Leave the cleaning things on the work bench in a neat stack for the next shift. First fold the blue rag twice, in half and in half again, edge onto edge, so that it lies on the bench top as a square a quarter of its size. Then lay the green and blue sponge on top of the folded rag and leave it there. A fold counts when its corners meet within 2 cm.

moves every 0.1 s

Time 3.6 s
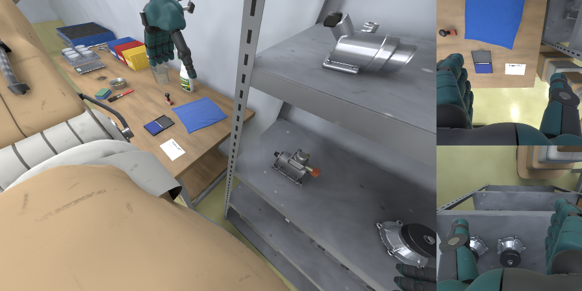C552 R611596224501600500427501569156t500404681i543593684m514593684r486593684l457593684e601471167 L460560397500600499573500432157t500597680i543407683m514407683r486407683l457407683e407496333 E544551

R500499497 L498498496t500499500i500501500m500501500r500501500l500501500
L502501498t500494500i500506500m500506500r500506500l500506500
L510506502t500488500i500512500m500512500r500512500l500512500
L512506503t500488500i500512500m500512500r500512500l500512500
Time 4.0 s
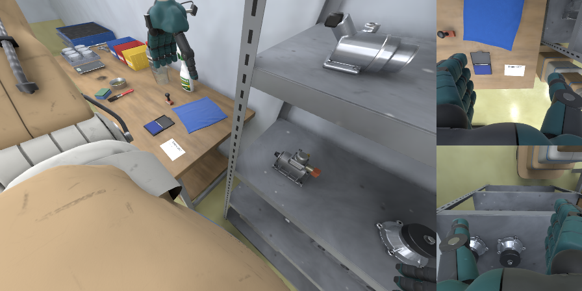C552 R611596224501600499427501569156t500404681i543593684m514593684r486593684l457593684e601470168 L463562398499600498573499432148t500589681i543415684m514415684r486415684l457415684e413488332 E544551

Lt500490500i500511500m500511500r500511500l500511500
Lt500490499i500511500m500511500r500511500l500511500
Lt500490500i500511500m500511500r500511500l500511500
Lt500490500i500511500m500511500r500511500l500511500
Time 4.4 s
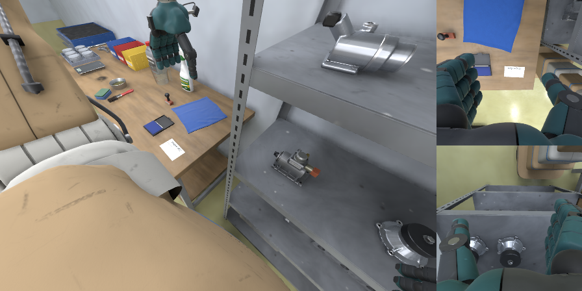C552 R610596224501600499427501569156t500404681i543593684m514593684r486593684l457593684e601470168 L464563399500600499573500432123t500577681i543429684m514429684r486429684l457429684e416484332 E544551

Lt500490500i500511500m500511500r500511500l500511500
Lt500490500i500511500m500511500r500511500l500511500
L500497495t500490500i500511500m500511500r500511500l500511500
L499496494t500490500i500511500m500511500r500511500l500511500
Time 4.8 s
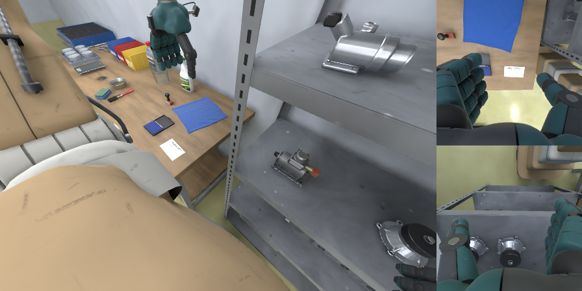C552 R611597224501600499427501569156t500404681i543593684m514593684r486593684l457593684e601470168 L464562398500600499573500432100t500567681i543442684m514442684r486442684l457442684e416484332 E544551

Lt500490500i500511500m500511500r500511500l500511500
Lt500490500i500511500m500511500r500511500l500511500
Lt500490500i500512500m500512500r500512500l500512500
Lt500490500i500512500m500512500r500512500l500512500
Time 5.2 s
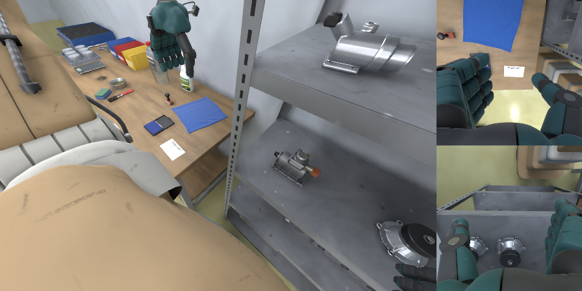C552 R610596224501600499427501569156t500404681i543593684m514593684r486593684l457593684e601470168 L464562398500600499573500432076t500557681i543455684m514455684r486455684l457455684e415485332 E544551

Lt500489500i500512500m500512500r500512500l500512500
L499498497t500489499i500512499m500512499r500512499l500512499
L497499498501499500500t500489499i500506499m500506499r500506499l500506499
L494500500501497500500t500488500i500505500m500505500r500505500l500505500
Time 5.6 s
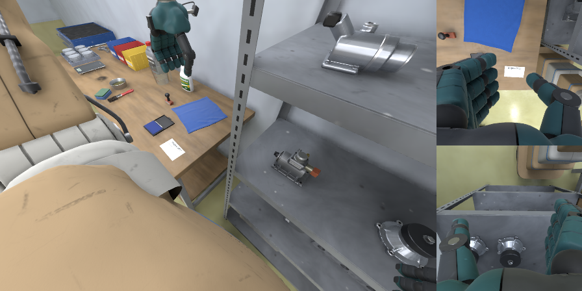C552 R610597224501600499427501569156t500404681i543593684m514593684r486593684l457593684e601470168 L463562399500600500574500432054t500546680i543467683m514467683r486467683l457467683e414486332 E544551

L492501501501495499500t500488500i500502500m500502500r500502500l500502500
L490503502502493499500t500498500i500501500m500501500r500501500l500501500
L489505504502492499500t500493498i500504499m500504499r500504499l500504499
L487507505502491499500t500496500i500501500m500501500r500501500l500501500
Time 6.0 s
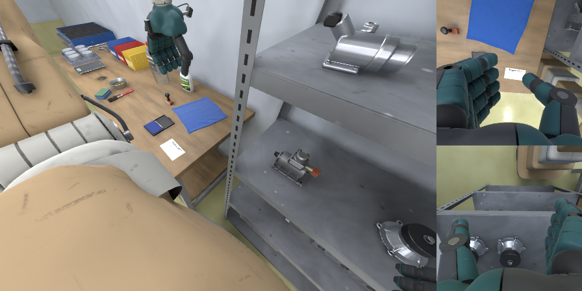C552 R610596224501600499427501569156t500404681i543593684m514593684r486593684l457593684e601470168 L460565402501600502580500441043t500539680i543470683m514470683r486470683l457470683e409493333 E544551

L487508506502489499500t500495499i500501500m500501500r500501500l500501500
L489511508502487499500t500490498i500503499m500503499r500503499l500503499
L490513509503486499500t500498500i500499500m500499500r500499500l500499500e492525507
L494515508503485499500e489542511
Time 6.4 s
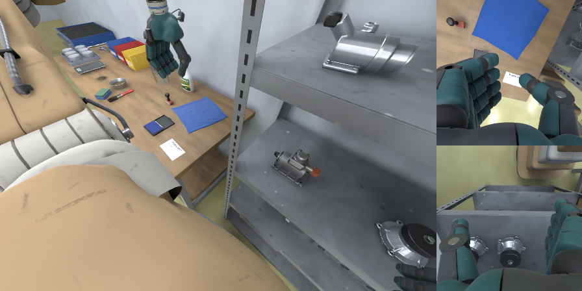C552 R611597224501600500427501569156t500404681i543593684m514593684r486593684l457593684e601470168 L456570407503600506591500458037t500533679i543470683m514470683r486470683l457470683e404504336 E544551

L498518509503484498500
L501520511503484498500
L507521512503483498500
L514521512503482498500
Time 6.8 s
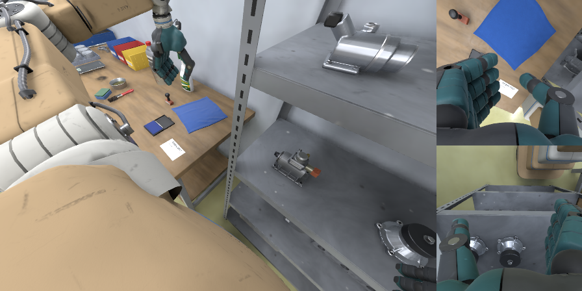C552 R611596224501600500427501569156t500404681i543593684m514593684r486593684l457593684e601470168 L458579413504599510598498482039t500534680i543469683m514469683r486469683l457469683e403524342 E544551

L520521511504482497500
L526520510504482497500
L530517509503482497500
L534514508503483496500
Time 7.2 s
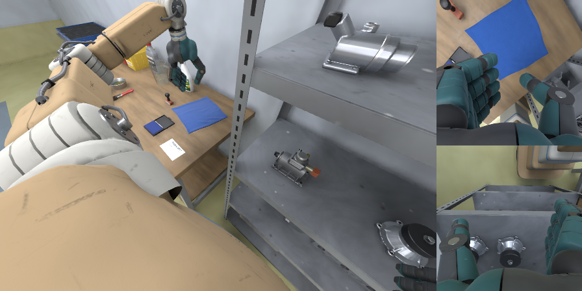C552 R611597224501600499427501569156t500404681i543593684m514593684r486593684l457593684e601471167 L469588418505599515599494509039t500534680i543469683m514469683r486469683l457469683e411544349 E544551

L537512507503483496500
L538509504503484497500
L539507502502485497500
L538504500502486497500
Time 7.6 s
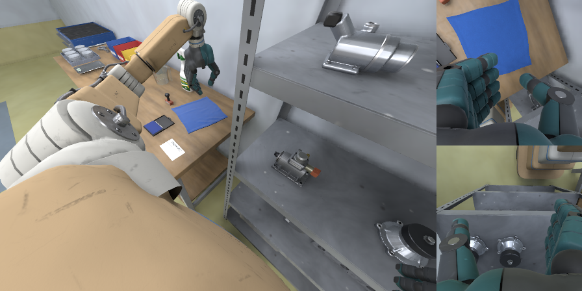C552 R610597223501600499427501569156t500404681i543593684m514593684r486593684l457593684e601470167 L485592421505598519594488532039t500534680i543469683m514469683r486469683l457469683e426559354 E544551

L537501498502487497500
L534499497502489497500
L530498496502490497500
L525497496501492498500
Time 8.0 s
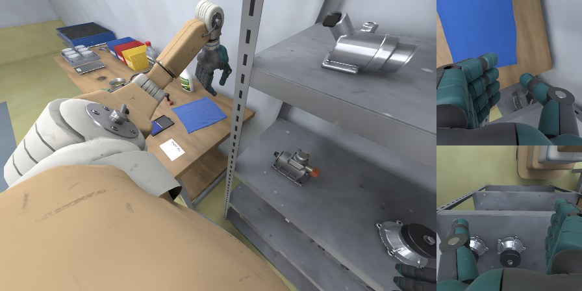C552 R610597223501600499427501569156t500404681i543593684m514593684r486593684l457593684e600470167 L499593421506597523587484547039t500534680i543469683m514469683r486469683l457469683e440567357 E544551

L521497496501494498500
L516497496501495499500
L509497496501497499500
L504497497
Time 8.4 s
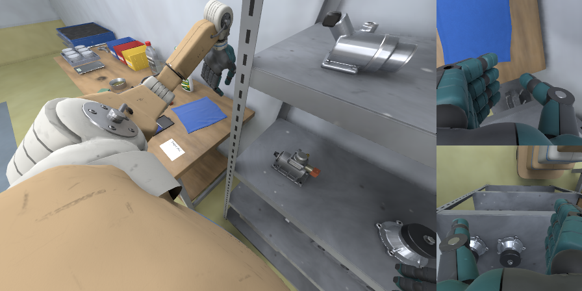C552 R610597223501600499427501569156t500404681i543593684m514593684r486593684l457593684e600470167 L505592420506597524583482552039t500534680i543469683m514469683r486469683l457469683e447569357 E544551

hold
hold
hold
hold
L500498499
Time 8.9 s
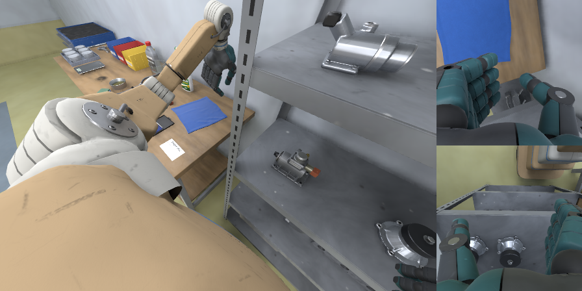C552 R610597224501600499427501569156t500404681i543593684m514593684r486593684l457593684e600470167 L505592420506597524583482552039t500534680i543469683m514469683r486469683l457469683e448569357 E544551

L500498500
hold
hold
hold
R500500496e500501503 L499500498
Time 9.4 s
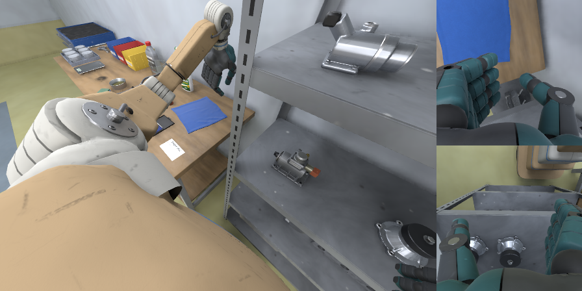C552 R610597223501600499427501569156t500404681i543593684m514593684r486593684l457593684e600470167 L505592420506597524583482552039t500534680i543469683m514469683r486469683l457469683e448569357 E544551

R500505496e500506503 L499505498e505508501
R500512496e500513504 L499512498e505515501
R500519497e500517507 L500518499e505521501
R499524497e500519511 L500524499e505525500
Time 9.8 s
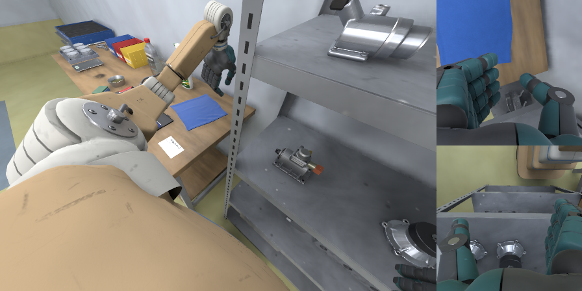C552 R610597223501600500427501569156t500404681i543593684m514593684r486593684l457593684e601470167 L505593420506597524583482552039t500534680i543469683m514469683r486469683l457469683e448568357 E544551

R499527497e501518514 L500527499e504526499
R500523497e501519509 L499523498e504524500
R500520497e501521503 L499519498e505522501
R500519497e501522502 L499518498e505522501
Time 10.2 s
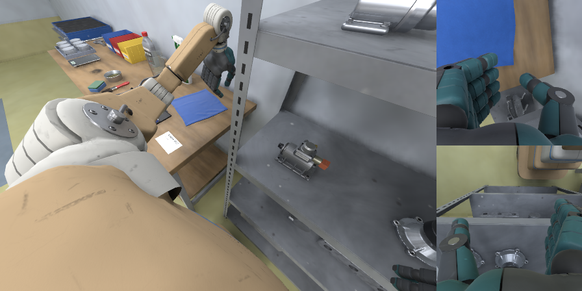C552 R610598223501600499427501569156t500404681i543593684m514593684r486593684l457593684e601470168 L505594420506597524584482552039t500534680i543469683m514469683r486469683l457469683e447569356 E544551

R500520496e501522501 L500518498e506522501
R500520496e502522502 L500520498e506523501
R499520497e502521502 L500519498e505522501
R500519497e502521502 L500519498e505522501
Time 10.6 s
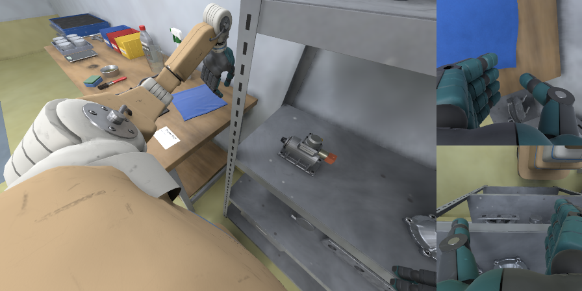C552 R609598223501600500427501569156t500404681i543593684m514593684r486593684l457593684e602471166 L504594419506597524584482552039t500534680i543469683m514469683r486469683l457469683e446569356 E544551

R500519497e502522500 L500518499e505521502
R499516497e503525494 L500516499e505520502
R499511496e503527488 L500511498e505517503
R500505496e502516493
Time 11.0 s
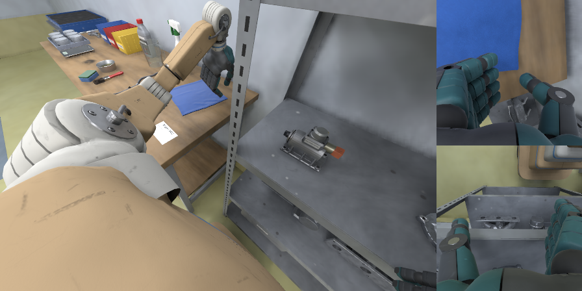C552 R609596222501600500427501569156t500404681i543593684m514593684r486593684l457593684e603474160 L504592419506597524583482552039t500534680i543469683m514469683r486469683l457469683e445568356 E544551

R500500496e500501503
hold
hold
L499500499
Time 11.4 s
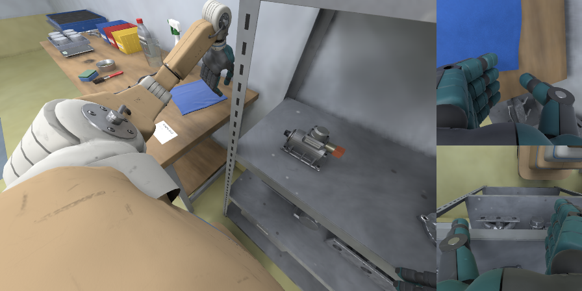C552 R609596222501600500427501569156t500404681i543593684m514593684r486593684l457593684e603476160 L504592419506597524583482552039t500534680i543469683m514469683r486469683l457469683e445568357 E544551

L499500499
L496508505496500501500
L493519513492500502500
L492526517489500503500
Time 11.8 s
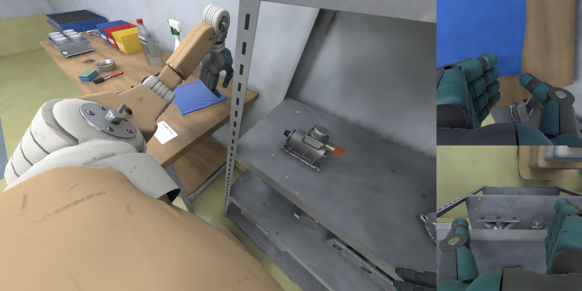C552 R609596222501600500427501569156t500404681i543593684m514593684r486593684l457593684e603475160 L502598423504599516584488553039t500534680i543469683m514469683r486469683l457469683e448568357 E544551

L493527515488500503500
L496525509489500503500
L499522503492500503500
L500513499496500502500
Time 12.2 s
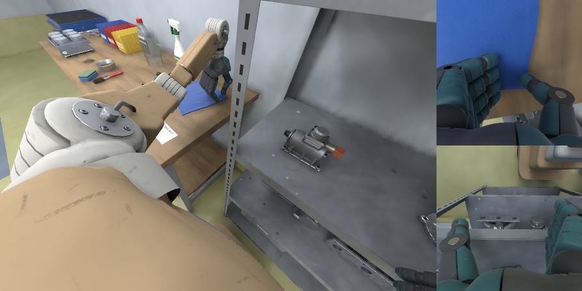C552 R609596222501600499427501569156t500404681i543593684m514593684r486593684l457593684e603476160 L500609426500600500584500554039t500534680i543469683m514469683r486469683l457469683e458567359 E544551

hold
hold
hold
hold
hold
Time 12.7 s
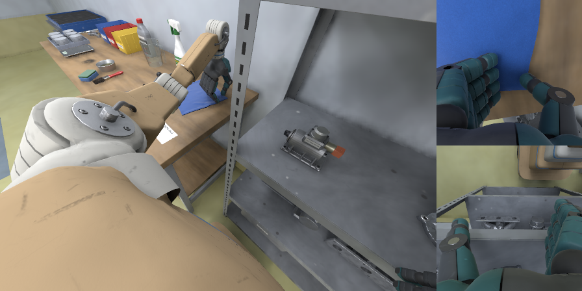C552 R609596222501600499427501569156t500404681i543593684m514593684r486593684l457593684e603476160 L500609426500600500584500554039t500534680i543469683m514469683r486469683l457469683e459567359 E544551

L500500499t500501501
L500501499
L500502499
L499503498m500499501
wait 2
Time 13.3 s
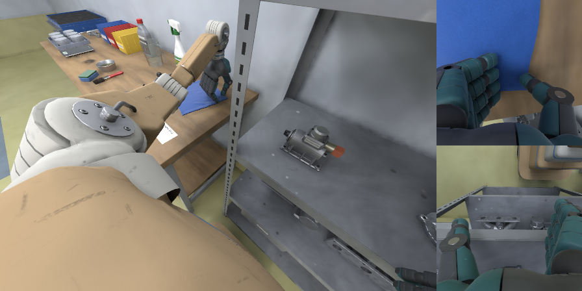C552 R609596222501600500427501569156t500404681i543593684m514593684r486593684l457593684e603475161 L500609427500600501584500554039t500534680i543469684m514469684r486469684l457469684e459567359 E544551

Li500499501r500499501
L499502499l500500501
L499502498t500500501l500499500
L498502497t500495499i500502500m500502500r500502500l500502500
L496501497t500488497i500505499m500505499r500505499l500505499
L495502496t500481494i500508498m500508498r500508498l500508498
L496501496t500481494i500508498m500508498r500508498l500508498
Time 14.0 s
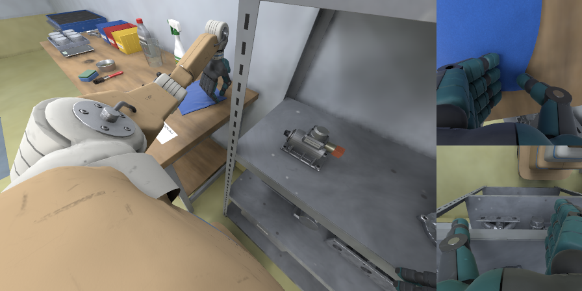C552 R609596222501600499427501569156t500404681i543593684m514593684r486593684l457593684e603475160 L499610426500600500584500554027t500526678i543473683m514473683r486473683l457473683e458568359 E544551

L497500497t500485495i500507498m500507498r500507498l500507498
L497500497t500490497i500506499m500506499r500506499l500506499
L496500497t500493498i500505499m500505499r500505499l500505499
L496500497t500495499i500505500m500505500r500505500l500505500
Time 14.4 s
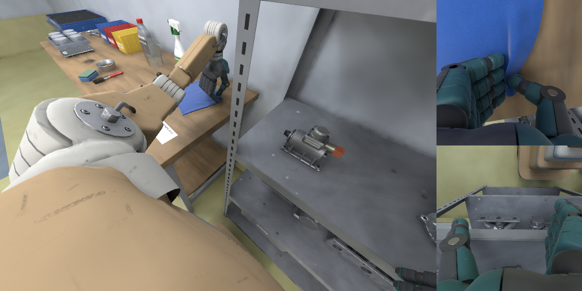C552 R609596222501600499427501569156t500404681i543593684m514593684r486593684l457593684e603475160 L498610425500600500584500554006t500512674i543481681m514481681r486481681l457481681e457568358 E544551

L496500497t500496499i500504500m500504500r500504500l500504500
L496501497t500496500i500504500m500504500r500504500l500504500
L496501497t500496500i500504500m500504500r500504500l500504500
L496501497t500496500
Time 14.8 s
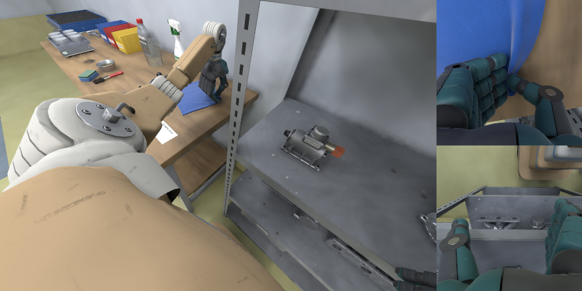C552 R609596222501600500427501569156t500404681i543593684m514593684r486593684l457593684e603475160 L497610425500600500584500554000t500509674i543485681m514485681r486485681l457485681e455569358 E544551

L496501497t500495499i500503500m500503500r500503500l500503500
L496501497t500494499i500504500m500504500r500504500l500504500
L497502497t500494498
Lt500493498i500504499m500504499r500504499l500504499
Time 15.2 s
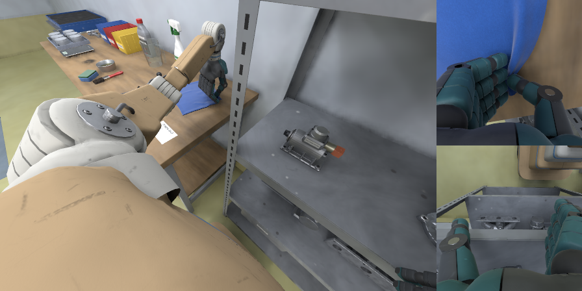C552 R609596222501600500427501569156t500404681i543593684m514593684r486593684l457593684e603475160 L496610424500600501584500554000t500510675i543487682m514487682r486487682l457487682e454569358 E544551

Lt500492497i500504499m500504499r500504499l500504499
hold
L498502498i500504499m500504499r500504499l500504499
hold
L497495497502500499500t500491497m500505499r500505499
L491487491507499498500i500505499l500505499
L485480485509499498500i500505498m500505498r500505498l500505498
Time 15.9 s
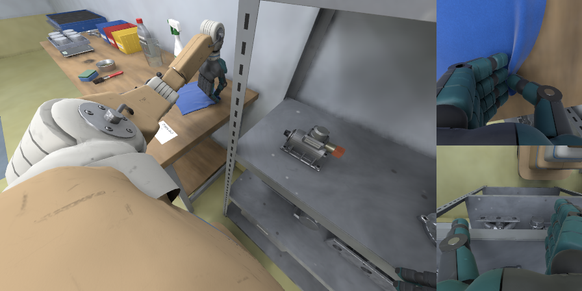C552 R609596222501600499427501569156t500404681i543593684m514593684r486593684l457593684e602476160 L495608423501600505584497554000t500510676i543487682m514487682r486487683l457487682e448570357 E544551

L482476481t500490496i500506498m500506498r500506498l500506498
L482476481
L481480481
L479485479
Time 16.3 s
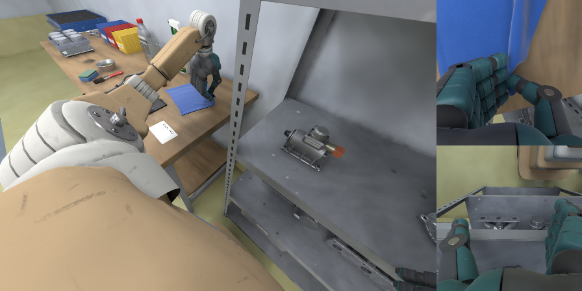C552 R609596222501600499427501569156t500404681i543593684m514593684r486593684l457593684e603476160 L488599415502599510584493554000t500510676i543487683m514487683r486487683l457487683e434566355 E544551

L477491477496500501500
L476497476493500501500
L478502479492500501500
L481506482494500500500
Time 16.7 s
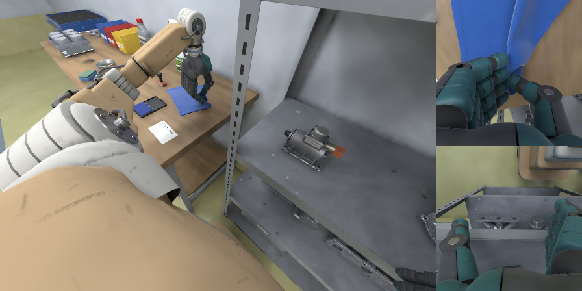C552 R609596222501600499427501569156t500404681i543593684m514593684r486593684l457593684e603475160 L478599406500600503584498555000t500509676i543487683m514487683r486487683l457487683e421560352 E544551

L485509484496500500500
L486511485
L487512485
L489510488t500491497i500505498m500505498r500505498l500505498
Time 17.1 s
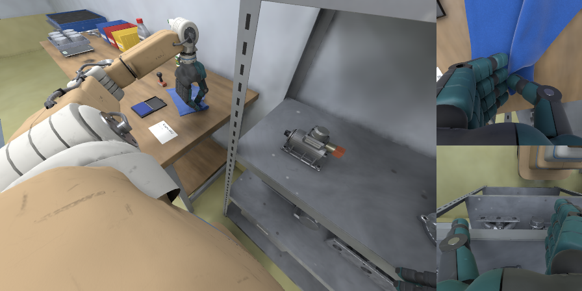C552 R609596222501600499427501569156t500404681i543593684m514593684r486593684l457593684e603475160 L473604400500600499584500555000t500509676i543487683m514487683r486487683l457487683e412556347 E544551

L494505493t500501500i500499499m500499499r500499499l500499499
L498500497t500514503i500491500m500491500r500491500l500491500
Lt500520504i500488501m500488501r500488501l500488501
Lt500520504i500489501m500489501r500488501l500489501
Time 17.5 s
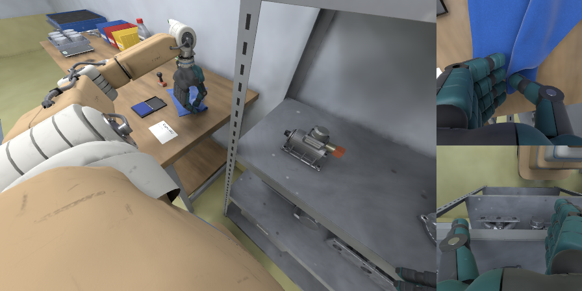C552 R609596222501600499427501569156t500404681i543593684m514593684r486593684l457593684e603475161 L471606398500600499584500555012t500517678i543480683m514480683r486480683l457480683e410555346 E544551

Lt500513502r500493501
Lt500506501r500497500
hold
hold
hold
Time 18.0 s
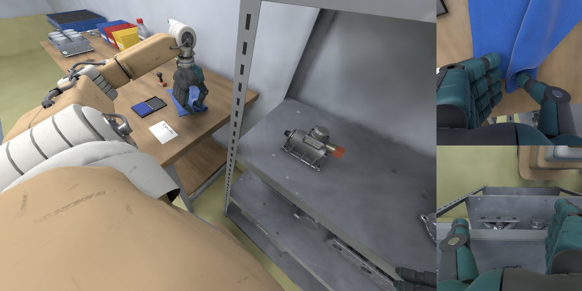C552 R609596222501600499427501569156t500404681i543593684m514593684r486593684l457593684e603475160 L471606398500600499584500555029t500529680i543474683m514474683r486474683l457474683e410555346 E544551

L500479500501500500500t500505500i500496500m500496500r500496500l500496500
L501462504502500500500t500506500i500495500m500495500r500495500l500495500
L504461519504499500500
L507475535506498500500
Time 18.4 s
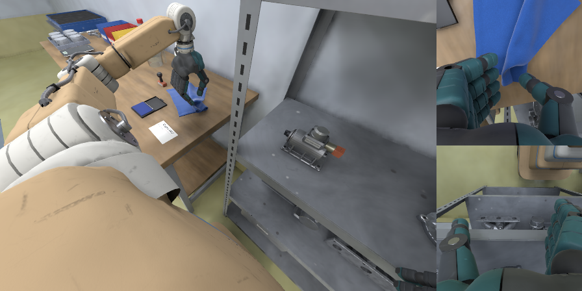C551 R609596222501600500427501569156t500404681i543593684m514593684r486593684l457593684e603475161 L472593405500600503583498555039t500533680i543469684m514469684r486469684l457469684e412550349 E544551

L511486547507498499500
L512492550509499499500
L512494550510499500500
L512493549510498500500
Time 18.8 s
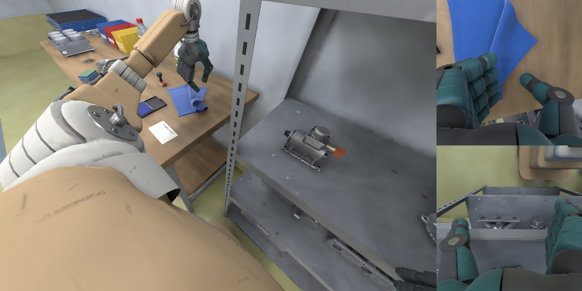C552 R609596222501600499427501569156t500404681i543593684m514593684r486593684l457593684e603475160 L477590427502599514582490556040t500534680i543469684m514469684r486469684l457469684e428556355 E544551

L512492549510498499500
L511493546510498500500
L507496529
L503498509
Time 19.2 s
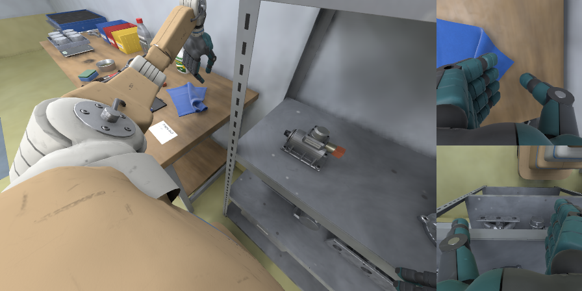C552 R609596222501600499427501569156t500404681i543593684m514593684r486593684l457593684e603476159 L480588443502597523581485557040t500534680i543469683m514469683r486469683l457469683e443555360 E544551

L500498499503500500500
hold
hold
hold
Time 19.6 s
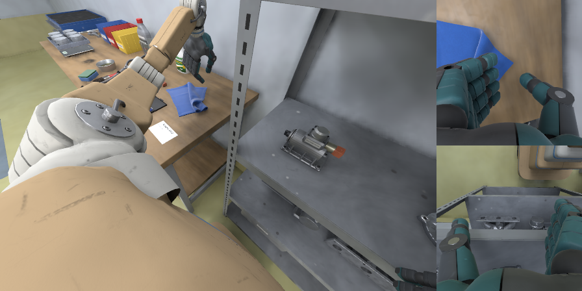C552 R609596222501600500427501569156t500404681i543593684m514593684r486593684l457593684e603476160 L480588443502597525581484556040t500534680i543469683m514469683r486469683l457469683e443556360 E544551

hold
L500498499
L500498499
hold
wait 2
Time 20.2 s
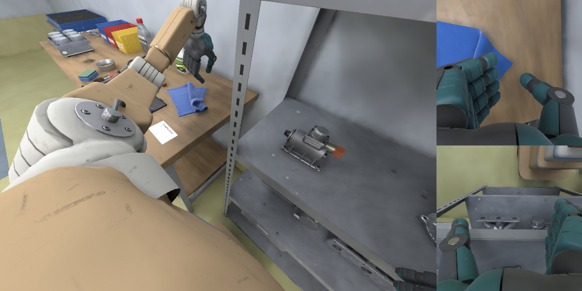C552 R609596222501600499427501569156t500404681i543593684m514593684r486593684l457593684e603475160 L480589444502597525581484557040t500534680i543469683m514469683r486469683l457469683e443556360 E544551

L497499480498502501500t500506500i500494500m500494500r500494500l500494500
L494500462495504501500t500507500i500493500m500493500r500493500l500493500
L491501453494505502500
L492501454493506501500i500497500m500497500r500497500l500497500
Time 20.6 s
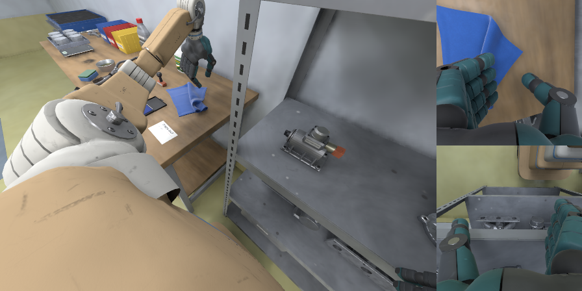C552 R609596222501600499427501569156t500404681i543593684m514593684r486593684l457593684e603476160 L479589431501598520584488553051t500539680i543463684m514463684r486463684l457463684e433557357 E544551

L492502454492506501500
L492502455492505501500t500502500
L492502454492505501500
L492501454492506501500
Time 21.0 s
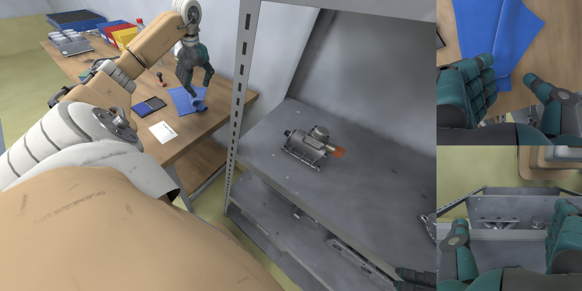C552 R609596222501600499427501569156t500404681i543593684m514593684r486593684l457593684e603475160 L476591412500599511588494548054t500541680i543462684m514462684r486462684l457462684e420554352 E544551

L492501454491506501500
L493501458492505500500
L495500473494503500500
L498498489
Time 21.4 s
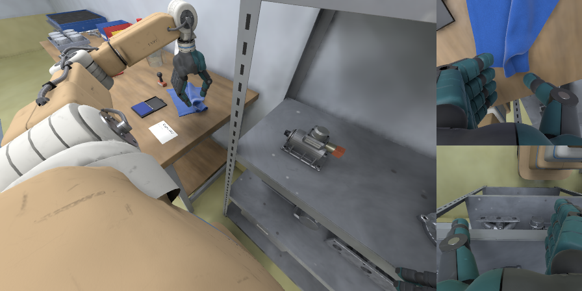C552 R609596222501600499427501569156t500404681i543593684m514593684r486593684l457593684e603475161 L474592397500600502591500542054t500542680i543462684m514462684r486462684l457462684e410547348 E544551

hold
hold
hold
hold
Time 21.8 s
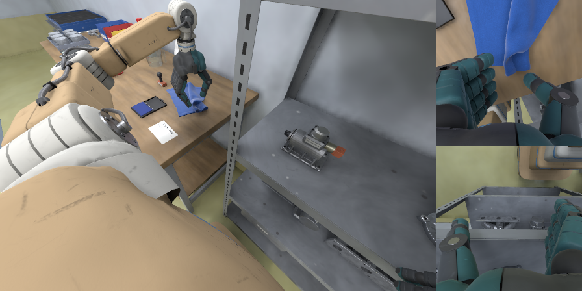C552 R609596222501600499427501569156t500404681i543593684m514593684r486593684l457593684e603475160 L474592396500600500591500542054t500542680i543462684m514462684r486462684l457462684e410547348 E544551

L498497497
hold
L498498498
hold
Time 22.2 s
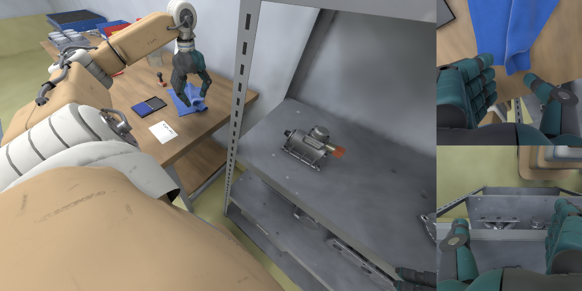C552 R609596222501600499427501569156t500404681i543593684m514593684r486593684l457593684e603475160 L473592396500600500591500542054t500542680i543462684m514462684r486462684l457462684e410546348 E544551

hold
hold
L498511502501501500500t500499500
L497523506t500495499i500502499m500502499r500502499l500502499
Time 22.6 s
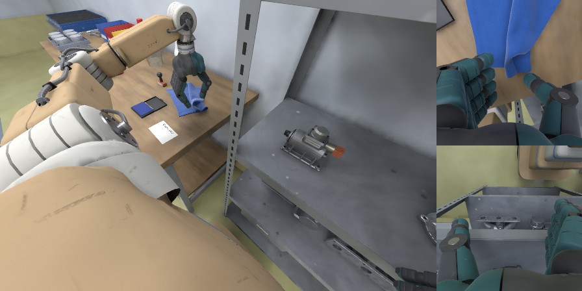C552 R609596222501600500427501569156t500404681i543593684m514593684r486593684l457593684e603475161 L473595397500600501591500541054t500542680i543462684m514462684r486462684l457462684e410547348 E544551

L497527506t500498500i500502500m500502500r500502500l500502500
L498522503500500500500t500497500
L499517500t500490498i500504500m500504500r500504500l500504500
L500513498t500499500i500501500m500501500r500501500l500501500
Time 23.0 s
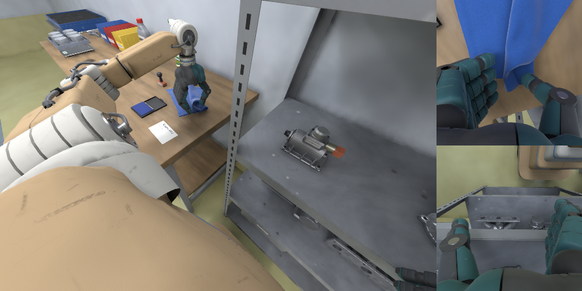C552 R609596222501600499427501569156t500404681i543593684m514593684r486593684l457593684e603475160 L472605399500600500591500541046t500536680i543465683m514465683r486465683l457465683e411555346 E544551

L499507498t500492498i500504499m500504499r500504499l500504499
Lt500502501i500501500m500501500r500501500l500501500
L499498499
Lt500500501i500501500m500501500r500501500l500501500
Lt500496500i500504500m500504500r500504500l500504500
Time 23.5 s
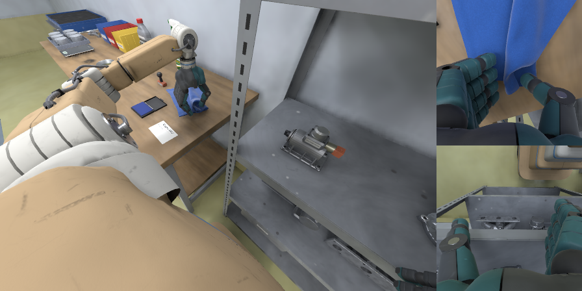C552 R609596222501600499427501569156t500404681i543593684m514593684r486593684l457593684e603475160 L472607399500600500591500541043t500535680i543466683m514466683r486466683l457466683e411557346 E544551

Lt500496500
Lt500496500i500504500m500504500r500504500l500504500
Lt500496500i500504500m500504500r500504500l500504500
Lt500496500i500504500m500504500r500504500l500504500
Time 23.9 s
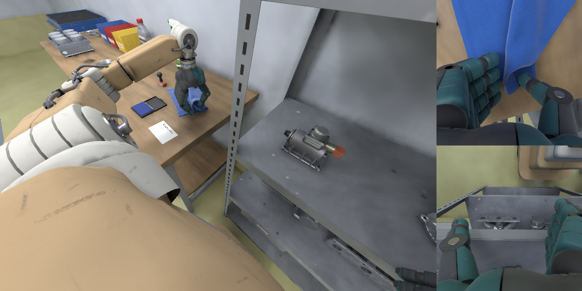C552 R609596222501600499427501569156t500404681i543593684m514593684r486593684l457593684e603475160 L472607399500600500591500541034t500531680i543472683m514472683r486472683l457472683e411557346 E544551

Lt500496500i500504500m500504500r500504500l500504500
Lt500496500i500504500m500504500r500504500l500504500
Lt500496500i500504500m500504500r500504500l500504500
Lt500496500i500504500m500504500r500504500l500504500
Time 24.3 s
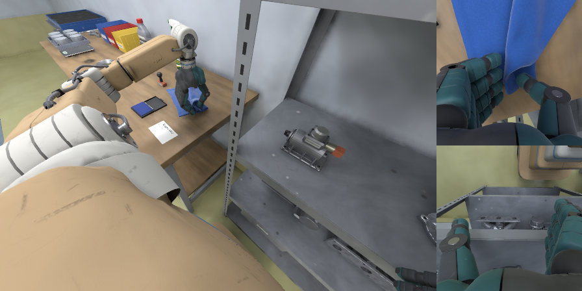C552 R609596222501600499427501569156t500404681i543593684m514593684r486593684l457593684e603475160 L472607399500600500591500541025t500527680i543476683m514476683r486476683l457476683e411557346 E544551

Lt500496500i500504500m500504500r500504500l500504500
Lt500496500i500504500m500504500r500504500l500504500
Lt500496501i500504501m500504501r500504501l500504501
Lt500496501i500504501m500504501r500504501l500504501
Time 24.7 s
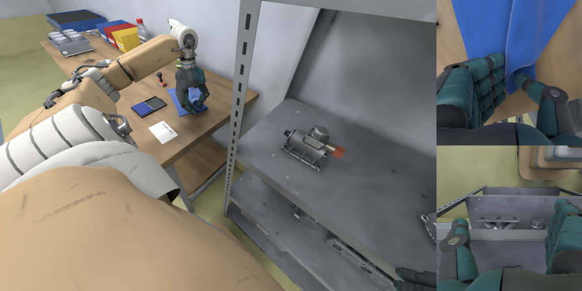C552 R609596222501600499427501569156t500404681i543593684m514593684r486593684l457593684e603475160 L472607399500600500591500541017t500523680i543481684m514481684r486481684l457481684e411557346 E544551

L500498498t500496500i500504500m500504500r500504500l500504500
Lt500495500i500506500m500506500r500506500l500506500
Lt500495500i500506500m500506500r500506500l500506500
Lt500495500i500505500m500505500r500505500l500505500
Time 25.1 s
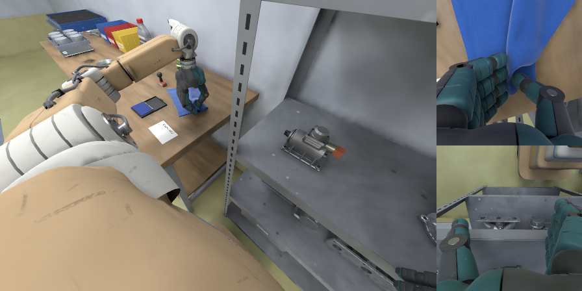C552 R609596222501600499427501569156t500404681i543593684m514593684r486593684l457593684e603475160 L472607399500600500591500541006t500519680i543487684m514487684r486487684l457487684e411557346 E544551

Lt500495500i500505500m500505500r500505500l500505500
Lt500495500i500506500m500506500r500506500l500506500
Lt500494500
Lt500498499i500506499m500506499r500506499l500506499
Lt500493497i500503498m500503498r500503498l500503498
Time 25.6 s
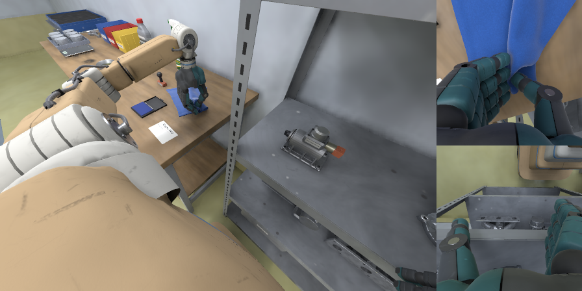C552 R609596222501600499427501569156t500404681i543593684m514593684r486593684l457593684e603475160 L472607399500600500591500541001t500518682i543492684m514492684r486492684l457492684e411557346 E544551

Lt500485494i500507497m500507497r500507497l500507497
Lt500478490i500509496m500509496r500509496l500509496
Lt500477489i500510496m500510496r500510496l500510496
hold
hold
hold
hold
L500498499
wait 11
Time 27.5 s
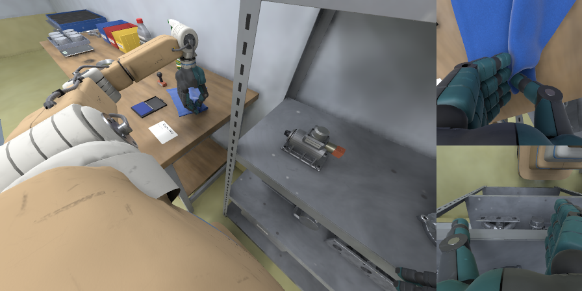C552 R609596222501600499427501569156t500404681i543593684m514593684r486593684l457593684e603475160 L472607399500600500591500541000t500517681i543493684m514493684r486493684l457493684e411557346 E544551

L495496496
L490494494
L487494492500500499500
L486496492
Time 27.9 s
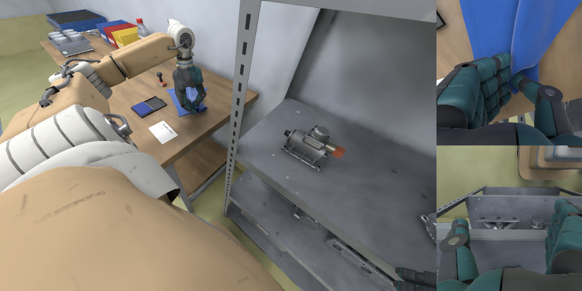C552 R609596222501600499427501569156t500404681i543593684m514593684r486593684l457593684e603475160 L469606397500600500591500541000t500517681i543493684m514493684r486493684l457493684e406551344 E544551

L486498492
L487499492
L492498494
hold
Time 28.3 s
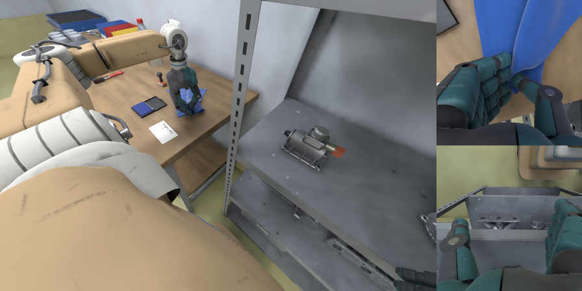C552 R609596222501600499427501569156t500404681i543593684m514593684r486593684l457593684e603475161 L464606395500600500591499541000t500517681i543493684m514493684r486493684l457493684e401541341 E544551

hold
hold
hold
hold
L498498498
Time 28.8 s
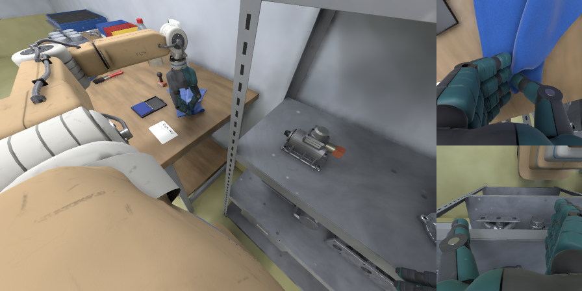C552 R609596222501600499427501569156t500404681i543593684m514593684r486593684l457593684e603475161 L464606395501600500591500541000t500517681i543493684m514493684r486493684l457493684e401540341 E544551

hold
hold
L499497498
hold
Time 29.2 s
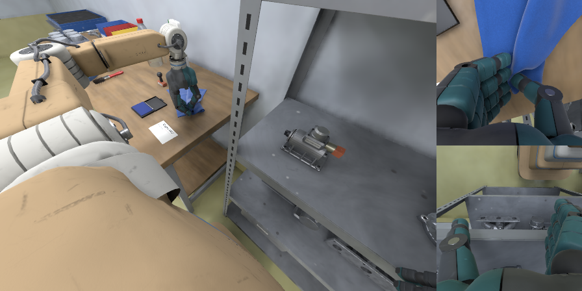C552 R609596222501600499427501569156t500404681i543593684m514593684r486593684l457593684e603475161 L464606395500600500591500541000t500517681i543493684m514493684r486493684l457493684e401540341 E544551

L499498498
hold
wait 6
L498498498
L496498497500499501500t500478490i500508496m500509496r500509496l500508496
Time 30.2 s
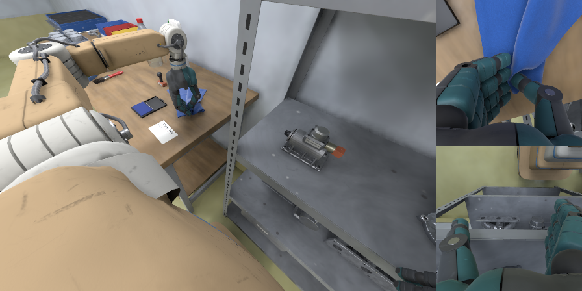C552 R609596222501600499427501569156t500404681i543593684m514593684r486593684l457593684e603475161 L464606395500600500591500541000t500517681i543493684m514493684r486493684l457493684e401539341 E544551

Lt500486493i500502498m500502498r500502498l500502498
L498498497500500500500t500501498i500489500m500489500r500489500l500489500
Lt500512499i500489499m500489499r500489499l500489499
Lt500515500i500487500m500486500r500486500l500487500
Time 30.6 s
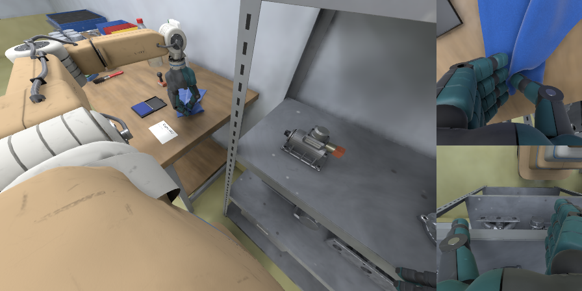C552 R609596222501600499427501569156t500404681i543593684m514593684r486593684l457593684e603475161 L463606394500600500591500541007t500518680i543485683m514485683r486485683l457485683e400538341 E544551

Lt500514500i500488500m500486500r500486500l500488500
Lt500508500m500491500r500491500
Li500495500m500495500r500495500l500495500
Lt500501500
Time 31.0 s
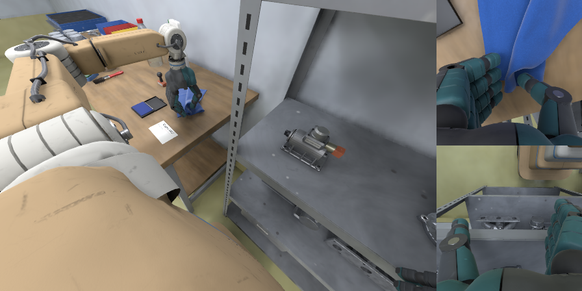C552 R609596222501600499427501569156t500404681i543593684m514593684r486593684l457593684e603475161 L463606394500600500591500541032t500530680i543473683m514473683r486473683l457473683e400538341 E544551

hold
hold
L499479498t500504500i500496500m500496500r500496500l500496500
L500461500501500500500
L502456509502499500500
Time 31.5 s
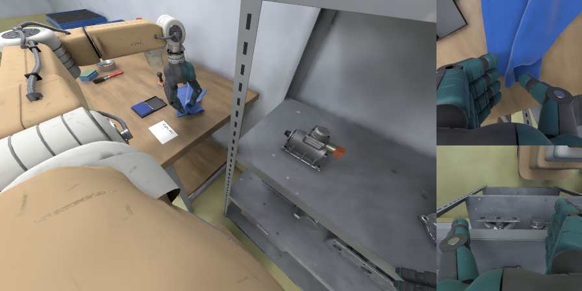C552 R609596222501600499427501569156t500404681i543593684m514593684r486593684l457593684e603475160 L463598395500600500591500541036t500532680i543470683m514470683r486470683l457470683e401530341 E544551

L504465520503497499500
L507479535505496499500
L510492546506495499500
L514499549506494499500
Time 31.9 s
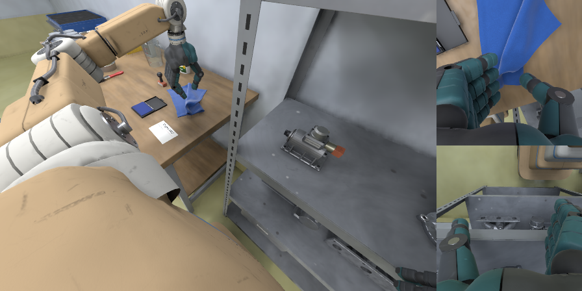C552 R609596222501600500427501569156t500404681i543593684m514593684r486593684l457593684e603475161 L466589410501600507589496546039t500534680i543469683m514469683r486469683l457469683e410543348 E544551

L514499549507493500500
L514498548508494500500
L514497548508494500500
L514497549508494499500
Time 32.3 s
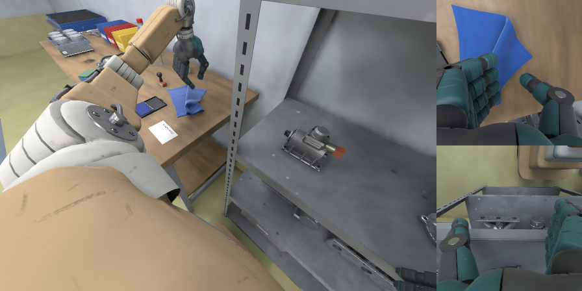C552 R609596222501600500427501569156t500404681i543593684m514593684r486593684l457593684e603476160 L471588431502599515584491553040t500534680i543469683m514469683r486469683l457469683e430554357 E544551

L513498546508494499500
L508498528
L503498509
hold
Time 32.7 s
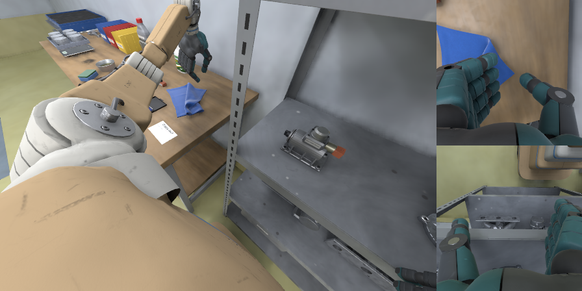C552 R609596222501600499427501569156t500404681i543593684m514593684r486593684l457593684e603476159 L474588444502598521581487557040t500534680i543469683m514469683r486469683l457469683e442553360 E544551

hold
hold
hold
L502499499
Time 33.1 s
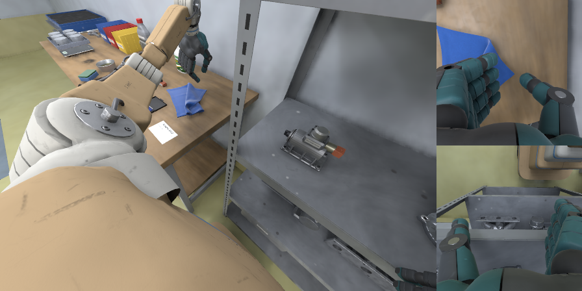C552 R609596222501600499427501569156t500404681i543593684m514593684r486593684l457593684e603476160 L475588445501598522581486557040t500534680i543469683m514469683r486469683l457469683e442554360 E544551

hold
L501498498
hold
hold
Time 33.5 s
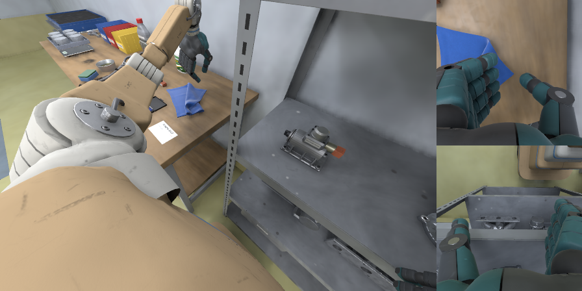C552 R609596222501600499427501569156t500404681i543593684m514593684r486593684l457593684e603476160 L475588445501598522581486557040t500534680i543469683m514469683r486469683l457469683e442554361 E544551

L499508495495502502500
L498518491489504504500
L499523490487505505500
L498522490487504505500
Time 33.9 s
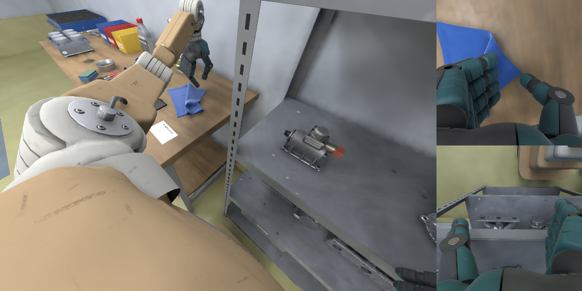C552 R609596222501600499427501569156t500404681i543593684m514593684r486593684l457593684e603476160 L474597442497600507585499553040t500534680i543469683m514469683r486469683l457469683e449553362 E544551

L498521490489504504500
L499520492492503503500
L499519495
L500516496
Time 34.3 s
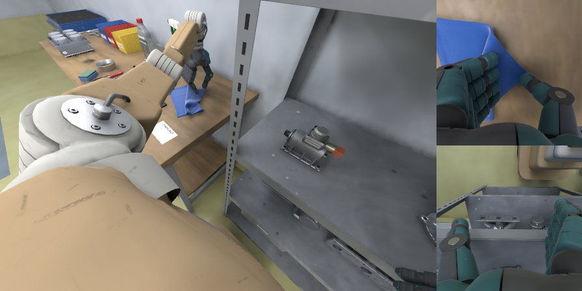C552 R609596222501600500427501569156t500404681i543593684m514593684r486593684l457593684e603476159 L473606440494600496586507550040t500534680i543469683m514469683r486469683l457469683e458552363 E544551

L499510497500500500500
hold
L500497498
hold
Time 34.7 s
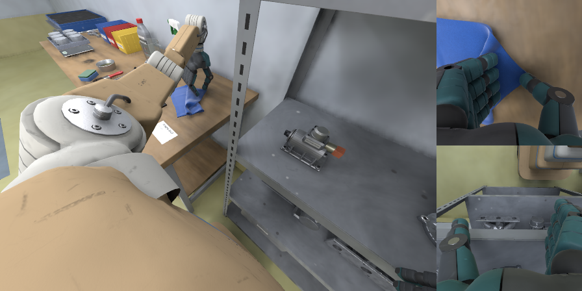C552 R609596222501600499427501569156t500404681i543593684m514593684r486593684l457593684e603476160 L474608440494600496586507550040t500534680i543469683m514469683r486469683l457469683e458553363 E544551

hold
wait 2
L499497496
hold
hold
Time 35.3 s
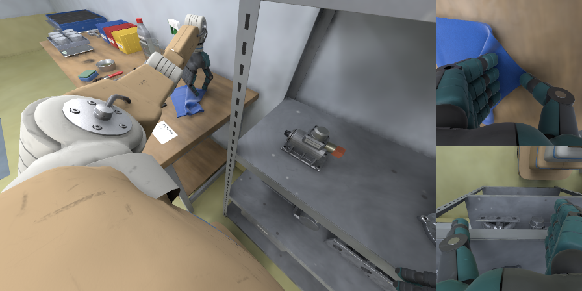C552 R609596222501600499427501569156t500404681i543593684m514593684r486593684l457593684e603476160 L473608440494600496586507550040t500534680i543469683m514469683r486469683l457469683e457554363 E544551

hold
L500499497
L500501497
L500504497
L500505497
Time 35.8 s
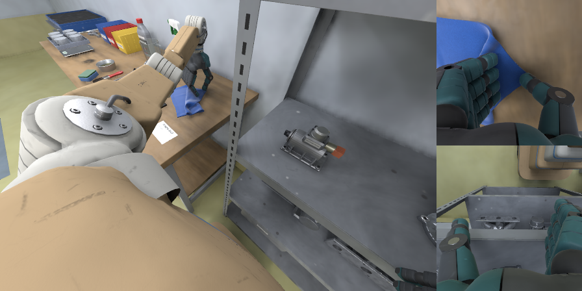C552 R609596222501600499427501569156t500404681i543593684m514593684r486593684l457593684e603476160 L473609440494600497586507550039t500534680i543469683m514469683r486469683l457469683e457554363 E544551

L499505497
L499504497t500501501
L499503497t500502501
hold
Lt500501501
L498502496t500494499i500503499m500503499r500503499l500503499
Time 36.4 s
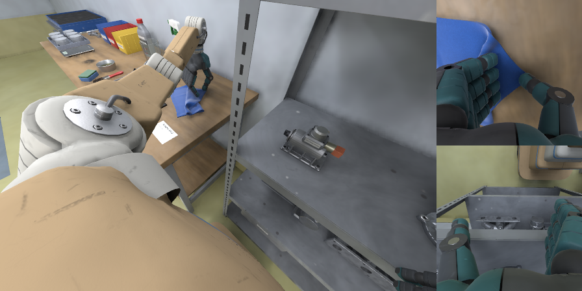C552 R609596222501600499427501569156t500404681i543593684m514593684r486593684l457593684e603475161 L474609440495600497586506550038t500533680i543469683m514469683r486469683l457469683e457554363 E544551

L497502496t500487497i500506499m500506499r500506499l500506499
Lt500482494i500508498m500508498r500508498l500508498
L497502496t500484495i500508499m500508499r500508499l500508499
L497501495t500488496i500507499m500507499r500507499l500507499
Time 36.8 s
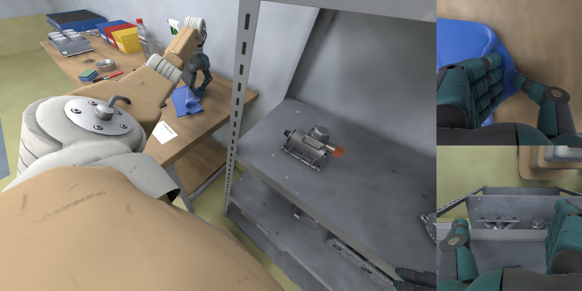C552 R609596222501600499427501569156t500404681i543593684m514593684r486593684l457593684e603475160 L473610440494600497586507550018t500519676i543476682m514476682r486476682l457476682e456555362 E544551

Lt500491498i500506499m500506499r500506499l500506499
L499500496t500493499i500505499m500505499r500505499l500505499
L499501497i500504500m500504500r500504500l500504500
Lt500495500i500504500m500504500r500504500l500504500
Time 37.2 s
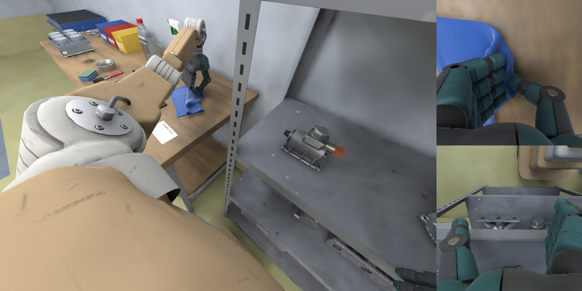C552 R609596222501600500427501569156t500404681i543593684m514593684r486593684l457593684e603476160 L472610439494600496586507550003t500511674i543482681m514482681r486482681l457482681e456556362 E544551

L500501497i500504500m500504500r500504500l500504500
Lt500495499i500504499m500504499r500504499l500504499
Li500505499m500505499r500505499l500505499
Lt500494498
hold
Li500505499m500505499r500505499l500505499
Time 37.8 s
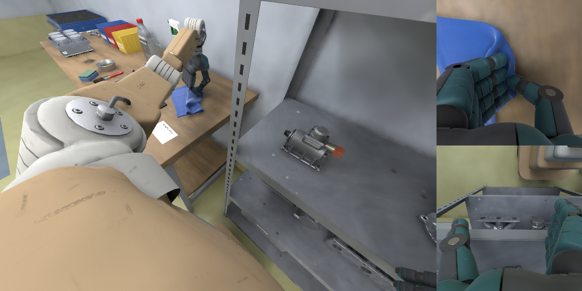C552 R609596222501600499427501569156t500404681i543593684m514593684r486593684l457593684e603475160 L472610439493600496586508550000t500510675i543485682m514485682r486485682l457485682e456556362 E544551

hold
Lt500493498
L498495498500501499500
L491486498501505497500i500505499m500505499r500505499l500505499
L484477499502509496500
L480472498502512496500t500492497
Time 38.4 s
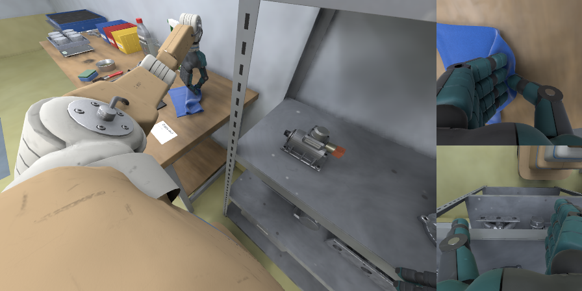C552 R609596222501600499427501569156t500404681i543593684m514593684r486593684l457593684e603475160 L468606439496600498590505544000t500511676i543486682m514486682r486486682l457486682e450555361 E544551

L480471498501514496500i500506498m500506498r500506498l500506498
L480478498501515497500
L482485499501516498500t500491496
L484491499500517498500
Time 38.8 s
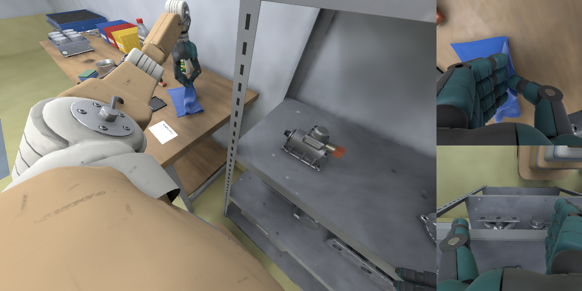C552 R609596222501600500427501569156t500404681i543593684m514593684r486593684l457593684e603476160 L461597440500600500597500523000t500511676i543486682m514486682r486486682l457486682e443551361 E544551

L485494499500517499500
L485496498500517500500
L484498498500518500500
L484500498501517500500
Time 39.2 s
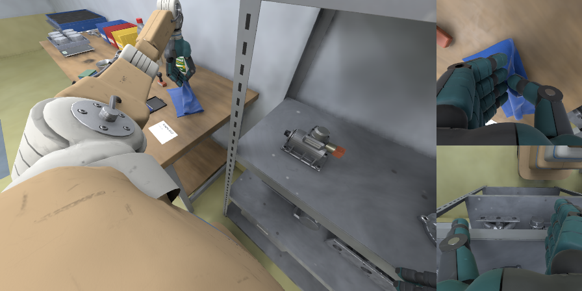C552 R609596222501600499427501569156t500404681i543593684m514593684r486593684l457593684e603476160 L454596440501600499600499497000t500511676i543486682m514486682r486486682l457486682e440548361 E544551

L483503498501516500500
L481507499500516500500
L480510499500514500500
L481513499501512500500
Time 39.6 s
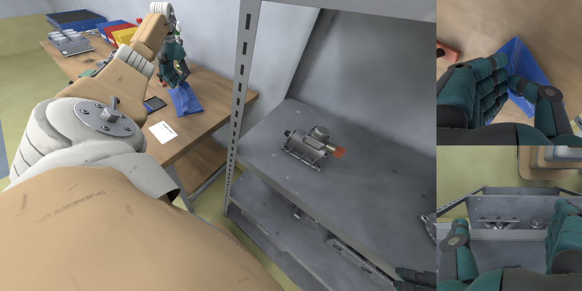C552 R609596222501600500427501569156t500404681i543593684m514593684r486593684l457593684e603476160 L446599440501600499596499473000t500511676i543486682m514486682r486486682l457486682e436548360 E544551

L483512498501510501500
L491506498
hold
L501497498500500500500
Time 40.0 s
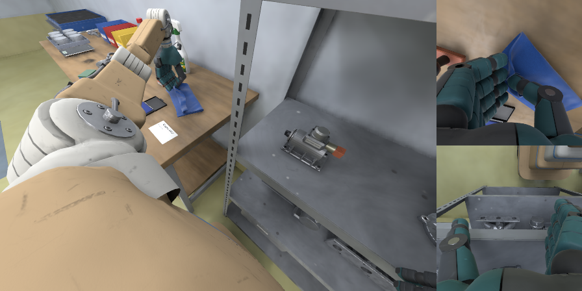C552 R609596222501600499427501569156t500404681i543593684m514593684r486593684l457593684e603476160 L442603441500600500594500465000t500511676i543486682m514486682r486486682l457486682e435549359 E544551

hold
L500498497
hold
hold
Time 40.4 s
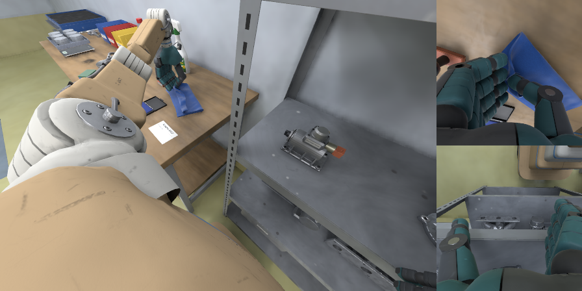C552 R609596222501600499427501569156t500404681i543593684m514593684r486593684l457593684e603476160 L442603441500600499594499465000t500511676i543486682m514486682r486486682l457486682e435549359 E544551

hold
hold
L496498495
L491498493
L488497493
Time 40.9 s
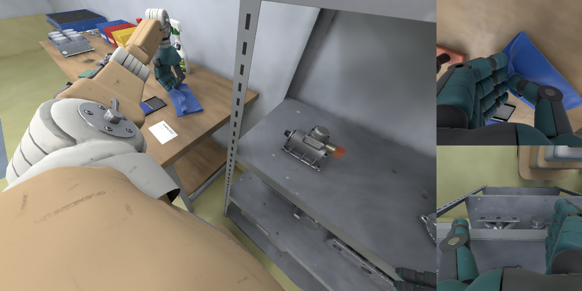C552 R609596222501600499427501569156t500404681i543593684m514593684r486593684l457593684e603476160 L440603440500600499594500465000t500511676i543486682m514486682r486486682l457487682e432550358 E544551

L489497493
hold
hold
hold
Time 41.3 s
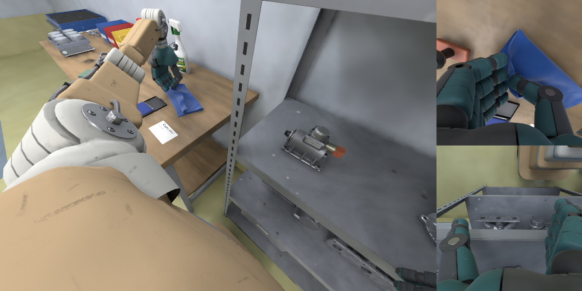C552 R609596222501600499427501569156t500404681i543593684m514593684r486593684l457593684e604476160 L437603439501600499594499465000t500511676i543486682m514486682r486486682l457487682e430550357 E544551

hold
hold
hold
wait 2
L498501497
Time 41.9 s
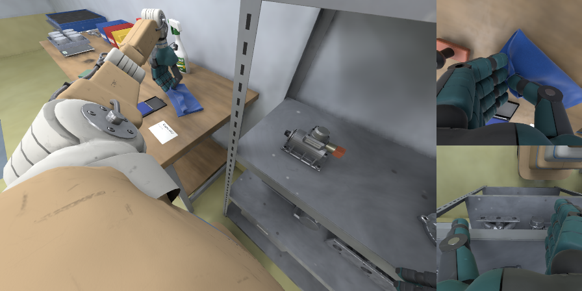C552 R609596222501600499427501569156t500404681i543593684m514593684r486593684l457593684e603476160 L437603439500600499594499465000t500511676i543486682m514486682r486486682l457487682e430550357 E544551

L497503496
L497502496t500498499i500500499m500500499r500500499l500500499
Lt500511503i500491501m500491501r500491501l500491501
Lt500521504i500485501m500485501r500485501l500485501
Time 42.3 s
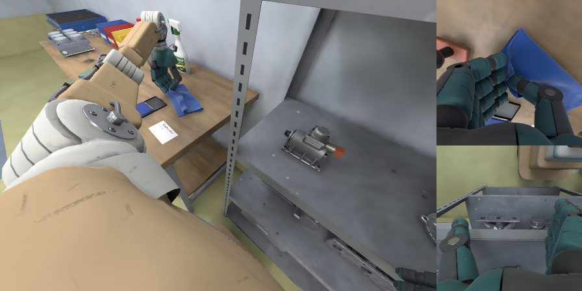C552 R609596222501600499427501569156t500404681i543593684m514593684r486593684l457593684e603476160 L436605438500600499594499465002t500512676i543484682m514484682r486484682l457484682e429550357 E544551

L501498498t500522504m500486501r500486501
hold
Lt500509501
Li500499500m500499500r500499500l500499500
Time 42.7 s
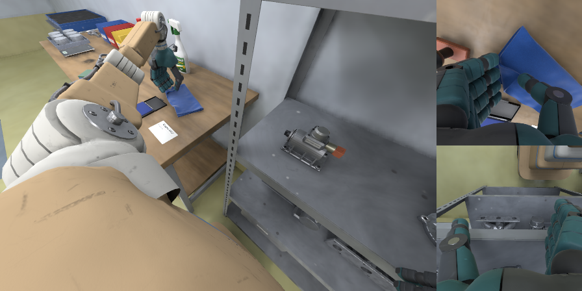C552 R609596222501600499427501569156t500404681i543593684m514593684r486593684l457593684e603476160 L436605438500600499594499465034t500531680i543471683m514471683r486471683l457471683e429550357 E544551

Lt500502500
hold
hold
L501499495502495505500t500503500i500497500m500497500r500497500l500497500
L502500493503490509500
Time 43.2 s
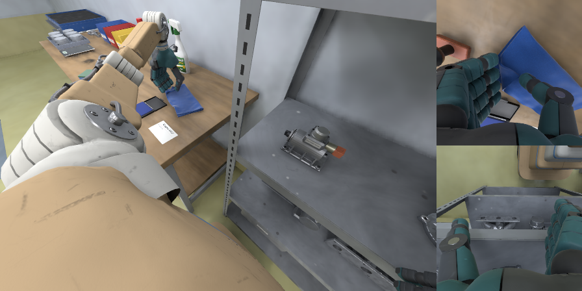C552 R609596222501600499427501569156t500404681i543593684m514593684r486593684l457593684e603476160 L437605437496600501595504469038t500534680i543470683m514470683r486470683l457470683e428551356 E544551

L500500493504487511500
L497500495503486509500
L492499496501485506500
L487498498500484504500
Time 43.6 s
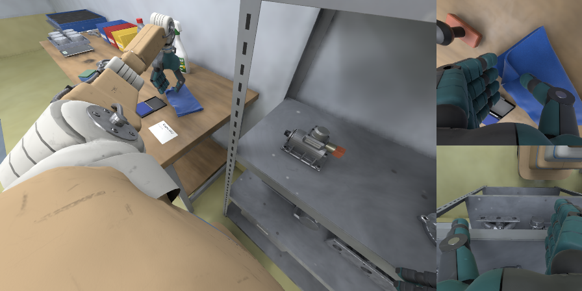C552 R609596222501600499427501569156t500404681i543593684m514593684r486593684l457593684e603476160 L434605436484599502598516491042t500535680i543468683m514468683r486468683l457468683e427554356 E544551

L485497499500484503500
L484497499500484502500
L483497500500484502500
L481496500500484502500
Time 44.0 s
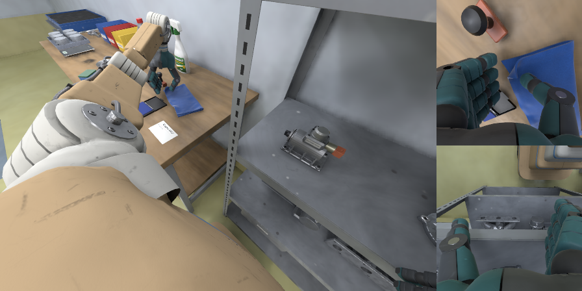C552 R609596222501600499427501569156t500404681i543593684m514593684r486593684l457593684e603476160 L427605437481598497597519515042t500535680i543468683m514468683r486468683l457468683e431552357 E544551

L480496500501484501500
L480494500501483500500
L483490498501484500500t500497500i500501500m500501500r500501500l500501500
L489485495501484499500t500499500
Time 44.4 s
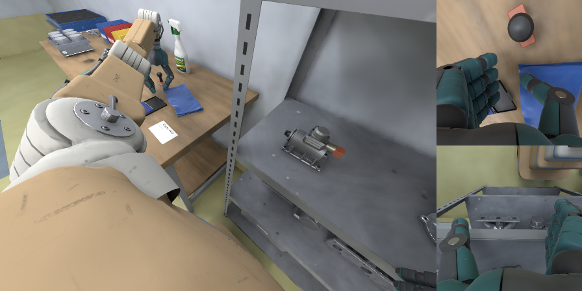C552 R609596222501600499427501569156t500404681i543593684m514593684r486593684l457593684e603476160 L419603438483598493591519538041t500535680i543468683m514468683r486468683l457468683e435546360 E544551

L494478492502484498500t500498500
L498472489503484496500t500500501
L499470487503484496500
L499472487503485496500
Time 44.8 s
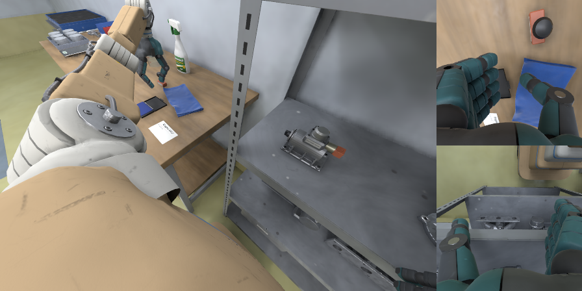C552 R609596222501600499427501569156t500404681i543593684m514593684r486593684l457593684e604476160 L418592435490599494579512560040t500534681i543469683m514469683r486469683l457469683e428542358 E544551

L500482491501491497500
Lt500500499
hold
hold
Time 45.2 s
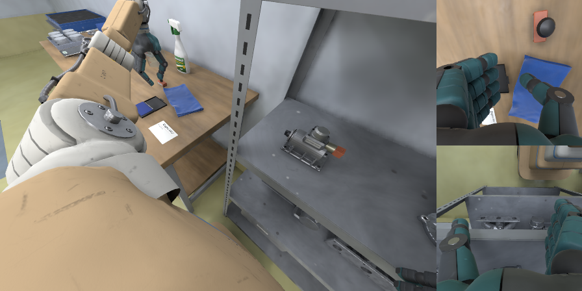C552 R609596222501600499427501569156t500404681i543593684m514593684r486593684l457593684e603476160 L419589434492599493576511564040t500534680i543469683m514469683r486469683l457469683e426540357 E544551

L513497487503488500500
L526495477504475500500
L532496470504470500500
L533496471503469499500
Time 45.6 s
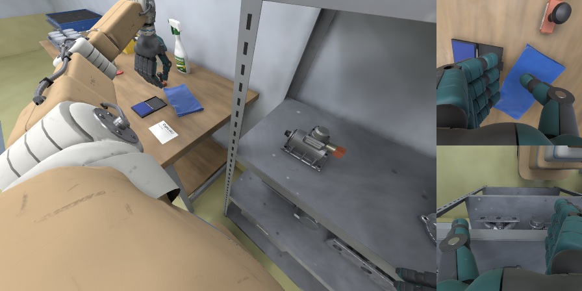C552 R609596222501600499427501569156t500404681i543593684m514593684r486593684l457593684e604476160 L430589425493600497550507586040t500534680i543469683m514469683r486469683l457469683e414542351 E544551

L534496471502469498500
L534496472502469498500
L533496472502470498500
L533496472502470497500
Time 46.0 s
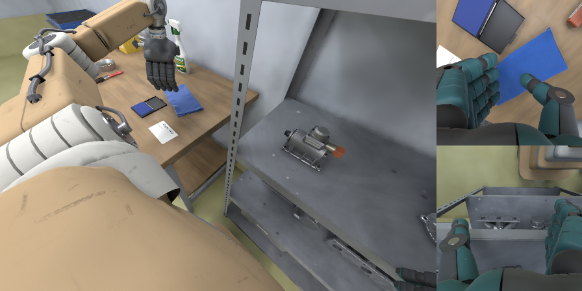C552 R609596222501600499427501569156t500404681i543593684m514593684r486593684l457593684e603475160 L444588414495600499506502600040t500534680i543469683m514469683r486469683l457469683e406537346 E544551

L533496472502470497500
L533496472502469497500
L533496472501469497500
L531496473501471497500
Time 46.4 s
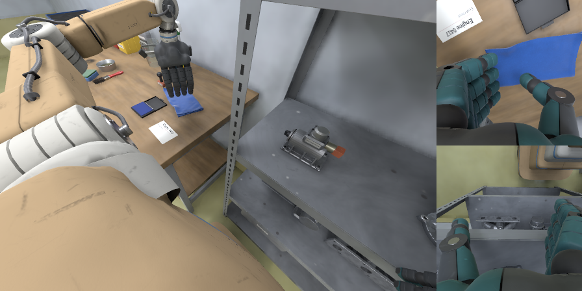C552 R609596222501600499427501569156t500404681i543593684m514593684r486593684l457593684e603475161 L459588403498600500462499592040t500534680i543469683m514469683r486469683l457469683e404532343 E544551

L519497483500483498500
L506497492499494498500
hold
hold
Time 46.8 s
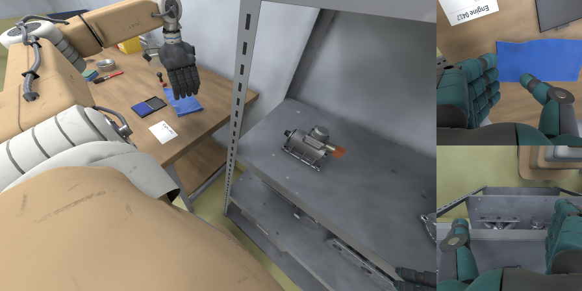C552 R609596222501600499427501569156t500404681i543593684m514593684r486593684l457593684e603475161 L462587401500600500452500588040t500534680i543469683m514469683r486469683l457469683e403531343 E544551

L498516497
L498534496
L497539496
L497532497
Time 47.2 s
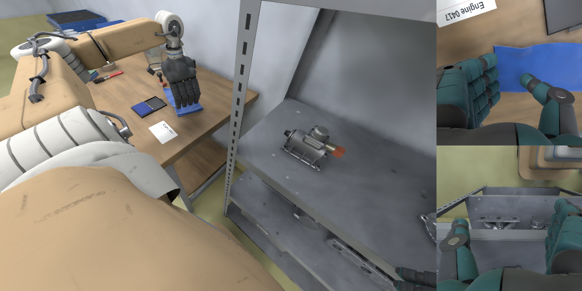C552 R609596222501600499427501569156t500404681i543593684m514593684r486593684l457593684e603475160 L461601400500600499452500588040t500534680i543469683m514469683r486469683l457469683e402538342 E544551

L498526497
L500520497
L500510498
L500502498
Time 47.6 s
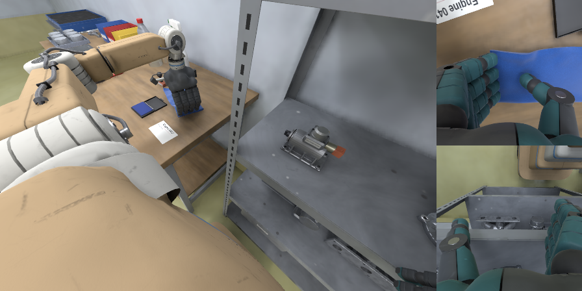C552 R609596222501600500427501569156t500404681i543593684m514593684r486593684l457593684e603475160 L461608400500600500452500588040t500534680i543469683m514469683r486469683l457469683e402545342 E544551

hold
hold
Lt500500501
L499500498
L499501498
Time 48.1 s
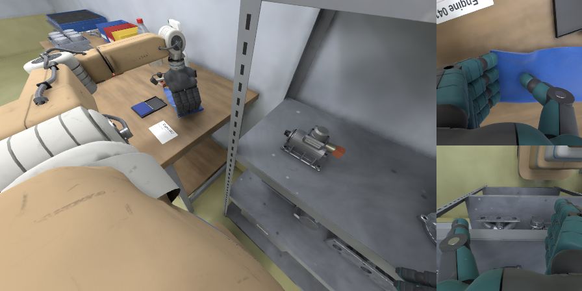C552 R609596222501600499427501569156t500404681i543593684m514593684r486593684l457593684e603475161 L461609400500600500452500588040t500534680i543469683m514469683r486469683l457469683e402545342 E544551

L499502498
Lt500501500
Lm500499501r500499501l500499501
L499500499t500498500i500502500m500502500r500502500l500502500
L499500500t500496499i500501500m500501500r500501500l500501500
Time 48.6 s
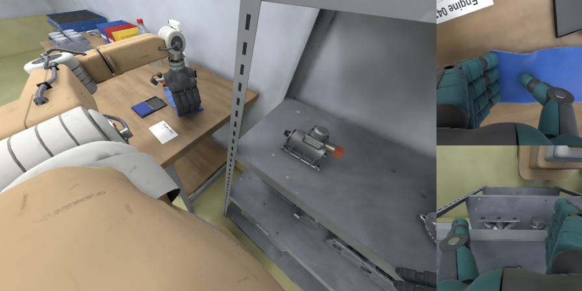C551 R609596222501600499427501569156t500404681i543593684m514593684r486593684l457593684e603475161 L461609400500600500452500588039t500534680i543469683m514469683r486469683l457469683e402545342 E544551

L498501501t500490497i500503499m500503499r500503499l500503499
L498500501t500484495i500506498m500506498r500506498l500506498
L497500501t500482494i500508498m500508498r500508498l500508498
L497500501t500485496i500507499m500507499r500507499l500507499
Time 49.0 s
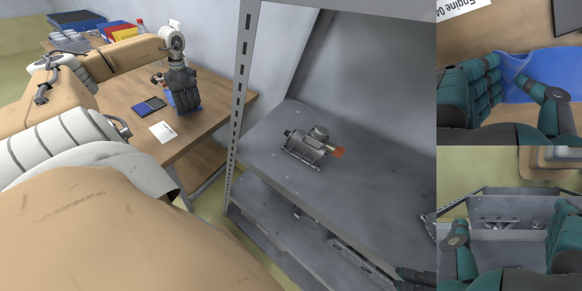C552 R609596222501600499427501569156t500404681i543593684m514593684r486593684l457593684e603475161 L460609401500600500452501588022t500522677i543474682m514474682r486474682l457474682e403546342 E544551

L497500501t500489497i500506499m500506499r500506499l500506499
L497499502t500492498i500505499m500505499r500505499l500505499
L497500502t500494499i500505500m500505500r500505500l500505500
L498500501t500494499i500505500m500505500r500505500l500505500
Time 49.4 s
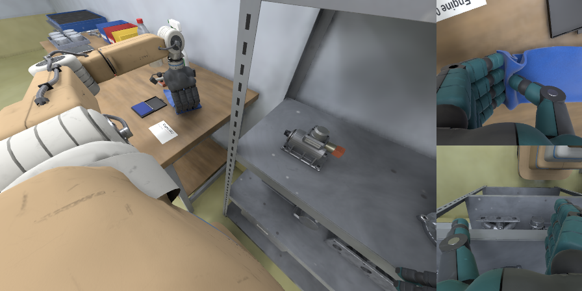C552 R609596222501600499427501569156t500404681i543593684m514593684r486593684l457593684e603475161 L460609402500600500453501588007t500513674i543480681m514480681r486480681l457480681e403547342 E544551

L498500501i500504500m500504500r500504500l500504500
L497500502t500494499i500505500m500505500r500505500l500505500
L497500502
L497501502t500494498i500505499m500505499r500505499l500505499
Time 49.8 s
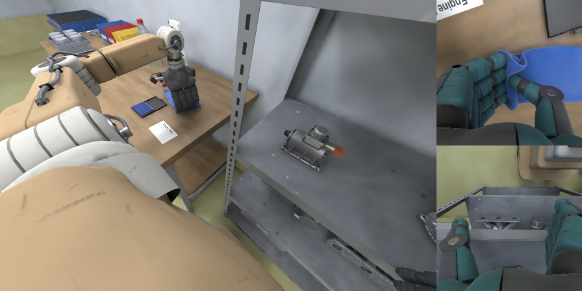C551 R609596222501600500427501569156t500404681i543593684m514593684r486593684l457593684e603475161 L459609403500600500452501588002t500511675i543483682m514483682r486483682l457483682e403547343 E544551

L498501502t500492498i500505499m500505499r500505499l500505499
L498500501t500492497i500505499m500505499r500505499l500505499
Li500505499m500505499r500505499l500505499
Lt500492497i500506499m500506499r500506499l500506499
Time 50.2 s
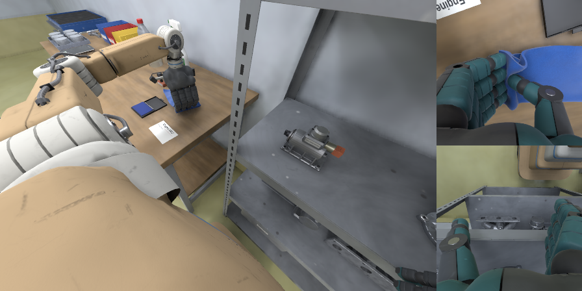C551 R609596222501600500427501569156t500404681i543593684m514593684r486593684l457593684e603475161 L459609404500600500453501588001t500511676i543484682m514484682r486484682l457484682e404548343 E544551

hold
Lt500491496m500506498
L498501499t500490496i500506498r500506498l500506498
L499497500500500500500m500506498
L495489506501500500500
L491481512501499501500
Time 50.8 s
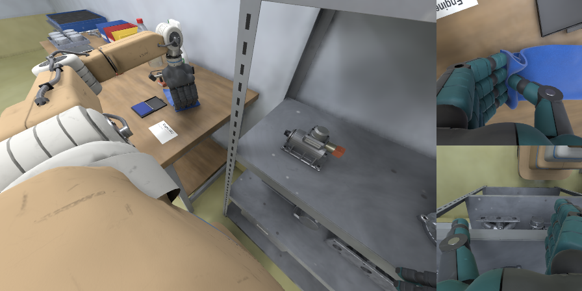C552 R609596222501600499427501569156t500404681i543593684m514593684r486593684l457593684e603475161 L458607406500600500453500588001t500511676i543485682m514485682r486485682l457485682e404547343 E544551

L489475515
L489474516
L487478519
L485484523
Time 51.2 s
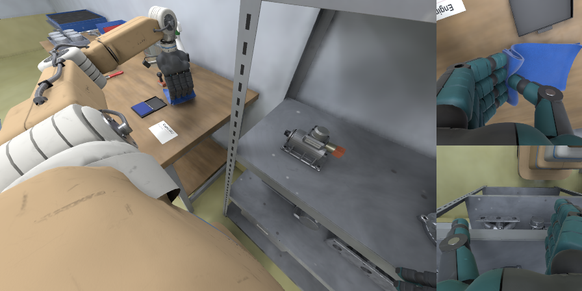C552 R609596222501600500427501569156t500404681i543593684m514593684r486593684l457593684e603476160 L452597415500600500452500588000t500511676i543485682m514485682r486485682l457485682e407544346 E544551

L485492526
L485499525
L487504522
L489507519
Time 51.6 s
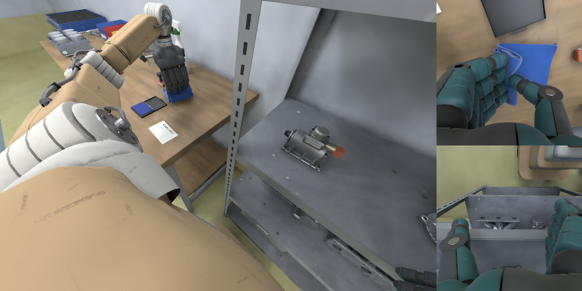C552 R609596222501600499427501569156t500404681i543593684m514593684r486593684l457593684e603476160 L446598426500600499452501588000t500511676i543485682m514485682r486485682l457485682e415549350 E544551

L490509516
L491509514
L495505508
L498501502
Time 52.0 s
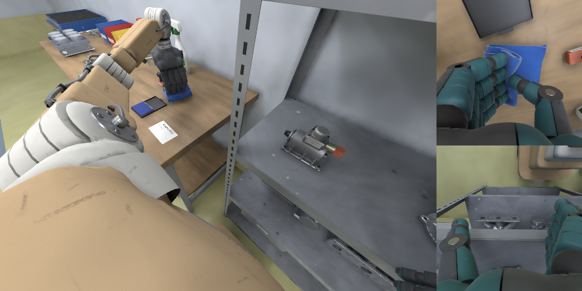C552 R609596222501600499427501569156t500404681i543593684m514593684r486593684l457593684e603476160 L443601431500600500452500588000t500511676i543485682m514485682r486485682l457485682e421551353 E544551

hold
L500498498
L500498499
L497498503
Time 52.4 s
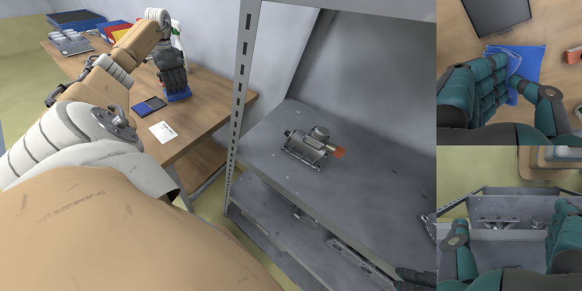C552 R609596222501600499427501569156t500404681i543593684m514593684r486593684l457593684e603476160 L443601432500600500452499588000t500511676i543485682m514485682r486485682l457485682e421552353 E544551

L495499507
L496499505
L499498501
hold
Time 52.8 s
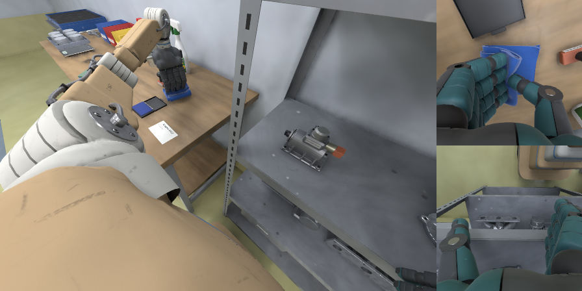C552 R609596222501600499427501569156t500404681i543593684m514593684r486593684l457593684e603476160 L442602434500600500452500588000t500511676i543485682m514485682r486485682l457485682e424551355 E544551

hold
hold
hold
L500498499
hold
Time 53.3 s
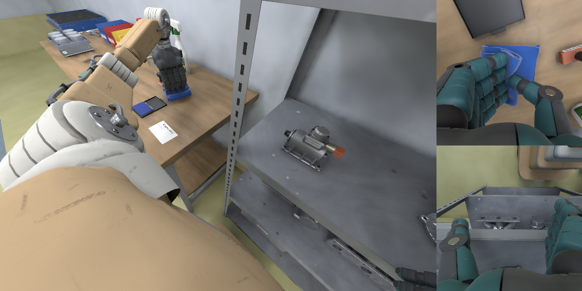C552 R609596222501600499427501569156t500404681i543593684m514593684r486593684l457593684e603476160 L442602434499600500452499588000t500511676i543485682m514485682r486485682l457485682e424551355 E544551

hold
hold
Lt500493498i500503499m500503499r500503499l500503499
Lt500508501i500492500m500492500r500492500l500492500
Lt500524504i500481501m500481501r500481501l500481501
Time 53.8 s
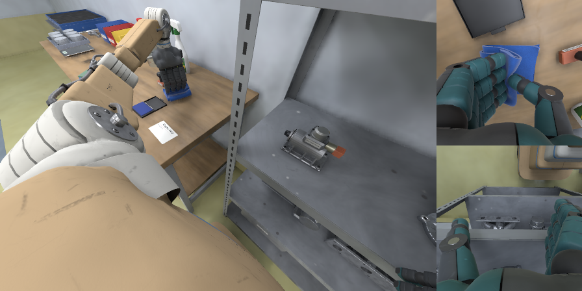C552 R609596222501600499427501569156t500404681i543593684m514593684r486593684l457593684e603476160 L442602434499600500452499588007t500514677i543481683m514481683r486481683l457481683e424551355 E544551

Lt500526504i500480501m500480501r500480501l500480501
Lt500526503i500484501m500483501r500483501l500484501
Lt500516501i500491500m500491500r500491500l500491500
hold
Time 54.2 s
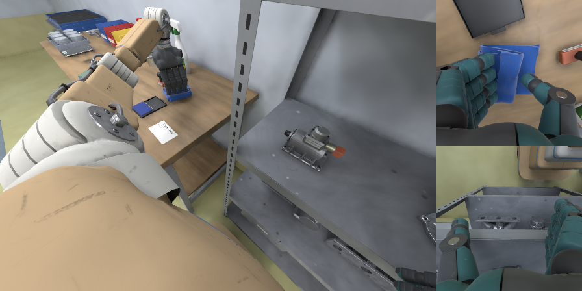C552 R609596222501600499427501569156t500404681i543593684m514593684r486593684l457593684e603476160 L442602434499600500452499588051t500538680i543462684m514462684r486462684l457462684e424551355 E544551

hold
hold
hold
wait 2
L497500505t500503500i500498500m500498500r500498500l500498500
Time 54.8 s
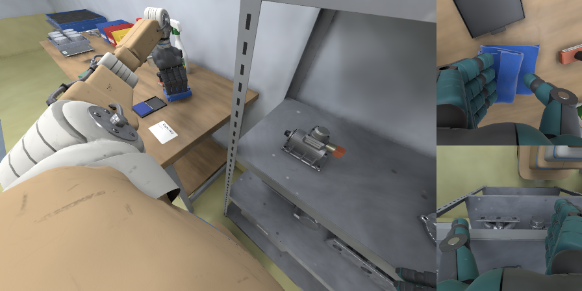C552 R609596222501600499427501569156t500404681i543593684m514593684r486593684l457593684e603476160 L442602435499600501452499588055t500541680i543461684m514461684r486461684l457461684e424551355 E544551

L493503511501500499500
L490502516502500499500i500498500m500498500r500498500l500498500
L487498519504500501500
L487494520506500502500
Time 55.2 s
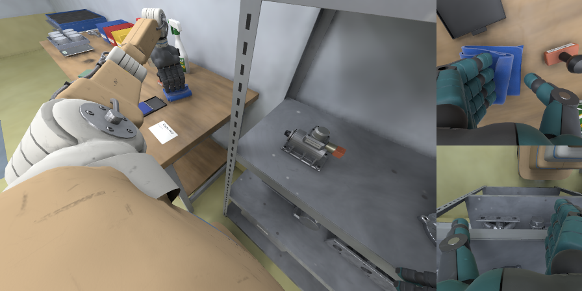C552 R609596222501600499427501569156t500404681i543593684m514593684r486593684l457593684e603476160 L437602443500600504452497588059t500544680i543459684m514459684r486459684l457459684e431549358 E544551

L487492519506499501500t500503500i500498500m500498500r500498500l500498500
L489484515505499501500t500506500i500495500m500495500r500495500l500495500
L492474511504500501500i500495500m500495500r500495500l500495500
L495465506
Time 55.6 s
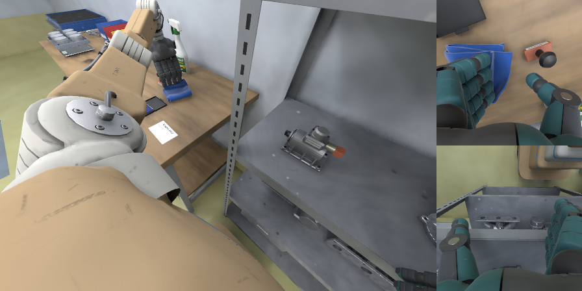C552 R609596222501600499427501569156t500404681i543593684m514593684r486593684l457593684e603476159 L432595450500600509452492587067t500548680i543455684m514455684r486455684l457455684e438541361 E544551

L498463500
L500475497
L500490497
L500498497
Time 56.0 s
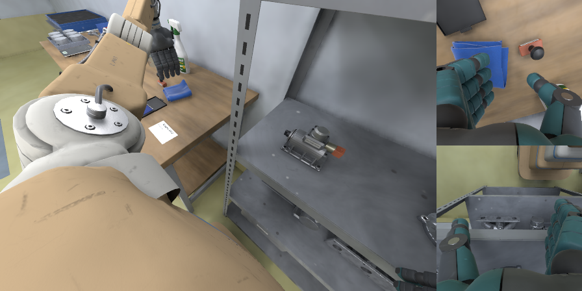C552 R609596222501600499427501569156t500404681i543593684m514593684r486593684l457593684e603476160 L432587451499600510452491587069t500549680i543454683m514454683r486454683l457454683e442533363 E544551

hold
hold
L496497494500508502500t500506500i500494500m500494500r500494500l500494500
L490497490499520504500t500512500i500488500m500488500r500488500l500488500
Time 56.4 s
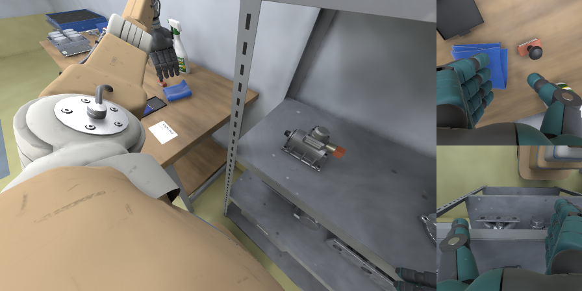C552 R609596222501600499427501569156t500404681i543593684m514593684r486593684l457593684e603476160 L431587450498600509459490591074t500551680i543451684m514451684r486451684l457451684e441533362 E544551

L486497487497528506500t500515500i500486500m500486500r500486500l500486500
L485497486497531506500
L486497487496531505500i500494500m500494500r500494500l500494500
L485498487496530505500
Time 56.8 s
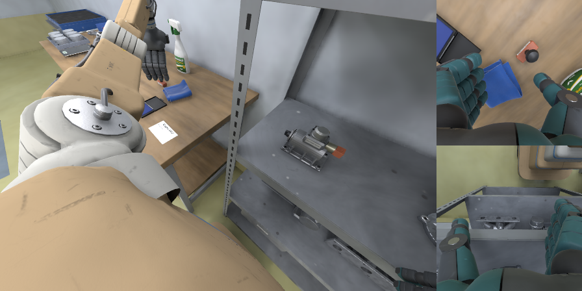C552 R609596222501600499427501569156t500404681i543593684m514593684r486593684l457593684e604476160 L424586446493600506505494600098t500563680i543440684m514440684r486440684l457440684e436536361 E544551

L487497487496530504500
L486497487495530505500
L485497487494530504500
L485497487494530504500
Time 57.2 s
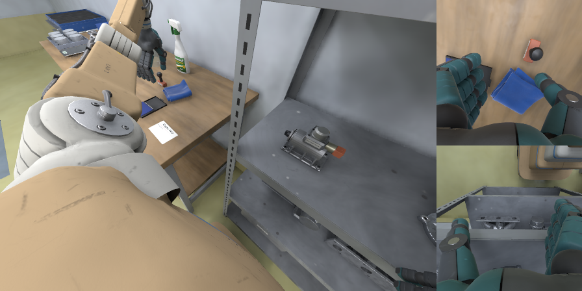C552 R609596222501600499427501569156t500404681i543593684m514593684r486593684l457593684e603476160 L418586442488599502549504587099t500564680i543439684m514439684r486439684l457439684e432537360 E544551

L485499488494530504500
L486503489494530504500
L489511492494525504500
L492522496496518505500
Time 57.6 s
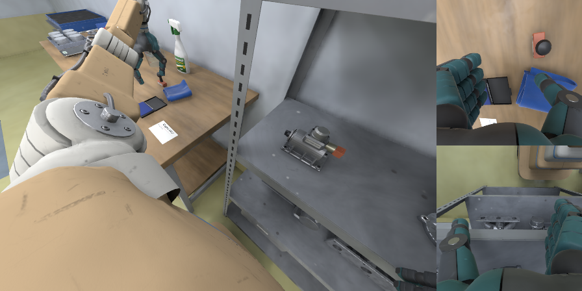C552 R609596222501600500427501569156t500404681i543593684m514593684r486593684l457593684e604476160 L412590439482598499579515560100t500564680i543439684m514439684r486439684l457439684e429539358 E544551

L496530499497511505500
L498532501498507505500
L500523501499504503500
L500509499
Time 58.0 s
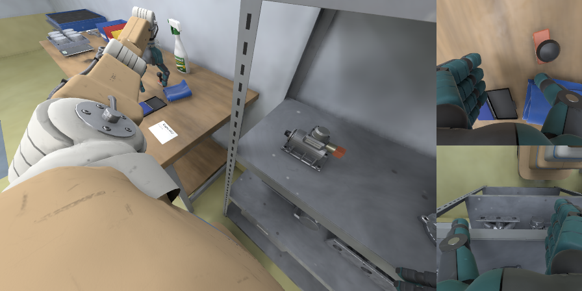C552 R609596222501600499427501569156t500404681i543593684m514593684r486593684l457593684e603476160 L411602440477597498583521551100t500564680i543439684m514439684r486439684l457439684e432545359 E544551

hold
L500497496
hold
hold
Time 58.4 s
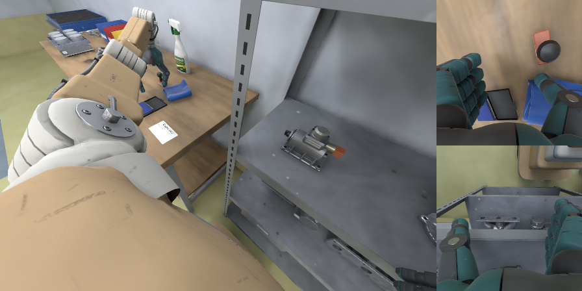C552 R609596222501600500427501569156t500404681i543593684m514593684r486593684l457593684e604476160 L411602441477597499583521551100t500564680i543439684m514439684r486439684l457439684e432545359 E544551

hold
hold
L501498496
L501498495
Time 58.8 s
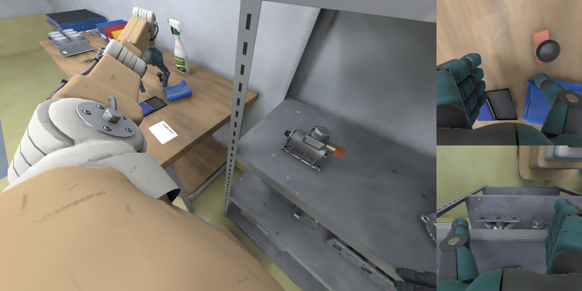C552 R609596222501600499427501569156t500404681i543593684m514593684r486593684l457593684e603476160 L411602440477597499583521552100t500564680i543439684m514439684r486439684l457439684e432545359 E544551

hold
hold
hold
L502502497
L503507497
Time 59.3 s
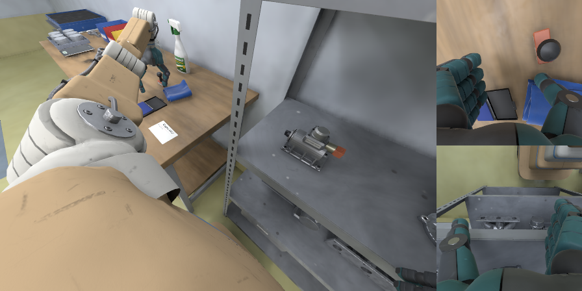C552 R609596222501600499427501569156t500404681i543593684m514593684r486593684l457593684e603476160 L411602440477597499583521552100t500564680i543439684m514439684r486439684l457439684e431546359 E544551

L504509497
L503508496500500501500
L502503496
L501500497500500500500
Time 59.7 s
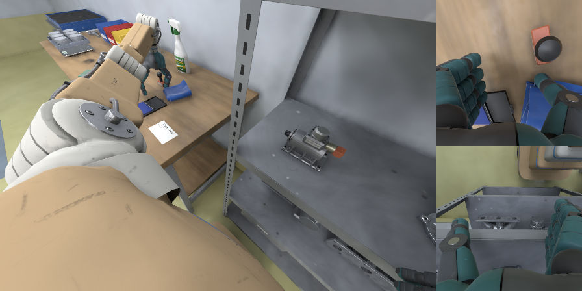C552 R609596222501600499427501569156t500404681i543593684m514593684r486593684l457593684e603476160 L413606440476597499583521552099t500564680i543439684m514439684r486439684l457439684e431548358 E544551

L500500497
hold
hold
L498499496
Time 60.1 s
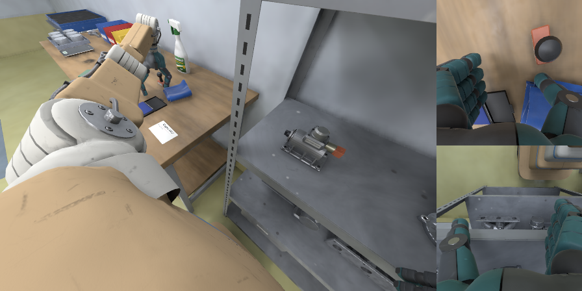C552 R609596222501600499427501569156t500404681i543593684m514593684r486593684l457593684e603476160 L413606440477597499583521551099t500564680i543439684m514439684r486439684l457439684e432548359 E544551

L496499495
L494499494t500501500
L493499493
L493499493
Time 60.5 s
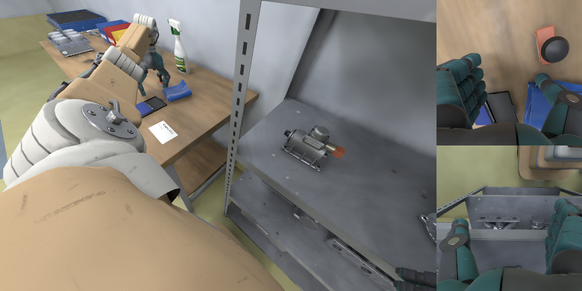C552 R609596222501600499427501569156t500404681i543593684m514593684r486593684l457593684e603476160 L410606439477597499583521551101t500565680i543439684m514439684r486439684l457439684e429548357 E544551

L494499494
L496499495
hold
Lt500499500
hold
L499497496
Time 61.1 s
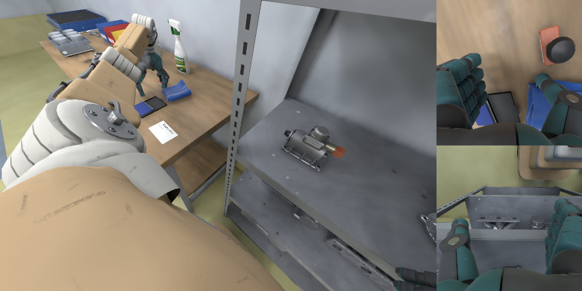C552 R609596222501600499427501569156t500404681i543593684m514593684r486593684l457593684e603476160 L409606438477597499583520551101t500565680i543439684m514439684r486439684l457439684e427549357 E544551

L499486496t500498501
L500475495
L507473484499499499500t500499500
L515481470498497498500
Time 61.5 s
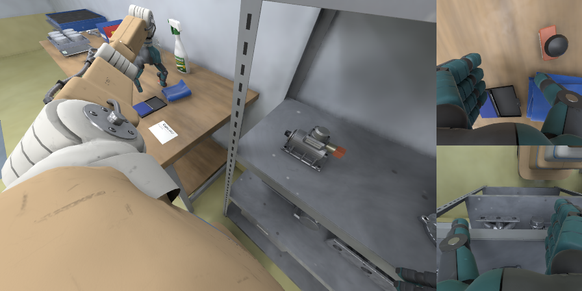C552 R609596222501600499427501569156t500404681i543593684m514593684r486593684l457593684e603476159 L411599436477597498583521552100t500564681i543439684m514439684r486439684l457439684e424546355 E544551

L518488461497497498500
L520493457496497497500
L521495457495497496500
L520495459495497496500
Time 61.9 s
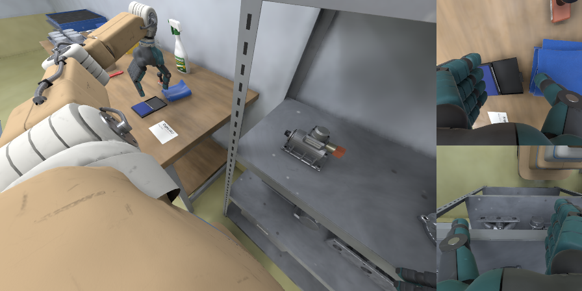C552 R609596222501600499427501569156t500404681i543593684m514593684r486593684l457593684e604476160 L420596420479598493581521554099t500564680i543439684m514439684r486439684l457439684e408542346 E544551

L512496473496497497500
L504497488
hold
L500499499499500498500
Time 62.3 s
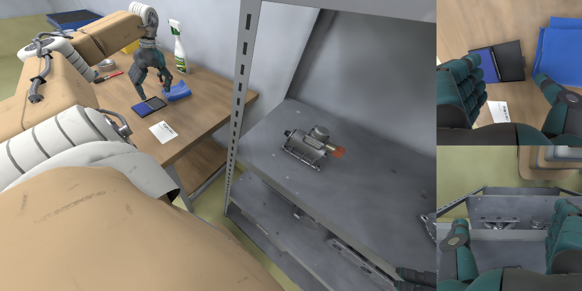C552 R609596222501600499427501569156t500404681i543593684m514593684r486593684l457593684e603475161 L423595413482598489580521556099t500564680i543439684m514439684r486439684l457439684e404538344 E544551

L500498498
hold
L499498497501500501500
L499503497504501502500
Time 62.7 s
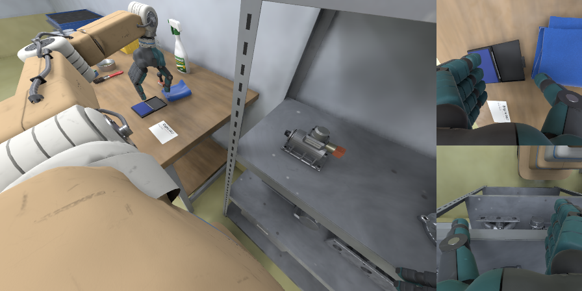C552 R609596222501600499427501569156t500404681i543593684m514593684r486593684l457593684e604476160 L423596413482598489580521556099t500564680i543439684m514439684r486439684l457439684e404538344 E544551

L500507496507501504500
L500508495508501505500
L500507495508501504500
L501504495505501502500
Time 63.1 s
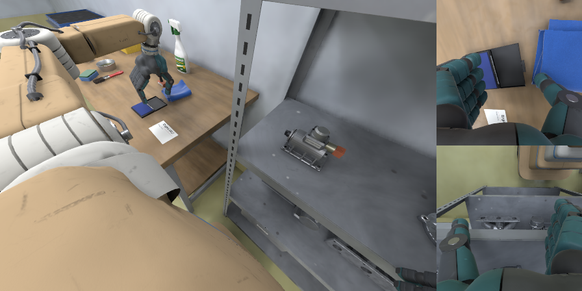C552 R609596222501600499427501569156t500404681i543593684m514593684r486593684l457593684e604476160 L423600413476597500580520557099t500564680i543439684m514439684r486439684l457439684e400532340 E544551

L502500494502500501500
L502498494
L501498494
L502498493
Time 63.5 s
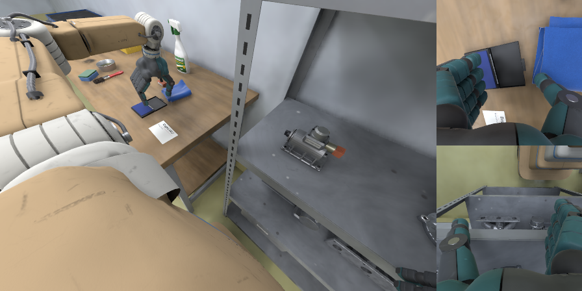C552 R609596222501600499427501569156t500404681i543593684m514593684r486593684l457593684e603475160 L424601411475597501580520557099t500564680i543439684m514439684r486439684l457439684e399528339 E544551

L502498493
hold
hold
hold
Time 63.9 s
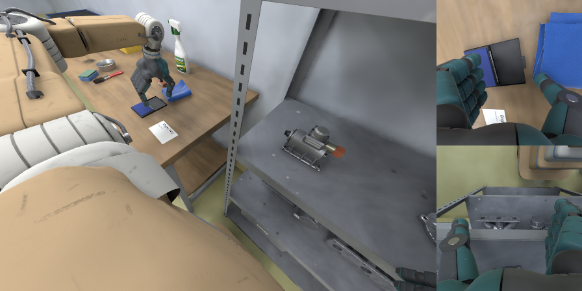C552 R609596222501600499427501569156t500404681i543593684m514593684r486593684l457593684e603475160 L425601410475597501580520557099t500564680i543439684m514439684r486439684l457439684e399527338 E544551

hold
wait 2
L498497497
hold
hold
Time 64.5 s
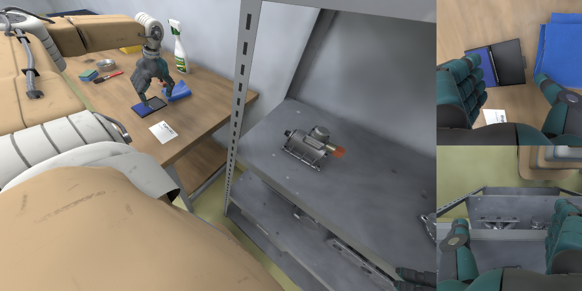C552 R609596222501600499427501569156t500404681i543593684m514593684r486593684l457593684e603475160 L424600410475597501580520557099t500564680i543439684m514439684r486439684l457439684e399526338 E544551

hold
L500501500
L500504501501500499500
L501504499
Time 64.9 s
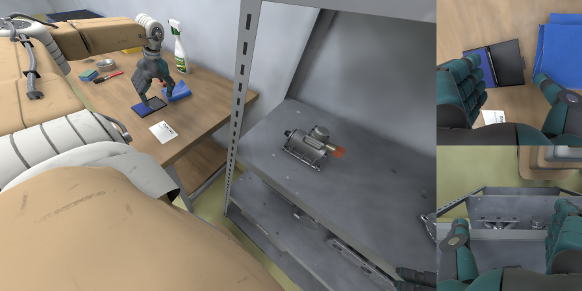C552 R609596222501600499427501569156t500404681i543593684m514593684r486593684l457593684e603475160 L425602411476597502580519557099t500564680i543439684m514439684r486439684l457439684e399529339 E544551

L501500496
L502498494
L502498494
L502498494
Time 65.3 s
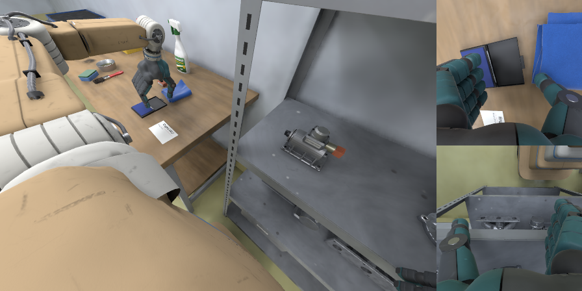C552 R609596222501600499427501569156t500404681i543593684m514593684r486593684l457593684e603476160 L426603410476597502580519557099t500564680i543439684m514439684r486439684l457439684e399528338 E544551

L501498494t500501500
L500498495
hold
hold
hold
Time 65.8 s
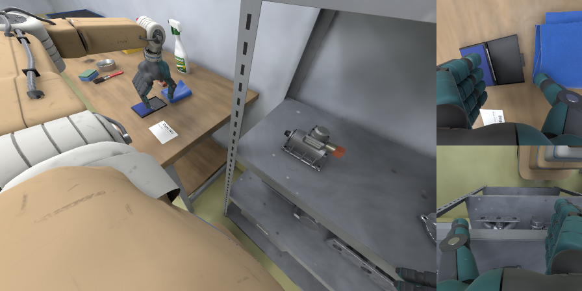C552 R609596222501600499427501569156t500404681i543593684m514593684r486593684l457593684e603475161 L426603409476597502580519557100t500564680i543439684m514439684r486439684l457439684e398526338 E544551

L500486498t500494500i500505500m500505500r500505500l500505500
L499475500t500489500i500511500m500511500r500511500l500511500
L497474510501500498500t500488500i500512500m500512500r500512500l500512500
L495481521502500494500t500488500i500512500m500512500r500512500l500512500
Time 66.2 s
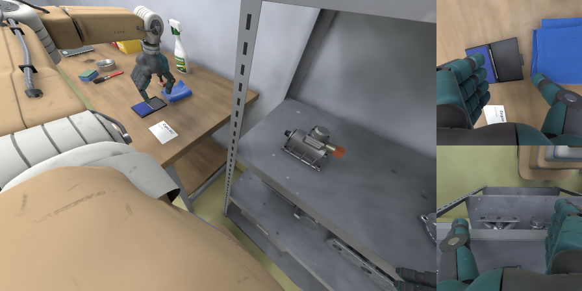C552 R609596222501600499427501569156t500404681i543593684m514593684r486593684l457593684e603475161 L426595412477597503580518557084t500557680i543447684m514447684r486447684l457447684e399523339 E544551

L493491530503499492500t500488500i500512500m500512500r500512500l500512500
L492496536503499491500t500488500i500512500m500512500r500512500l500512500
L494499538503499491500t500488500i500512500m500512500r500512500l500512500
L496499535503498492500t500488500i500511500m500511500r500511500l500511500
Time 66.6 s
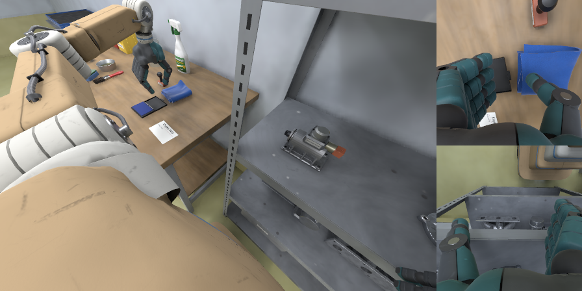C552 R609596222501600500427501569156t500404681i543593684m514593684r486593684l457593684e604476160 L423593427490599506581505559058t500545681i543461684m514461684r486461684l457461684e405537345 E544551

L499499520503499496500t500489500i500506500m500506500r500506500l500506500
Lt500495500i500504500m500504500r500504500l500504500
Lt500499500i500501500m500501500r500501500l500501500
L499498498t500497499i500503499m500503499r500503499l500503499
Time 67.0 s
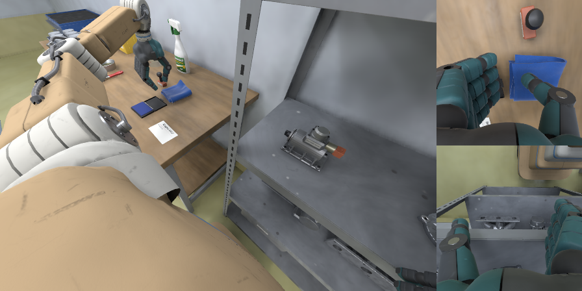C552 R609596222501600500427501569156t500404681i543593684m514593684r486593684l457593684e604476160 L423593432494599508580500559044t500537681i543468684m514468684r486468684l457468684e409541347 E544551

Lt500497500i500501500m500501500r500501500l500501500
Lt500497500i500501500m500501500r500501500l500501500
Lt500494499i500502500m500502500r500502500l500502500
Lt500499500i500499500m500499500r500499500l500499500
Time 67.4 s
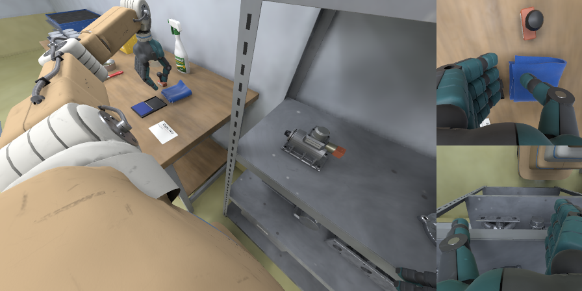C552 R609596222501600499427501569156t500404681i543593684m514593684r486593684l457593684e604476160 L423593433493599508580500559039t500535680i543469683m514469683r486469683l457469683e410541347 E544551

L506497496500504500500t500505500i500494500m500494500r500494500l500494500
L518498494498510502500i500494500m500494500r500494500l500494500
L526498494497515503500
L529498494498517503500
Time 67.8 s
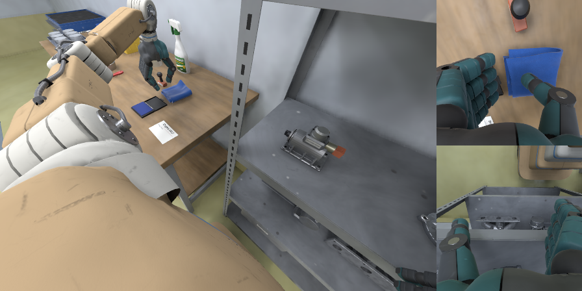C552 R609596222501600499427501569156t500404681i543593684m514593684r486593684l457593684e604476160 L429593432492599507587504548048t500538680i543464684m514464684r486464684l457464684e413543349 E544551

L529498493498517503500
L528498493497517503500
L528498493496516502500
L528498493497516502500
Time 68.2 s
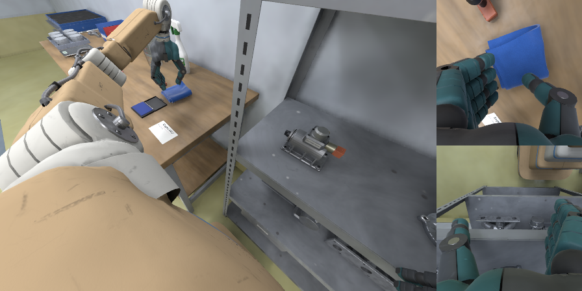C552 R609596222501600499427501569156t500404681i543593684m514593684r486593684l457593684e603476160 L441593430490599505596509525049t500539680i543464684m514464684r486464684l457464684e419548353 E544551

L528499493498517503500
L528499493501517503500
L529498493503517503500
L528498492503517503500
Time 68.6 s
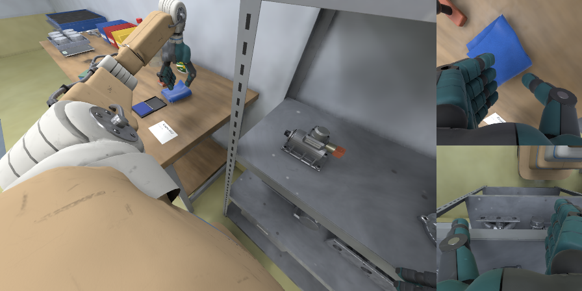C552 R609596222501600499427501569156t500404681i543593684m514593684r486593684l457593684e603476160 L454593428486599508599514499049t500539680i543464684m514464684r486464684l457464684e423553354 E544551

L521498494502513502500
L510498497
L502498498500501500500
hold
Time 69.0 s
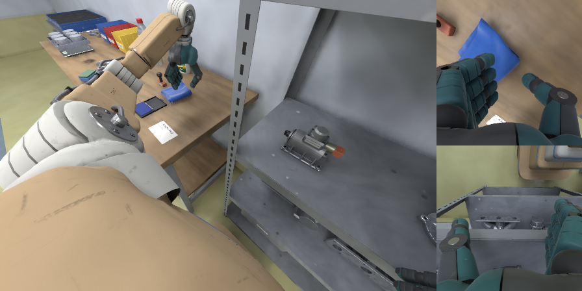C552 R609596222501600499427501569156t500404681i543593684m514593684r486593684l457593684e603475160 L459593427485598512598516488050t500539680i543464684m514464684r486464684l457464684e426556355 E544551

hold
hold
hold
L500499499
hold
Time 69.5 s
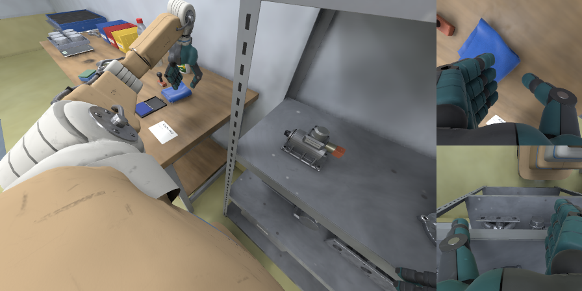C552 R609596222501600499427501569156t500404681i543593684m514593684r486593684l457593684e603476160 L459594427485598512598516488050t500539680i543464684m514464684r486464684l457464684e426556355 E544551

hold
hold
L501509506499500503500
L503520513498499506500
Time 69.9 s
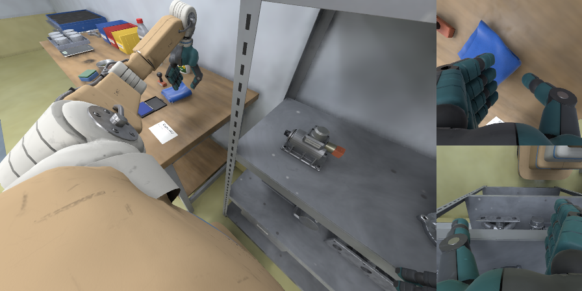C552 R609596222501600500427501569156t500404681i543593684m514593684r486593684l457593684e603476160 L460597429483598510598518488050t500539680i543464684m514464684r486464684l457464684e428557356 E544551

L505525512497499505500
L503521507498499504500
L500517502497499502500
L499514499496500501500t500498500i500503500m500503500r500503500l500503500
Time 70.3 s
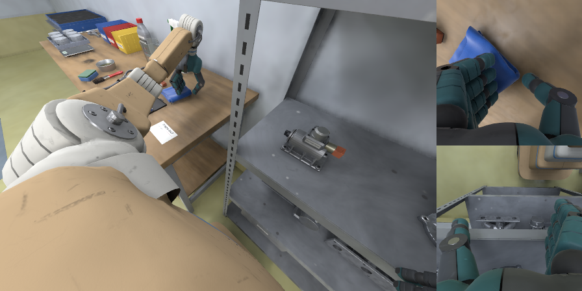C552 R609596222501600499427501569156t500404681i543593684m514593684r486593684l457593684e603476160 L460606432478598504597522489050t500539680i543464684m514464684r486464684l457464684e439562357 E544551

L499507498497500500500t500497500i500502500m500502500r500502500l500502500
L498502499t500498500i500502500m500502500r500502500l500502500
L497498499
L497498498t500494499i500503500m500503500r500503500l500503500
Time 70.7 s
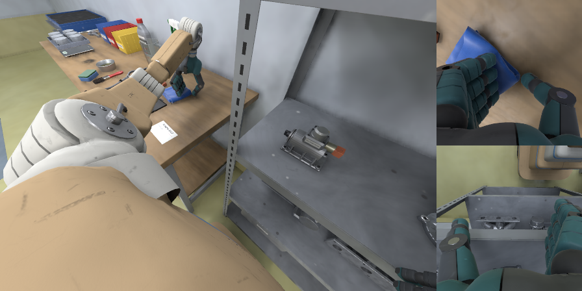C552 R609596222501600499427501569156t500404681i543593684m514593684r486593684l457593684e603476160 L459608432478598503597522488045t500537680i543466683m514466683r486466683l457466683e441563358 E544551

L497498498t500498500i500502500m500502500r500502500l500502500
L496498499t500495500i500505500m500505500r500505500l500505500
L496498499t500496500i500505500m500505500r500505500l500505500
L496498499t500496500i500505500m500505500r500505500l500505500
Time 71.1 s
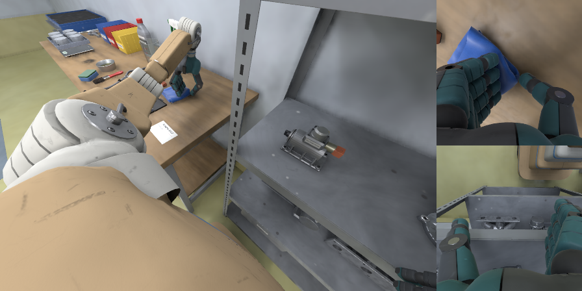C552 R609596222501600499427501569156t500404681i543593684m514593684r486593684l457593684e603476160 L458608433478598503597522488036t500533680i543471683m514471683r486471683l457471683e440562358 E544551

L497498498t500496500i500505500m500505500r500505500l500505500
L497498498t500493500i500505500m500505500r500505500l500505500
L497499499t500496500i500505500m500505500r500505500l500505500
L497499499t500494500i500505500m500505500r500505500l500505500
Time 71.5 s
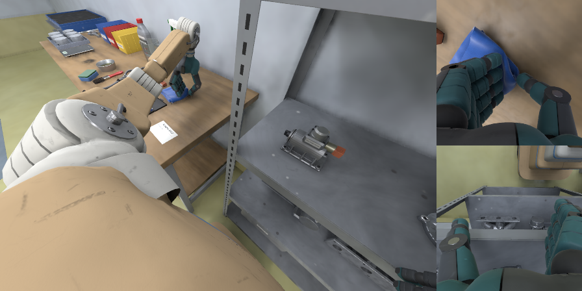C552 R609596222501600499427501569156t500404681i543593684m514593684r486593684l457593684e603476160 L457608433478598503597522488025t500528680i543477683m514477683r486477683l457477683e439562357 E544551

L497498498i500505500m500505500r500505500l500505500
L497498498t500496500i500505500m500505500r500505500l500505500
Lt500496500i500504500m500504500r500504500l500504500
Lt500496500
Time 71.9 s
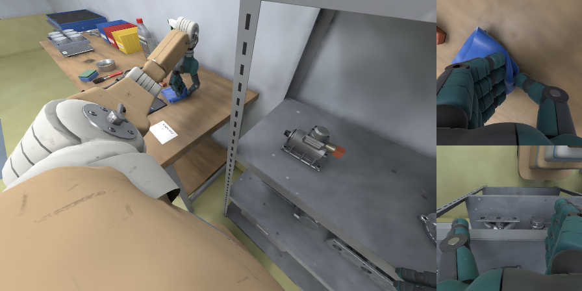C552 R609596222501600499427501569156t500404681i543593684m514593684r486593684l457593684e603476160 L456607433478598503597522488016t500523680i543482683m514482683r486482683l457482683e438562357 E544551

Lt500496500i500505500m500505500r500505500l500505500
Lt500496500i500505500m500505500r500505500l500505500
Lt500496500i500505500m500505500r500505500l500505500
Lt500495500i500505500m500505500r500505500l500505500
Li500506500m500506500r500506500l500506500
Lt500495500i500506500m500506500r500506500l500506500
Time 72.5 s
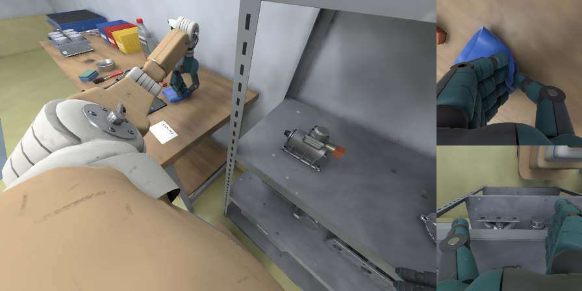C552 R609596222501600499427501569156t500404681i543593684m514593684r486593684l457593684e603476160 L456607433478598503597522488007t500521681i543488685m514488685r486488685l457488685e438562357 E544551

Lt500499499i500507499m500507499r500507499l500507499
Lt500499499i500507499m500501499r500502499l500507499
Lt500496499i500503499m500503499r500503499l500503499
Lt500487496i500505498m500505498r500505498l500505498
Lt500480492i500508496m500508496r500508496l500508496
Lt500477490i500510495m500510495r500510495l500510495
hold
Lm500509496r500509496
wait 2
L497488499500500498500
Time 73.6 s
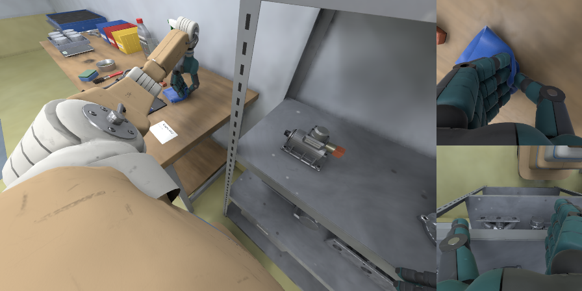C552 R609596222501600499427501569156t500404681i543593684m514593684r486593684l457593684e603475160 L456607433478598503597522488003t500520680i543491683m514491684r486491684l457491683e438562357 E544551

L494477499499500496500
L491471499499500495500
L489471498500500495500
L488471499503500496500
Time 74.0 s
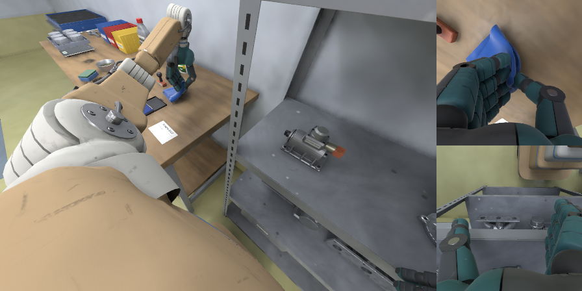C552 R609596222501600499427501569156t500404681i543593684m514593684r486593684l457593684e603476160 L452597433484599502598516488003t500520680i543491683m514491683r486491683l457491683e434555358 E544551

L487473499504500496500
L486474499503500496500
L485474500501500496500
L485474500500500496500
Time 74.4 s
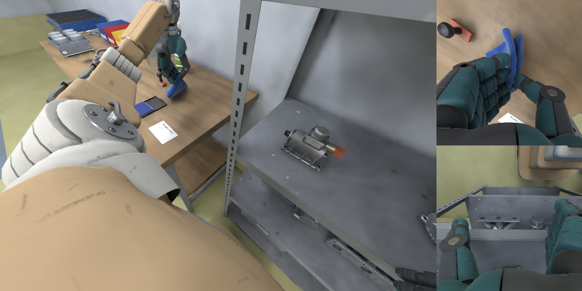C552 R609596222501600499427501569156t500404681i543593684m514593684r486593684l457593684e603476160 L447587434490599506599511488003t500520680i543491683m514491683r486491683l457491683e427548357 E544551

L486475499499500496500
L491484498
hold
hold
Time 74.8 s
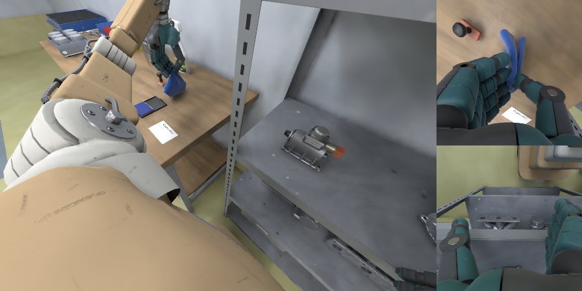C552 R609596222501600499427501569156t500404681i543593684m514593684r486593684l457593684e603476160 L443581434493600505599507488003t500520680i543491683m514491683r486491683l457492683e426543357 E544551

hold
L500498498
hold
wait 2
L509504497503501501500
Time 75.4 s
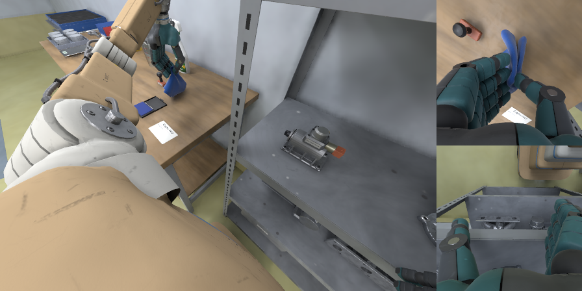C552 R609596222501600499427501569156t500404681i543593684m514593684r486593684l457593684e603476160 L443581434493600505599508488003t500520680i543491683m514491683r486491683l457492683e426543357 E544551

L518511495504501502500
L522514495502500502500
L521514496500500502500
L519516496499500501500
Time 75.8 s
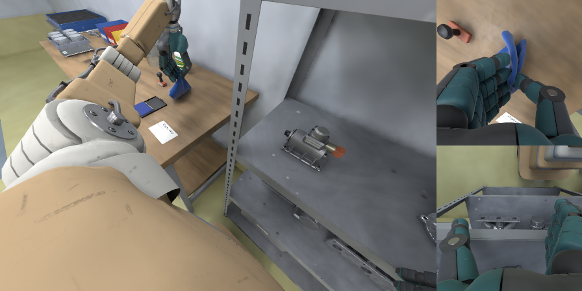C552 R609596222501600499427501569156t500404681i543593684m514593684r486593684l457593684e603476160 L451587433490599508599511488003t500520680i543491683m514491683r486491683l457492683e428549357 E544551

L516518496499500501500
L512518497
L511518496499500501500
L509519497497500501500
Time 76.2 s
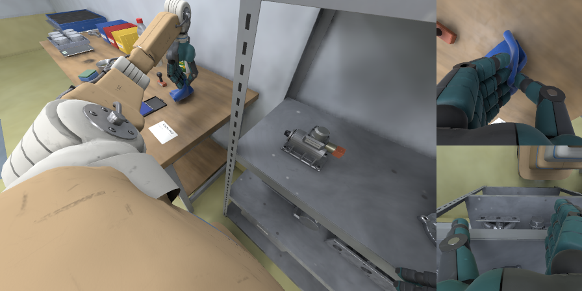C552 R609596222501600499427501569156t500404681i543593684m514593684r486593684l457593684e603476160 L457596433488599506598513488003t500520680i543491683m514491683r486491683l457491683e432555357 E544551

L510519498496500500500
L510519498497500500500
L509518497
L505510497
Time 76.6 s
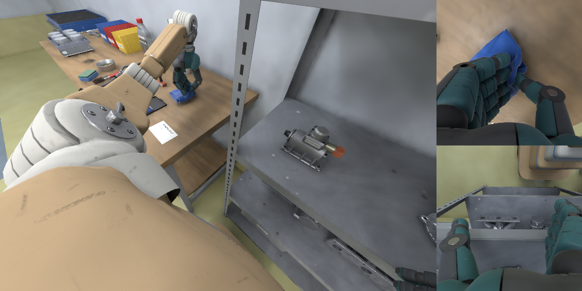C552 R609596222501600499427501569156t500404681i543593684m514593684r486593684l457593684e603476160 L461605432487599502598513487003t500520680i543491683m514491683r486491683l457491683e438560358 E544551

L501502497
hold
hold
L502490497500499498500
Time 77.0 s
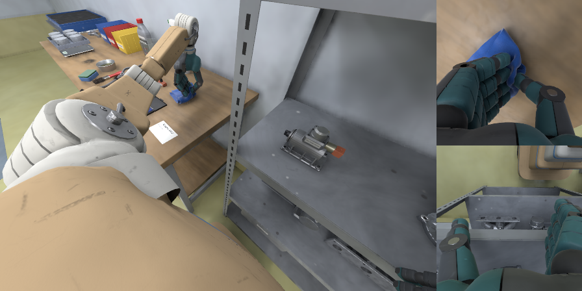C552 R609596222501600499427501569156t500404681i543593684m514593684r486593684l457593684e603475160 L462605432487599502598513487003t500520680i543491683m514491683r486491683l457492683e438561358 E544551

L505481496499499495500
L509478494499500493500
L512484492499500491500
L513493491499500491500
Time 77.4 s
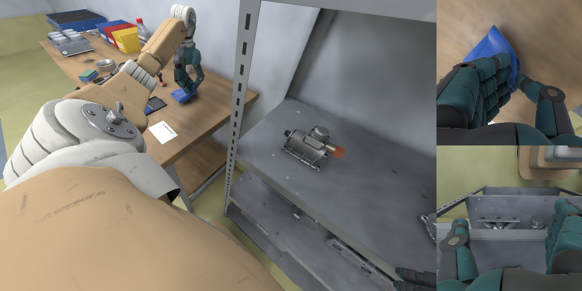C552 R609596222501600499427501569156t500404681i543593684m514593684r486593684l457593684e603476160 L466599430497600501599504488003t500520680i543492683m514492683r486491683l457492683e435557358 E544551

L514502491498500491500
L514507491498500491500
L513507492499500492500l500508497
L508504494500500495500
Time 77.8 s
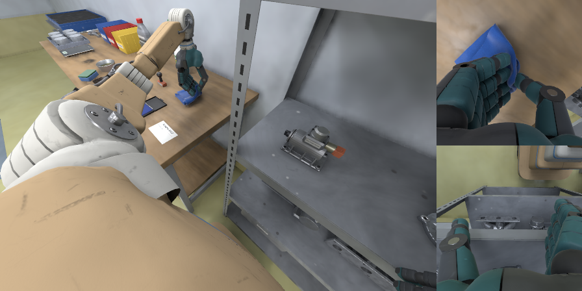C552 R609596222501600499427501569156t500404681i543593684m514593684r486593684l457593684e603476160 L472602427508600499599491488003t500520680i543492683m514492683r486492683l457492683e432558356 E544551

Li500508497
hold
hold
L500498498
L503501497
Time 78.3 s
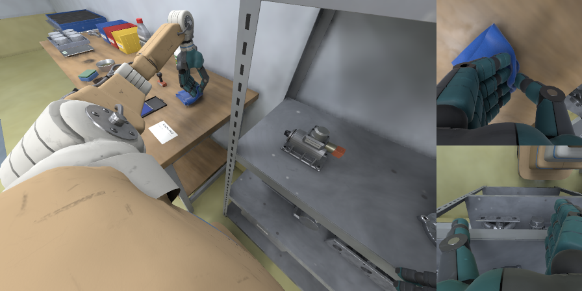C552 R609596222501600499427501569156t500404681i543593684m514593684r486593684l457593684e603476160 L473602427510599499599490488003t500520680i543492683m514492683r486492683l457492683e432559356 E544551

L506505497500500499500
L507507497
L507506498t500480491m500508497r500508497
L505503498t500489495i500499499m500499499r500499499l500499499
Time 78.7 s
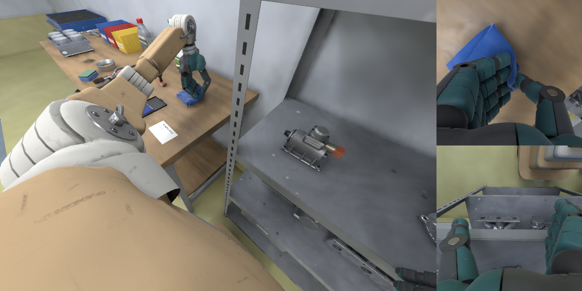C552 R609596222501600499427501569156t500404681i543593684m514593684r486593684l457593684e603476160 L475605427511599499599489488003t500520680i543492683m514492683r486492683l457492683e433561356 E544551

Lt500506499i500487500m500487500r500487500l500487500
Lt500518500i500480500m500480500r500480500l500480500
Lt500521500i500482500m500482500r500482500l500482500
Lt500518500i500479500m500480500r500483500l500479500
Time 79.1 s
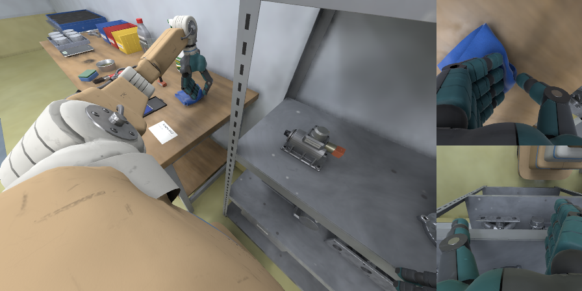C552 R609596222501600499427501569156t500404681i543593684m514593684r486593684l457593684e603476160 L476606427511599499599489488030t500531680i543475683m514475683r486475683l457475683e433561356 E544551

Lt500509500i500481500m500482500r500484500l500481500
Li500483500m500484500r500487500l500483500
Lt500501500r500492500
L500499498r500497500
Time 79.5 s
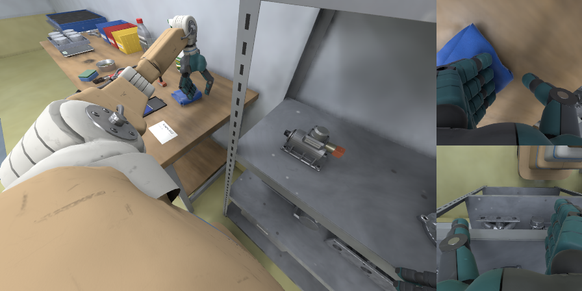C552 R609596222501600499427501569156t500404681i543593684m514593684r486593684l457593684e603475160 L476605427511599499599489488056t500539680i543457683m514457683r486457683l457457683e433561356 E544551

Li500497500m500498500r500501500l500497500
Li500499500m500501500r500503500l500499500
Li500501500m500502500r500505501l500501500
Li500503501m500504501r500507501l500503501
L500491498500500501500i500504501m500505501r500507501l500504501
L502476497500500502500i500504500m500505500r500508500l500504500
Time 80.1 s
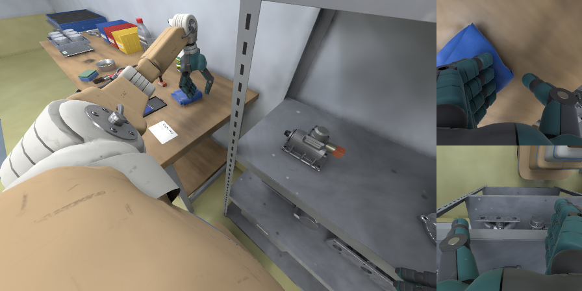C552 R609596222501600499427501569156t500404681i543593684m514593684r486593684l457593684e603475160 L476603426510600498599490488053t500539680i543460684m514460684r486460684l457460684e434561356 E544551

L500467498501497503500t500498500i500503500m500503500r500504500l500503500
L491471499503490504500t500499500i500501500m500501500r500501500l500501500
L482482500503486504500t500495499i500502500m500502500r500502500l500502500
L476491501501484503500t500499500
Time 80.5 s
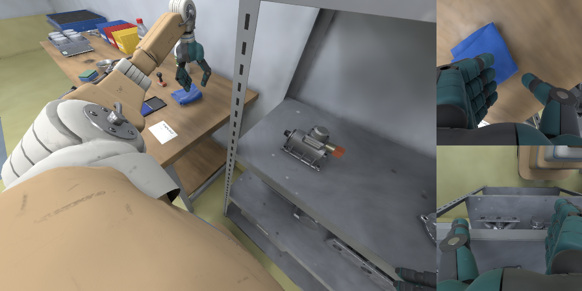C552 R609596222501600500427501569156t500404681i543593684m514593684r486593684l457593684e603476160 L471594427504600503600496503049t500537680i543463684m514463684r486463684l457463684e432556357 E544551

L475496501499483503500t500497500
L476499501498483503500t500492498i500504499m500504499r500504499l500504499
L477499502499483503500t500499500i500501500m500501500r500501500l500501500
L476498502499483504500t500495500i500503500m500503500r500503500l500503500
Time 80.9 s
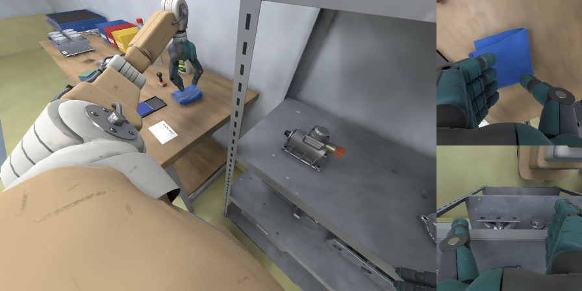C552 R609596222501600499427501569156t500404681i543593684m514593684r486593684l457593684e603476160 L461594429499600501596500528043t500534679i543465683m514465683r486465683l457465683e429553356 E544551

L475497501499483504500t500503501i500501500m500501500r500501500l500501500
L476498501500483504500i500501500m500501500r500501500l500501500
L476498501500483504500
L476498501500484504500
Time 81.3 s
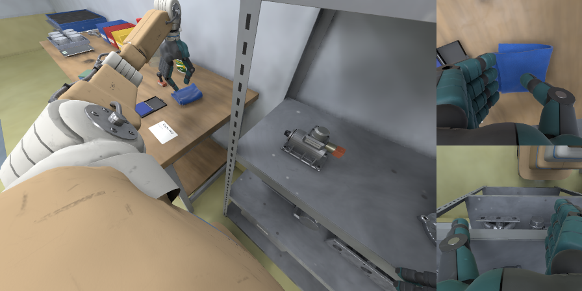C552 R609596222501600499427501569156t500404681i543593684m514593684r486593684l457593684e603476160 L450594430494600499585506552044t500536680i543466683m514466683r486466683l457466683e427551356 E544551

L480498501501487503500
L490498499501493502500
L498498498
hold
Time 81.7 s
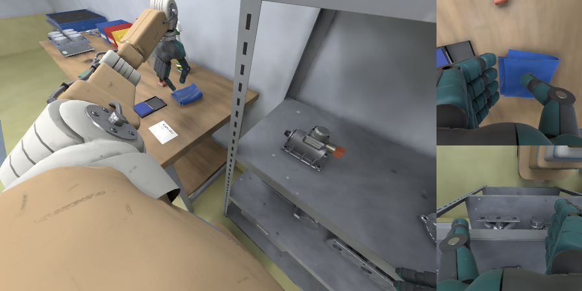C552 R609596222501600499427501569156t500404681i543593684m514593684r486593684l457593684e603476160 L446594430492600499580507559044t500536680i543466683m514466683r486466683l457466683e426550356 E544551

hold
L490507508498497500500
L480517517497494499500
L480523518496494499500
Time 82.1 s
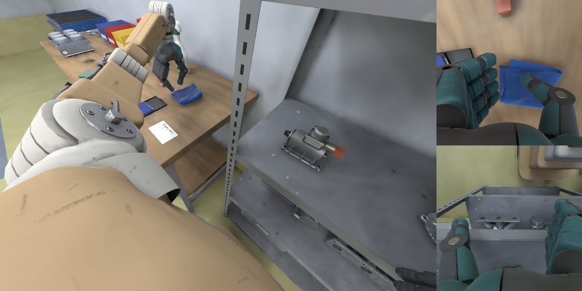C552 R609596222501600500427501569156t500404681i543593684m514593684r486593684l457593684e603476160 L441599436493600495577509563044t500536680i543466683m514466683r486466683l457466683e432550358 E544551

L484521513498496501500
L491516506499498502500
L495512501
L499511498501499501500
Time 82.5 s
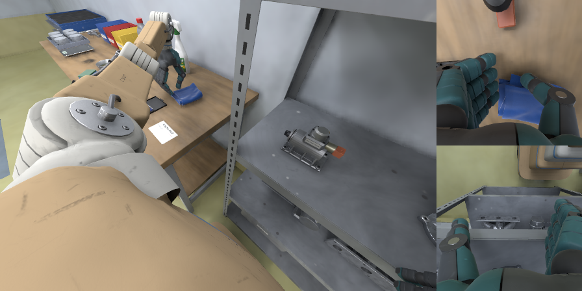C552 R609596222501600500427501569156t500404681i543593684m514593684r486593684l457593684e603476159 L437606439492599492575511565044t500536680i543466683m514466683r486466683l457466683e441547361 E544551

L500511497
L500506498
hold
hold
Lt500502500
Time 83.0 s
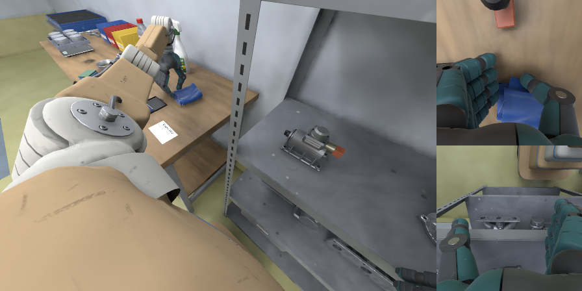C552 R609596222501600499427501569156t500404681i543593684m514593684r486593684l457593684e603476160 L437609439492599493575511566044t500536680i543466683m514466683r486466683l457466683e441549361 E544551

L499501497501500500500t500500501i500501500m500501500r500501500l500501500
L499502497502500498500t500498500
L498503497503500497500t500495499i500502500m500502500r500502500l500502500
L498504497504500496500t500493499i500503500m500503500r500503500l500503500
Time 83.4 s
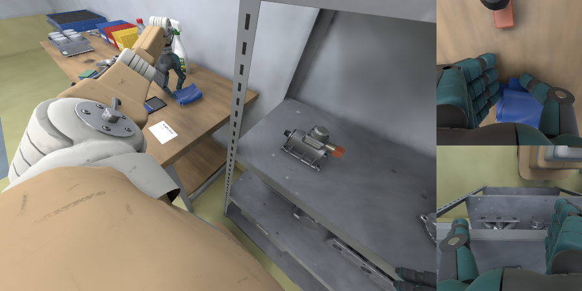C552 R609596222501600499427501569156t500404681i543593684m514593684r486593684l457593684e603475161 L437609439495600496575506566041t500534680i543467683m514467683r486467683l457467683e436551360 E544551

L498504496503500496500t500493498i500503499m500503499r500503499l500503499
L497503495t500490498i500505499m500505499r500505499l500505499
L498502495t500489497i500505499m500505499r500505499l500505499
L498501495500499500500t500488497i500506499m500506499r500506499l500506499
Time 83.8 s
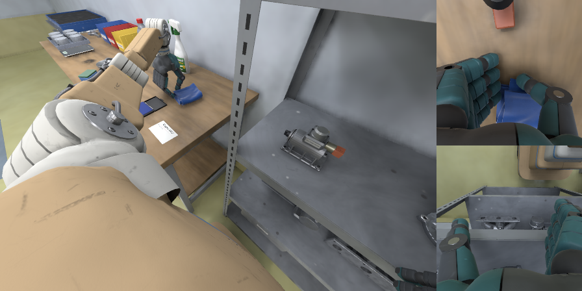C552 R609596222501600499427501569156t500404681i543593684m514593684r486593684l457593684e603475161 L437610439499600499575502566028t500526678i543472682m514472682r486472682l457472682e431553358 E544551

L498501495t500488497i500506499m500506499r500506499l500506499
L499500495500500500500i500505500m500505500r500505500l500505500
L499500496t500496500
L500500497t500500502
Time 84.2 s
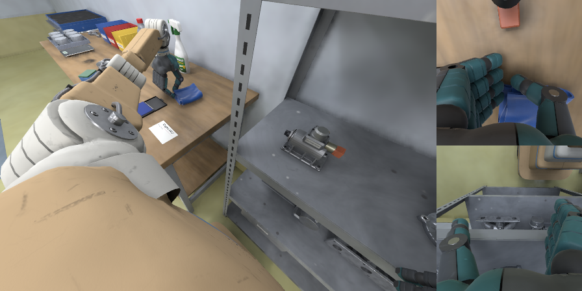C552 R609596222501600499427501569156t500404681i543593684m514593684r486593684l457593684e603476160 L436610438498600499575502566012t500516675i543478682m514478682r486478682l457478682e429553357 E544551

Lt500503503
Lt500504503i500500501m500500501r500500501l500500501
Lt500505502
L501498498
L501489498500502499500t500505502i500499501m500499501r500499501l500499501
L502479498500505499500t500507502i500497501m500497501r500497501l500497501
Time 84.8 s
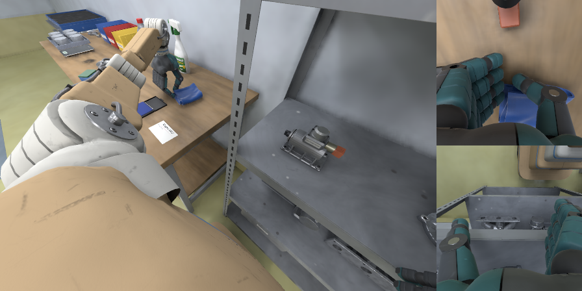C552 R609596222501600499427501569156t500404681i543593684m514593684r486593684l457593684e603475160 L436609438499600499576502565017t500520678i543478683m514478683r486478683l457478683e429553357 E544551

L502475498501515500500t500512502i500493501m500493501r500493501l500493501
L503479497501525499500
L504484498500530499500i500495500m500495500r500495500l500495500
L505488499500531499500
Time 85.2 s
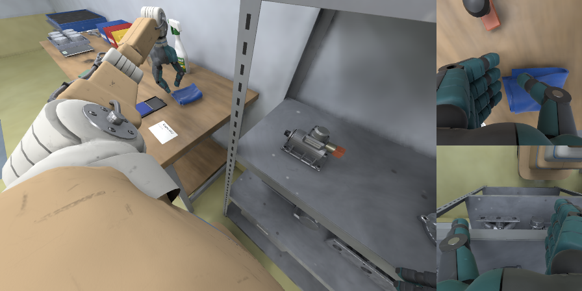C552 R609596222501600499427501569156t500404681i543593684m514593684r486593684l457593684e603476160 L437601438499600499593501538033t500530680i543472684m514472684r486472684l457472684e429549357 E544551

L505490499500531499500
L504491498500530499500
L504492498500530499500
L504494498501530499500
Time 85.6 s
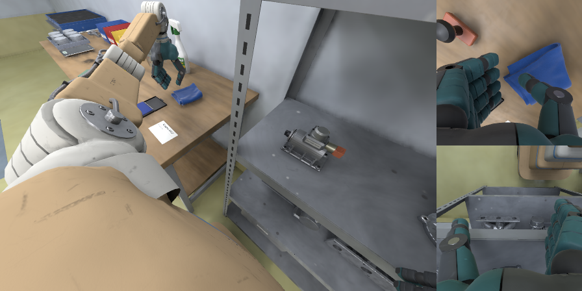C552 R609596222501600499427501569156t500404681i543593684m514593684r486593684l457593684e603476160 L439598438500600499600500492035t500532680i543471683m514471683r486471683l457471683e430548358 E544551

L505496498501530500500
L505497499500531500500
L505498499500531500500
L505499499500530500500
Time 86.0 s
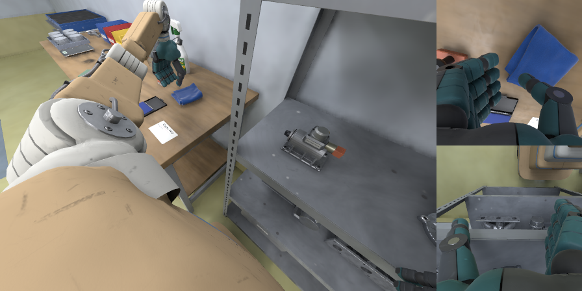C552 R609596222501600499427501569156t500404681i543593684m514593684r486593684l457593684e603476160 L442597439500600499586499449035t500532680i543471683m514471683r486471683l457471683e432548359 E544551

L504499498501530500500
L504499498501528500500
L502499498500518500500
hold
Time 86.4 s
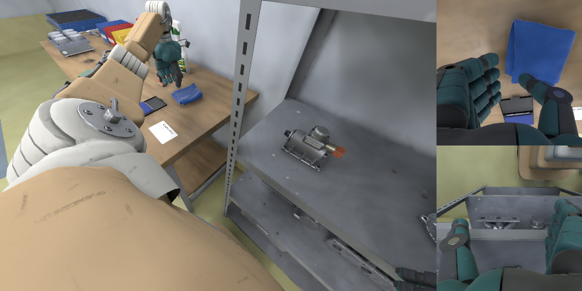C552 R609596222501600499427501569156t500404681i543593684m514593684r486593684l457593684e603476160 L443598439500600499560500420035t500532680i543471683m514471683r486471683l457471683e433548359 E544551

hold
hold
L503509501500500497500i500501500m500501500r500501500l500501500
L506519504500500494500
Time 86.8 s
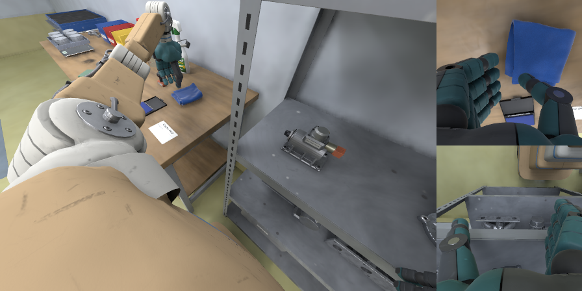C552 R609596222501600500427501569156t500404681i543593684m514593684r486593684l457593684e603476160 L443599440502600499560498420035t500532680i543471683m514471683r486471683l457471683e434548360 E544551

L506520503499500495500
L503514501500500497500
L501511499
L499509497
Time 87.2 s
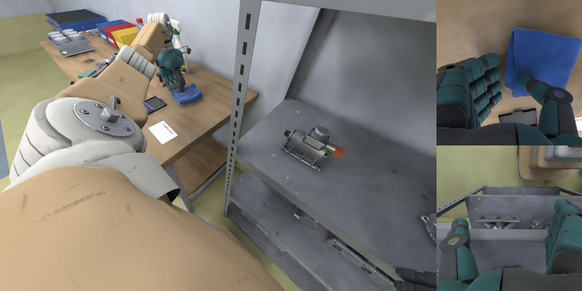C552 R609596222501600499427501569156t500404681i543593684m514593684r486593684l457593684e603476160 L445607441507600498559494420035t500532680i543472683m514472683r486472683l457472683e438549360 E544551

L500505497
hold
hold
hold
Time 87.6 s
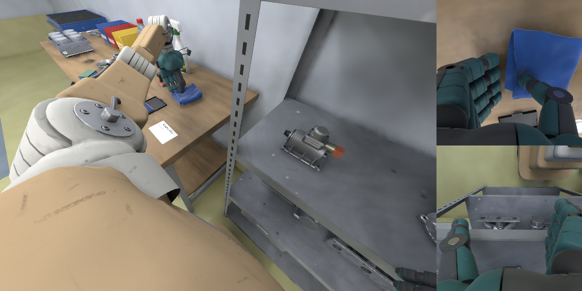C552 R609596222501600499427501569156t500404681i543593684m514593684r486593684l457593684e603475160 L445608442508600498560494420034t500532680i543472683m514472683r486472683l457472683e438550361 E544551

L500490498
L500480497t500504500i500497500m500497500r500497500l500497500
L505482494498500500500t500509500i500493500m500493500r500493500l500493500
L509492490495500499500t500508500i500493500m500493500r500493500l500493500
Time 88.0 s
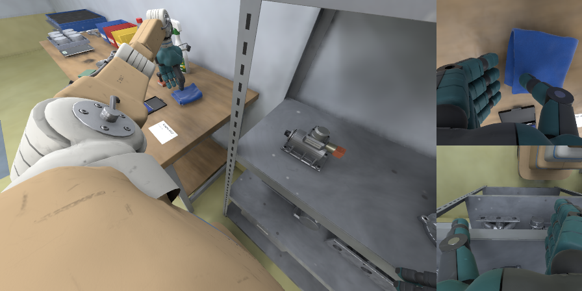C552 R609596222501600499427501569156t500404681i543593684m514593684r486593684l457593684e603476160 L446603441507600497560493420040t500534680i543469683m514469683r486469683l457469683e439547361 E544551

L509501492496500499500t500505500
L503506495t500502500
L500508497
L500507497
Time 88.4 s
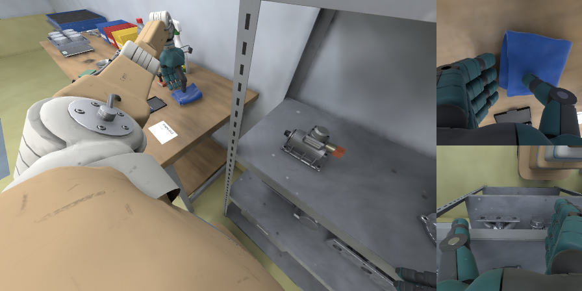C552 R609596222501600499427501569156t500404681i543593684m514593684r486593684l457593684e603476160 L448606440508599493560489420049t500539680i543464684m514464684r486464684l457464684e442547362 E544551

L500505497
L500504497
L500504496
L500504496t500497500i500502500m500502500r500502500l500502500
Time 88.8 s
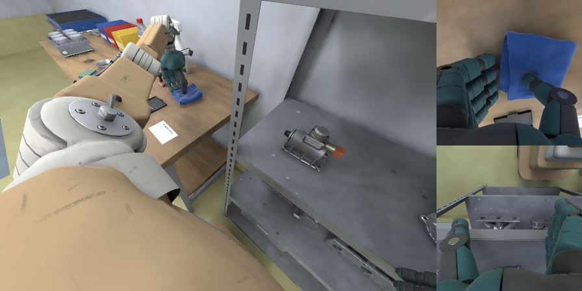C552 R609596222501600500427501569156t500404681i543593684m514593684r486593684l457593684e603476160 L448608440508599493559489420049t500539680i543464683m514464683r486464683l457464683e442548362 E544551

L501503496
L501503495499499499500t500492498i500503499m500503499r500503499l500503499
L502502495t500486497i500506499m500506499r500506499l500506499
L502502495499500499500t500485496i500506499m500506499r500506499l500506499
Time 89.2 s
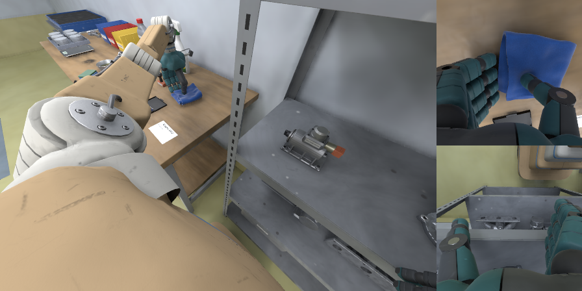C552 R609596222501600499427501569156t500404681i543593684m514593684r486593684l457593684e603475161 L448609439509599492560489421041t500534679i543467683m514467683r486467683l457467683e442548362 E544551

L502502495499500499500t500484496i500507499m500507499r500507499l500507499
L502502494499500498500t500485496i500507499m500507499r500507499l500507499
L502501494499500498500t500488497i500507499m500507499r500507499l500507499
L501501495t500490497i500507499m500507499r500507499l500507499
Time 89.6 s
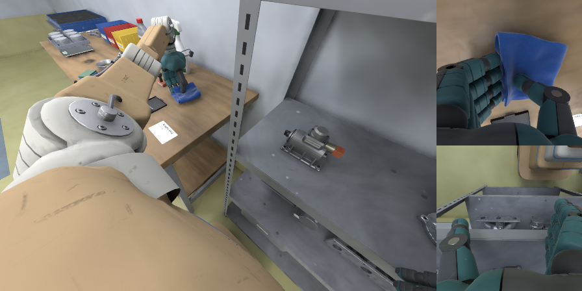C552 R609596222501600499427501569156t500404681i543593684m514593684r486593684l457593684e603475160 L449609438510599490559486421019t500520676i543475682m514475682r486475682l457475682e442548362 E544551

L501501496499499499500t500493499
Lt500497500i500503500m500503500r500503500l500503500
Lt500501502i500501501m500501501r500501501l500501501
L500500497t500504503i500500501m500500501r500500501l500500501
Lt500505503i500499501m500499501r500499501l500499501
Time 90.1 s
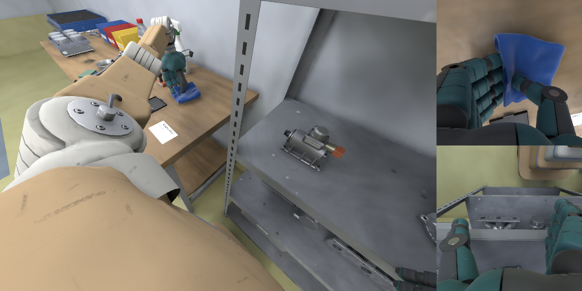C552 R609596222501600499427501569156t500404681i543593684m514593684r486593684l457593684e603475160 L449609438511599490560485421014t500518677i543479682m514479682r486479682l457479682e443547362 E544551

hold
Lt500505502
Lt500505502i500499501m500499501r500499501l500499501
L500500497502500501500
L500499497505500504500t500505502i500499501m500499501r500499501l500499501
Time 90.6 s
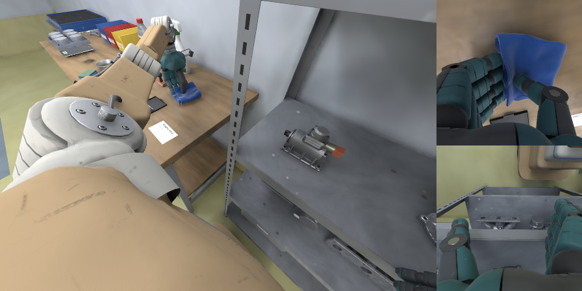C552 R609596222501600499427501569156t500404681i543593684m514593684r486593684l457593684e603475160 L449609438510599491560487421018t500521678i543478683m514478683r486478683l457478683e442548362 E544551

L500498496508500506500t500503502i500501500m500501500r500501500l500501500
L501496496510500507500t500501501i500501500m500501500r500501500l500501500
L501496496510500507500t500496499i500503499m500503499r500503499l500503499
L501498496507500505500t500492498i500504499m500504499r500504499l500504499
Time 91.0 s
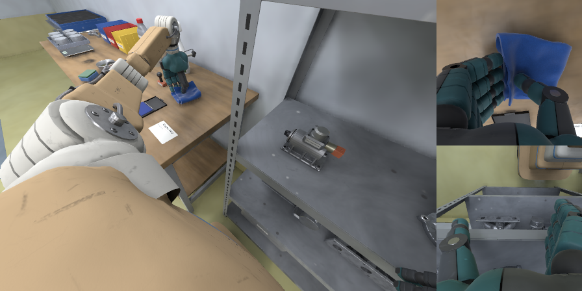C552 R609596222501600499427501569156t500404681i543593684m514593684r486593684l457593684e603476160 L450607438499600505560504420017t500522679i543479683m514479683r486479683l457479683e430556357 E544551

Lt500493498
Lt500495499
Lt500496499i500502500m500502500r500502500l500502500
Lt500491497i500504499m500504499r500504499l500504499
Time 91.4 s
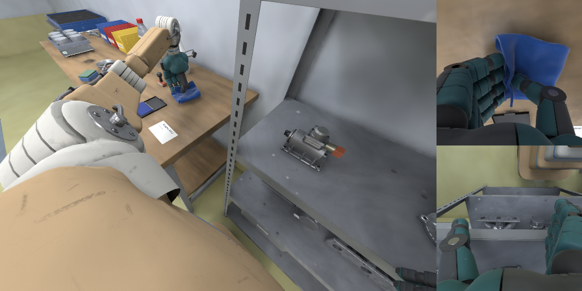C552 R609596222501600499427501569156t500404681i543593684m514593684r486593684l457593684e603475160 L450608437499600505560505420010t500517678i543482683m514482683r486482683l457482683e428556356 E544551

Lt500487495i500506498m500506498r500506498l500506498
Li500506498m500506498r500506498l500506498
Lt500489496
Li500505499m500505499r500505499l500505499
hold
L500497498i500505499m500505499r500505499l500505499
L500490497t500489496
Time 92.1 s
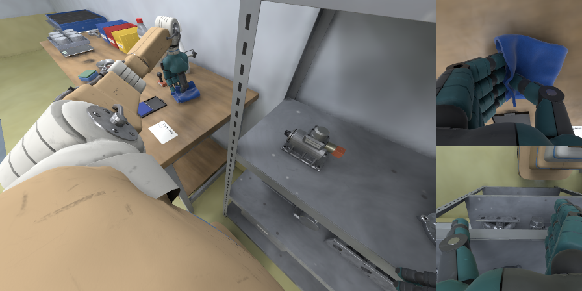C552 R609596222501600499427501569156t500404681i543593684m514593684r486593684l457593684e603476160 L450608437499600506560505420003t500513677i543484682m514484682r486484682l457484682e428556356 E544551

L501481495i500505498m500505498r500505498l500505498
L502475494i500506498m500506498r500506498l500506498
L503474494
L502482495
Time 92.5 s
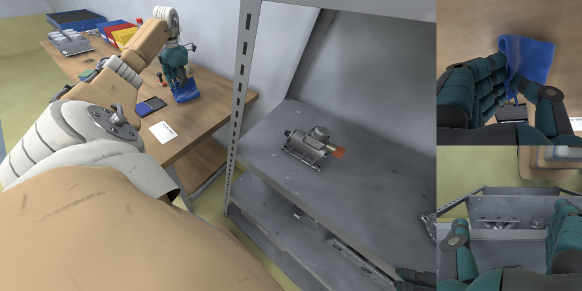C552 R609596222501600499427501569156t500404681i543593684m514593684r486593684l457593684e603476160 L451599436499600506560506420003t500513677i543485682m514485682r486485682l457485682e427553356 E544551

hold
hold
hold
L500498498
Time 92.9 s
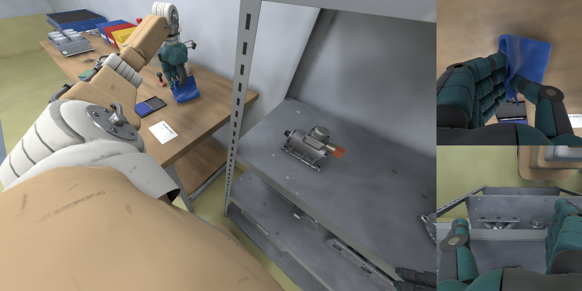C552 R609596222501600499427501569156t500404681i543593684m514593684r486593684l457593684e603476160 L451598436499600506560505420003t500513677i543485682m514485682r486485682l457485682e427552356 E544551

hold
L500501498501500500500
L499510499503500502500
L498518500505500503500
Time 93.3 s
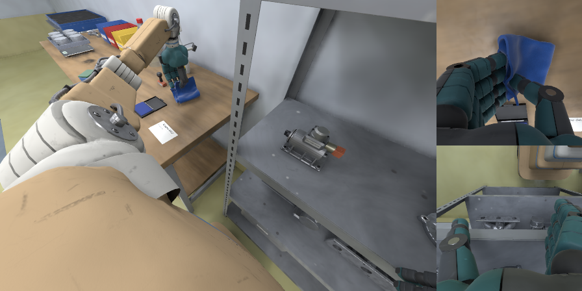C552 R609596222501600499427501569156t500404681i543593684m514593684r486593684l457593684e603476160 L450601436497600508560509420003t500513677i543485682m514485682r486485682l457485682e426553355 E544551

L499518500505500504500
L499513499505500503500t500489495
L501508498
L502504495
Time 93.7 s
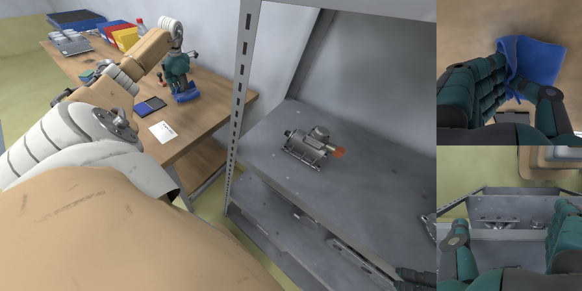C552 R609596222501600499427501569156t500404681i543593684m514593684r486593684l457593684e603476160 L450607436493599514560515421002t500513677i543485682m514485682r486485682l457485682e423558353 E544551

L504501493500500500500
L505500491
L505499490
L505499491500500500500t500490496
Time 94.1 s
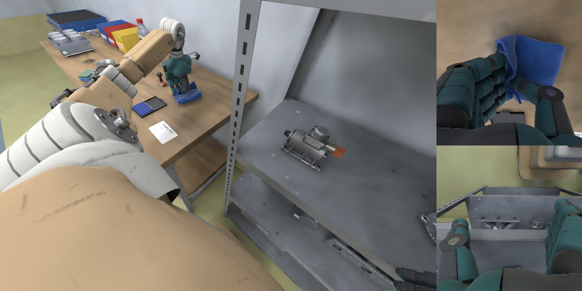C552 R609596222501600499427501569156t500404681i543593684m514593684r486593684l457593684e603476160 L452607433493599514559515421002t500513677i543485682m514485682r486485682l457485682e421558352 E544551

L502499495t500496498i500502499m500502499r500502499l500502499
L500499498t500505502i500497501m500497501r500497501l500497501
L499499500t500511503i500495501m500495501r500495501l500495501
L498499500t500511504m500495501r500495501
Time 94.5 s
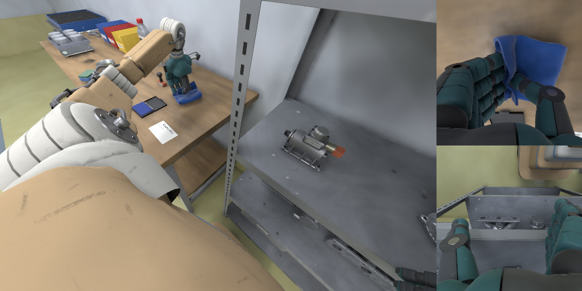C552 R609596222501600499427501569156t500404681i543593684m514593684r486593684l457593684e603475160 L452607434493599514559515421010t500517678i543481683m514481683r486481683l457481683e421558352 E544551

L499499499t500512504m500496501r500496501
Lt500511503i500499500m500498500r500498500l500499500
Lt500510503m500499500r500499500
Lt500509502
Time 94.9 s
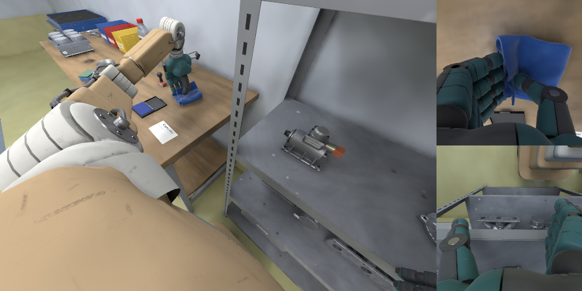C552 R609596222501600499427501569156t500404681i543593684m514593684r486593684l457593684e603475160 L452607434493599514559515421018t500523680i543479683m514479683r486479683l457479683e422558352 E544551

Lt500508502
Lt500508502
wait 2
L500501498t500509502i500498500m500498500r500498500l500498500
L499501499t500511502i500496500m500496500r500496500l500496500
L499501500t500512502i500496500m500496500r500496500l500496500
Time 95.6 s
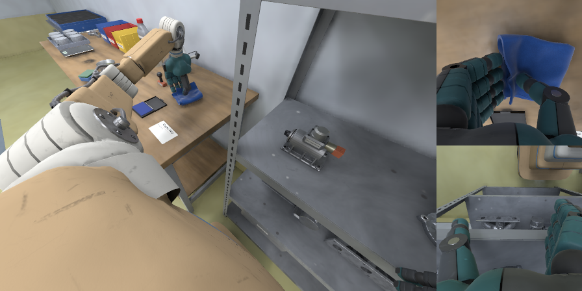C552 R609596222501600499427501569156t500404681i543593684m514593684r486593684l457593684e603475161 L452607434493599514560515421025t500527680i543477683m514477683r486477683l457477683e422558352 E544551

L499501499
L499502498
hold
L500502498
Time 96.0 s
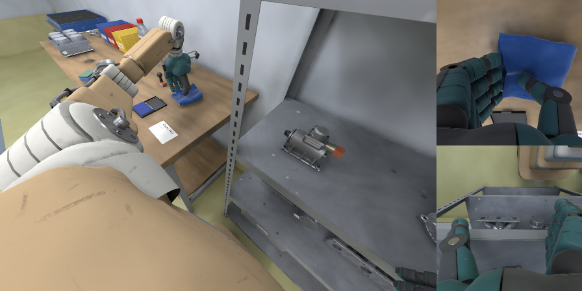C552 R609596222501600499427501569156t500404681i543593684m514593684r486593684l457593684e603475161 L451606435493599514560515421030t500530681i543475683m514475683r486475683l457475683e422558353 E544551

hold
Li500499500m500499500r500499500l500499500
L500495497498500499500t500506501
L500484497495500497500i500499500m500499500r500499500l500499500
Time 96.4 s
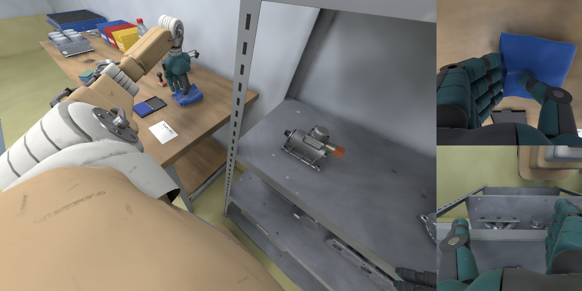C552 R609596222501600499427501569156t500404681i543593684m514593684r486593684l457593684e603475160 L452605435495599511560512421033t500533681i543474684m514474684r486474684l457474684e423557353 E544551

L496482504493500495500t500511501i500493500m500493500r500493500l500493500
L490490513492500493500t500511500i500491500m500491500r500491500l500491500
L489500514491500493500t500504499i500492500m500492500r500492500l500492500
L494503507491501493500t500500499
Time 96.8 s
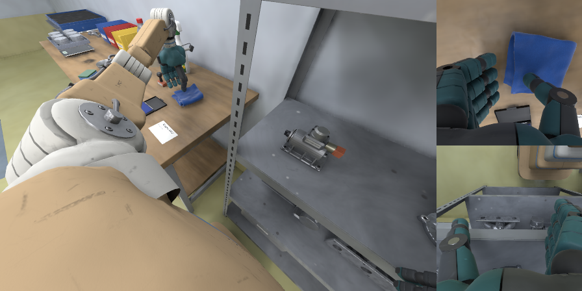C552 R609596222501600500427501569156t500404681i543593684m514593684r486593684l457593684e603476160 L448603440505600498560495420049t500541681i543466684m514466684r486466684l457466684e434551359 E544551

L499502500492501494500
L500504497
L500506496500500500500
L499508497t500499500
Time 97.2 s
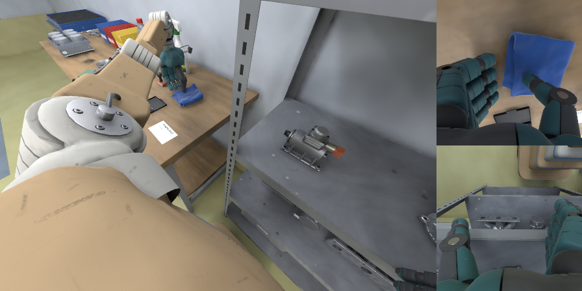C552 R609596222501600500427501569156t500404681i543593684m514593684r486593684l457593684e603476159 L448606440510599492559488420049t500540681i543465684m514465684r486465684l457465684e442545362 E544551

L500508497
L501507497
L501505497t500497500i500502500m500502500r500502500l500502500
L501502496t500496499
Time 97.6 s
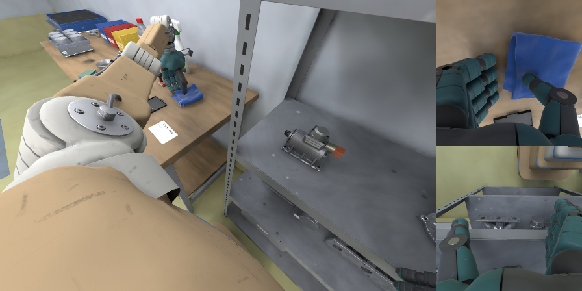C552 R609596222501600499427501569156t500404681i543593684m514593684r486593684l457593684e603476160 L448608440509599493559489420048t500539681i543466684m514466684r486466684l457466684e443547362 E544551

L502502495t500492498i500503499m500503499r500503499l500503499
Lt500489497i500505499m500505499r500505499l500505499
Lt500491498i500504499m500504499r500504499l500504499
Lt500502501i500499501m500499501r500499501l500499501
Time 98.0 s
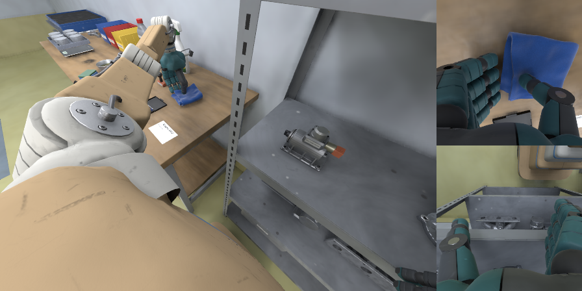C552 R609596222501600499427501569156t500404681i543593684m514593684r486593684l457593684e603475161 L448609439509599492559489420038t500533679i543469683m514469683r486469683l457469683e442548362 E544551

Ll500497501
Lt500503502i500498501m500498501r500498501l500498501
L501501497500500499500i500500501m500500501r500500501l500500501
L501502496499500499500t500499501i500502500m500502500r500502500l500502500
L502502495t500497500
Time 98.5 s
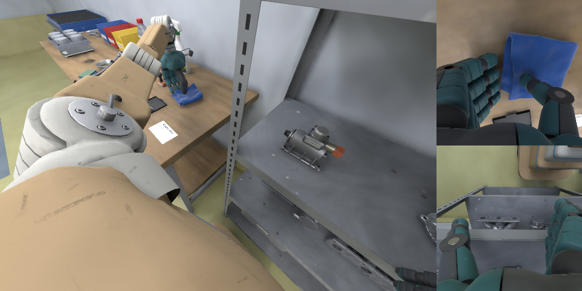C552 R609596222501600499427501569156t500404681i543593684m514593684r486593684l457593684e603475160 L448609439509599492559488420039t500533680i543469684m514469684r486469684l457469684e443548362 E544551

L503502494499500499500t500492498i500504499m500504499r500504499l500504499
Lt500489497i500505499m500505499r500505499l500505499
Lt500502501i500501500m500501500r500501500l500501500
Ll500499501
Lt500507502i500498501m500498501r500498501l500498501
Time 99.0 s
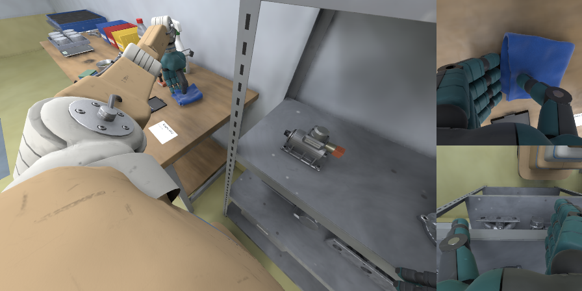C552 R609596222501600499427501569156t500404681i543593684m514593684r486593684l457593684e603475160 L449609438510599491559487420031t500529679i543472683m514472683r486472683l457472683e442548362 E544551

hold
Lt500506502l500497501
Lt500505502
Lt500505502
Lt500504501l500497501
Lt500499500i500502500m500502500r500502500l500501500
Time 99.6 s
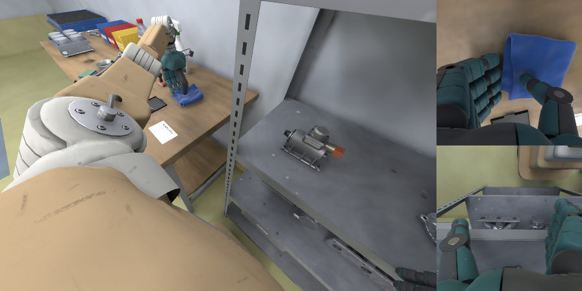C552 R609596222501600499427501569156t500404681i543593684m514593684r486593684l457593684e603475160 L449609438510599491559487421036t500534681i543472683m514472683r486472683l457472683e442548362 E544551

L500502496t500496499i500501500m500501500r500501500
L501502496500500499500t500491497i500502499m500502499r500502499l500502499
L501502495t500486496i500505499m500505499r500505499l500505499
L501501496499500499500t500481493i500507498m500507498r500507498l500507498
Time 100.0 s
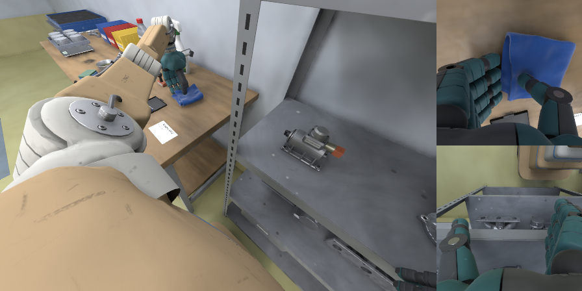C552 R609596222501600499427501569156t500404681i543593684m514593684r486593684l457593684e603475160 L449609438510599490559486420029t500528679i543474683m514474683r486474683l457474683e442548362 E544551

Lt500483494i500507498m500507498r500507498l500507498
Lt500488496i500505499m500505499r500505499l500505499
Lt500495499
L499499497t500500502i500501501m500501501r500501501l500501501
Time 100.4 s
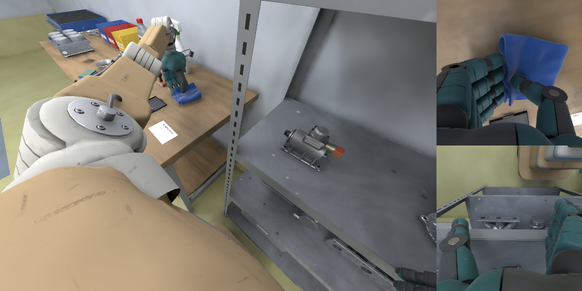C552 R609596222501600499427501569156t500404681i543593684m514593684r486593684l457593684e603475160 L450609438511599489559485421010t500516675i543480681m514480681r486480681l457480681e443548362 E544551

Lt500503503i500500501m500500501r500500501l500500501
Lt500504503i500499501m500499501r500499501l500499501
Lt500504503
Lt500505503
L500498496502500501500
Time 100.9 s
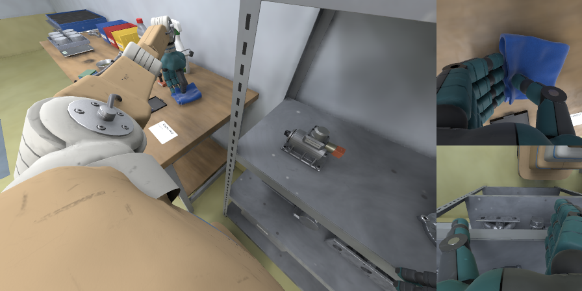C552 R609596222501600499427501569156t500404681i543593684m514593684r486593684l457593684e603476160 L449609438511599490559485421013t500519678i543479682m514479682r486479682l457479682e443547362 E544551

L501493495505500503500t500505502i500499501m500499501r500499501l500499501
L502486494508500506500t500507502i500497501m500497501r500497501l500497501
L503478492509499506500t500507502i500497501m500497501r500497501l500497501
L503477492507499505500t500506501
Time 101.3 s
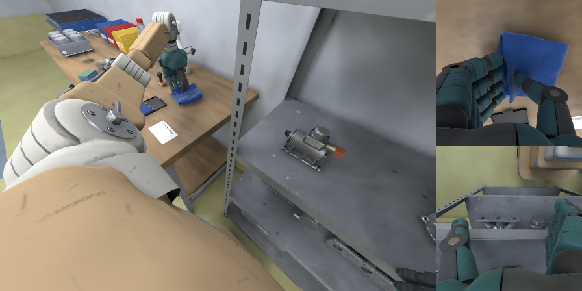C552 R609596222501600499427501569156t500404681i543593684m514593684r486593684l457593684e603476159 L450604436504600500560498420021t500524680i543477683m514477683r486477683l457477683e431553357 E544551

L501486494503500502500
hold
L500499499t500501500
L500498499500500500500
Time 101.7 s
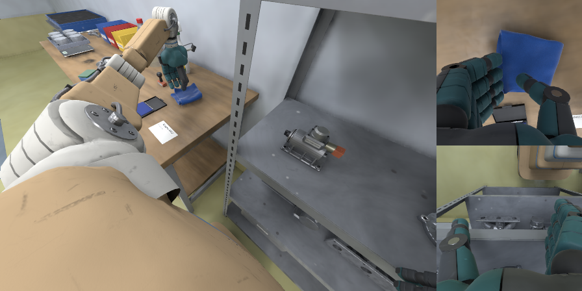C552 R609596222501600499427501569156t500404681i543593684m514593684r486593684l457593684e603475160 L451601436502600502560501420025t500527680i543477684m514477684r486477684l457477684e429553356 E544551

hold
L500497497
L498497500500500499500t500504500i500495500m500495500r500495500l500495500
L492498508498500497500t500508500i500491500m500491500r500491500l500491500
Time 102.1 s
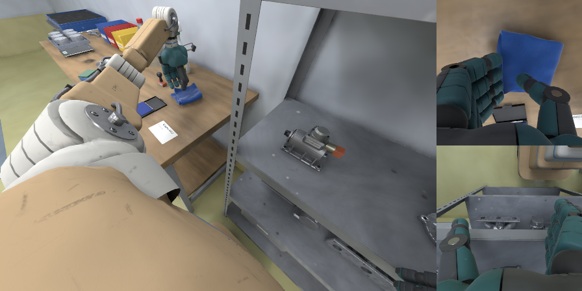C552 R609596222501600499427501569156t500404681i543593684m514593684r486593684l457593684e603476160 L450601436502600502560501420026t500528680i543476684m514476684r486476684l457476684e429553357 E544551

L487498515496500496500t500508500
L491501511496500497500
L498504502
L500506497
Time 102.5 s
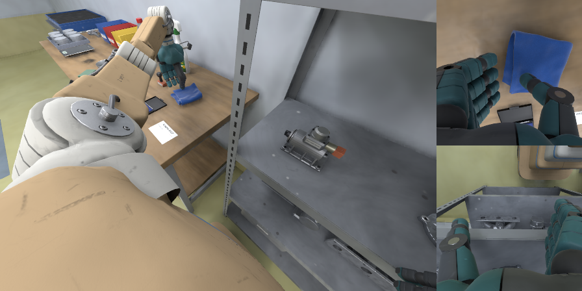C552 R609596222501600499427501569156t500404681i543593684m514593684r486593684l457593684e603476160 L447602441507600497560494420041t500535680i543468684m514468684r486468684l457468684e439547361 E544551

L499507497
L499507497
L500508498
L502507496499500499500
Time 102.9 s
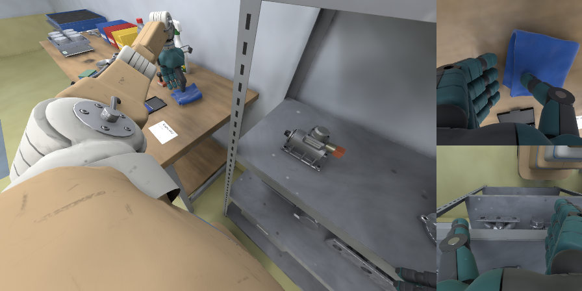C552 R609596222501600500427501569156t500404681i543593684m514593684r486593684l457593684e603476160 L447606441506600498560495420042t500535680i543468684m514468684r486468684l457468684e438549360 E544551

L504506492496500497500t500499500i500502500m500502500r500502500l500502500
L505503491495500496500t500498500i500501500m500501500r500501500l500501500
L504500492t500499500
L503499493499500499500t500499500i500501500m500501500r500501500l500501500
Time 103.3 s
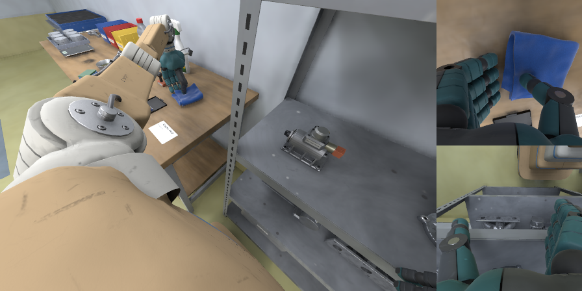C552 R609596222501600499427501569156t500404681i543593684m514593684r486593684l457593684e603476160 L448608439510599492559487420039t500534680i543469684m514469684r486469684l457469684e442548361 E544551

L502499494t500494498i500503499m500503499r500503499l500503499
L502498495499500499500t500497500i500504500m500504500r500504500l500504500
L502499495t500496501i500505500m500505500r500505500l500505500
L502498495t500500501i500500501m500500501r500500501l500500501
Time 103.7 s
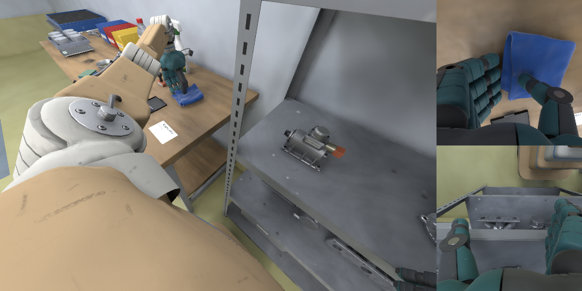C552 R609596222501600499427501569156t500404681i543593684m514593684r486593684l457593684e603476160 L449608438511599490559485421032t500530680i543472683m514472683r486472683l457472683e442548362 E544551

Lt500494498i500503499m500503499r500503499l500503499
Lt500488496i500506498m500506498r500506498l500506498
hold
Li500504499m500504499r500504499l500504499
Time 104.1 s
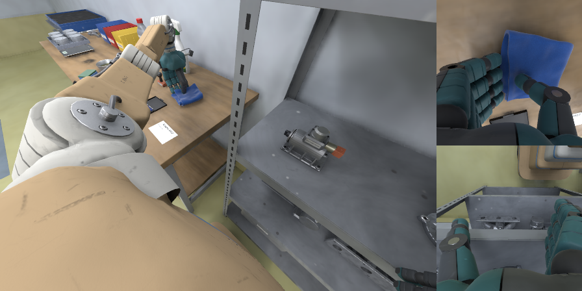C552 R609596222501600499427501569156t500404681i543593684m514593684r486593684l457593684e603476160 L449608438511599490559486421020t500523678i543477682m514477682r486477682l457477682e441549361 E544551

Lt500494499i500503500m500503500r500503500l500503500
Lt500498500i500501500m500501500r500501500l500501500
Lt500501502i500500501m500500501r500500501l500500501
Lt500503502
L499498497501500501500t500500501i500501501m500501501r500501501l500501501
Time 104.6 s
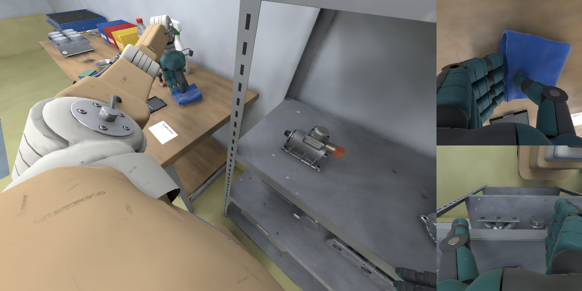C552 R609596222501600499427501569156t500404681i543593684m514593684r486593684l457593684e603476160 L449608438511599491559486421016t500520678i543478683m514478683r486478683l457478683e441549361 E544551

L500499497503500502500t500498500i500502500m500502500r500502500l500502500
L501499496506500504500t500493498i500504499m500504499r500504499l500504499
L501497495509500507500t500488496i500506498m500506498r500506498l500506498
L501496495511500508500t500487495i500506498m500506498r500506498l500506498
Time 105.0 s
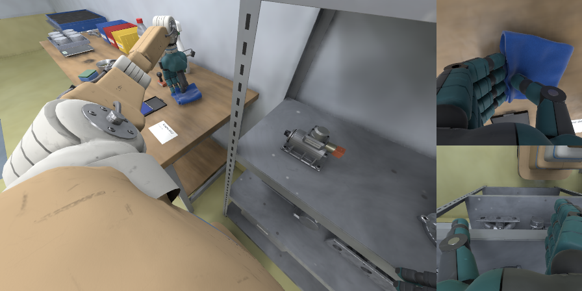C552 R609596222501600499427501569156t500404681i543593684m514593684r486593684l457593684e603476160 L450608437503600500560498420007t500515676i543483682m514483682r486483682l457483682e432554358 E544551

L501496496510500507500t500489496i500506499m500506499r500506499l500506499
L501497497507500504500t500491497
Li500504499m500504499r500504499l500504499
Lt500492497i500505499m500505499r500505499l500505499
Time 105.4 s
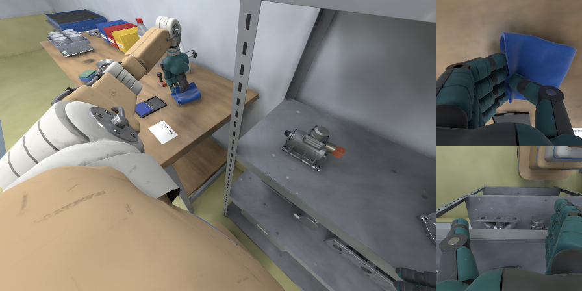C552 R609596222501600499427501569156t500404681i543593684m514593684r486593684l457593684e603475160 L450607437498600509559509420002t500512676i543485682m514485682r486485682l457485682e425557354 E544551

L500498499500500500500t500491497
hold
Li500505499m500505499r500505499l500505499
Lt500490496
L500497497i500506498m500506498r500506498l500506498
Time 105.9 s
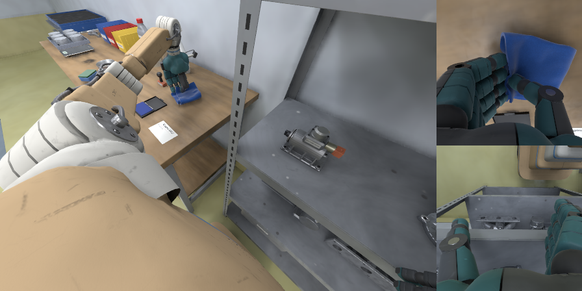C552 R609596222501600499427501569156t500404681i543593684m514593684r486593684l457593684e603476160 L450607437497600509559509420000t500512676i543486683m514486683r486486683l457486683e426557354 E544551

L500491496
L501484495
L502478495
L503478494t500489496
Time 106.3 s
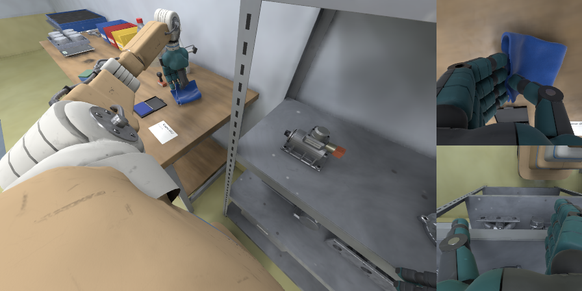C552 R609596222501600499427501569156t500404681i543593684m514593684r486593684l457593684e603476160 L451601436497600509559509420000t500512677i543486682m514486682r486486682l457486682e424555354 E544551

L502485495
hold
Li500506498m500506498r500506498l500506498
hold
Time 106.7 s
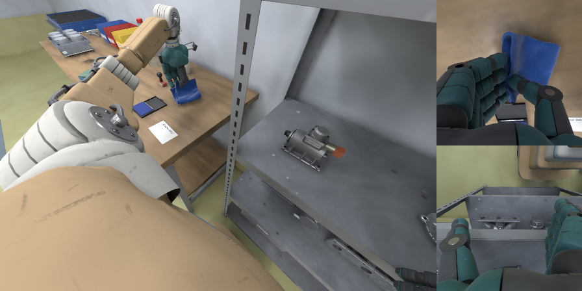C552 R609596222501600499427501569156t500404681i543593684m514593684r486593684l457593684e603476160 L451599435497600509559509420000t500512677i543486683m514486683r486486683l457486683e424553354 E544551

hold
hold
L501494496t500491496
L502491495t500495499i500504499m500504499r500504499l500503499
L502489495t500498500i500502500m500502500r500502500l500502500
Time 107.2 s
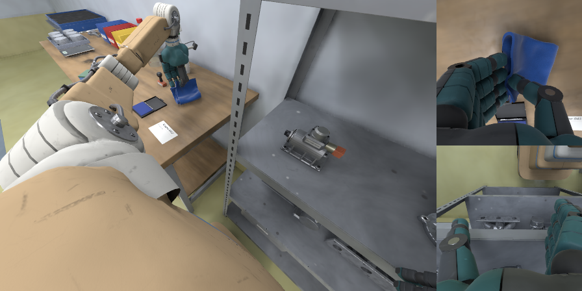C552 R609596222501600499427501569156t500404681i543593684m514593684r486593684l457593684e603476160 L452598434497600509559509420000t500512677i543486683m514486683r486486683l457486683e424553354 E544551

L502490495t500500501
L502490494t500500501i500502500m500502500r500502500l500501500
L502490494t500501501
Li500501500m500501500r500501500
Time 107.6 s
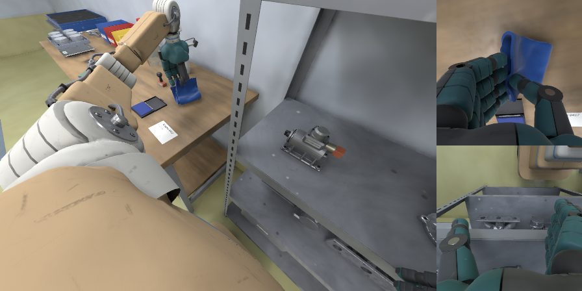C552 R609596222501600499427501569156t500404681i543593684m514593684r486593684l457593684e603476160 L453594433497600509559509420002t500514679i543486683m514486683r486486683l457486683e423551354 E544551

L500496497
L500498498
Lt500500501
Lt500501501
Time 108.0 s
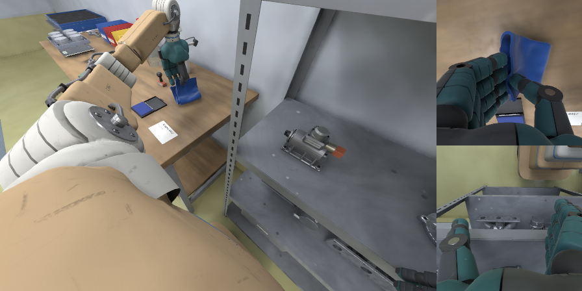C552 R609596222501600499427501569156t500404681i543593684m514593684r486593684l457593684e603476160 L453594433497600509559509420003t500515679i543486683m514486683r486486683l457486683e423551354 E544551

L498506500502500501500
L496517503504500503500
L496524504505500504500l500501500
L497522503506500504500
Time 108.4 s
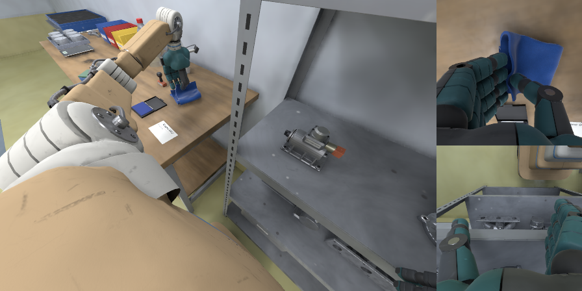C552 R609596222501600499427501569156t500404681i543593684m514593684r486593684l457593684e603476160 L452602435493599514559515420004t500516680i543486683m514486683r486486683l457486683e422555353 E544551

L498517501505500503500
L499512499504500502500
L499507499503500502500t500499500r500501500
L499503499i500501500m500501500
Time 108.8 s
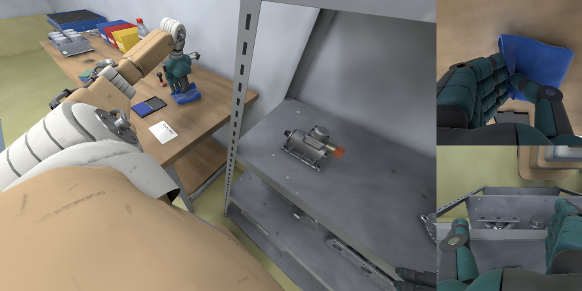C552 R609596222501600500427501569156t500404681i543593684m514593684r486593684l457593684e603476160 L451607435490598519558522421003t500516680i543486683m514486683r486486683l457486683e420558351 E544551

L499501500t500501500i500500499m500500499r500500499l500500499
L498501501t500503500i500497500m500497500r500497500l500497500
L498501501t500506500i500495500m500495500r500495500l500495500
Lt500506500i500495500m500495500r500495500l500495500
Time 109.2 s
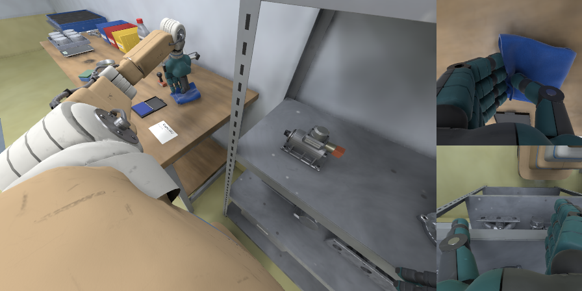C552 R609596222501600499427501569156t500404681i543593684m514593684r486593684l457593684e603475161 L451607436490598519558521421009t500518679i543483683m514483683r486483683l457483683e421559352 E544551

Lt500507501i500497500m500497500r500497500l500497500
hold
Lt500507502
hold
L500498497500499500500t500510502i500497500m500497500r500497500l500497500
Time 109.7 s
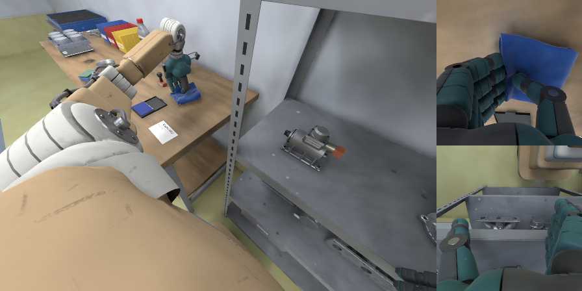C552 R609596222501600499427501569156t500404681i543593684m514593684r486593684l457593684e603475161 L450607436490598519558522422013t500520679i543481683m514481683r486481683l457481683e421558352 E544551

L500487498500498499500t500511502i500496500m500496500r500496500l500496500
L499475499499495498500t500511502i500497500m500497500r500497500l500497500
L498472500498485496500t500513501i500495500m500495500r500495500l500495500
L498477502496476493500t500506500
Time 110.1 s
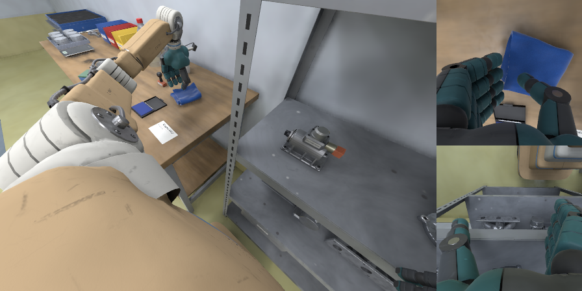C552 R609596222501600499427501569156t500404681i543593684m514593684r486593684l457593684e603476160 L450598437492598515571517431030t500532681i543476683m514476683r486476683l457476683e422554353 E544551

L497483503495472492500t500501499
L497486504495472493500t500497499i500498500m500498500r500498500l500498500
L497487503495472495500
L497488503496471496500t500501500i500496500m500496500r500496500l500496500
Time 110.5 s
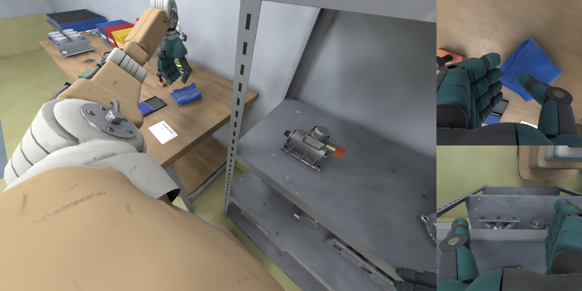C552 R609596222501600499427501569156t500404681i543593684m514593684r486593684l457593684e603476160 L449593439497600505594504467032t500531680i543474683m514474683r486474683l457474683e431550358 E544551

L498490503497471497500t500503500i500495500m500495500r500495500l500495500
L498492502497471498500
L498493502498471499500t500503500
L497494503499471499500
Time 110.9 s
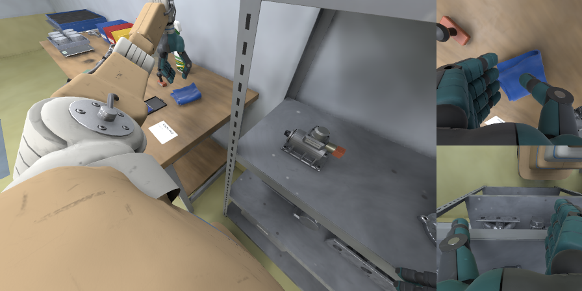C552 R609596222501600499427501569156t500404681i543593684m514593684r486593684l457593684e603476160 L448591441500600500599500511039t500534680i543469684m514469684r486469684l457469684e438545361 E544551

L497496503500471500500
L497498503500471501500
L498498502500471501500
L498498501500473500500
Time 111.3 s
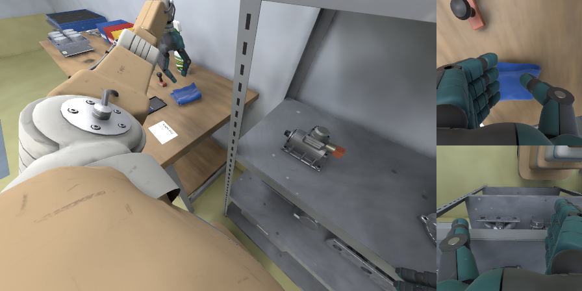C552 R609596222501600499427501569156t500404681i543593684m514593684r486593684l457593684e603476160 L446590444500600499586500552040t500534680i543469684m514469684r486469684l457469684e443540363 E544551

L499498500501483500500
hold
L499498497
hold
hold
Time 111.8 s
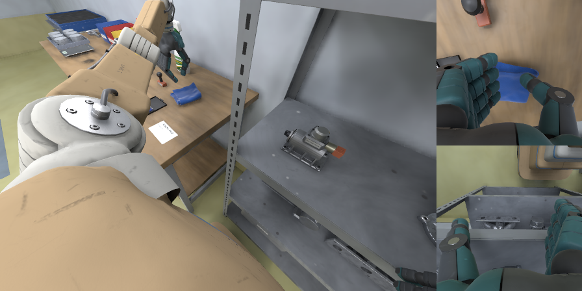C552 R609596222501600499427501569156t500404681i543593684m514593684r486593684l457593684e603476160 L446590444500600500580500560040t500534680i543469684m514469684r486469684l457469684e444540363 E544551

hold
L500498496
L500498495
hold
hold
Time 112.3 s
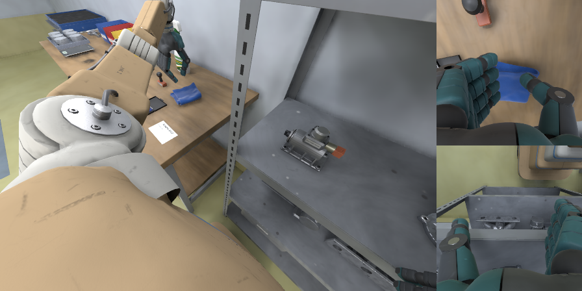C552 R609596222501600499427501569156t500404681i543593684m514593684r486593684l457593684e603476160 L446590444500600500580500560040t500534680i543469684m514469684r486469684l457469684e443541363 E544551

L501498497500499500500
hold
L501498497500500500500t500503501i500497501m500497501r500497501l500497501
Lt500518505i500482504m500482504r500482504l500482504
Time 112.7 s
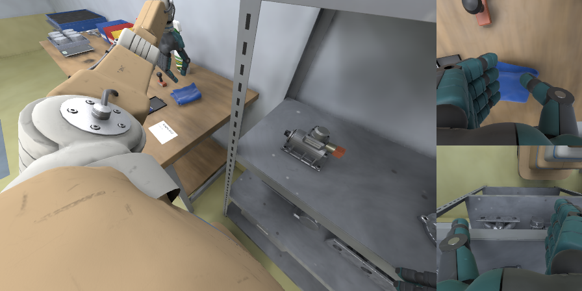C552 R609596222501600499427501569156t500404681i543593684m514593684r486593684l457593684e603476160 L446590444500600500580500560040t500535680i543469684m514469684r486469684l457469684e444540363 E544551

Lt500537506i500464505m500464505r500464505l500464505
Lt500553501i500448500m500448500r500448500l500448500
Lt500549496i500459497m500459497r500459497l500459497
hold
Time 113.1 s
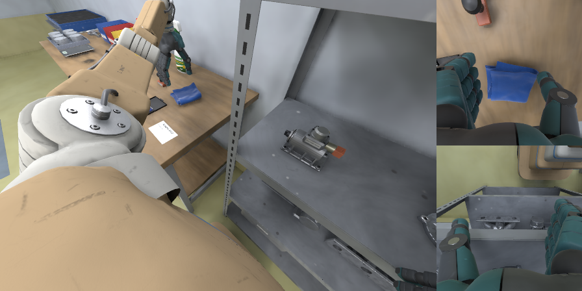C552 R609596222501600499427501569156t500404681i543593684m514593684r486593684l457593684e603476160 L446590444500600500580500560132t500578686i543420687m514420687r486420687l457420687e444540363 E544551

Li500486496m500486496r500486496l500486496
Li500492498m500492498r500492498l500492498
hold
Lt500496499i500506500m500506500r500506500l500506500
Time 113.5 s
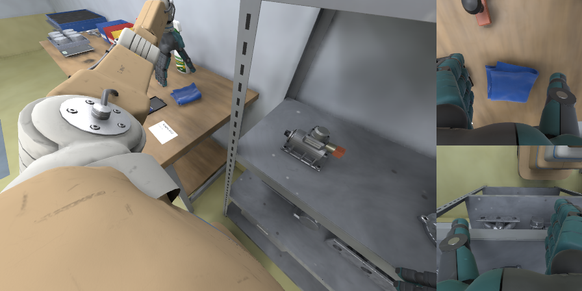C552 R609596222501600499427501569156t500404681i543593684m514593684r486593684l457593684e603476160 L446590444500600500580500560157t500596681i543407684m514407684r486407684l457407684e444540363 E544551

Lt500489500i500512500m500512500r500512500l500512500
L500499496t500489499i500511500m500511500r500511500l500511500
Lt500491498i500510499m500510499r500510499l500510499
L499499497t500491499i500511500m500511500r500511500l500511500
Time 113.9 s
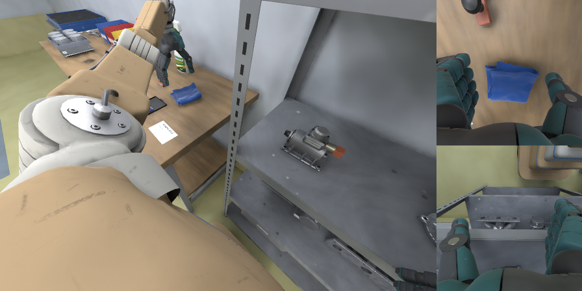C552 R609596222501600499427501569156t500404681i543593684m514593684r486593684l457593684e603476160 L446591444500600500580500560140t500585681i543420684m514420684r486420684l457420684e443540363 E544551

L499499497t500490499i500511500m500511500r500511500l500511500
L500500497t500489500i500512500m500512500r500512500l500512500
Lt500489500i500511500m500511500r500511500l500511500
L501499496t500489500i500511500m500511500r500511500l500511500
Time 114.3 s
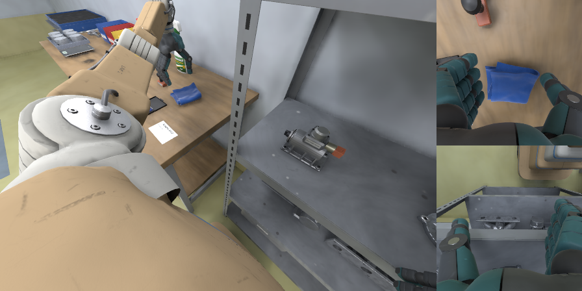C552 R609596222501600499427501569156t500404681i543593684m514593684r486593684l457593684e603476160 L446591444500600500580500560115t500574681i543434684m514434684r486434684l457434684e444540363 E544551

Lt500489500i500511500m500511500r500511500l500511500
L500499497t500489500i500511500m500511500r500511500l500511500
L499500497t500489500i500511500m500511500r500511500l500511500
Lt500489500i500512500m500512500r500512500l500512500
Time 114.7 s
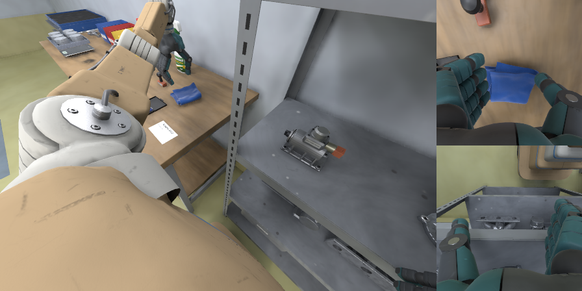C552 R609596222501600499427501569156t500404681i543593684m514593684r486593684l457593684e603476160 L446592444500600500580500560090t500563681i543447684m514447684r486447684l457447684e443541363 E544551

Lt500489500i500512500m500512500r500512500l500512500
L500499496t500489500i500512500m500512500r500512500l500512500
Lt500489500i500512500m500512500r500512500l500512500
L500499497t500488500i500511500m500511500r500511500l500511500
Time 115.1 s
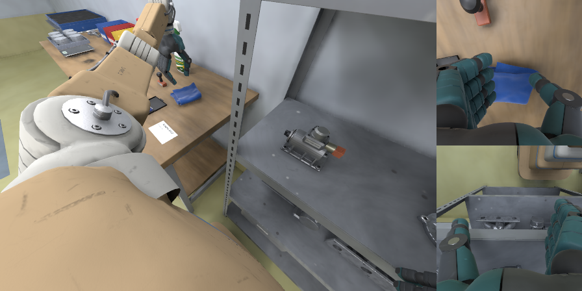C552 R609596222501600499427501569156t500404681i543593684m514593684r486593684l457593684e603476160 L446592444500600500580500560065t500552681i543461684m514461684r486461684l457461684e443541362 E544551

L500499497t500488500i500506500m500506500r500506500l500506500
Lt500488500i500504500m500504500r500504500l500504500
L500499497t500499500
L500499497t500495498i500504499m500504499r500504499l500504499
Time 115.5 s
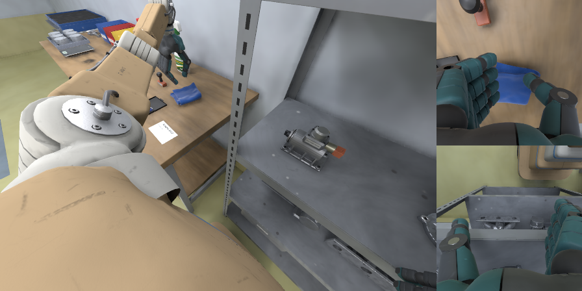C552 R609596222501600499427501569156t500404681i543593684m514593684r486593684l457593684e603476160 L446593444500600500580500560048t500541681i543468684m514468684r486468684l457468684e443541363 E544551

Lt500497500i500501500m500501500r500501500l500501500
L500500496t500494500
hold
L500499497t500497500i500501500m500501500r500501500l500501500
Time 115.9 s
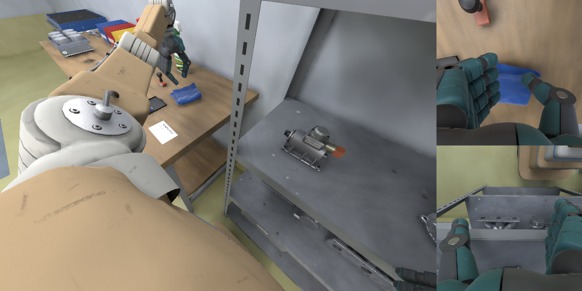C552 R609596222501600499427501569156t500404681i543593684m514593684r486593684l457593684e603476160 L446593444500600500580500560043t500537681i543469684m514469684r486469684l457469684e443542362 E544551

L500498497t500492498i500504499m500504499r500504499l500504499
L500499497t500498500i500500499m500500499r500500499l500500499
Li500499500m500499500r500499500l500499500
L500499497
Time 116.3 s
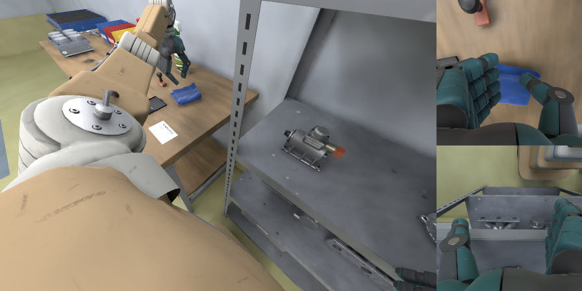C552 R609596222501600499427501569156t500404681i543593684m514593684r486593684l457593684e603476160 L446594444500600500580500560039t500534680i543470683m514470683r486470683l457470683e443542362 E544551

hold
L500500496
hold
L500499497
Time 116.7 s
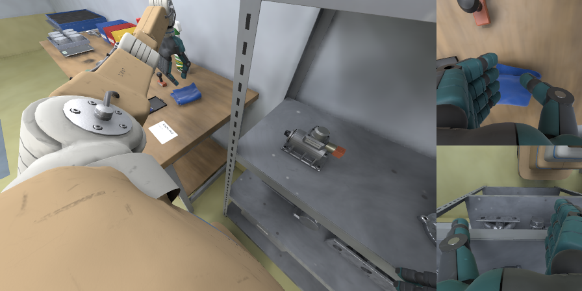C552 R609596222501600499427501569156t500404681i543593684m514593684r486593684l457593684e603476160 L446594444500600500580500560040t500534680i543469683m514469683r486469683l457469683e443542362 E544551

hold
L501499497
hold
L500500496
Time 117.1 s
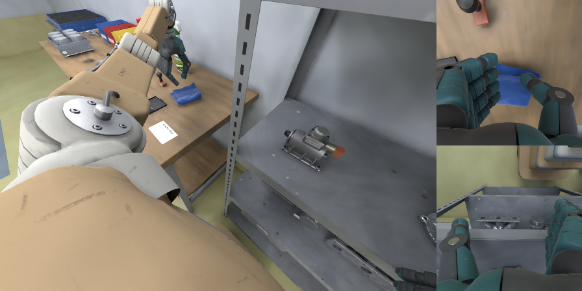C552 R609596222501600499427501569156t500404681i543593684m514593684r486593684l457593684e603476160 L446595444500600500580500560040t500534680i543469683m514469683r486469683l457469683e443542362 E544551

hold
L499499497
L500499497
hold
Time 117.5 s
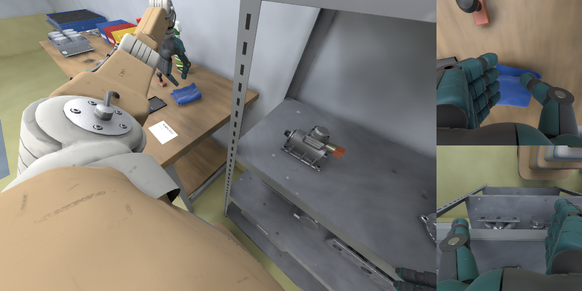C552 R609596222501600499427501569156t500404681i543593684m514593684r486593684l457593684e603476160 L446595444500600500580500560040t500534680i543469683m514469683r486469683l457469683e443543362 E544551

L500499497
L500499497
hold
hold
hold
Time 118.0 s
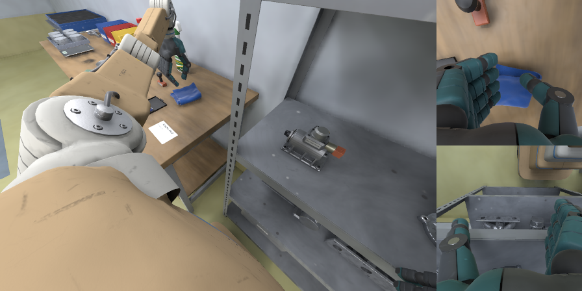C552 R609596222501600499427501569156t500404681i543593684m514593684r486593684l457593684e603476160 L446596444500600500580500560040t500534680i543469683m514469683r486469683l457469683e443543362 E544551

L500498496500512500500t500505500i500494500m500494500r500494500l500494500
L501498495501523500500t500511500i500489500m500489500r500489500l500489500
L501499494501528500500t500516500i500484500m500484500r500484500l500484500
L501499494500528500500t500514500i500487500m500487500r500487500l500487500
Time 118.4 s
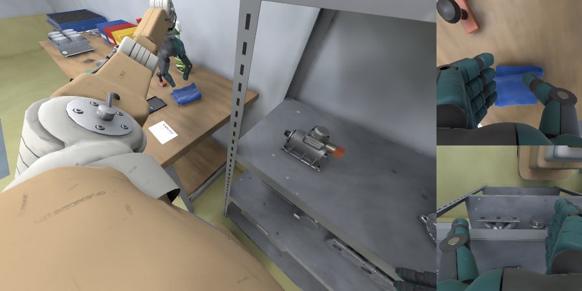C552 R609596222501600499427501569156t500404681i543593684m514593684r486593684l457593684e603476160 L447596443500600500593500536057t500542681i543459684m514459684r486459684l457459684e441545362 E544551

L501498495500528500500t500510500
L502498495500528499500
L501498495500528499500
L500499495500528500500
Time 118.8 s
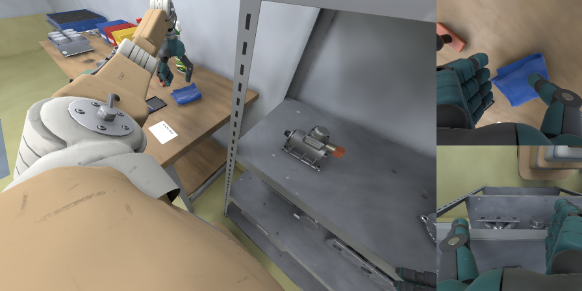C552 R609596222501600499427501569156t500404681i543593684m514593684r486593684l457593684e603476160 L447596442500600500600500494073t500550681i543452684m514452684r486452684l457452684e440546361 E544551

L500499495501528500500
L501499495501528500500
L501498495500527499500
L501498495500527499500
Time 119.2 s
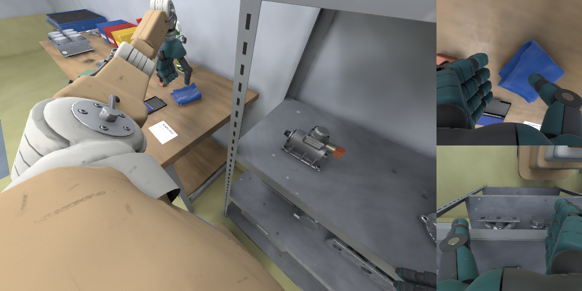C552 R609596222501600499427501569156t500404681i543593684m514593684r486593684l457593684e603476160 L448596441500600500589500454074t500551680i543452684m514452684r486452684l457452684e438547361 E544551

L501498495500528500500
L501499495500528500500
L502499495500527500500
L501499495501525500500
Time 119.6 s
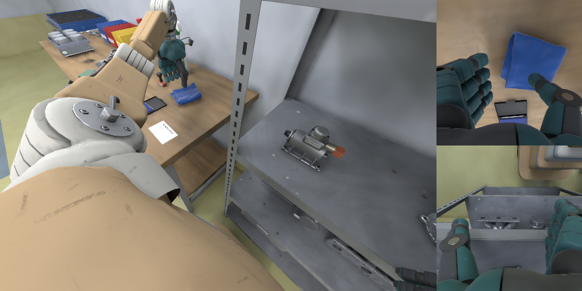C552 R609596222501600499427501569156t500404681i543593684m514593684r486593684l457593684e603476160 L448597440500600500562500421074t500551680i543452684m514452684r486452684l457452684e437548360 E544551

L500498496501516500500
hold
hold
hold
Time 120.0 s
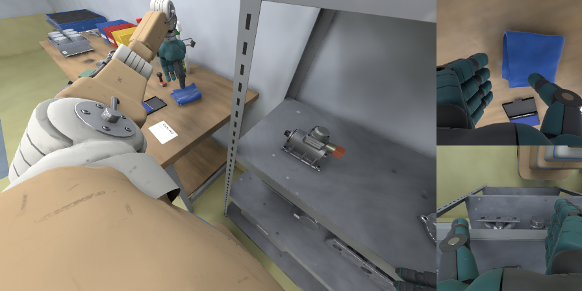C552 R609596222501600499427501569156t500404681i543593684m514593684r486593684l457593684e603476160 L448597440500600500550500413074t500551680i543452684m514452684r486452684l457452684e436548360 E544551

hold
hold
L509499487499502499500t500506500i500495500m500495500r500495500l500495500
L517500476498505499500t500511500i500489500m500489500r500489500l500489500
L519500470497506499500t500513500i500488500m500488500r500488500l500488500
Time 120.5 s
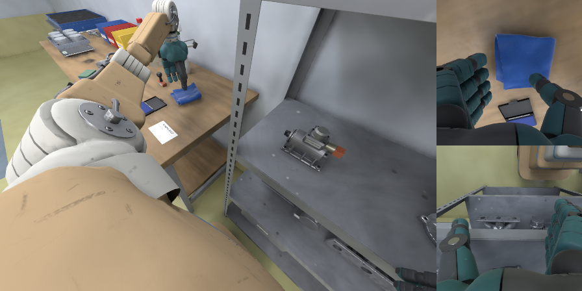C552 R609596222501600499427501569156t500404681i543593684m514593684r486593684l457593684e603476160 L452597435501600499547499412082t500555681i543447684m514447684r486447684l457447684e432551358 E544551

L517499472497505499500
L511499481498503499500
hold
hold
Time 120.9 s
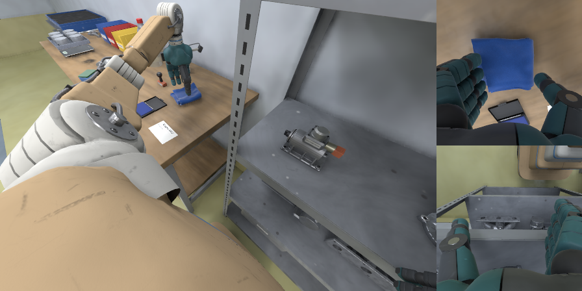C552 R609596222501600499427501569156t500404681i543593684m514593684r486593684l457593684e603476160 L457598428501600497543496410099t500564681i543439684m514439684r486439684l457439684e428553356 E544551

hold
hold
hold
L500498498
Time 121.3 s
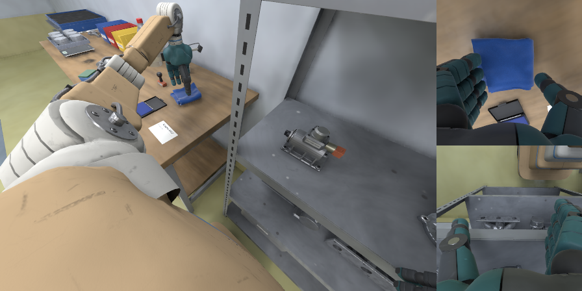C552 R609596222501600499427501569156t500404681i543593684m514593684r486593684l457593684e603476160 L457598428502600496543496410099t500564681i543439684m514439684r486439684l457439684e428553356 E544551

L500498499
hold
hold
hold
Lt500502500i500498500m500498500r500498500l500498500
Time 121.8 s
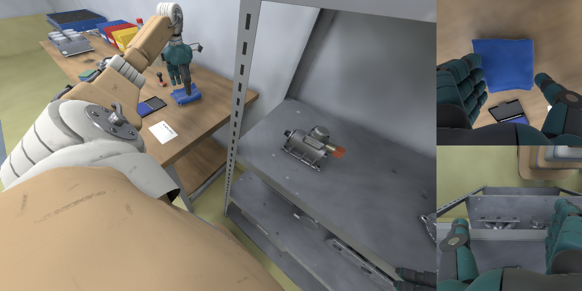C552 R609596222501600499427501569156t500404681i543593684m514593684r486593684l457593684e603476160 L457598428502600496543496410100t500564681i543439684m514439684r486439684l457439684e429553356 E544551

Lt500510503i500490502m500490502r500490502l500490502
Lt500520503i500479502m500479502r500479502l500479502
Lt500524501i500478501m500478501r500478501l500478501
Lt500522498i500479498m500479498r500479498l500479498
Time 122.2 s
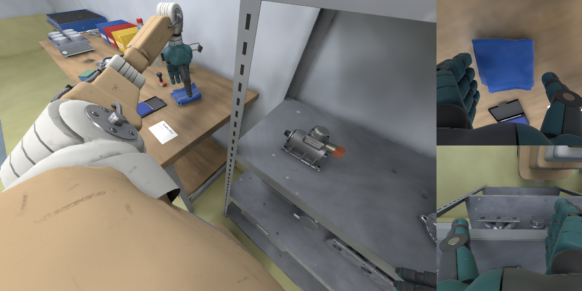C552 R609596222501600499427501569156t500404681i543593684m514593684r486593684l457593684e603476160 L457598428502600496543496410140t500583683i543417685m514417685r486417685l457417685e429553356 E544551

Lt500514498i500487498m500487498r500487498l500487498
Li500492498m500492498r500492498l500492498
Lt500505498
hold
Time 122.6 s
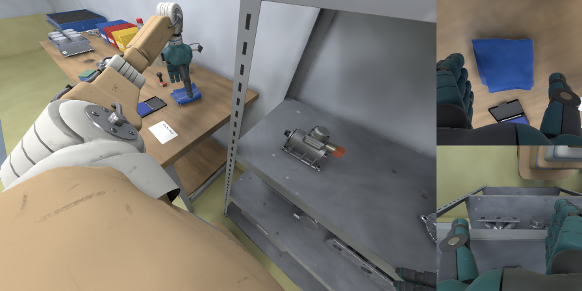C552 R609596222501600499427501569156t500404681i543593684m514593684r486593684l457593684e603476160 L457598428502600496543496410157t500594681i543407683m514407683r486407683l457407683e429553356 E544551

L499504498i500499500m500499500r500499500l500499500
L499514498t500502500
L500520498
L500520498
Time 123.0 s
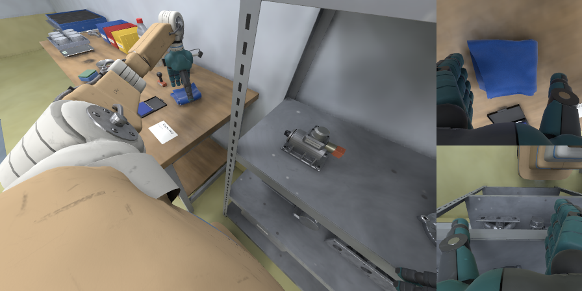C552 R609596222501600499427501569156t500404681i543593684m514593684r486593684l457593684e603476160 L457604428502600496543495410157t500597680i543406683m514406683r486406683l457406683e428556356 E544551

L500515498
L499510497
L499504497
L500500498
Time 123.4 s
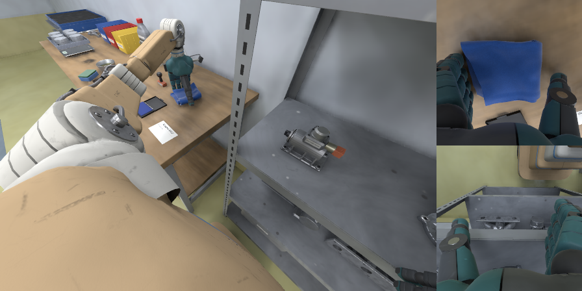C552 R609596222501600499427501569156t500404681i543593684m514593684r486593684l457593684e603476160 L457609428502600496543495410157t500597680i543406683m514406683r486406683l457406683e428559355 E544551

hold
hold
L502497497500501500500
L503497495499501499500
L504497494
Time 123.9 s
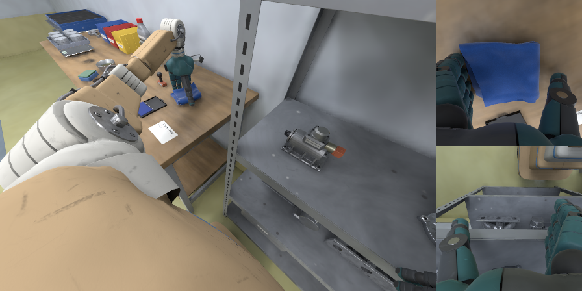C552 R609596222501600499427501569156t500404681i543593684m514593684r486593684l457593684e603476160 L458609428502600495542495409157t500597680i543406683m514406683r486406683l457406683e428559355 E544551

L502497494499500500500t500497500i500503500m500503500r500503500l500503500
L501496497498500500500t500496502i500502501m500502501r500502501l500502501
L500496499498500499500t500498500i500502500m500502500r500502500l500502500
L500496500498500498500t500498500i500501500m500501500r500501500l500501500
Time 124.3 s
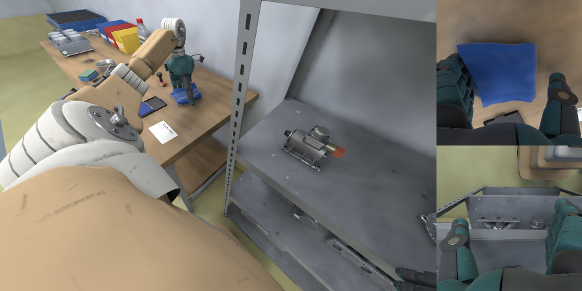C552 R609596222501600499427501569156t500404681i543593684m514593684r486593684l457593684e603476160 L458608427503600493542492409157t500594682i543408684m514408684r486408684l457408684e429558355 E544551

L499496500498500499500t500494503i500503501m500503501r500503501l500503501
L499496501498500499500t500498499i500504500m500504500r500504500l500504500
L499496501498500499500t500498499i500504500m500504500r500504500l500504500
L499495500498500499500i500503499m500503499r500503499l500503499
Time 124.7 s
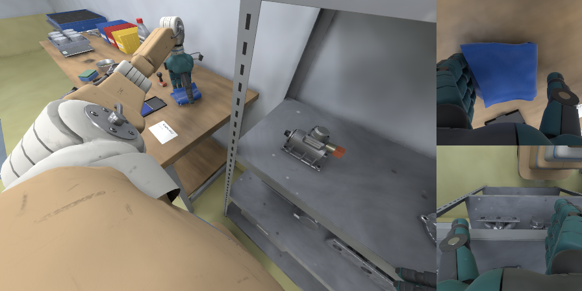C552 R609596222501600499427501569156t500404681i543593684m514593684r486593684l457593684e603476160 L458607428505599489542488410152t500591682i543413684m514413684r486413684l457413684e433557357 E544551

L499495500497500499500t500497498i500503499m500503499r500503499l500503499
L499495501497500499500t500498499i500504500m500504500r500504500l500504500
L499495501497500499500t500495499i500505500m500505500r500505500l500505500
L498495500498500499500t500497499i500505500m500505500r500505500l500505500
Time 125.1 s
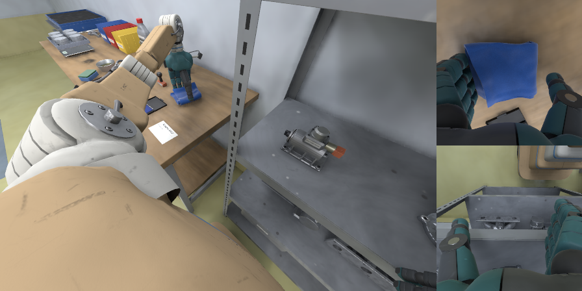C552 R609596222501600499427501569156t500404681i543593684m514593684r486593684l457593684e603476160 L457606429507599484541483411145t500587681i543417684m514417684r486417684l457417684e438554359 E544551

L499496500499500499500t500494499i500505500m500505500r500505500l500505500
L499496500499500499500t500496500i500504500m500504500r500504500l500504500
L499496500498500498500t500496500i500505500m500505500r500505500l500505500
L499496500498500498500t500495500i500504500m500504500r500504500l500504500
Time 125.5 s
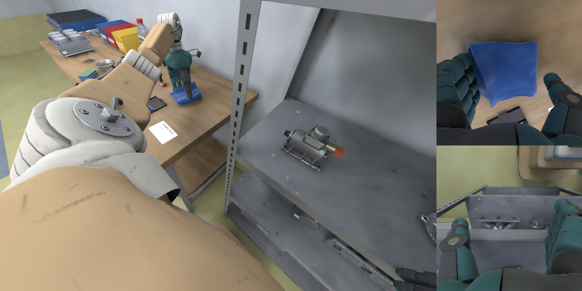C552 R609596222501600499427501569156t500404681i543593684m514593684r486593684l457593684e603476160 L457605430510598481541479411134t500582681i543423684m514423684r486423684l457423684e442551361 E544551

L500496500499500499500i500504500m500504500r500504500l500504500
L499496500499500500500t500496500i500505500m500505500r500505500l500505500
L499497499500500499500t500496500
L499497499500500499500t500496500i500505500m500505500r500505500l500505500
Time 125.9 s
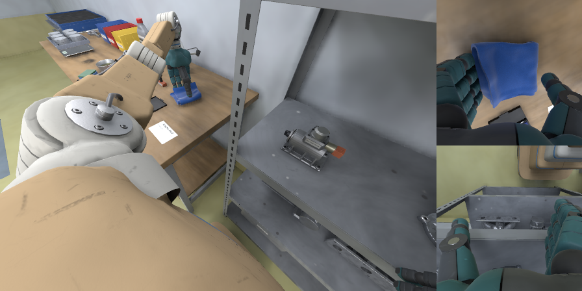C552 R609596222501600499427501569156t500404681i543593684m514593684r486593684l457593684e603476160 L457605431512597479540476412124t500577681i543428684m514428684r486428684l457428684e446547362 E544551

L498497499t500496500i500505500m500505500r500505500l500505500
L500496499500500499500t500496500i500505500m500505500r500505500l500505500
L500497499t500496500i500505500m500505500r500505500l500505500
L500497498t500496500i500504500m500504500r500504500l500504500
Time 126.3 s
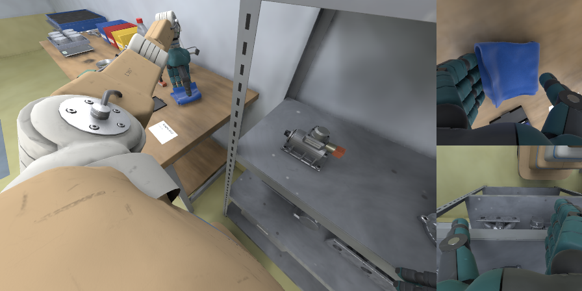C552 R609596222501600499427501569156t500404681i543593684m514593684r486593684l457593684e603476160 L456604433513597479540475412114t500574681i543434684m514434684r486434684l457434684e449542364 E544551

L499497498501500500500t500494500i500505500m500505500r500505500l500505500
Lt500496500i500504500m500504500r500504500l500504500
L499498497501499499500t500494500i500505500m500505500r500505500l500505500
L500498498i500504500m500504500r500504500l500504500
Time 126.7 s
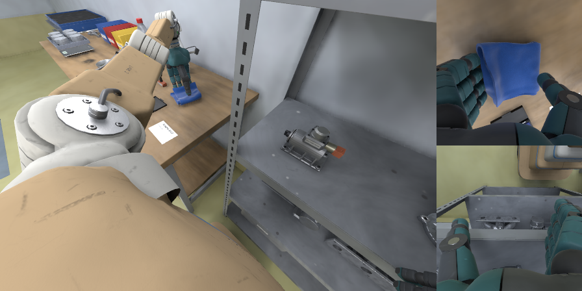C552 R609596222501600499427501569156t500404681i543593684m514593684r486593684l457593684e603476160 L456604433514597480540476412105t500569681i543438684m514438684r486438684l457438684e450541364 E544551

L499497498t500493500i500505500m500505500r500505500l500505500
L500496497501500500500t500496500i500504500m500504500r500504500l500504500e504496501
L500497497t500494500i500505500m500505500r500505500l500505500e500502499
L499498497501500500500i500504500m500504500r500504500l500504500e502500500
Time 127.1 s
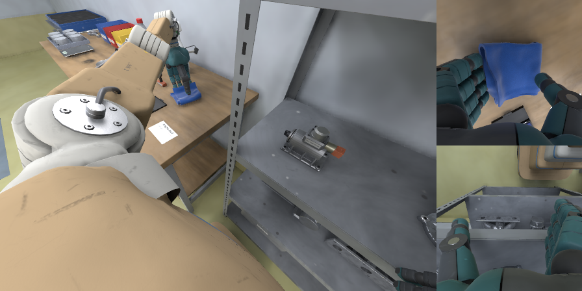C552 R609596222501600499427501569156t500404681i543593684m514593684r486593684l457593684e603476160 L455604434514597481541476412095t500564681i543443684m514443684r486443684l457443684e451539364 E544551

L500497497t500495500e504496501
Lt500495500i500502500m500502500r500502500l500502500e504496501
Lt500495500
Lt500497500i500502500m500502500r500502500l500502500
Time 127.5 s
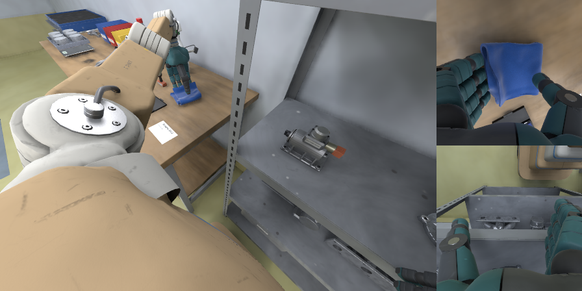C552 R609596222501600499427501569156t500404681i543593684m514593684r486593684l457593684e603476159 L455604435515597481541477412087t500559680i543446684m514446684r486446684l457446684e452537364 E544551

Lt500493500i500504500m500504500r500504500l500504500
Lt500499500i500501500m500501500r500501500l500501500
Lt500499500i500499500m500499500r500499500l500499500
Lt500499500i500501500m500501500r500501500l500501500
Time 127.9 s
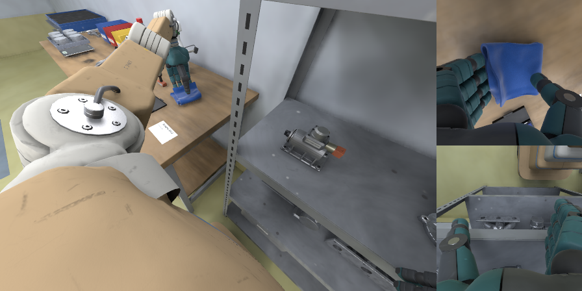C552 R609596222501600499427501569156t500404681i543593684m514593684r486593684l457593684e603476159 L455604435515597481541477412083t500556681i543448684m514448684r486448684l457448684e452537364 E544551

L500498496501500500500t500498500e496508499
L500498495t500499500i500501500m500501500r500501500l500501500
L499498494501500500500t500498500
L499498496t500492500i500503500m500503500r500503500l500503500
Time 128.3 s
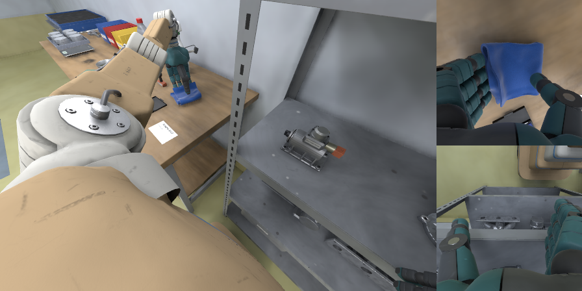C552 R609596222501600499427501569156t500404681i543593684m514593684r486593684l457593684e603476159 L455604435514597482540478411081t500555681i543449684m514449684r486449684l457449684e448542363 E544551

L499498497501500500500t500496500i500504500m500504500r500504500l500504500
L501497497t500495500i500505500m500505500r500505500l500505500
L500497497t500495500i500505500m500505500r500505500l500505500
L499498497501500500500i500505500m500505500r500505500l500505500
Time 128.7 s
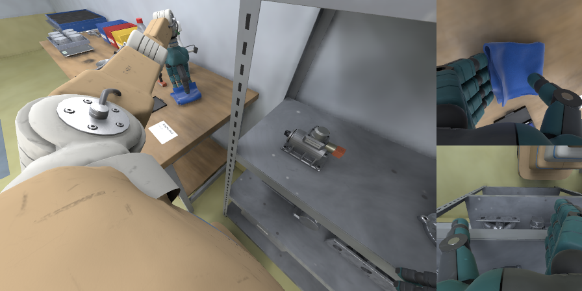C552 R609596222501600499427501569156t500404681i543593684m514593684r486593684l457593684e603476160 L455604435514597483540478411070t500549681i543454684m514454684r486454684l457454684e449541364 E544551

L499498498t500495500i500505500m500505500r500505500l500505500
L499498498501499501500t500498500i500501500m500501500r500501500l500501500
L501496497t500492499i500503500m500503500r500503500l500503500
L500497497502500501500t500496500i500504500m500504500r500504500l500504500
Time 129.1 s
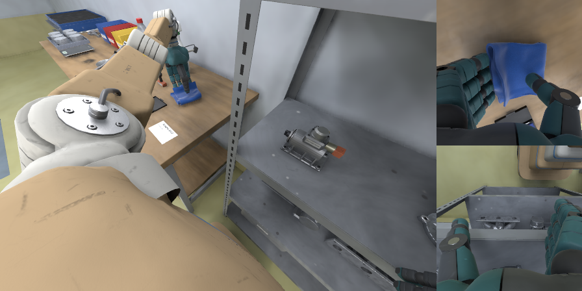C552 R609596222501600499427501569156t500404681i543593684m514593684r486593684l457593684e603476160 L454603436514598484541480411062t500545680i543457684m514457684r486457684l457457684e449541364 E544551

L499498497t500495500i500505500m500505500r500505500l500505500
L498498497t500495500i500505500m500505500r500505500l500505500
L500497498501500500500t500495500i500505500m500505500r500505500l500505500
L501497498t500495500i500506500m500506500r500506500l500506500
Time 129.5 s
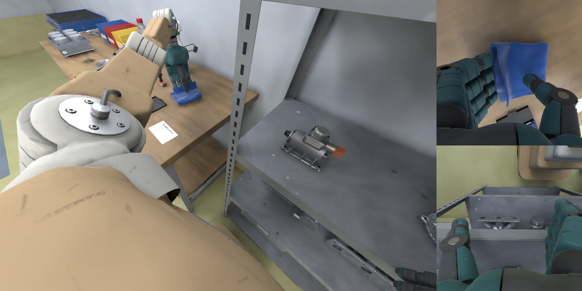C552 R609596222501600499427501569156t500404681i543593684m514593684r486593684l457593684e603476160 L454603437513598486541482411051t500540680i543463684m514463684r486463684l457463684e448542363 E544551

L499498497501500501500t500495500i500506500m500506500r500506500l500506500
L499497497502500501500t500495500i500506500m500506500r500506500l500506500
L499498497t500495500i500506500m500506500r500506500l500506500
L499498497501500501500t500495500i500506500m500506500r500506500l500506500
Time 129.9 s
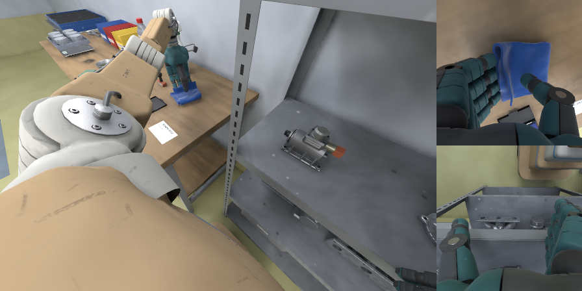C552 R609596222501600499427501569156t500404681i543593684m514593684r486593684l457593684e603476160 L454603438512599488541484410039t500535680i543470684m514470684r486470684l457470684e446544363 E544551

L500498498501500501500t500495500i500505500m500505500r500505500l500505500
L500497498502500501500t500495500i500505500m500505500r500505500l500505500
L500497498502500501500t500495500i500504500m500504500r500504500l500504500
L499498498502500501500t500495500i500504500m500504500r500504500l500504500
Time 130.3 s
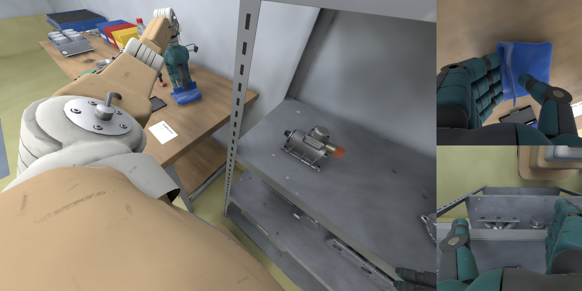C552 R609596222501600499427501569156t500404681i543593684m514593684r486593684l457593684e603476160 L453603438510599490541486410028t500530680i543476684m514476684r486476684l457476684e445545363 E544551

L500498498502500501500t500495500i500504500m500504500r500504500l500504500
L499498498502500501500t500495500i500504500m500504500r500504500l500504500
L499497498502500501500t500495500i500504500m500504500r500504500l500504500
L499497498502500501500t500495500i500504500m500504500r500504500l500504500
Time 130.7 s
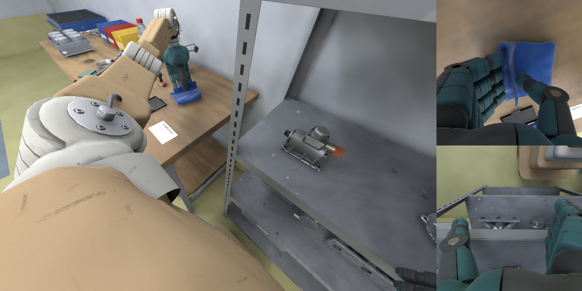C552 R609596222501600499427501569156t500404681i543593684m514593684r486593684l457593684e603476160 L453603439508599492541490410019t500525680i543481684m514481684r486481684l457481684e443547362 E544551

L500497499t500495500i500504500m500504500r500504500l500504500
L500497499501500501500t500495500i500505500m500505500r500505500l500505500
L500498498502500501500t500495500
L499498498502500502500t500495500i500503500m500503500r500503500l500503500
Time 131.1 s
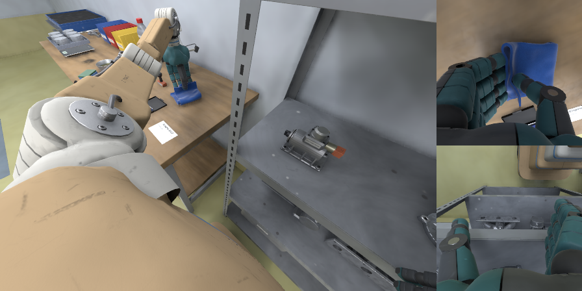C552 R609596222501600499427501569156t500404681i543593684m514593684r486593684l457593684e603476160 L453603440506600494541492409009t500520680i543486684m514486684r486486684l457486684e442548361 E544551

Lt500497499i500502499m500502499r500502499l500502499
Lt500490496i500505498m500505498r500505498l500505498
Lt500486494i500507498m500507498r500507498l500507498
Lt500484493i500507498m500507498r500507498l500507498
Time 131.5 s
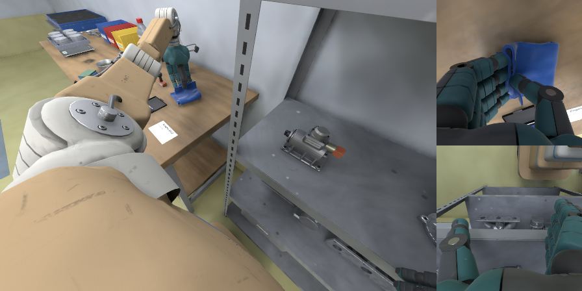C552 R609596222501600499427501569156t500404681i543593684m514593684r486593684l457593684e603476160 L453603440506600495542493409000t500515679i543490683m514490683r486490683l457490682e442548361 E544551

Lt500486494i500506498m500506498r500506498l500506498
Lt500485494i500506498m500506498r500506498l500506498
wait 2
Li500506498m500506498r500506498l500506498
Lt500485493
L501492496502499501500
L503483493503499502500
L504476491503500502500
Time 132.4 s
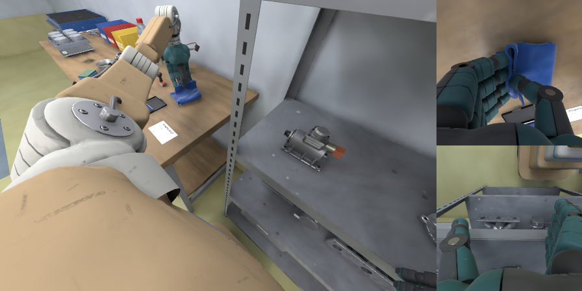C552 R609596222501600499427501569156t500404681i543593684m514593684r486593684l457593684e603476159 L453600439504600497542496410000t500514679i543490683m514490683r486490683l457490683e439550360 E544551

L504475489502499502500
L503478487501497502500m500507497r500507497
L501481487501496501500
L500485486501495501500
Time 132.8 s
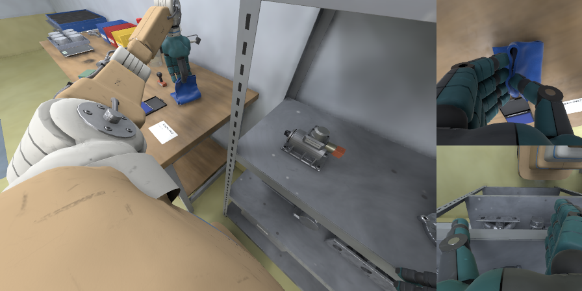C552 R609596222501600499427501569156t500404681i543593684m514593684r486593684l457593684e603476160 L455591435501600500546500411000t500514679i543490683m514490683r486490683l457490683e433549359 E544551

L497486485500493501500
L495489486500491500500
L493492488500490499500
L494496491500493499500
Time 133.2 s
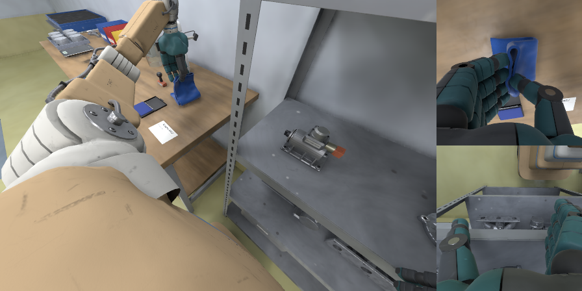C552 R609596222501600499427501569156t500404681i543593684m514593684r486593684l457593684e603476160 L453587430500600501556501417000t500514679i543490683m514490683r486490683l457490683e426548356 E544551

hold
L499498497499499500500
hold
L500498498
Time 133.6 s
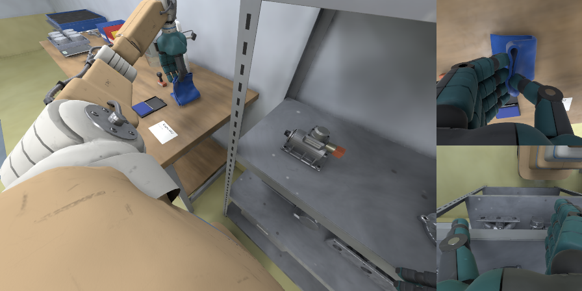C552 R609596222501600499427501569156t500404681i543593684m514593684r486593684l457593684e603476160 L453587429500600500559500419000t500514679i543490683m514490683r486490683l457490683e425547356 E544551

hold
hold
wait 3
L497503501
L494509505
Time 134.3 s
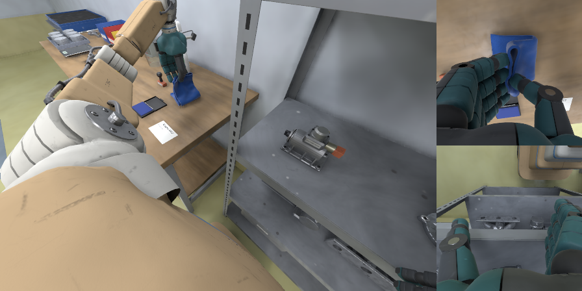C552 R609596222501600499427501569156t500404681i543593684m514593684r486593684l457593684e603476160 L452588430500600500559500419000t500514679i543490683m514490683r486490683l457490683e425548356 E544551

L494512507
L495511506
L495511505
L495511504
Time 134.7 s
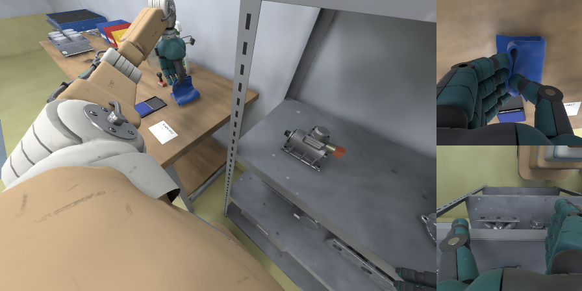C552 R609596222501600499427501569156t500404681i543593684m514593684r486593684l457593684e603476160 L450594433500600500559500419000t500514679i543490683m514490683r486490683l457490683e428550357 E544551

L496511502
L497511502
L497510502
L498509501
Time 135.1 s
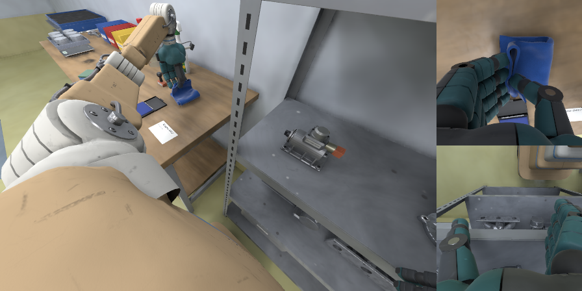C552 R609596222501600500427501569156t500404681i543593684m514593684r486593684l457593684e603476160 L448599435500600500559500419000t500514679i543490683m514490683r486490683l457490683e429552357 E544551

L499508500500500500500
L499508499
L500504499
hold
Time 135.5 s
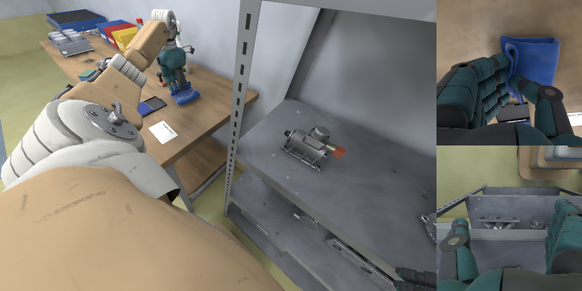C552 R609596222501600499427501569156t500404681i543593684m514593684r486593684l457593684e603476160 L448603436500600500558500419000t500514679i543490683m514490683r486490683l457490683e430553357 E544551

hold
hold
hold
hold
L498498500
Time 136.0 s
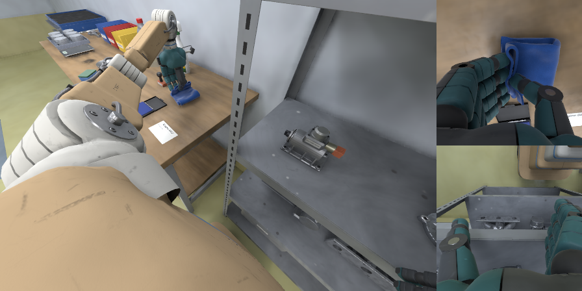C552 R609596222501600499427501569156t500404681i543593684m514593684r486593684l457593684e603476160 L448603436500600500558500419000t500514679i543490683m514490683r486490683l457490683e430553357 E544551

L496498502t500488495i500505498m500505498r500505498l500505498
L497498502t500497499i500498500m500498500r500498500l500498500
L497497502t500503501i500495501m500495501r500495501l500495501
L497497503t500510502i500489501m500489501r500489501l500489501
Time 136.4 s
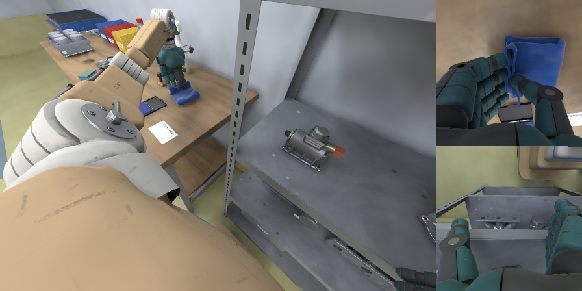C552 R609596222501600499427501569156t500404681i543593684m514593684r486593684l457593684e603476160 L446603438500600500558500419003t500515679i543487683m514487683r486487683l457487683e432552358 E544551

L496497503t500507501i500496500m500494500r500494500l500496500
L497497502t500511501i500493500m500492500r500492500l500493500
L497497502t500504501i500498500m500498500r500498500l500498500
L497496502t500507500i500493500m500493500r500493500l500493500
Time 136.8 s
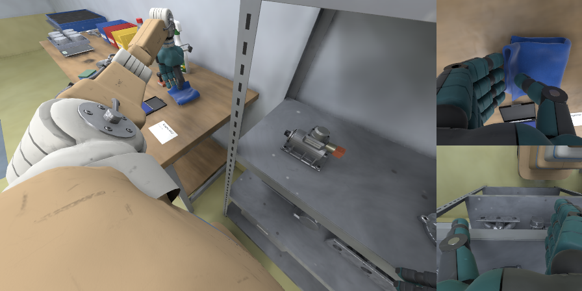C552 R609596222501600499427501569156t500404681i543593684m514593684r486593684l457593684e603476160 L445603440500600500558500419019t500524680i543479684m514479684r486479684l457479684e434550359 E544551

L497495502t500503500i500498500m500498500r500498500l500498500
L496494503t500508500i500493500m500493500r500493500l500493500
L497493502t500503500i500498500m500498500r500498500l500498500
L498487500t500507500i500493500m500493500r500493500l500493500
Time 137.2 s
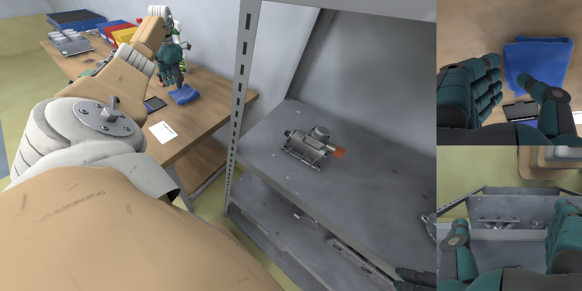C552 R609596222501600499427501569156t500404681i543593684m514593684r486593684l457593684e603476160 L443601442500600500558500419029t500529680i543474684m514474684r486474684l457474684e438548360 E544551

L498480499t500502500i500498500m500498500r500498500l500498500
L500474496t500507500i500493500m500493500r500493500l500493500
L503475493t500506500
L502483494
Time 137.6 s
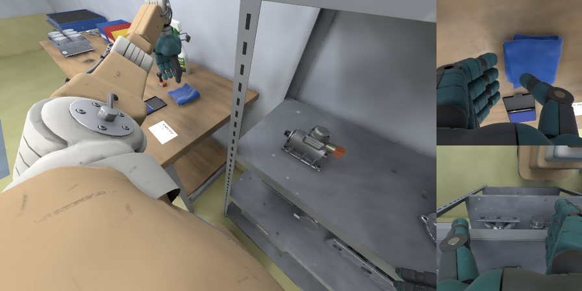C552 R609596222501600499427501569156t500404681i543593684m514593684r486593684l457593684e603476160 L444591442500600500559500419042t500535681i543467684m514467684r486467684l457467684e437544361 E544551

L500493496
hold
hold
hold
hold
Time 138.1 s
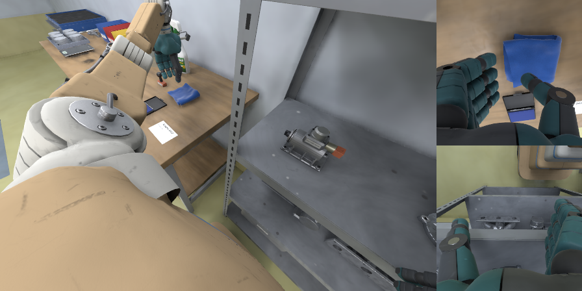C552 R609596222501600499427501569156t500404681i543593684m514593684r486593684l457593684e603476160 L444591441500600500559500419045t500537681i543466684m514466684r486466684l457466684e437543361 E544551

hold
L500498496
hold
L500498497
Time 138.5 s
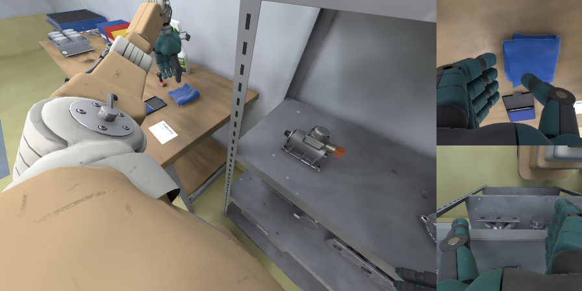C552 R609596222501600499427501569156t500404681i543593684m514593684r486593684l457593684e603476160 L444591441500600500558500419045t500537681i543466684m514466684r486466684l457466684e437544361 E544551

hold
hold
R493496488497500503500 L490486505504494500500t500505500i500495500m500495500r500495500l500495500
R485493481494500507500 L479476513508487500500t500511500i500489500m500489500r500489500l500489500
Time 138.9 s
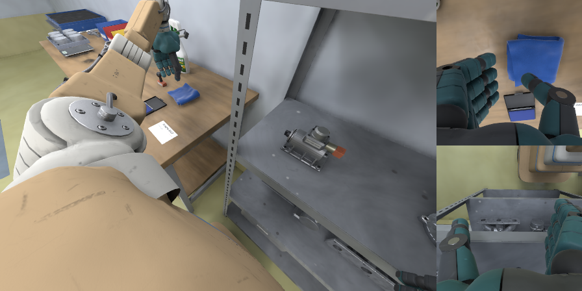C552 R607596219498600496427501569156t500404681i543593684m514593684r486593684l457593684e603477158 L441588443500600504563503423049t500538681i543464684m514464684r486464684l457464684e437543360 E544551

R481491478493500508500 L471476515510484500500t500516500i500485500m500485500r500485500l500485500
R481491476492500508500 L470485514510484500500t500519500i500483500m500483500r500483500l500483500
R482492476491500508500 L469491515510484500500t500520500i500482500m500482500r500482500l500482500
R483492477491500508500 L468493515511484500500t500521500i500481500m500481500r500481500l500481500
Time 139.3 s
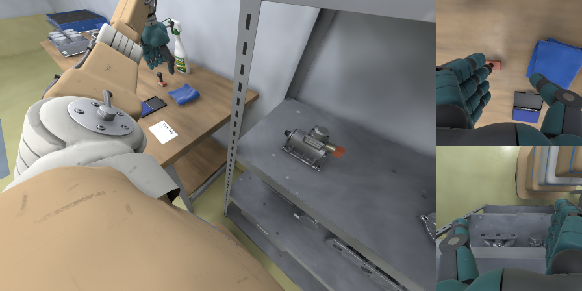C552 R599593212487598485427501569156t500404681i543593684m514593684r486593684l457593684e605481154 L428582451498599517580512441088t500557681i543444684m514444684r486444684l457444684e433537360 E544551

R483492477491500508500 L467493513511484499500t500521500i500481500m500481500r500481500l500481500
R482492477492500508500 L466493511511484499500t500521499i500483499m500483499r500483499l500483499
R482492476492500508500 L465493511511484499500t500521499i500482499m500482499r500482499l500482499
R482492476491500509500 L465494510511484499500t500521499i500483500m500483500r500483500l500483500
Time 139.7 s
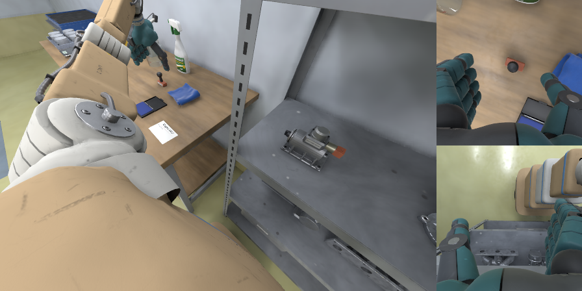C552 R591590204476593474427501568156t500404681i543593684m514593684r486593684l457593684e606483151 L413580457494595531592518464132t500580681i543422684m514422684r486422684l457422684e426536357 E544551

R483492476491500508500 L465495509511485498500t500516501i500487501m500487501r500487501l500487501
R484492478492501507500 L463496510511485498500
R490494484495501505500 L463495507511485497500t500504501i500495500m500495500r500495500l500495500
R497497490 L463493506512485497500t500505499i500495499m500495499r500495499l500495499
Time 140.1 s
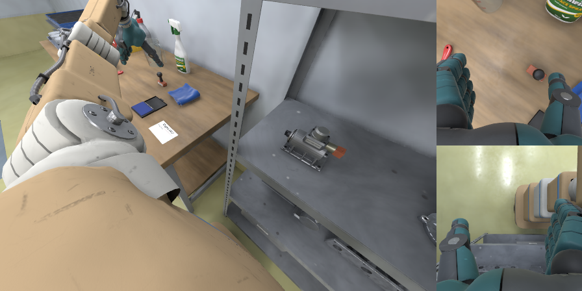C552 R586588197468588465427501569156t500404681i543593684m514593684r486593684l457593684e607486150 L398579462489590543598518488157t500593682i543410684m514410684r486410684l457410684e419535354 E544551

L462494505512486498500
L462495504512486497500
L462494503512486497500
L461492501512486497500i500499500m500499500r500499500l500499500
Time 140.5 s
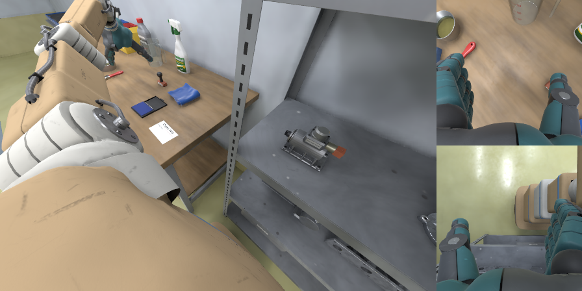C552 R586588197468588465427501569156t500404681i543593684m514593684r486593684l457593684e607485151 L381577465483582555599513511157t500597680i543408683m514408683r486408683l457408683e412534349 E544551

L462492499512486496500
L461492498512487496500
L460493497512487496500
L460492496512487496500
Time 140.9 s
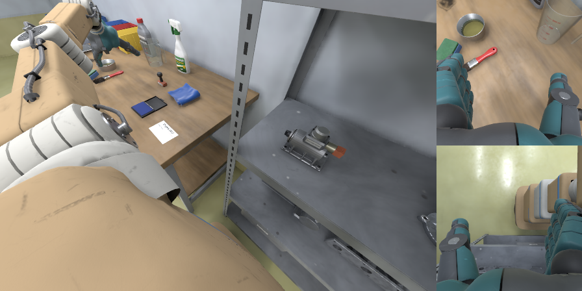C552 R586588197468588465427501569156t500404681i543593684m514593684r486593684l457593684e607485151 L364575465477573564595503532157t500597680i543407683m514407683r486407683l457407683e406533345 E544551

L461491494513487496500
L461490492513488495500
L462491490513489495500
L461490490513488495500
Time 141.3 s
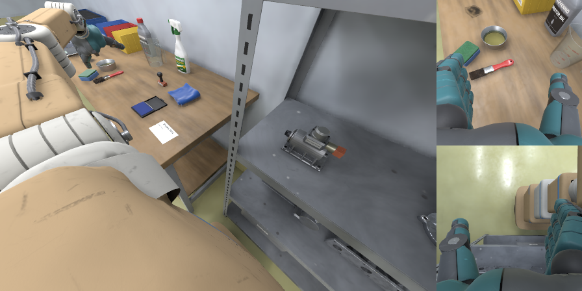C552 R586588197468588465427501569156t500404681i543593684m514593684r486593684l457593684e607485151 L347571463470563572587488547157t500597680i543407683m514407683r486407683l457407683e400531340 E544551

L462489488513489495500
L463489487513489495500
L462488485513489496500
L466488485512490496500
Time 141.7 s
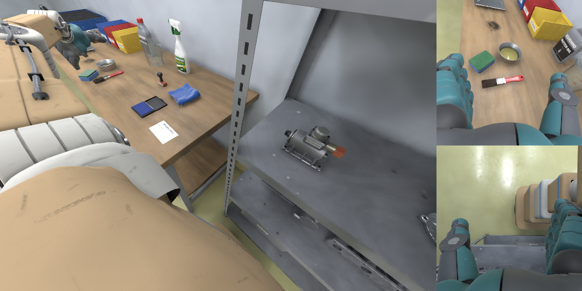C552 R586588197468588465427501569156t500404681i543593684m514593684r486593684l457593684e607484151 L331567459462551577577471557157t500597680i543407683m514407683r486407683l457407683e396530335 E544551

L479492489508494497500
hold
hold
hold
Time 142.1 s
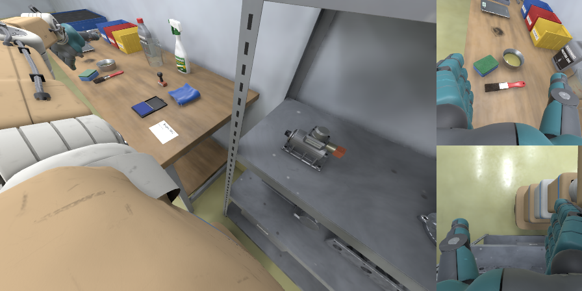C552 R586588197468588465427501569156t500404681i543593684m514593684r486593684l457593684e607484151 L327566458460548578575467558157t500597680i543407683m514407683r486407683l457407683e394530334 E544551

L501497496
hold
L500496497501500501500
L501492501504501502500
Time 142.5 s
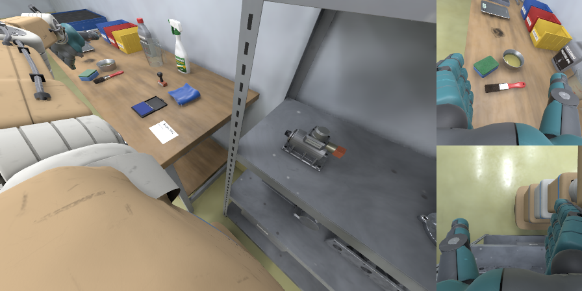C552 R586588197468588465427501569156t500404681i543593684m514593684r486593684l457593684e607484151 L327565458460547579575467557157t500597680i543407683m514407683r486407683l457407683e394529334 E544551

L502484508509502503500
L501474513514502505500
L501466516519502506500
L502460515523501508500
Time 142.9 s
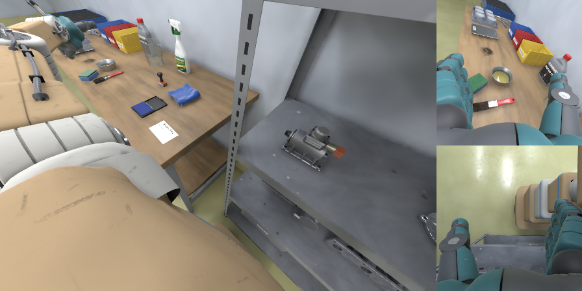C552 R586588197468588465427501569156t500404681i543593684m514593684r486593684l457593684e607485151 L327554465460525588579461547157t500597680i543407683m514407683r486407683l457407683e395532335 E544551

L502458511524500509500
L503459506522499508500
L502466500518498506500
L502475497514498505500
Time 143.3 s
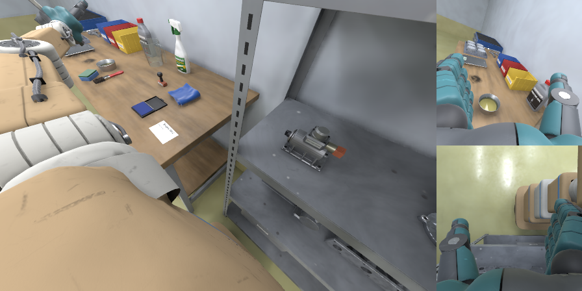C552 R586588197468588465427501569156t500404681i543593684m514593684r486593684l457593684e607485151 L328538469458495590583458537157t500597680i543407683m514407683r486407683l457407683e397536337 E544551

L502485496509499503500
hold
L501497496
hold
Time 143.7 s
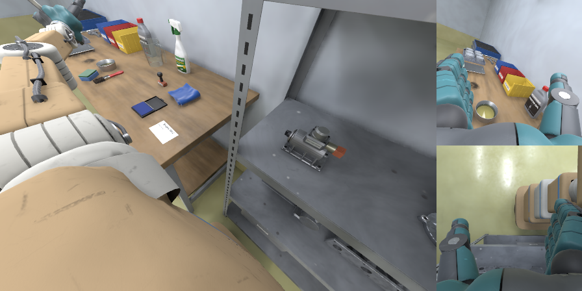C552 R586588197468588465427501569156t500404681i543593684m514593684r486593684l457593684e607485151 L328536469457489590584458535157t500597680i543407683m514407683r486407683l457407683e397538337 E544551

hold
R500499497 L502498496
R500503497e498499504 L502502496e501505501
R500509497e501510500 L502508497e501511501
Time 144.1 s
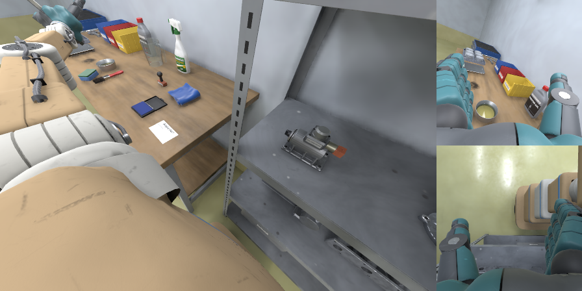C552 R586588197468588465427501569156t500404681i543593684m514593684r486593684l457593684e607483152 L328537469457489590584458535157t500597680i543407683m514407683r486407683l457407683e397537337 E544551

R501515497e502519499 L502514497e501518501
R501520497e500515507 L502518497e501522501
R501525498500500501500e497502521 L502523497e502525502
R500522498499500501500e498505517 L501521497e501522501
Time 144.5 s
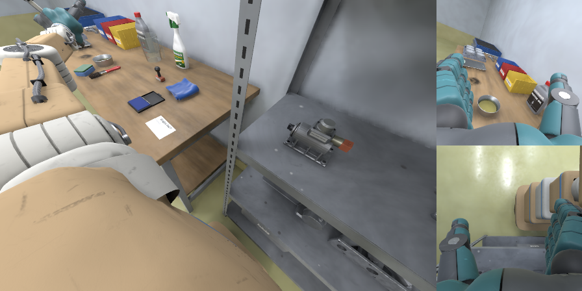C552 R586590197467587464427501569156t500404681i543593684m514593684r486593684l457593684e607482154 L327538468457489590584458535157t500597680i543407683m514407683r486407683l457407683e397538337 E544551

R501520498e500515509 L501519497e500521501
R501521498500500501500e501517507 L501517496e501521501
R501521497e501515509 L502516495500499501500e501521501
R501520497e501515508 L502517496e501520501
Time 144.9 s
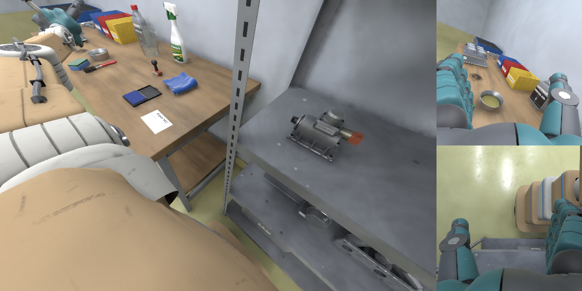C552 R585591196466587463427501569156t500404681i543593684m514593684r486593684l457593684e607481155 L326538467457489590584459535157t500597680i543407683m514407683r486407683l457407683e396537336 E544551

R500516498499500500500e501515506 L502515497500500500500e501518501
R500519498499500501500e501515509 L501517497e502521502
R501522498e502517509 L501519497e502522502
R501520497499500501500e503519506 L501518497e501520501
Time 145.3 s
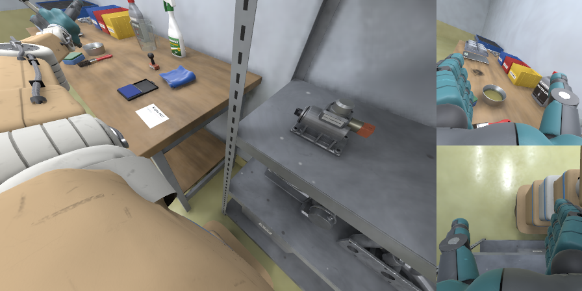C552 R584591195465586462427501569156t500404681i543593684m514593684r486593684l457593684e607481156 L325539466457489590584458535157t500597680i543407683m514407683r486407683l457407683e395537335 E544551

R501519498499500501500e502518507 L502516496e501519501
R501522498499500501500e502517510 L501519496e501521501
R500522497499500501500e503519508 L501519496e501522502
R500522498499500501500e503518509 L501518497e501521502
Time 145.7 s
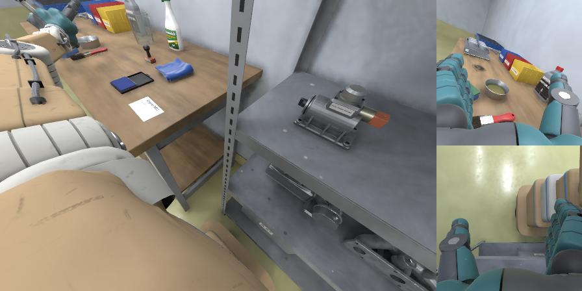C552 R582591193464584460427501569156t500404681i543593684m514593684r486593684l457593684e608481156 L324538464457489590584458535157t500597680i543407683m514407683r486407683l457407683e393535333 E544551

R501519498499500501500e505527499 L501515496e501519501
R501513497e507537486 L501510496e501515501
R500506497e505524489 L501503496
R500501496
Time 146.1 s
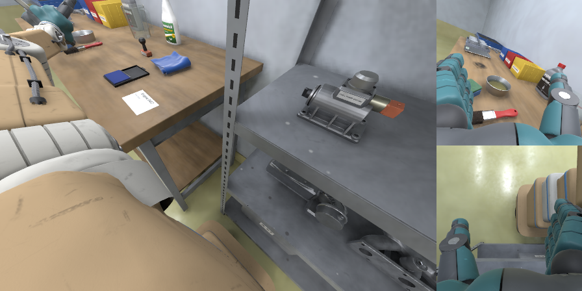C552 R581590193463584460427501569156t500404681i543593684m514593684r486593684l457593684e609488151 L322535463457489590584458535157t500597680i543407683m514407683r486407683l457407683e392533332 E544551

hold
hold
hold
hold
E510491
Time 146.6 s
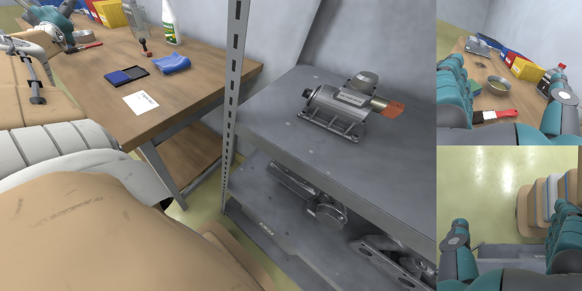C552 R581590192463584460427501569156t500404681i543593684m514593684r486593684l457593684e609488151 L322536463457489590584458535157t500597680i543407683m514407683r486407683l457407683e392534332 E544551

E534469
E563444
E581428
E577432
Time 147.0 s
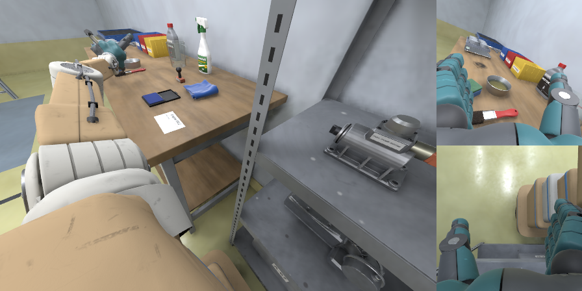C541 R572594174456584468443501582156t500404681i543593684m514593684r486593684l457593684e590491128 L373539492476489597589458517157t500597680i543407683m514407683r486407683l457407683e415537350 E555541

E552454
hold
hold
hold
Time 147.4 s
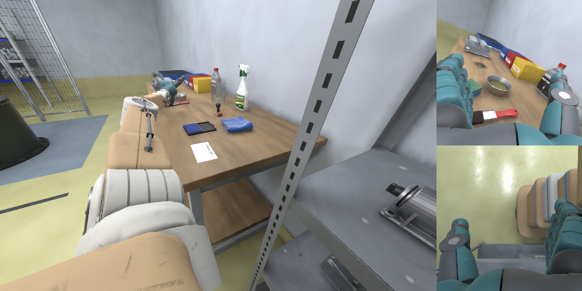C532 R561597161451584476458501591156t500404681i543593684m514593684r486593684l457593684e571494113 L422543509494489599591458501157t500597680i543407683m514407683r486407683l457407683e438541362 E566532

hold
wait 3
L501499497500500499500
L503500498500500498500
L504501499500500498500
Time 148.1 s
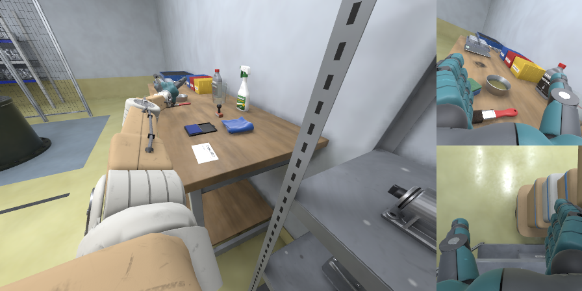C532 R560597161451584476459501591156t500404681i543593684m514593684r486593684l457593684e571495113 L423543510494490599590457501157t500597680i543407683m514407683r486407683l457407683e439541363 E566532

L504501499499501498500
L504502498499501497500
L503501498
L504501498499500498500
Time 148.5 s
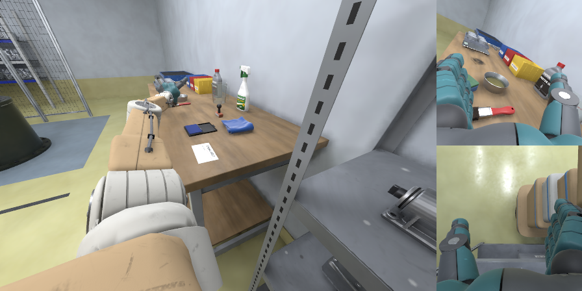C532 R560597161451584476459501591156t500404681i543593684m514593684r486593684l457593684e570495113 L425545511495491599589454501157t500597680i543407683m514407683r486407683l457407683e440543363 E566532

L504501499499500498500
L504500499499500498500
L504502498499500497500
L504501498
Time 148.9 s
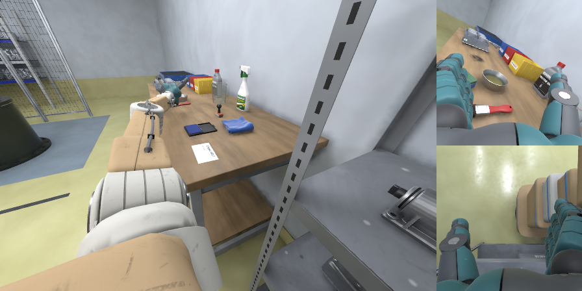C532 R560597161451584476459501591156t500404681i543593684m514593684r486593684l457593684e570495113 L427547512494493600587451501157t500597680i543407683m514407683r486407683l457407683e442544364 E566532

L503501498500501498500
L503501499499501498500
L503502499499500498500
L504501499499500498500
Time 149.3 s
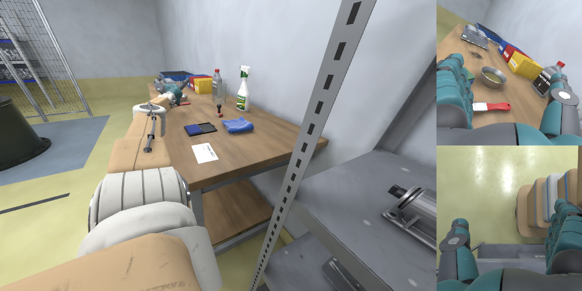C532 R560597161451584476459501591156t500404681i543593684m514593684r486593684l457593684e570495113 L429548513495494600586449501157t500597680i543407683m514407683r486407683l457407683e444546365 E566532

L504501498500500498500
L503501498500500498500
L501503497499500499500
L500503497
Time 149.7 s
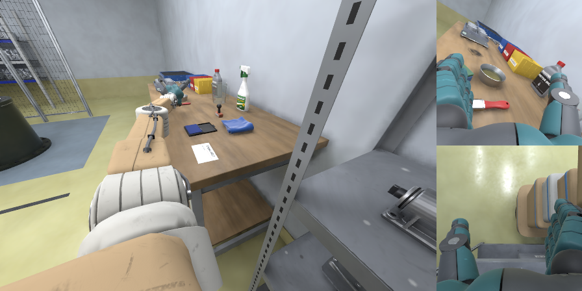C532 R560597161451584476459501591156t500404681i543593684m514593684r486593684l457593684e570495112 L430550513494495600585447502157t500597680i543407683m514407683r486407683l457407683e445547365 E566532

L499503497
L500503497499500500500
L500503497
L499502497e508505502
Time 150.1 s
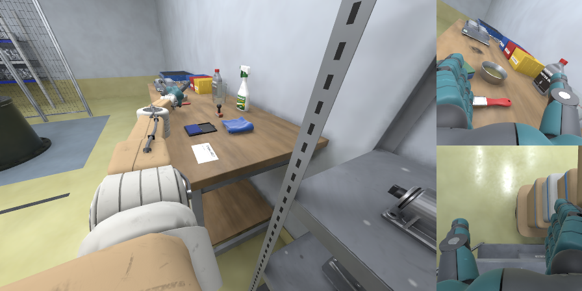C532 R560597161451584476458501591156t500404681i543593684m514593684r486593684l457593684e570495112 L430552513494496600585447503157t500597680i543407683m514407683r486407683l457407683e446548366 E566532

L499502497e509505503
L500503497499501500500e509504503
L500497497500500500500
L500496497500500499500
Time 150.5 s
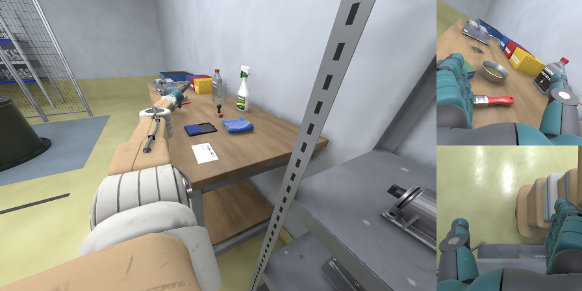C532 R560597161451584476458501591156t500404681i543593684m514593684r486593684l457593684e570494113 L430553514495496600585448503157t500597680i543407684m514407684r486407684l457407684e448549366 E566532

hold
hold
hold
hold
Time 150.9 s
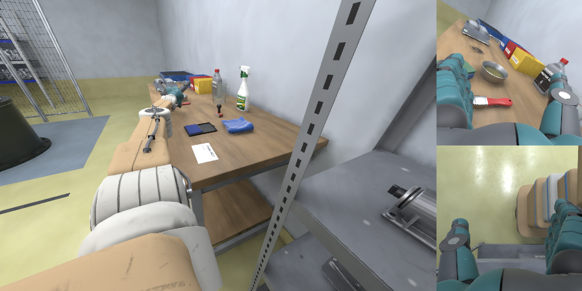C532 R560597161451584476459501591156t500404681i543593684m514593684r486593684l457593684e570495113 L430553514495497600585447503157t500597680i543407684m514407684r486407684l457407684e448548366 E566532

L498496492500505499500l500499500
L497496487499510499500
L496497484499512499500
L498497482499513500500
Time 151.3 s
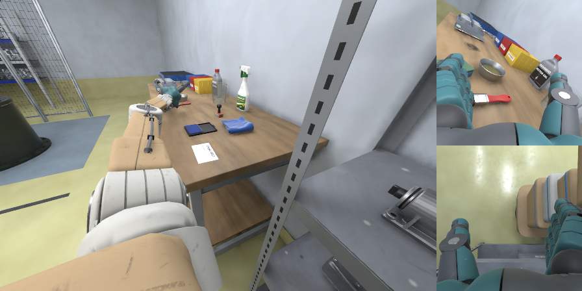C532 R560597161451584476459501591156t500404681i543593684m514593684r486593684l457593684e571495112 L429553510505498600584446494157t500597680i543407683m514407683r486407683l457407683e440545363 E566532

L499497480500514500500
L499498479500513500500
L499498479500511500500
L499497480500509501500
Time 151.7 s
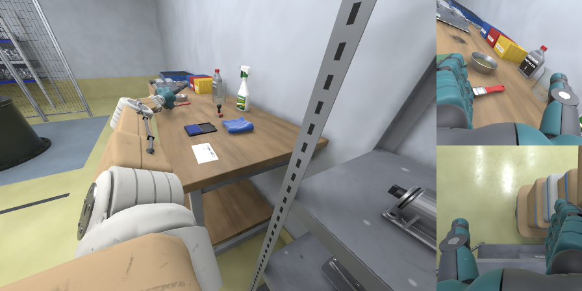C532 R560597161451584476458501591156t500404681i543593684m514593684r486593684l457593684e571494113 L429553503524498597582446479157t500597680i543407684m514407684r486407684l457407684e432540359 E566532

L499497481500509501500
L499497482501508500500
L498497482501507500500
L499496486500505500500
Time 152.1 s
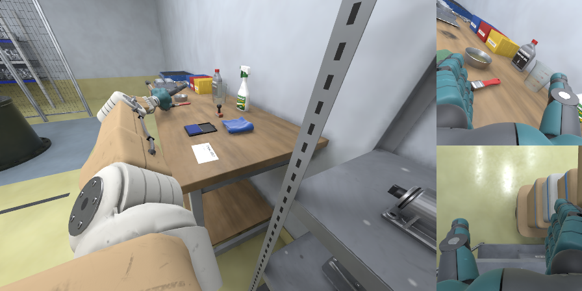C532 R561597161451584476458501591156t500404681i543593684m514593684r486593684l457593684e571494113 L428553496534498594579446470157t500597680i543407684m514407684r486407684l457407684e428535356 E566532

L500496492
hold
hold
hold
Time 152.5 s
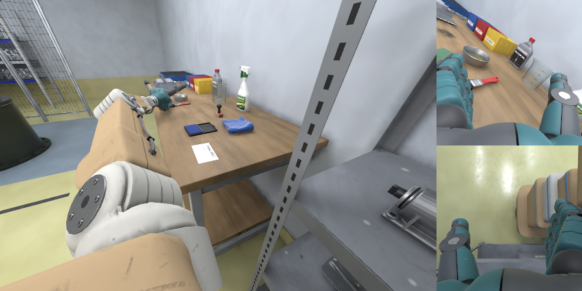C532 R561597161451584476459501591156t500404681i543593684m514593684r486593684l457593684e571494113 L428553495536499593578446469157t500597680i543407684m514407684r486407684l457407684e428534356 E566532

hold
hold
L501497497
hold
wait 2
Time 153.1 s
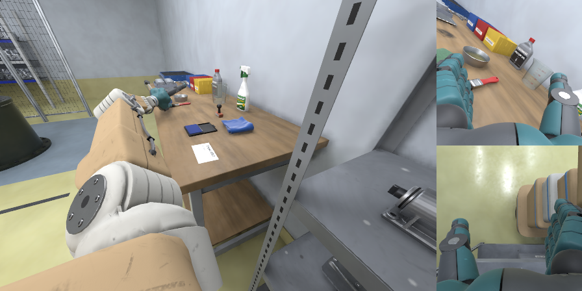C532 R561597161451584476459501591156t500404681i543593684m514593684r486593684l457593684e571494113 L428553495536499593578446469157t500597680i543407684m514407684r486407684l457407684e428534356 E566532

L497492502502497500500
L494488508503494500500
L492489512502491500500
L492492514501490500500
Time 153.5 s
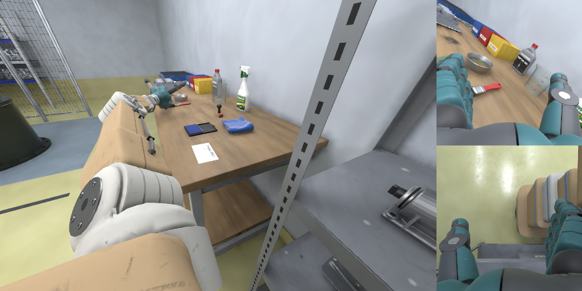C532 R561597161451584476459501591156t500404681i543593684m514593684r486593684l457593684e571494113 L426550499529496596581447473157t500597680i543407684m514407684r486407684l457407684e429537357 E566532

L493495515501488500500
L493498515500486500500
L494501514500486500500
L494502512500487499500
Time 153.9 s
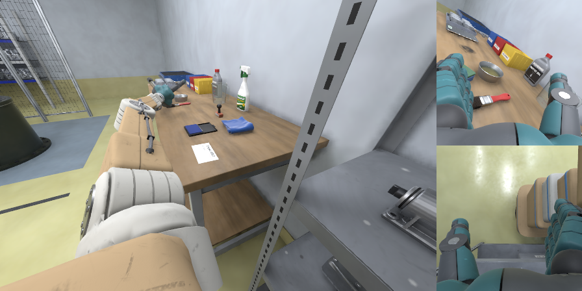C532 R561597161451584476459501591156t500404681i543593684m514593684r486593684l457593684e571494113 L423549507512495599584448488157t500597680i543407684m514407684r486407684l457407684e435542361 E566532

L496503511499486499500
L499504509499485499500e526512511
Re500498502 L502505504499490500500e519508507
L502505499498496500500e508505503
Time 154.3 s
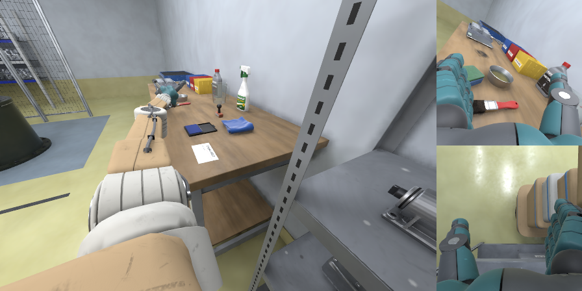C532 R560597161451584477459501591156t500404681i543593684m514593684r486593684l457593684e570495112 L422552512494496600585448503157t500597680i543407684m514407684r486407684l457407684e445547365 E566532

Le501502500
hold
hold
hold
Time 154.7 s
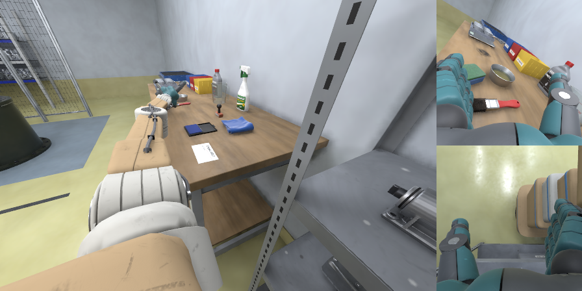C532 R560597161451584476459501591156t500404681i543593684m514593684r486593684l457593684e570495112 L422552512493498600585448505157t500597680i543407684m514407684r486407684l457407684e445547365 E566532

L500498497
L500499496
hold
L500499496
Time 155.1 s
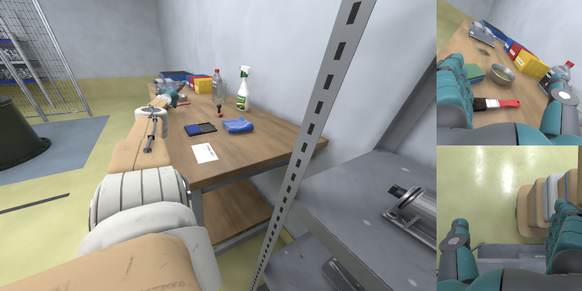C532 R560597161451584476458501591156t500404681i543593684m514593684r486593684l457593684e570494113 L422553512493498600585447505157t500597680i543407684m514407684r486407684l457407684e445548365 E566532

hold
hold
L500499496501501500500
L499499494501502499500
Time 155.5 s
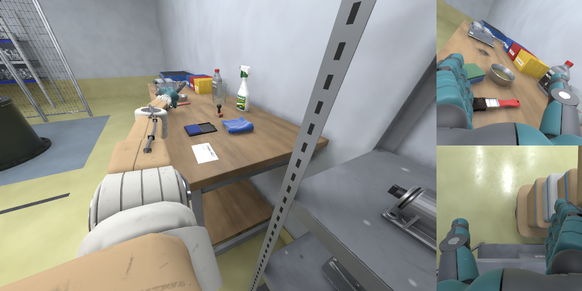C532 R560597161451584476459501591156t500404681i543593684m514593684r486593684l457593684e570495113 L422553511494497600585447504157t500597680i543407684m514407684r486407684l457407684e445548365 E566532

L499499492500504499500
L500497491500505500500
L500498491500505500500
L500499490500505500500l500501500
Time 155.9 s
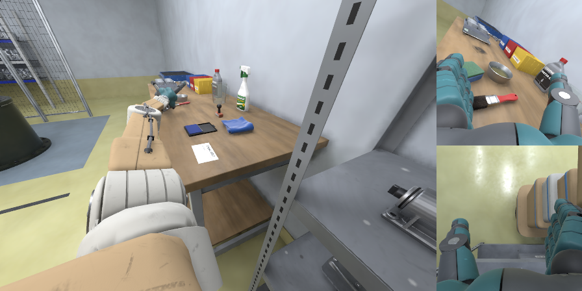C532 R560597161451584476459501591156t500404681i543593684m514593684r486593684l457593684e571495113 L422554509500497600585447498157t500597680i543407684m514407684r486407684l457407684e439546363 E566532

L501499489500505500500l500501500
L501498489501506500500l500501500
L501498488501506500500l500499500
L500499488500506500500
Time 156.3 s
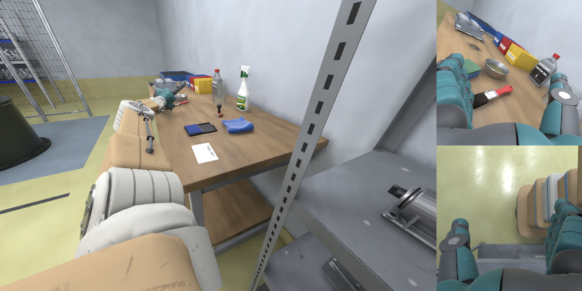C532 R560597161451584476458501591156t500404681i543593684m514593684r486593684l457593684e571494113 L422554506509497600584447491157t500597680i543407684m514407684r486407684l457407684e434542360 E566532

L500498487500506500500
L501498486500507500500
L501498486500507500500
L501498487500506500500
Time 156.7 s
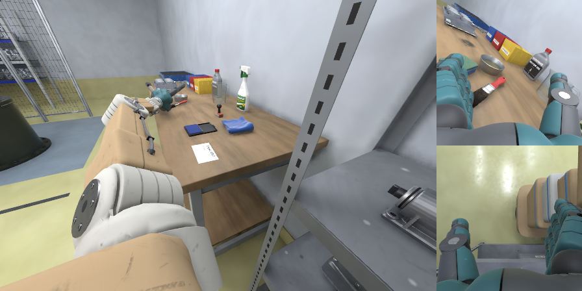C532 R560597161451584476459501591156t500404681i543593684m514593684r486593684l457593684e571494113 L423555501518497598583447483157t500597680i543407684m514407684r486407684l457407684e430538358 E566532

L501498487500506500500
L500499486500507500500
L500499488500506500500
hold
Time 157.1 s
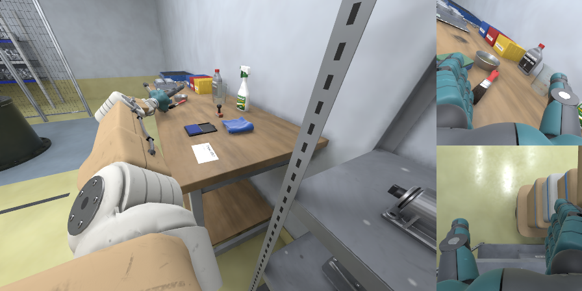C532 R561597161451584476458501591156t500404681i543593684m514593684r486593684l457593684e571494113 L423555497527497596581447476157t500597680i543407684m514407684r486407684l457407684e427536356 E566532

L500498496
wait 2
L500498497500500500500
L499498496
L497498495
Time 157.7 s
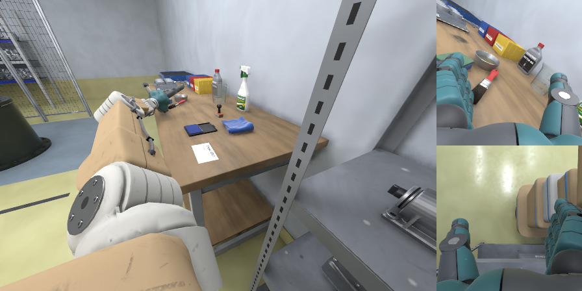C532 R560597161451584476459501591156t500404681i543593684m514593684r486593684l457593684e571494113 L423555497527497596581447476157t500597680i543407684m514407684r486407684l457407684e427536356 E566532

L496498495499501500500
L495498494
L493498493499501501500
L493498492499502501500
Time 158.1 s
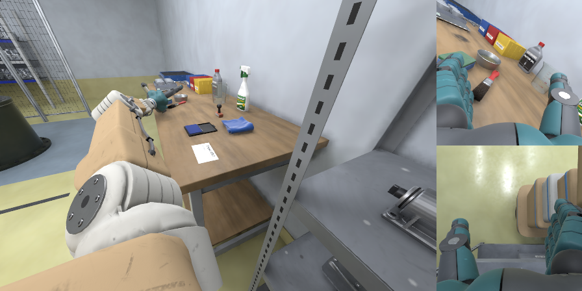C532 R561597161451584476459501591156t500404681i543593684m514593684r486593684l457593684e571495113 L421555495528499596581447476157t500597680i543407684m514407684r486407684l457407684e426535355 E566532

L492497492499502500500
L491498491499502500500
L491498491
L490498491499501501500
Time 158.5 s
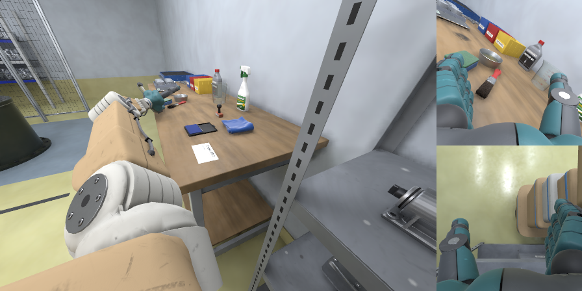C532 R561597161451584476459501591156t500404681i543593684m514593684r486593684l457593684e571495113 L417556493531500595581447474157t500597680i543407684m514407684r486407684l457407684e425536354 E566532

L491498491499502501500
L491498490499502500500
L490499490
L490498490500501500500
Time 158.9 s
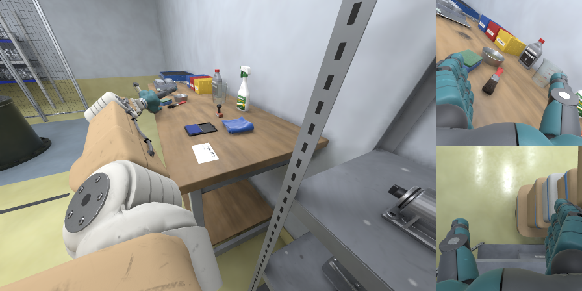C532 R561597161451584476459501591156t500404681i543593684m514593684r486593684l457593684e571494113 L413556490533502595581447473157t500597680i543407684m514407684r486407684l457407684e423536353 E566532

L490498490
L491499491501502500500
L493499492
L494499493
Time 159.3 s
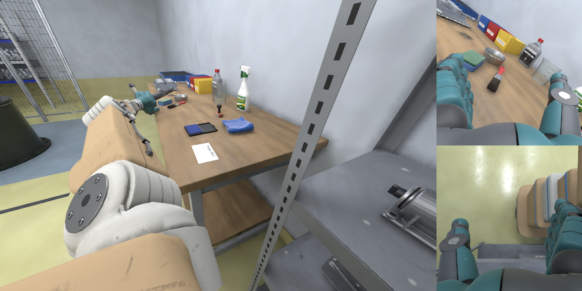C532 R561597161451584476459501591156t500404681i543593684m514593684r486593684l457593684e571494113 L409556487535502594580447471157t500597680i543407684m514407684r486407684l457407684e421538352 E566532

hold
hold
hold
L502485499
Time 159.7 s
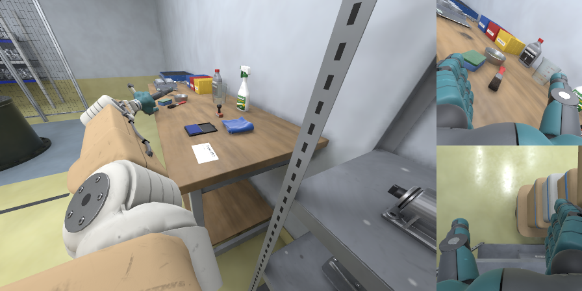C532 R561597161451584476459501591156t500404681i543593684m514593684r486593684l457593684e571494113 L408556487535502594580447471157t500597680i543407684m514407684r486407684l457407684e421538352 E566532

L505474502
L513474508500499500500
L518484514500498499500
L521491518501497499500
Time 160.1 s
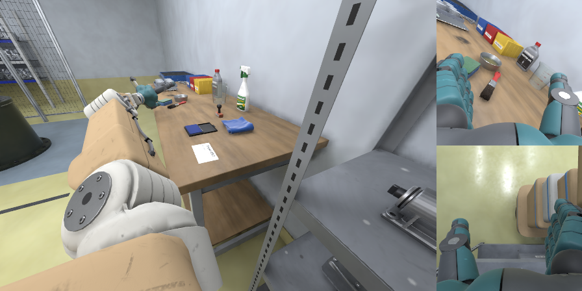C532 R561597161451584476459501591156t500404681i543593684m514593684r486593684l457593684e571494113 L413548491534502594580447472157t500597680i543407684m514407684r486407684l457407684e425534354 E566532

L520496518501496500500
L522497518501495500500
L522497518501494499500
L522498519500493499500
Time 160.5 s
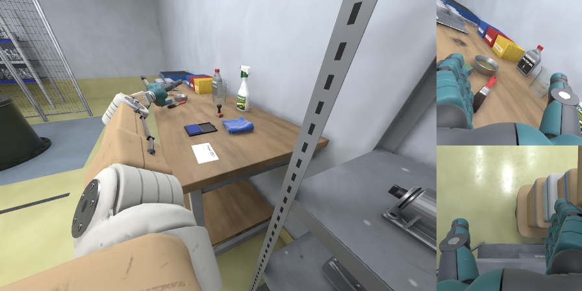C532 R561597161451584476459501591156t500404681i543593684m514593684r486593684l457593684e571495113 L422548500527500596582447477157t500597680i543407684m514407684r486407684l457407684e431538358 E566532

L522499519500491500500
L521502519500490500500
L519505517500489500500
L514507513500490499500
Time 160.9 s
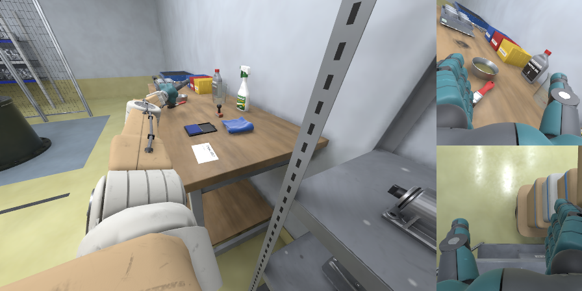C532 R560597161451584477459501591156t500404681i543593684m514593684r486593684l457593684e570495113 L431549510514500599584447488157t500597680i543407684m514407684r486407684l457407684e440543363 E566532

L510507507500492500500
L505506502
hold
hold
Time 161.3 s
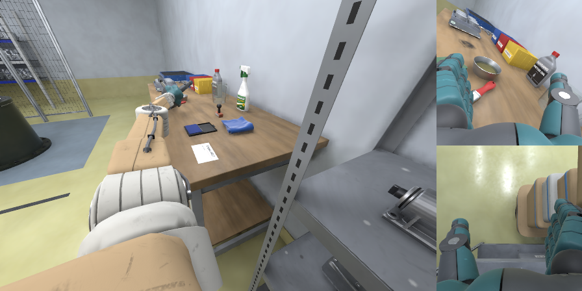C532 R560597161451584476459501591156t500404681i543593684m514593684r486593684l457593684e570495112 L433552513506500600585447495157t500597680i543407684m514407684r486407684l457407684e446546365 E566532

L500498496500500499500
hold
hold
hold
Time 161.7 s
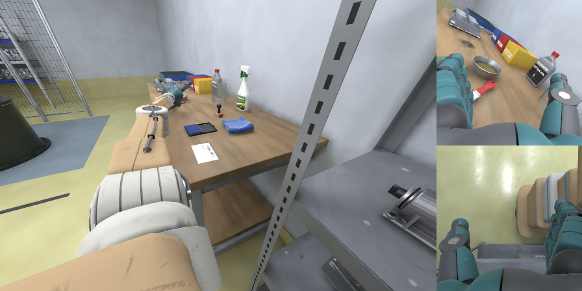C532 R560597161451584476459501591156t500404681i543593684m514593684r486593684l457593684e570495112 L433552513506500600584447495157t500597680i543407684m514407684r486407684l457407684e446547365 E566532

L500498496
L500499496
hold
L500499497
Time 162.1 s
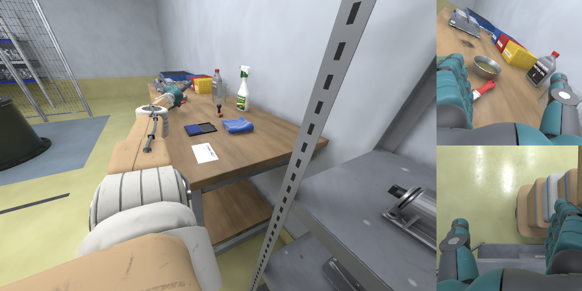C532 R560597161451584476458501591156t500404681i543593684m514593684r486593684l457593684e570495113 L433552513506500600585447495157t500597680i543407684m514407684r486407684l457407684e446547365 E566532

L500500497
L500499496
L499499495
L498500494500501500500
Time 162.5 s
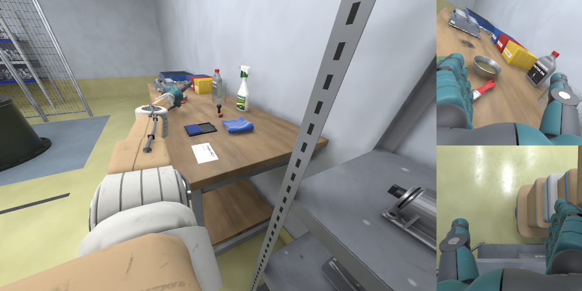C532 R560597161451584476459501591156t500404681i543593684m514593684r486593684l457593684e570495113 L433552512507500600585447494157t500597680i543407684m514407684r486407684l457407684e445547365 E566532

L498499493500502500500
L497499491500502499500
L497499490500503499500
L497499488499504500500
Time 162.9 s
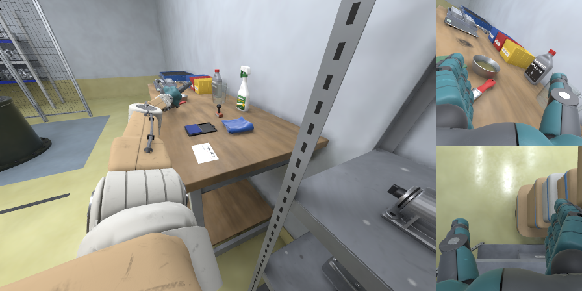C532 R560597161451584476458501591156t500404681i543593684m514593684r486593684l457593684e570495113 L432553510511499599584447490157t500597680i543407684m514407684r486407684l457407684e440545363 E566532

L496499488499504500500
L495499487500505500500
L495498486500506499500l500499499
L495498484499506499500
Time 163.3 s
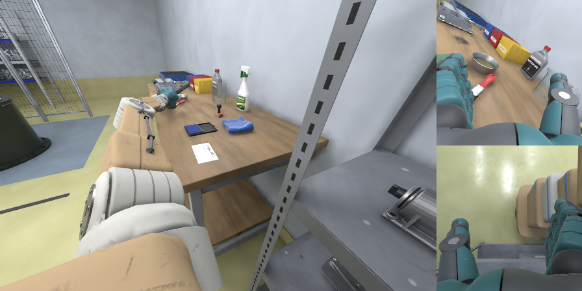C532 R560597161451584476458501591156t500404681i543593684m514593684r486593684l457593684e570494113 L430553505519500598583447484157t500597680i543407684m514407684r486407684l457407684e434540360 E566532

L494498482500507500500
L493498481500508500500
L493498481500508500500
L493498482500508500500l500499499
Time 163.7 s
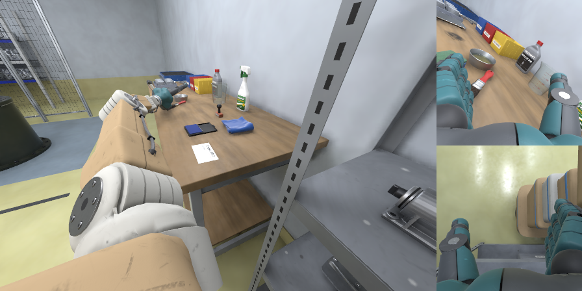C532 R560597161451584476459501591156t500404681i543593684m514593684r486593684l457593684e571494113 L428553499529500596581447475157t500597680i543407683m514407683r486407683l457407683e430535357 E566532

L493498482500508500500
L492498482500507500500
L493498481500506500500
L493498482500506500500
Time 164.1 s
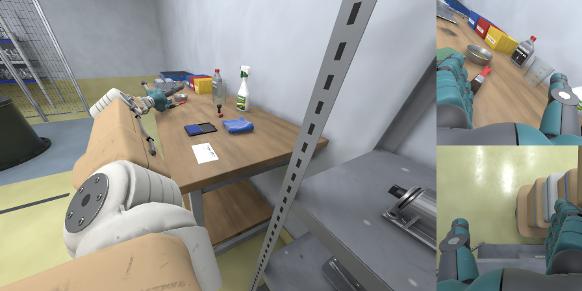C532 R561597161451584476458501591156t500404681i543593684m514593684r486593684l457593684e571494113 L424554492539501592578446468157t500597680i543407683m514407683r486407683l457407683e426534355 E566532

L494498483500506501500l500499500
L495498487
L498498492500502500500l500500501
Ll500501500
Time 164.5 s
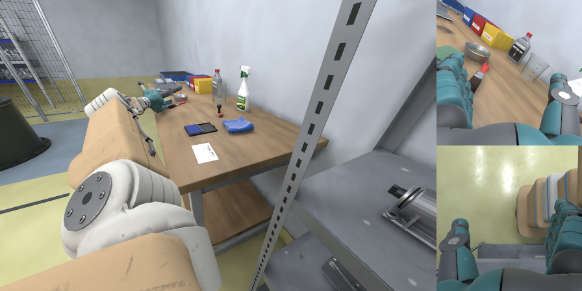C532 R561597161451584476458501591156t500404681i543593684m514593684r486593684l457593684e571494113 L423554488543501590577447464157t500597680i543407683m514407683r486407683l457407683e424533354 E566532

hold
hold
L501493498
L501486500500499500500
L505484507501497500500
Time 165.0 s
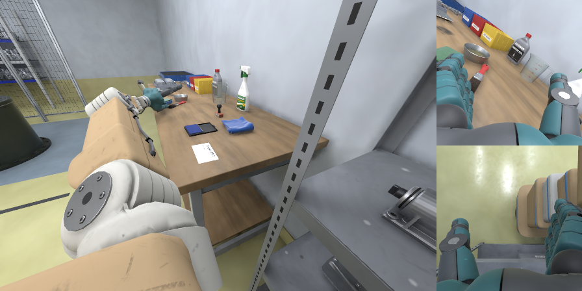C532 R561597161451584476459501591156t500404681i543593684m514593684r486593684l457593684e571494113 L423552489543501590577447464157t500597680i543407684m514407684r486407684l457407684e425532354 E566532

L508486515501494500500
L511491521501492499500
L510494522501491499500
L510498522501490499500
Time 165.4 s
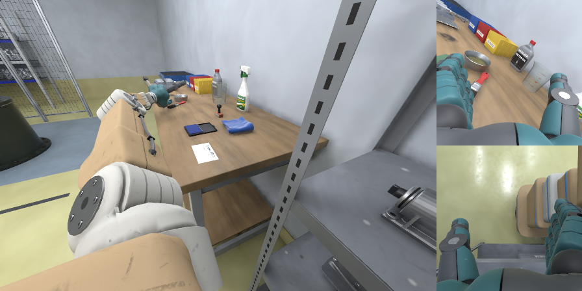C532 R561597161451584476459501591156t500404681i543593684m514593684r486593684l457593684e571494113 L427548498534500594580447471157t500597680i543407684m514407684r486407684l457407684e430536357 E566532

L510498521501489500500
L509498520501489500500
L508500517501488500500
L507503515500488499500
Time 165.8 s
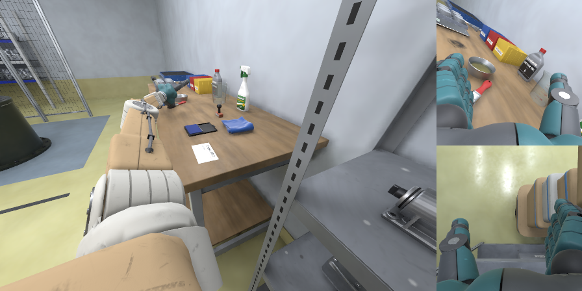C532 R560597161451584477459501591156t500404681i543593684m514593684r486593684l457593684e570495112 L431549508519498598583447483157t500597680i543407684m514407684r486407684l457407684e438543362 E566532

L507503512500489499500
L505503508500491499500
L503504503500494500500
L501500499500497500500
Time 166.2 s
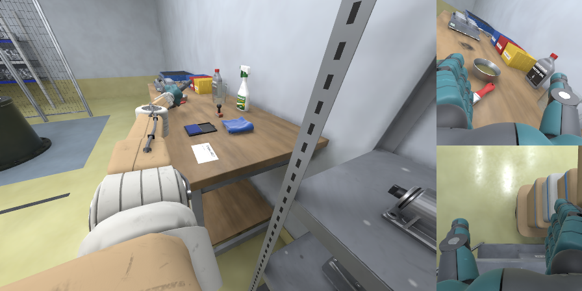C532 R560597161451584476459501591156t500404681i543593684m514593684r486593684l457593684e570495112 L433551513506498600585447494157t500597680i543407684m514407684r486407684l457407684e446547365 E566532

L500499497
hold
hold
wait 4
L500498496
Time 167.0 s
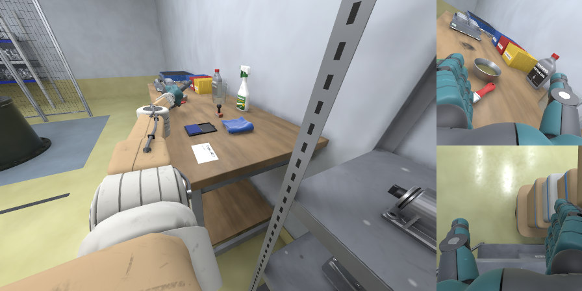C532 R560597161451584476459501591156t500404681i543593684m514593684r486593684l457593684e570495112 L433551513505498600585447495157t500597680i543407684m514407684r486407684l457407684e446547366 E566532

L500499496
L500500496
L500500496
L500500496
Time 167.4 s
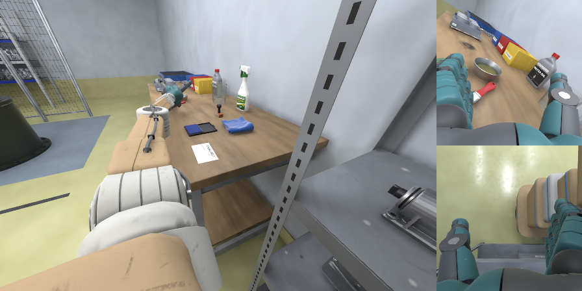C532 R560597161451584476459501591156t500404681i543593684m514593684r486593684l457593684e570495113 L433552513505498600585447495157t500597680i543407684m514407684r486407684l457407684e446547365 E566532

L500500496
L500500497
L500500497l500499500
L500501497
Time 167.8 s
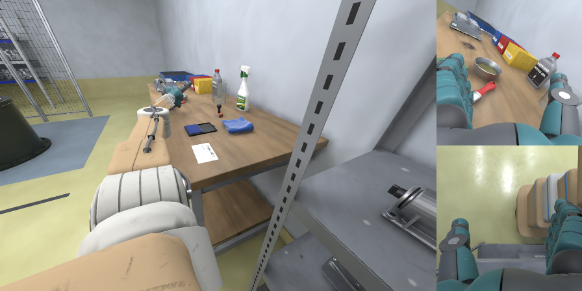C532 R560597161451584476459501591156t500404681i543593684m514593684r486593684l457593684e570495113 L433553513505498600585448495157t500597680i543407684m514407684r486407684l457407684e447548366 E566532

L500501497
L500502497
L500503497
L500498497500500500500
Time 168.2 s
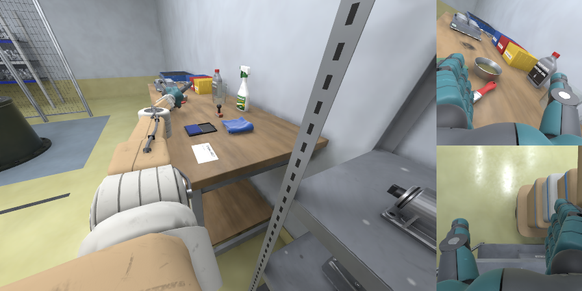C532 R560597161451584476459501591156t500404681i543593684m514593684r486593684l457593684e570494113 L433553513505497600585448494157t500597680i543408684m514408684r486408684l457408684e447548366 E566532

L499498498500500499500
hold
L500498497l500498499
hold
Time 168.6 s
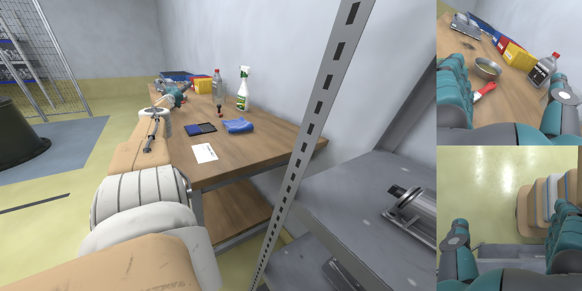C532 R560597161451584476458501591156t500404681i543593684m514593684r486593684l457593684e570494113 L433553513505497600585448494157t500597680i543407684m514407684r486407684l457407684e447548366 E566532

hold
Ll500498499
hold
L500500497
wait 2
L499501497l500497499
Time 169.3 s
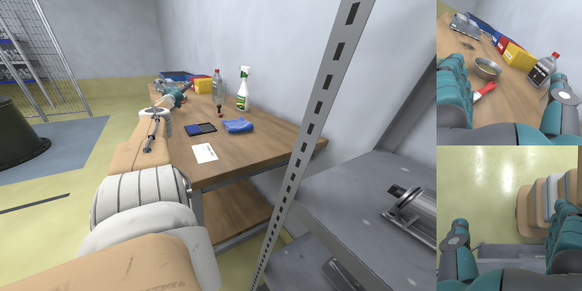C532 R560597161451584476459501591156t500404681i543593684m514593684r486593684l457593684e570495113 L433553513505497600585448494157t500597680i543407684m514407684r486407684l457407684e448548366 E566532

L499501497499500498500
L499501496
hold
L499502495499501499500
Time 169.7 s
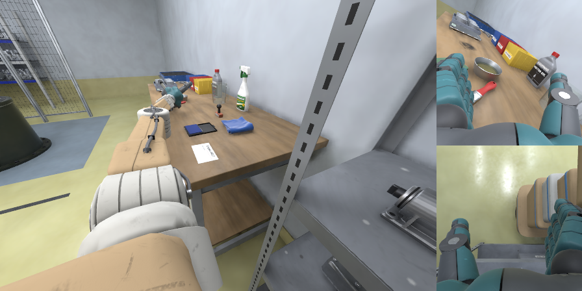C532 R560597161451584476459501591156t500404681i543593684m514593684r486593684l457593684e570494113 L433553513506497600585448494157t500597680i543408684m514408684r486408684l457408684e447548366 E566532

L499501494499502499500
L498501493499502498500
L498501492499503498500l500496498
L498501491499503499500
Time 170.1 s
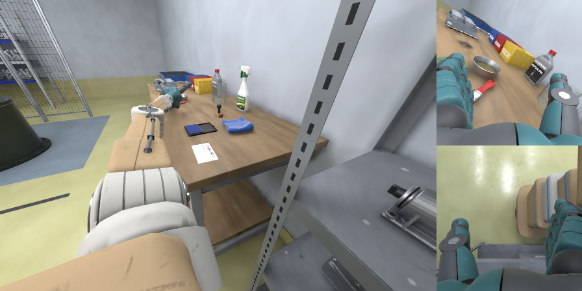C532 R560597161451584476459501591156t500404681i543593684m514593684r486593684l457593684e570494113 L432553511510497599585448490157t500597680i543408684m514408684r486408684l457408684e442547364 E566532

L498501491499503499500l500495498
L498501491499503499500
L498501491499503498500
L498501491499504498500
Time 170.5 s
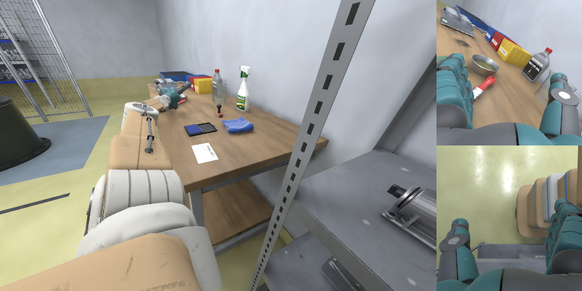C532 R560597161451584476458501591156t500404681i543593684m514593684r486593684l457593684e570494113 L432553508515497599584448486157t500597680i543408684m514408684r486408684l457408684e437544362 E566532

L498501491498504499500
L497501490498504499500l500494498
L498501490499503499500
L498501490499503499500
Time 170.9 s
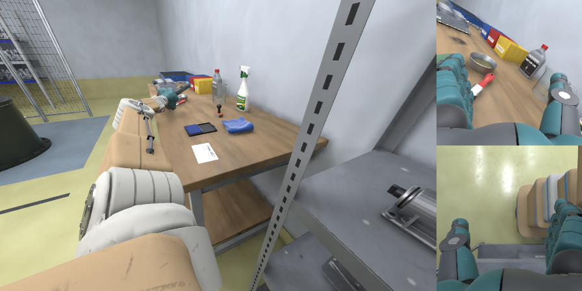C532 R560597161451584476459501591156t500404681i543593684m514593684r486593684l457593684e570494113 L431554505520498598584448482157t500597680i543407684m514407684r486407684l457407684e434541360 E566532

L498501490499503499500
L498501490499504499500
L497500490499504499500
L497500490498504498500l500495498
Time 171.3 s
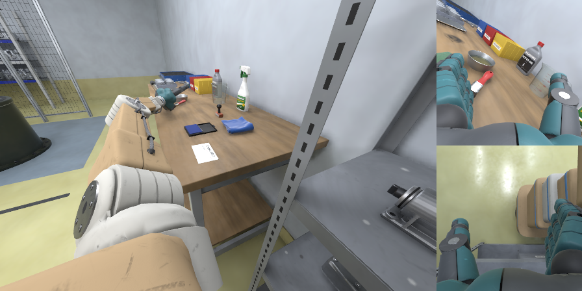C532 R560597161451584476459501591156t500404681i543593684m514593684r486593684l457593684e570494113 L430554502526498597582448477157t500597680i543407684m514407684r486407684l457407684e431539359 E566532

L497501490498505499500
L498501492
hold
hold
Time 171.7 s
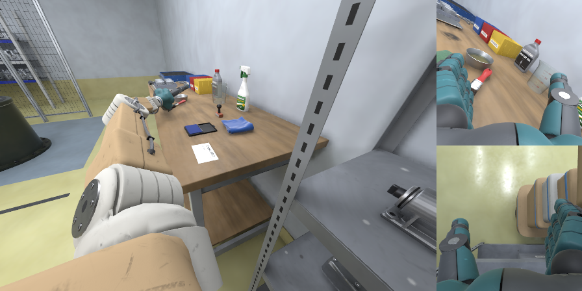C532 R560597161451584476459501591156t500404681i543593684m514593684r486593684l457593684e571494113 L430554500530499595582448474157t500597680i543407684m514407684r486407684l457407684e430538358 E566532

L500496498500500500500
L501494499500500501500l500494497
L504494502500499504500
L507496504500498508500l500495498
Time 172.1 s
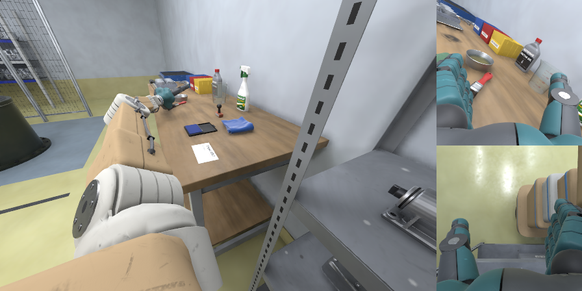C532 R560597161451584476458501591156t500404681i543593684m514593684r486593684l457593684e571494113 L431553501529501596584452475157t500597680i543406683m514406683r486406683l457406683e431538358 E566532

L510497505501498510500l500499500
L509498505501497511500l500501500
L508502506501496511500
L509505507500496511500l500501500
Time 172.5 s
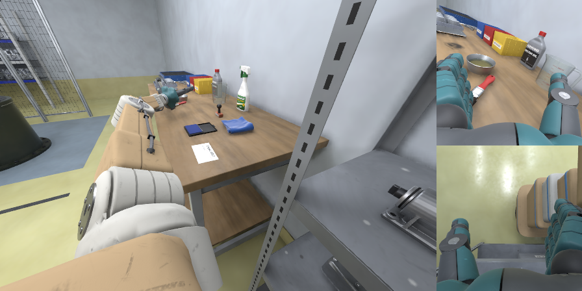C532 R560597161451584476459501591156t500404681i543593684m514593684r486593684l457593684e571495113 L435555505524504597592468478157t500597680i543407683m514407683r486407683l457407683e434539360 E566532

L508507508500495510500
L507506507500495509500
L505506504500496507500
L503503501
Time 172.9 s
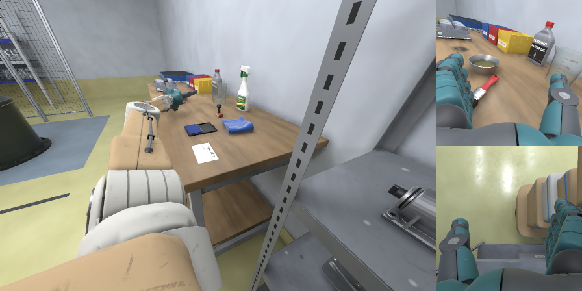C532 R560597161451584476459501591156t500404681i543593684m514593684r486593684l457593684e570495112 L437558509518506598596479484157t500597680i543407683m514407683r486407683l457407683e438544362 E566532

L501501498500499501500
hold
hold
hold
hold
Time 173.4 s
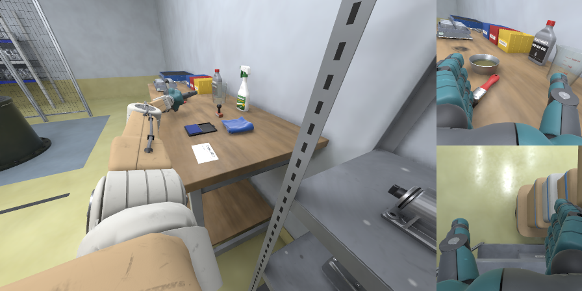C532 R560597161451584476459501591156t500404681i543593684m514593684r486593684l457593684e570495112 L438559509517506598597480484157t500597680i543407683m514407683r486407683l457407683e439545363 E566532

L500499497
L500500497
L500500496
L500500496
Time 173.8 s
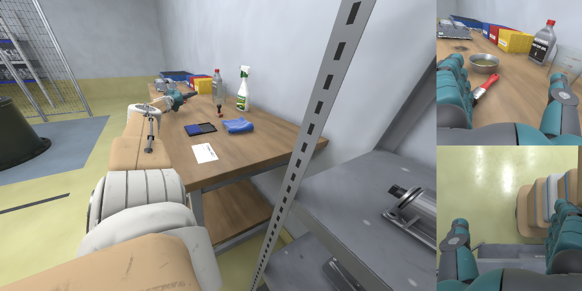C532 R560597161451584476458501591156t500404681i543593684m514593684r486593684l457593684e570495113 L438559509517506598597480484157t500597680i543407683m514407683r486407683l457407683e439545363 E566532

hold
L500500497
hold
L499500497
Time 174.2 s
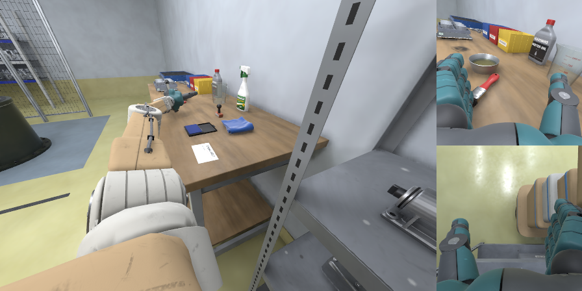C532 R560597161451584476459501591156t500404681i543593684m514593684r486593684l457593684e570494113 L438559509517506598597480484157t500597680i543407683m514407683r486407683l457407683e440546363 E566532

L499501495500501499500
L499500494500502499500
L499500493500503499500
L499500492500503499500
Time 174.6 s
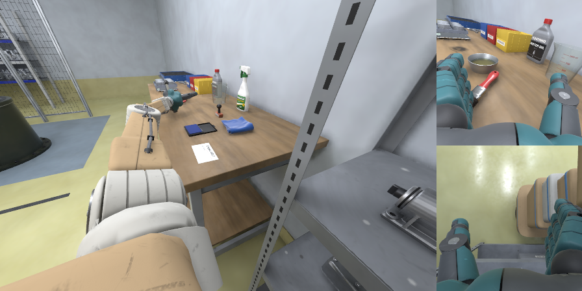C532 R560597161451584476459501591156t500404681i543593684m514593684r486593684l457593684e570494113 L437560508520506598596481481157t500597680i543407683m514407683r486407683l457407683e439545363 E566532

L499500491499503499500
L499500491499504498500
L498500490499504498500
L498501490500504499500
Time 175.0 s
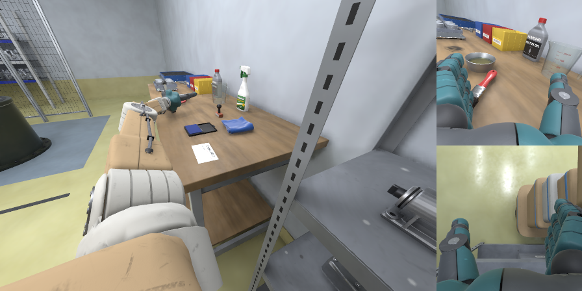C532 R560597161451584476458501591156t500404681i543593684m514593684r486593684l457593684e570494113 L437560505526506596595481475157t500597680i543407683m514407683r486407683l457407683e436544361 E566532

L498501489500504499500
L498500489499504498500
L498500489499504498500
L498501489499504499500
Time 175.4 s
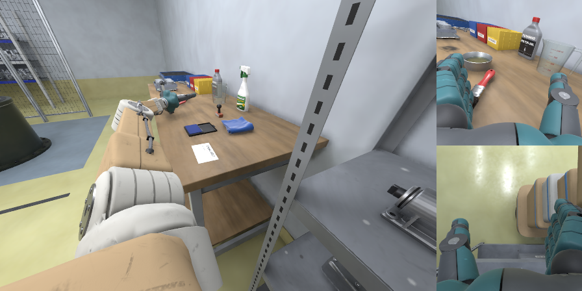C532 R560597161451584476459501591156t500404681i543593684m514593684r486593684l457593684e570494113 L437560502532505595593481469157t500597680i543407683m514407683r486407683l457407683e433542360 E566532

L497501489499504499500
L497500489499504498500
L498500489499504498500
L498501489499504499500
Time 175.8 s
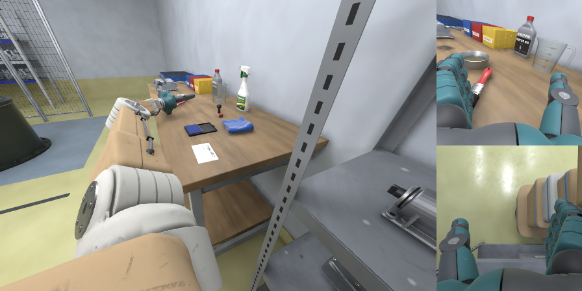C532 R560597161451584476459501591156t500404681i543593684m514593684r486593684l457593684e570494113 L436560498538506592591481464157t500597680i543407683m514407683r486407683l457407683e431541359 E566532

L498500489499504499500
L498500489499504498500
L498500488499504498500
L498500489499504499500
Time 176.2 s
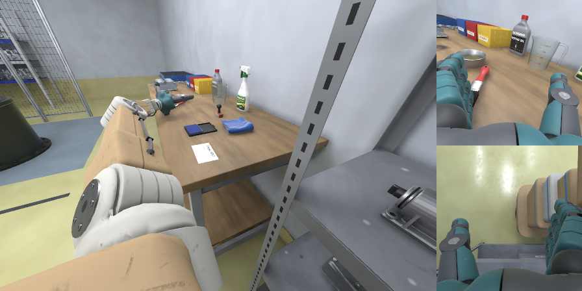C532 R560597161451584476459501591156t500404681i543593684m514593684r486593684l457593684e571494113 L435560495543506590589481459157t500597680i543407683m514407683r486407683l457407683e429540357 E566532

L499500492
hold
hold
L500499497499500498500l500500501
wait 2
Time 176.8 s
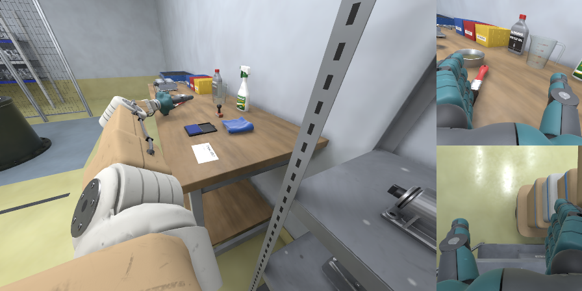C532 R560597161451584476459501591156t500404681i543593684m514593684r486593684l457593684e571494113 L435560494545506589588481457157t500597680i543407684m514407684r486407684l457407684e428539357 E566532

L501494498499500499500
L502491500499499499500
L503488510499495499500
L504489519499490499500
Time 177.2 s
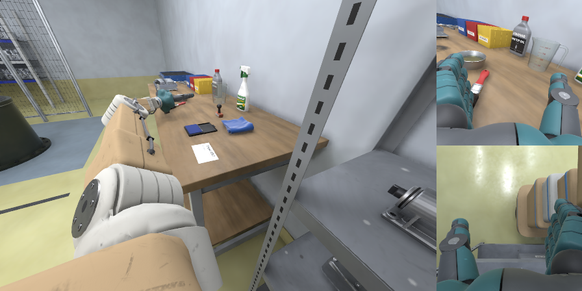C532 R561597161451584476459501591156t500404681i543593684m514593684r486593684l457593684e571494113 L436558497540506591590480462157t500597680i543407684m514407684r486407684l457407684e430538358 E566532

L504492520500488499500l500500499
L503496517500488499500l500500499
L502498515500489500500l500500499
L502499513500490500500l500499500
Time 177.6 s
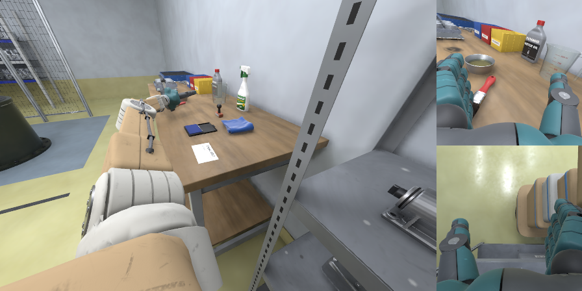C532 R560597161451584476459501591156t500404681i543593684m514593684r486593684l457593684e571495113 L437557506525506597595480476157t500597680i543407683m514407683r486407683l457407683e435541361 E566532

L501499507500493500500l500499500
Ll500499500
Ll500501500
L500497496l500501500
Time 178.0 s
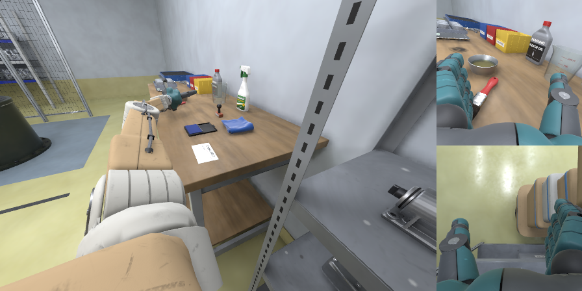C532 R560597161451584476459501591156t500404681i543593684m514593684r486593684l457593684e570495112 L437557508521506598596480481157t500597680i543407683m514407683r486407683l457407683e438543362 E566532

Ll500501500
Ll500499500
L500499497l500499500
L500501497
L500502496
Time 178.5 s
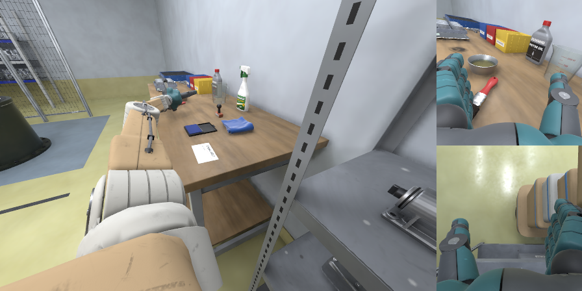C532 R560597161451584476458501591156t500404681i543593684m514593684r486593684l457593684e570495113 L437558508521507598596480481157t500597680i543407683m514407683r486407683l457407683e438544362 E566532

L500501496
L500501496
L500501497
L500502497
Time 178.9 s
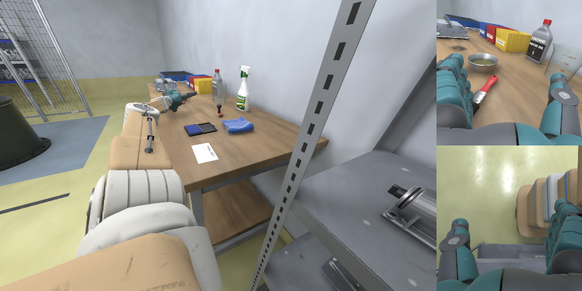C532 R560597161451584476459501591156t500404681i543593684m514593684r486593684l457593684e570495113 L437559508521506598596480481157t500597680i543407683m514407683r486407683l457406683e438545362 E566532

L500502497l500501500
hold
L499501497
hold
L499500497500500498500l500499500
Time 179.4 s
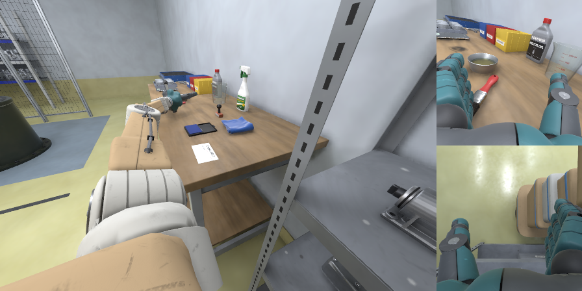C532 R560597161451584476459501591156t500404681i543593684m514593684r486593684l457593684e570494113 L437560508521506598596481480157t500597680i543407684m514407684r486407684l457407684e438545363 E566532

hold
hold
hold
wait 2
L500500495500501498500
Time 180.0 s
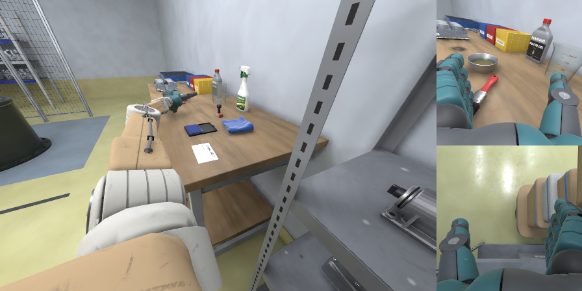C532 R560597161451584476459501591156t500404681i543593684m514593684r486593684l457593684e570494113 L437560508521506598596481480157t500597680i543407684m514407684r486407684l457407684e438546363 E566532

L499500494500503498500
L499499492499504498500
L499499491499504498500
L500500490500504499500
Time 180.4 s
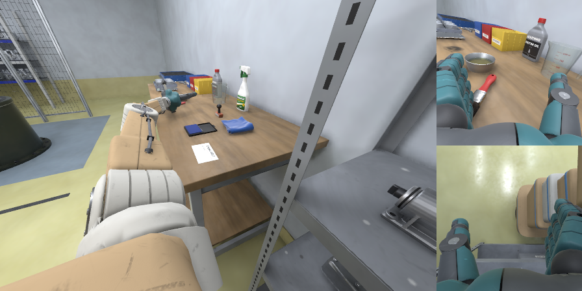C532 R560597161451584476459501591156t500404681i543593684m514593684r486593684l457593684e570494113 L437560506527506596595481475157t500597680i543407684m514407684r486407684l457407684e437545362 E566532

L499499490500504499500
L499499489499504499500
L499499488499505498500
L499499487499505498500
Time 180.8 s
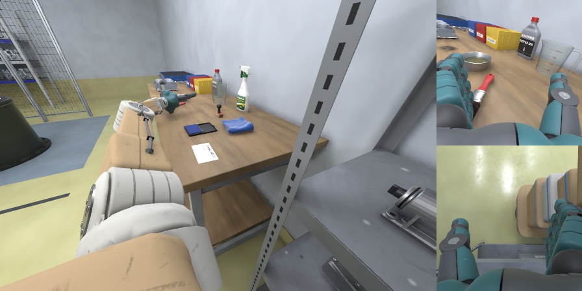C532 R560597161451584476458501591156t500404681i543593684m514593684r486593684l457593684e570494113 L437560502533506594593480468157t500597680i543407684m514407684r486407684l457407684e434543360 E566532

L499500487499506499500
L500500486500506499500
L500500486500506499500
L499499485499506499500
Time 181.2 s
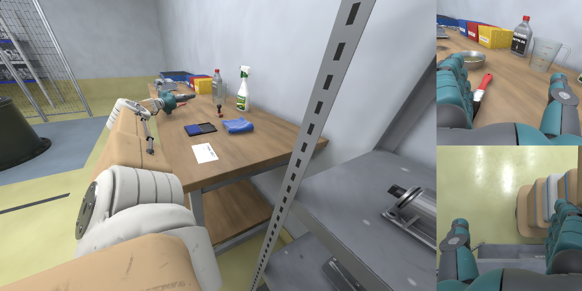C532 R560597161451584476459501591156t500404681i543593684m514593684r486593684l457593684e571494113 L437560497541506591590481460157t500597680i543407684m514407684r486407684l457407684e431541359 E566532

L499499485499506499500
L499499484499506499500
L500500484499506499500
L500499485499506498500
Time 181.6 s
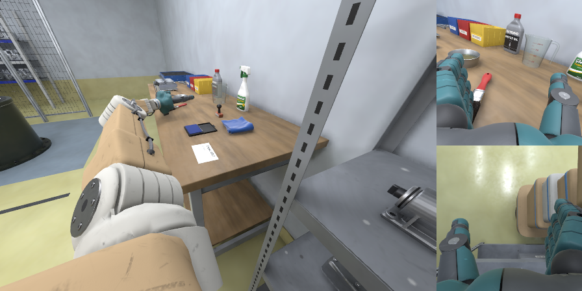C532 R560597161451584476458501591156t500404681i543593684m514593684r486593684l457593684e571494113 L437560492549506587586481453157t500597680i543407684m514407684r486407684l457407684e428539357 E566532

L500499486499506498500
hold
L500500494
hold
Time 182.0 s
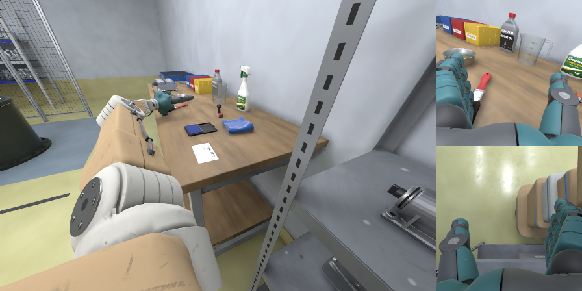C532 R560597161451584476459501591156t500404681i543593684m514593684r486593684l457593684e571494113 L437560489553506585584481449157t500597680i543407684m514407684r486407684l457407684e427539356 E566532

L499499497499500499500l500499499
hold
hold
hold
L498500495499501499500
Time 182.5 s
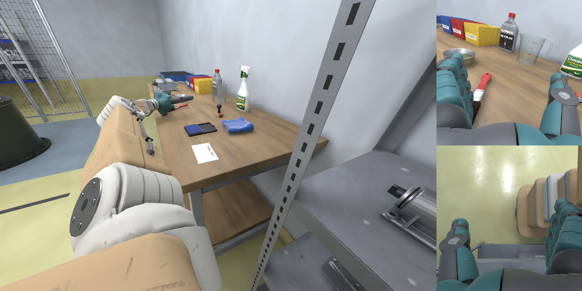C532 R560597161451584476459501591156t500404681i543593684m514593684r486593684l457593684e571494113 L437560489553506585584481449157t500597680i543407683m514407683r486407683l457407683e427539356 E566532

L497500493
L495499490499502499500
L494500489499503499500
L492500487499504499500
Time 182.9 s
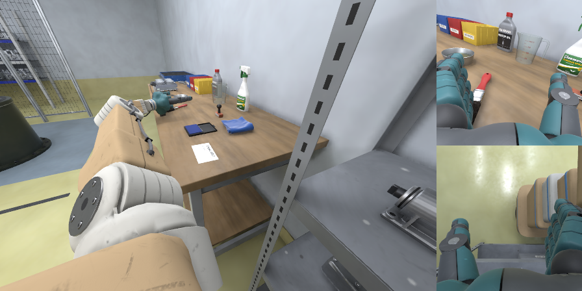C532 R560597161451584476459501591156t500404681i543593684m514593684r486593684l457593684e570494113 L436560487556506583582481446157t500597680i543407683m514407683r486407683l457407683e426539356 E566532

L491500486499504499500
L490500484499504499500
L490500483499504499500
L490500482499504499500
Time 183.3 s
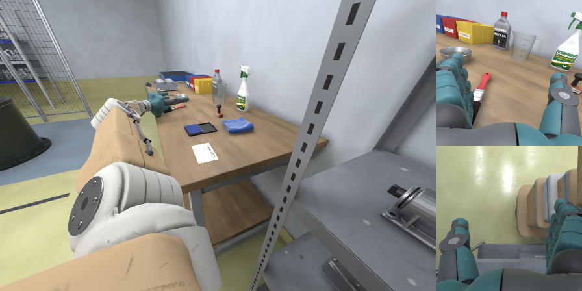C532 R560597161451584476458501591156t500404681i543593684m514593684r486593684l457593684e571494113 L432560481561506579578481441157t500597680i543407683m514407683r486407683l457407684e424540354 E566532

L490500482499504498500
L490500482499504499500
L490500483499503499500
L490500482499503499500
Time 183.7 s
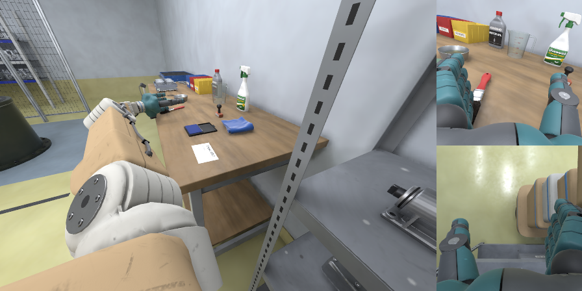C532 R560597161451584476459501591156t500404681i543593684m514593684r486593684l457593684e571494113 L428560475565505576575481437157t500597680i543407684m514407684r486407684l457407684e421539352 E566532

L490500482499503499500l500498499
L489500482499503499500
L490500483499503499500
L491500483499503499500
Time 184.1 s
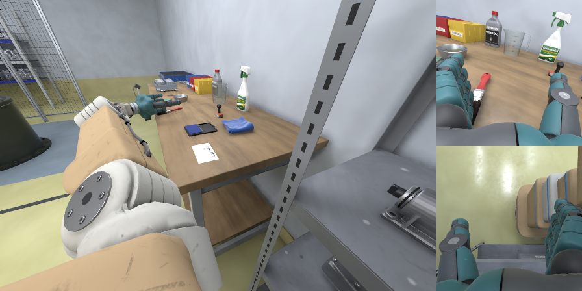C532 R560597161451584476459501591156t500404681i543593684m514593684r486593684l457593684e571494113 L424560468569505572572481433157t500597680i543407683m514407683r486407683l457407683e418538350 E566532

L491500484498503499500
L491500484498503499500
L492500485499502499500
L494500490499501499500
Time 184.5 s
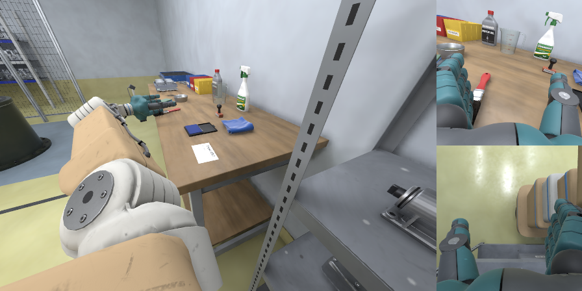C532 R561597161451584476459501591156t500404681i543593684m514593684r486593684l457593684e571494114 L421560463572505570569481430157t500597680i543407683m514407683r486407683l457407683e415537348 E566532

hold
hold
hold
L499496498499500499500
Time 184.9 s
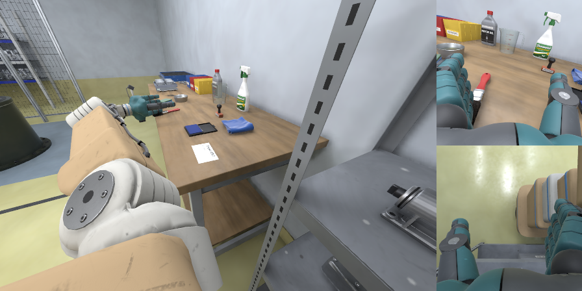C532 R561597161451584476459501591156t500404681i543593684m514593684r486593684l457593684e571494114 L421560462572505569569481430157t500597680i543407683m514407683r486407683l457407683e415538348 E566532

L500494498498501499500
L505494503
L510494508499499499500
L514496511l500499500
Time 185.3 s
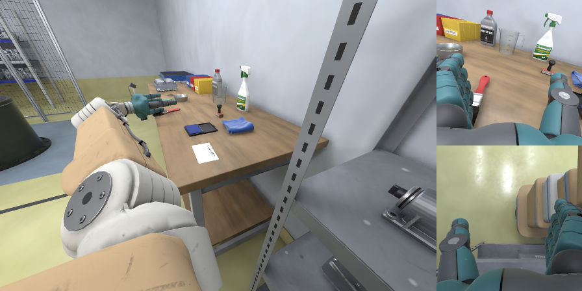C532 R561597161451584476459501591156t500404681i543593684m514593684r486593684l457593684e571494113 L424558464572506569568479430157t500597680i543407683m514407683r486407683l457407683e417539349 E566532

L513498511500498500500
L509500507l500500501
L504502502l500501500
L501502499l500501500
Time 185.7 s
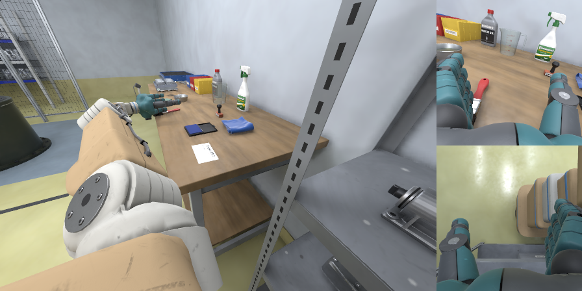C532 R561597161451584476459501591156t500404681i543593684m514593684r486593684l457593684e571494113 L427559468571505570569480431157t500597680i543407684m514407684r486407684l457407684e419540351 E566532

L500501498
hold
Ll500499500
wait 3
L500500497
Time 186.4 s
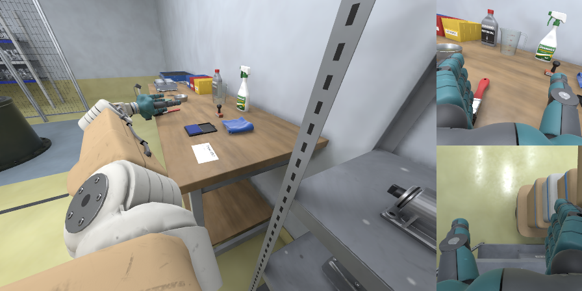C532 R560597161451584476459501591156t500404681i543593684m514593684r486593684l457593684e571494113 L427560468571506570570481431157t500597680i543407684m514407684r486407684l457407684e419540351 E566532

L499500495
L498499493499502499500
L496499491
L495500489499502499500
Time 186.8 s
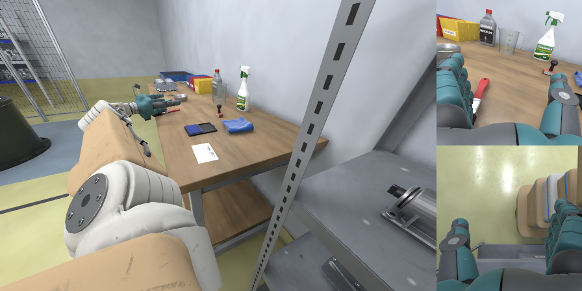C532 R560597161451584476459501591156t500404681i543593684m514593684r486593684l457593684e571494113 L426559466572505569568481430157t500597680i543407684m514407684r486407684l457407684e418540350 E566532

L495500487499503499500
L494499486499503499500
L494499486498503500500
L494500485498503500500
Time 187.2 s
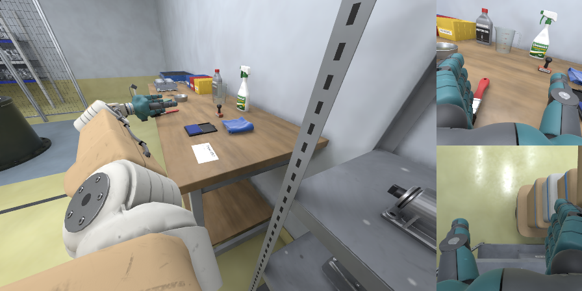C532 R561597161451584476458501591156t500404681i543593684m514593684r486593684l457593684e571494113 L424559462575506566566481427157t500597680i543407684m514407684r486407684l457407684e417541349 E566532

L494500484499503500500
L493500484499503500500
L494499484498504499500
L494499485498503499500
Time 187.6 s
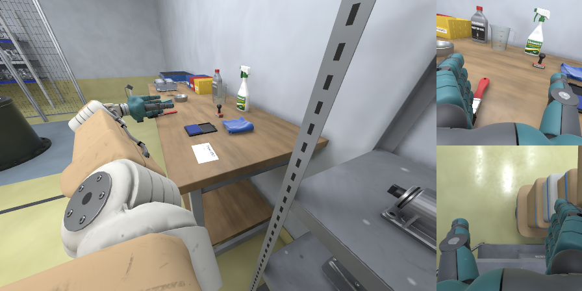C532 R561597161451584476459501591156t500404681i543593684m514593684r486593684l457593684e571494114 L422559456578507562562481424157t500597680i543407684m514407684r486407684l457407684e415541348 E566532

L495500486498503500500
L495500486
L496500489499502499500
L497500491
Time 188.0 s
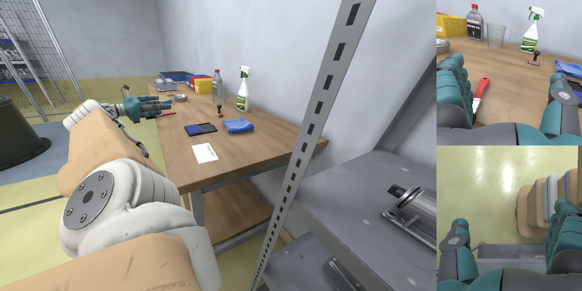C532 R561597161451584476459501591156t500404681i543593684m514593684r486593684l457593684e571494114 L420559452580508559559481422157t500597680i543407684m514407684r486407684l457407684e414540347 E566532

L498500494
L499499495l500499499
hold
hold
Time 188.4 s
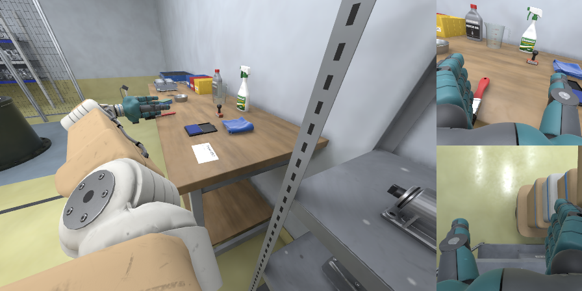C532 R561597161451584476459501591156t500404681i543593684m514593684r486593684l457593684e571494114 L420559451581507559559481422157t500597680i543407683m514407683r486407683l457407683e413539346 E566532

L498500496
L497500495
L496500495498501500500
L496500495
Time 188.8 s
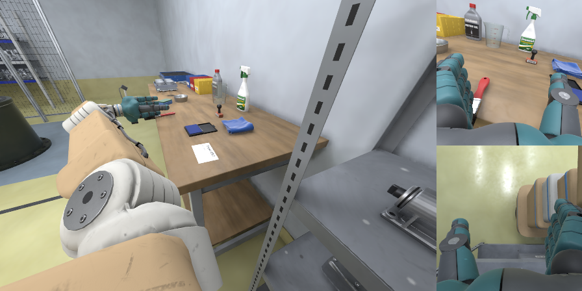C532 R561597161451584476459501591156t500404681i543593684m514593684r486593684l457593684e571494114 L419559450581508558558481421157t500597680i543407683m514407683r486407683l457407683e413540346 E566532

L496500495
L496498495499499499500
L495492498501498495500
L493485499502498492500t500497500i500503500m500503500r500503500l500502500
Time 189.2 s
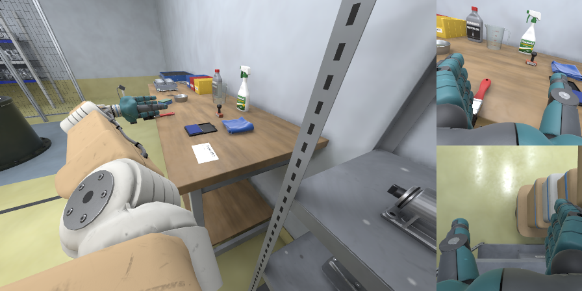C532 R561597161451584476459501591156t500404681i543593684m514593684r486593684l457593684e571494114 L417558449581504559559479422157t500597680i543407683m514407683r486407683l457407683e412540345 E566532

L484483494503497490500t500491500i500509500m500509500r500509500l500508500
L475486486504496489500t500488500i500512500m500512500r500512500l500512500
L469488480505496488500t500489500i500511500m500511500r500511500l500511500
L469490479505497488500t500490499i500511500m500511500r500511500l500511500
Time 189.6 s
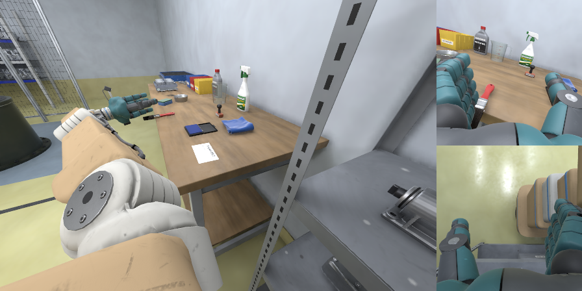C532 R561597161451584477459501591156t500404681i543593684m514593684r486593684l457593684e571495113 L406552444577488563559474423139t500585681i543420684m514420684r486420684l457420684e409544342 E566532

L474495481502497490500t500490499i500511500m500511500r500511500l500511500
L478502483499498492500t500490500i500511500m500511500r500511500l500511500
L478504483497498493500t500489500i500511500m500511500r500511500l500511500
L479506483497498493500t500489500i500511500m500511500r500511500l500511500
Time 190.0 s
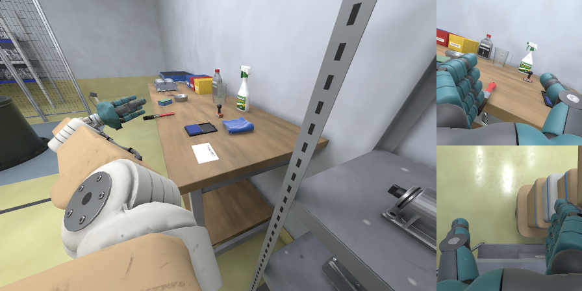C532 R561597161451584476459501591156t500404681i543593684m514593684r486593684l457593684e571494113 L396553438572480566558466426115t500574681i543433684m514433684r486433684l457433684e406549338 E566532

L479505482497498493500t500489500i500511500m500511500r500511500l500511500
L480506482496498493500t500489500i500511500m500511500r500511500l500511500
L487508488493499492500t500489500i500511500m500511500r500511500l500511500
L492510494489501491500t500489500i500511500m500511500r500511500l500511500
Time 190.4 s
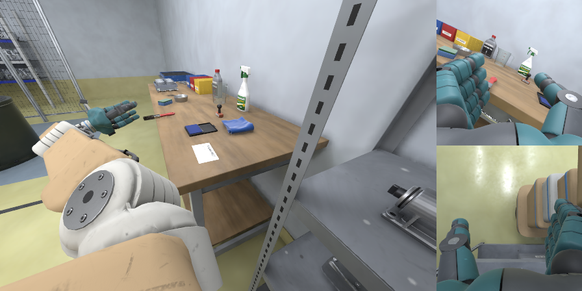C532 R561597161451584476459501591156t500404681i543593684m514593684r486593684l457593684e571494114 L389557432569478569555453431091t500562681i543446684m514446684r486446684l457446684e402550333 E566532

L495511498487502491500t500489500i500512500m500512500r500512500l500512500
L495512498487501490500t500489500i500511500m500511500r500511500l500511500
L494511497487500490500t500489500i500505500m500505500r500505500l500505500
L494511496487500490500t500489500i500504500m500504500r500504500l500504500
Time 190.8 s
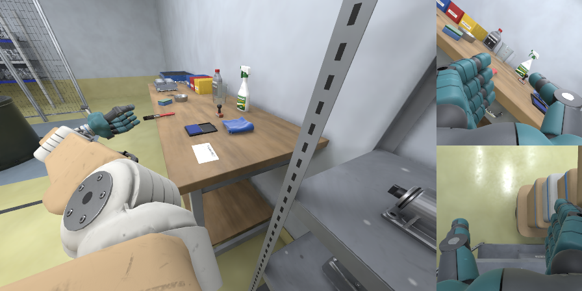C532 R561597161451584476458501591156t500404681i543593684m514593684r486593684l457593684e571494114 L386563432567482572545433442069t500551681i543457684m514457684r486457684l457457684e402553332 E566532

L494510496487500490500t500496499i500503499m500503499r500503499l500503499
L494511496487500490500i500502500m500502500r500502500l500502500
L494511496487500490500t500499500i500501500m500501500r500501500l500501500
L495512498488500490500t500492499i500503500m500503500r500503500l500503500
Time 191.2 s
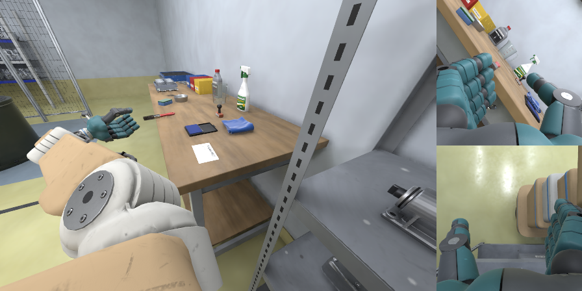C532 R561597161451584476459501591156t500404681i543593684m514593684r486593684l457593684e571494114 L383568431564486575533416456063t500548680i543459684m514459684r486459684l457459684e400552330 E566532

L498510502488500490500t500498500i500500499m500500499r500500499l500500499
L502507507488500491500t500497500i500501500m500501500r500501500l500501500
L505506509489499492500i500499500m500499500r500499500l500499500
L505506510489499492500
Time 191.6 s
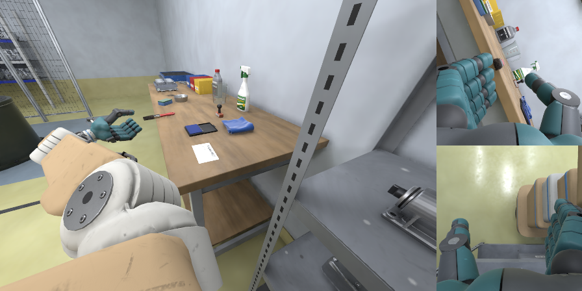C532 R561597161451584476459501591156t500404681i543593684m514593684r486593684l457593684e571494114 L384573434562491578521406472059t500544680i543460683m514460683r486460683l457460683e401553331 E566532

L503506509489499491500i500499500m500499500r500499500l500499500
L503507509489499491500
L504507509489498491500
L504506509489498491500
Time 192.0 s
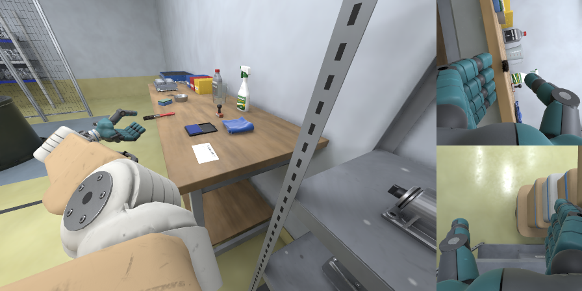C532 R561597161451584476459501591156t500404681i543593684m514593684r486593684l457593684e571494114 L386577439560495580508401488059t500544680i543459683m514459683r486459683l457459683e402553332 E566532

L503506508489498491500
L503506507490498492500
L502503504493499495500
hold
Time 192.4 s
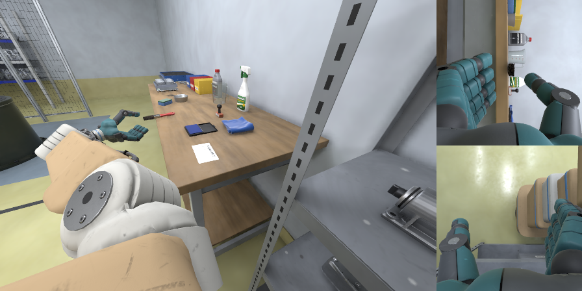C532 R561597161451584476459501591156t500404681i543593684m514593684r486593684l457593684e571494113 L387579442558499581498400501059t500544680i543459683m514459683r486459683l457459683e402552333 E566532

hold
hold
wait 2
L501498499
L501498500
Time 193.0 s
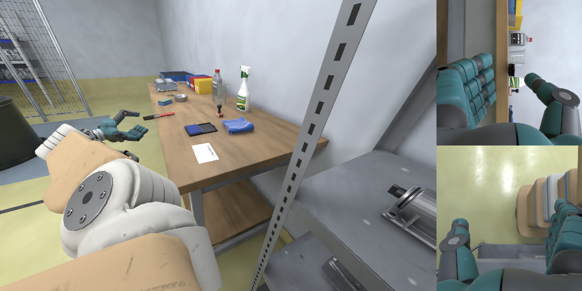C532 R561597161451584476459501591156t500404681i543593684m514593684r486593684l457593684e571494114 L387579442558500581499400501059t500544680i543459683m514459683r486459683l457459683e402552333 E566532

hold
hold
hold
L504497505501499500500t500497500i500503500m500503500r500503500l500503500
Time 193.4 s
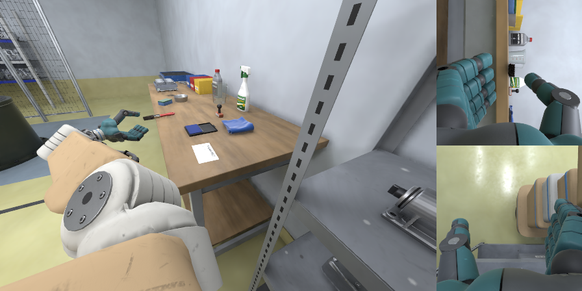C532 R561597161451584476459501591156t500404681i543593684m514593684r486593684l457593684e571494114 L387580443558500581499400501059t500544680i543459683m514459683r486459683l457459683e403552333 E566532

L508496511501498501500t500495500i500505500m500505500r500505500l500505500
L511496514500497501500
L510496513t500495500i500505500m500505500r500505500l500505500
L508496511500498500500t500495500i500505500m500505500r500505500l500505500
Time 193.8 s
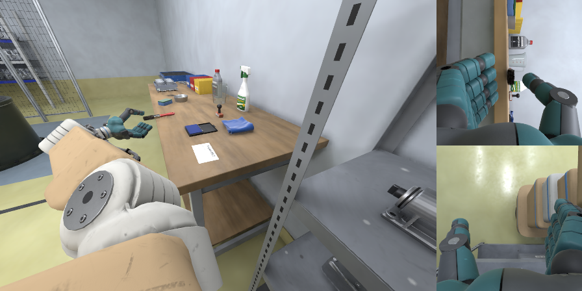C532 R561597161451584476459501591156t500404681i543593684m514593684r486593684l457593684e571494114 L391579449556500583499400500049t500540680i543465683m514465683r486465683l457465683e404549335 E566532

L506496510501498500500t500495500i500505500m500505500r500505500l500505500
L504496506t500498500i500501500m500501500r500501500l500501500
L503497504500499501500t500492498i500503499m500503499r500503499l500503499
Lt500498500i500501500m500501500r500501500l500501500
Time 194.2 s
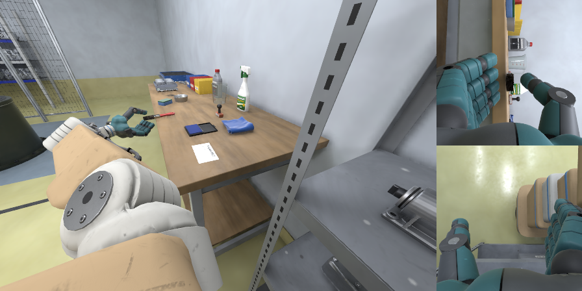C532 R561597161451584476459501591156t500404681i543593684m514593684r486593684l457593684e571494113 L393578452554500584500400500041t500535680i543468683m514468683r486468683l457468683e405548337 E566532

Lt500493499i500503500m500503500r500503500l500503500
Lt500500501i500500501m500500501r500500501l500500501
Lt500497500i500501500m500501500r500501500l500501500
Lt500499500i500501500m500501500r500501500l500501500
Lt500496500i500505500m500505500r500505500l500505500
Lt500496500
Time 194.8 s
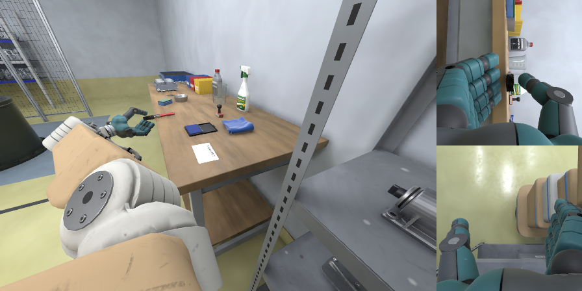C532 R561597161451584476459501591156t500404681i543593684m514593684r486593684l457593684e571494113 L392578452554500584500400500033t500531680i543472683m514472683r486472683l457472683e405548337 E566532

Li500505500m500505500r500505500l500505500
Lt500496500i500505500m500505500r500505500l500505500
Lt500496500i500505500m500505500r500505500l500505500
Li500505500m500505500r500505500l500505500
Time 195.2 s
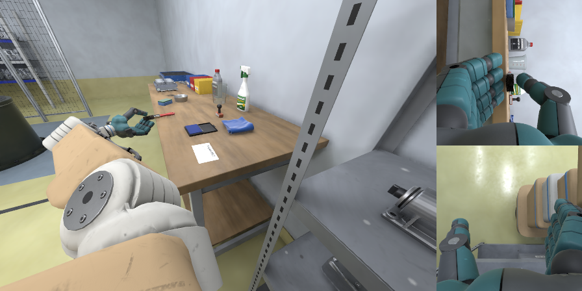C532 R561597161451584476459501591156t500404681i543593684m514593684r486593684l457593684e571494113 L392578452554500584500400500024t500527680i543478683m514478683r486478683l457478683e405548337 E566532

Lt500496500i500505500m500505500r500505500l500505500
Lt500496500i500505500m500505500r500505500l500505500
Li500505500m500505500r500505500l500505500
Lt500496500i500505500m500505500r500505500l500505500
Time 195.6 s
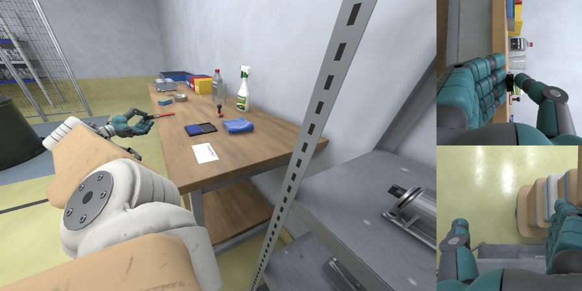C532 R561597161451584476459501591156t500404681i543593684m514593684r486593684l457593684e571494113 L392578452554500584500400500014t500523680i543484683m514484683r486484683l457484683e405548337 E566532

Li500505500m500505500r500505500l500505500
Lt500496500i500505500m500505500r500505500l500505500
Li500505500m500505500r500505500l500505500
Lt500496501i500505500m500505500r500505500l500505500
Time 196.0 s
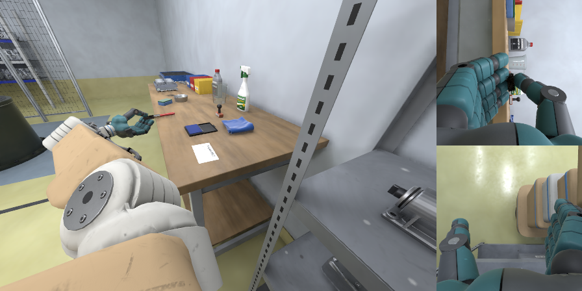C532 R561597161451584476459501591156t500404681i543593684m514593684r486593684l457593684e571494113 L392578452554500584500400500007t500521680i543489684m514489684r486489684l457489684e405548337 E566532

Lt500498500i500501500m500501500r500501500l500501500
Lt500491496i500503498m500503498r500503498l500503498
Lt500484493i500506497m500505497r500505497l500506497
Lt500482491i500507496m500507496r500507496l500507496
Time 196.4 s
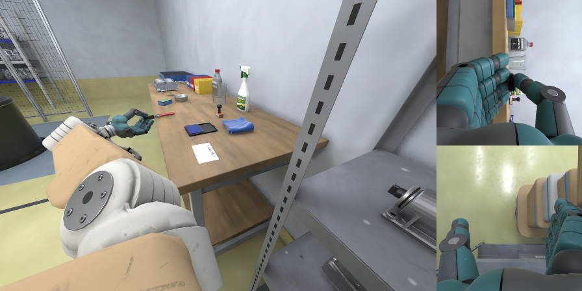C532 R561597161451584476459501591156t500404681i543593684m514593684r486593684l457593684e571494113 L392578452554500584500400500004t500519679i543490683m514489683r486489683l457490683e405548337 E566532

Lt500482492i500508497m500508497r500508497l500508497
Lt500483493
hold
hold
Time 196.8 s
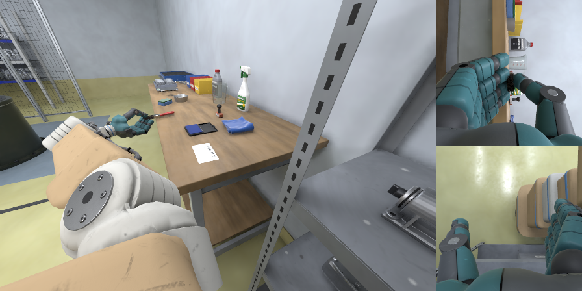C532 R561597161451584476459501591156t500404681i543593684m514593684r486593684l457593684e571494113 L392578452554500584501400500003t500518679i543490683m514490683r486490683l457490683e405548337 E566532

L499484501504499498500
L497471504508498497500
L496466504510498498500
L496467505510498499500
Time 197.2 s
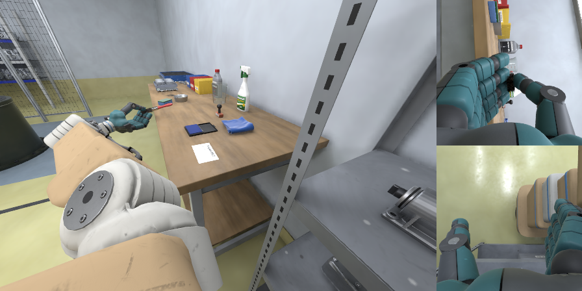C532 R561597161451584476459501591156t500404681i543593684m514593684r486593684l457593684e571494113 L391568455552490585498401489003t500518679i543490683m514490683r486490683l457490683e406547338 E566532

L497475511509495502500
L498482519509492507500
L499486522508490509500
L500486522507490510500
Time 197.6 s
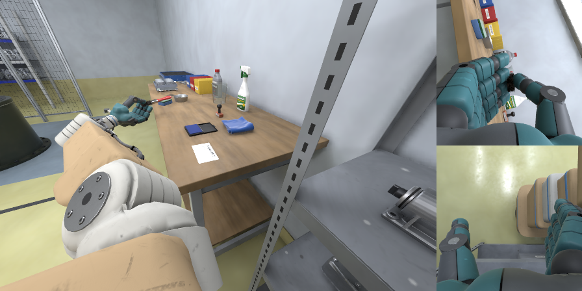C532 R561597161451584476459501591156t500404681i543593684m514593684r486593684l457593684e571494113 L390561463544484589511403478003t500518679i543490683m514490683r486490683l457490683e409547341 E566532

L499486520506490510500
L499486520506490510500
L499487519506490511500
L498487518506489511500
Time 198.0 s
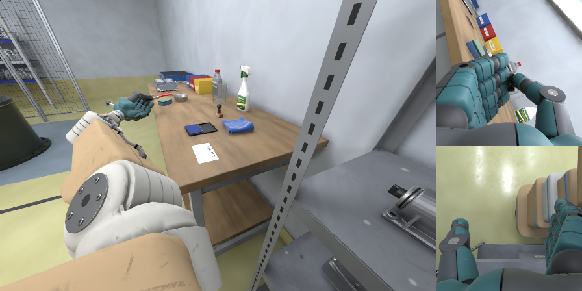C532 R561597161451584476459501591156t500404681i543593684m514593684r486593684l457593684e571494113 L390556472534483593530409472003t500518679i543490683m514490683r486490683l457490683e412547345 E566532

L499486518505489511500
L499486517505490511500
L499487516505490511500
L499488515504489511500
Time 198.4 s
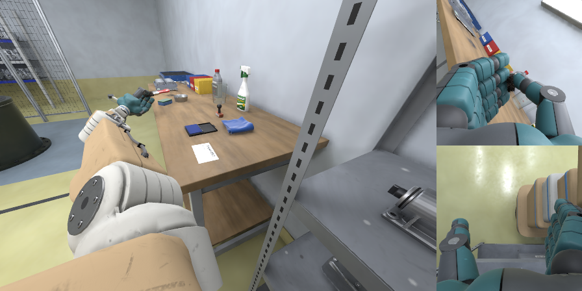C532 R561597161451584476459501591156t500404681i543593684m514593684r486593684l457593684e571494113 L389551481523480595549418471003t500518679i543490683m514490683r486490683l457490683e417548349 E566532

L502490516503489511500
L504493516501489512500
L506495517501490512500
L506496515500490512500
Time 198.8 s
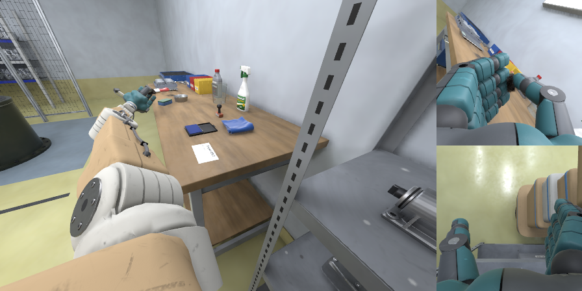C532 R561597161451584476459501591156t500404681i543593684m514593684r486593684l457593684e571494113 L390549489512481597567429478003t500518679i543490683m514490683r486490683l457490683e421547352 E566532

L505497514500489512500
L506495513500490513500
L506496513499490513500
L506496512499490512500
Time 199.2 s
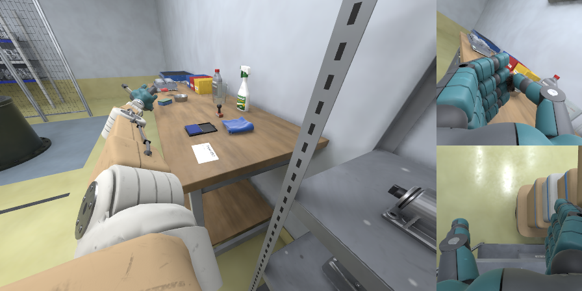C532 R561597161451584476459501591156t500404681i543593684m514593684r486593684l457593684e571495113 L393548496500483599582444490003t500518679i543490683m514490683r486490683l457490683e427547356 E566532

L507496510498490512500
L507495509498490512500
L508494508498490512500
L507496507498490512500
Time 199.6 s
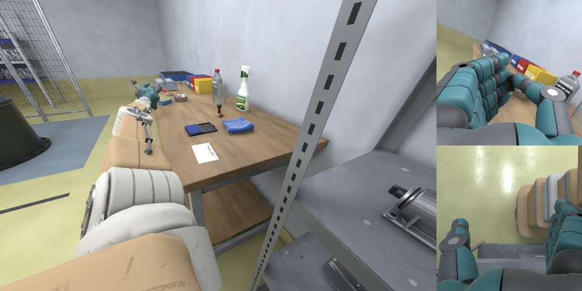C532 R561597161451584476459501591156t500404681i543593684m514593684r486593684l457593684e571495113 L395547501489485598591460504003t500518679i543490683m514490683r486490683l457490683e432547359 E566532

L507496506497490513500e511501506
L507496505497491512500e511500506
L503499502496493509500e509501504
L497504498496495505500
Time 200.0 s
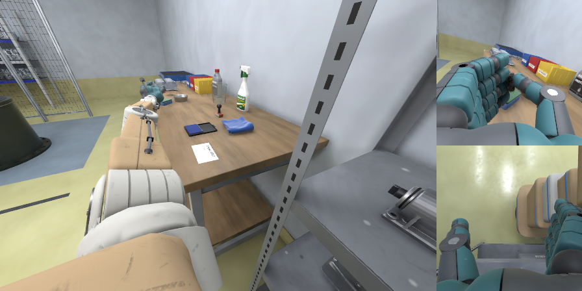C532 R561597161451584476459501591156t500404681i543593684m514593684r486593684l457593684e570495113 L396547504479487597595474517003t500518679i543490683m514490683r486490683l457490683e436547361 E566532

L494506496496496504500
L495507496495496504500e500502500
L495506496496496503500e500502500
L496505496496496503500e501503501
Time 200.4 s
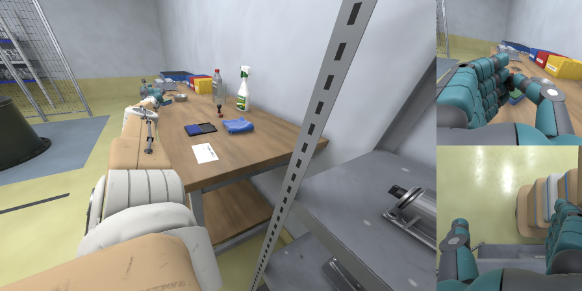C532 R561597161451584476458501591156t500404681i543593684m514593684r486593684l457593684e571494113 L394552503474492596595481524003t500518679i543490683m514490683r486490683l457490683e437547361 E566532

L497503496
L500499497499499501500
hold
hold
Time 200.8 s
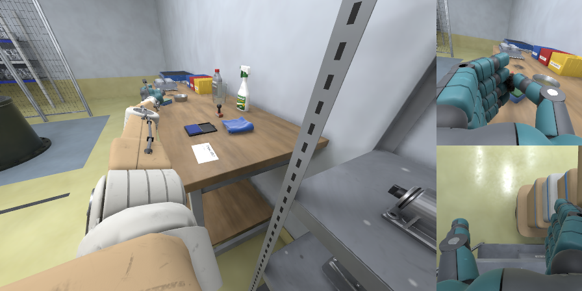C532 R561597161451584476459501591156t500404681i543593684m514593684r486593684l457593684e571495113 L393552504473494596595483526003t500518679i543490683m514490683r486490683l457490683e437547362 E566532

hold
hold
L501497496501498500500e499501500
Re500497503 L503498497501495500500
L505498498500493500500
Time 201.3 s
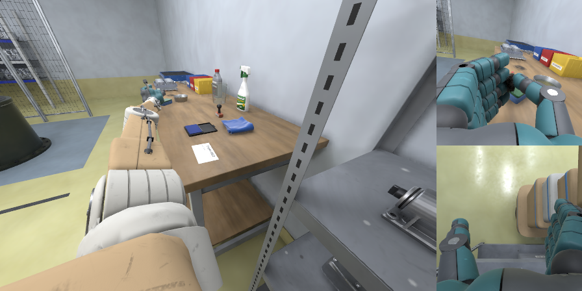C532 R561597161451584476459501591156t500404681i543593684m514593684r486593684l457593684e571494113 L394553504469493595594482529003t500518679i543490683m514490683r486490683l457490683e437547362 E566532

L507501499499492500500
L505502498499495500500
L502505498499498499500
L500502497
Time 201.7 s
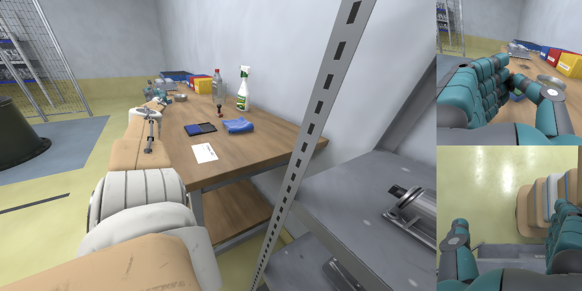C532 R560597161451584476459501591156t500404681i543593684m514593684r486593684l457593684e570495112 L395555504462495592591483537003t500518679i543490683m514490683r486490683l457490683e440548363 E566532

L500500497499500500500
Lt500485494m500509496r500509496
hold
hold
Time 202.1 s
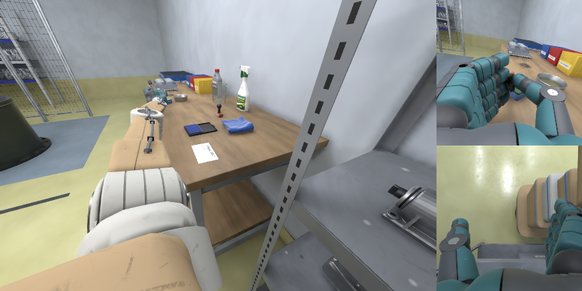C532 R560597161451584476459501591156t500404681i543593684m514593684r486593684l457593684e570495112 L395555504462496592591483537003t500518679i543490683m514490683r486490683l457490683e441549363 E566532

L500498496
hold
hold
hold
hold
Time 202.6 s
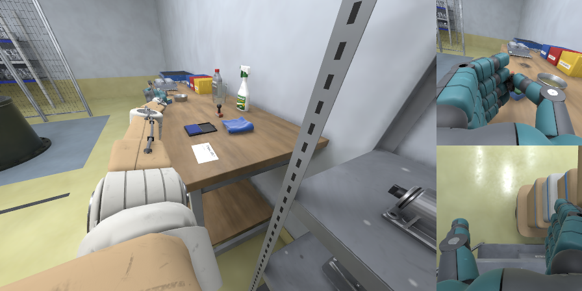C532 R560597161451584476458501591156t500404681i543593684m514593684r486593684l457593684e571495112 L395556504462496592591483537003t500518679i543490683m514490683r486490683l457490683e440549363 E566532

L498497495501502500500
L495497493501505499500
L492497492500507500500
L492497491500508500500
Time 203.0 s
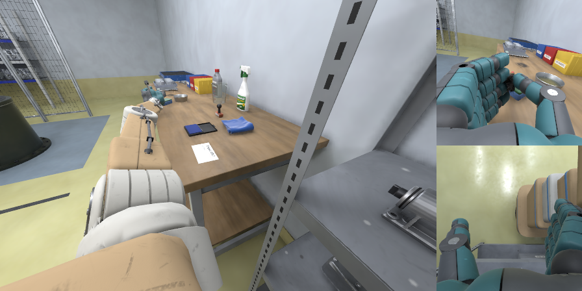C532 R560597161451584476459501591156t500404681i543593684m514593684r486593684l457593684e571495112 L393555503469496595594483530003t500518679i543490683m514490683r486490683l457490683e436547361 E566532

L493498491500508500500
L495498491499508499500
L495498491499507499500
L496497490500507500500
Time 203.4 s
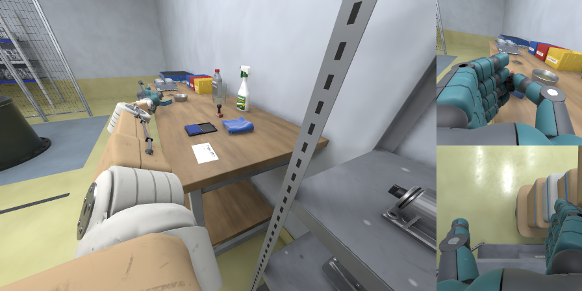C532 R561597161451584476458501591156t500404681i543593684m514593684r486593684l457593684e571495112 L391555500480497598597483519003t500518679i543490683m514490683r486490683l457490683e430544358 E566532

L498498491500507500500
L499498492499506499500
L499497492499506499500
L500497491500506500500
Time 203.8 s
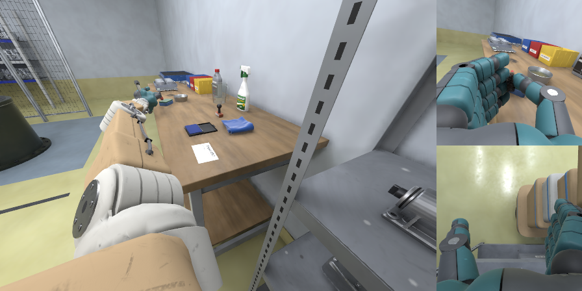C532 R561597161451584476459501591156t500404681i543593684m514593684r486593684l457593684e571495113 L391555498490498599598482510003t500518679i543490683m514490683r486490683l457490683e427542356 E566532

L500498491500505500500
L501498492499505500500
L501497493499505500500
L501497493499504500500
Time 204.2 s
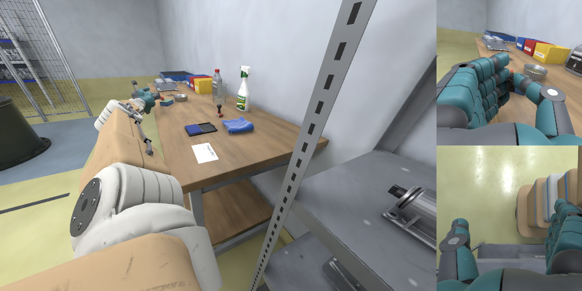C532 R561597161451584476458501591156t500404681i543593684m514593684r486593684l457593684e571495113 L391555496497499600598483503003t500518679i543490683m514490683r486490683l457490683e425542355 E566532

L501498494499503500500
hold
hold
hold
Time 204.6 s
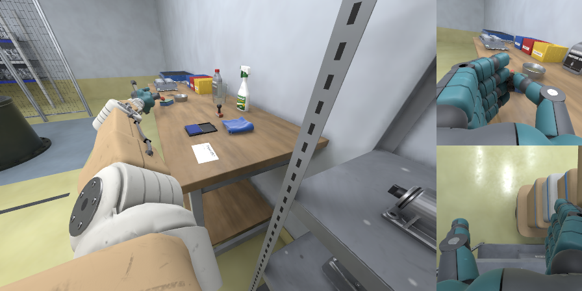C532 R561597161451584476459501591156t500404681i543593684m514593684r486593684l457593684e571495113 L391556496498500600598483502003t500518679i543490683m514490683r486490683l457490683e425541355 E566532

hold
L500493497502500499500
L499490497503499499500
L499489501503497500500
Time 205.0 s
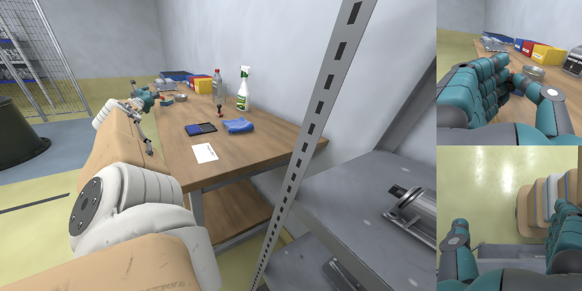C532 R561597161451584476459501591156t500404681i543593684m514593684r486593684l457593684e571495113 L391554496497498600598482502003t500518679i543490683m514490683r486490683l457490683e425541355 E566532

L501491505502494500500
L503495508501492500500
L504499508500492500500
L504502506499492500500
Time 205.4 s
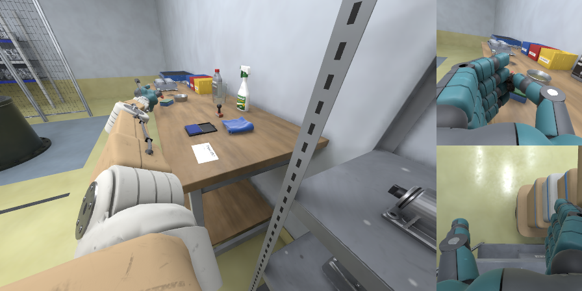C532 R561597161451584476459501591156t500404681i543593684m514593684r486593684l457593684e571495113 L392553500487497599598482513003t500518679i543490683m514490683r486490683l457490683e429544358 E566532

L505505504499493500500
L505503500499496499500
L502500497
hold
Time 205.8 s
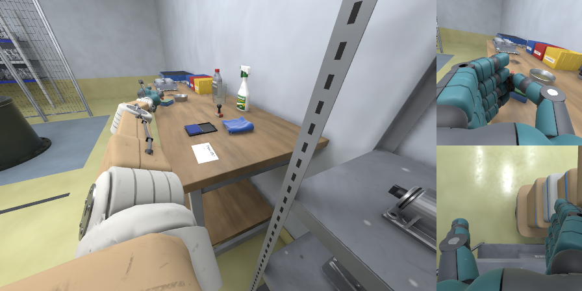C532 R561597161451584476459501591156t500404681i543593684m514593684r486593684l457593684e571495112 L393555502482498598597482518003t500518679i543490683m514490683r486490683l457490683e432545359 E566532

hold
L502501498499499500500
L503505499498498501500
L503507499498498501500
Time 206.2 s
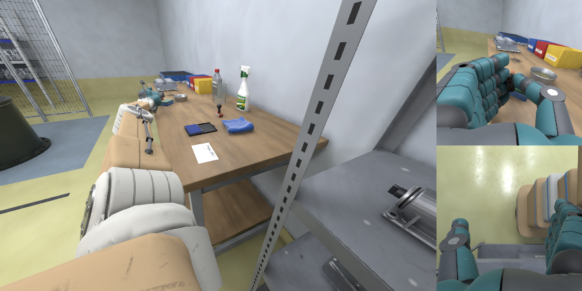C532 R561597161451584476458501591156t500404681i543593684m514593684r486593684l457593684e571495112 L393557502480500598597483520003t500518679i543490683m514490683r486490683l457490683e432545359 E566532

L503506499
L503501497499500499500
L503497496499502499500
L502494494500504500500
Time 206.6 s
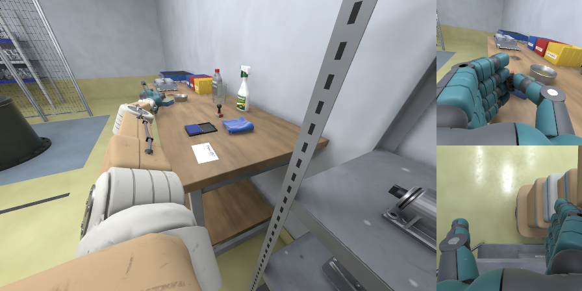C532 R561597161451584476459501591156t500404681i543593684m514593684r486593684l457593684e571495112 L394558502481501598597483519003t500518679i543490683m514490683r486490683l457490683e433545359 E566532

L502496492500507500500
L503498491500509500500
L504498491500510500500
L506498490500510500500
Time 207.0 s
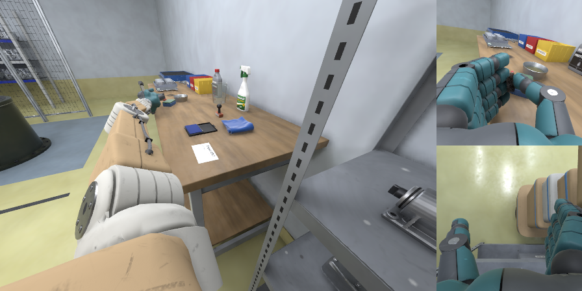C532 R561597161451584476458501591156t500404681i543593684m514593684r486593684l457593684e571495112 L396558500494502600598483506003t500518679i543490683m514490683r486490683l457490683e429544357 E566532

L507498490500509500500
L508497489500510500500
L509497488500510500500
L509498487500510500500
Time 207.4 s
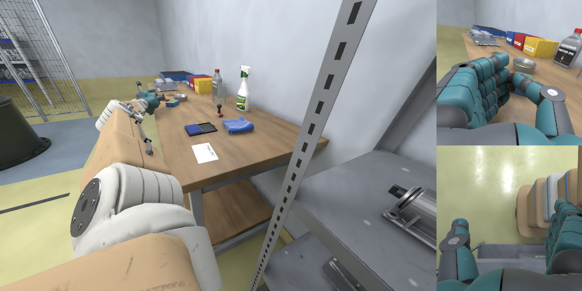C532 R561597161451584476458501591156t500404681i543593684m514593684r486593684l457593684e571495113 L400558496508503600598483493003t500518679i543490683m514490683r486490683l457490683e426542355 E566532

L509497488501509499500
L505498491501506499500
L503498495500503500500
L501497497
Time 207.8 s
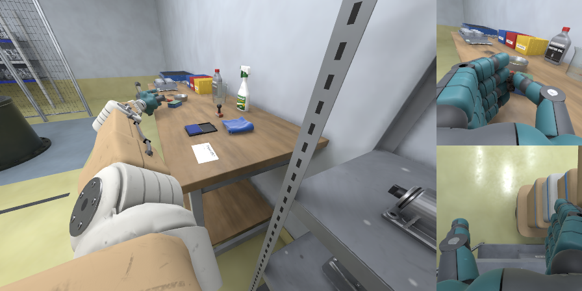C532 R561597161451584476459501591156t500404681i543593684m514593684r486593684l457593684e571495113 L402558495515503599597483485003t500518679i543490683m514490683r486490683l457490683e424542354 E566532

hold
hold
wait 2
L500497496
L500496496
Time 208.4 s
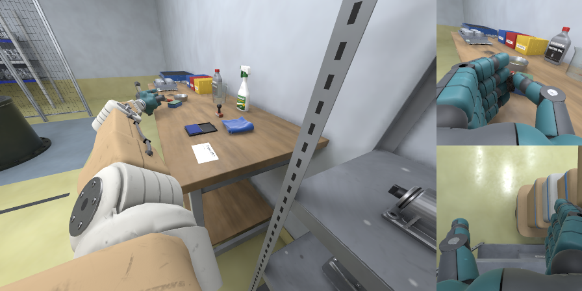C532 R561597161451584476459501591156t500404681i543593684m514593684r486593684l457593684e571495112 L402558494515503599597483485003t500518679i543490683m514490683r486490683l457490683e424542354 E566532

hold
hold
hold
L502498495501501500500
L504499494501503500500
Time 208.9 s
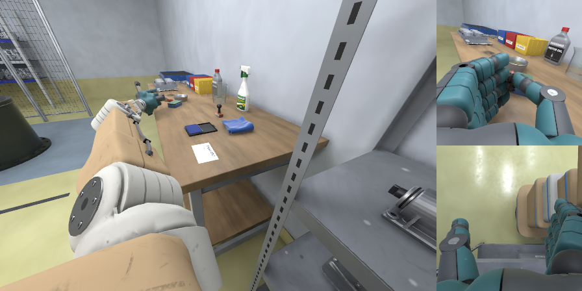C532 R561597161451584476459501591156t500404681i543593684m514593684r486593684l457593684e571495112 L402558494516502599597483485003t500518679i543490683m514490683r486490683l457490683e424541354 E566532

L505498492500504500500
L507498491500505500500
L509497489501507500500
L510497488501508500500t500486495m500510496r500510496
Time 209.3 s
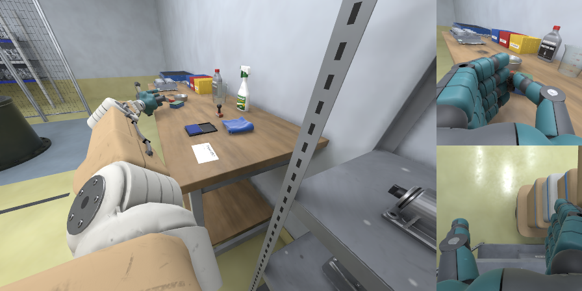C532 R561597161451584476458501591156t500404681i543593684m514593684r486593684l457593684e571495113 L405558492523502597596483477003t500518679i543490683m514490683r486490683l457490683e423540353 E566532

L511497487500509500500
L512497486500510500500
L512498484500510500500
L513498484500510500500
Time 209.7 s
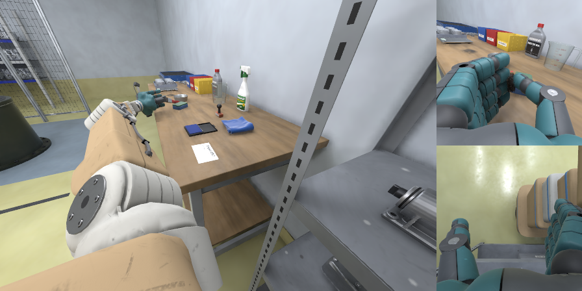C532 R561597161451584476458501591156t500404681i543593684m514593684r486593684l457593684e571495113 L410558487536502593592483465003t500519679i543490683m514490683r486490683l457490683e421540352 E566532

L514497483500510500500
L514497482501510499500
L513497481501510500500
L512498481500510500500
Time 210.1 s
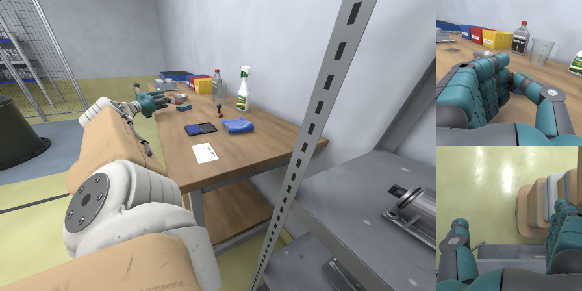C532 R561597161451584476458501591156t500404681i543593684m514593684r486593684l457593684e571495113 L415558481549502587586483452003t500519679i543490683m514490683r486490683l457490683e420538351 E566532

L512498481500511500500
L512497481500510500500
L511498480500510500500
L511497479501510500500
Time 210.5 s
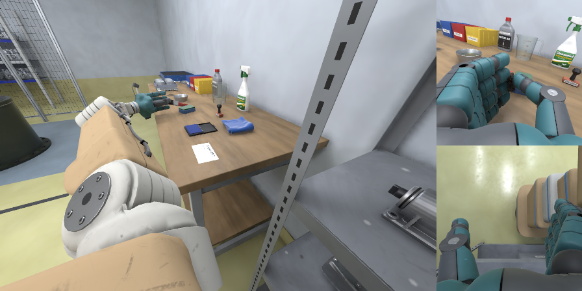C532 R561597161451584476458501591156t500404681i543593684m514593684r486593684l457593684e571495113 L420558474561503579578483440003t500519679i543490683m514490683r486490683l457490683e418538350 E566532

L510498479501510499500
L511497479500510500500
L511497479500509500500
L511497479500509500500
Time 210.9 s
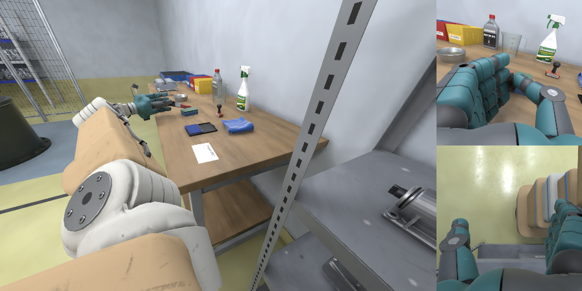C532 R561597161451584476458501591156t500404681i543593684m514593684r486593684l457593684e571495113 L425558466571502570570483430003t500519679i543490683m514490683r486490683l457490683e417538349 E566532

L511497479501510500500
L510497480501510500500
L509498480500509500500
L508498481500508499500
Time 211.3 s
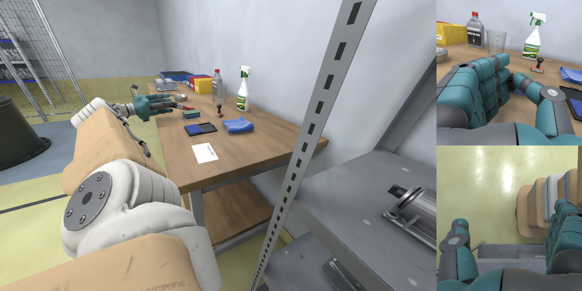C532 R561597161451584476459501591156t500404681i543593684m514593684r486593684l457593684e571495113 L429558458580502560560483422003t500519679i543490683m514490683r486490683l457490683e417538349 E566532

L507497482500507499500
L506497485500506500500
L505498487500505500500
L504498490500504500500
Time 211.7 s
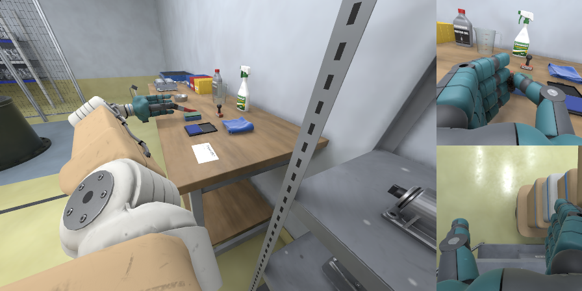C532 R561597161451584476459501591156t500404681i543593684m514593684r486593684l457593684e571495113 L431558453585502553553483417003t500519679i543490683m514490683r486490683l457490683e416537348 E566532

L502498493
hold
L501497497501501500500
hold
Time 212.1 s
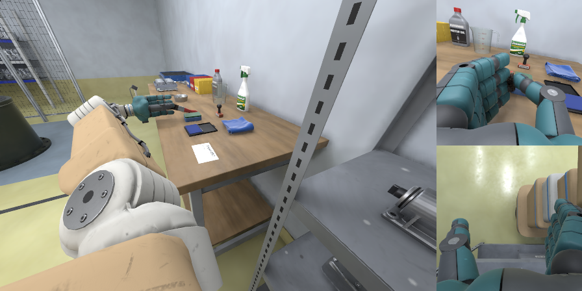C532 R561597161451584476459501591156t500404681i543593684m514593684r486593684l457593684e571495113 L432558451586502551551483416003t500519679i543490683m514490683r486490683l457490683e416538348 E566532

hold
L494492502500497496500
L488487506500494493500
L484485508500493492500
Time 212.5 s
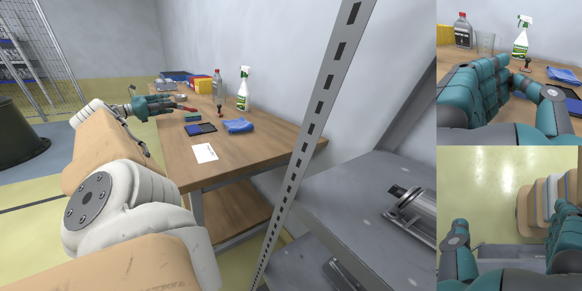C532 R561597161451584476459501591156t500404681i543593684m514593684r486593684l457593684e571495113 L429556453584498555553481418003t500519679i543490683m514490683r486490683l457490683e416539348 E566532

L484485508499493492500
L482490507495493490500
L481495504492493489500
L479499503490493487500
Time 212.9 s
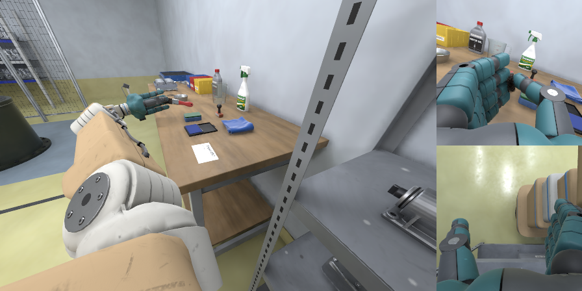C532 R561597161451584476459501591156t500404681i543593684m514593684r486593684l457593684e571495113 L422552457577491563558467425003t500519679i543490683m514490683r486490683l457490683e415542347 E566532

L479499502489494487500
L479499502490494486500
L479498502491494486500
L478498501491494486500
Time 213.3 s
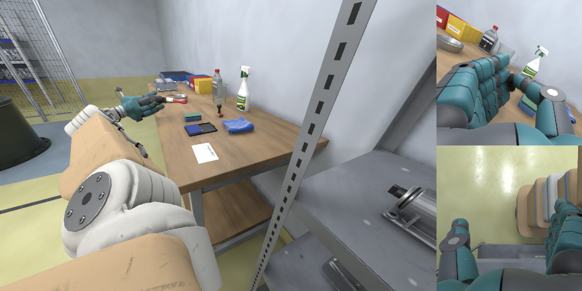C532 R561597161451584476459501591156t500404681i543593684m514593684r486593684l457593684e571495113 L413553459569487571555445437003t500519679i543490683m514490683r486490683l457490683e413543346 E566532

L478498500491494486500
L478498500491495486500
L478498499492495485500
L477499499493495485500
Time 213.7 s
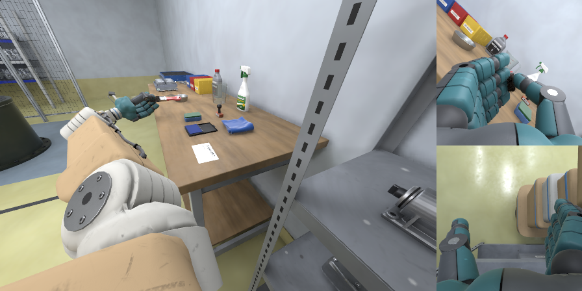C532 R561597161451584476459501591156t500404681i543593684m514593684r486593684l457593684e571495113 L403553460560483578546427449003t500519679i543490683m514490683r486490683l457490683e411544344 E566532

L478500498493495486500
L483503499492496487500
L489508500491498488500
L492510500491498488500
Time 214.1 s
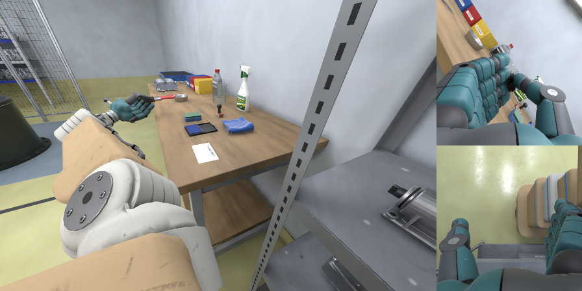C532 R561597161451584476459501591156t500404681i543593684m514593684r486593684l457593684e571495113 L396555460553482583532414461003t500519679i543490683m514490683r486490683l457490683e409545342 E566532

L492511500491498488500
L492510500491498489500
L491511500491498489500
L492511499491498488500
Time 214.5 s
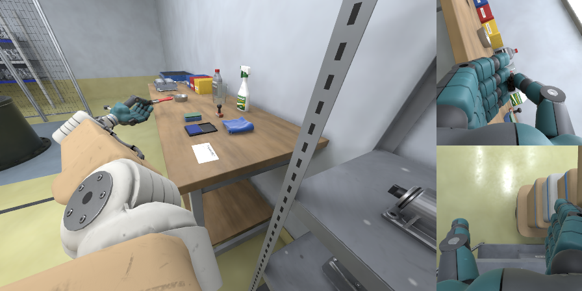C532 R561597161451584476459501591156t500404681i543593684m514593684r486593684l457593684e571495113 L392561461547485587517405475003t500519679i543490683m514490683r486490683l457490683e408546341 E566532

L492511499491498488500
L492511499491498488500
L492511499492498489500
L495515498493498493500
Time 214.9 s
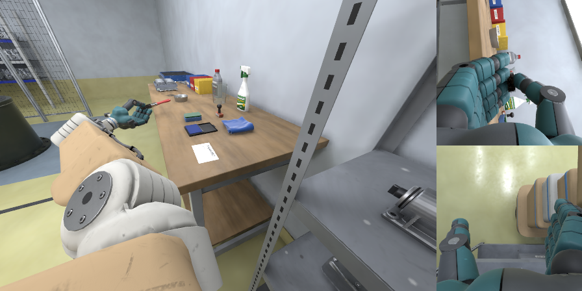C532 R561597161451584476459501591156t500404681i543593684m514593684r486593684l457593684e571495113 L388567461543489590500401488003t500519679i543490683m514490683r486490683l457490683e408547340 E566532

L499518498493499498500
L502520498493499500500
L502518498494499501500
L501512497496500501500
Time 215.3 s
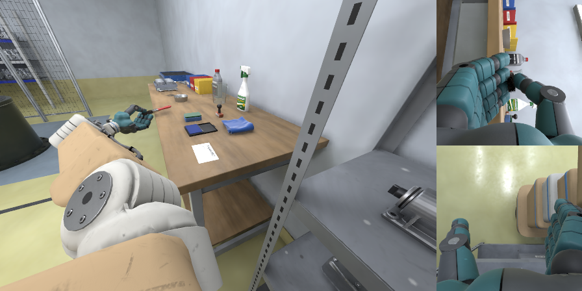C532 R561597161451584476459501591156t500404681i543593684m514593684r486593684l457593684e571495113 L388576461541497591499400497003t500519679i543490683m514490683r486490683l457490683e407547339 E566532

L501505498497500500500
L501502498498500500500
L501500498499500501500
hold
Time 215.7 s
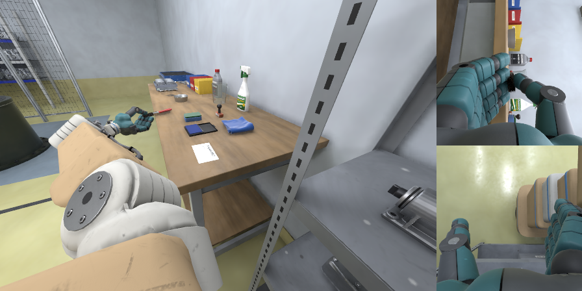C532 R561597161451584476459501591156t500404681i543593684m514593684r486593684l457593684e571495113 L388578461541501591500400501003t500519679i543490683m514490683r486490683l457490683e407547339 E566532

L501498498
hold
hold
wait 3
L500498499
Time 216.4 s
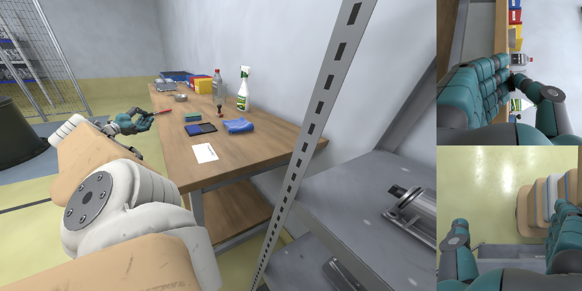C532 R561597161451584476459501591156t500404681i543593684m514593684r486593684l457593684e571495113 L389579461541501591500400501003t500519679i543490683m514490683r486490683l457490683e407547339 E566532

hold
hold
hold
Lt500489496i500505498m500507497r500507497l500505498
Lt500496499i500502499m500502499r500502499l500502499
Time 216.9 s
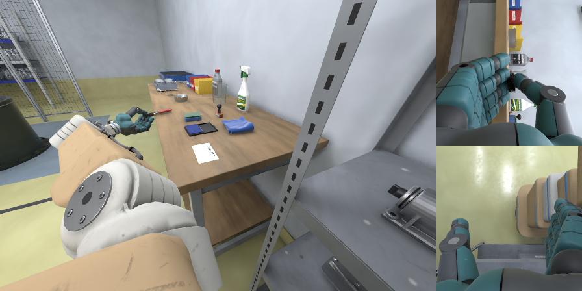C532 R561597161451584476459501591156t500404681i543593684m514593684r486593684l457593684e571495113 L389579461541501591500400501003t500519679i543490683m514490683r486490683l457490683e407548339 E566532

Lt500501500i500499500m500499500r500499500l500499500
Lt500501500i500499500m500499500r500499500l500499500
Lt500502500i500498500m500498500r500498500l500498500
Lt500502500i500498500m500498500r500498500l500498500
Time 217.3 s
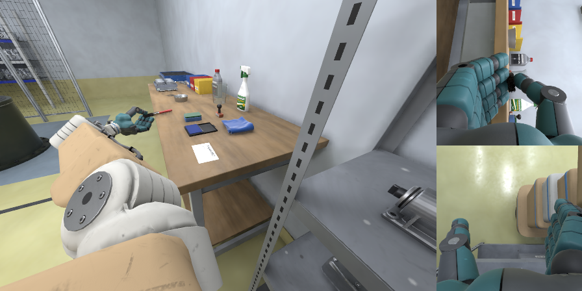C532 R561597161451584476459501591156t500404681i543593684m514593684r486593684l457593684e571495113 L389579461541501591500400501007t500521680i543488683m514488683r486488683l457488683e407548339 E566532

Lt500506500i500493500m500492500r500492500l500493500
Lt500513500i500487500m500486500r500483500l500487500
Li500486500m500486500r500485500l500486500
Lt500508500i500490500m500490500l500490500
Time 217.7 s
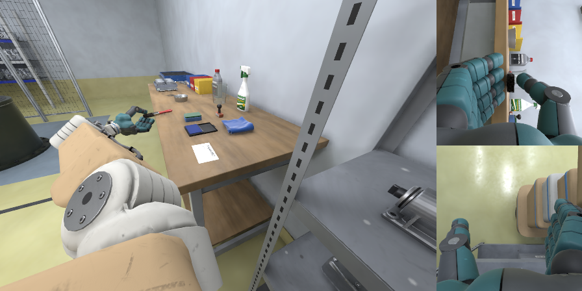C532 R561597161451584476459501591156t500404681i543593684m514593684r486593684l457593684e571495113 L389579461541501591500400501028t500530680i543476684m514476684r486476684l457476684e407548339 E566532

Lt500502500
hold
L499497497t500502500i500496500m500496500r500496500l500496500
L493497490500501500500t500508500i500491500m500491500r500491500l500491500
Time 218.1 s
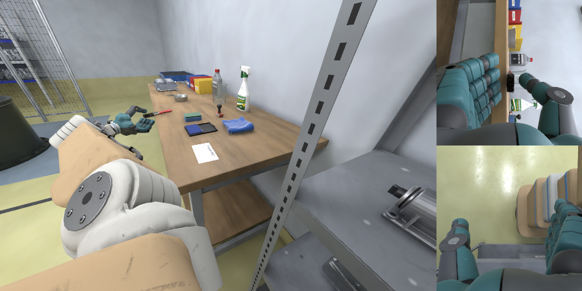C532 R561597161451584476459501591156t500404681i543593684m514593684r486593684l457593684e571495113 L388578461541501591500400501037t500533680i543470684m514470684r486470684l457470684e407548339 E566532

L487498482500502500500t500513500i500486500m500486500r500486500l500486500
L484498477501503500500t500517500i500483500m500483500r500483500l500483500
L486498478t500519500i500482500m500482500r500482500l500482500
L492498486t500518500i500485500m500485500r500485500l500485500
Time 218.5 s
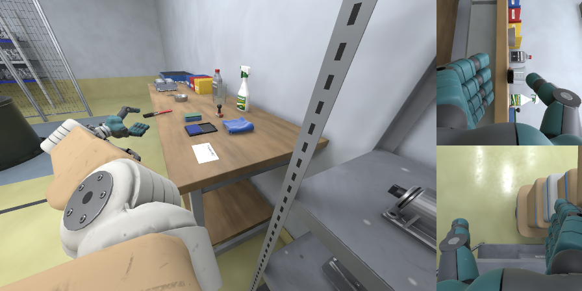C532 R561597161451584476459501591156t500404681i543593684m514593684r486593684l457593684e571495113 L382579453544500590500400500073t500549680i543450684m514450684r486450684l457450684e404549336 E566532

hold
hold
Lt500504500
Re500496503
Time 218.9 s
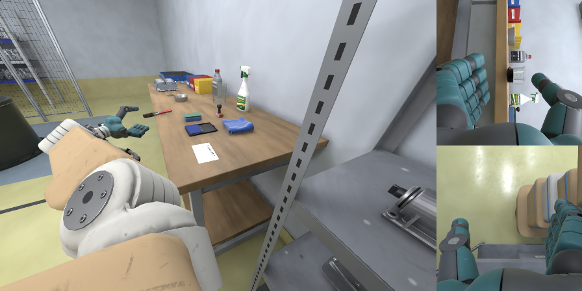C532 R561597161451584476459501591156t500404681i543593684m514593684r486593684l457593684e571495113 L382578453544500590500400500089t500559680i543444684m514444684r486444684l457444684e404549335 E566532

R499494498e499488506 L500493498e501502501
R499486498e497474510 L500485498e500493500
R500479498e495466511 L500478498500500500500e497481499
R500473497500500499500e493471504 L500472498500500500500e496473499
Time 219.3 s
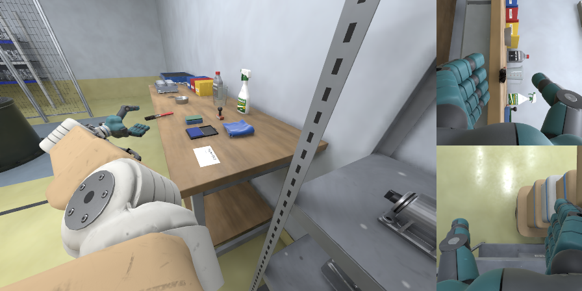C532 R562596162451584476459501591156t500404681i543593684m514593684r486593684l457593684e571492117 L383578453544500590500400500089t500559680i543444684m514444684r486444684l457444684e405550336 E566532

R500475498e494467508 L500473498e496474499
R500478498e496462516 L501476497e497478499
R500480498e498460521 L501479498e497480499
R500480499e498462520 L501479499e498480499
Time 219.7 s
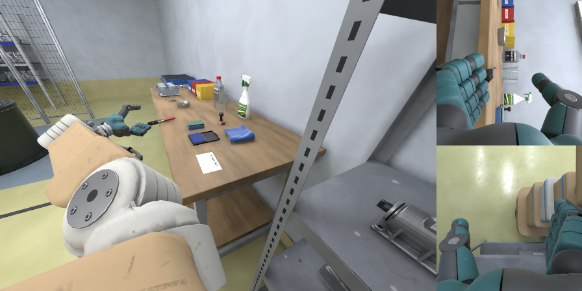C532 R564595163451584476458502591156t500404681i543593684m514593684r486593684l457593684e571486122 L385577454544500590500400500089t500559680i543444684m514444684r486444684l457444684e405547336 E566532

R500482498e500463522 L501480498e498482500
R500487498e503465527 L501485498e499488500
Re502480519
hold
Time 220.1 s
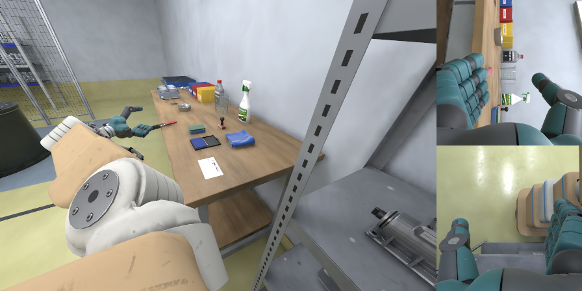C532 R565598163451584476459502591156t500404681i543593684m514593684r486593684l457593684e573479132 L387580455544500590500400500089t500559680i543444684m514444684r486444684l457444684e405547336 E566532

hold
hold
hold
L502496498500501500500t500505500i500495500m500495500r500495500l500495500
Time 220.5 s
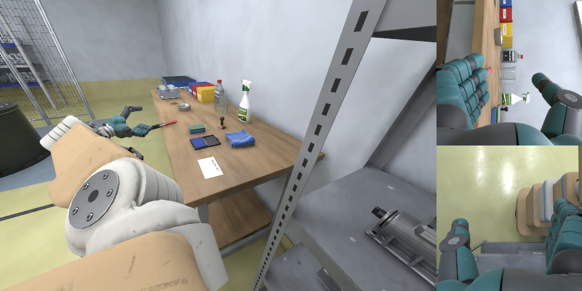C532 R565597163451584476459501591156t500404681i543593684m514593684r486593684l457593684e573480131 L386579455544500590500400500089t500559680i543444684m514444684r486444684l457444684e405547336 E566532

L503495498499502500500t500510500i500490500m500490500r500490500l500490500
L504494498499503500500t500515500i500485500m500485500r500485500l500485500
L504494497t500519500i500484500m500484500r500484500l500484500
L504494497500502500500t500520500i500486500m500486500r500486500l500486500
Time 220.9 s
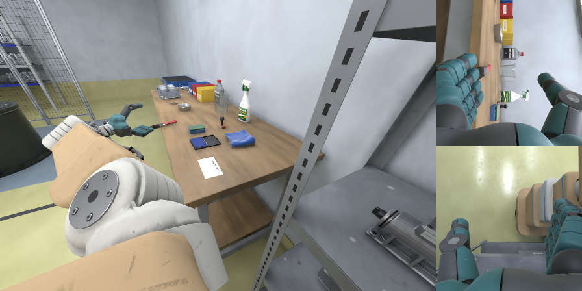C532 R565597163451584476459501591156t500404681i543593684m514593684r486593684l457593684e573480130 L388578454547501588500400501121t500574681i543428684m514428684r486428684l457428684e406547337 E566532

L503494497500503500500t500521500i500481500m500481500r500481500l500481500
L503494498500503500500t500519500
L503495497499502500500i500491500m500491500r500491500l500491500
L504494497499502500500i500494500m500494500r500494500l500494500
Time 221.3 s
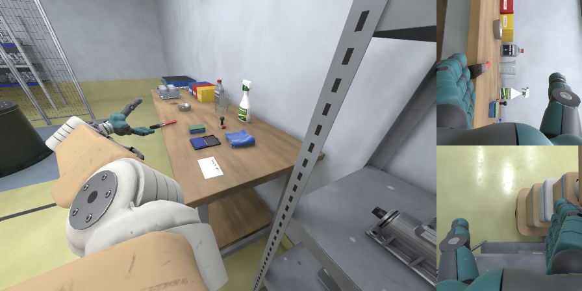C532 R565597163451584476459501591156t500404681i543593684m514593684r486593684l457593684e573480130 L389576454551502586500400503157t500595681i543411684m514411684r486411684l457411684e406548337 E566532

L504494497500502500500t500503499i500495499m500495499r500495499l500495499
L504494497500503500500
L504495497500503500500i500498500m500498500r500498500l500498500
L504496496499502500500
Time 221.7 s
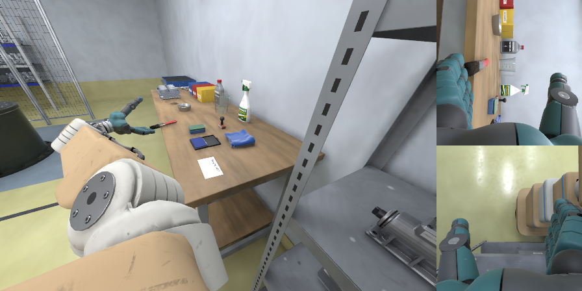C532 R565597163451584476459501591156t500404681i543593684m514593684r486593684l457593684e573480130 L391575454554503584500400503157t500596680i543406683m514406683r486406683l457406683e407550338 E566532

L505495495500502500500
L504495494500503500500
L504496495
L504497495499502500500
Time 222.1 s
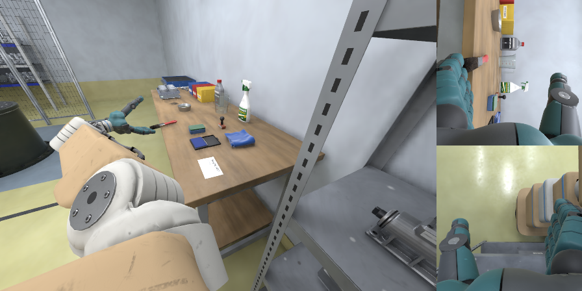C532 R565597163451584476459501591156t500404681i543593684m514593684r486593684l457593684e573480130 L392574452556503583500400504157t500597680i543406684m514406684r486406684l457406684e407549338 E566532

L505495495499503500500
L504496495
L504496495500502500500
L504496494500503500500
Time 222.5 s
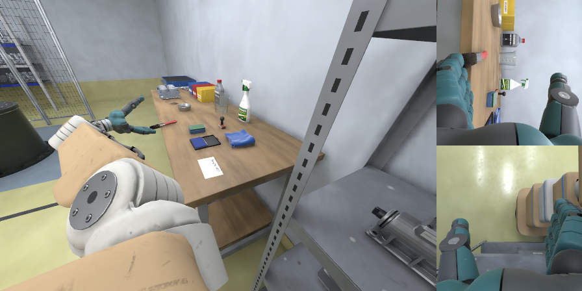C532 R565597163451584476459501591156t500404681i543593684m514593684r486593684l457593684e573480131 L394573451559504580500400505157t500597680i543406684m514406684r486406684l457406684e407548338 E566532

L505496494499503500500
L505496494499502500500
L504495495500502500500
hold
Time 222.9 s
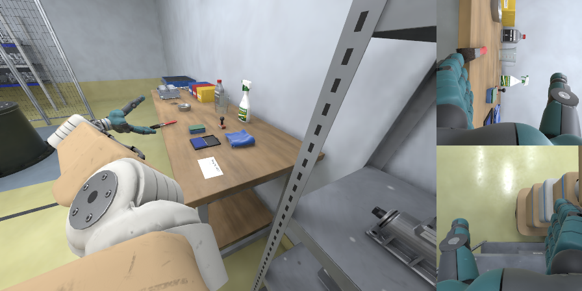C532 R565597163451584476459501591156t500404681i543593684m514593684r486593684l457593684e573480131 L395572450562505578501400506157t500597680i543406684m514406684r486406684l457406684e407547339 E566532

hold
L501498497
hold
hold
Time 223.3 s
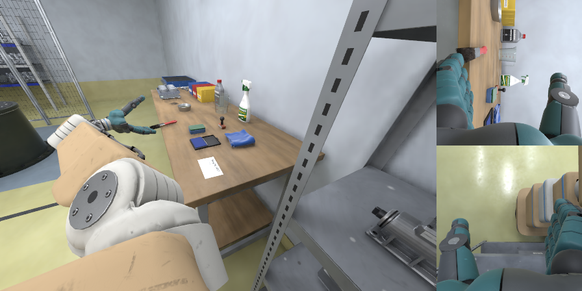C532 R565597163451584476459501591156t500404681i543593684m514593684r486593684l457593684e573480131 L395573450562505578501400506157t500597680i543406684m514406684r486406684l457406684e407547338 E566532

hold
hold
L502498498
hold
L501498498
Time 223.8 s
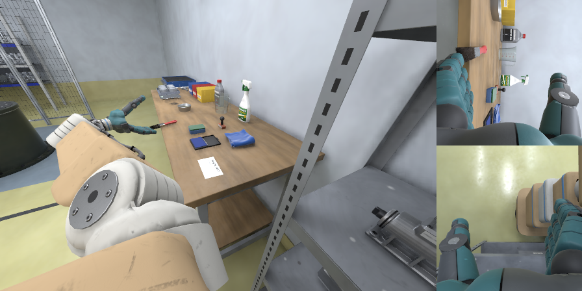C532 R565597163451584476459501591156t500404681i543593684m514593684r486593684l457593684e573480130 L396573450562505578500400506157t500597680i543406684m514406684r486406684l457406684e407546338 E566532

hold
hold
L501498499
L503498500
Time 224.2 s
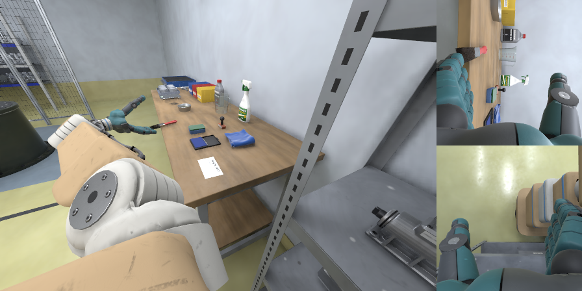C532 R565597163451584476459501591156t500404681i543593684m514593684r486593684l457593684e573480131 L396573450562505578501400506157t500597680i543406684m514406684r486406684l457406684e407547339 E566532

L505498502
L505498502
L505498501500501500500
L505498499
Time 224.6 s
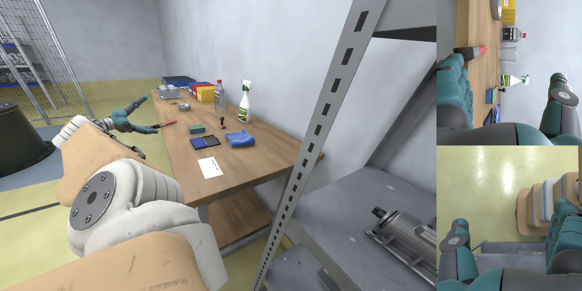C532 R565597163451584476459501591156t500404681i543593684m514593684r486593684l457593684e573480130 L398573452563505578501400506157t500597680i543406684m514406684r486406684l457406684e408548340 E566532

L506498499500502500500
L506497499500502500500
L507498499
L509497499500502499500i500501500
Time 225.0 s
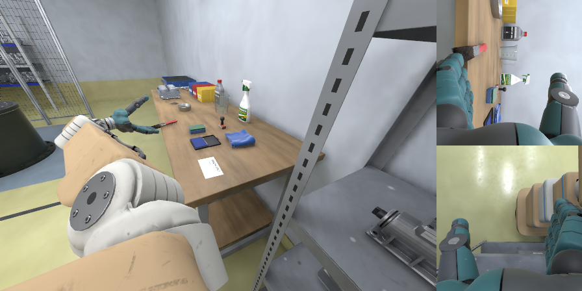C532 R565597163451584477459501591156t500404681i543593684m514593684r486593684l457593684e573480131 L399573452564506577502400507157t500597680i543406684m514406684r486406684l457406684e409548340 E566532

L510497499
L500499498500499500500
L500498498m500501500r500501500l500501500
hold
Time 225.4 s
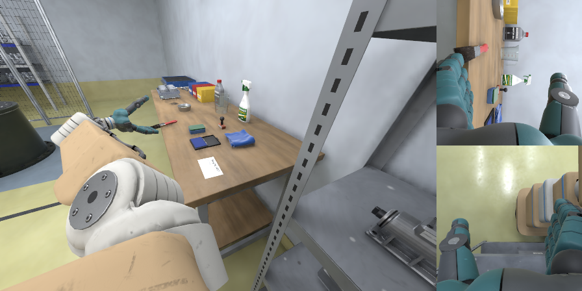C532 R565597163451584476459501591156t500404681i543593684m514593684r486593684l457593684e573480130 L399573452563508577503400508157t500597680i543406684m514406684r486406684l457406684e408546340 E566532

hold
L501498497501501499500
hold
L500498497501500499500
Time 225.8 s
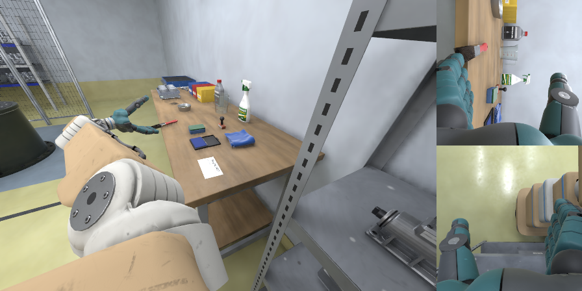C532 R565597163451584476459501591156t500404681i543593684m514593684r486593684l457593684e573480131 L399573452564506577502400507157t500597680i543407684m514407684r486407684l457407684e409548340 E566532

L499498496
L496500495501499498500
L497501496
L499502497501499499500
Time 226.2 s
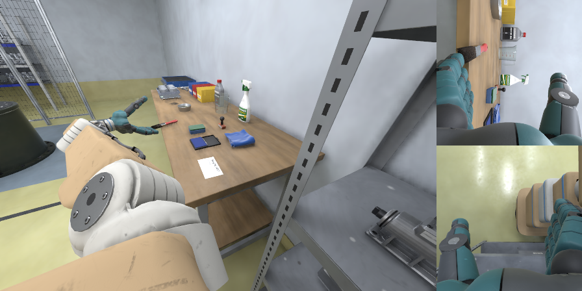C532 R565597163451584476459501591156t500404681i543593684m514593684r486593684l457593684e573480130 L398574451563504577500400506157t500597680i543407684m514407684r486407684l457407684e409550340 E566532

L501503498
L501504498
L501504498
L502502498
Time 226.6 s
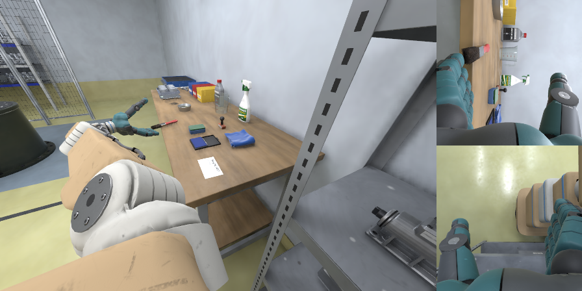C532 R565597163451584476459501591156t500404681i543593684m514593684r486593684l457593684e573480130 L398577451563504578499400505157t500597680i543407684m514407684r486407684l457407684e409553340 E566532

L503499499
L504496499
L504495499500501500500
L503494499
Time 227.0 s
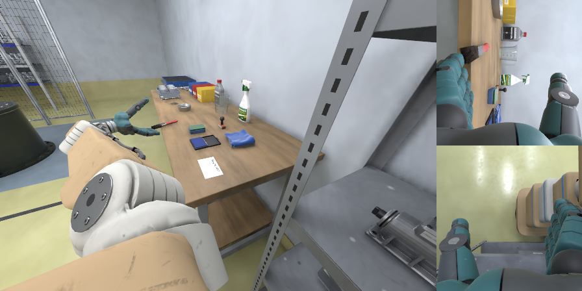C532 R565597163451584476459501591156t500404681i543593684m514593684r486593684l457593684e573480131 L399576452563504577500400505157t500597680i543407684m514407684r486407684l457407684e409552340 E566532

L504494499500501500500
L505494499
L505495499500501500500
L504496498
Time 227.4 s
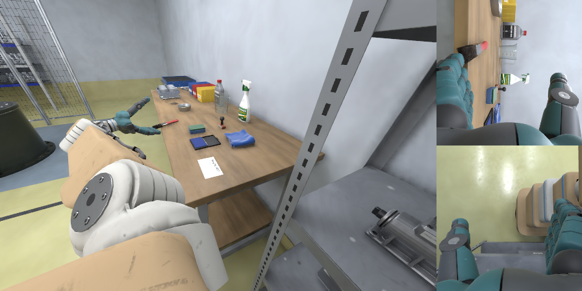C532 R565597163451584476459501591156t500404681i543593684m514593684r486593684l457593684e573480130 L401575453564504576500400506157t500597680i543407684m514407684r486407684l457407684e410551341 E566532

hold
hold
L500497498
hold
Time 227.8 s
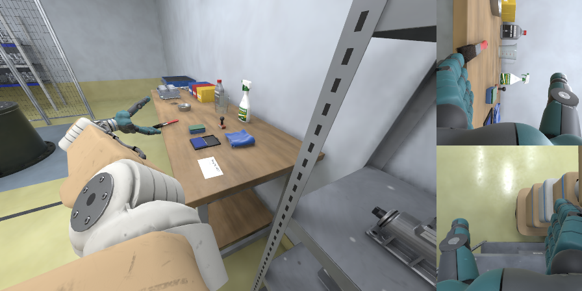C532 R565597163451584476459501591156t500404681i543593684m514593684r486593684l457593684e573480130 L401575453564504576500400506157t500597680i543407684m514407684r486407684l457407684e410550341 E566532

hold
hold
L501497497
L501495498500500501500
L501494498
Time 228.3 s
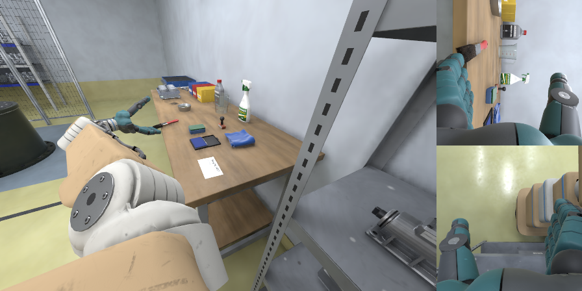C532 R565597163451584476459501591156t500404681i543593684m514593684r486593684l457593684e573480130 L401574453565505576500400506157t500597680i543407684m514407684r486407684l457407684e409549341 E566532

L501493498
L502495498
L503496498500501500500
L504497499
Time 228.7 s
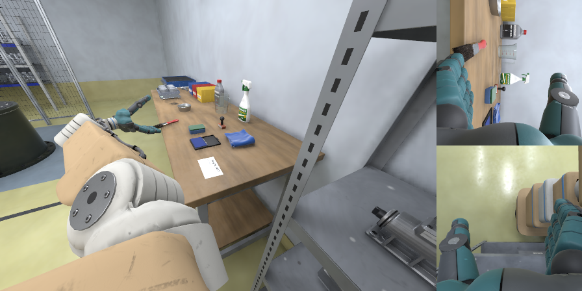C532 R565597163451584476459501591156t500404681i543593684m514593684r486593684l457593684e573480131 L402573453565505576501400506157t500597680i543407684m514407684r486407684l457407684e409547341 E566532

L505498499500501500500
L506498499500502500500
L507498499
L507498499
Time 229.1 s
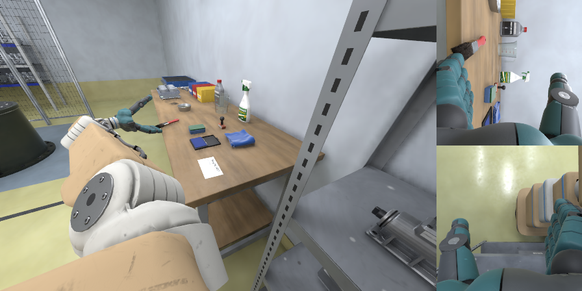C532 R565597163451584476459501591156t500404681i543593684m514593684r486593684l457593684e573480130 L404573453566505575501400506157t500597680i543407684m514407684r486407684l457407684e410549342 E566532

L506497499500501500500
L506497499
L506498500501501500500
L506497500501502500500
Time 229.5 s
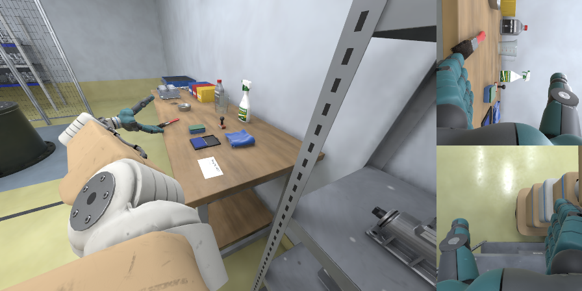C532 R565597163451584476459501591156t500404681i543593684m514593684r486593684l457593684e573480130 L407573454567505574501400506157t500597680i543407684m514407684r486407684l457407684e411547342 E566532

L505497500
L506498499
L506498499500501500500
L506497499
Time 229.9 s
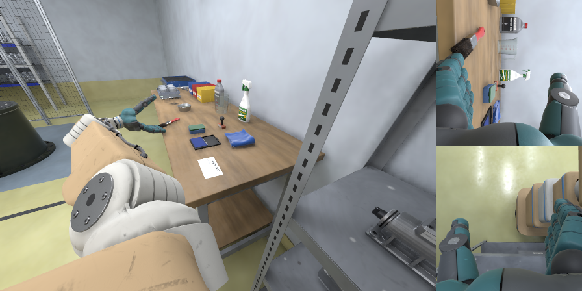C532 R565597163451584476459501591156t500404681i543593684m514593684r486593684l457593684e573480130 L409573455569505572501400506157t500597680i543407684m514407684r486407684l457407684e412549343 E566532

L506498500
L506498500500501500500
L505498500
L505498500
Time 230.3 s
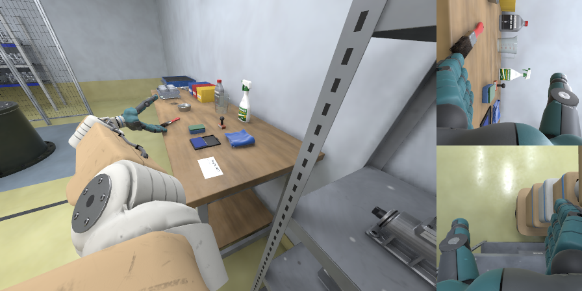C532 R565597163451584476459501591156t500404681i543593684m514593684r486593684l457593684e573480130 L411573456570505572501400506157t500597680i543407684m514407684r486407684l457407684e413550344 E566532

L506497500
L506497499500501499500
L506497500
L505498501
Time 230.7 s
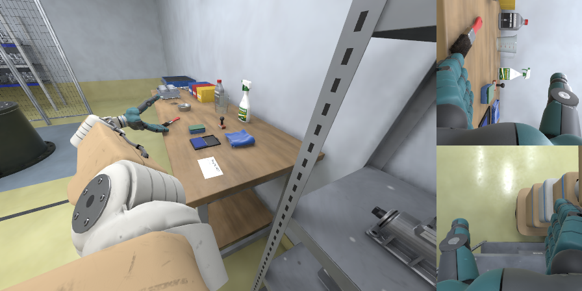C532 R565597163451584476459501591156t500404681i543593684m514593684r486593684l457593684e573480130 L413573457570505571501400506157t500597680i543407684m514407684r486407684l457407684e414549345 E566532

L504498499
hold
hold
hold
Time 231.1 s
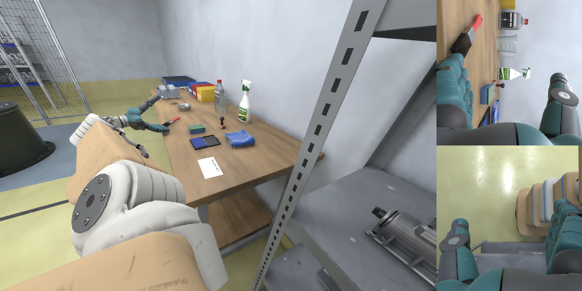C532 R565597163451584476459501591156t500404681i543593684m514593684r486593684l457593684e573480130 L414573457570505571501400506157t500597680i543407684m514407684r486407684l457407684e414549345 E566532

hold
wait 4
L501497503500499501500
L502497508500497501500
L504497511500497500500
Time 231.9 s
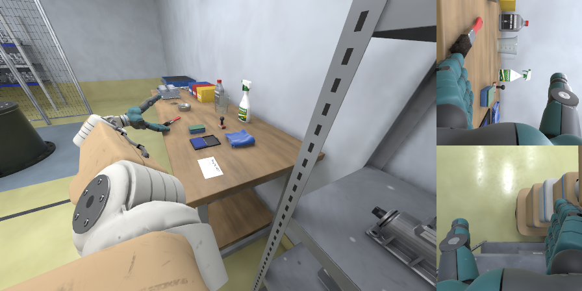C532 R565597163451584476459501591156t500404681i543593684m514593684r486593684l457593684e573480130 L415573460569505572501400506157t500597680i543407684m514407684r486407684l457407684e415549346 E566532

L504497510500497500500
L504498510500497500500
L505498509500497500500
L505498510501496500500
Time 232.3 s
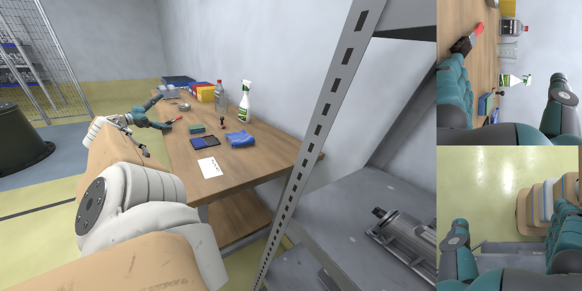C532 R565597163451584476459501591156t500404681i543593684m514593684r486593684l457593684e573480130 L416573465566506575501400506157t500597680i543407684m514407684r486407684l457407684e418552348 E566532

L506497510501497500500
L506497510500497500500
L505498510500496499500
L505498509500496500500
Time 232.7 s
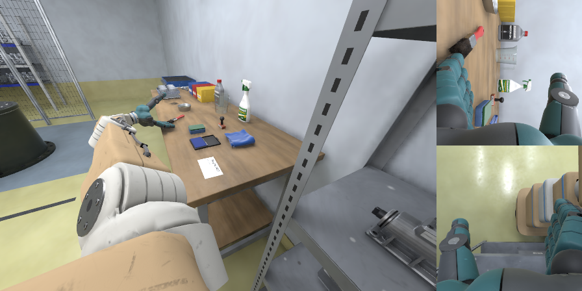C532 R565597163451584476459501591156t500404681i543593684m514593684r486593684l457593684e573480130 L419573470562505578501400506157t500597680i543407684m514407684r486407684l457407684e420552350 E566532

L505498508500497500500
L504497505500498500500
hold
hold
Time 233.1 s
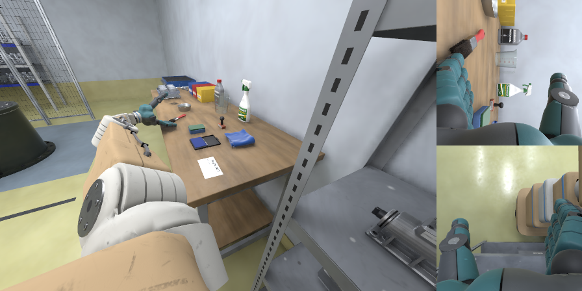C532 R565597163451584476459501591156t500404681i543593684m514593684r486593684l457593684e573480130 L420573474560505580501400506157t500597680i543407684m514407684r486407684l457407684e421552351 E566532

hold
L503497500
L507498503499499499500
L510498506500498499500
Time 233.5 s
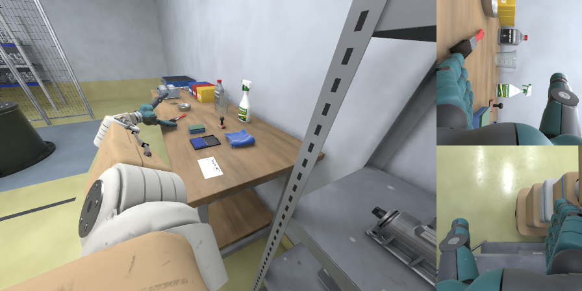C532 R565597163451584476459501591156t500404681i543593684m514593684r486593684l457593684e573480130 L421573475560505580500400506157t500597680i543407684m514407684r486407684l457407684e422552352 E566532

L508497507500497500500
L505497508500497500500
L504497509500496500500
L503498510500495500500
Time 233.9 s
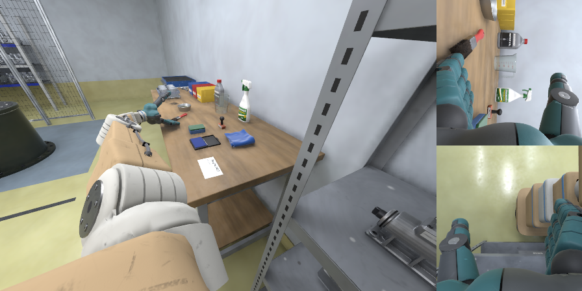C532 R565597163451584476459501591156t500404681i543593684m514593684r486593684l457593684e573480130 L424573480556505583500400506157t500597680i543407684m514407684r486407684l457407684e423551353 E566532

L501497510500494500500
L498497511500494500500
L497498510500494500500
L496499510500493500500
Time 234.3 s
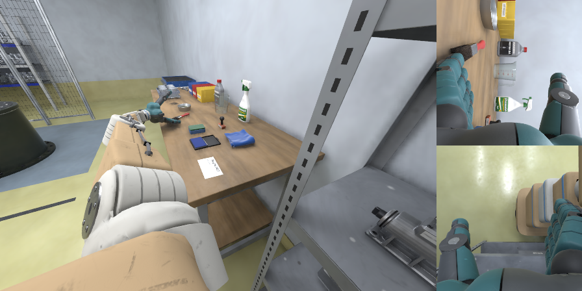C532 R565597163451584476459501591156t500404681i543593684m514593684r486593684l457593684e573480130 L423573485549505587499400506157t500597680i543407684m514407684r486407684l457407684e426552355 E566532

L496498510500492500500
L496497511500492500500
L497497511500492500500
L497498511500492500500
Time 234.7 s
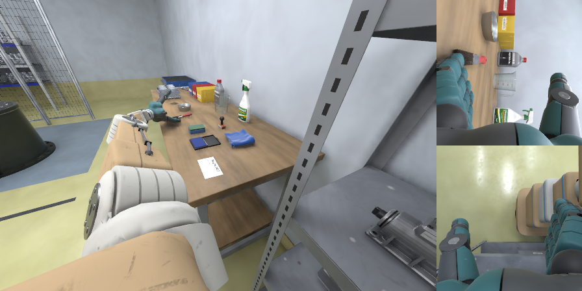C532 R565597163451584476459501591156t500404681i543593684m514593684r486593684l457593684e573480130 L421573491539505592499400506157t500597680i543407684m514407684r486407684l457407684e428552356 E566532

L498498511500492499500
L499497512500491499500
L499497512500491500500
L500497512500490500500
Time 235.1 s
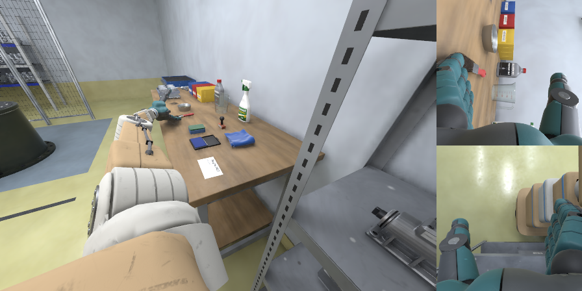C532 R565597163451584476459501591156t500404681i543593684m514593684r486593684l457593684e573480130 L421573498527505596498400506157t500597680i543407684m514407684r486407684l457407684e432553358 E566532

L500498511499490500500
L501498506499494500500
hold
hold
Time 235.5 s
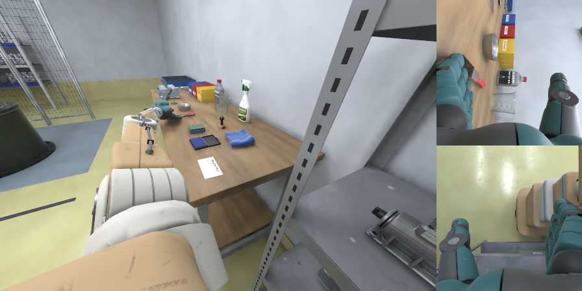C532 R565597163451584476459501591156t500404681i543593684m514593684r486593684l457593684e572480129 L420573502519506598498400506157t500597680i543407684m514407684r486407684l457407684e435554360 E566532

L499497496
hold
hold
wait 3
L500497496
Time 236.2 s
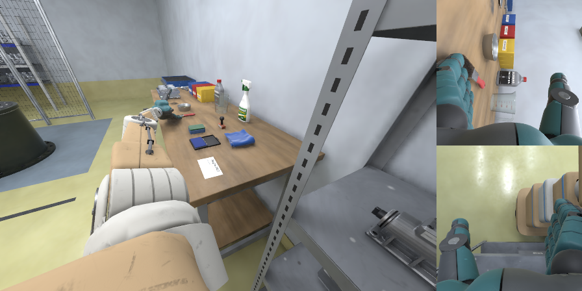C532 R565597163451584476459501591156t500404681i543593684m514593684r486593684l457593684e572480129 L420573502519506598497400506157t500597680i543407684m514407684r486407684l457407684e435554360 E566532

hold
hold
hold
L498494492501502500500
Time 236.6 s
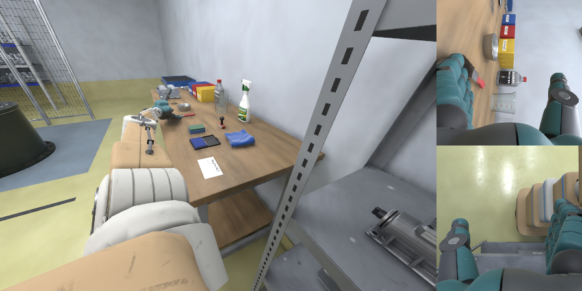C532 R565597163451584476459501591156t500404681i543593684m514593684r486593684l457593684e572480129 L420573501519506598497400506157t500597680i543407684m514407684r486407684l457407684e435553360 E566532

L497490488502504500500
L498482490502504500500
L502474496t500497500i500503500m500503500r500503500l500503500
L508467506502497500500t500491500i500508500m500508500r500508500l500508500
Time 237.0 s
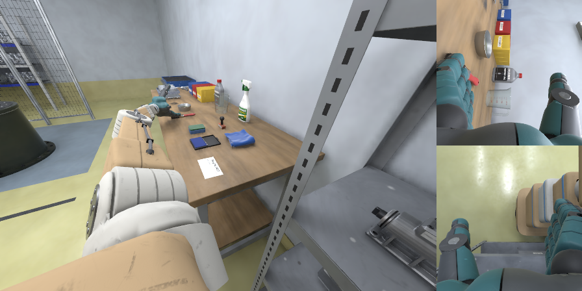C532 R565597163451584476459501591156t500404681i543593684m514593684r486593684l457593684e573481129 L420565500523504597498400504157t500595681i543409684m514409684r486409684l457409684e431549358 E566532

L512465513502493500500t500488500i500512500m500512500r500512500l500512500
L510470515501490499500t500489500i500511500m500511500r500511500l500511500
L505477512500489498500t500490499i500511500m500511500r500511500l500511500
L501484509499489498500t500490499i500511499m500511499r500511499l500511499
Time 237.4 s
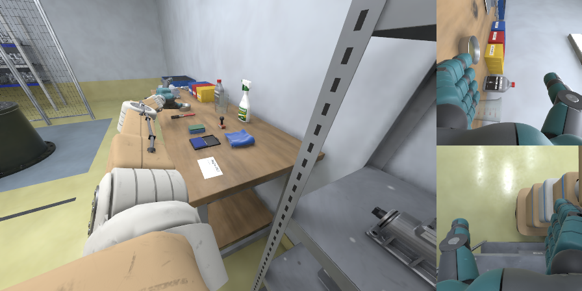C532 R565597163451584476459502591156t500404681i543593684m514593684r486593684l457593684e572480130 L423554507509502600496400503133t500582681i543423684m514423684r486423684l457423684e435543361 E566532

L499487507498489497500t500490499i500511499m500511499r500511499l500511499
L499489505498490497500t500490500i500511500m500511500r500511500l500511500
L500493503497491497500t500489500i500512500m500512500r500512500l500512500
L500498500496493498500t500489500i500513500m500513500r500513500l500513500
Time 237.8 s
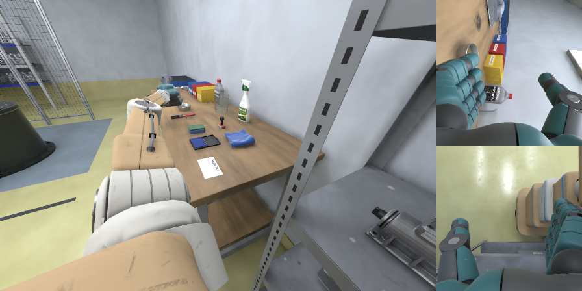C532 R565597163451584476459501591156t500404681i543593684m514593684r486593684l457593684e572481129 L423552511495506600491401506108t500571681i543437684m514437684r486437684l457437684e440542363 E566532

L500498498497495498500t500489500i500510500m500510500r500510500l500510500
L498496497498496498500t500489500i500505500m500505500r500505500l500505500
L498495496499496499500t500498500i500501500m500501500r500501500l500501500
L500497496499496499500t500493500i500505500m500505500r500505500l500505500
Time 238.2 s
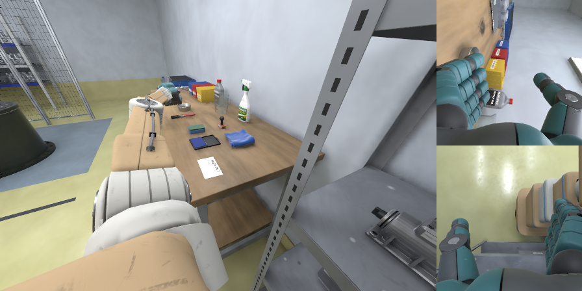C532 R565597163451584476459501591156t500404681i543593684m514593684r486593684l457593684e572481129 L422551511489509599489401508093t500562681i543444683m514444683r486444683l457444683e442541364 E566532

L501499496497495498500t500497500i500502500m500502500r500502500l500502500
L500501495495493497500t500496500
L501502494494492496500t500496500i500501500m500501500r500501500l500501500
L502505493492492496500t500490500i500504500m500504500r500504500l500504500
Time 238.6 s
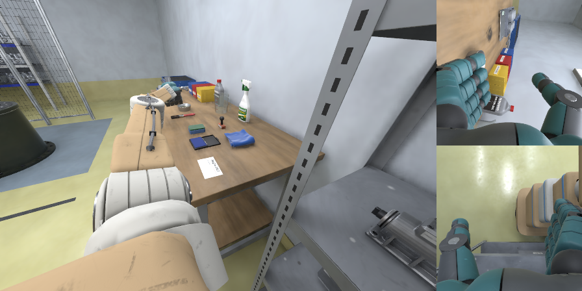C532 R565597163451584476459501591156t500404681i543593684m514593684r486593684l457593684e572480129 L422553511480518596483402514086t500558681i543447684m514447684r486447684l457447684e443539364 E566532

L503506492491492496500t500499500i500499500m500499500r500499500l500499500
L504507491491493496500
L505508489490494496500t500502500
L506509488490494495500
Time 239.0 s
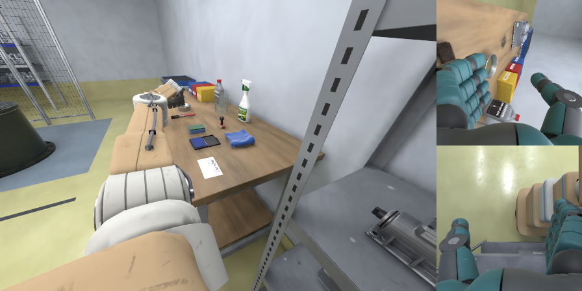C532 R565597163451584476459502591156t500404681i543593684m514593684r486593684l457593684e572480129 L424558508471532590476407526085t500557681i543446684m514446684r486446684l457446684e446537365 E566532

L508509486489495495500
L509510485489496496500
L511510483488496496500
L512511482488497495500
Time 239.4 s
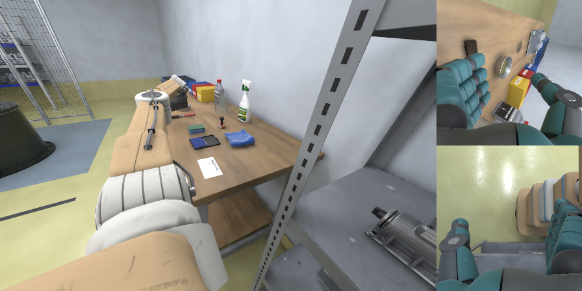C532 R565597163451584476459502591156t500404681i543593684m514593684r486593684l457593684e572481129 L428563503468549582468414539085t500557681i543446683m514446683r486446683l457446683e449536366 E566532

L514511481488497495500
L514511479487498495500
L517510478487499495500
L518509477487500495500
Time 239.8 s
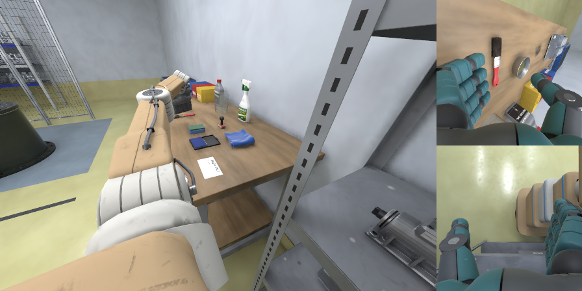C532 R565597163451584476459502591156t500404681i543593684m514593684r486593684l457593684e572480129 L435569496470565570461425553085t500557681i543446683m514446683r486446683l457446683e451534367 E566532

L519508475486500495500
L519507474486500494500
L521506473486501494500
L521505472486502495500
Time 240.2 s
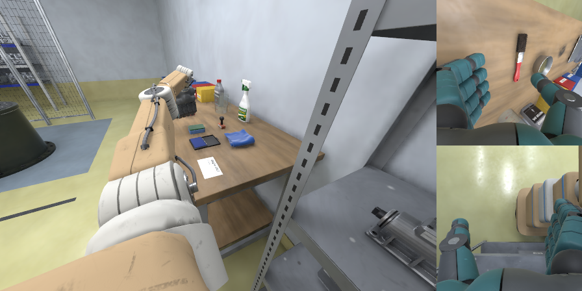C532 R565597163451584476459502591156t500404681i543593684m514593684r486593684l457593684e572480129 L444572486477580556457440567085t500557681i543446683m514446683r486446683l457446683e453533367 E566532

L522503470486503495500
L522502469486504495500
L522499468486504495500
L522498468486505494500
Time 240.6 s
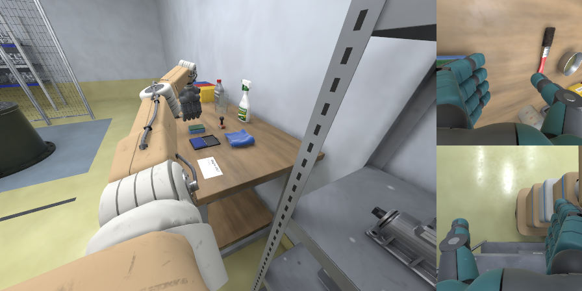C532 R565597163451584476459502591156t500404681i543593684m514593684r486593684l457593684e572480129 L454574475485591540457458580085t500557681i543446683m514446683r486446683l457446683e455531368 E566532

L522496467486506494500
L522495466486506495500
L522492464486506495500
L521491463486507495500
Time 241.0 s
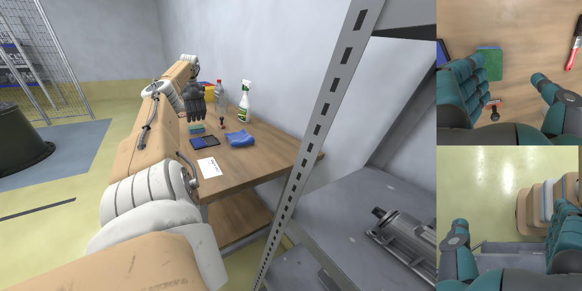C532 R565597163451584476459502591156t500404681i543593684m514593684r486593684l457593684e572480129 L464572461495597522463478590085t500557681i543446683m514446683r486446683l457446683e456529368 E566532

L515492471489506496500
L507495483
L501499493
hold
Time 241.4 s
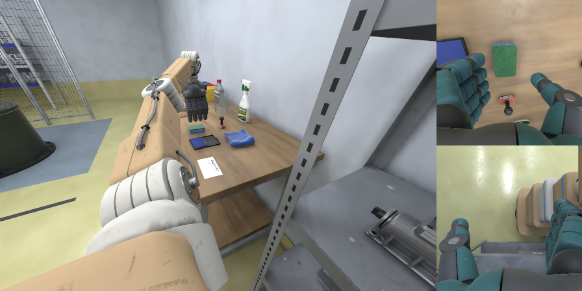C532 R565597163451584476459502591156t500404681i543593684m514593684r486593684l457593684e572480129 L467570456498599515466486593085t500557681i543446683m514446683r486446683l457446683e457528368 E566532

hold
hold
hold
L499500496
hold
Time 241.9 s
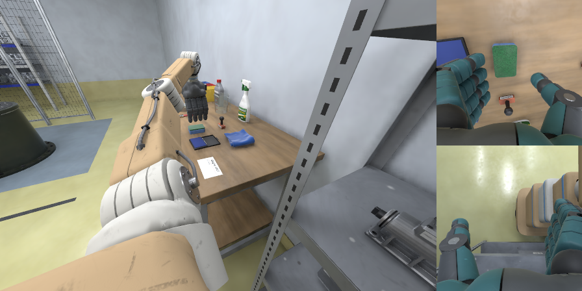C532 R565597163451584476459501591156t500404681i543593684m514593684r486593684l457593684e572481129 L468571456498599514466486593085t500557681i543446683m514446683r486446683l457446683e457528368 E566532

L498499497
hold
hold
L497516497498501499500
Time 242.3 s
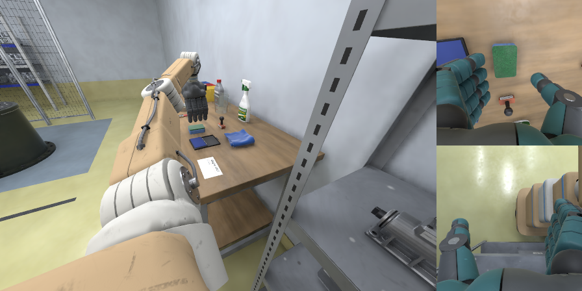C532 R565597163451584476459501591156t500404681i543593684m514593684r486593684l457593684e572480129 L467571456498599514466486593085t500557681i543446683m514446683r486446683l457446683e457528368 E566532

L495532498496501499500
L496538499496501499500
L499531499
L499524497499500500500
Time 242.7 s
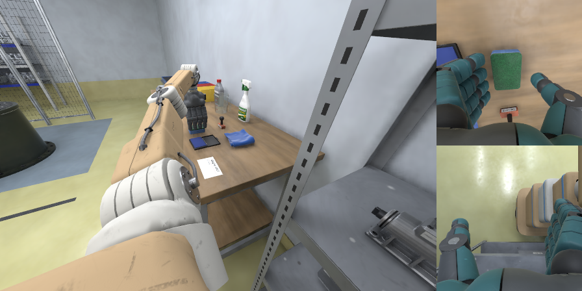C532 R565597163451584476459502591156t500404681i543593684m514593684r486593684l457593684e572480129 L466585457500600509467491594085t500557681i543446683m514446683r486446683l457446683e459534369 E566532

L499517496
L500511496
L499509497
L499505497
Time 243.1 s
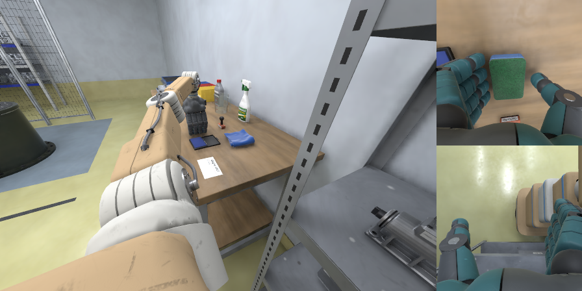C532 R565597163451584477459501591156t500404681i543593684m514593684r486593684l457593684e572481129 L466592457500600509467492594085t500557681i543446683m514446683r486446683l457446683e457537369 E566532

hold
hold
Lt500498500i500503500m500503500r500503500l500503500
Lt500492500i500508500m500508500r500508500l500508500
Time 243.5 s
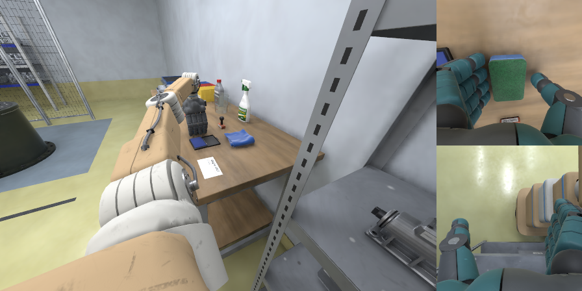C532 R565597163451584476459501591156t500404681i543593684m514593684r486593684l457593684e572481129 L466593456500600509467492594085t500557681i543446684m514446684r486446684l457446684e457538369 E566532

Lt500489500i500512500m500512500r500512500l500512500
Lt500489500i500512500m500512500r500512500l500512500
Lt500488500i500512500m500512500r500512500l500512500
Lt500488500i500511500m500511500r500511500l500511500
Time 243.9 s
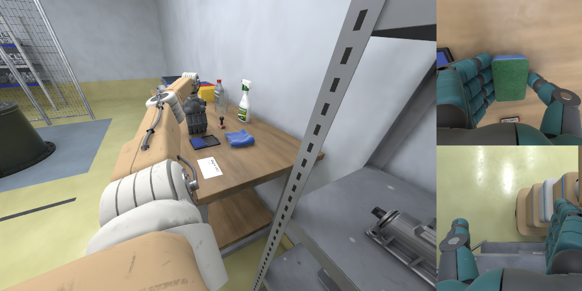C532 R565597163451584476459501591156t500404681i543593684m514593684r486593684l457593684e572481129 L466593456500600509467492594062t500547681i543459684m514459684r486459684l457459684e457538369 E566532

Lt500497499i500501500m500501500r500501500l500501500
Lt500493498i500502499m500502499r500502499l500502499
Lt500490498i500504499m500504499r500504499l500504499
hold
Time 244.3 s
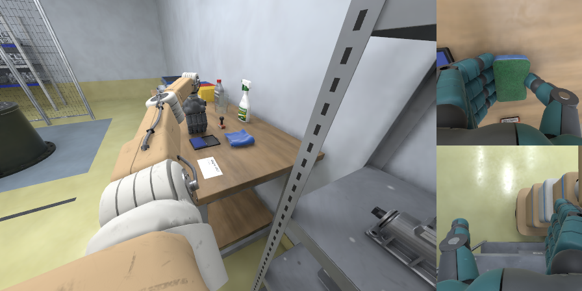C532 R565597163451584476459501591156t500404681i543593684m514593684r486593684l457593684e572481129 L466593456500600509467492594052t500541680i543463683m514463683r486463683l457463683e457538369 E566532

hold
Lt500493499
Lt500493499i500504500m500504500r500504500l500504500
hold
Lt500493499
L499496497i500504499m500504499r500504499l500504499
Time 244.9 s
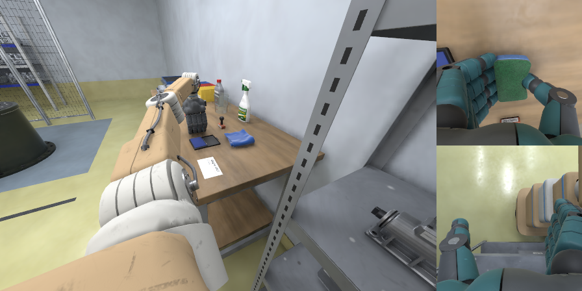C532 R565597163451584476459501591156t500404681i543593684m514593684r486593684l457593684e572481129 L466593456500600509467492594046t500538680i543466684m514466684r486466684l457466684e457538369 E566532

L499490497t500493498
L500481497500499501500
L505471496t500494499
L511463495
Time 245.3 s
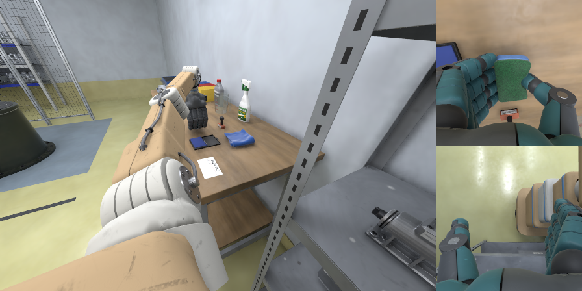C532 R565597163451584476459502591156t500404681i543593684m514593684r486593684l457593684e572480129 L468584457499600509466492594044t500536679i543467683m514467683r486467683l457467683e461535370 E566532

L518458494501501501500
L525457492
L533465491502501502500
L540475490504501502500
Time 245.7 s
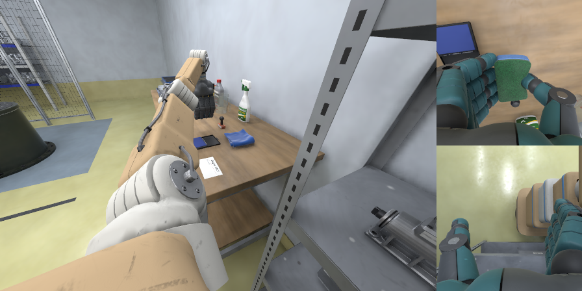C532 R564597163451584476459502591156t500404681i543593684m514593684r486593684l457593684e572480130 L480568455498599511468489594044t500537680i543467683m514467683r486467683l457467683e468530371 E566532

L543486488504502501500
L546493485504502500500
L547498481503502499500
L547500477503502499500
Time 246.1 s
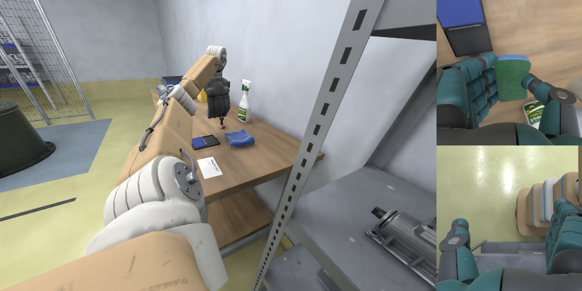C532 R564597163451584476459502591156t500404681i543593684m514593684r486593684l457593684e572480129 L499566449497598517470483594044t500537680i543467683m514467683r486467683l457467683e467533371 E566532

L544503474502502498500
L541508472501502498500
L537513471499502498500t500495499
L535518470497502498500
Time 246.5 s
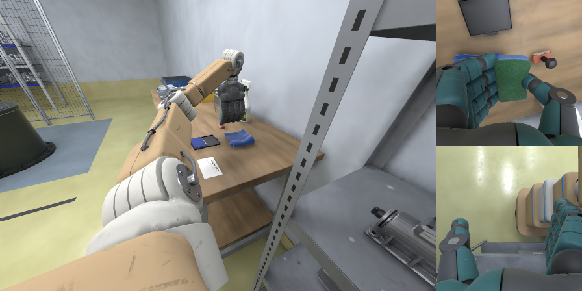C532 R564597163451584476459502591156t500404681i543593684m514593684r486593684l457593684e571480129 L517570438498598519472481594044t500537680i543467683m514467683r486467683l457467683e466538371 E566532

L532520470496502498500
L529519471495502498500
L524517474495502498500
L518513480496501499500
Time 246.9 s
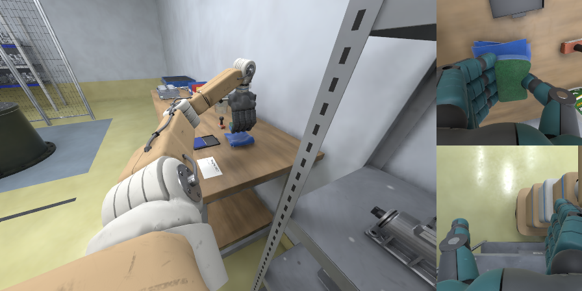C532 R564597163451584476459502591156t500404681i543593684m514593684r486593684l457593684e571480129 L529578428500599513474487596044t500537680i543467683m514467683r486467683l457467683e468545372 E566532

L508507488
L502502495
hold
L499498498499501499500
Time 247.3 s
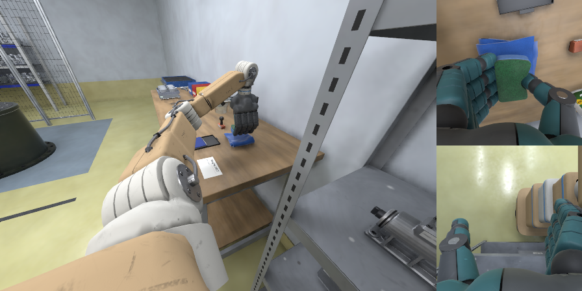C532 R564597163451584476459502591156t500404681i543593684m514593684r486593684l457593684e571480129 L530580426501599512474489596044t500537680i543467683m514467683r486467683l457467683e470547372 E566532

L499498498
hold
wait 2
L498498499
L498498500
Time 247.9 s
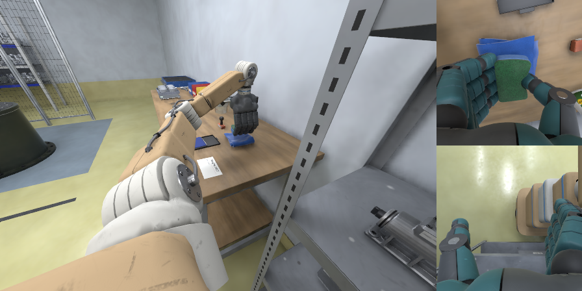C532 R564597163451584476459501591156t500404681i543593684m514593684r486593684l457593684e571480129 L530580426501599511475489596044t500537680i543467683m514467683r486467683l457467683e470546372 E566532

hold
hold
hold
L498506499500500500500
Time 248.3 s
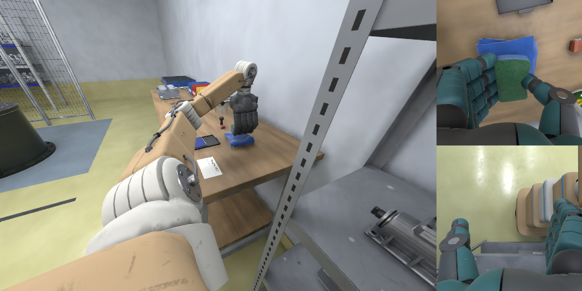C532 R564597163451584476459501591156t500404681i543593684m514593684r486593684l457593684e571480129 L530580426501599511475489596044t500537680i543467683m514467683r486467683l457467683e470546372 E566532

L497514499499500501500
L497515500498500501500
L498510500498500500500
L499505499
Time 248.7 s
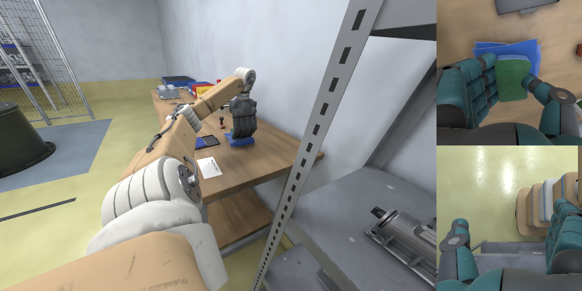C532 R564597163451584476459502591156t500404681i543593684m514593684r486593684l457593684e571480129 L529586427500600508475492596044t500537680i543467683m514467683r486467683l457467683e470549372 E566532

L499503498499500500500
Lt500499500i500498500m500498500r500498500l500498500
Lt500508501i500491501m500491501r500491501l500491501
Lt500514500i500486500m500486500r500486500l500486500
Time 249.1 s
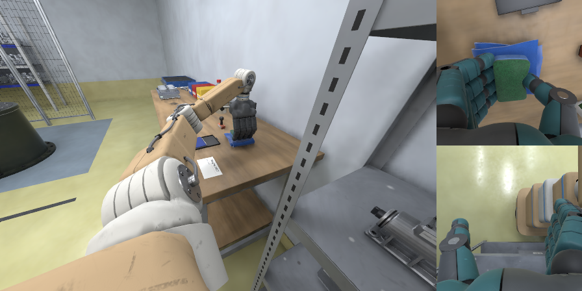C532 R564597163451584476459501591156t500404681i543593684m514593684r486593684l457593684e571480129 L529587427500600507475493597054t500541680i543461684m514461684r486461684l457461684e470550372 E566532

Lt500514500i500487500m500487500r500487500l500487500
Lt500512500i500493500m500491500r500491500l500492500
Lt500506500m500497500r500497500l500497500
Lt500502500
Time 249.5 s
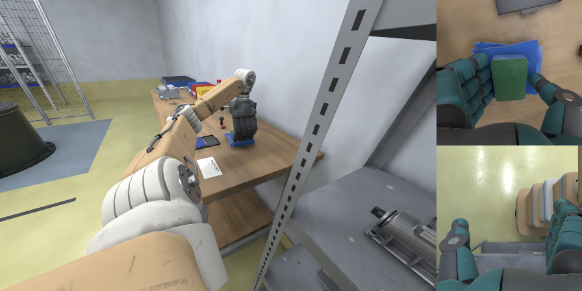C532 R564597163451584476459501591156t500404681i543593684m514593684r486593684l457593684e571480129 L529587427500600508475493597074t500552680i543452684m514452684r486452684l457452684e470550372 E566532

hold
hold
L499491498501500500500t500503500i500497500m500497500r500497500l500497500
L499483498503500499500
L498472498505500499500
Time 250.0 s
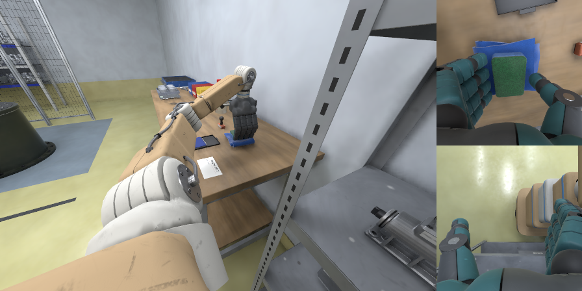C532 R564597163451584476459502591156t500404681i543593684m514593684r486593684l457593684e571480129 L529583427501599510475490596078t500553680i543450684m514450684r486450684l457450684e470548372 E566532

L498464497506500498500
L501457495507500497500
L503454492509500497500
L507454487510500496500
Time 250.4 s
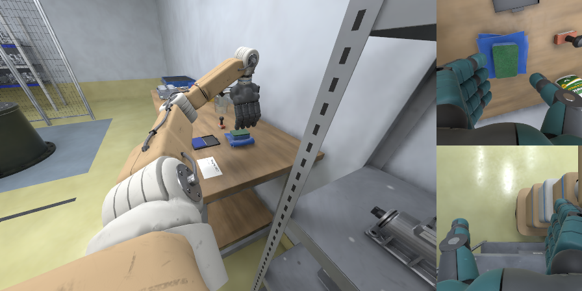C532 R564597163451584476459502591156t500404681i543593684m514593684r486593684l457593684e571480129 L531565425504597522474480594079t500554680i543449684m514449684r486449684l457449684e467540371 E566532

L511456481510500496500
L515460476511500496500
L516466475510500496500
L509480484506500498500
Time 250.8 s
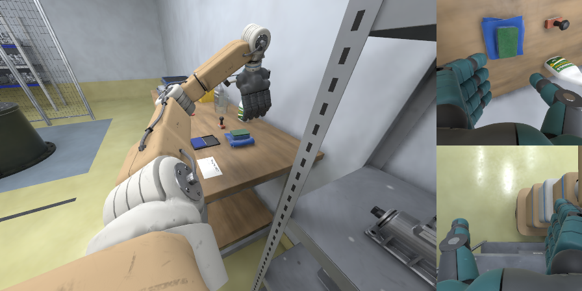C532 R564597163451584476459502591156t500404681i543593684m514593684r486593684l457593684e571480130 L538550417510592537473467590079t500554680i543449684m514449684r486449684l457449684e465533371 E566532

L502493494
hold
hold
hold
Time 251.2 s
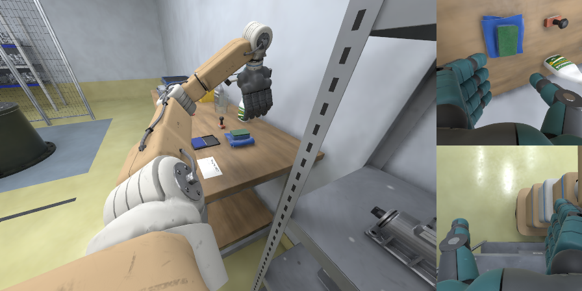C532 R564597163451584476459502591156t500404681i543593684m514593684r486593684l457593684e571480130 L538550416510592537473467590079t500554680i543449684m514449684r486449684l457449684e466533371 E566532

hold
hold
L499498498
hold
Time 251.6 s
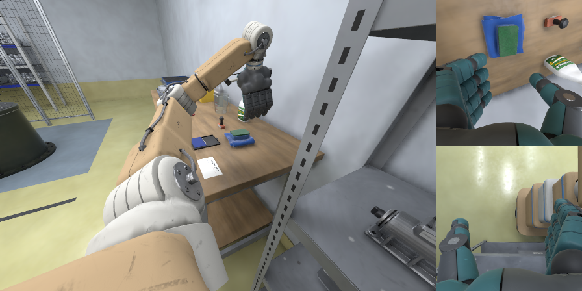C532 R564597163451584476459501591156t500404681i543593684m514593684r486593684l457593684e571480130 L538549416510592537473467590079t500554680i543449684m514449684r486449684l457449684e466533371 E566532

L499498498
hold
hold
hold
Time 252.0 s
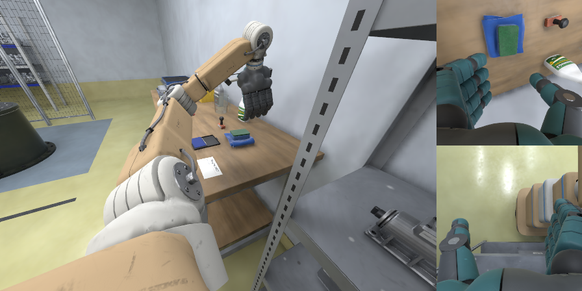C532 R564597163451584476459501591156t500404681i543593684m514593684r486593684l457593684e571480130 L538549416510592537473467590079t500554680i543449684m514449684r486449684l457449684e466533371 E566532

hold
hold
hold
hold
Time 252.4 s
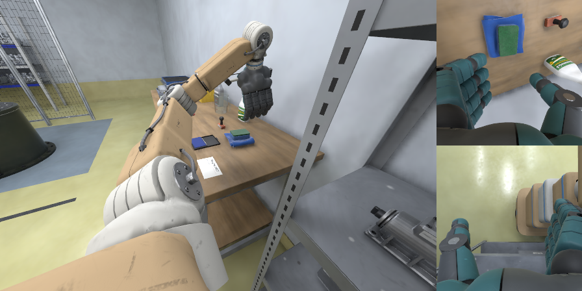C532 R564597163451584476459501591156t500404681i543593684m514593684r486593684l457593684e571480130 L538549416510592537473467590079t500554680i543449684m514449684r486449684l457449684e466533371 E566532

done
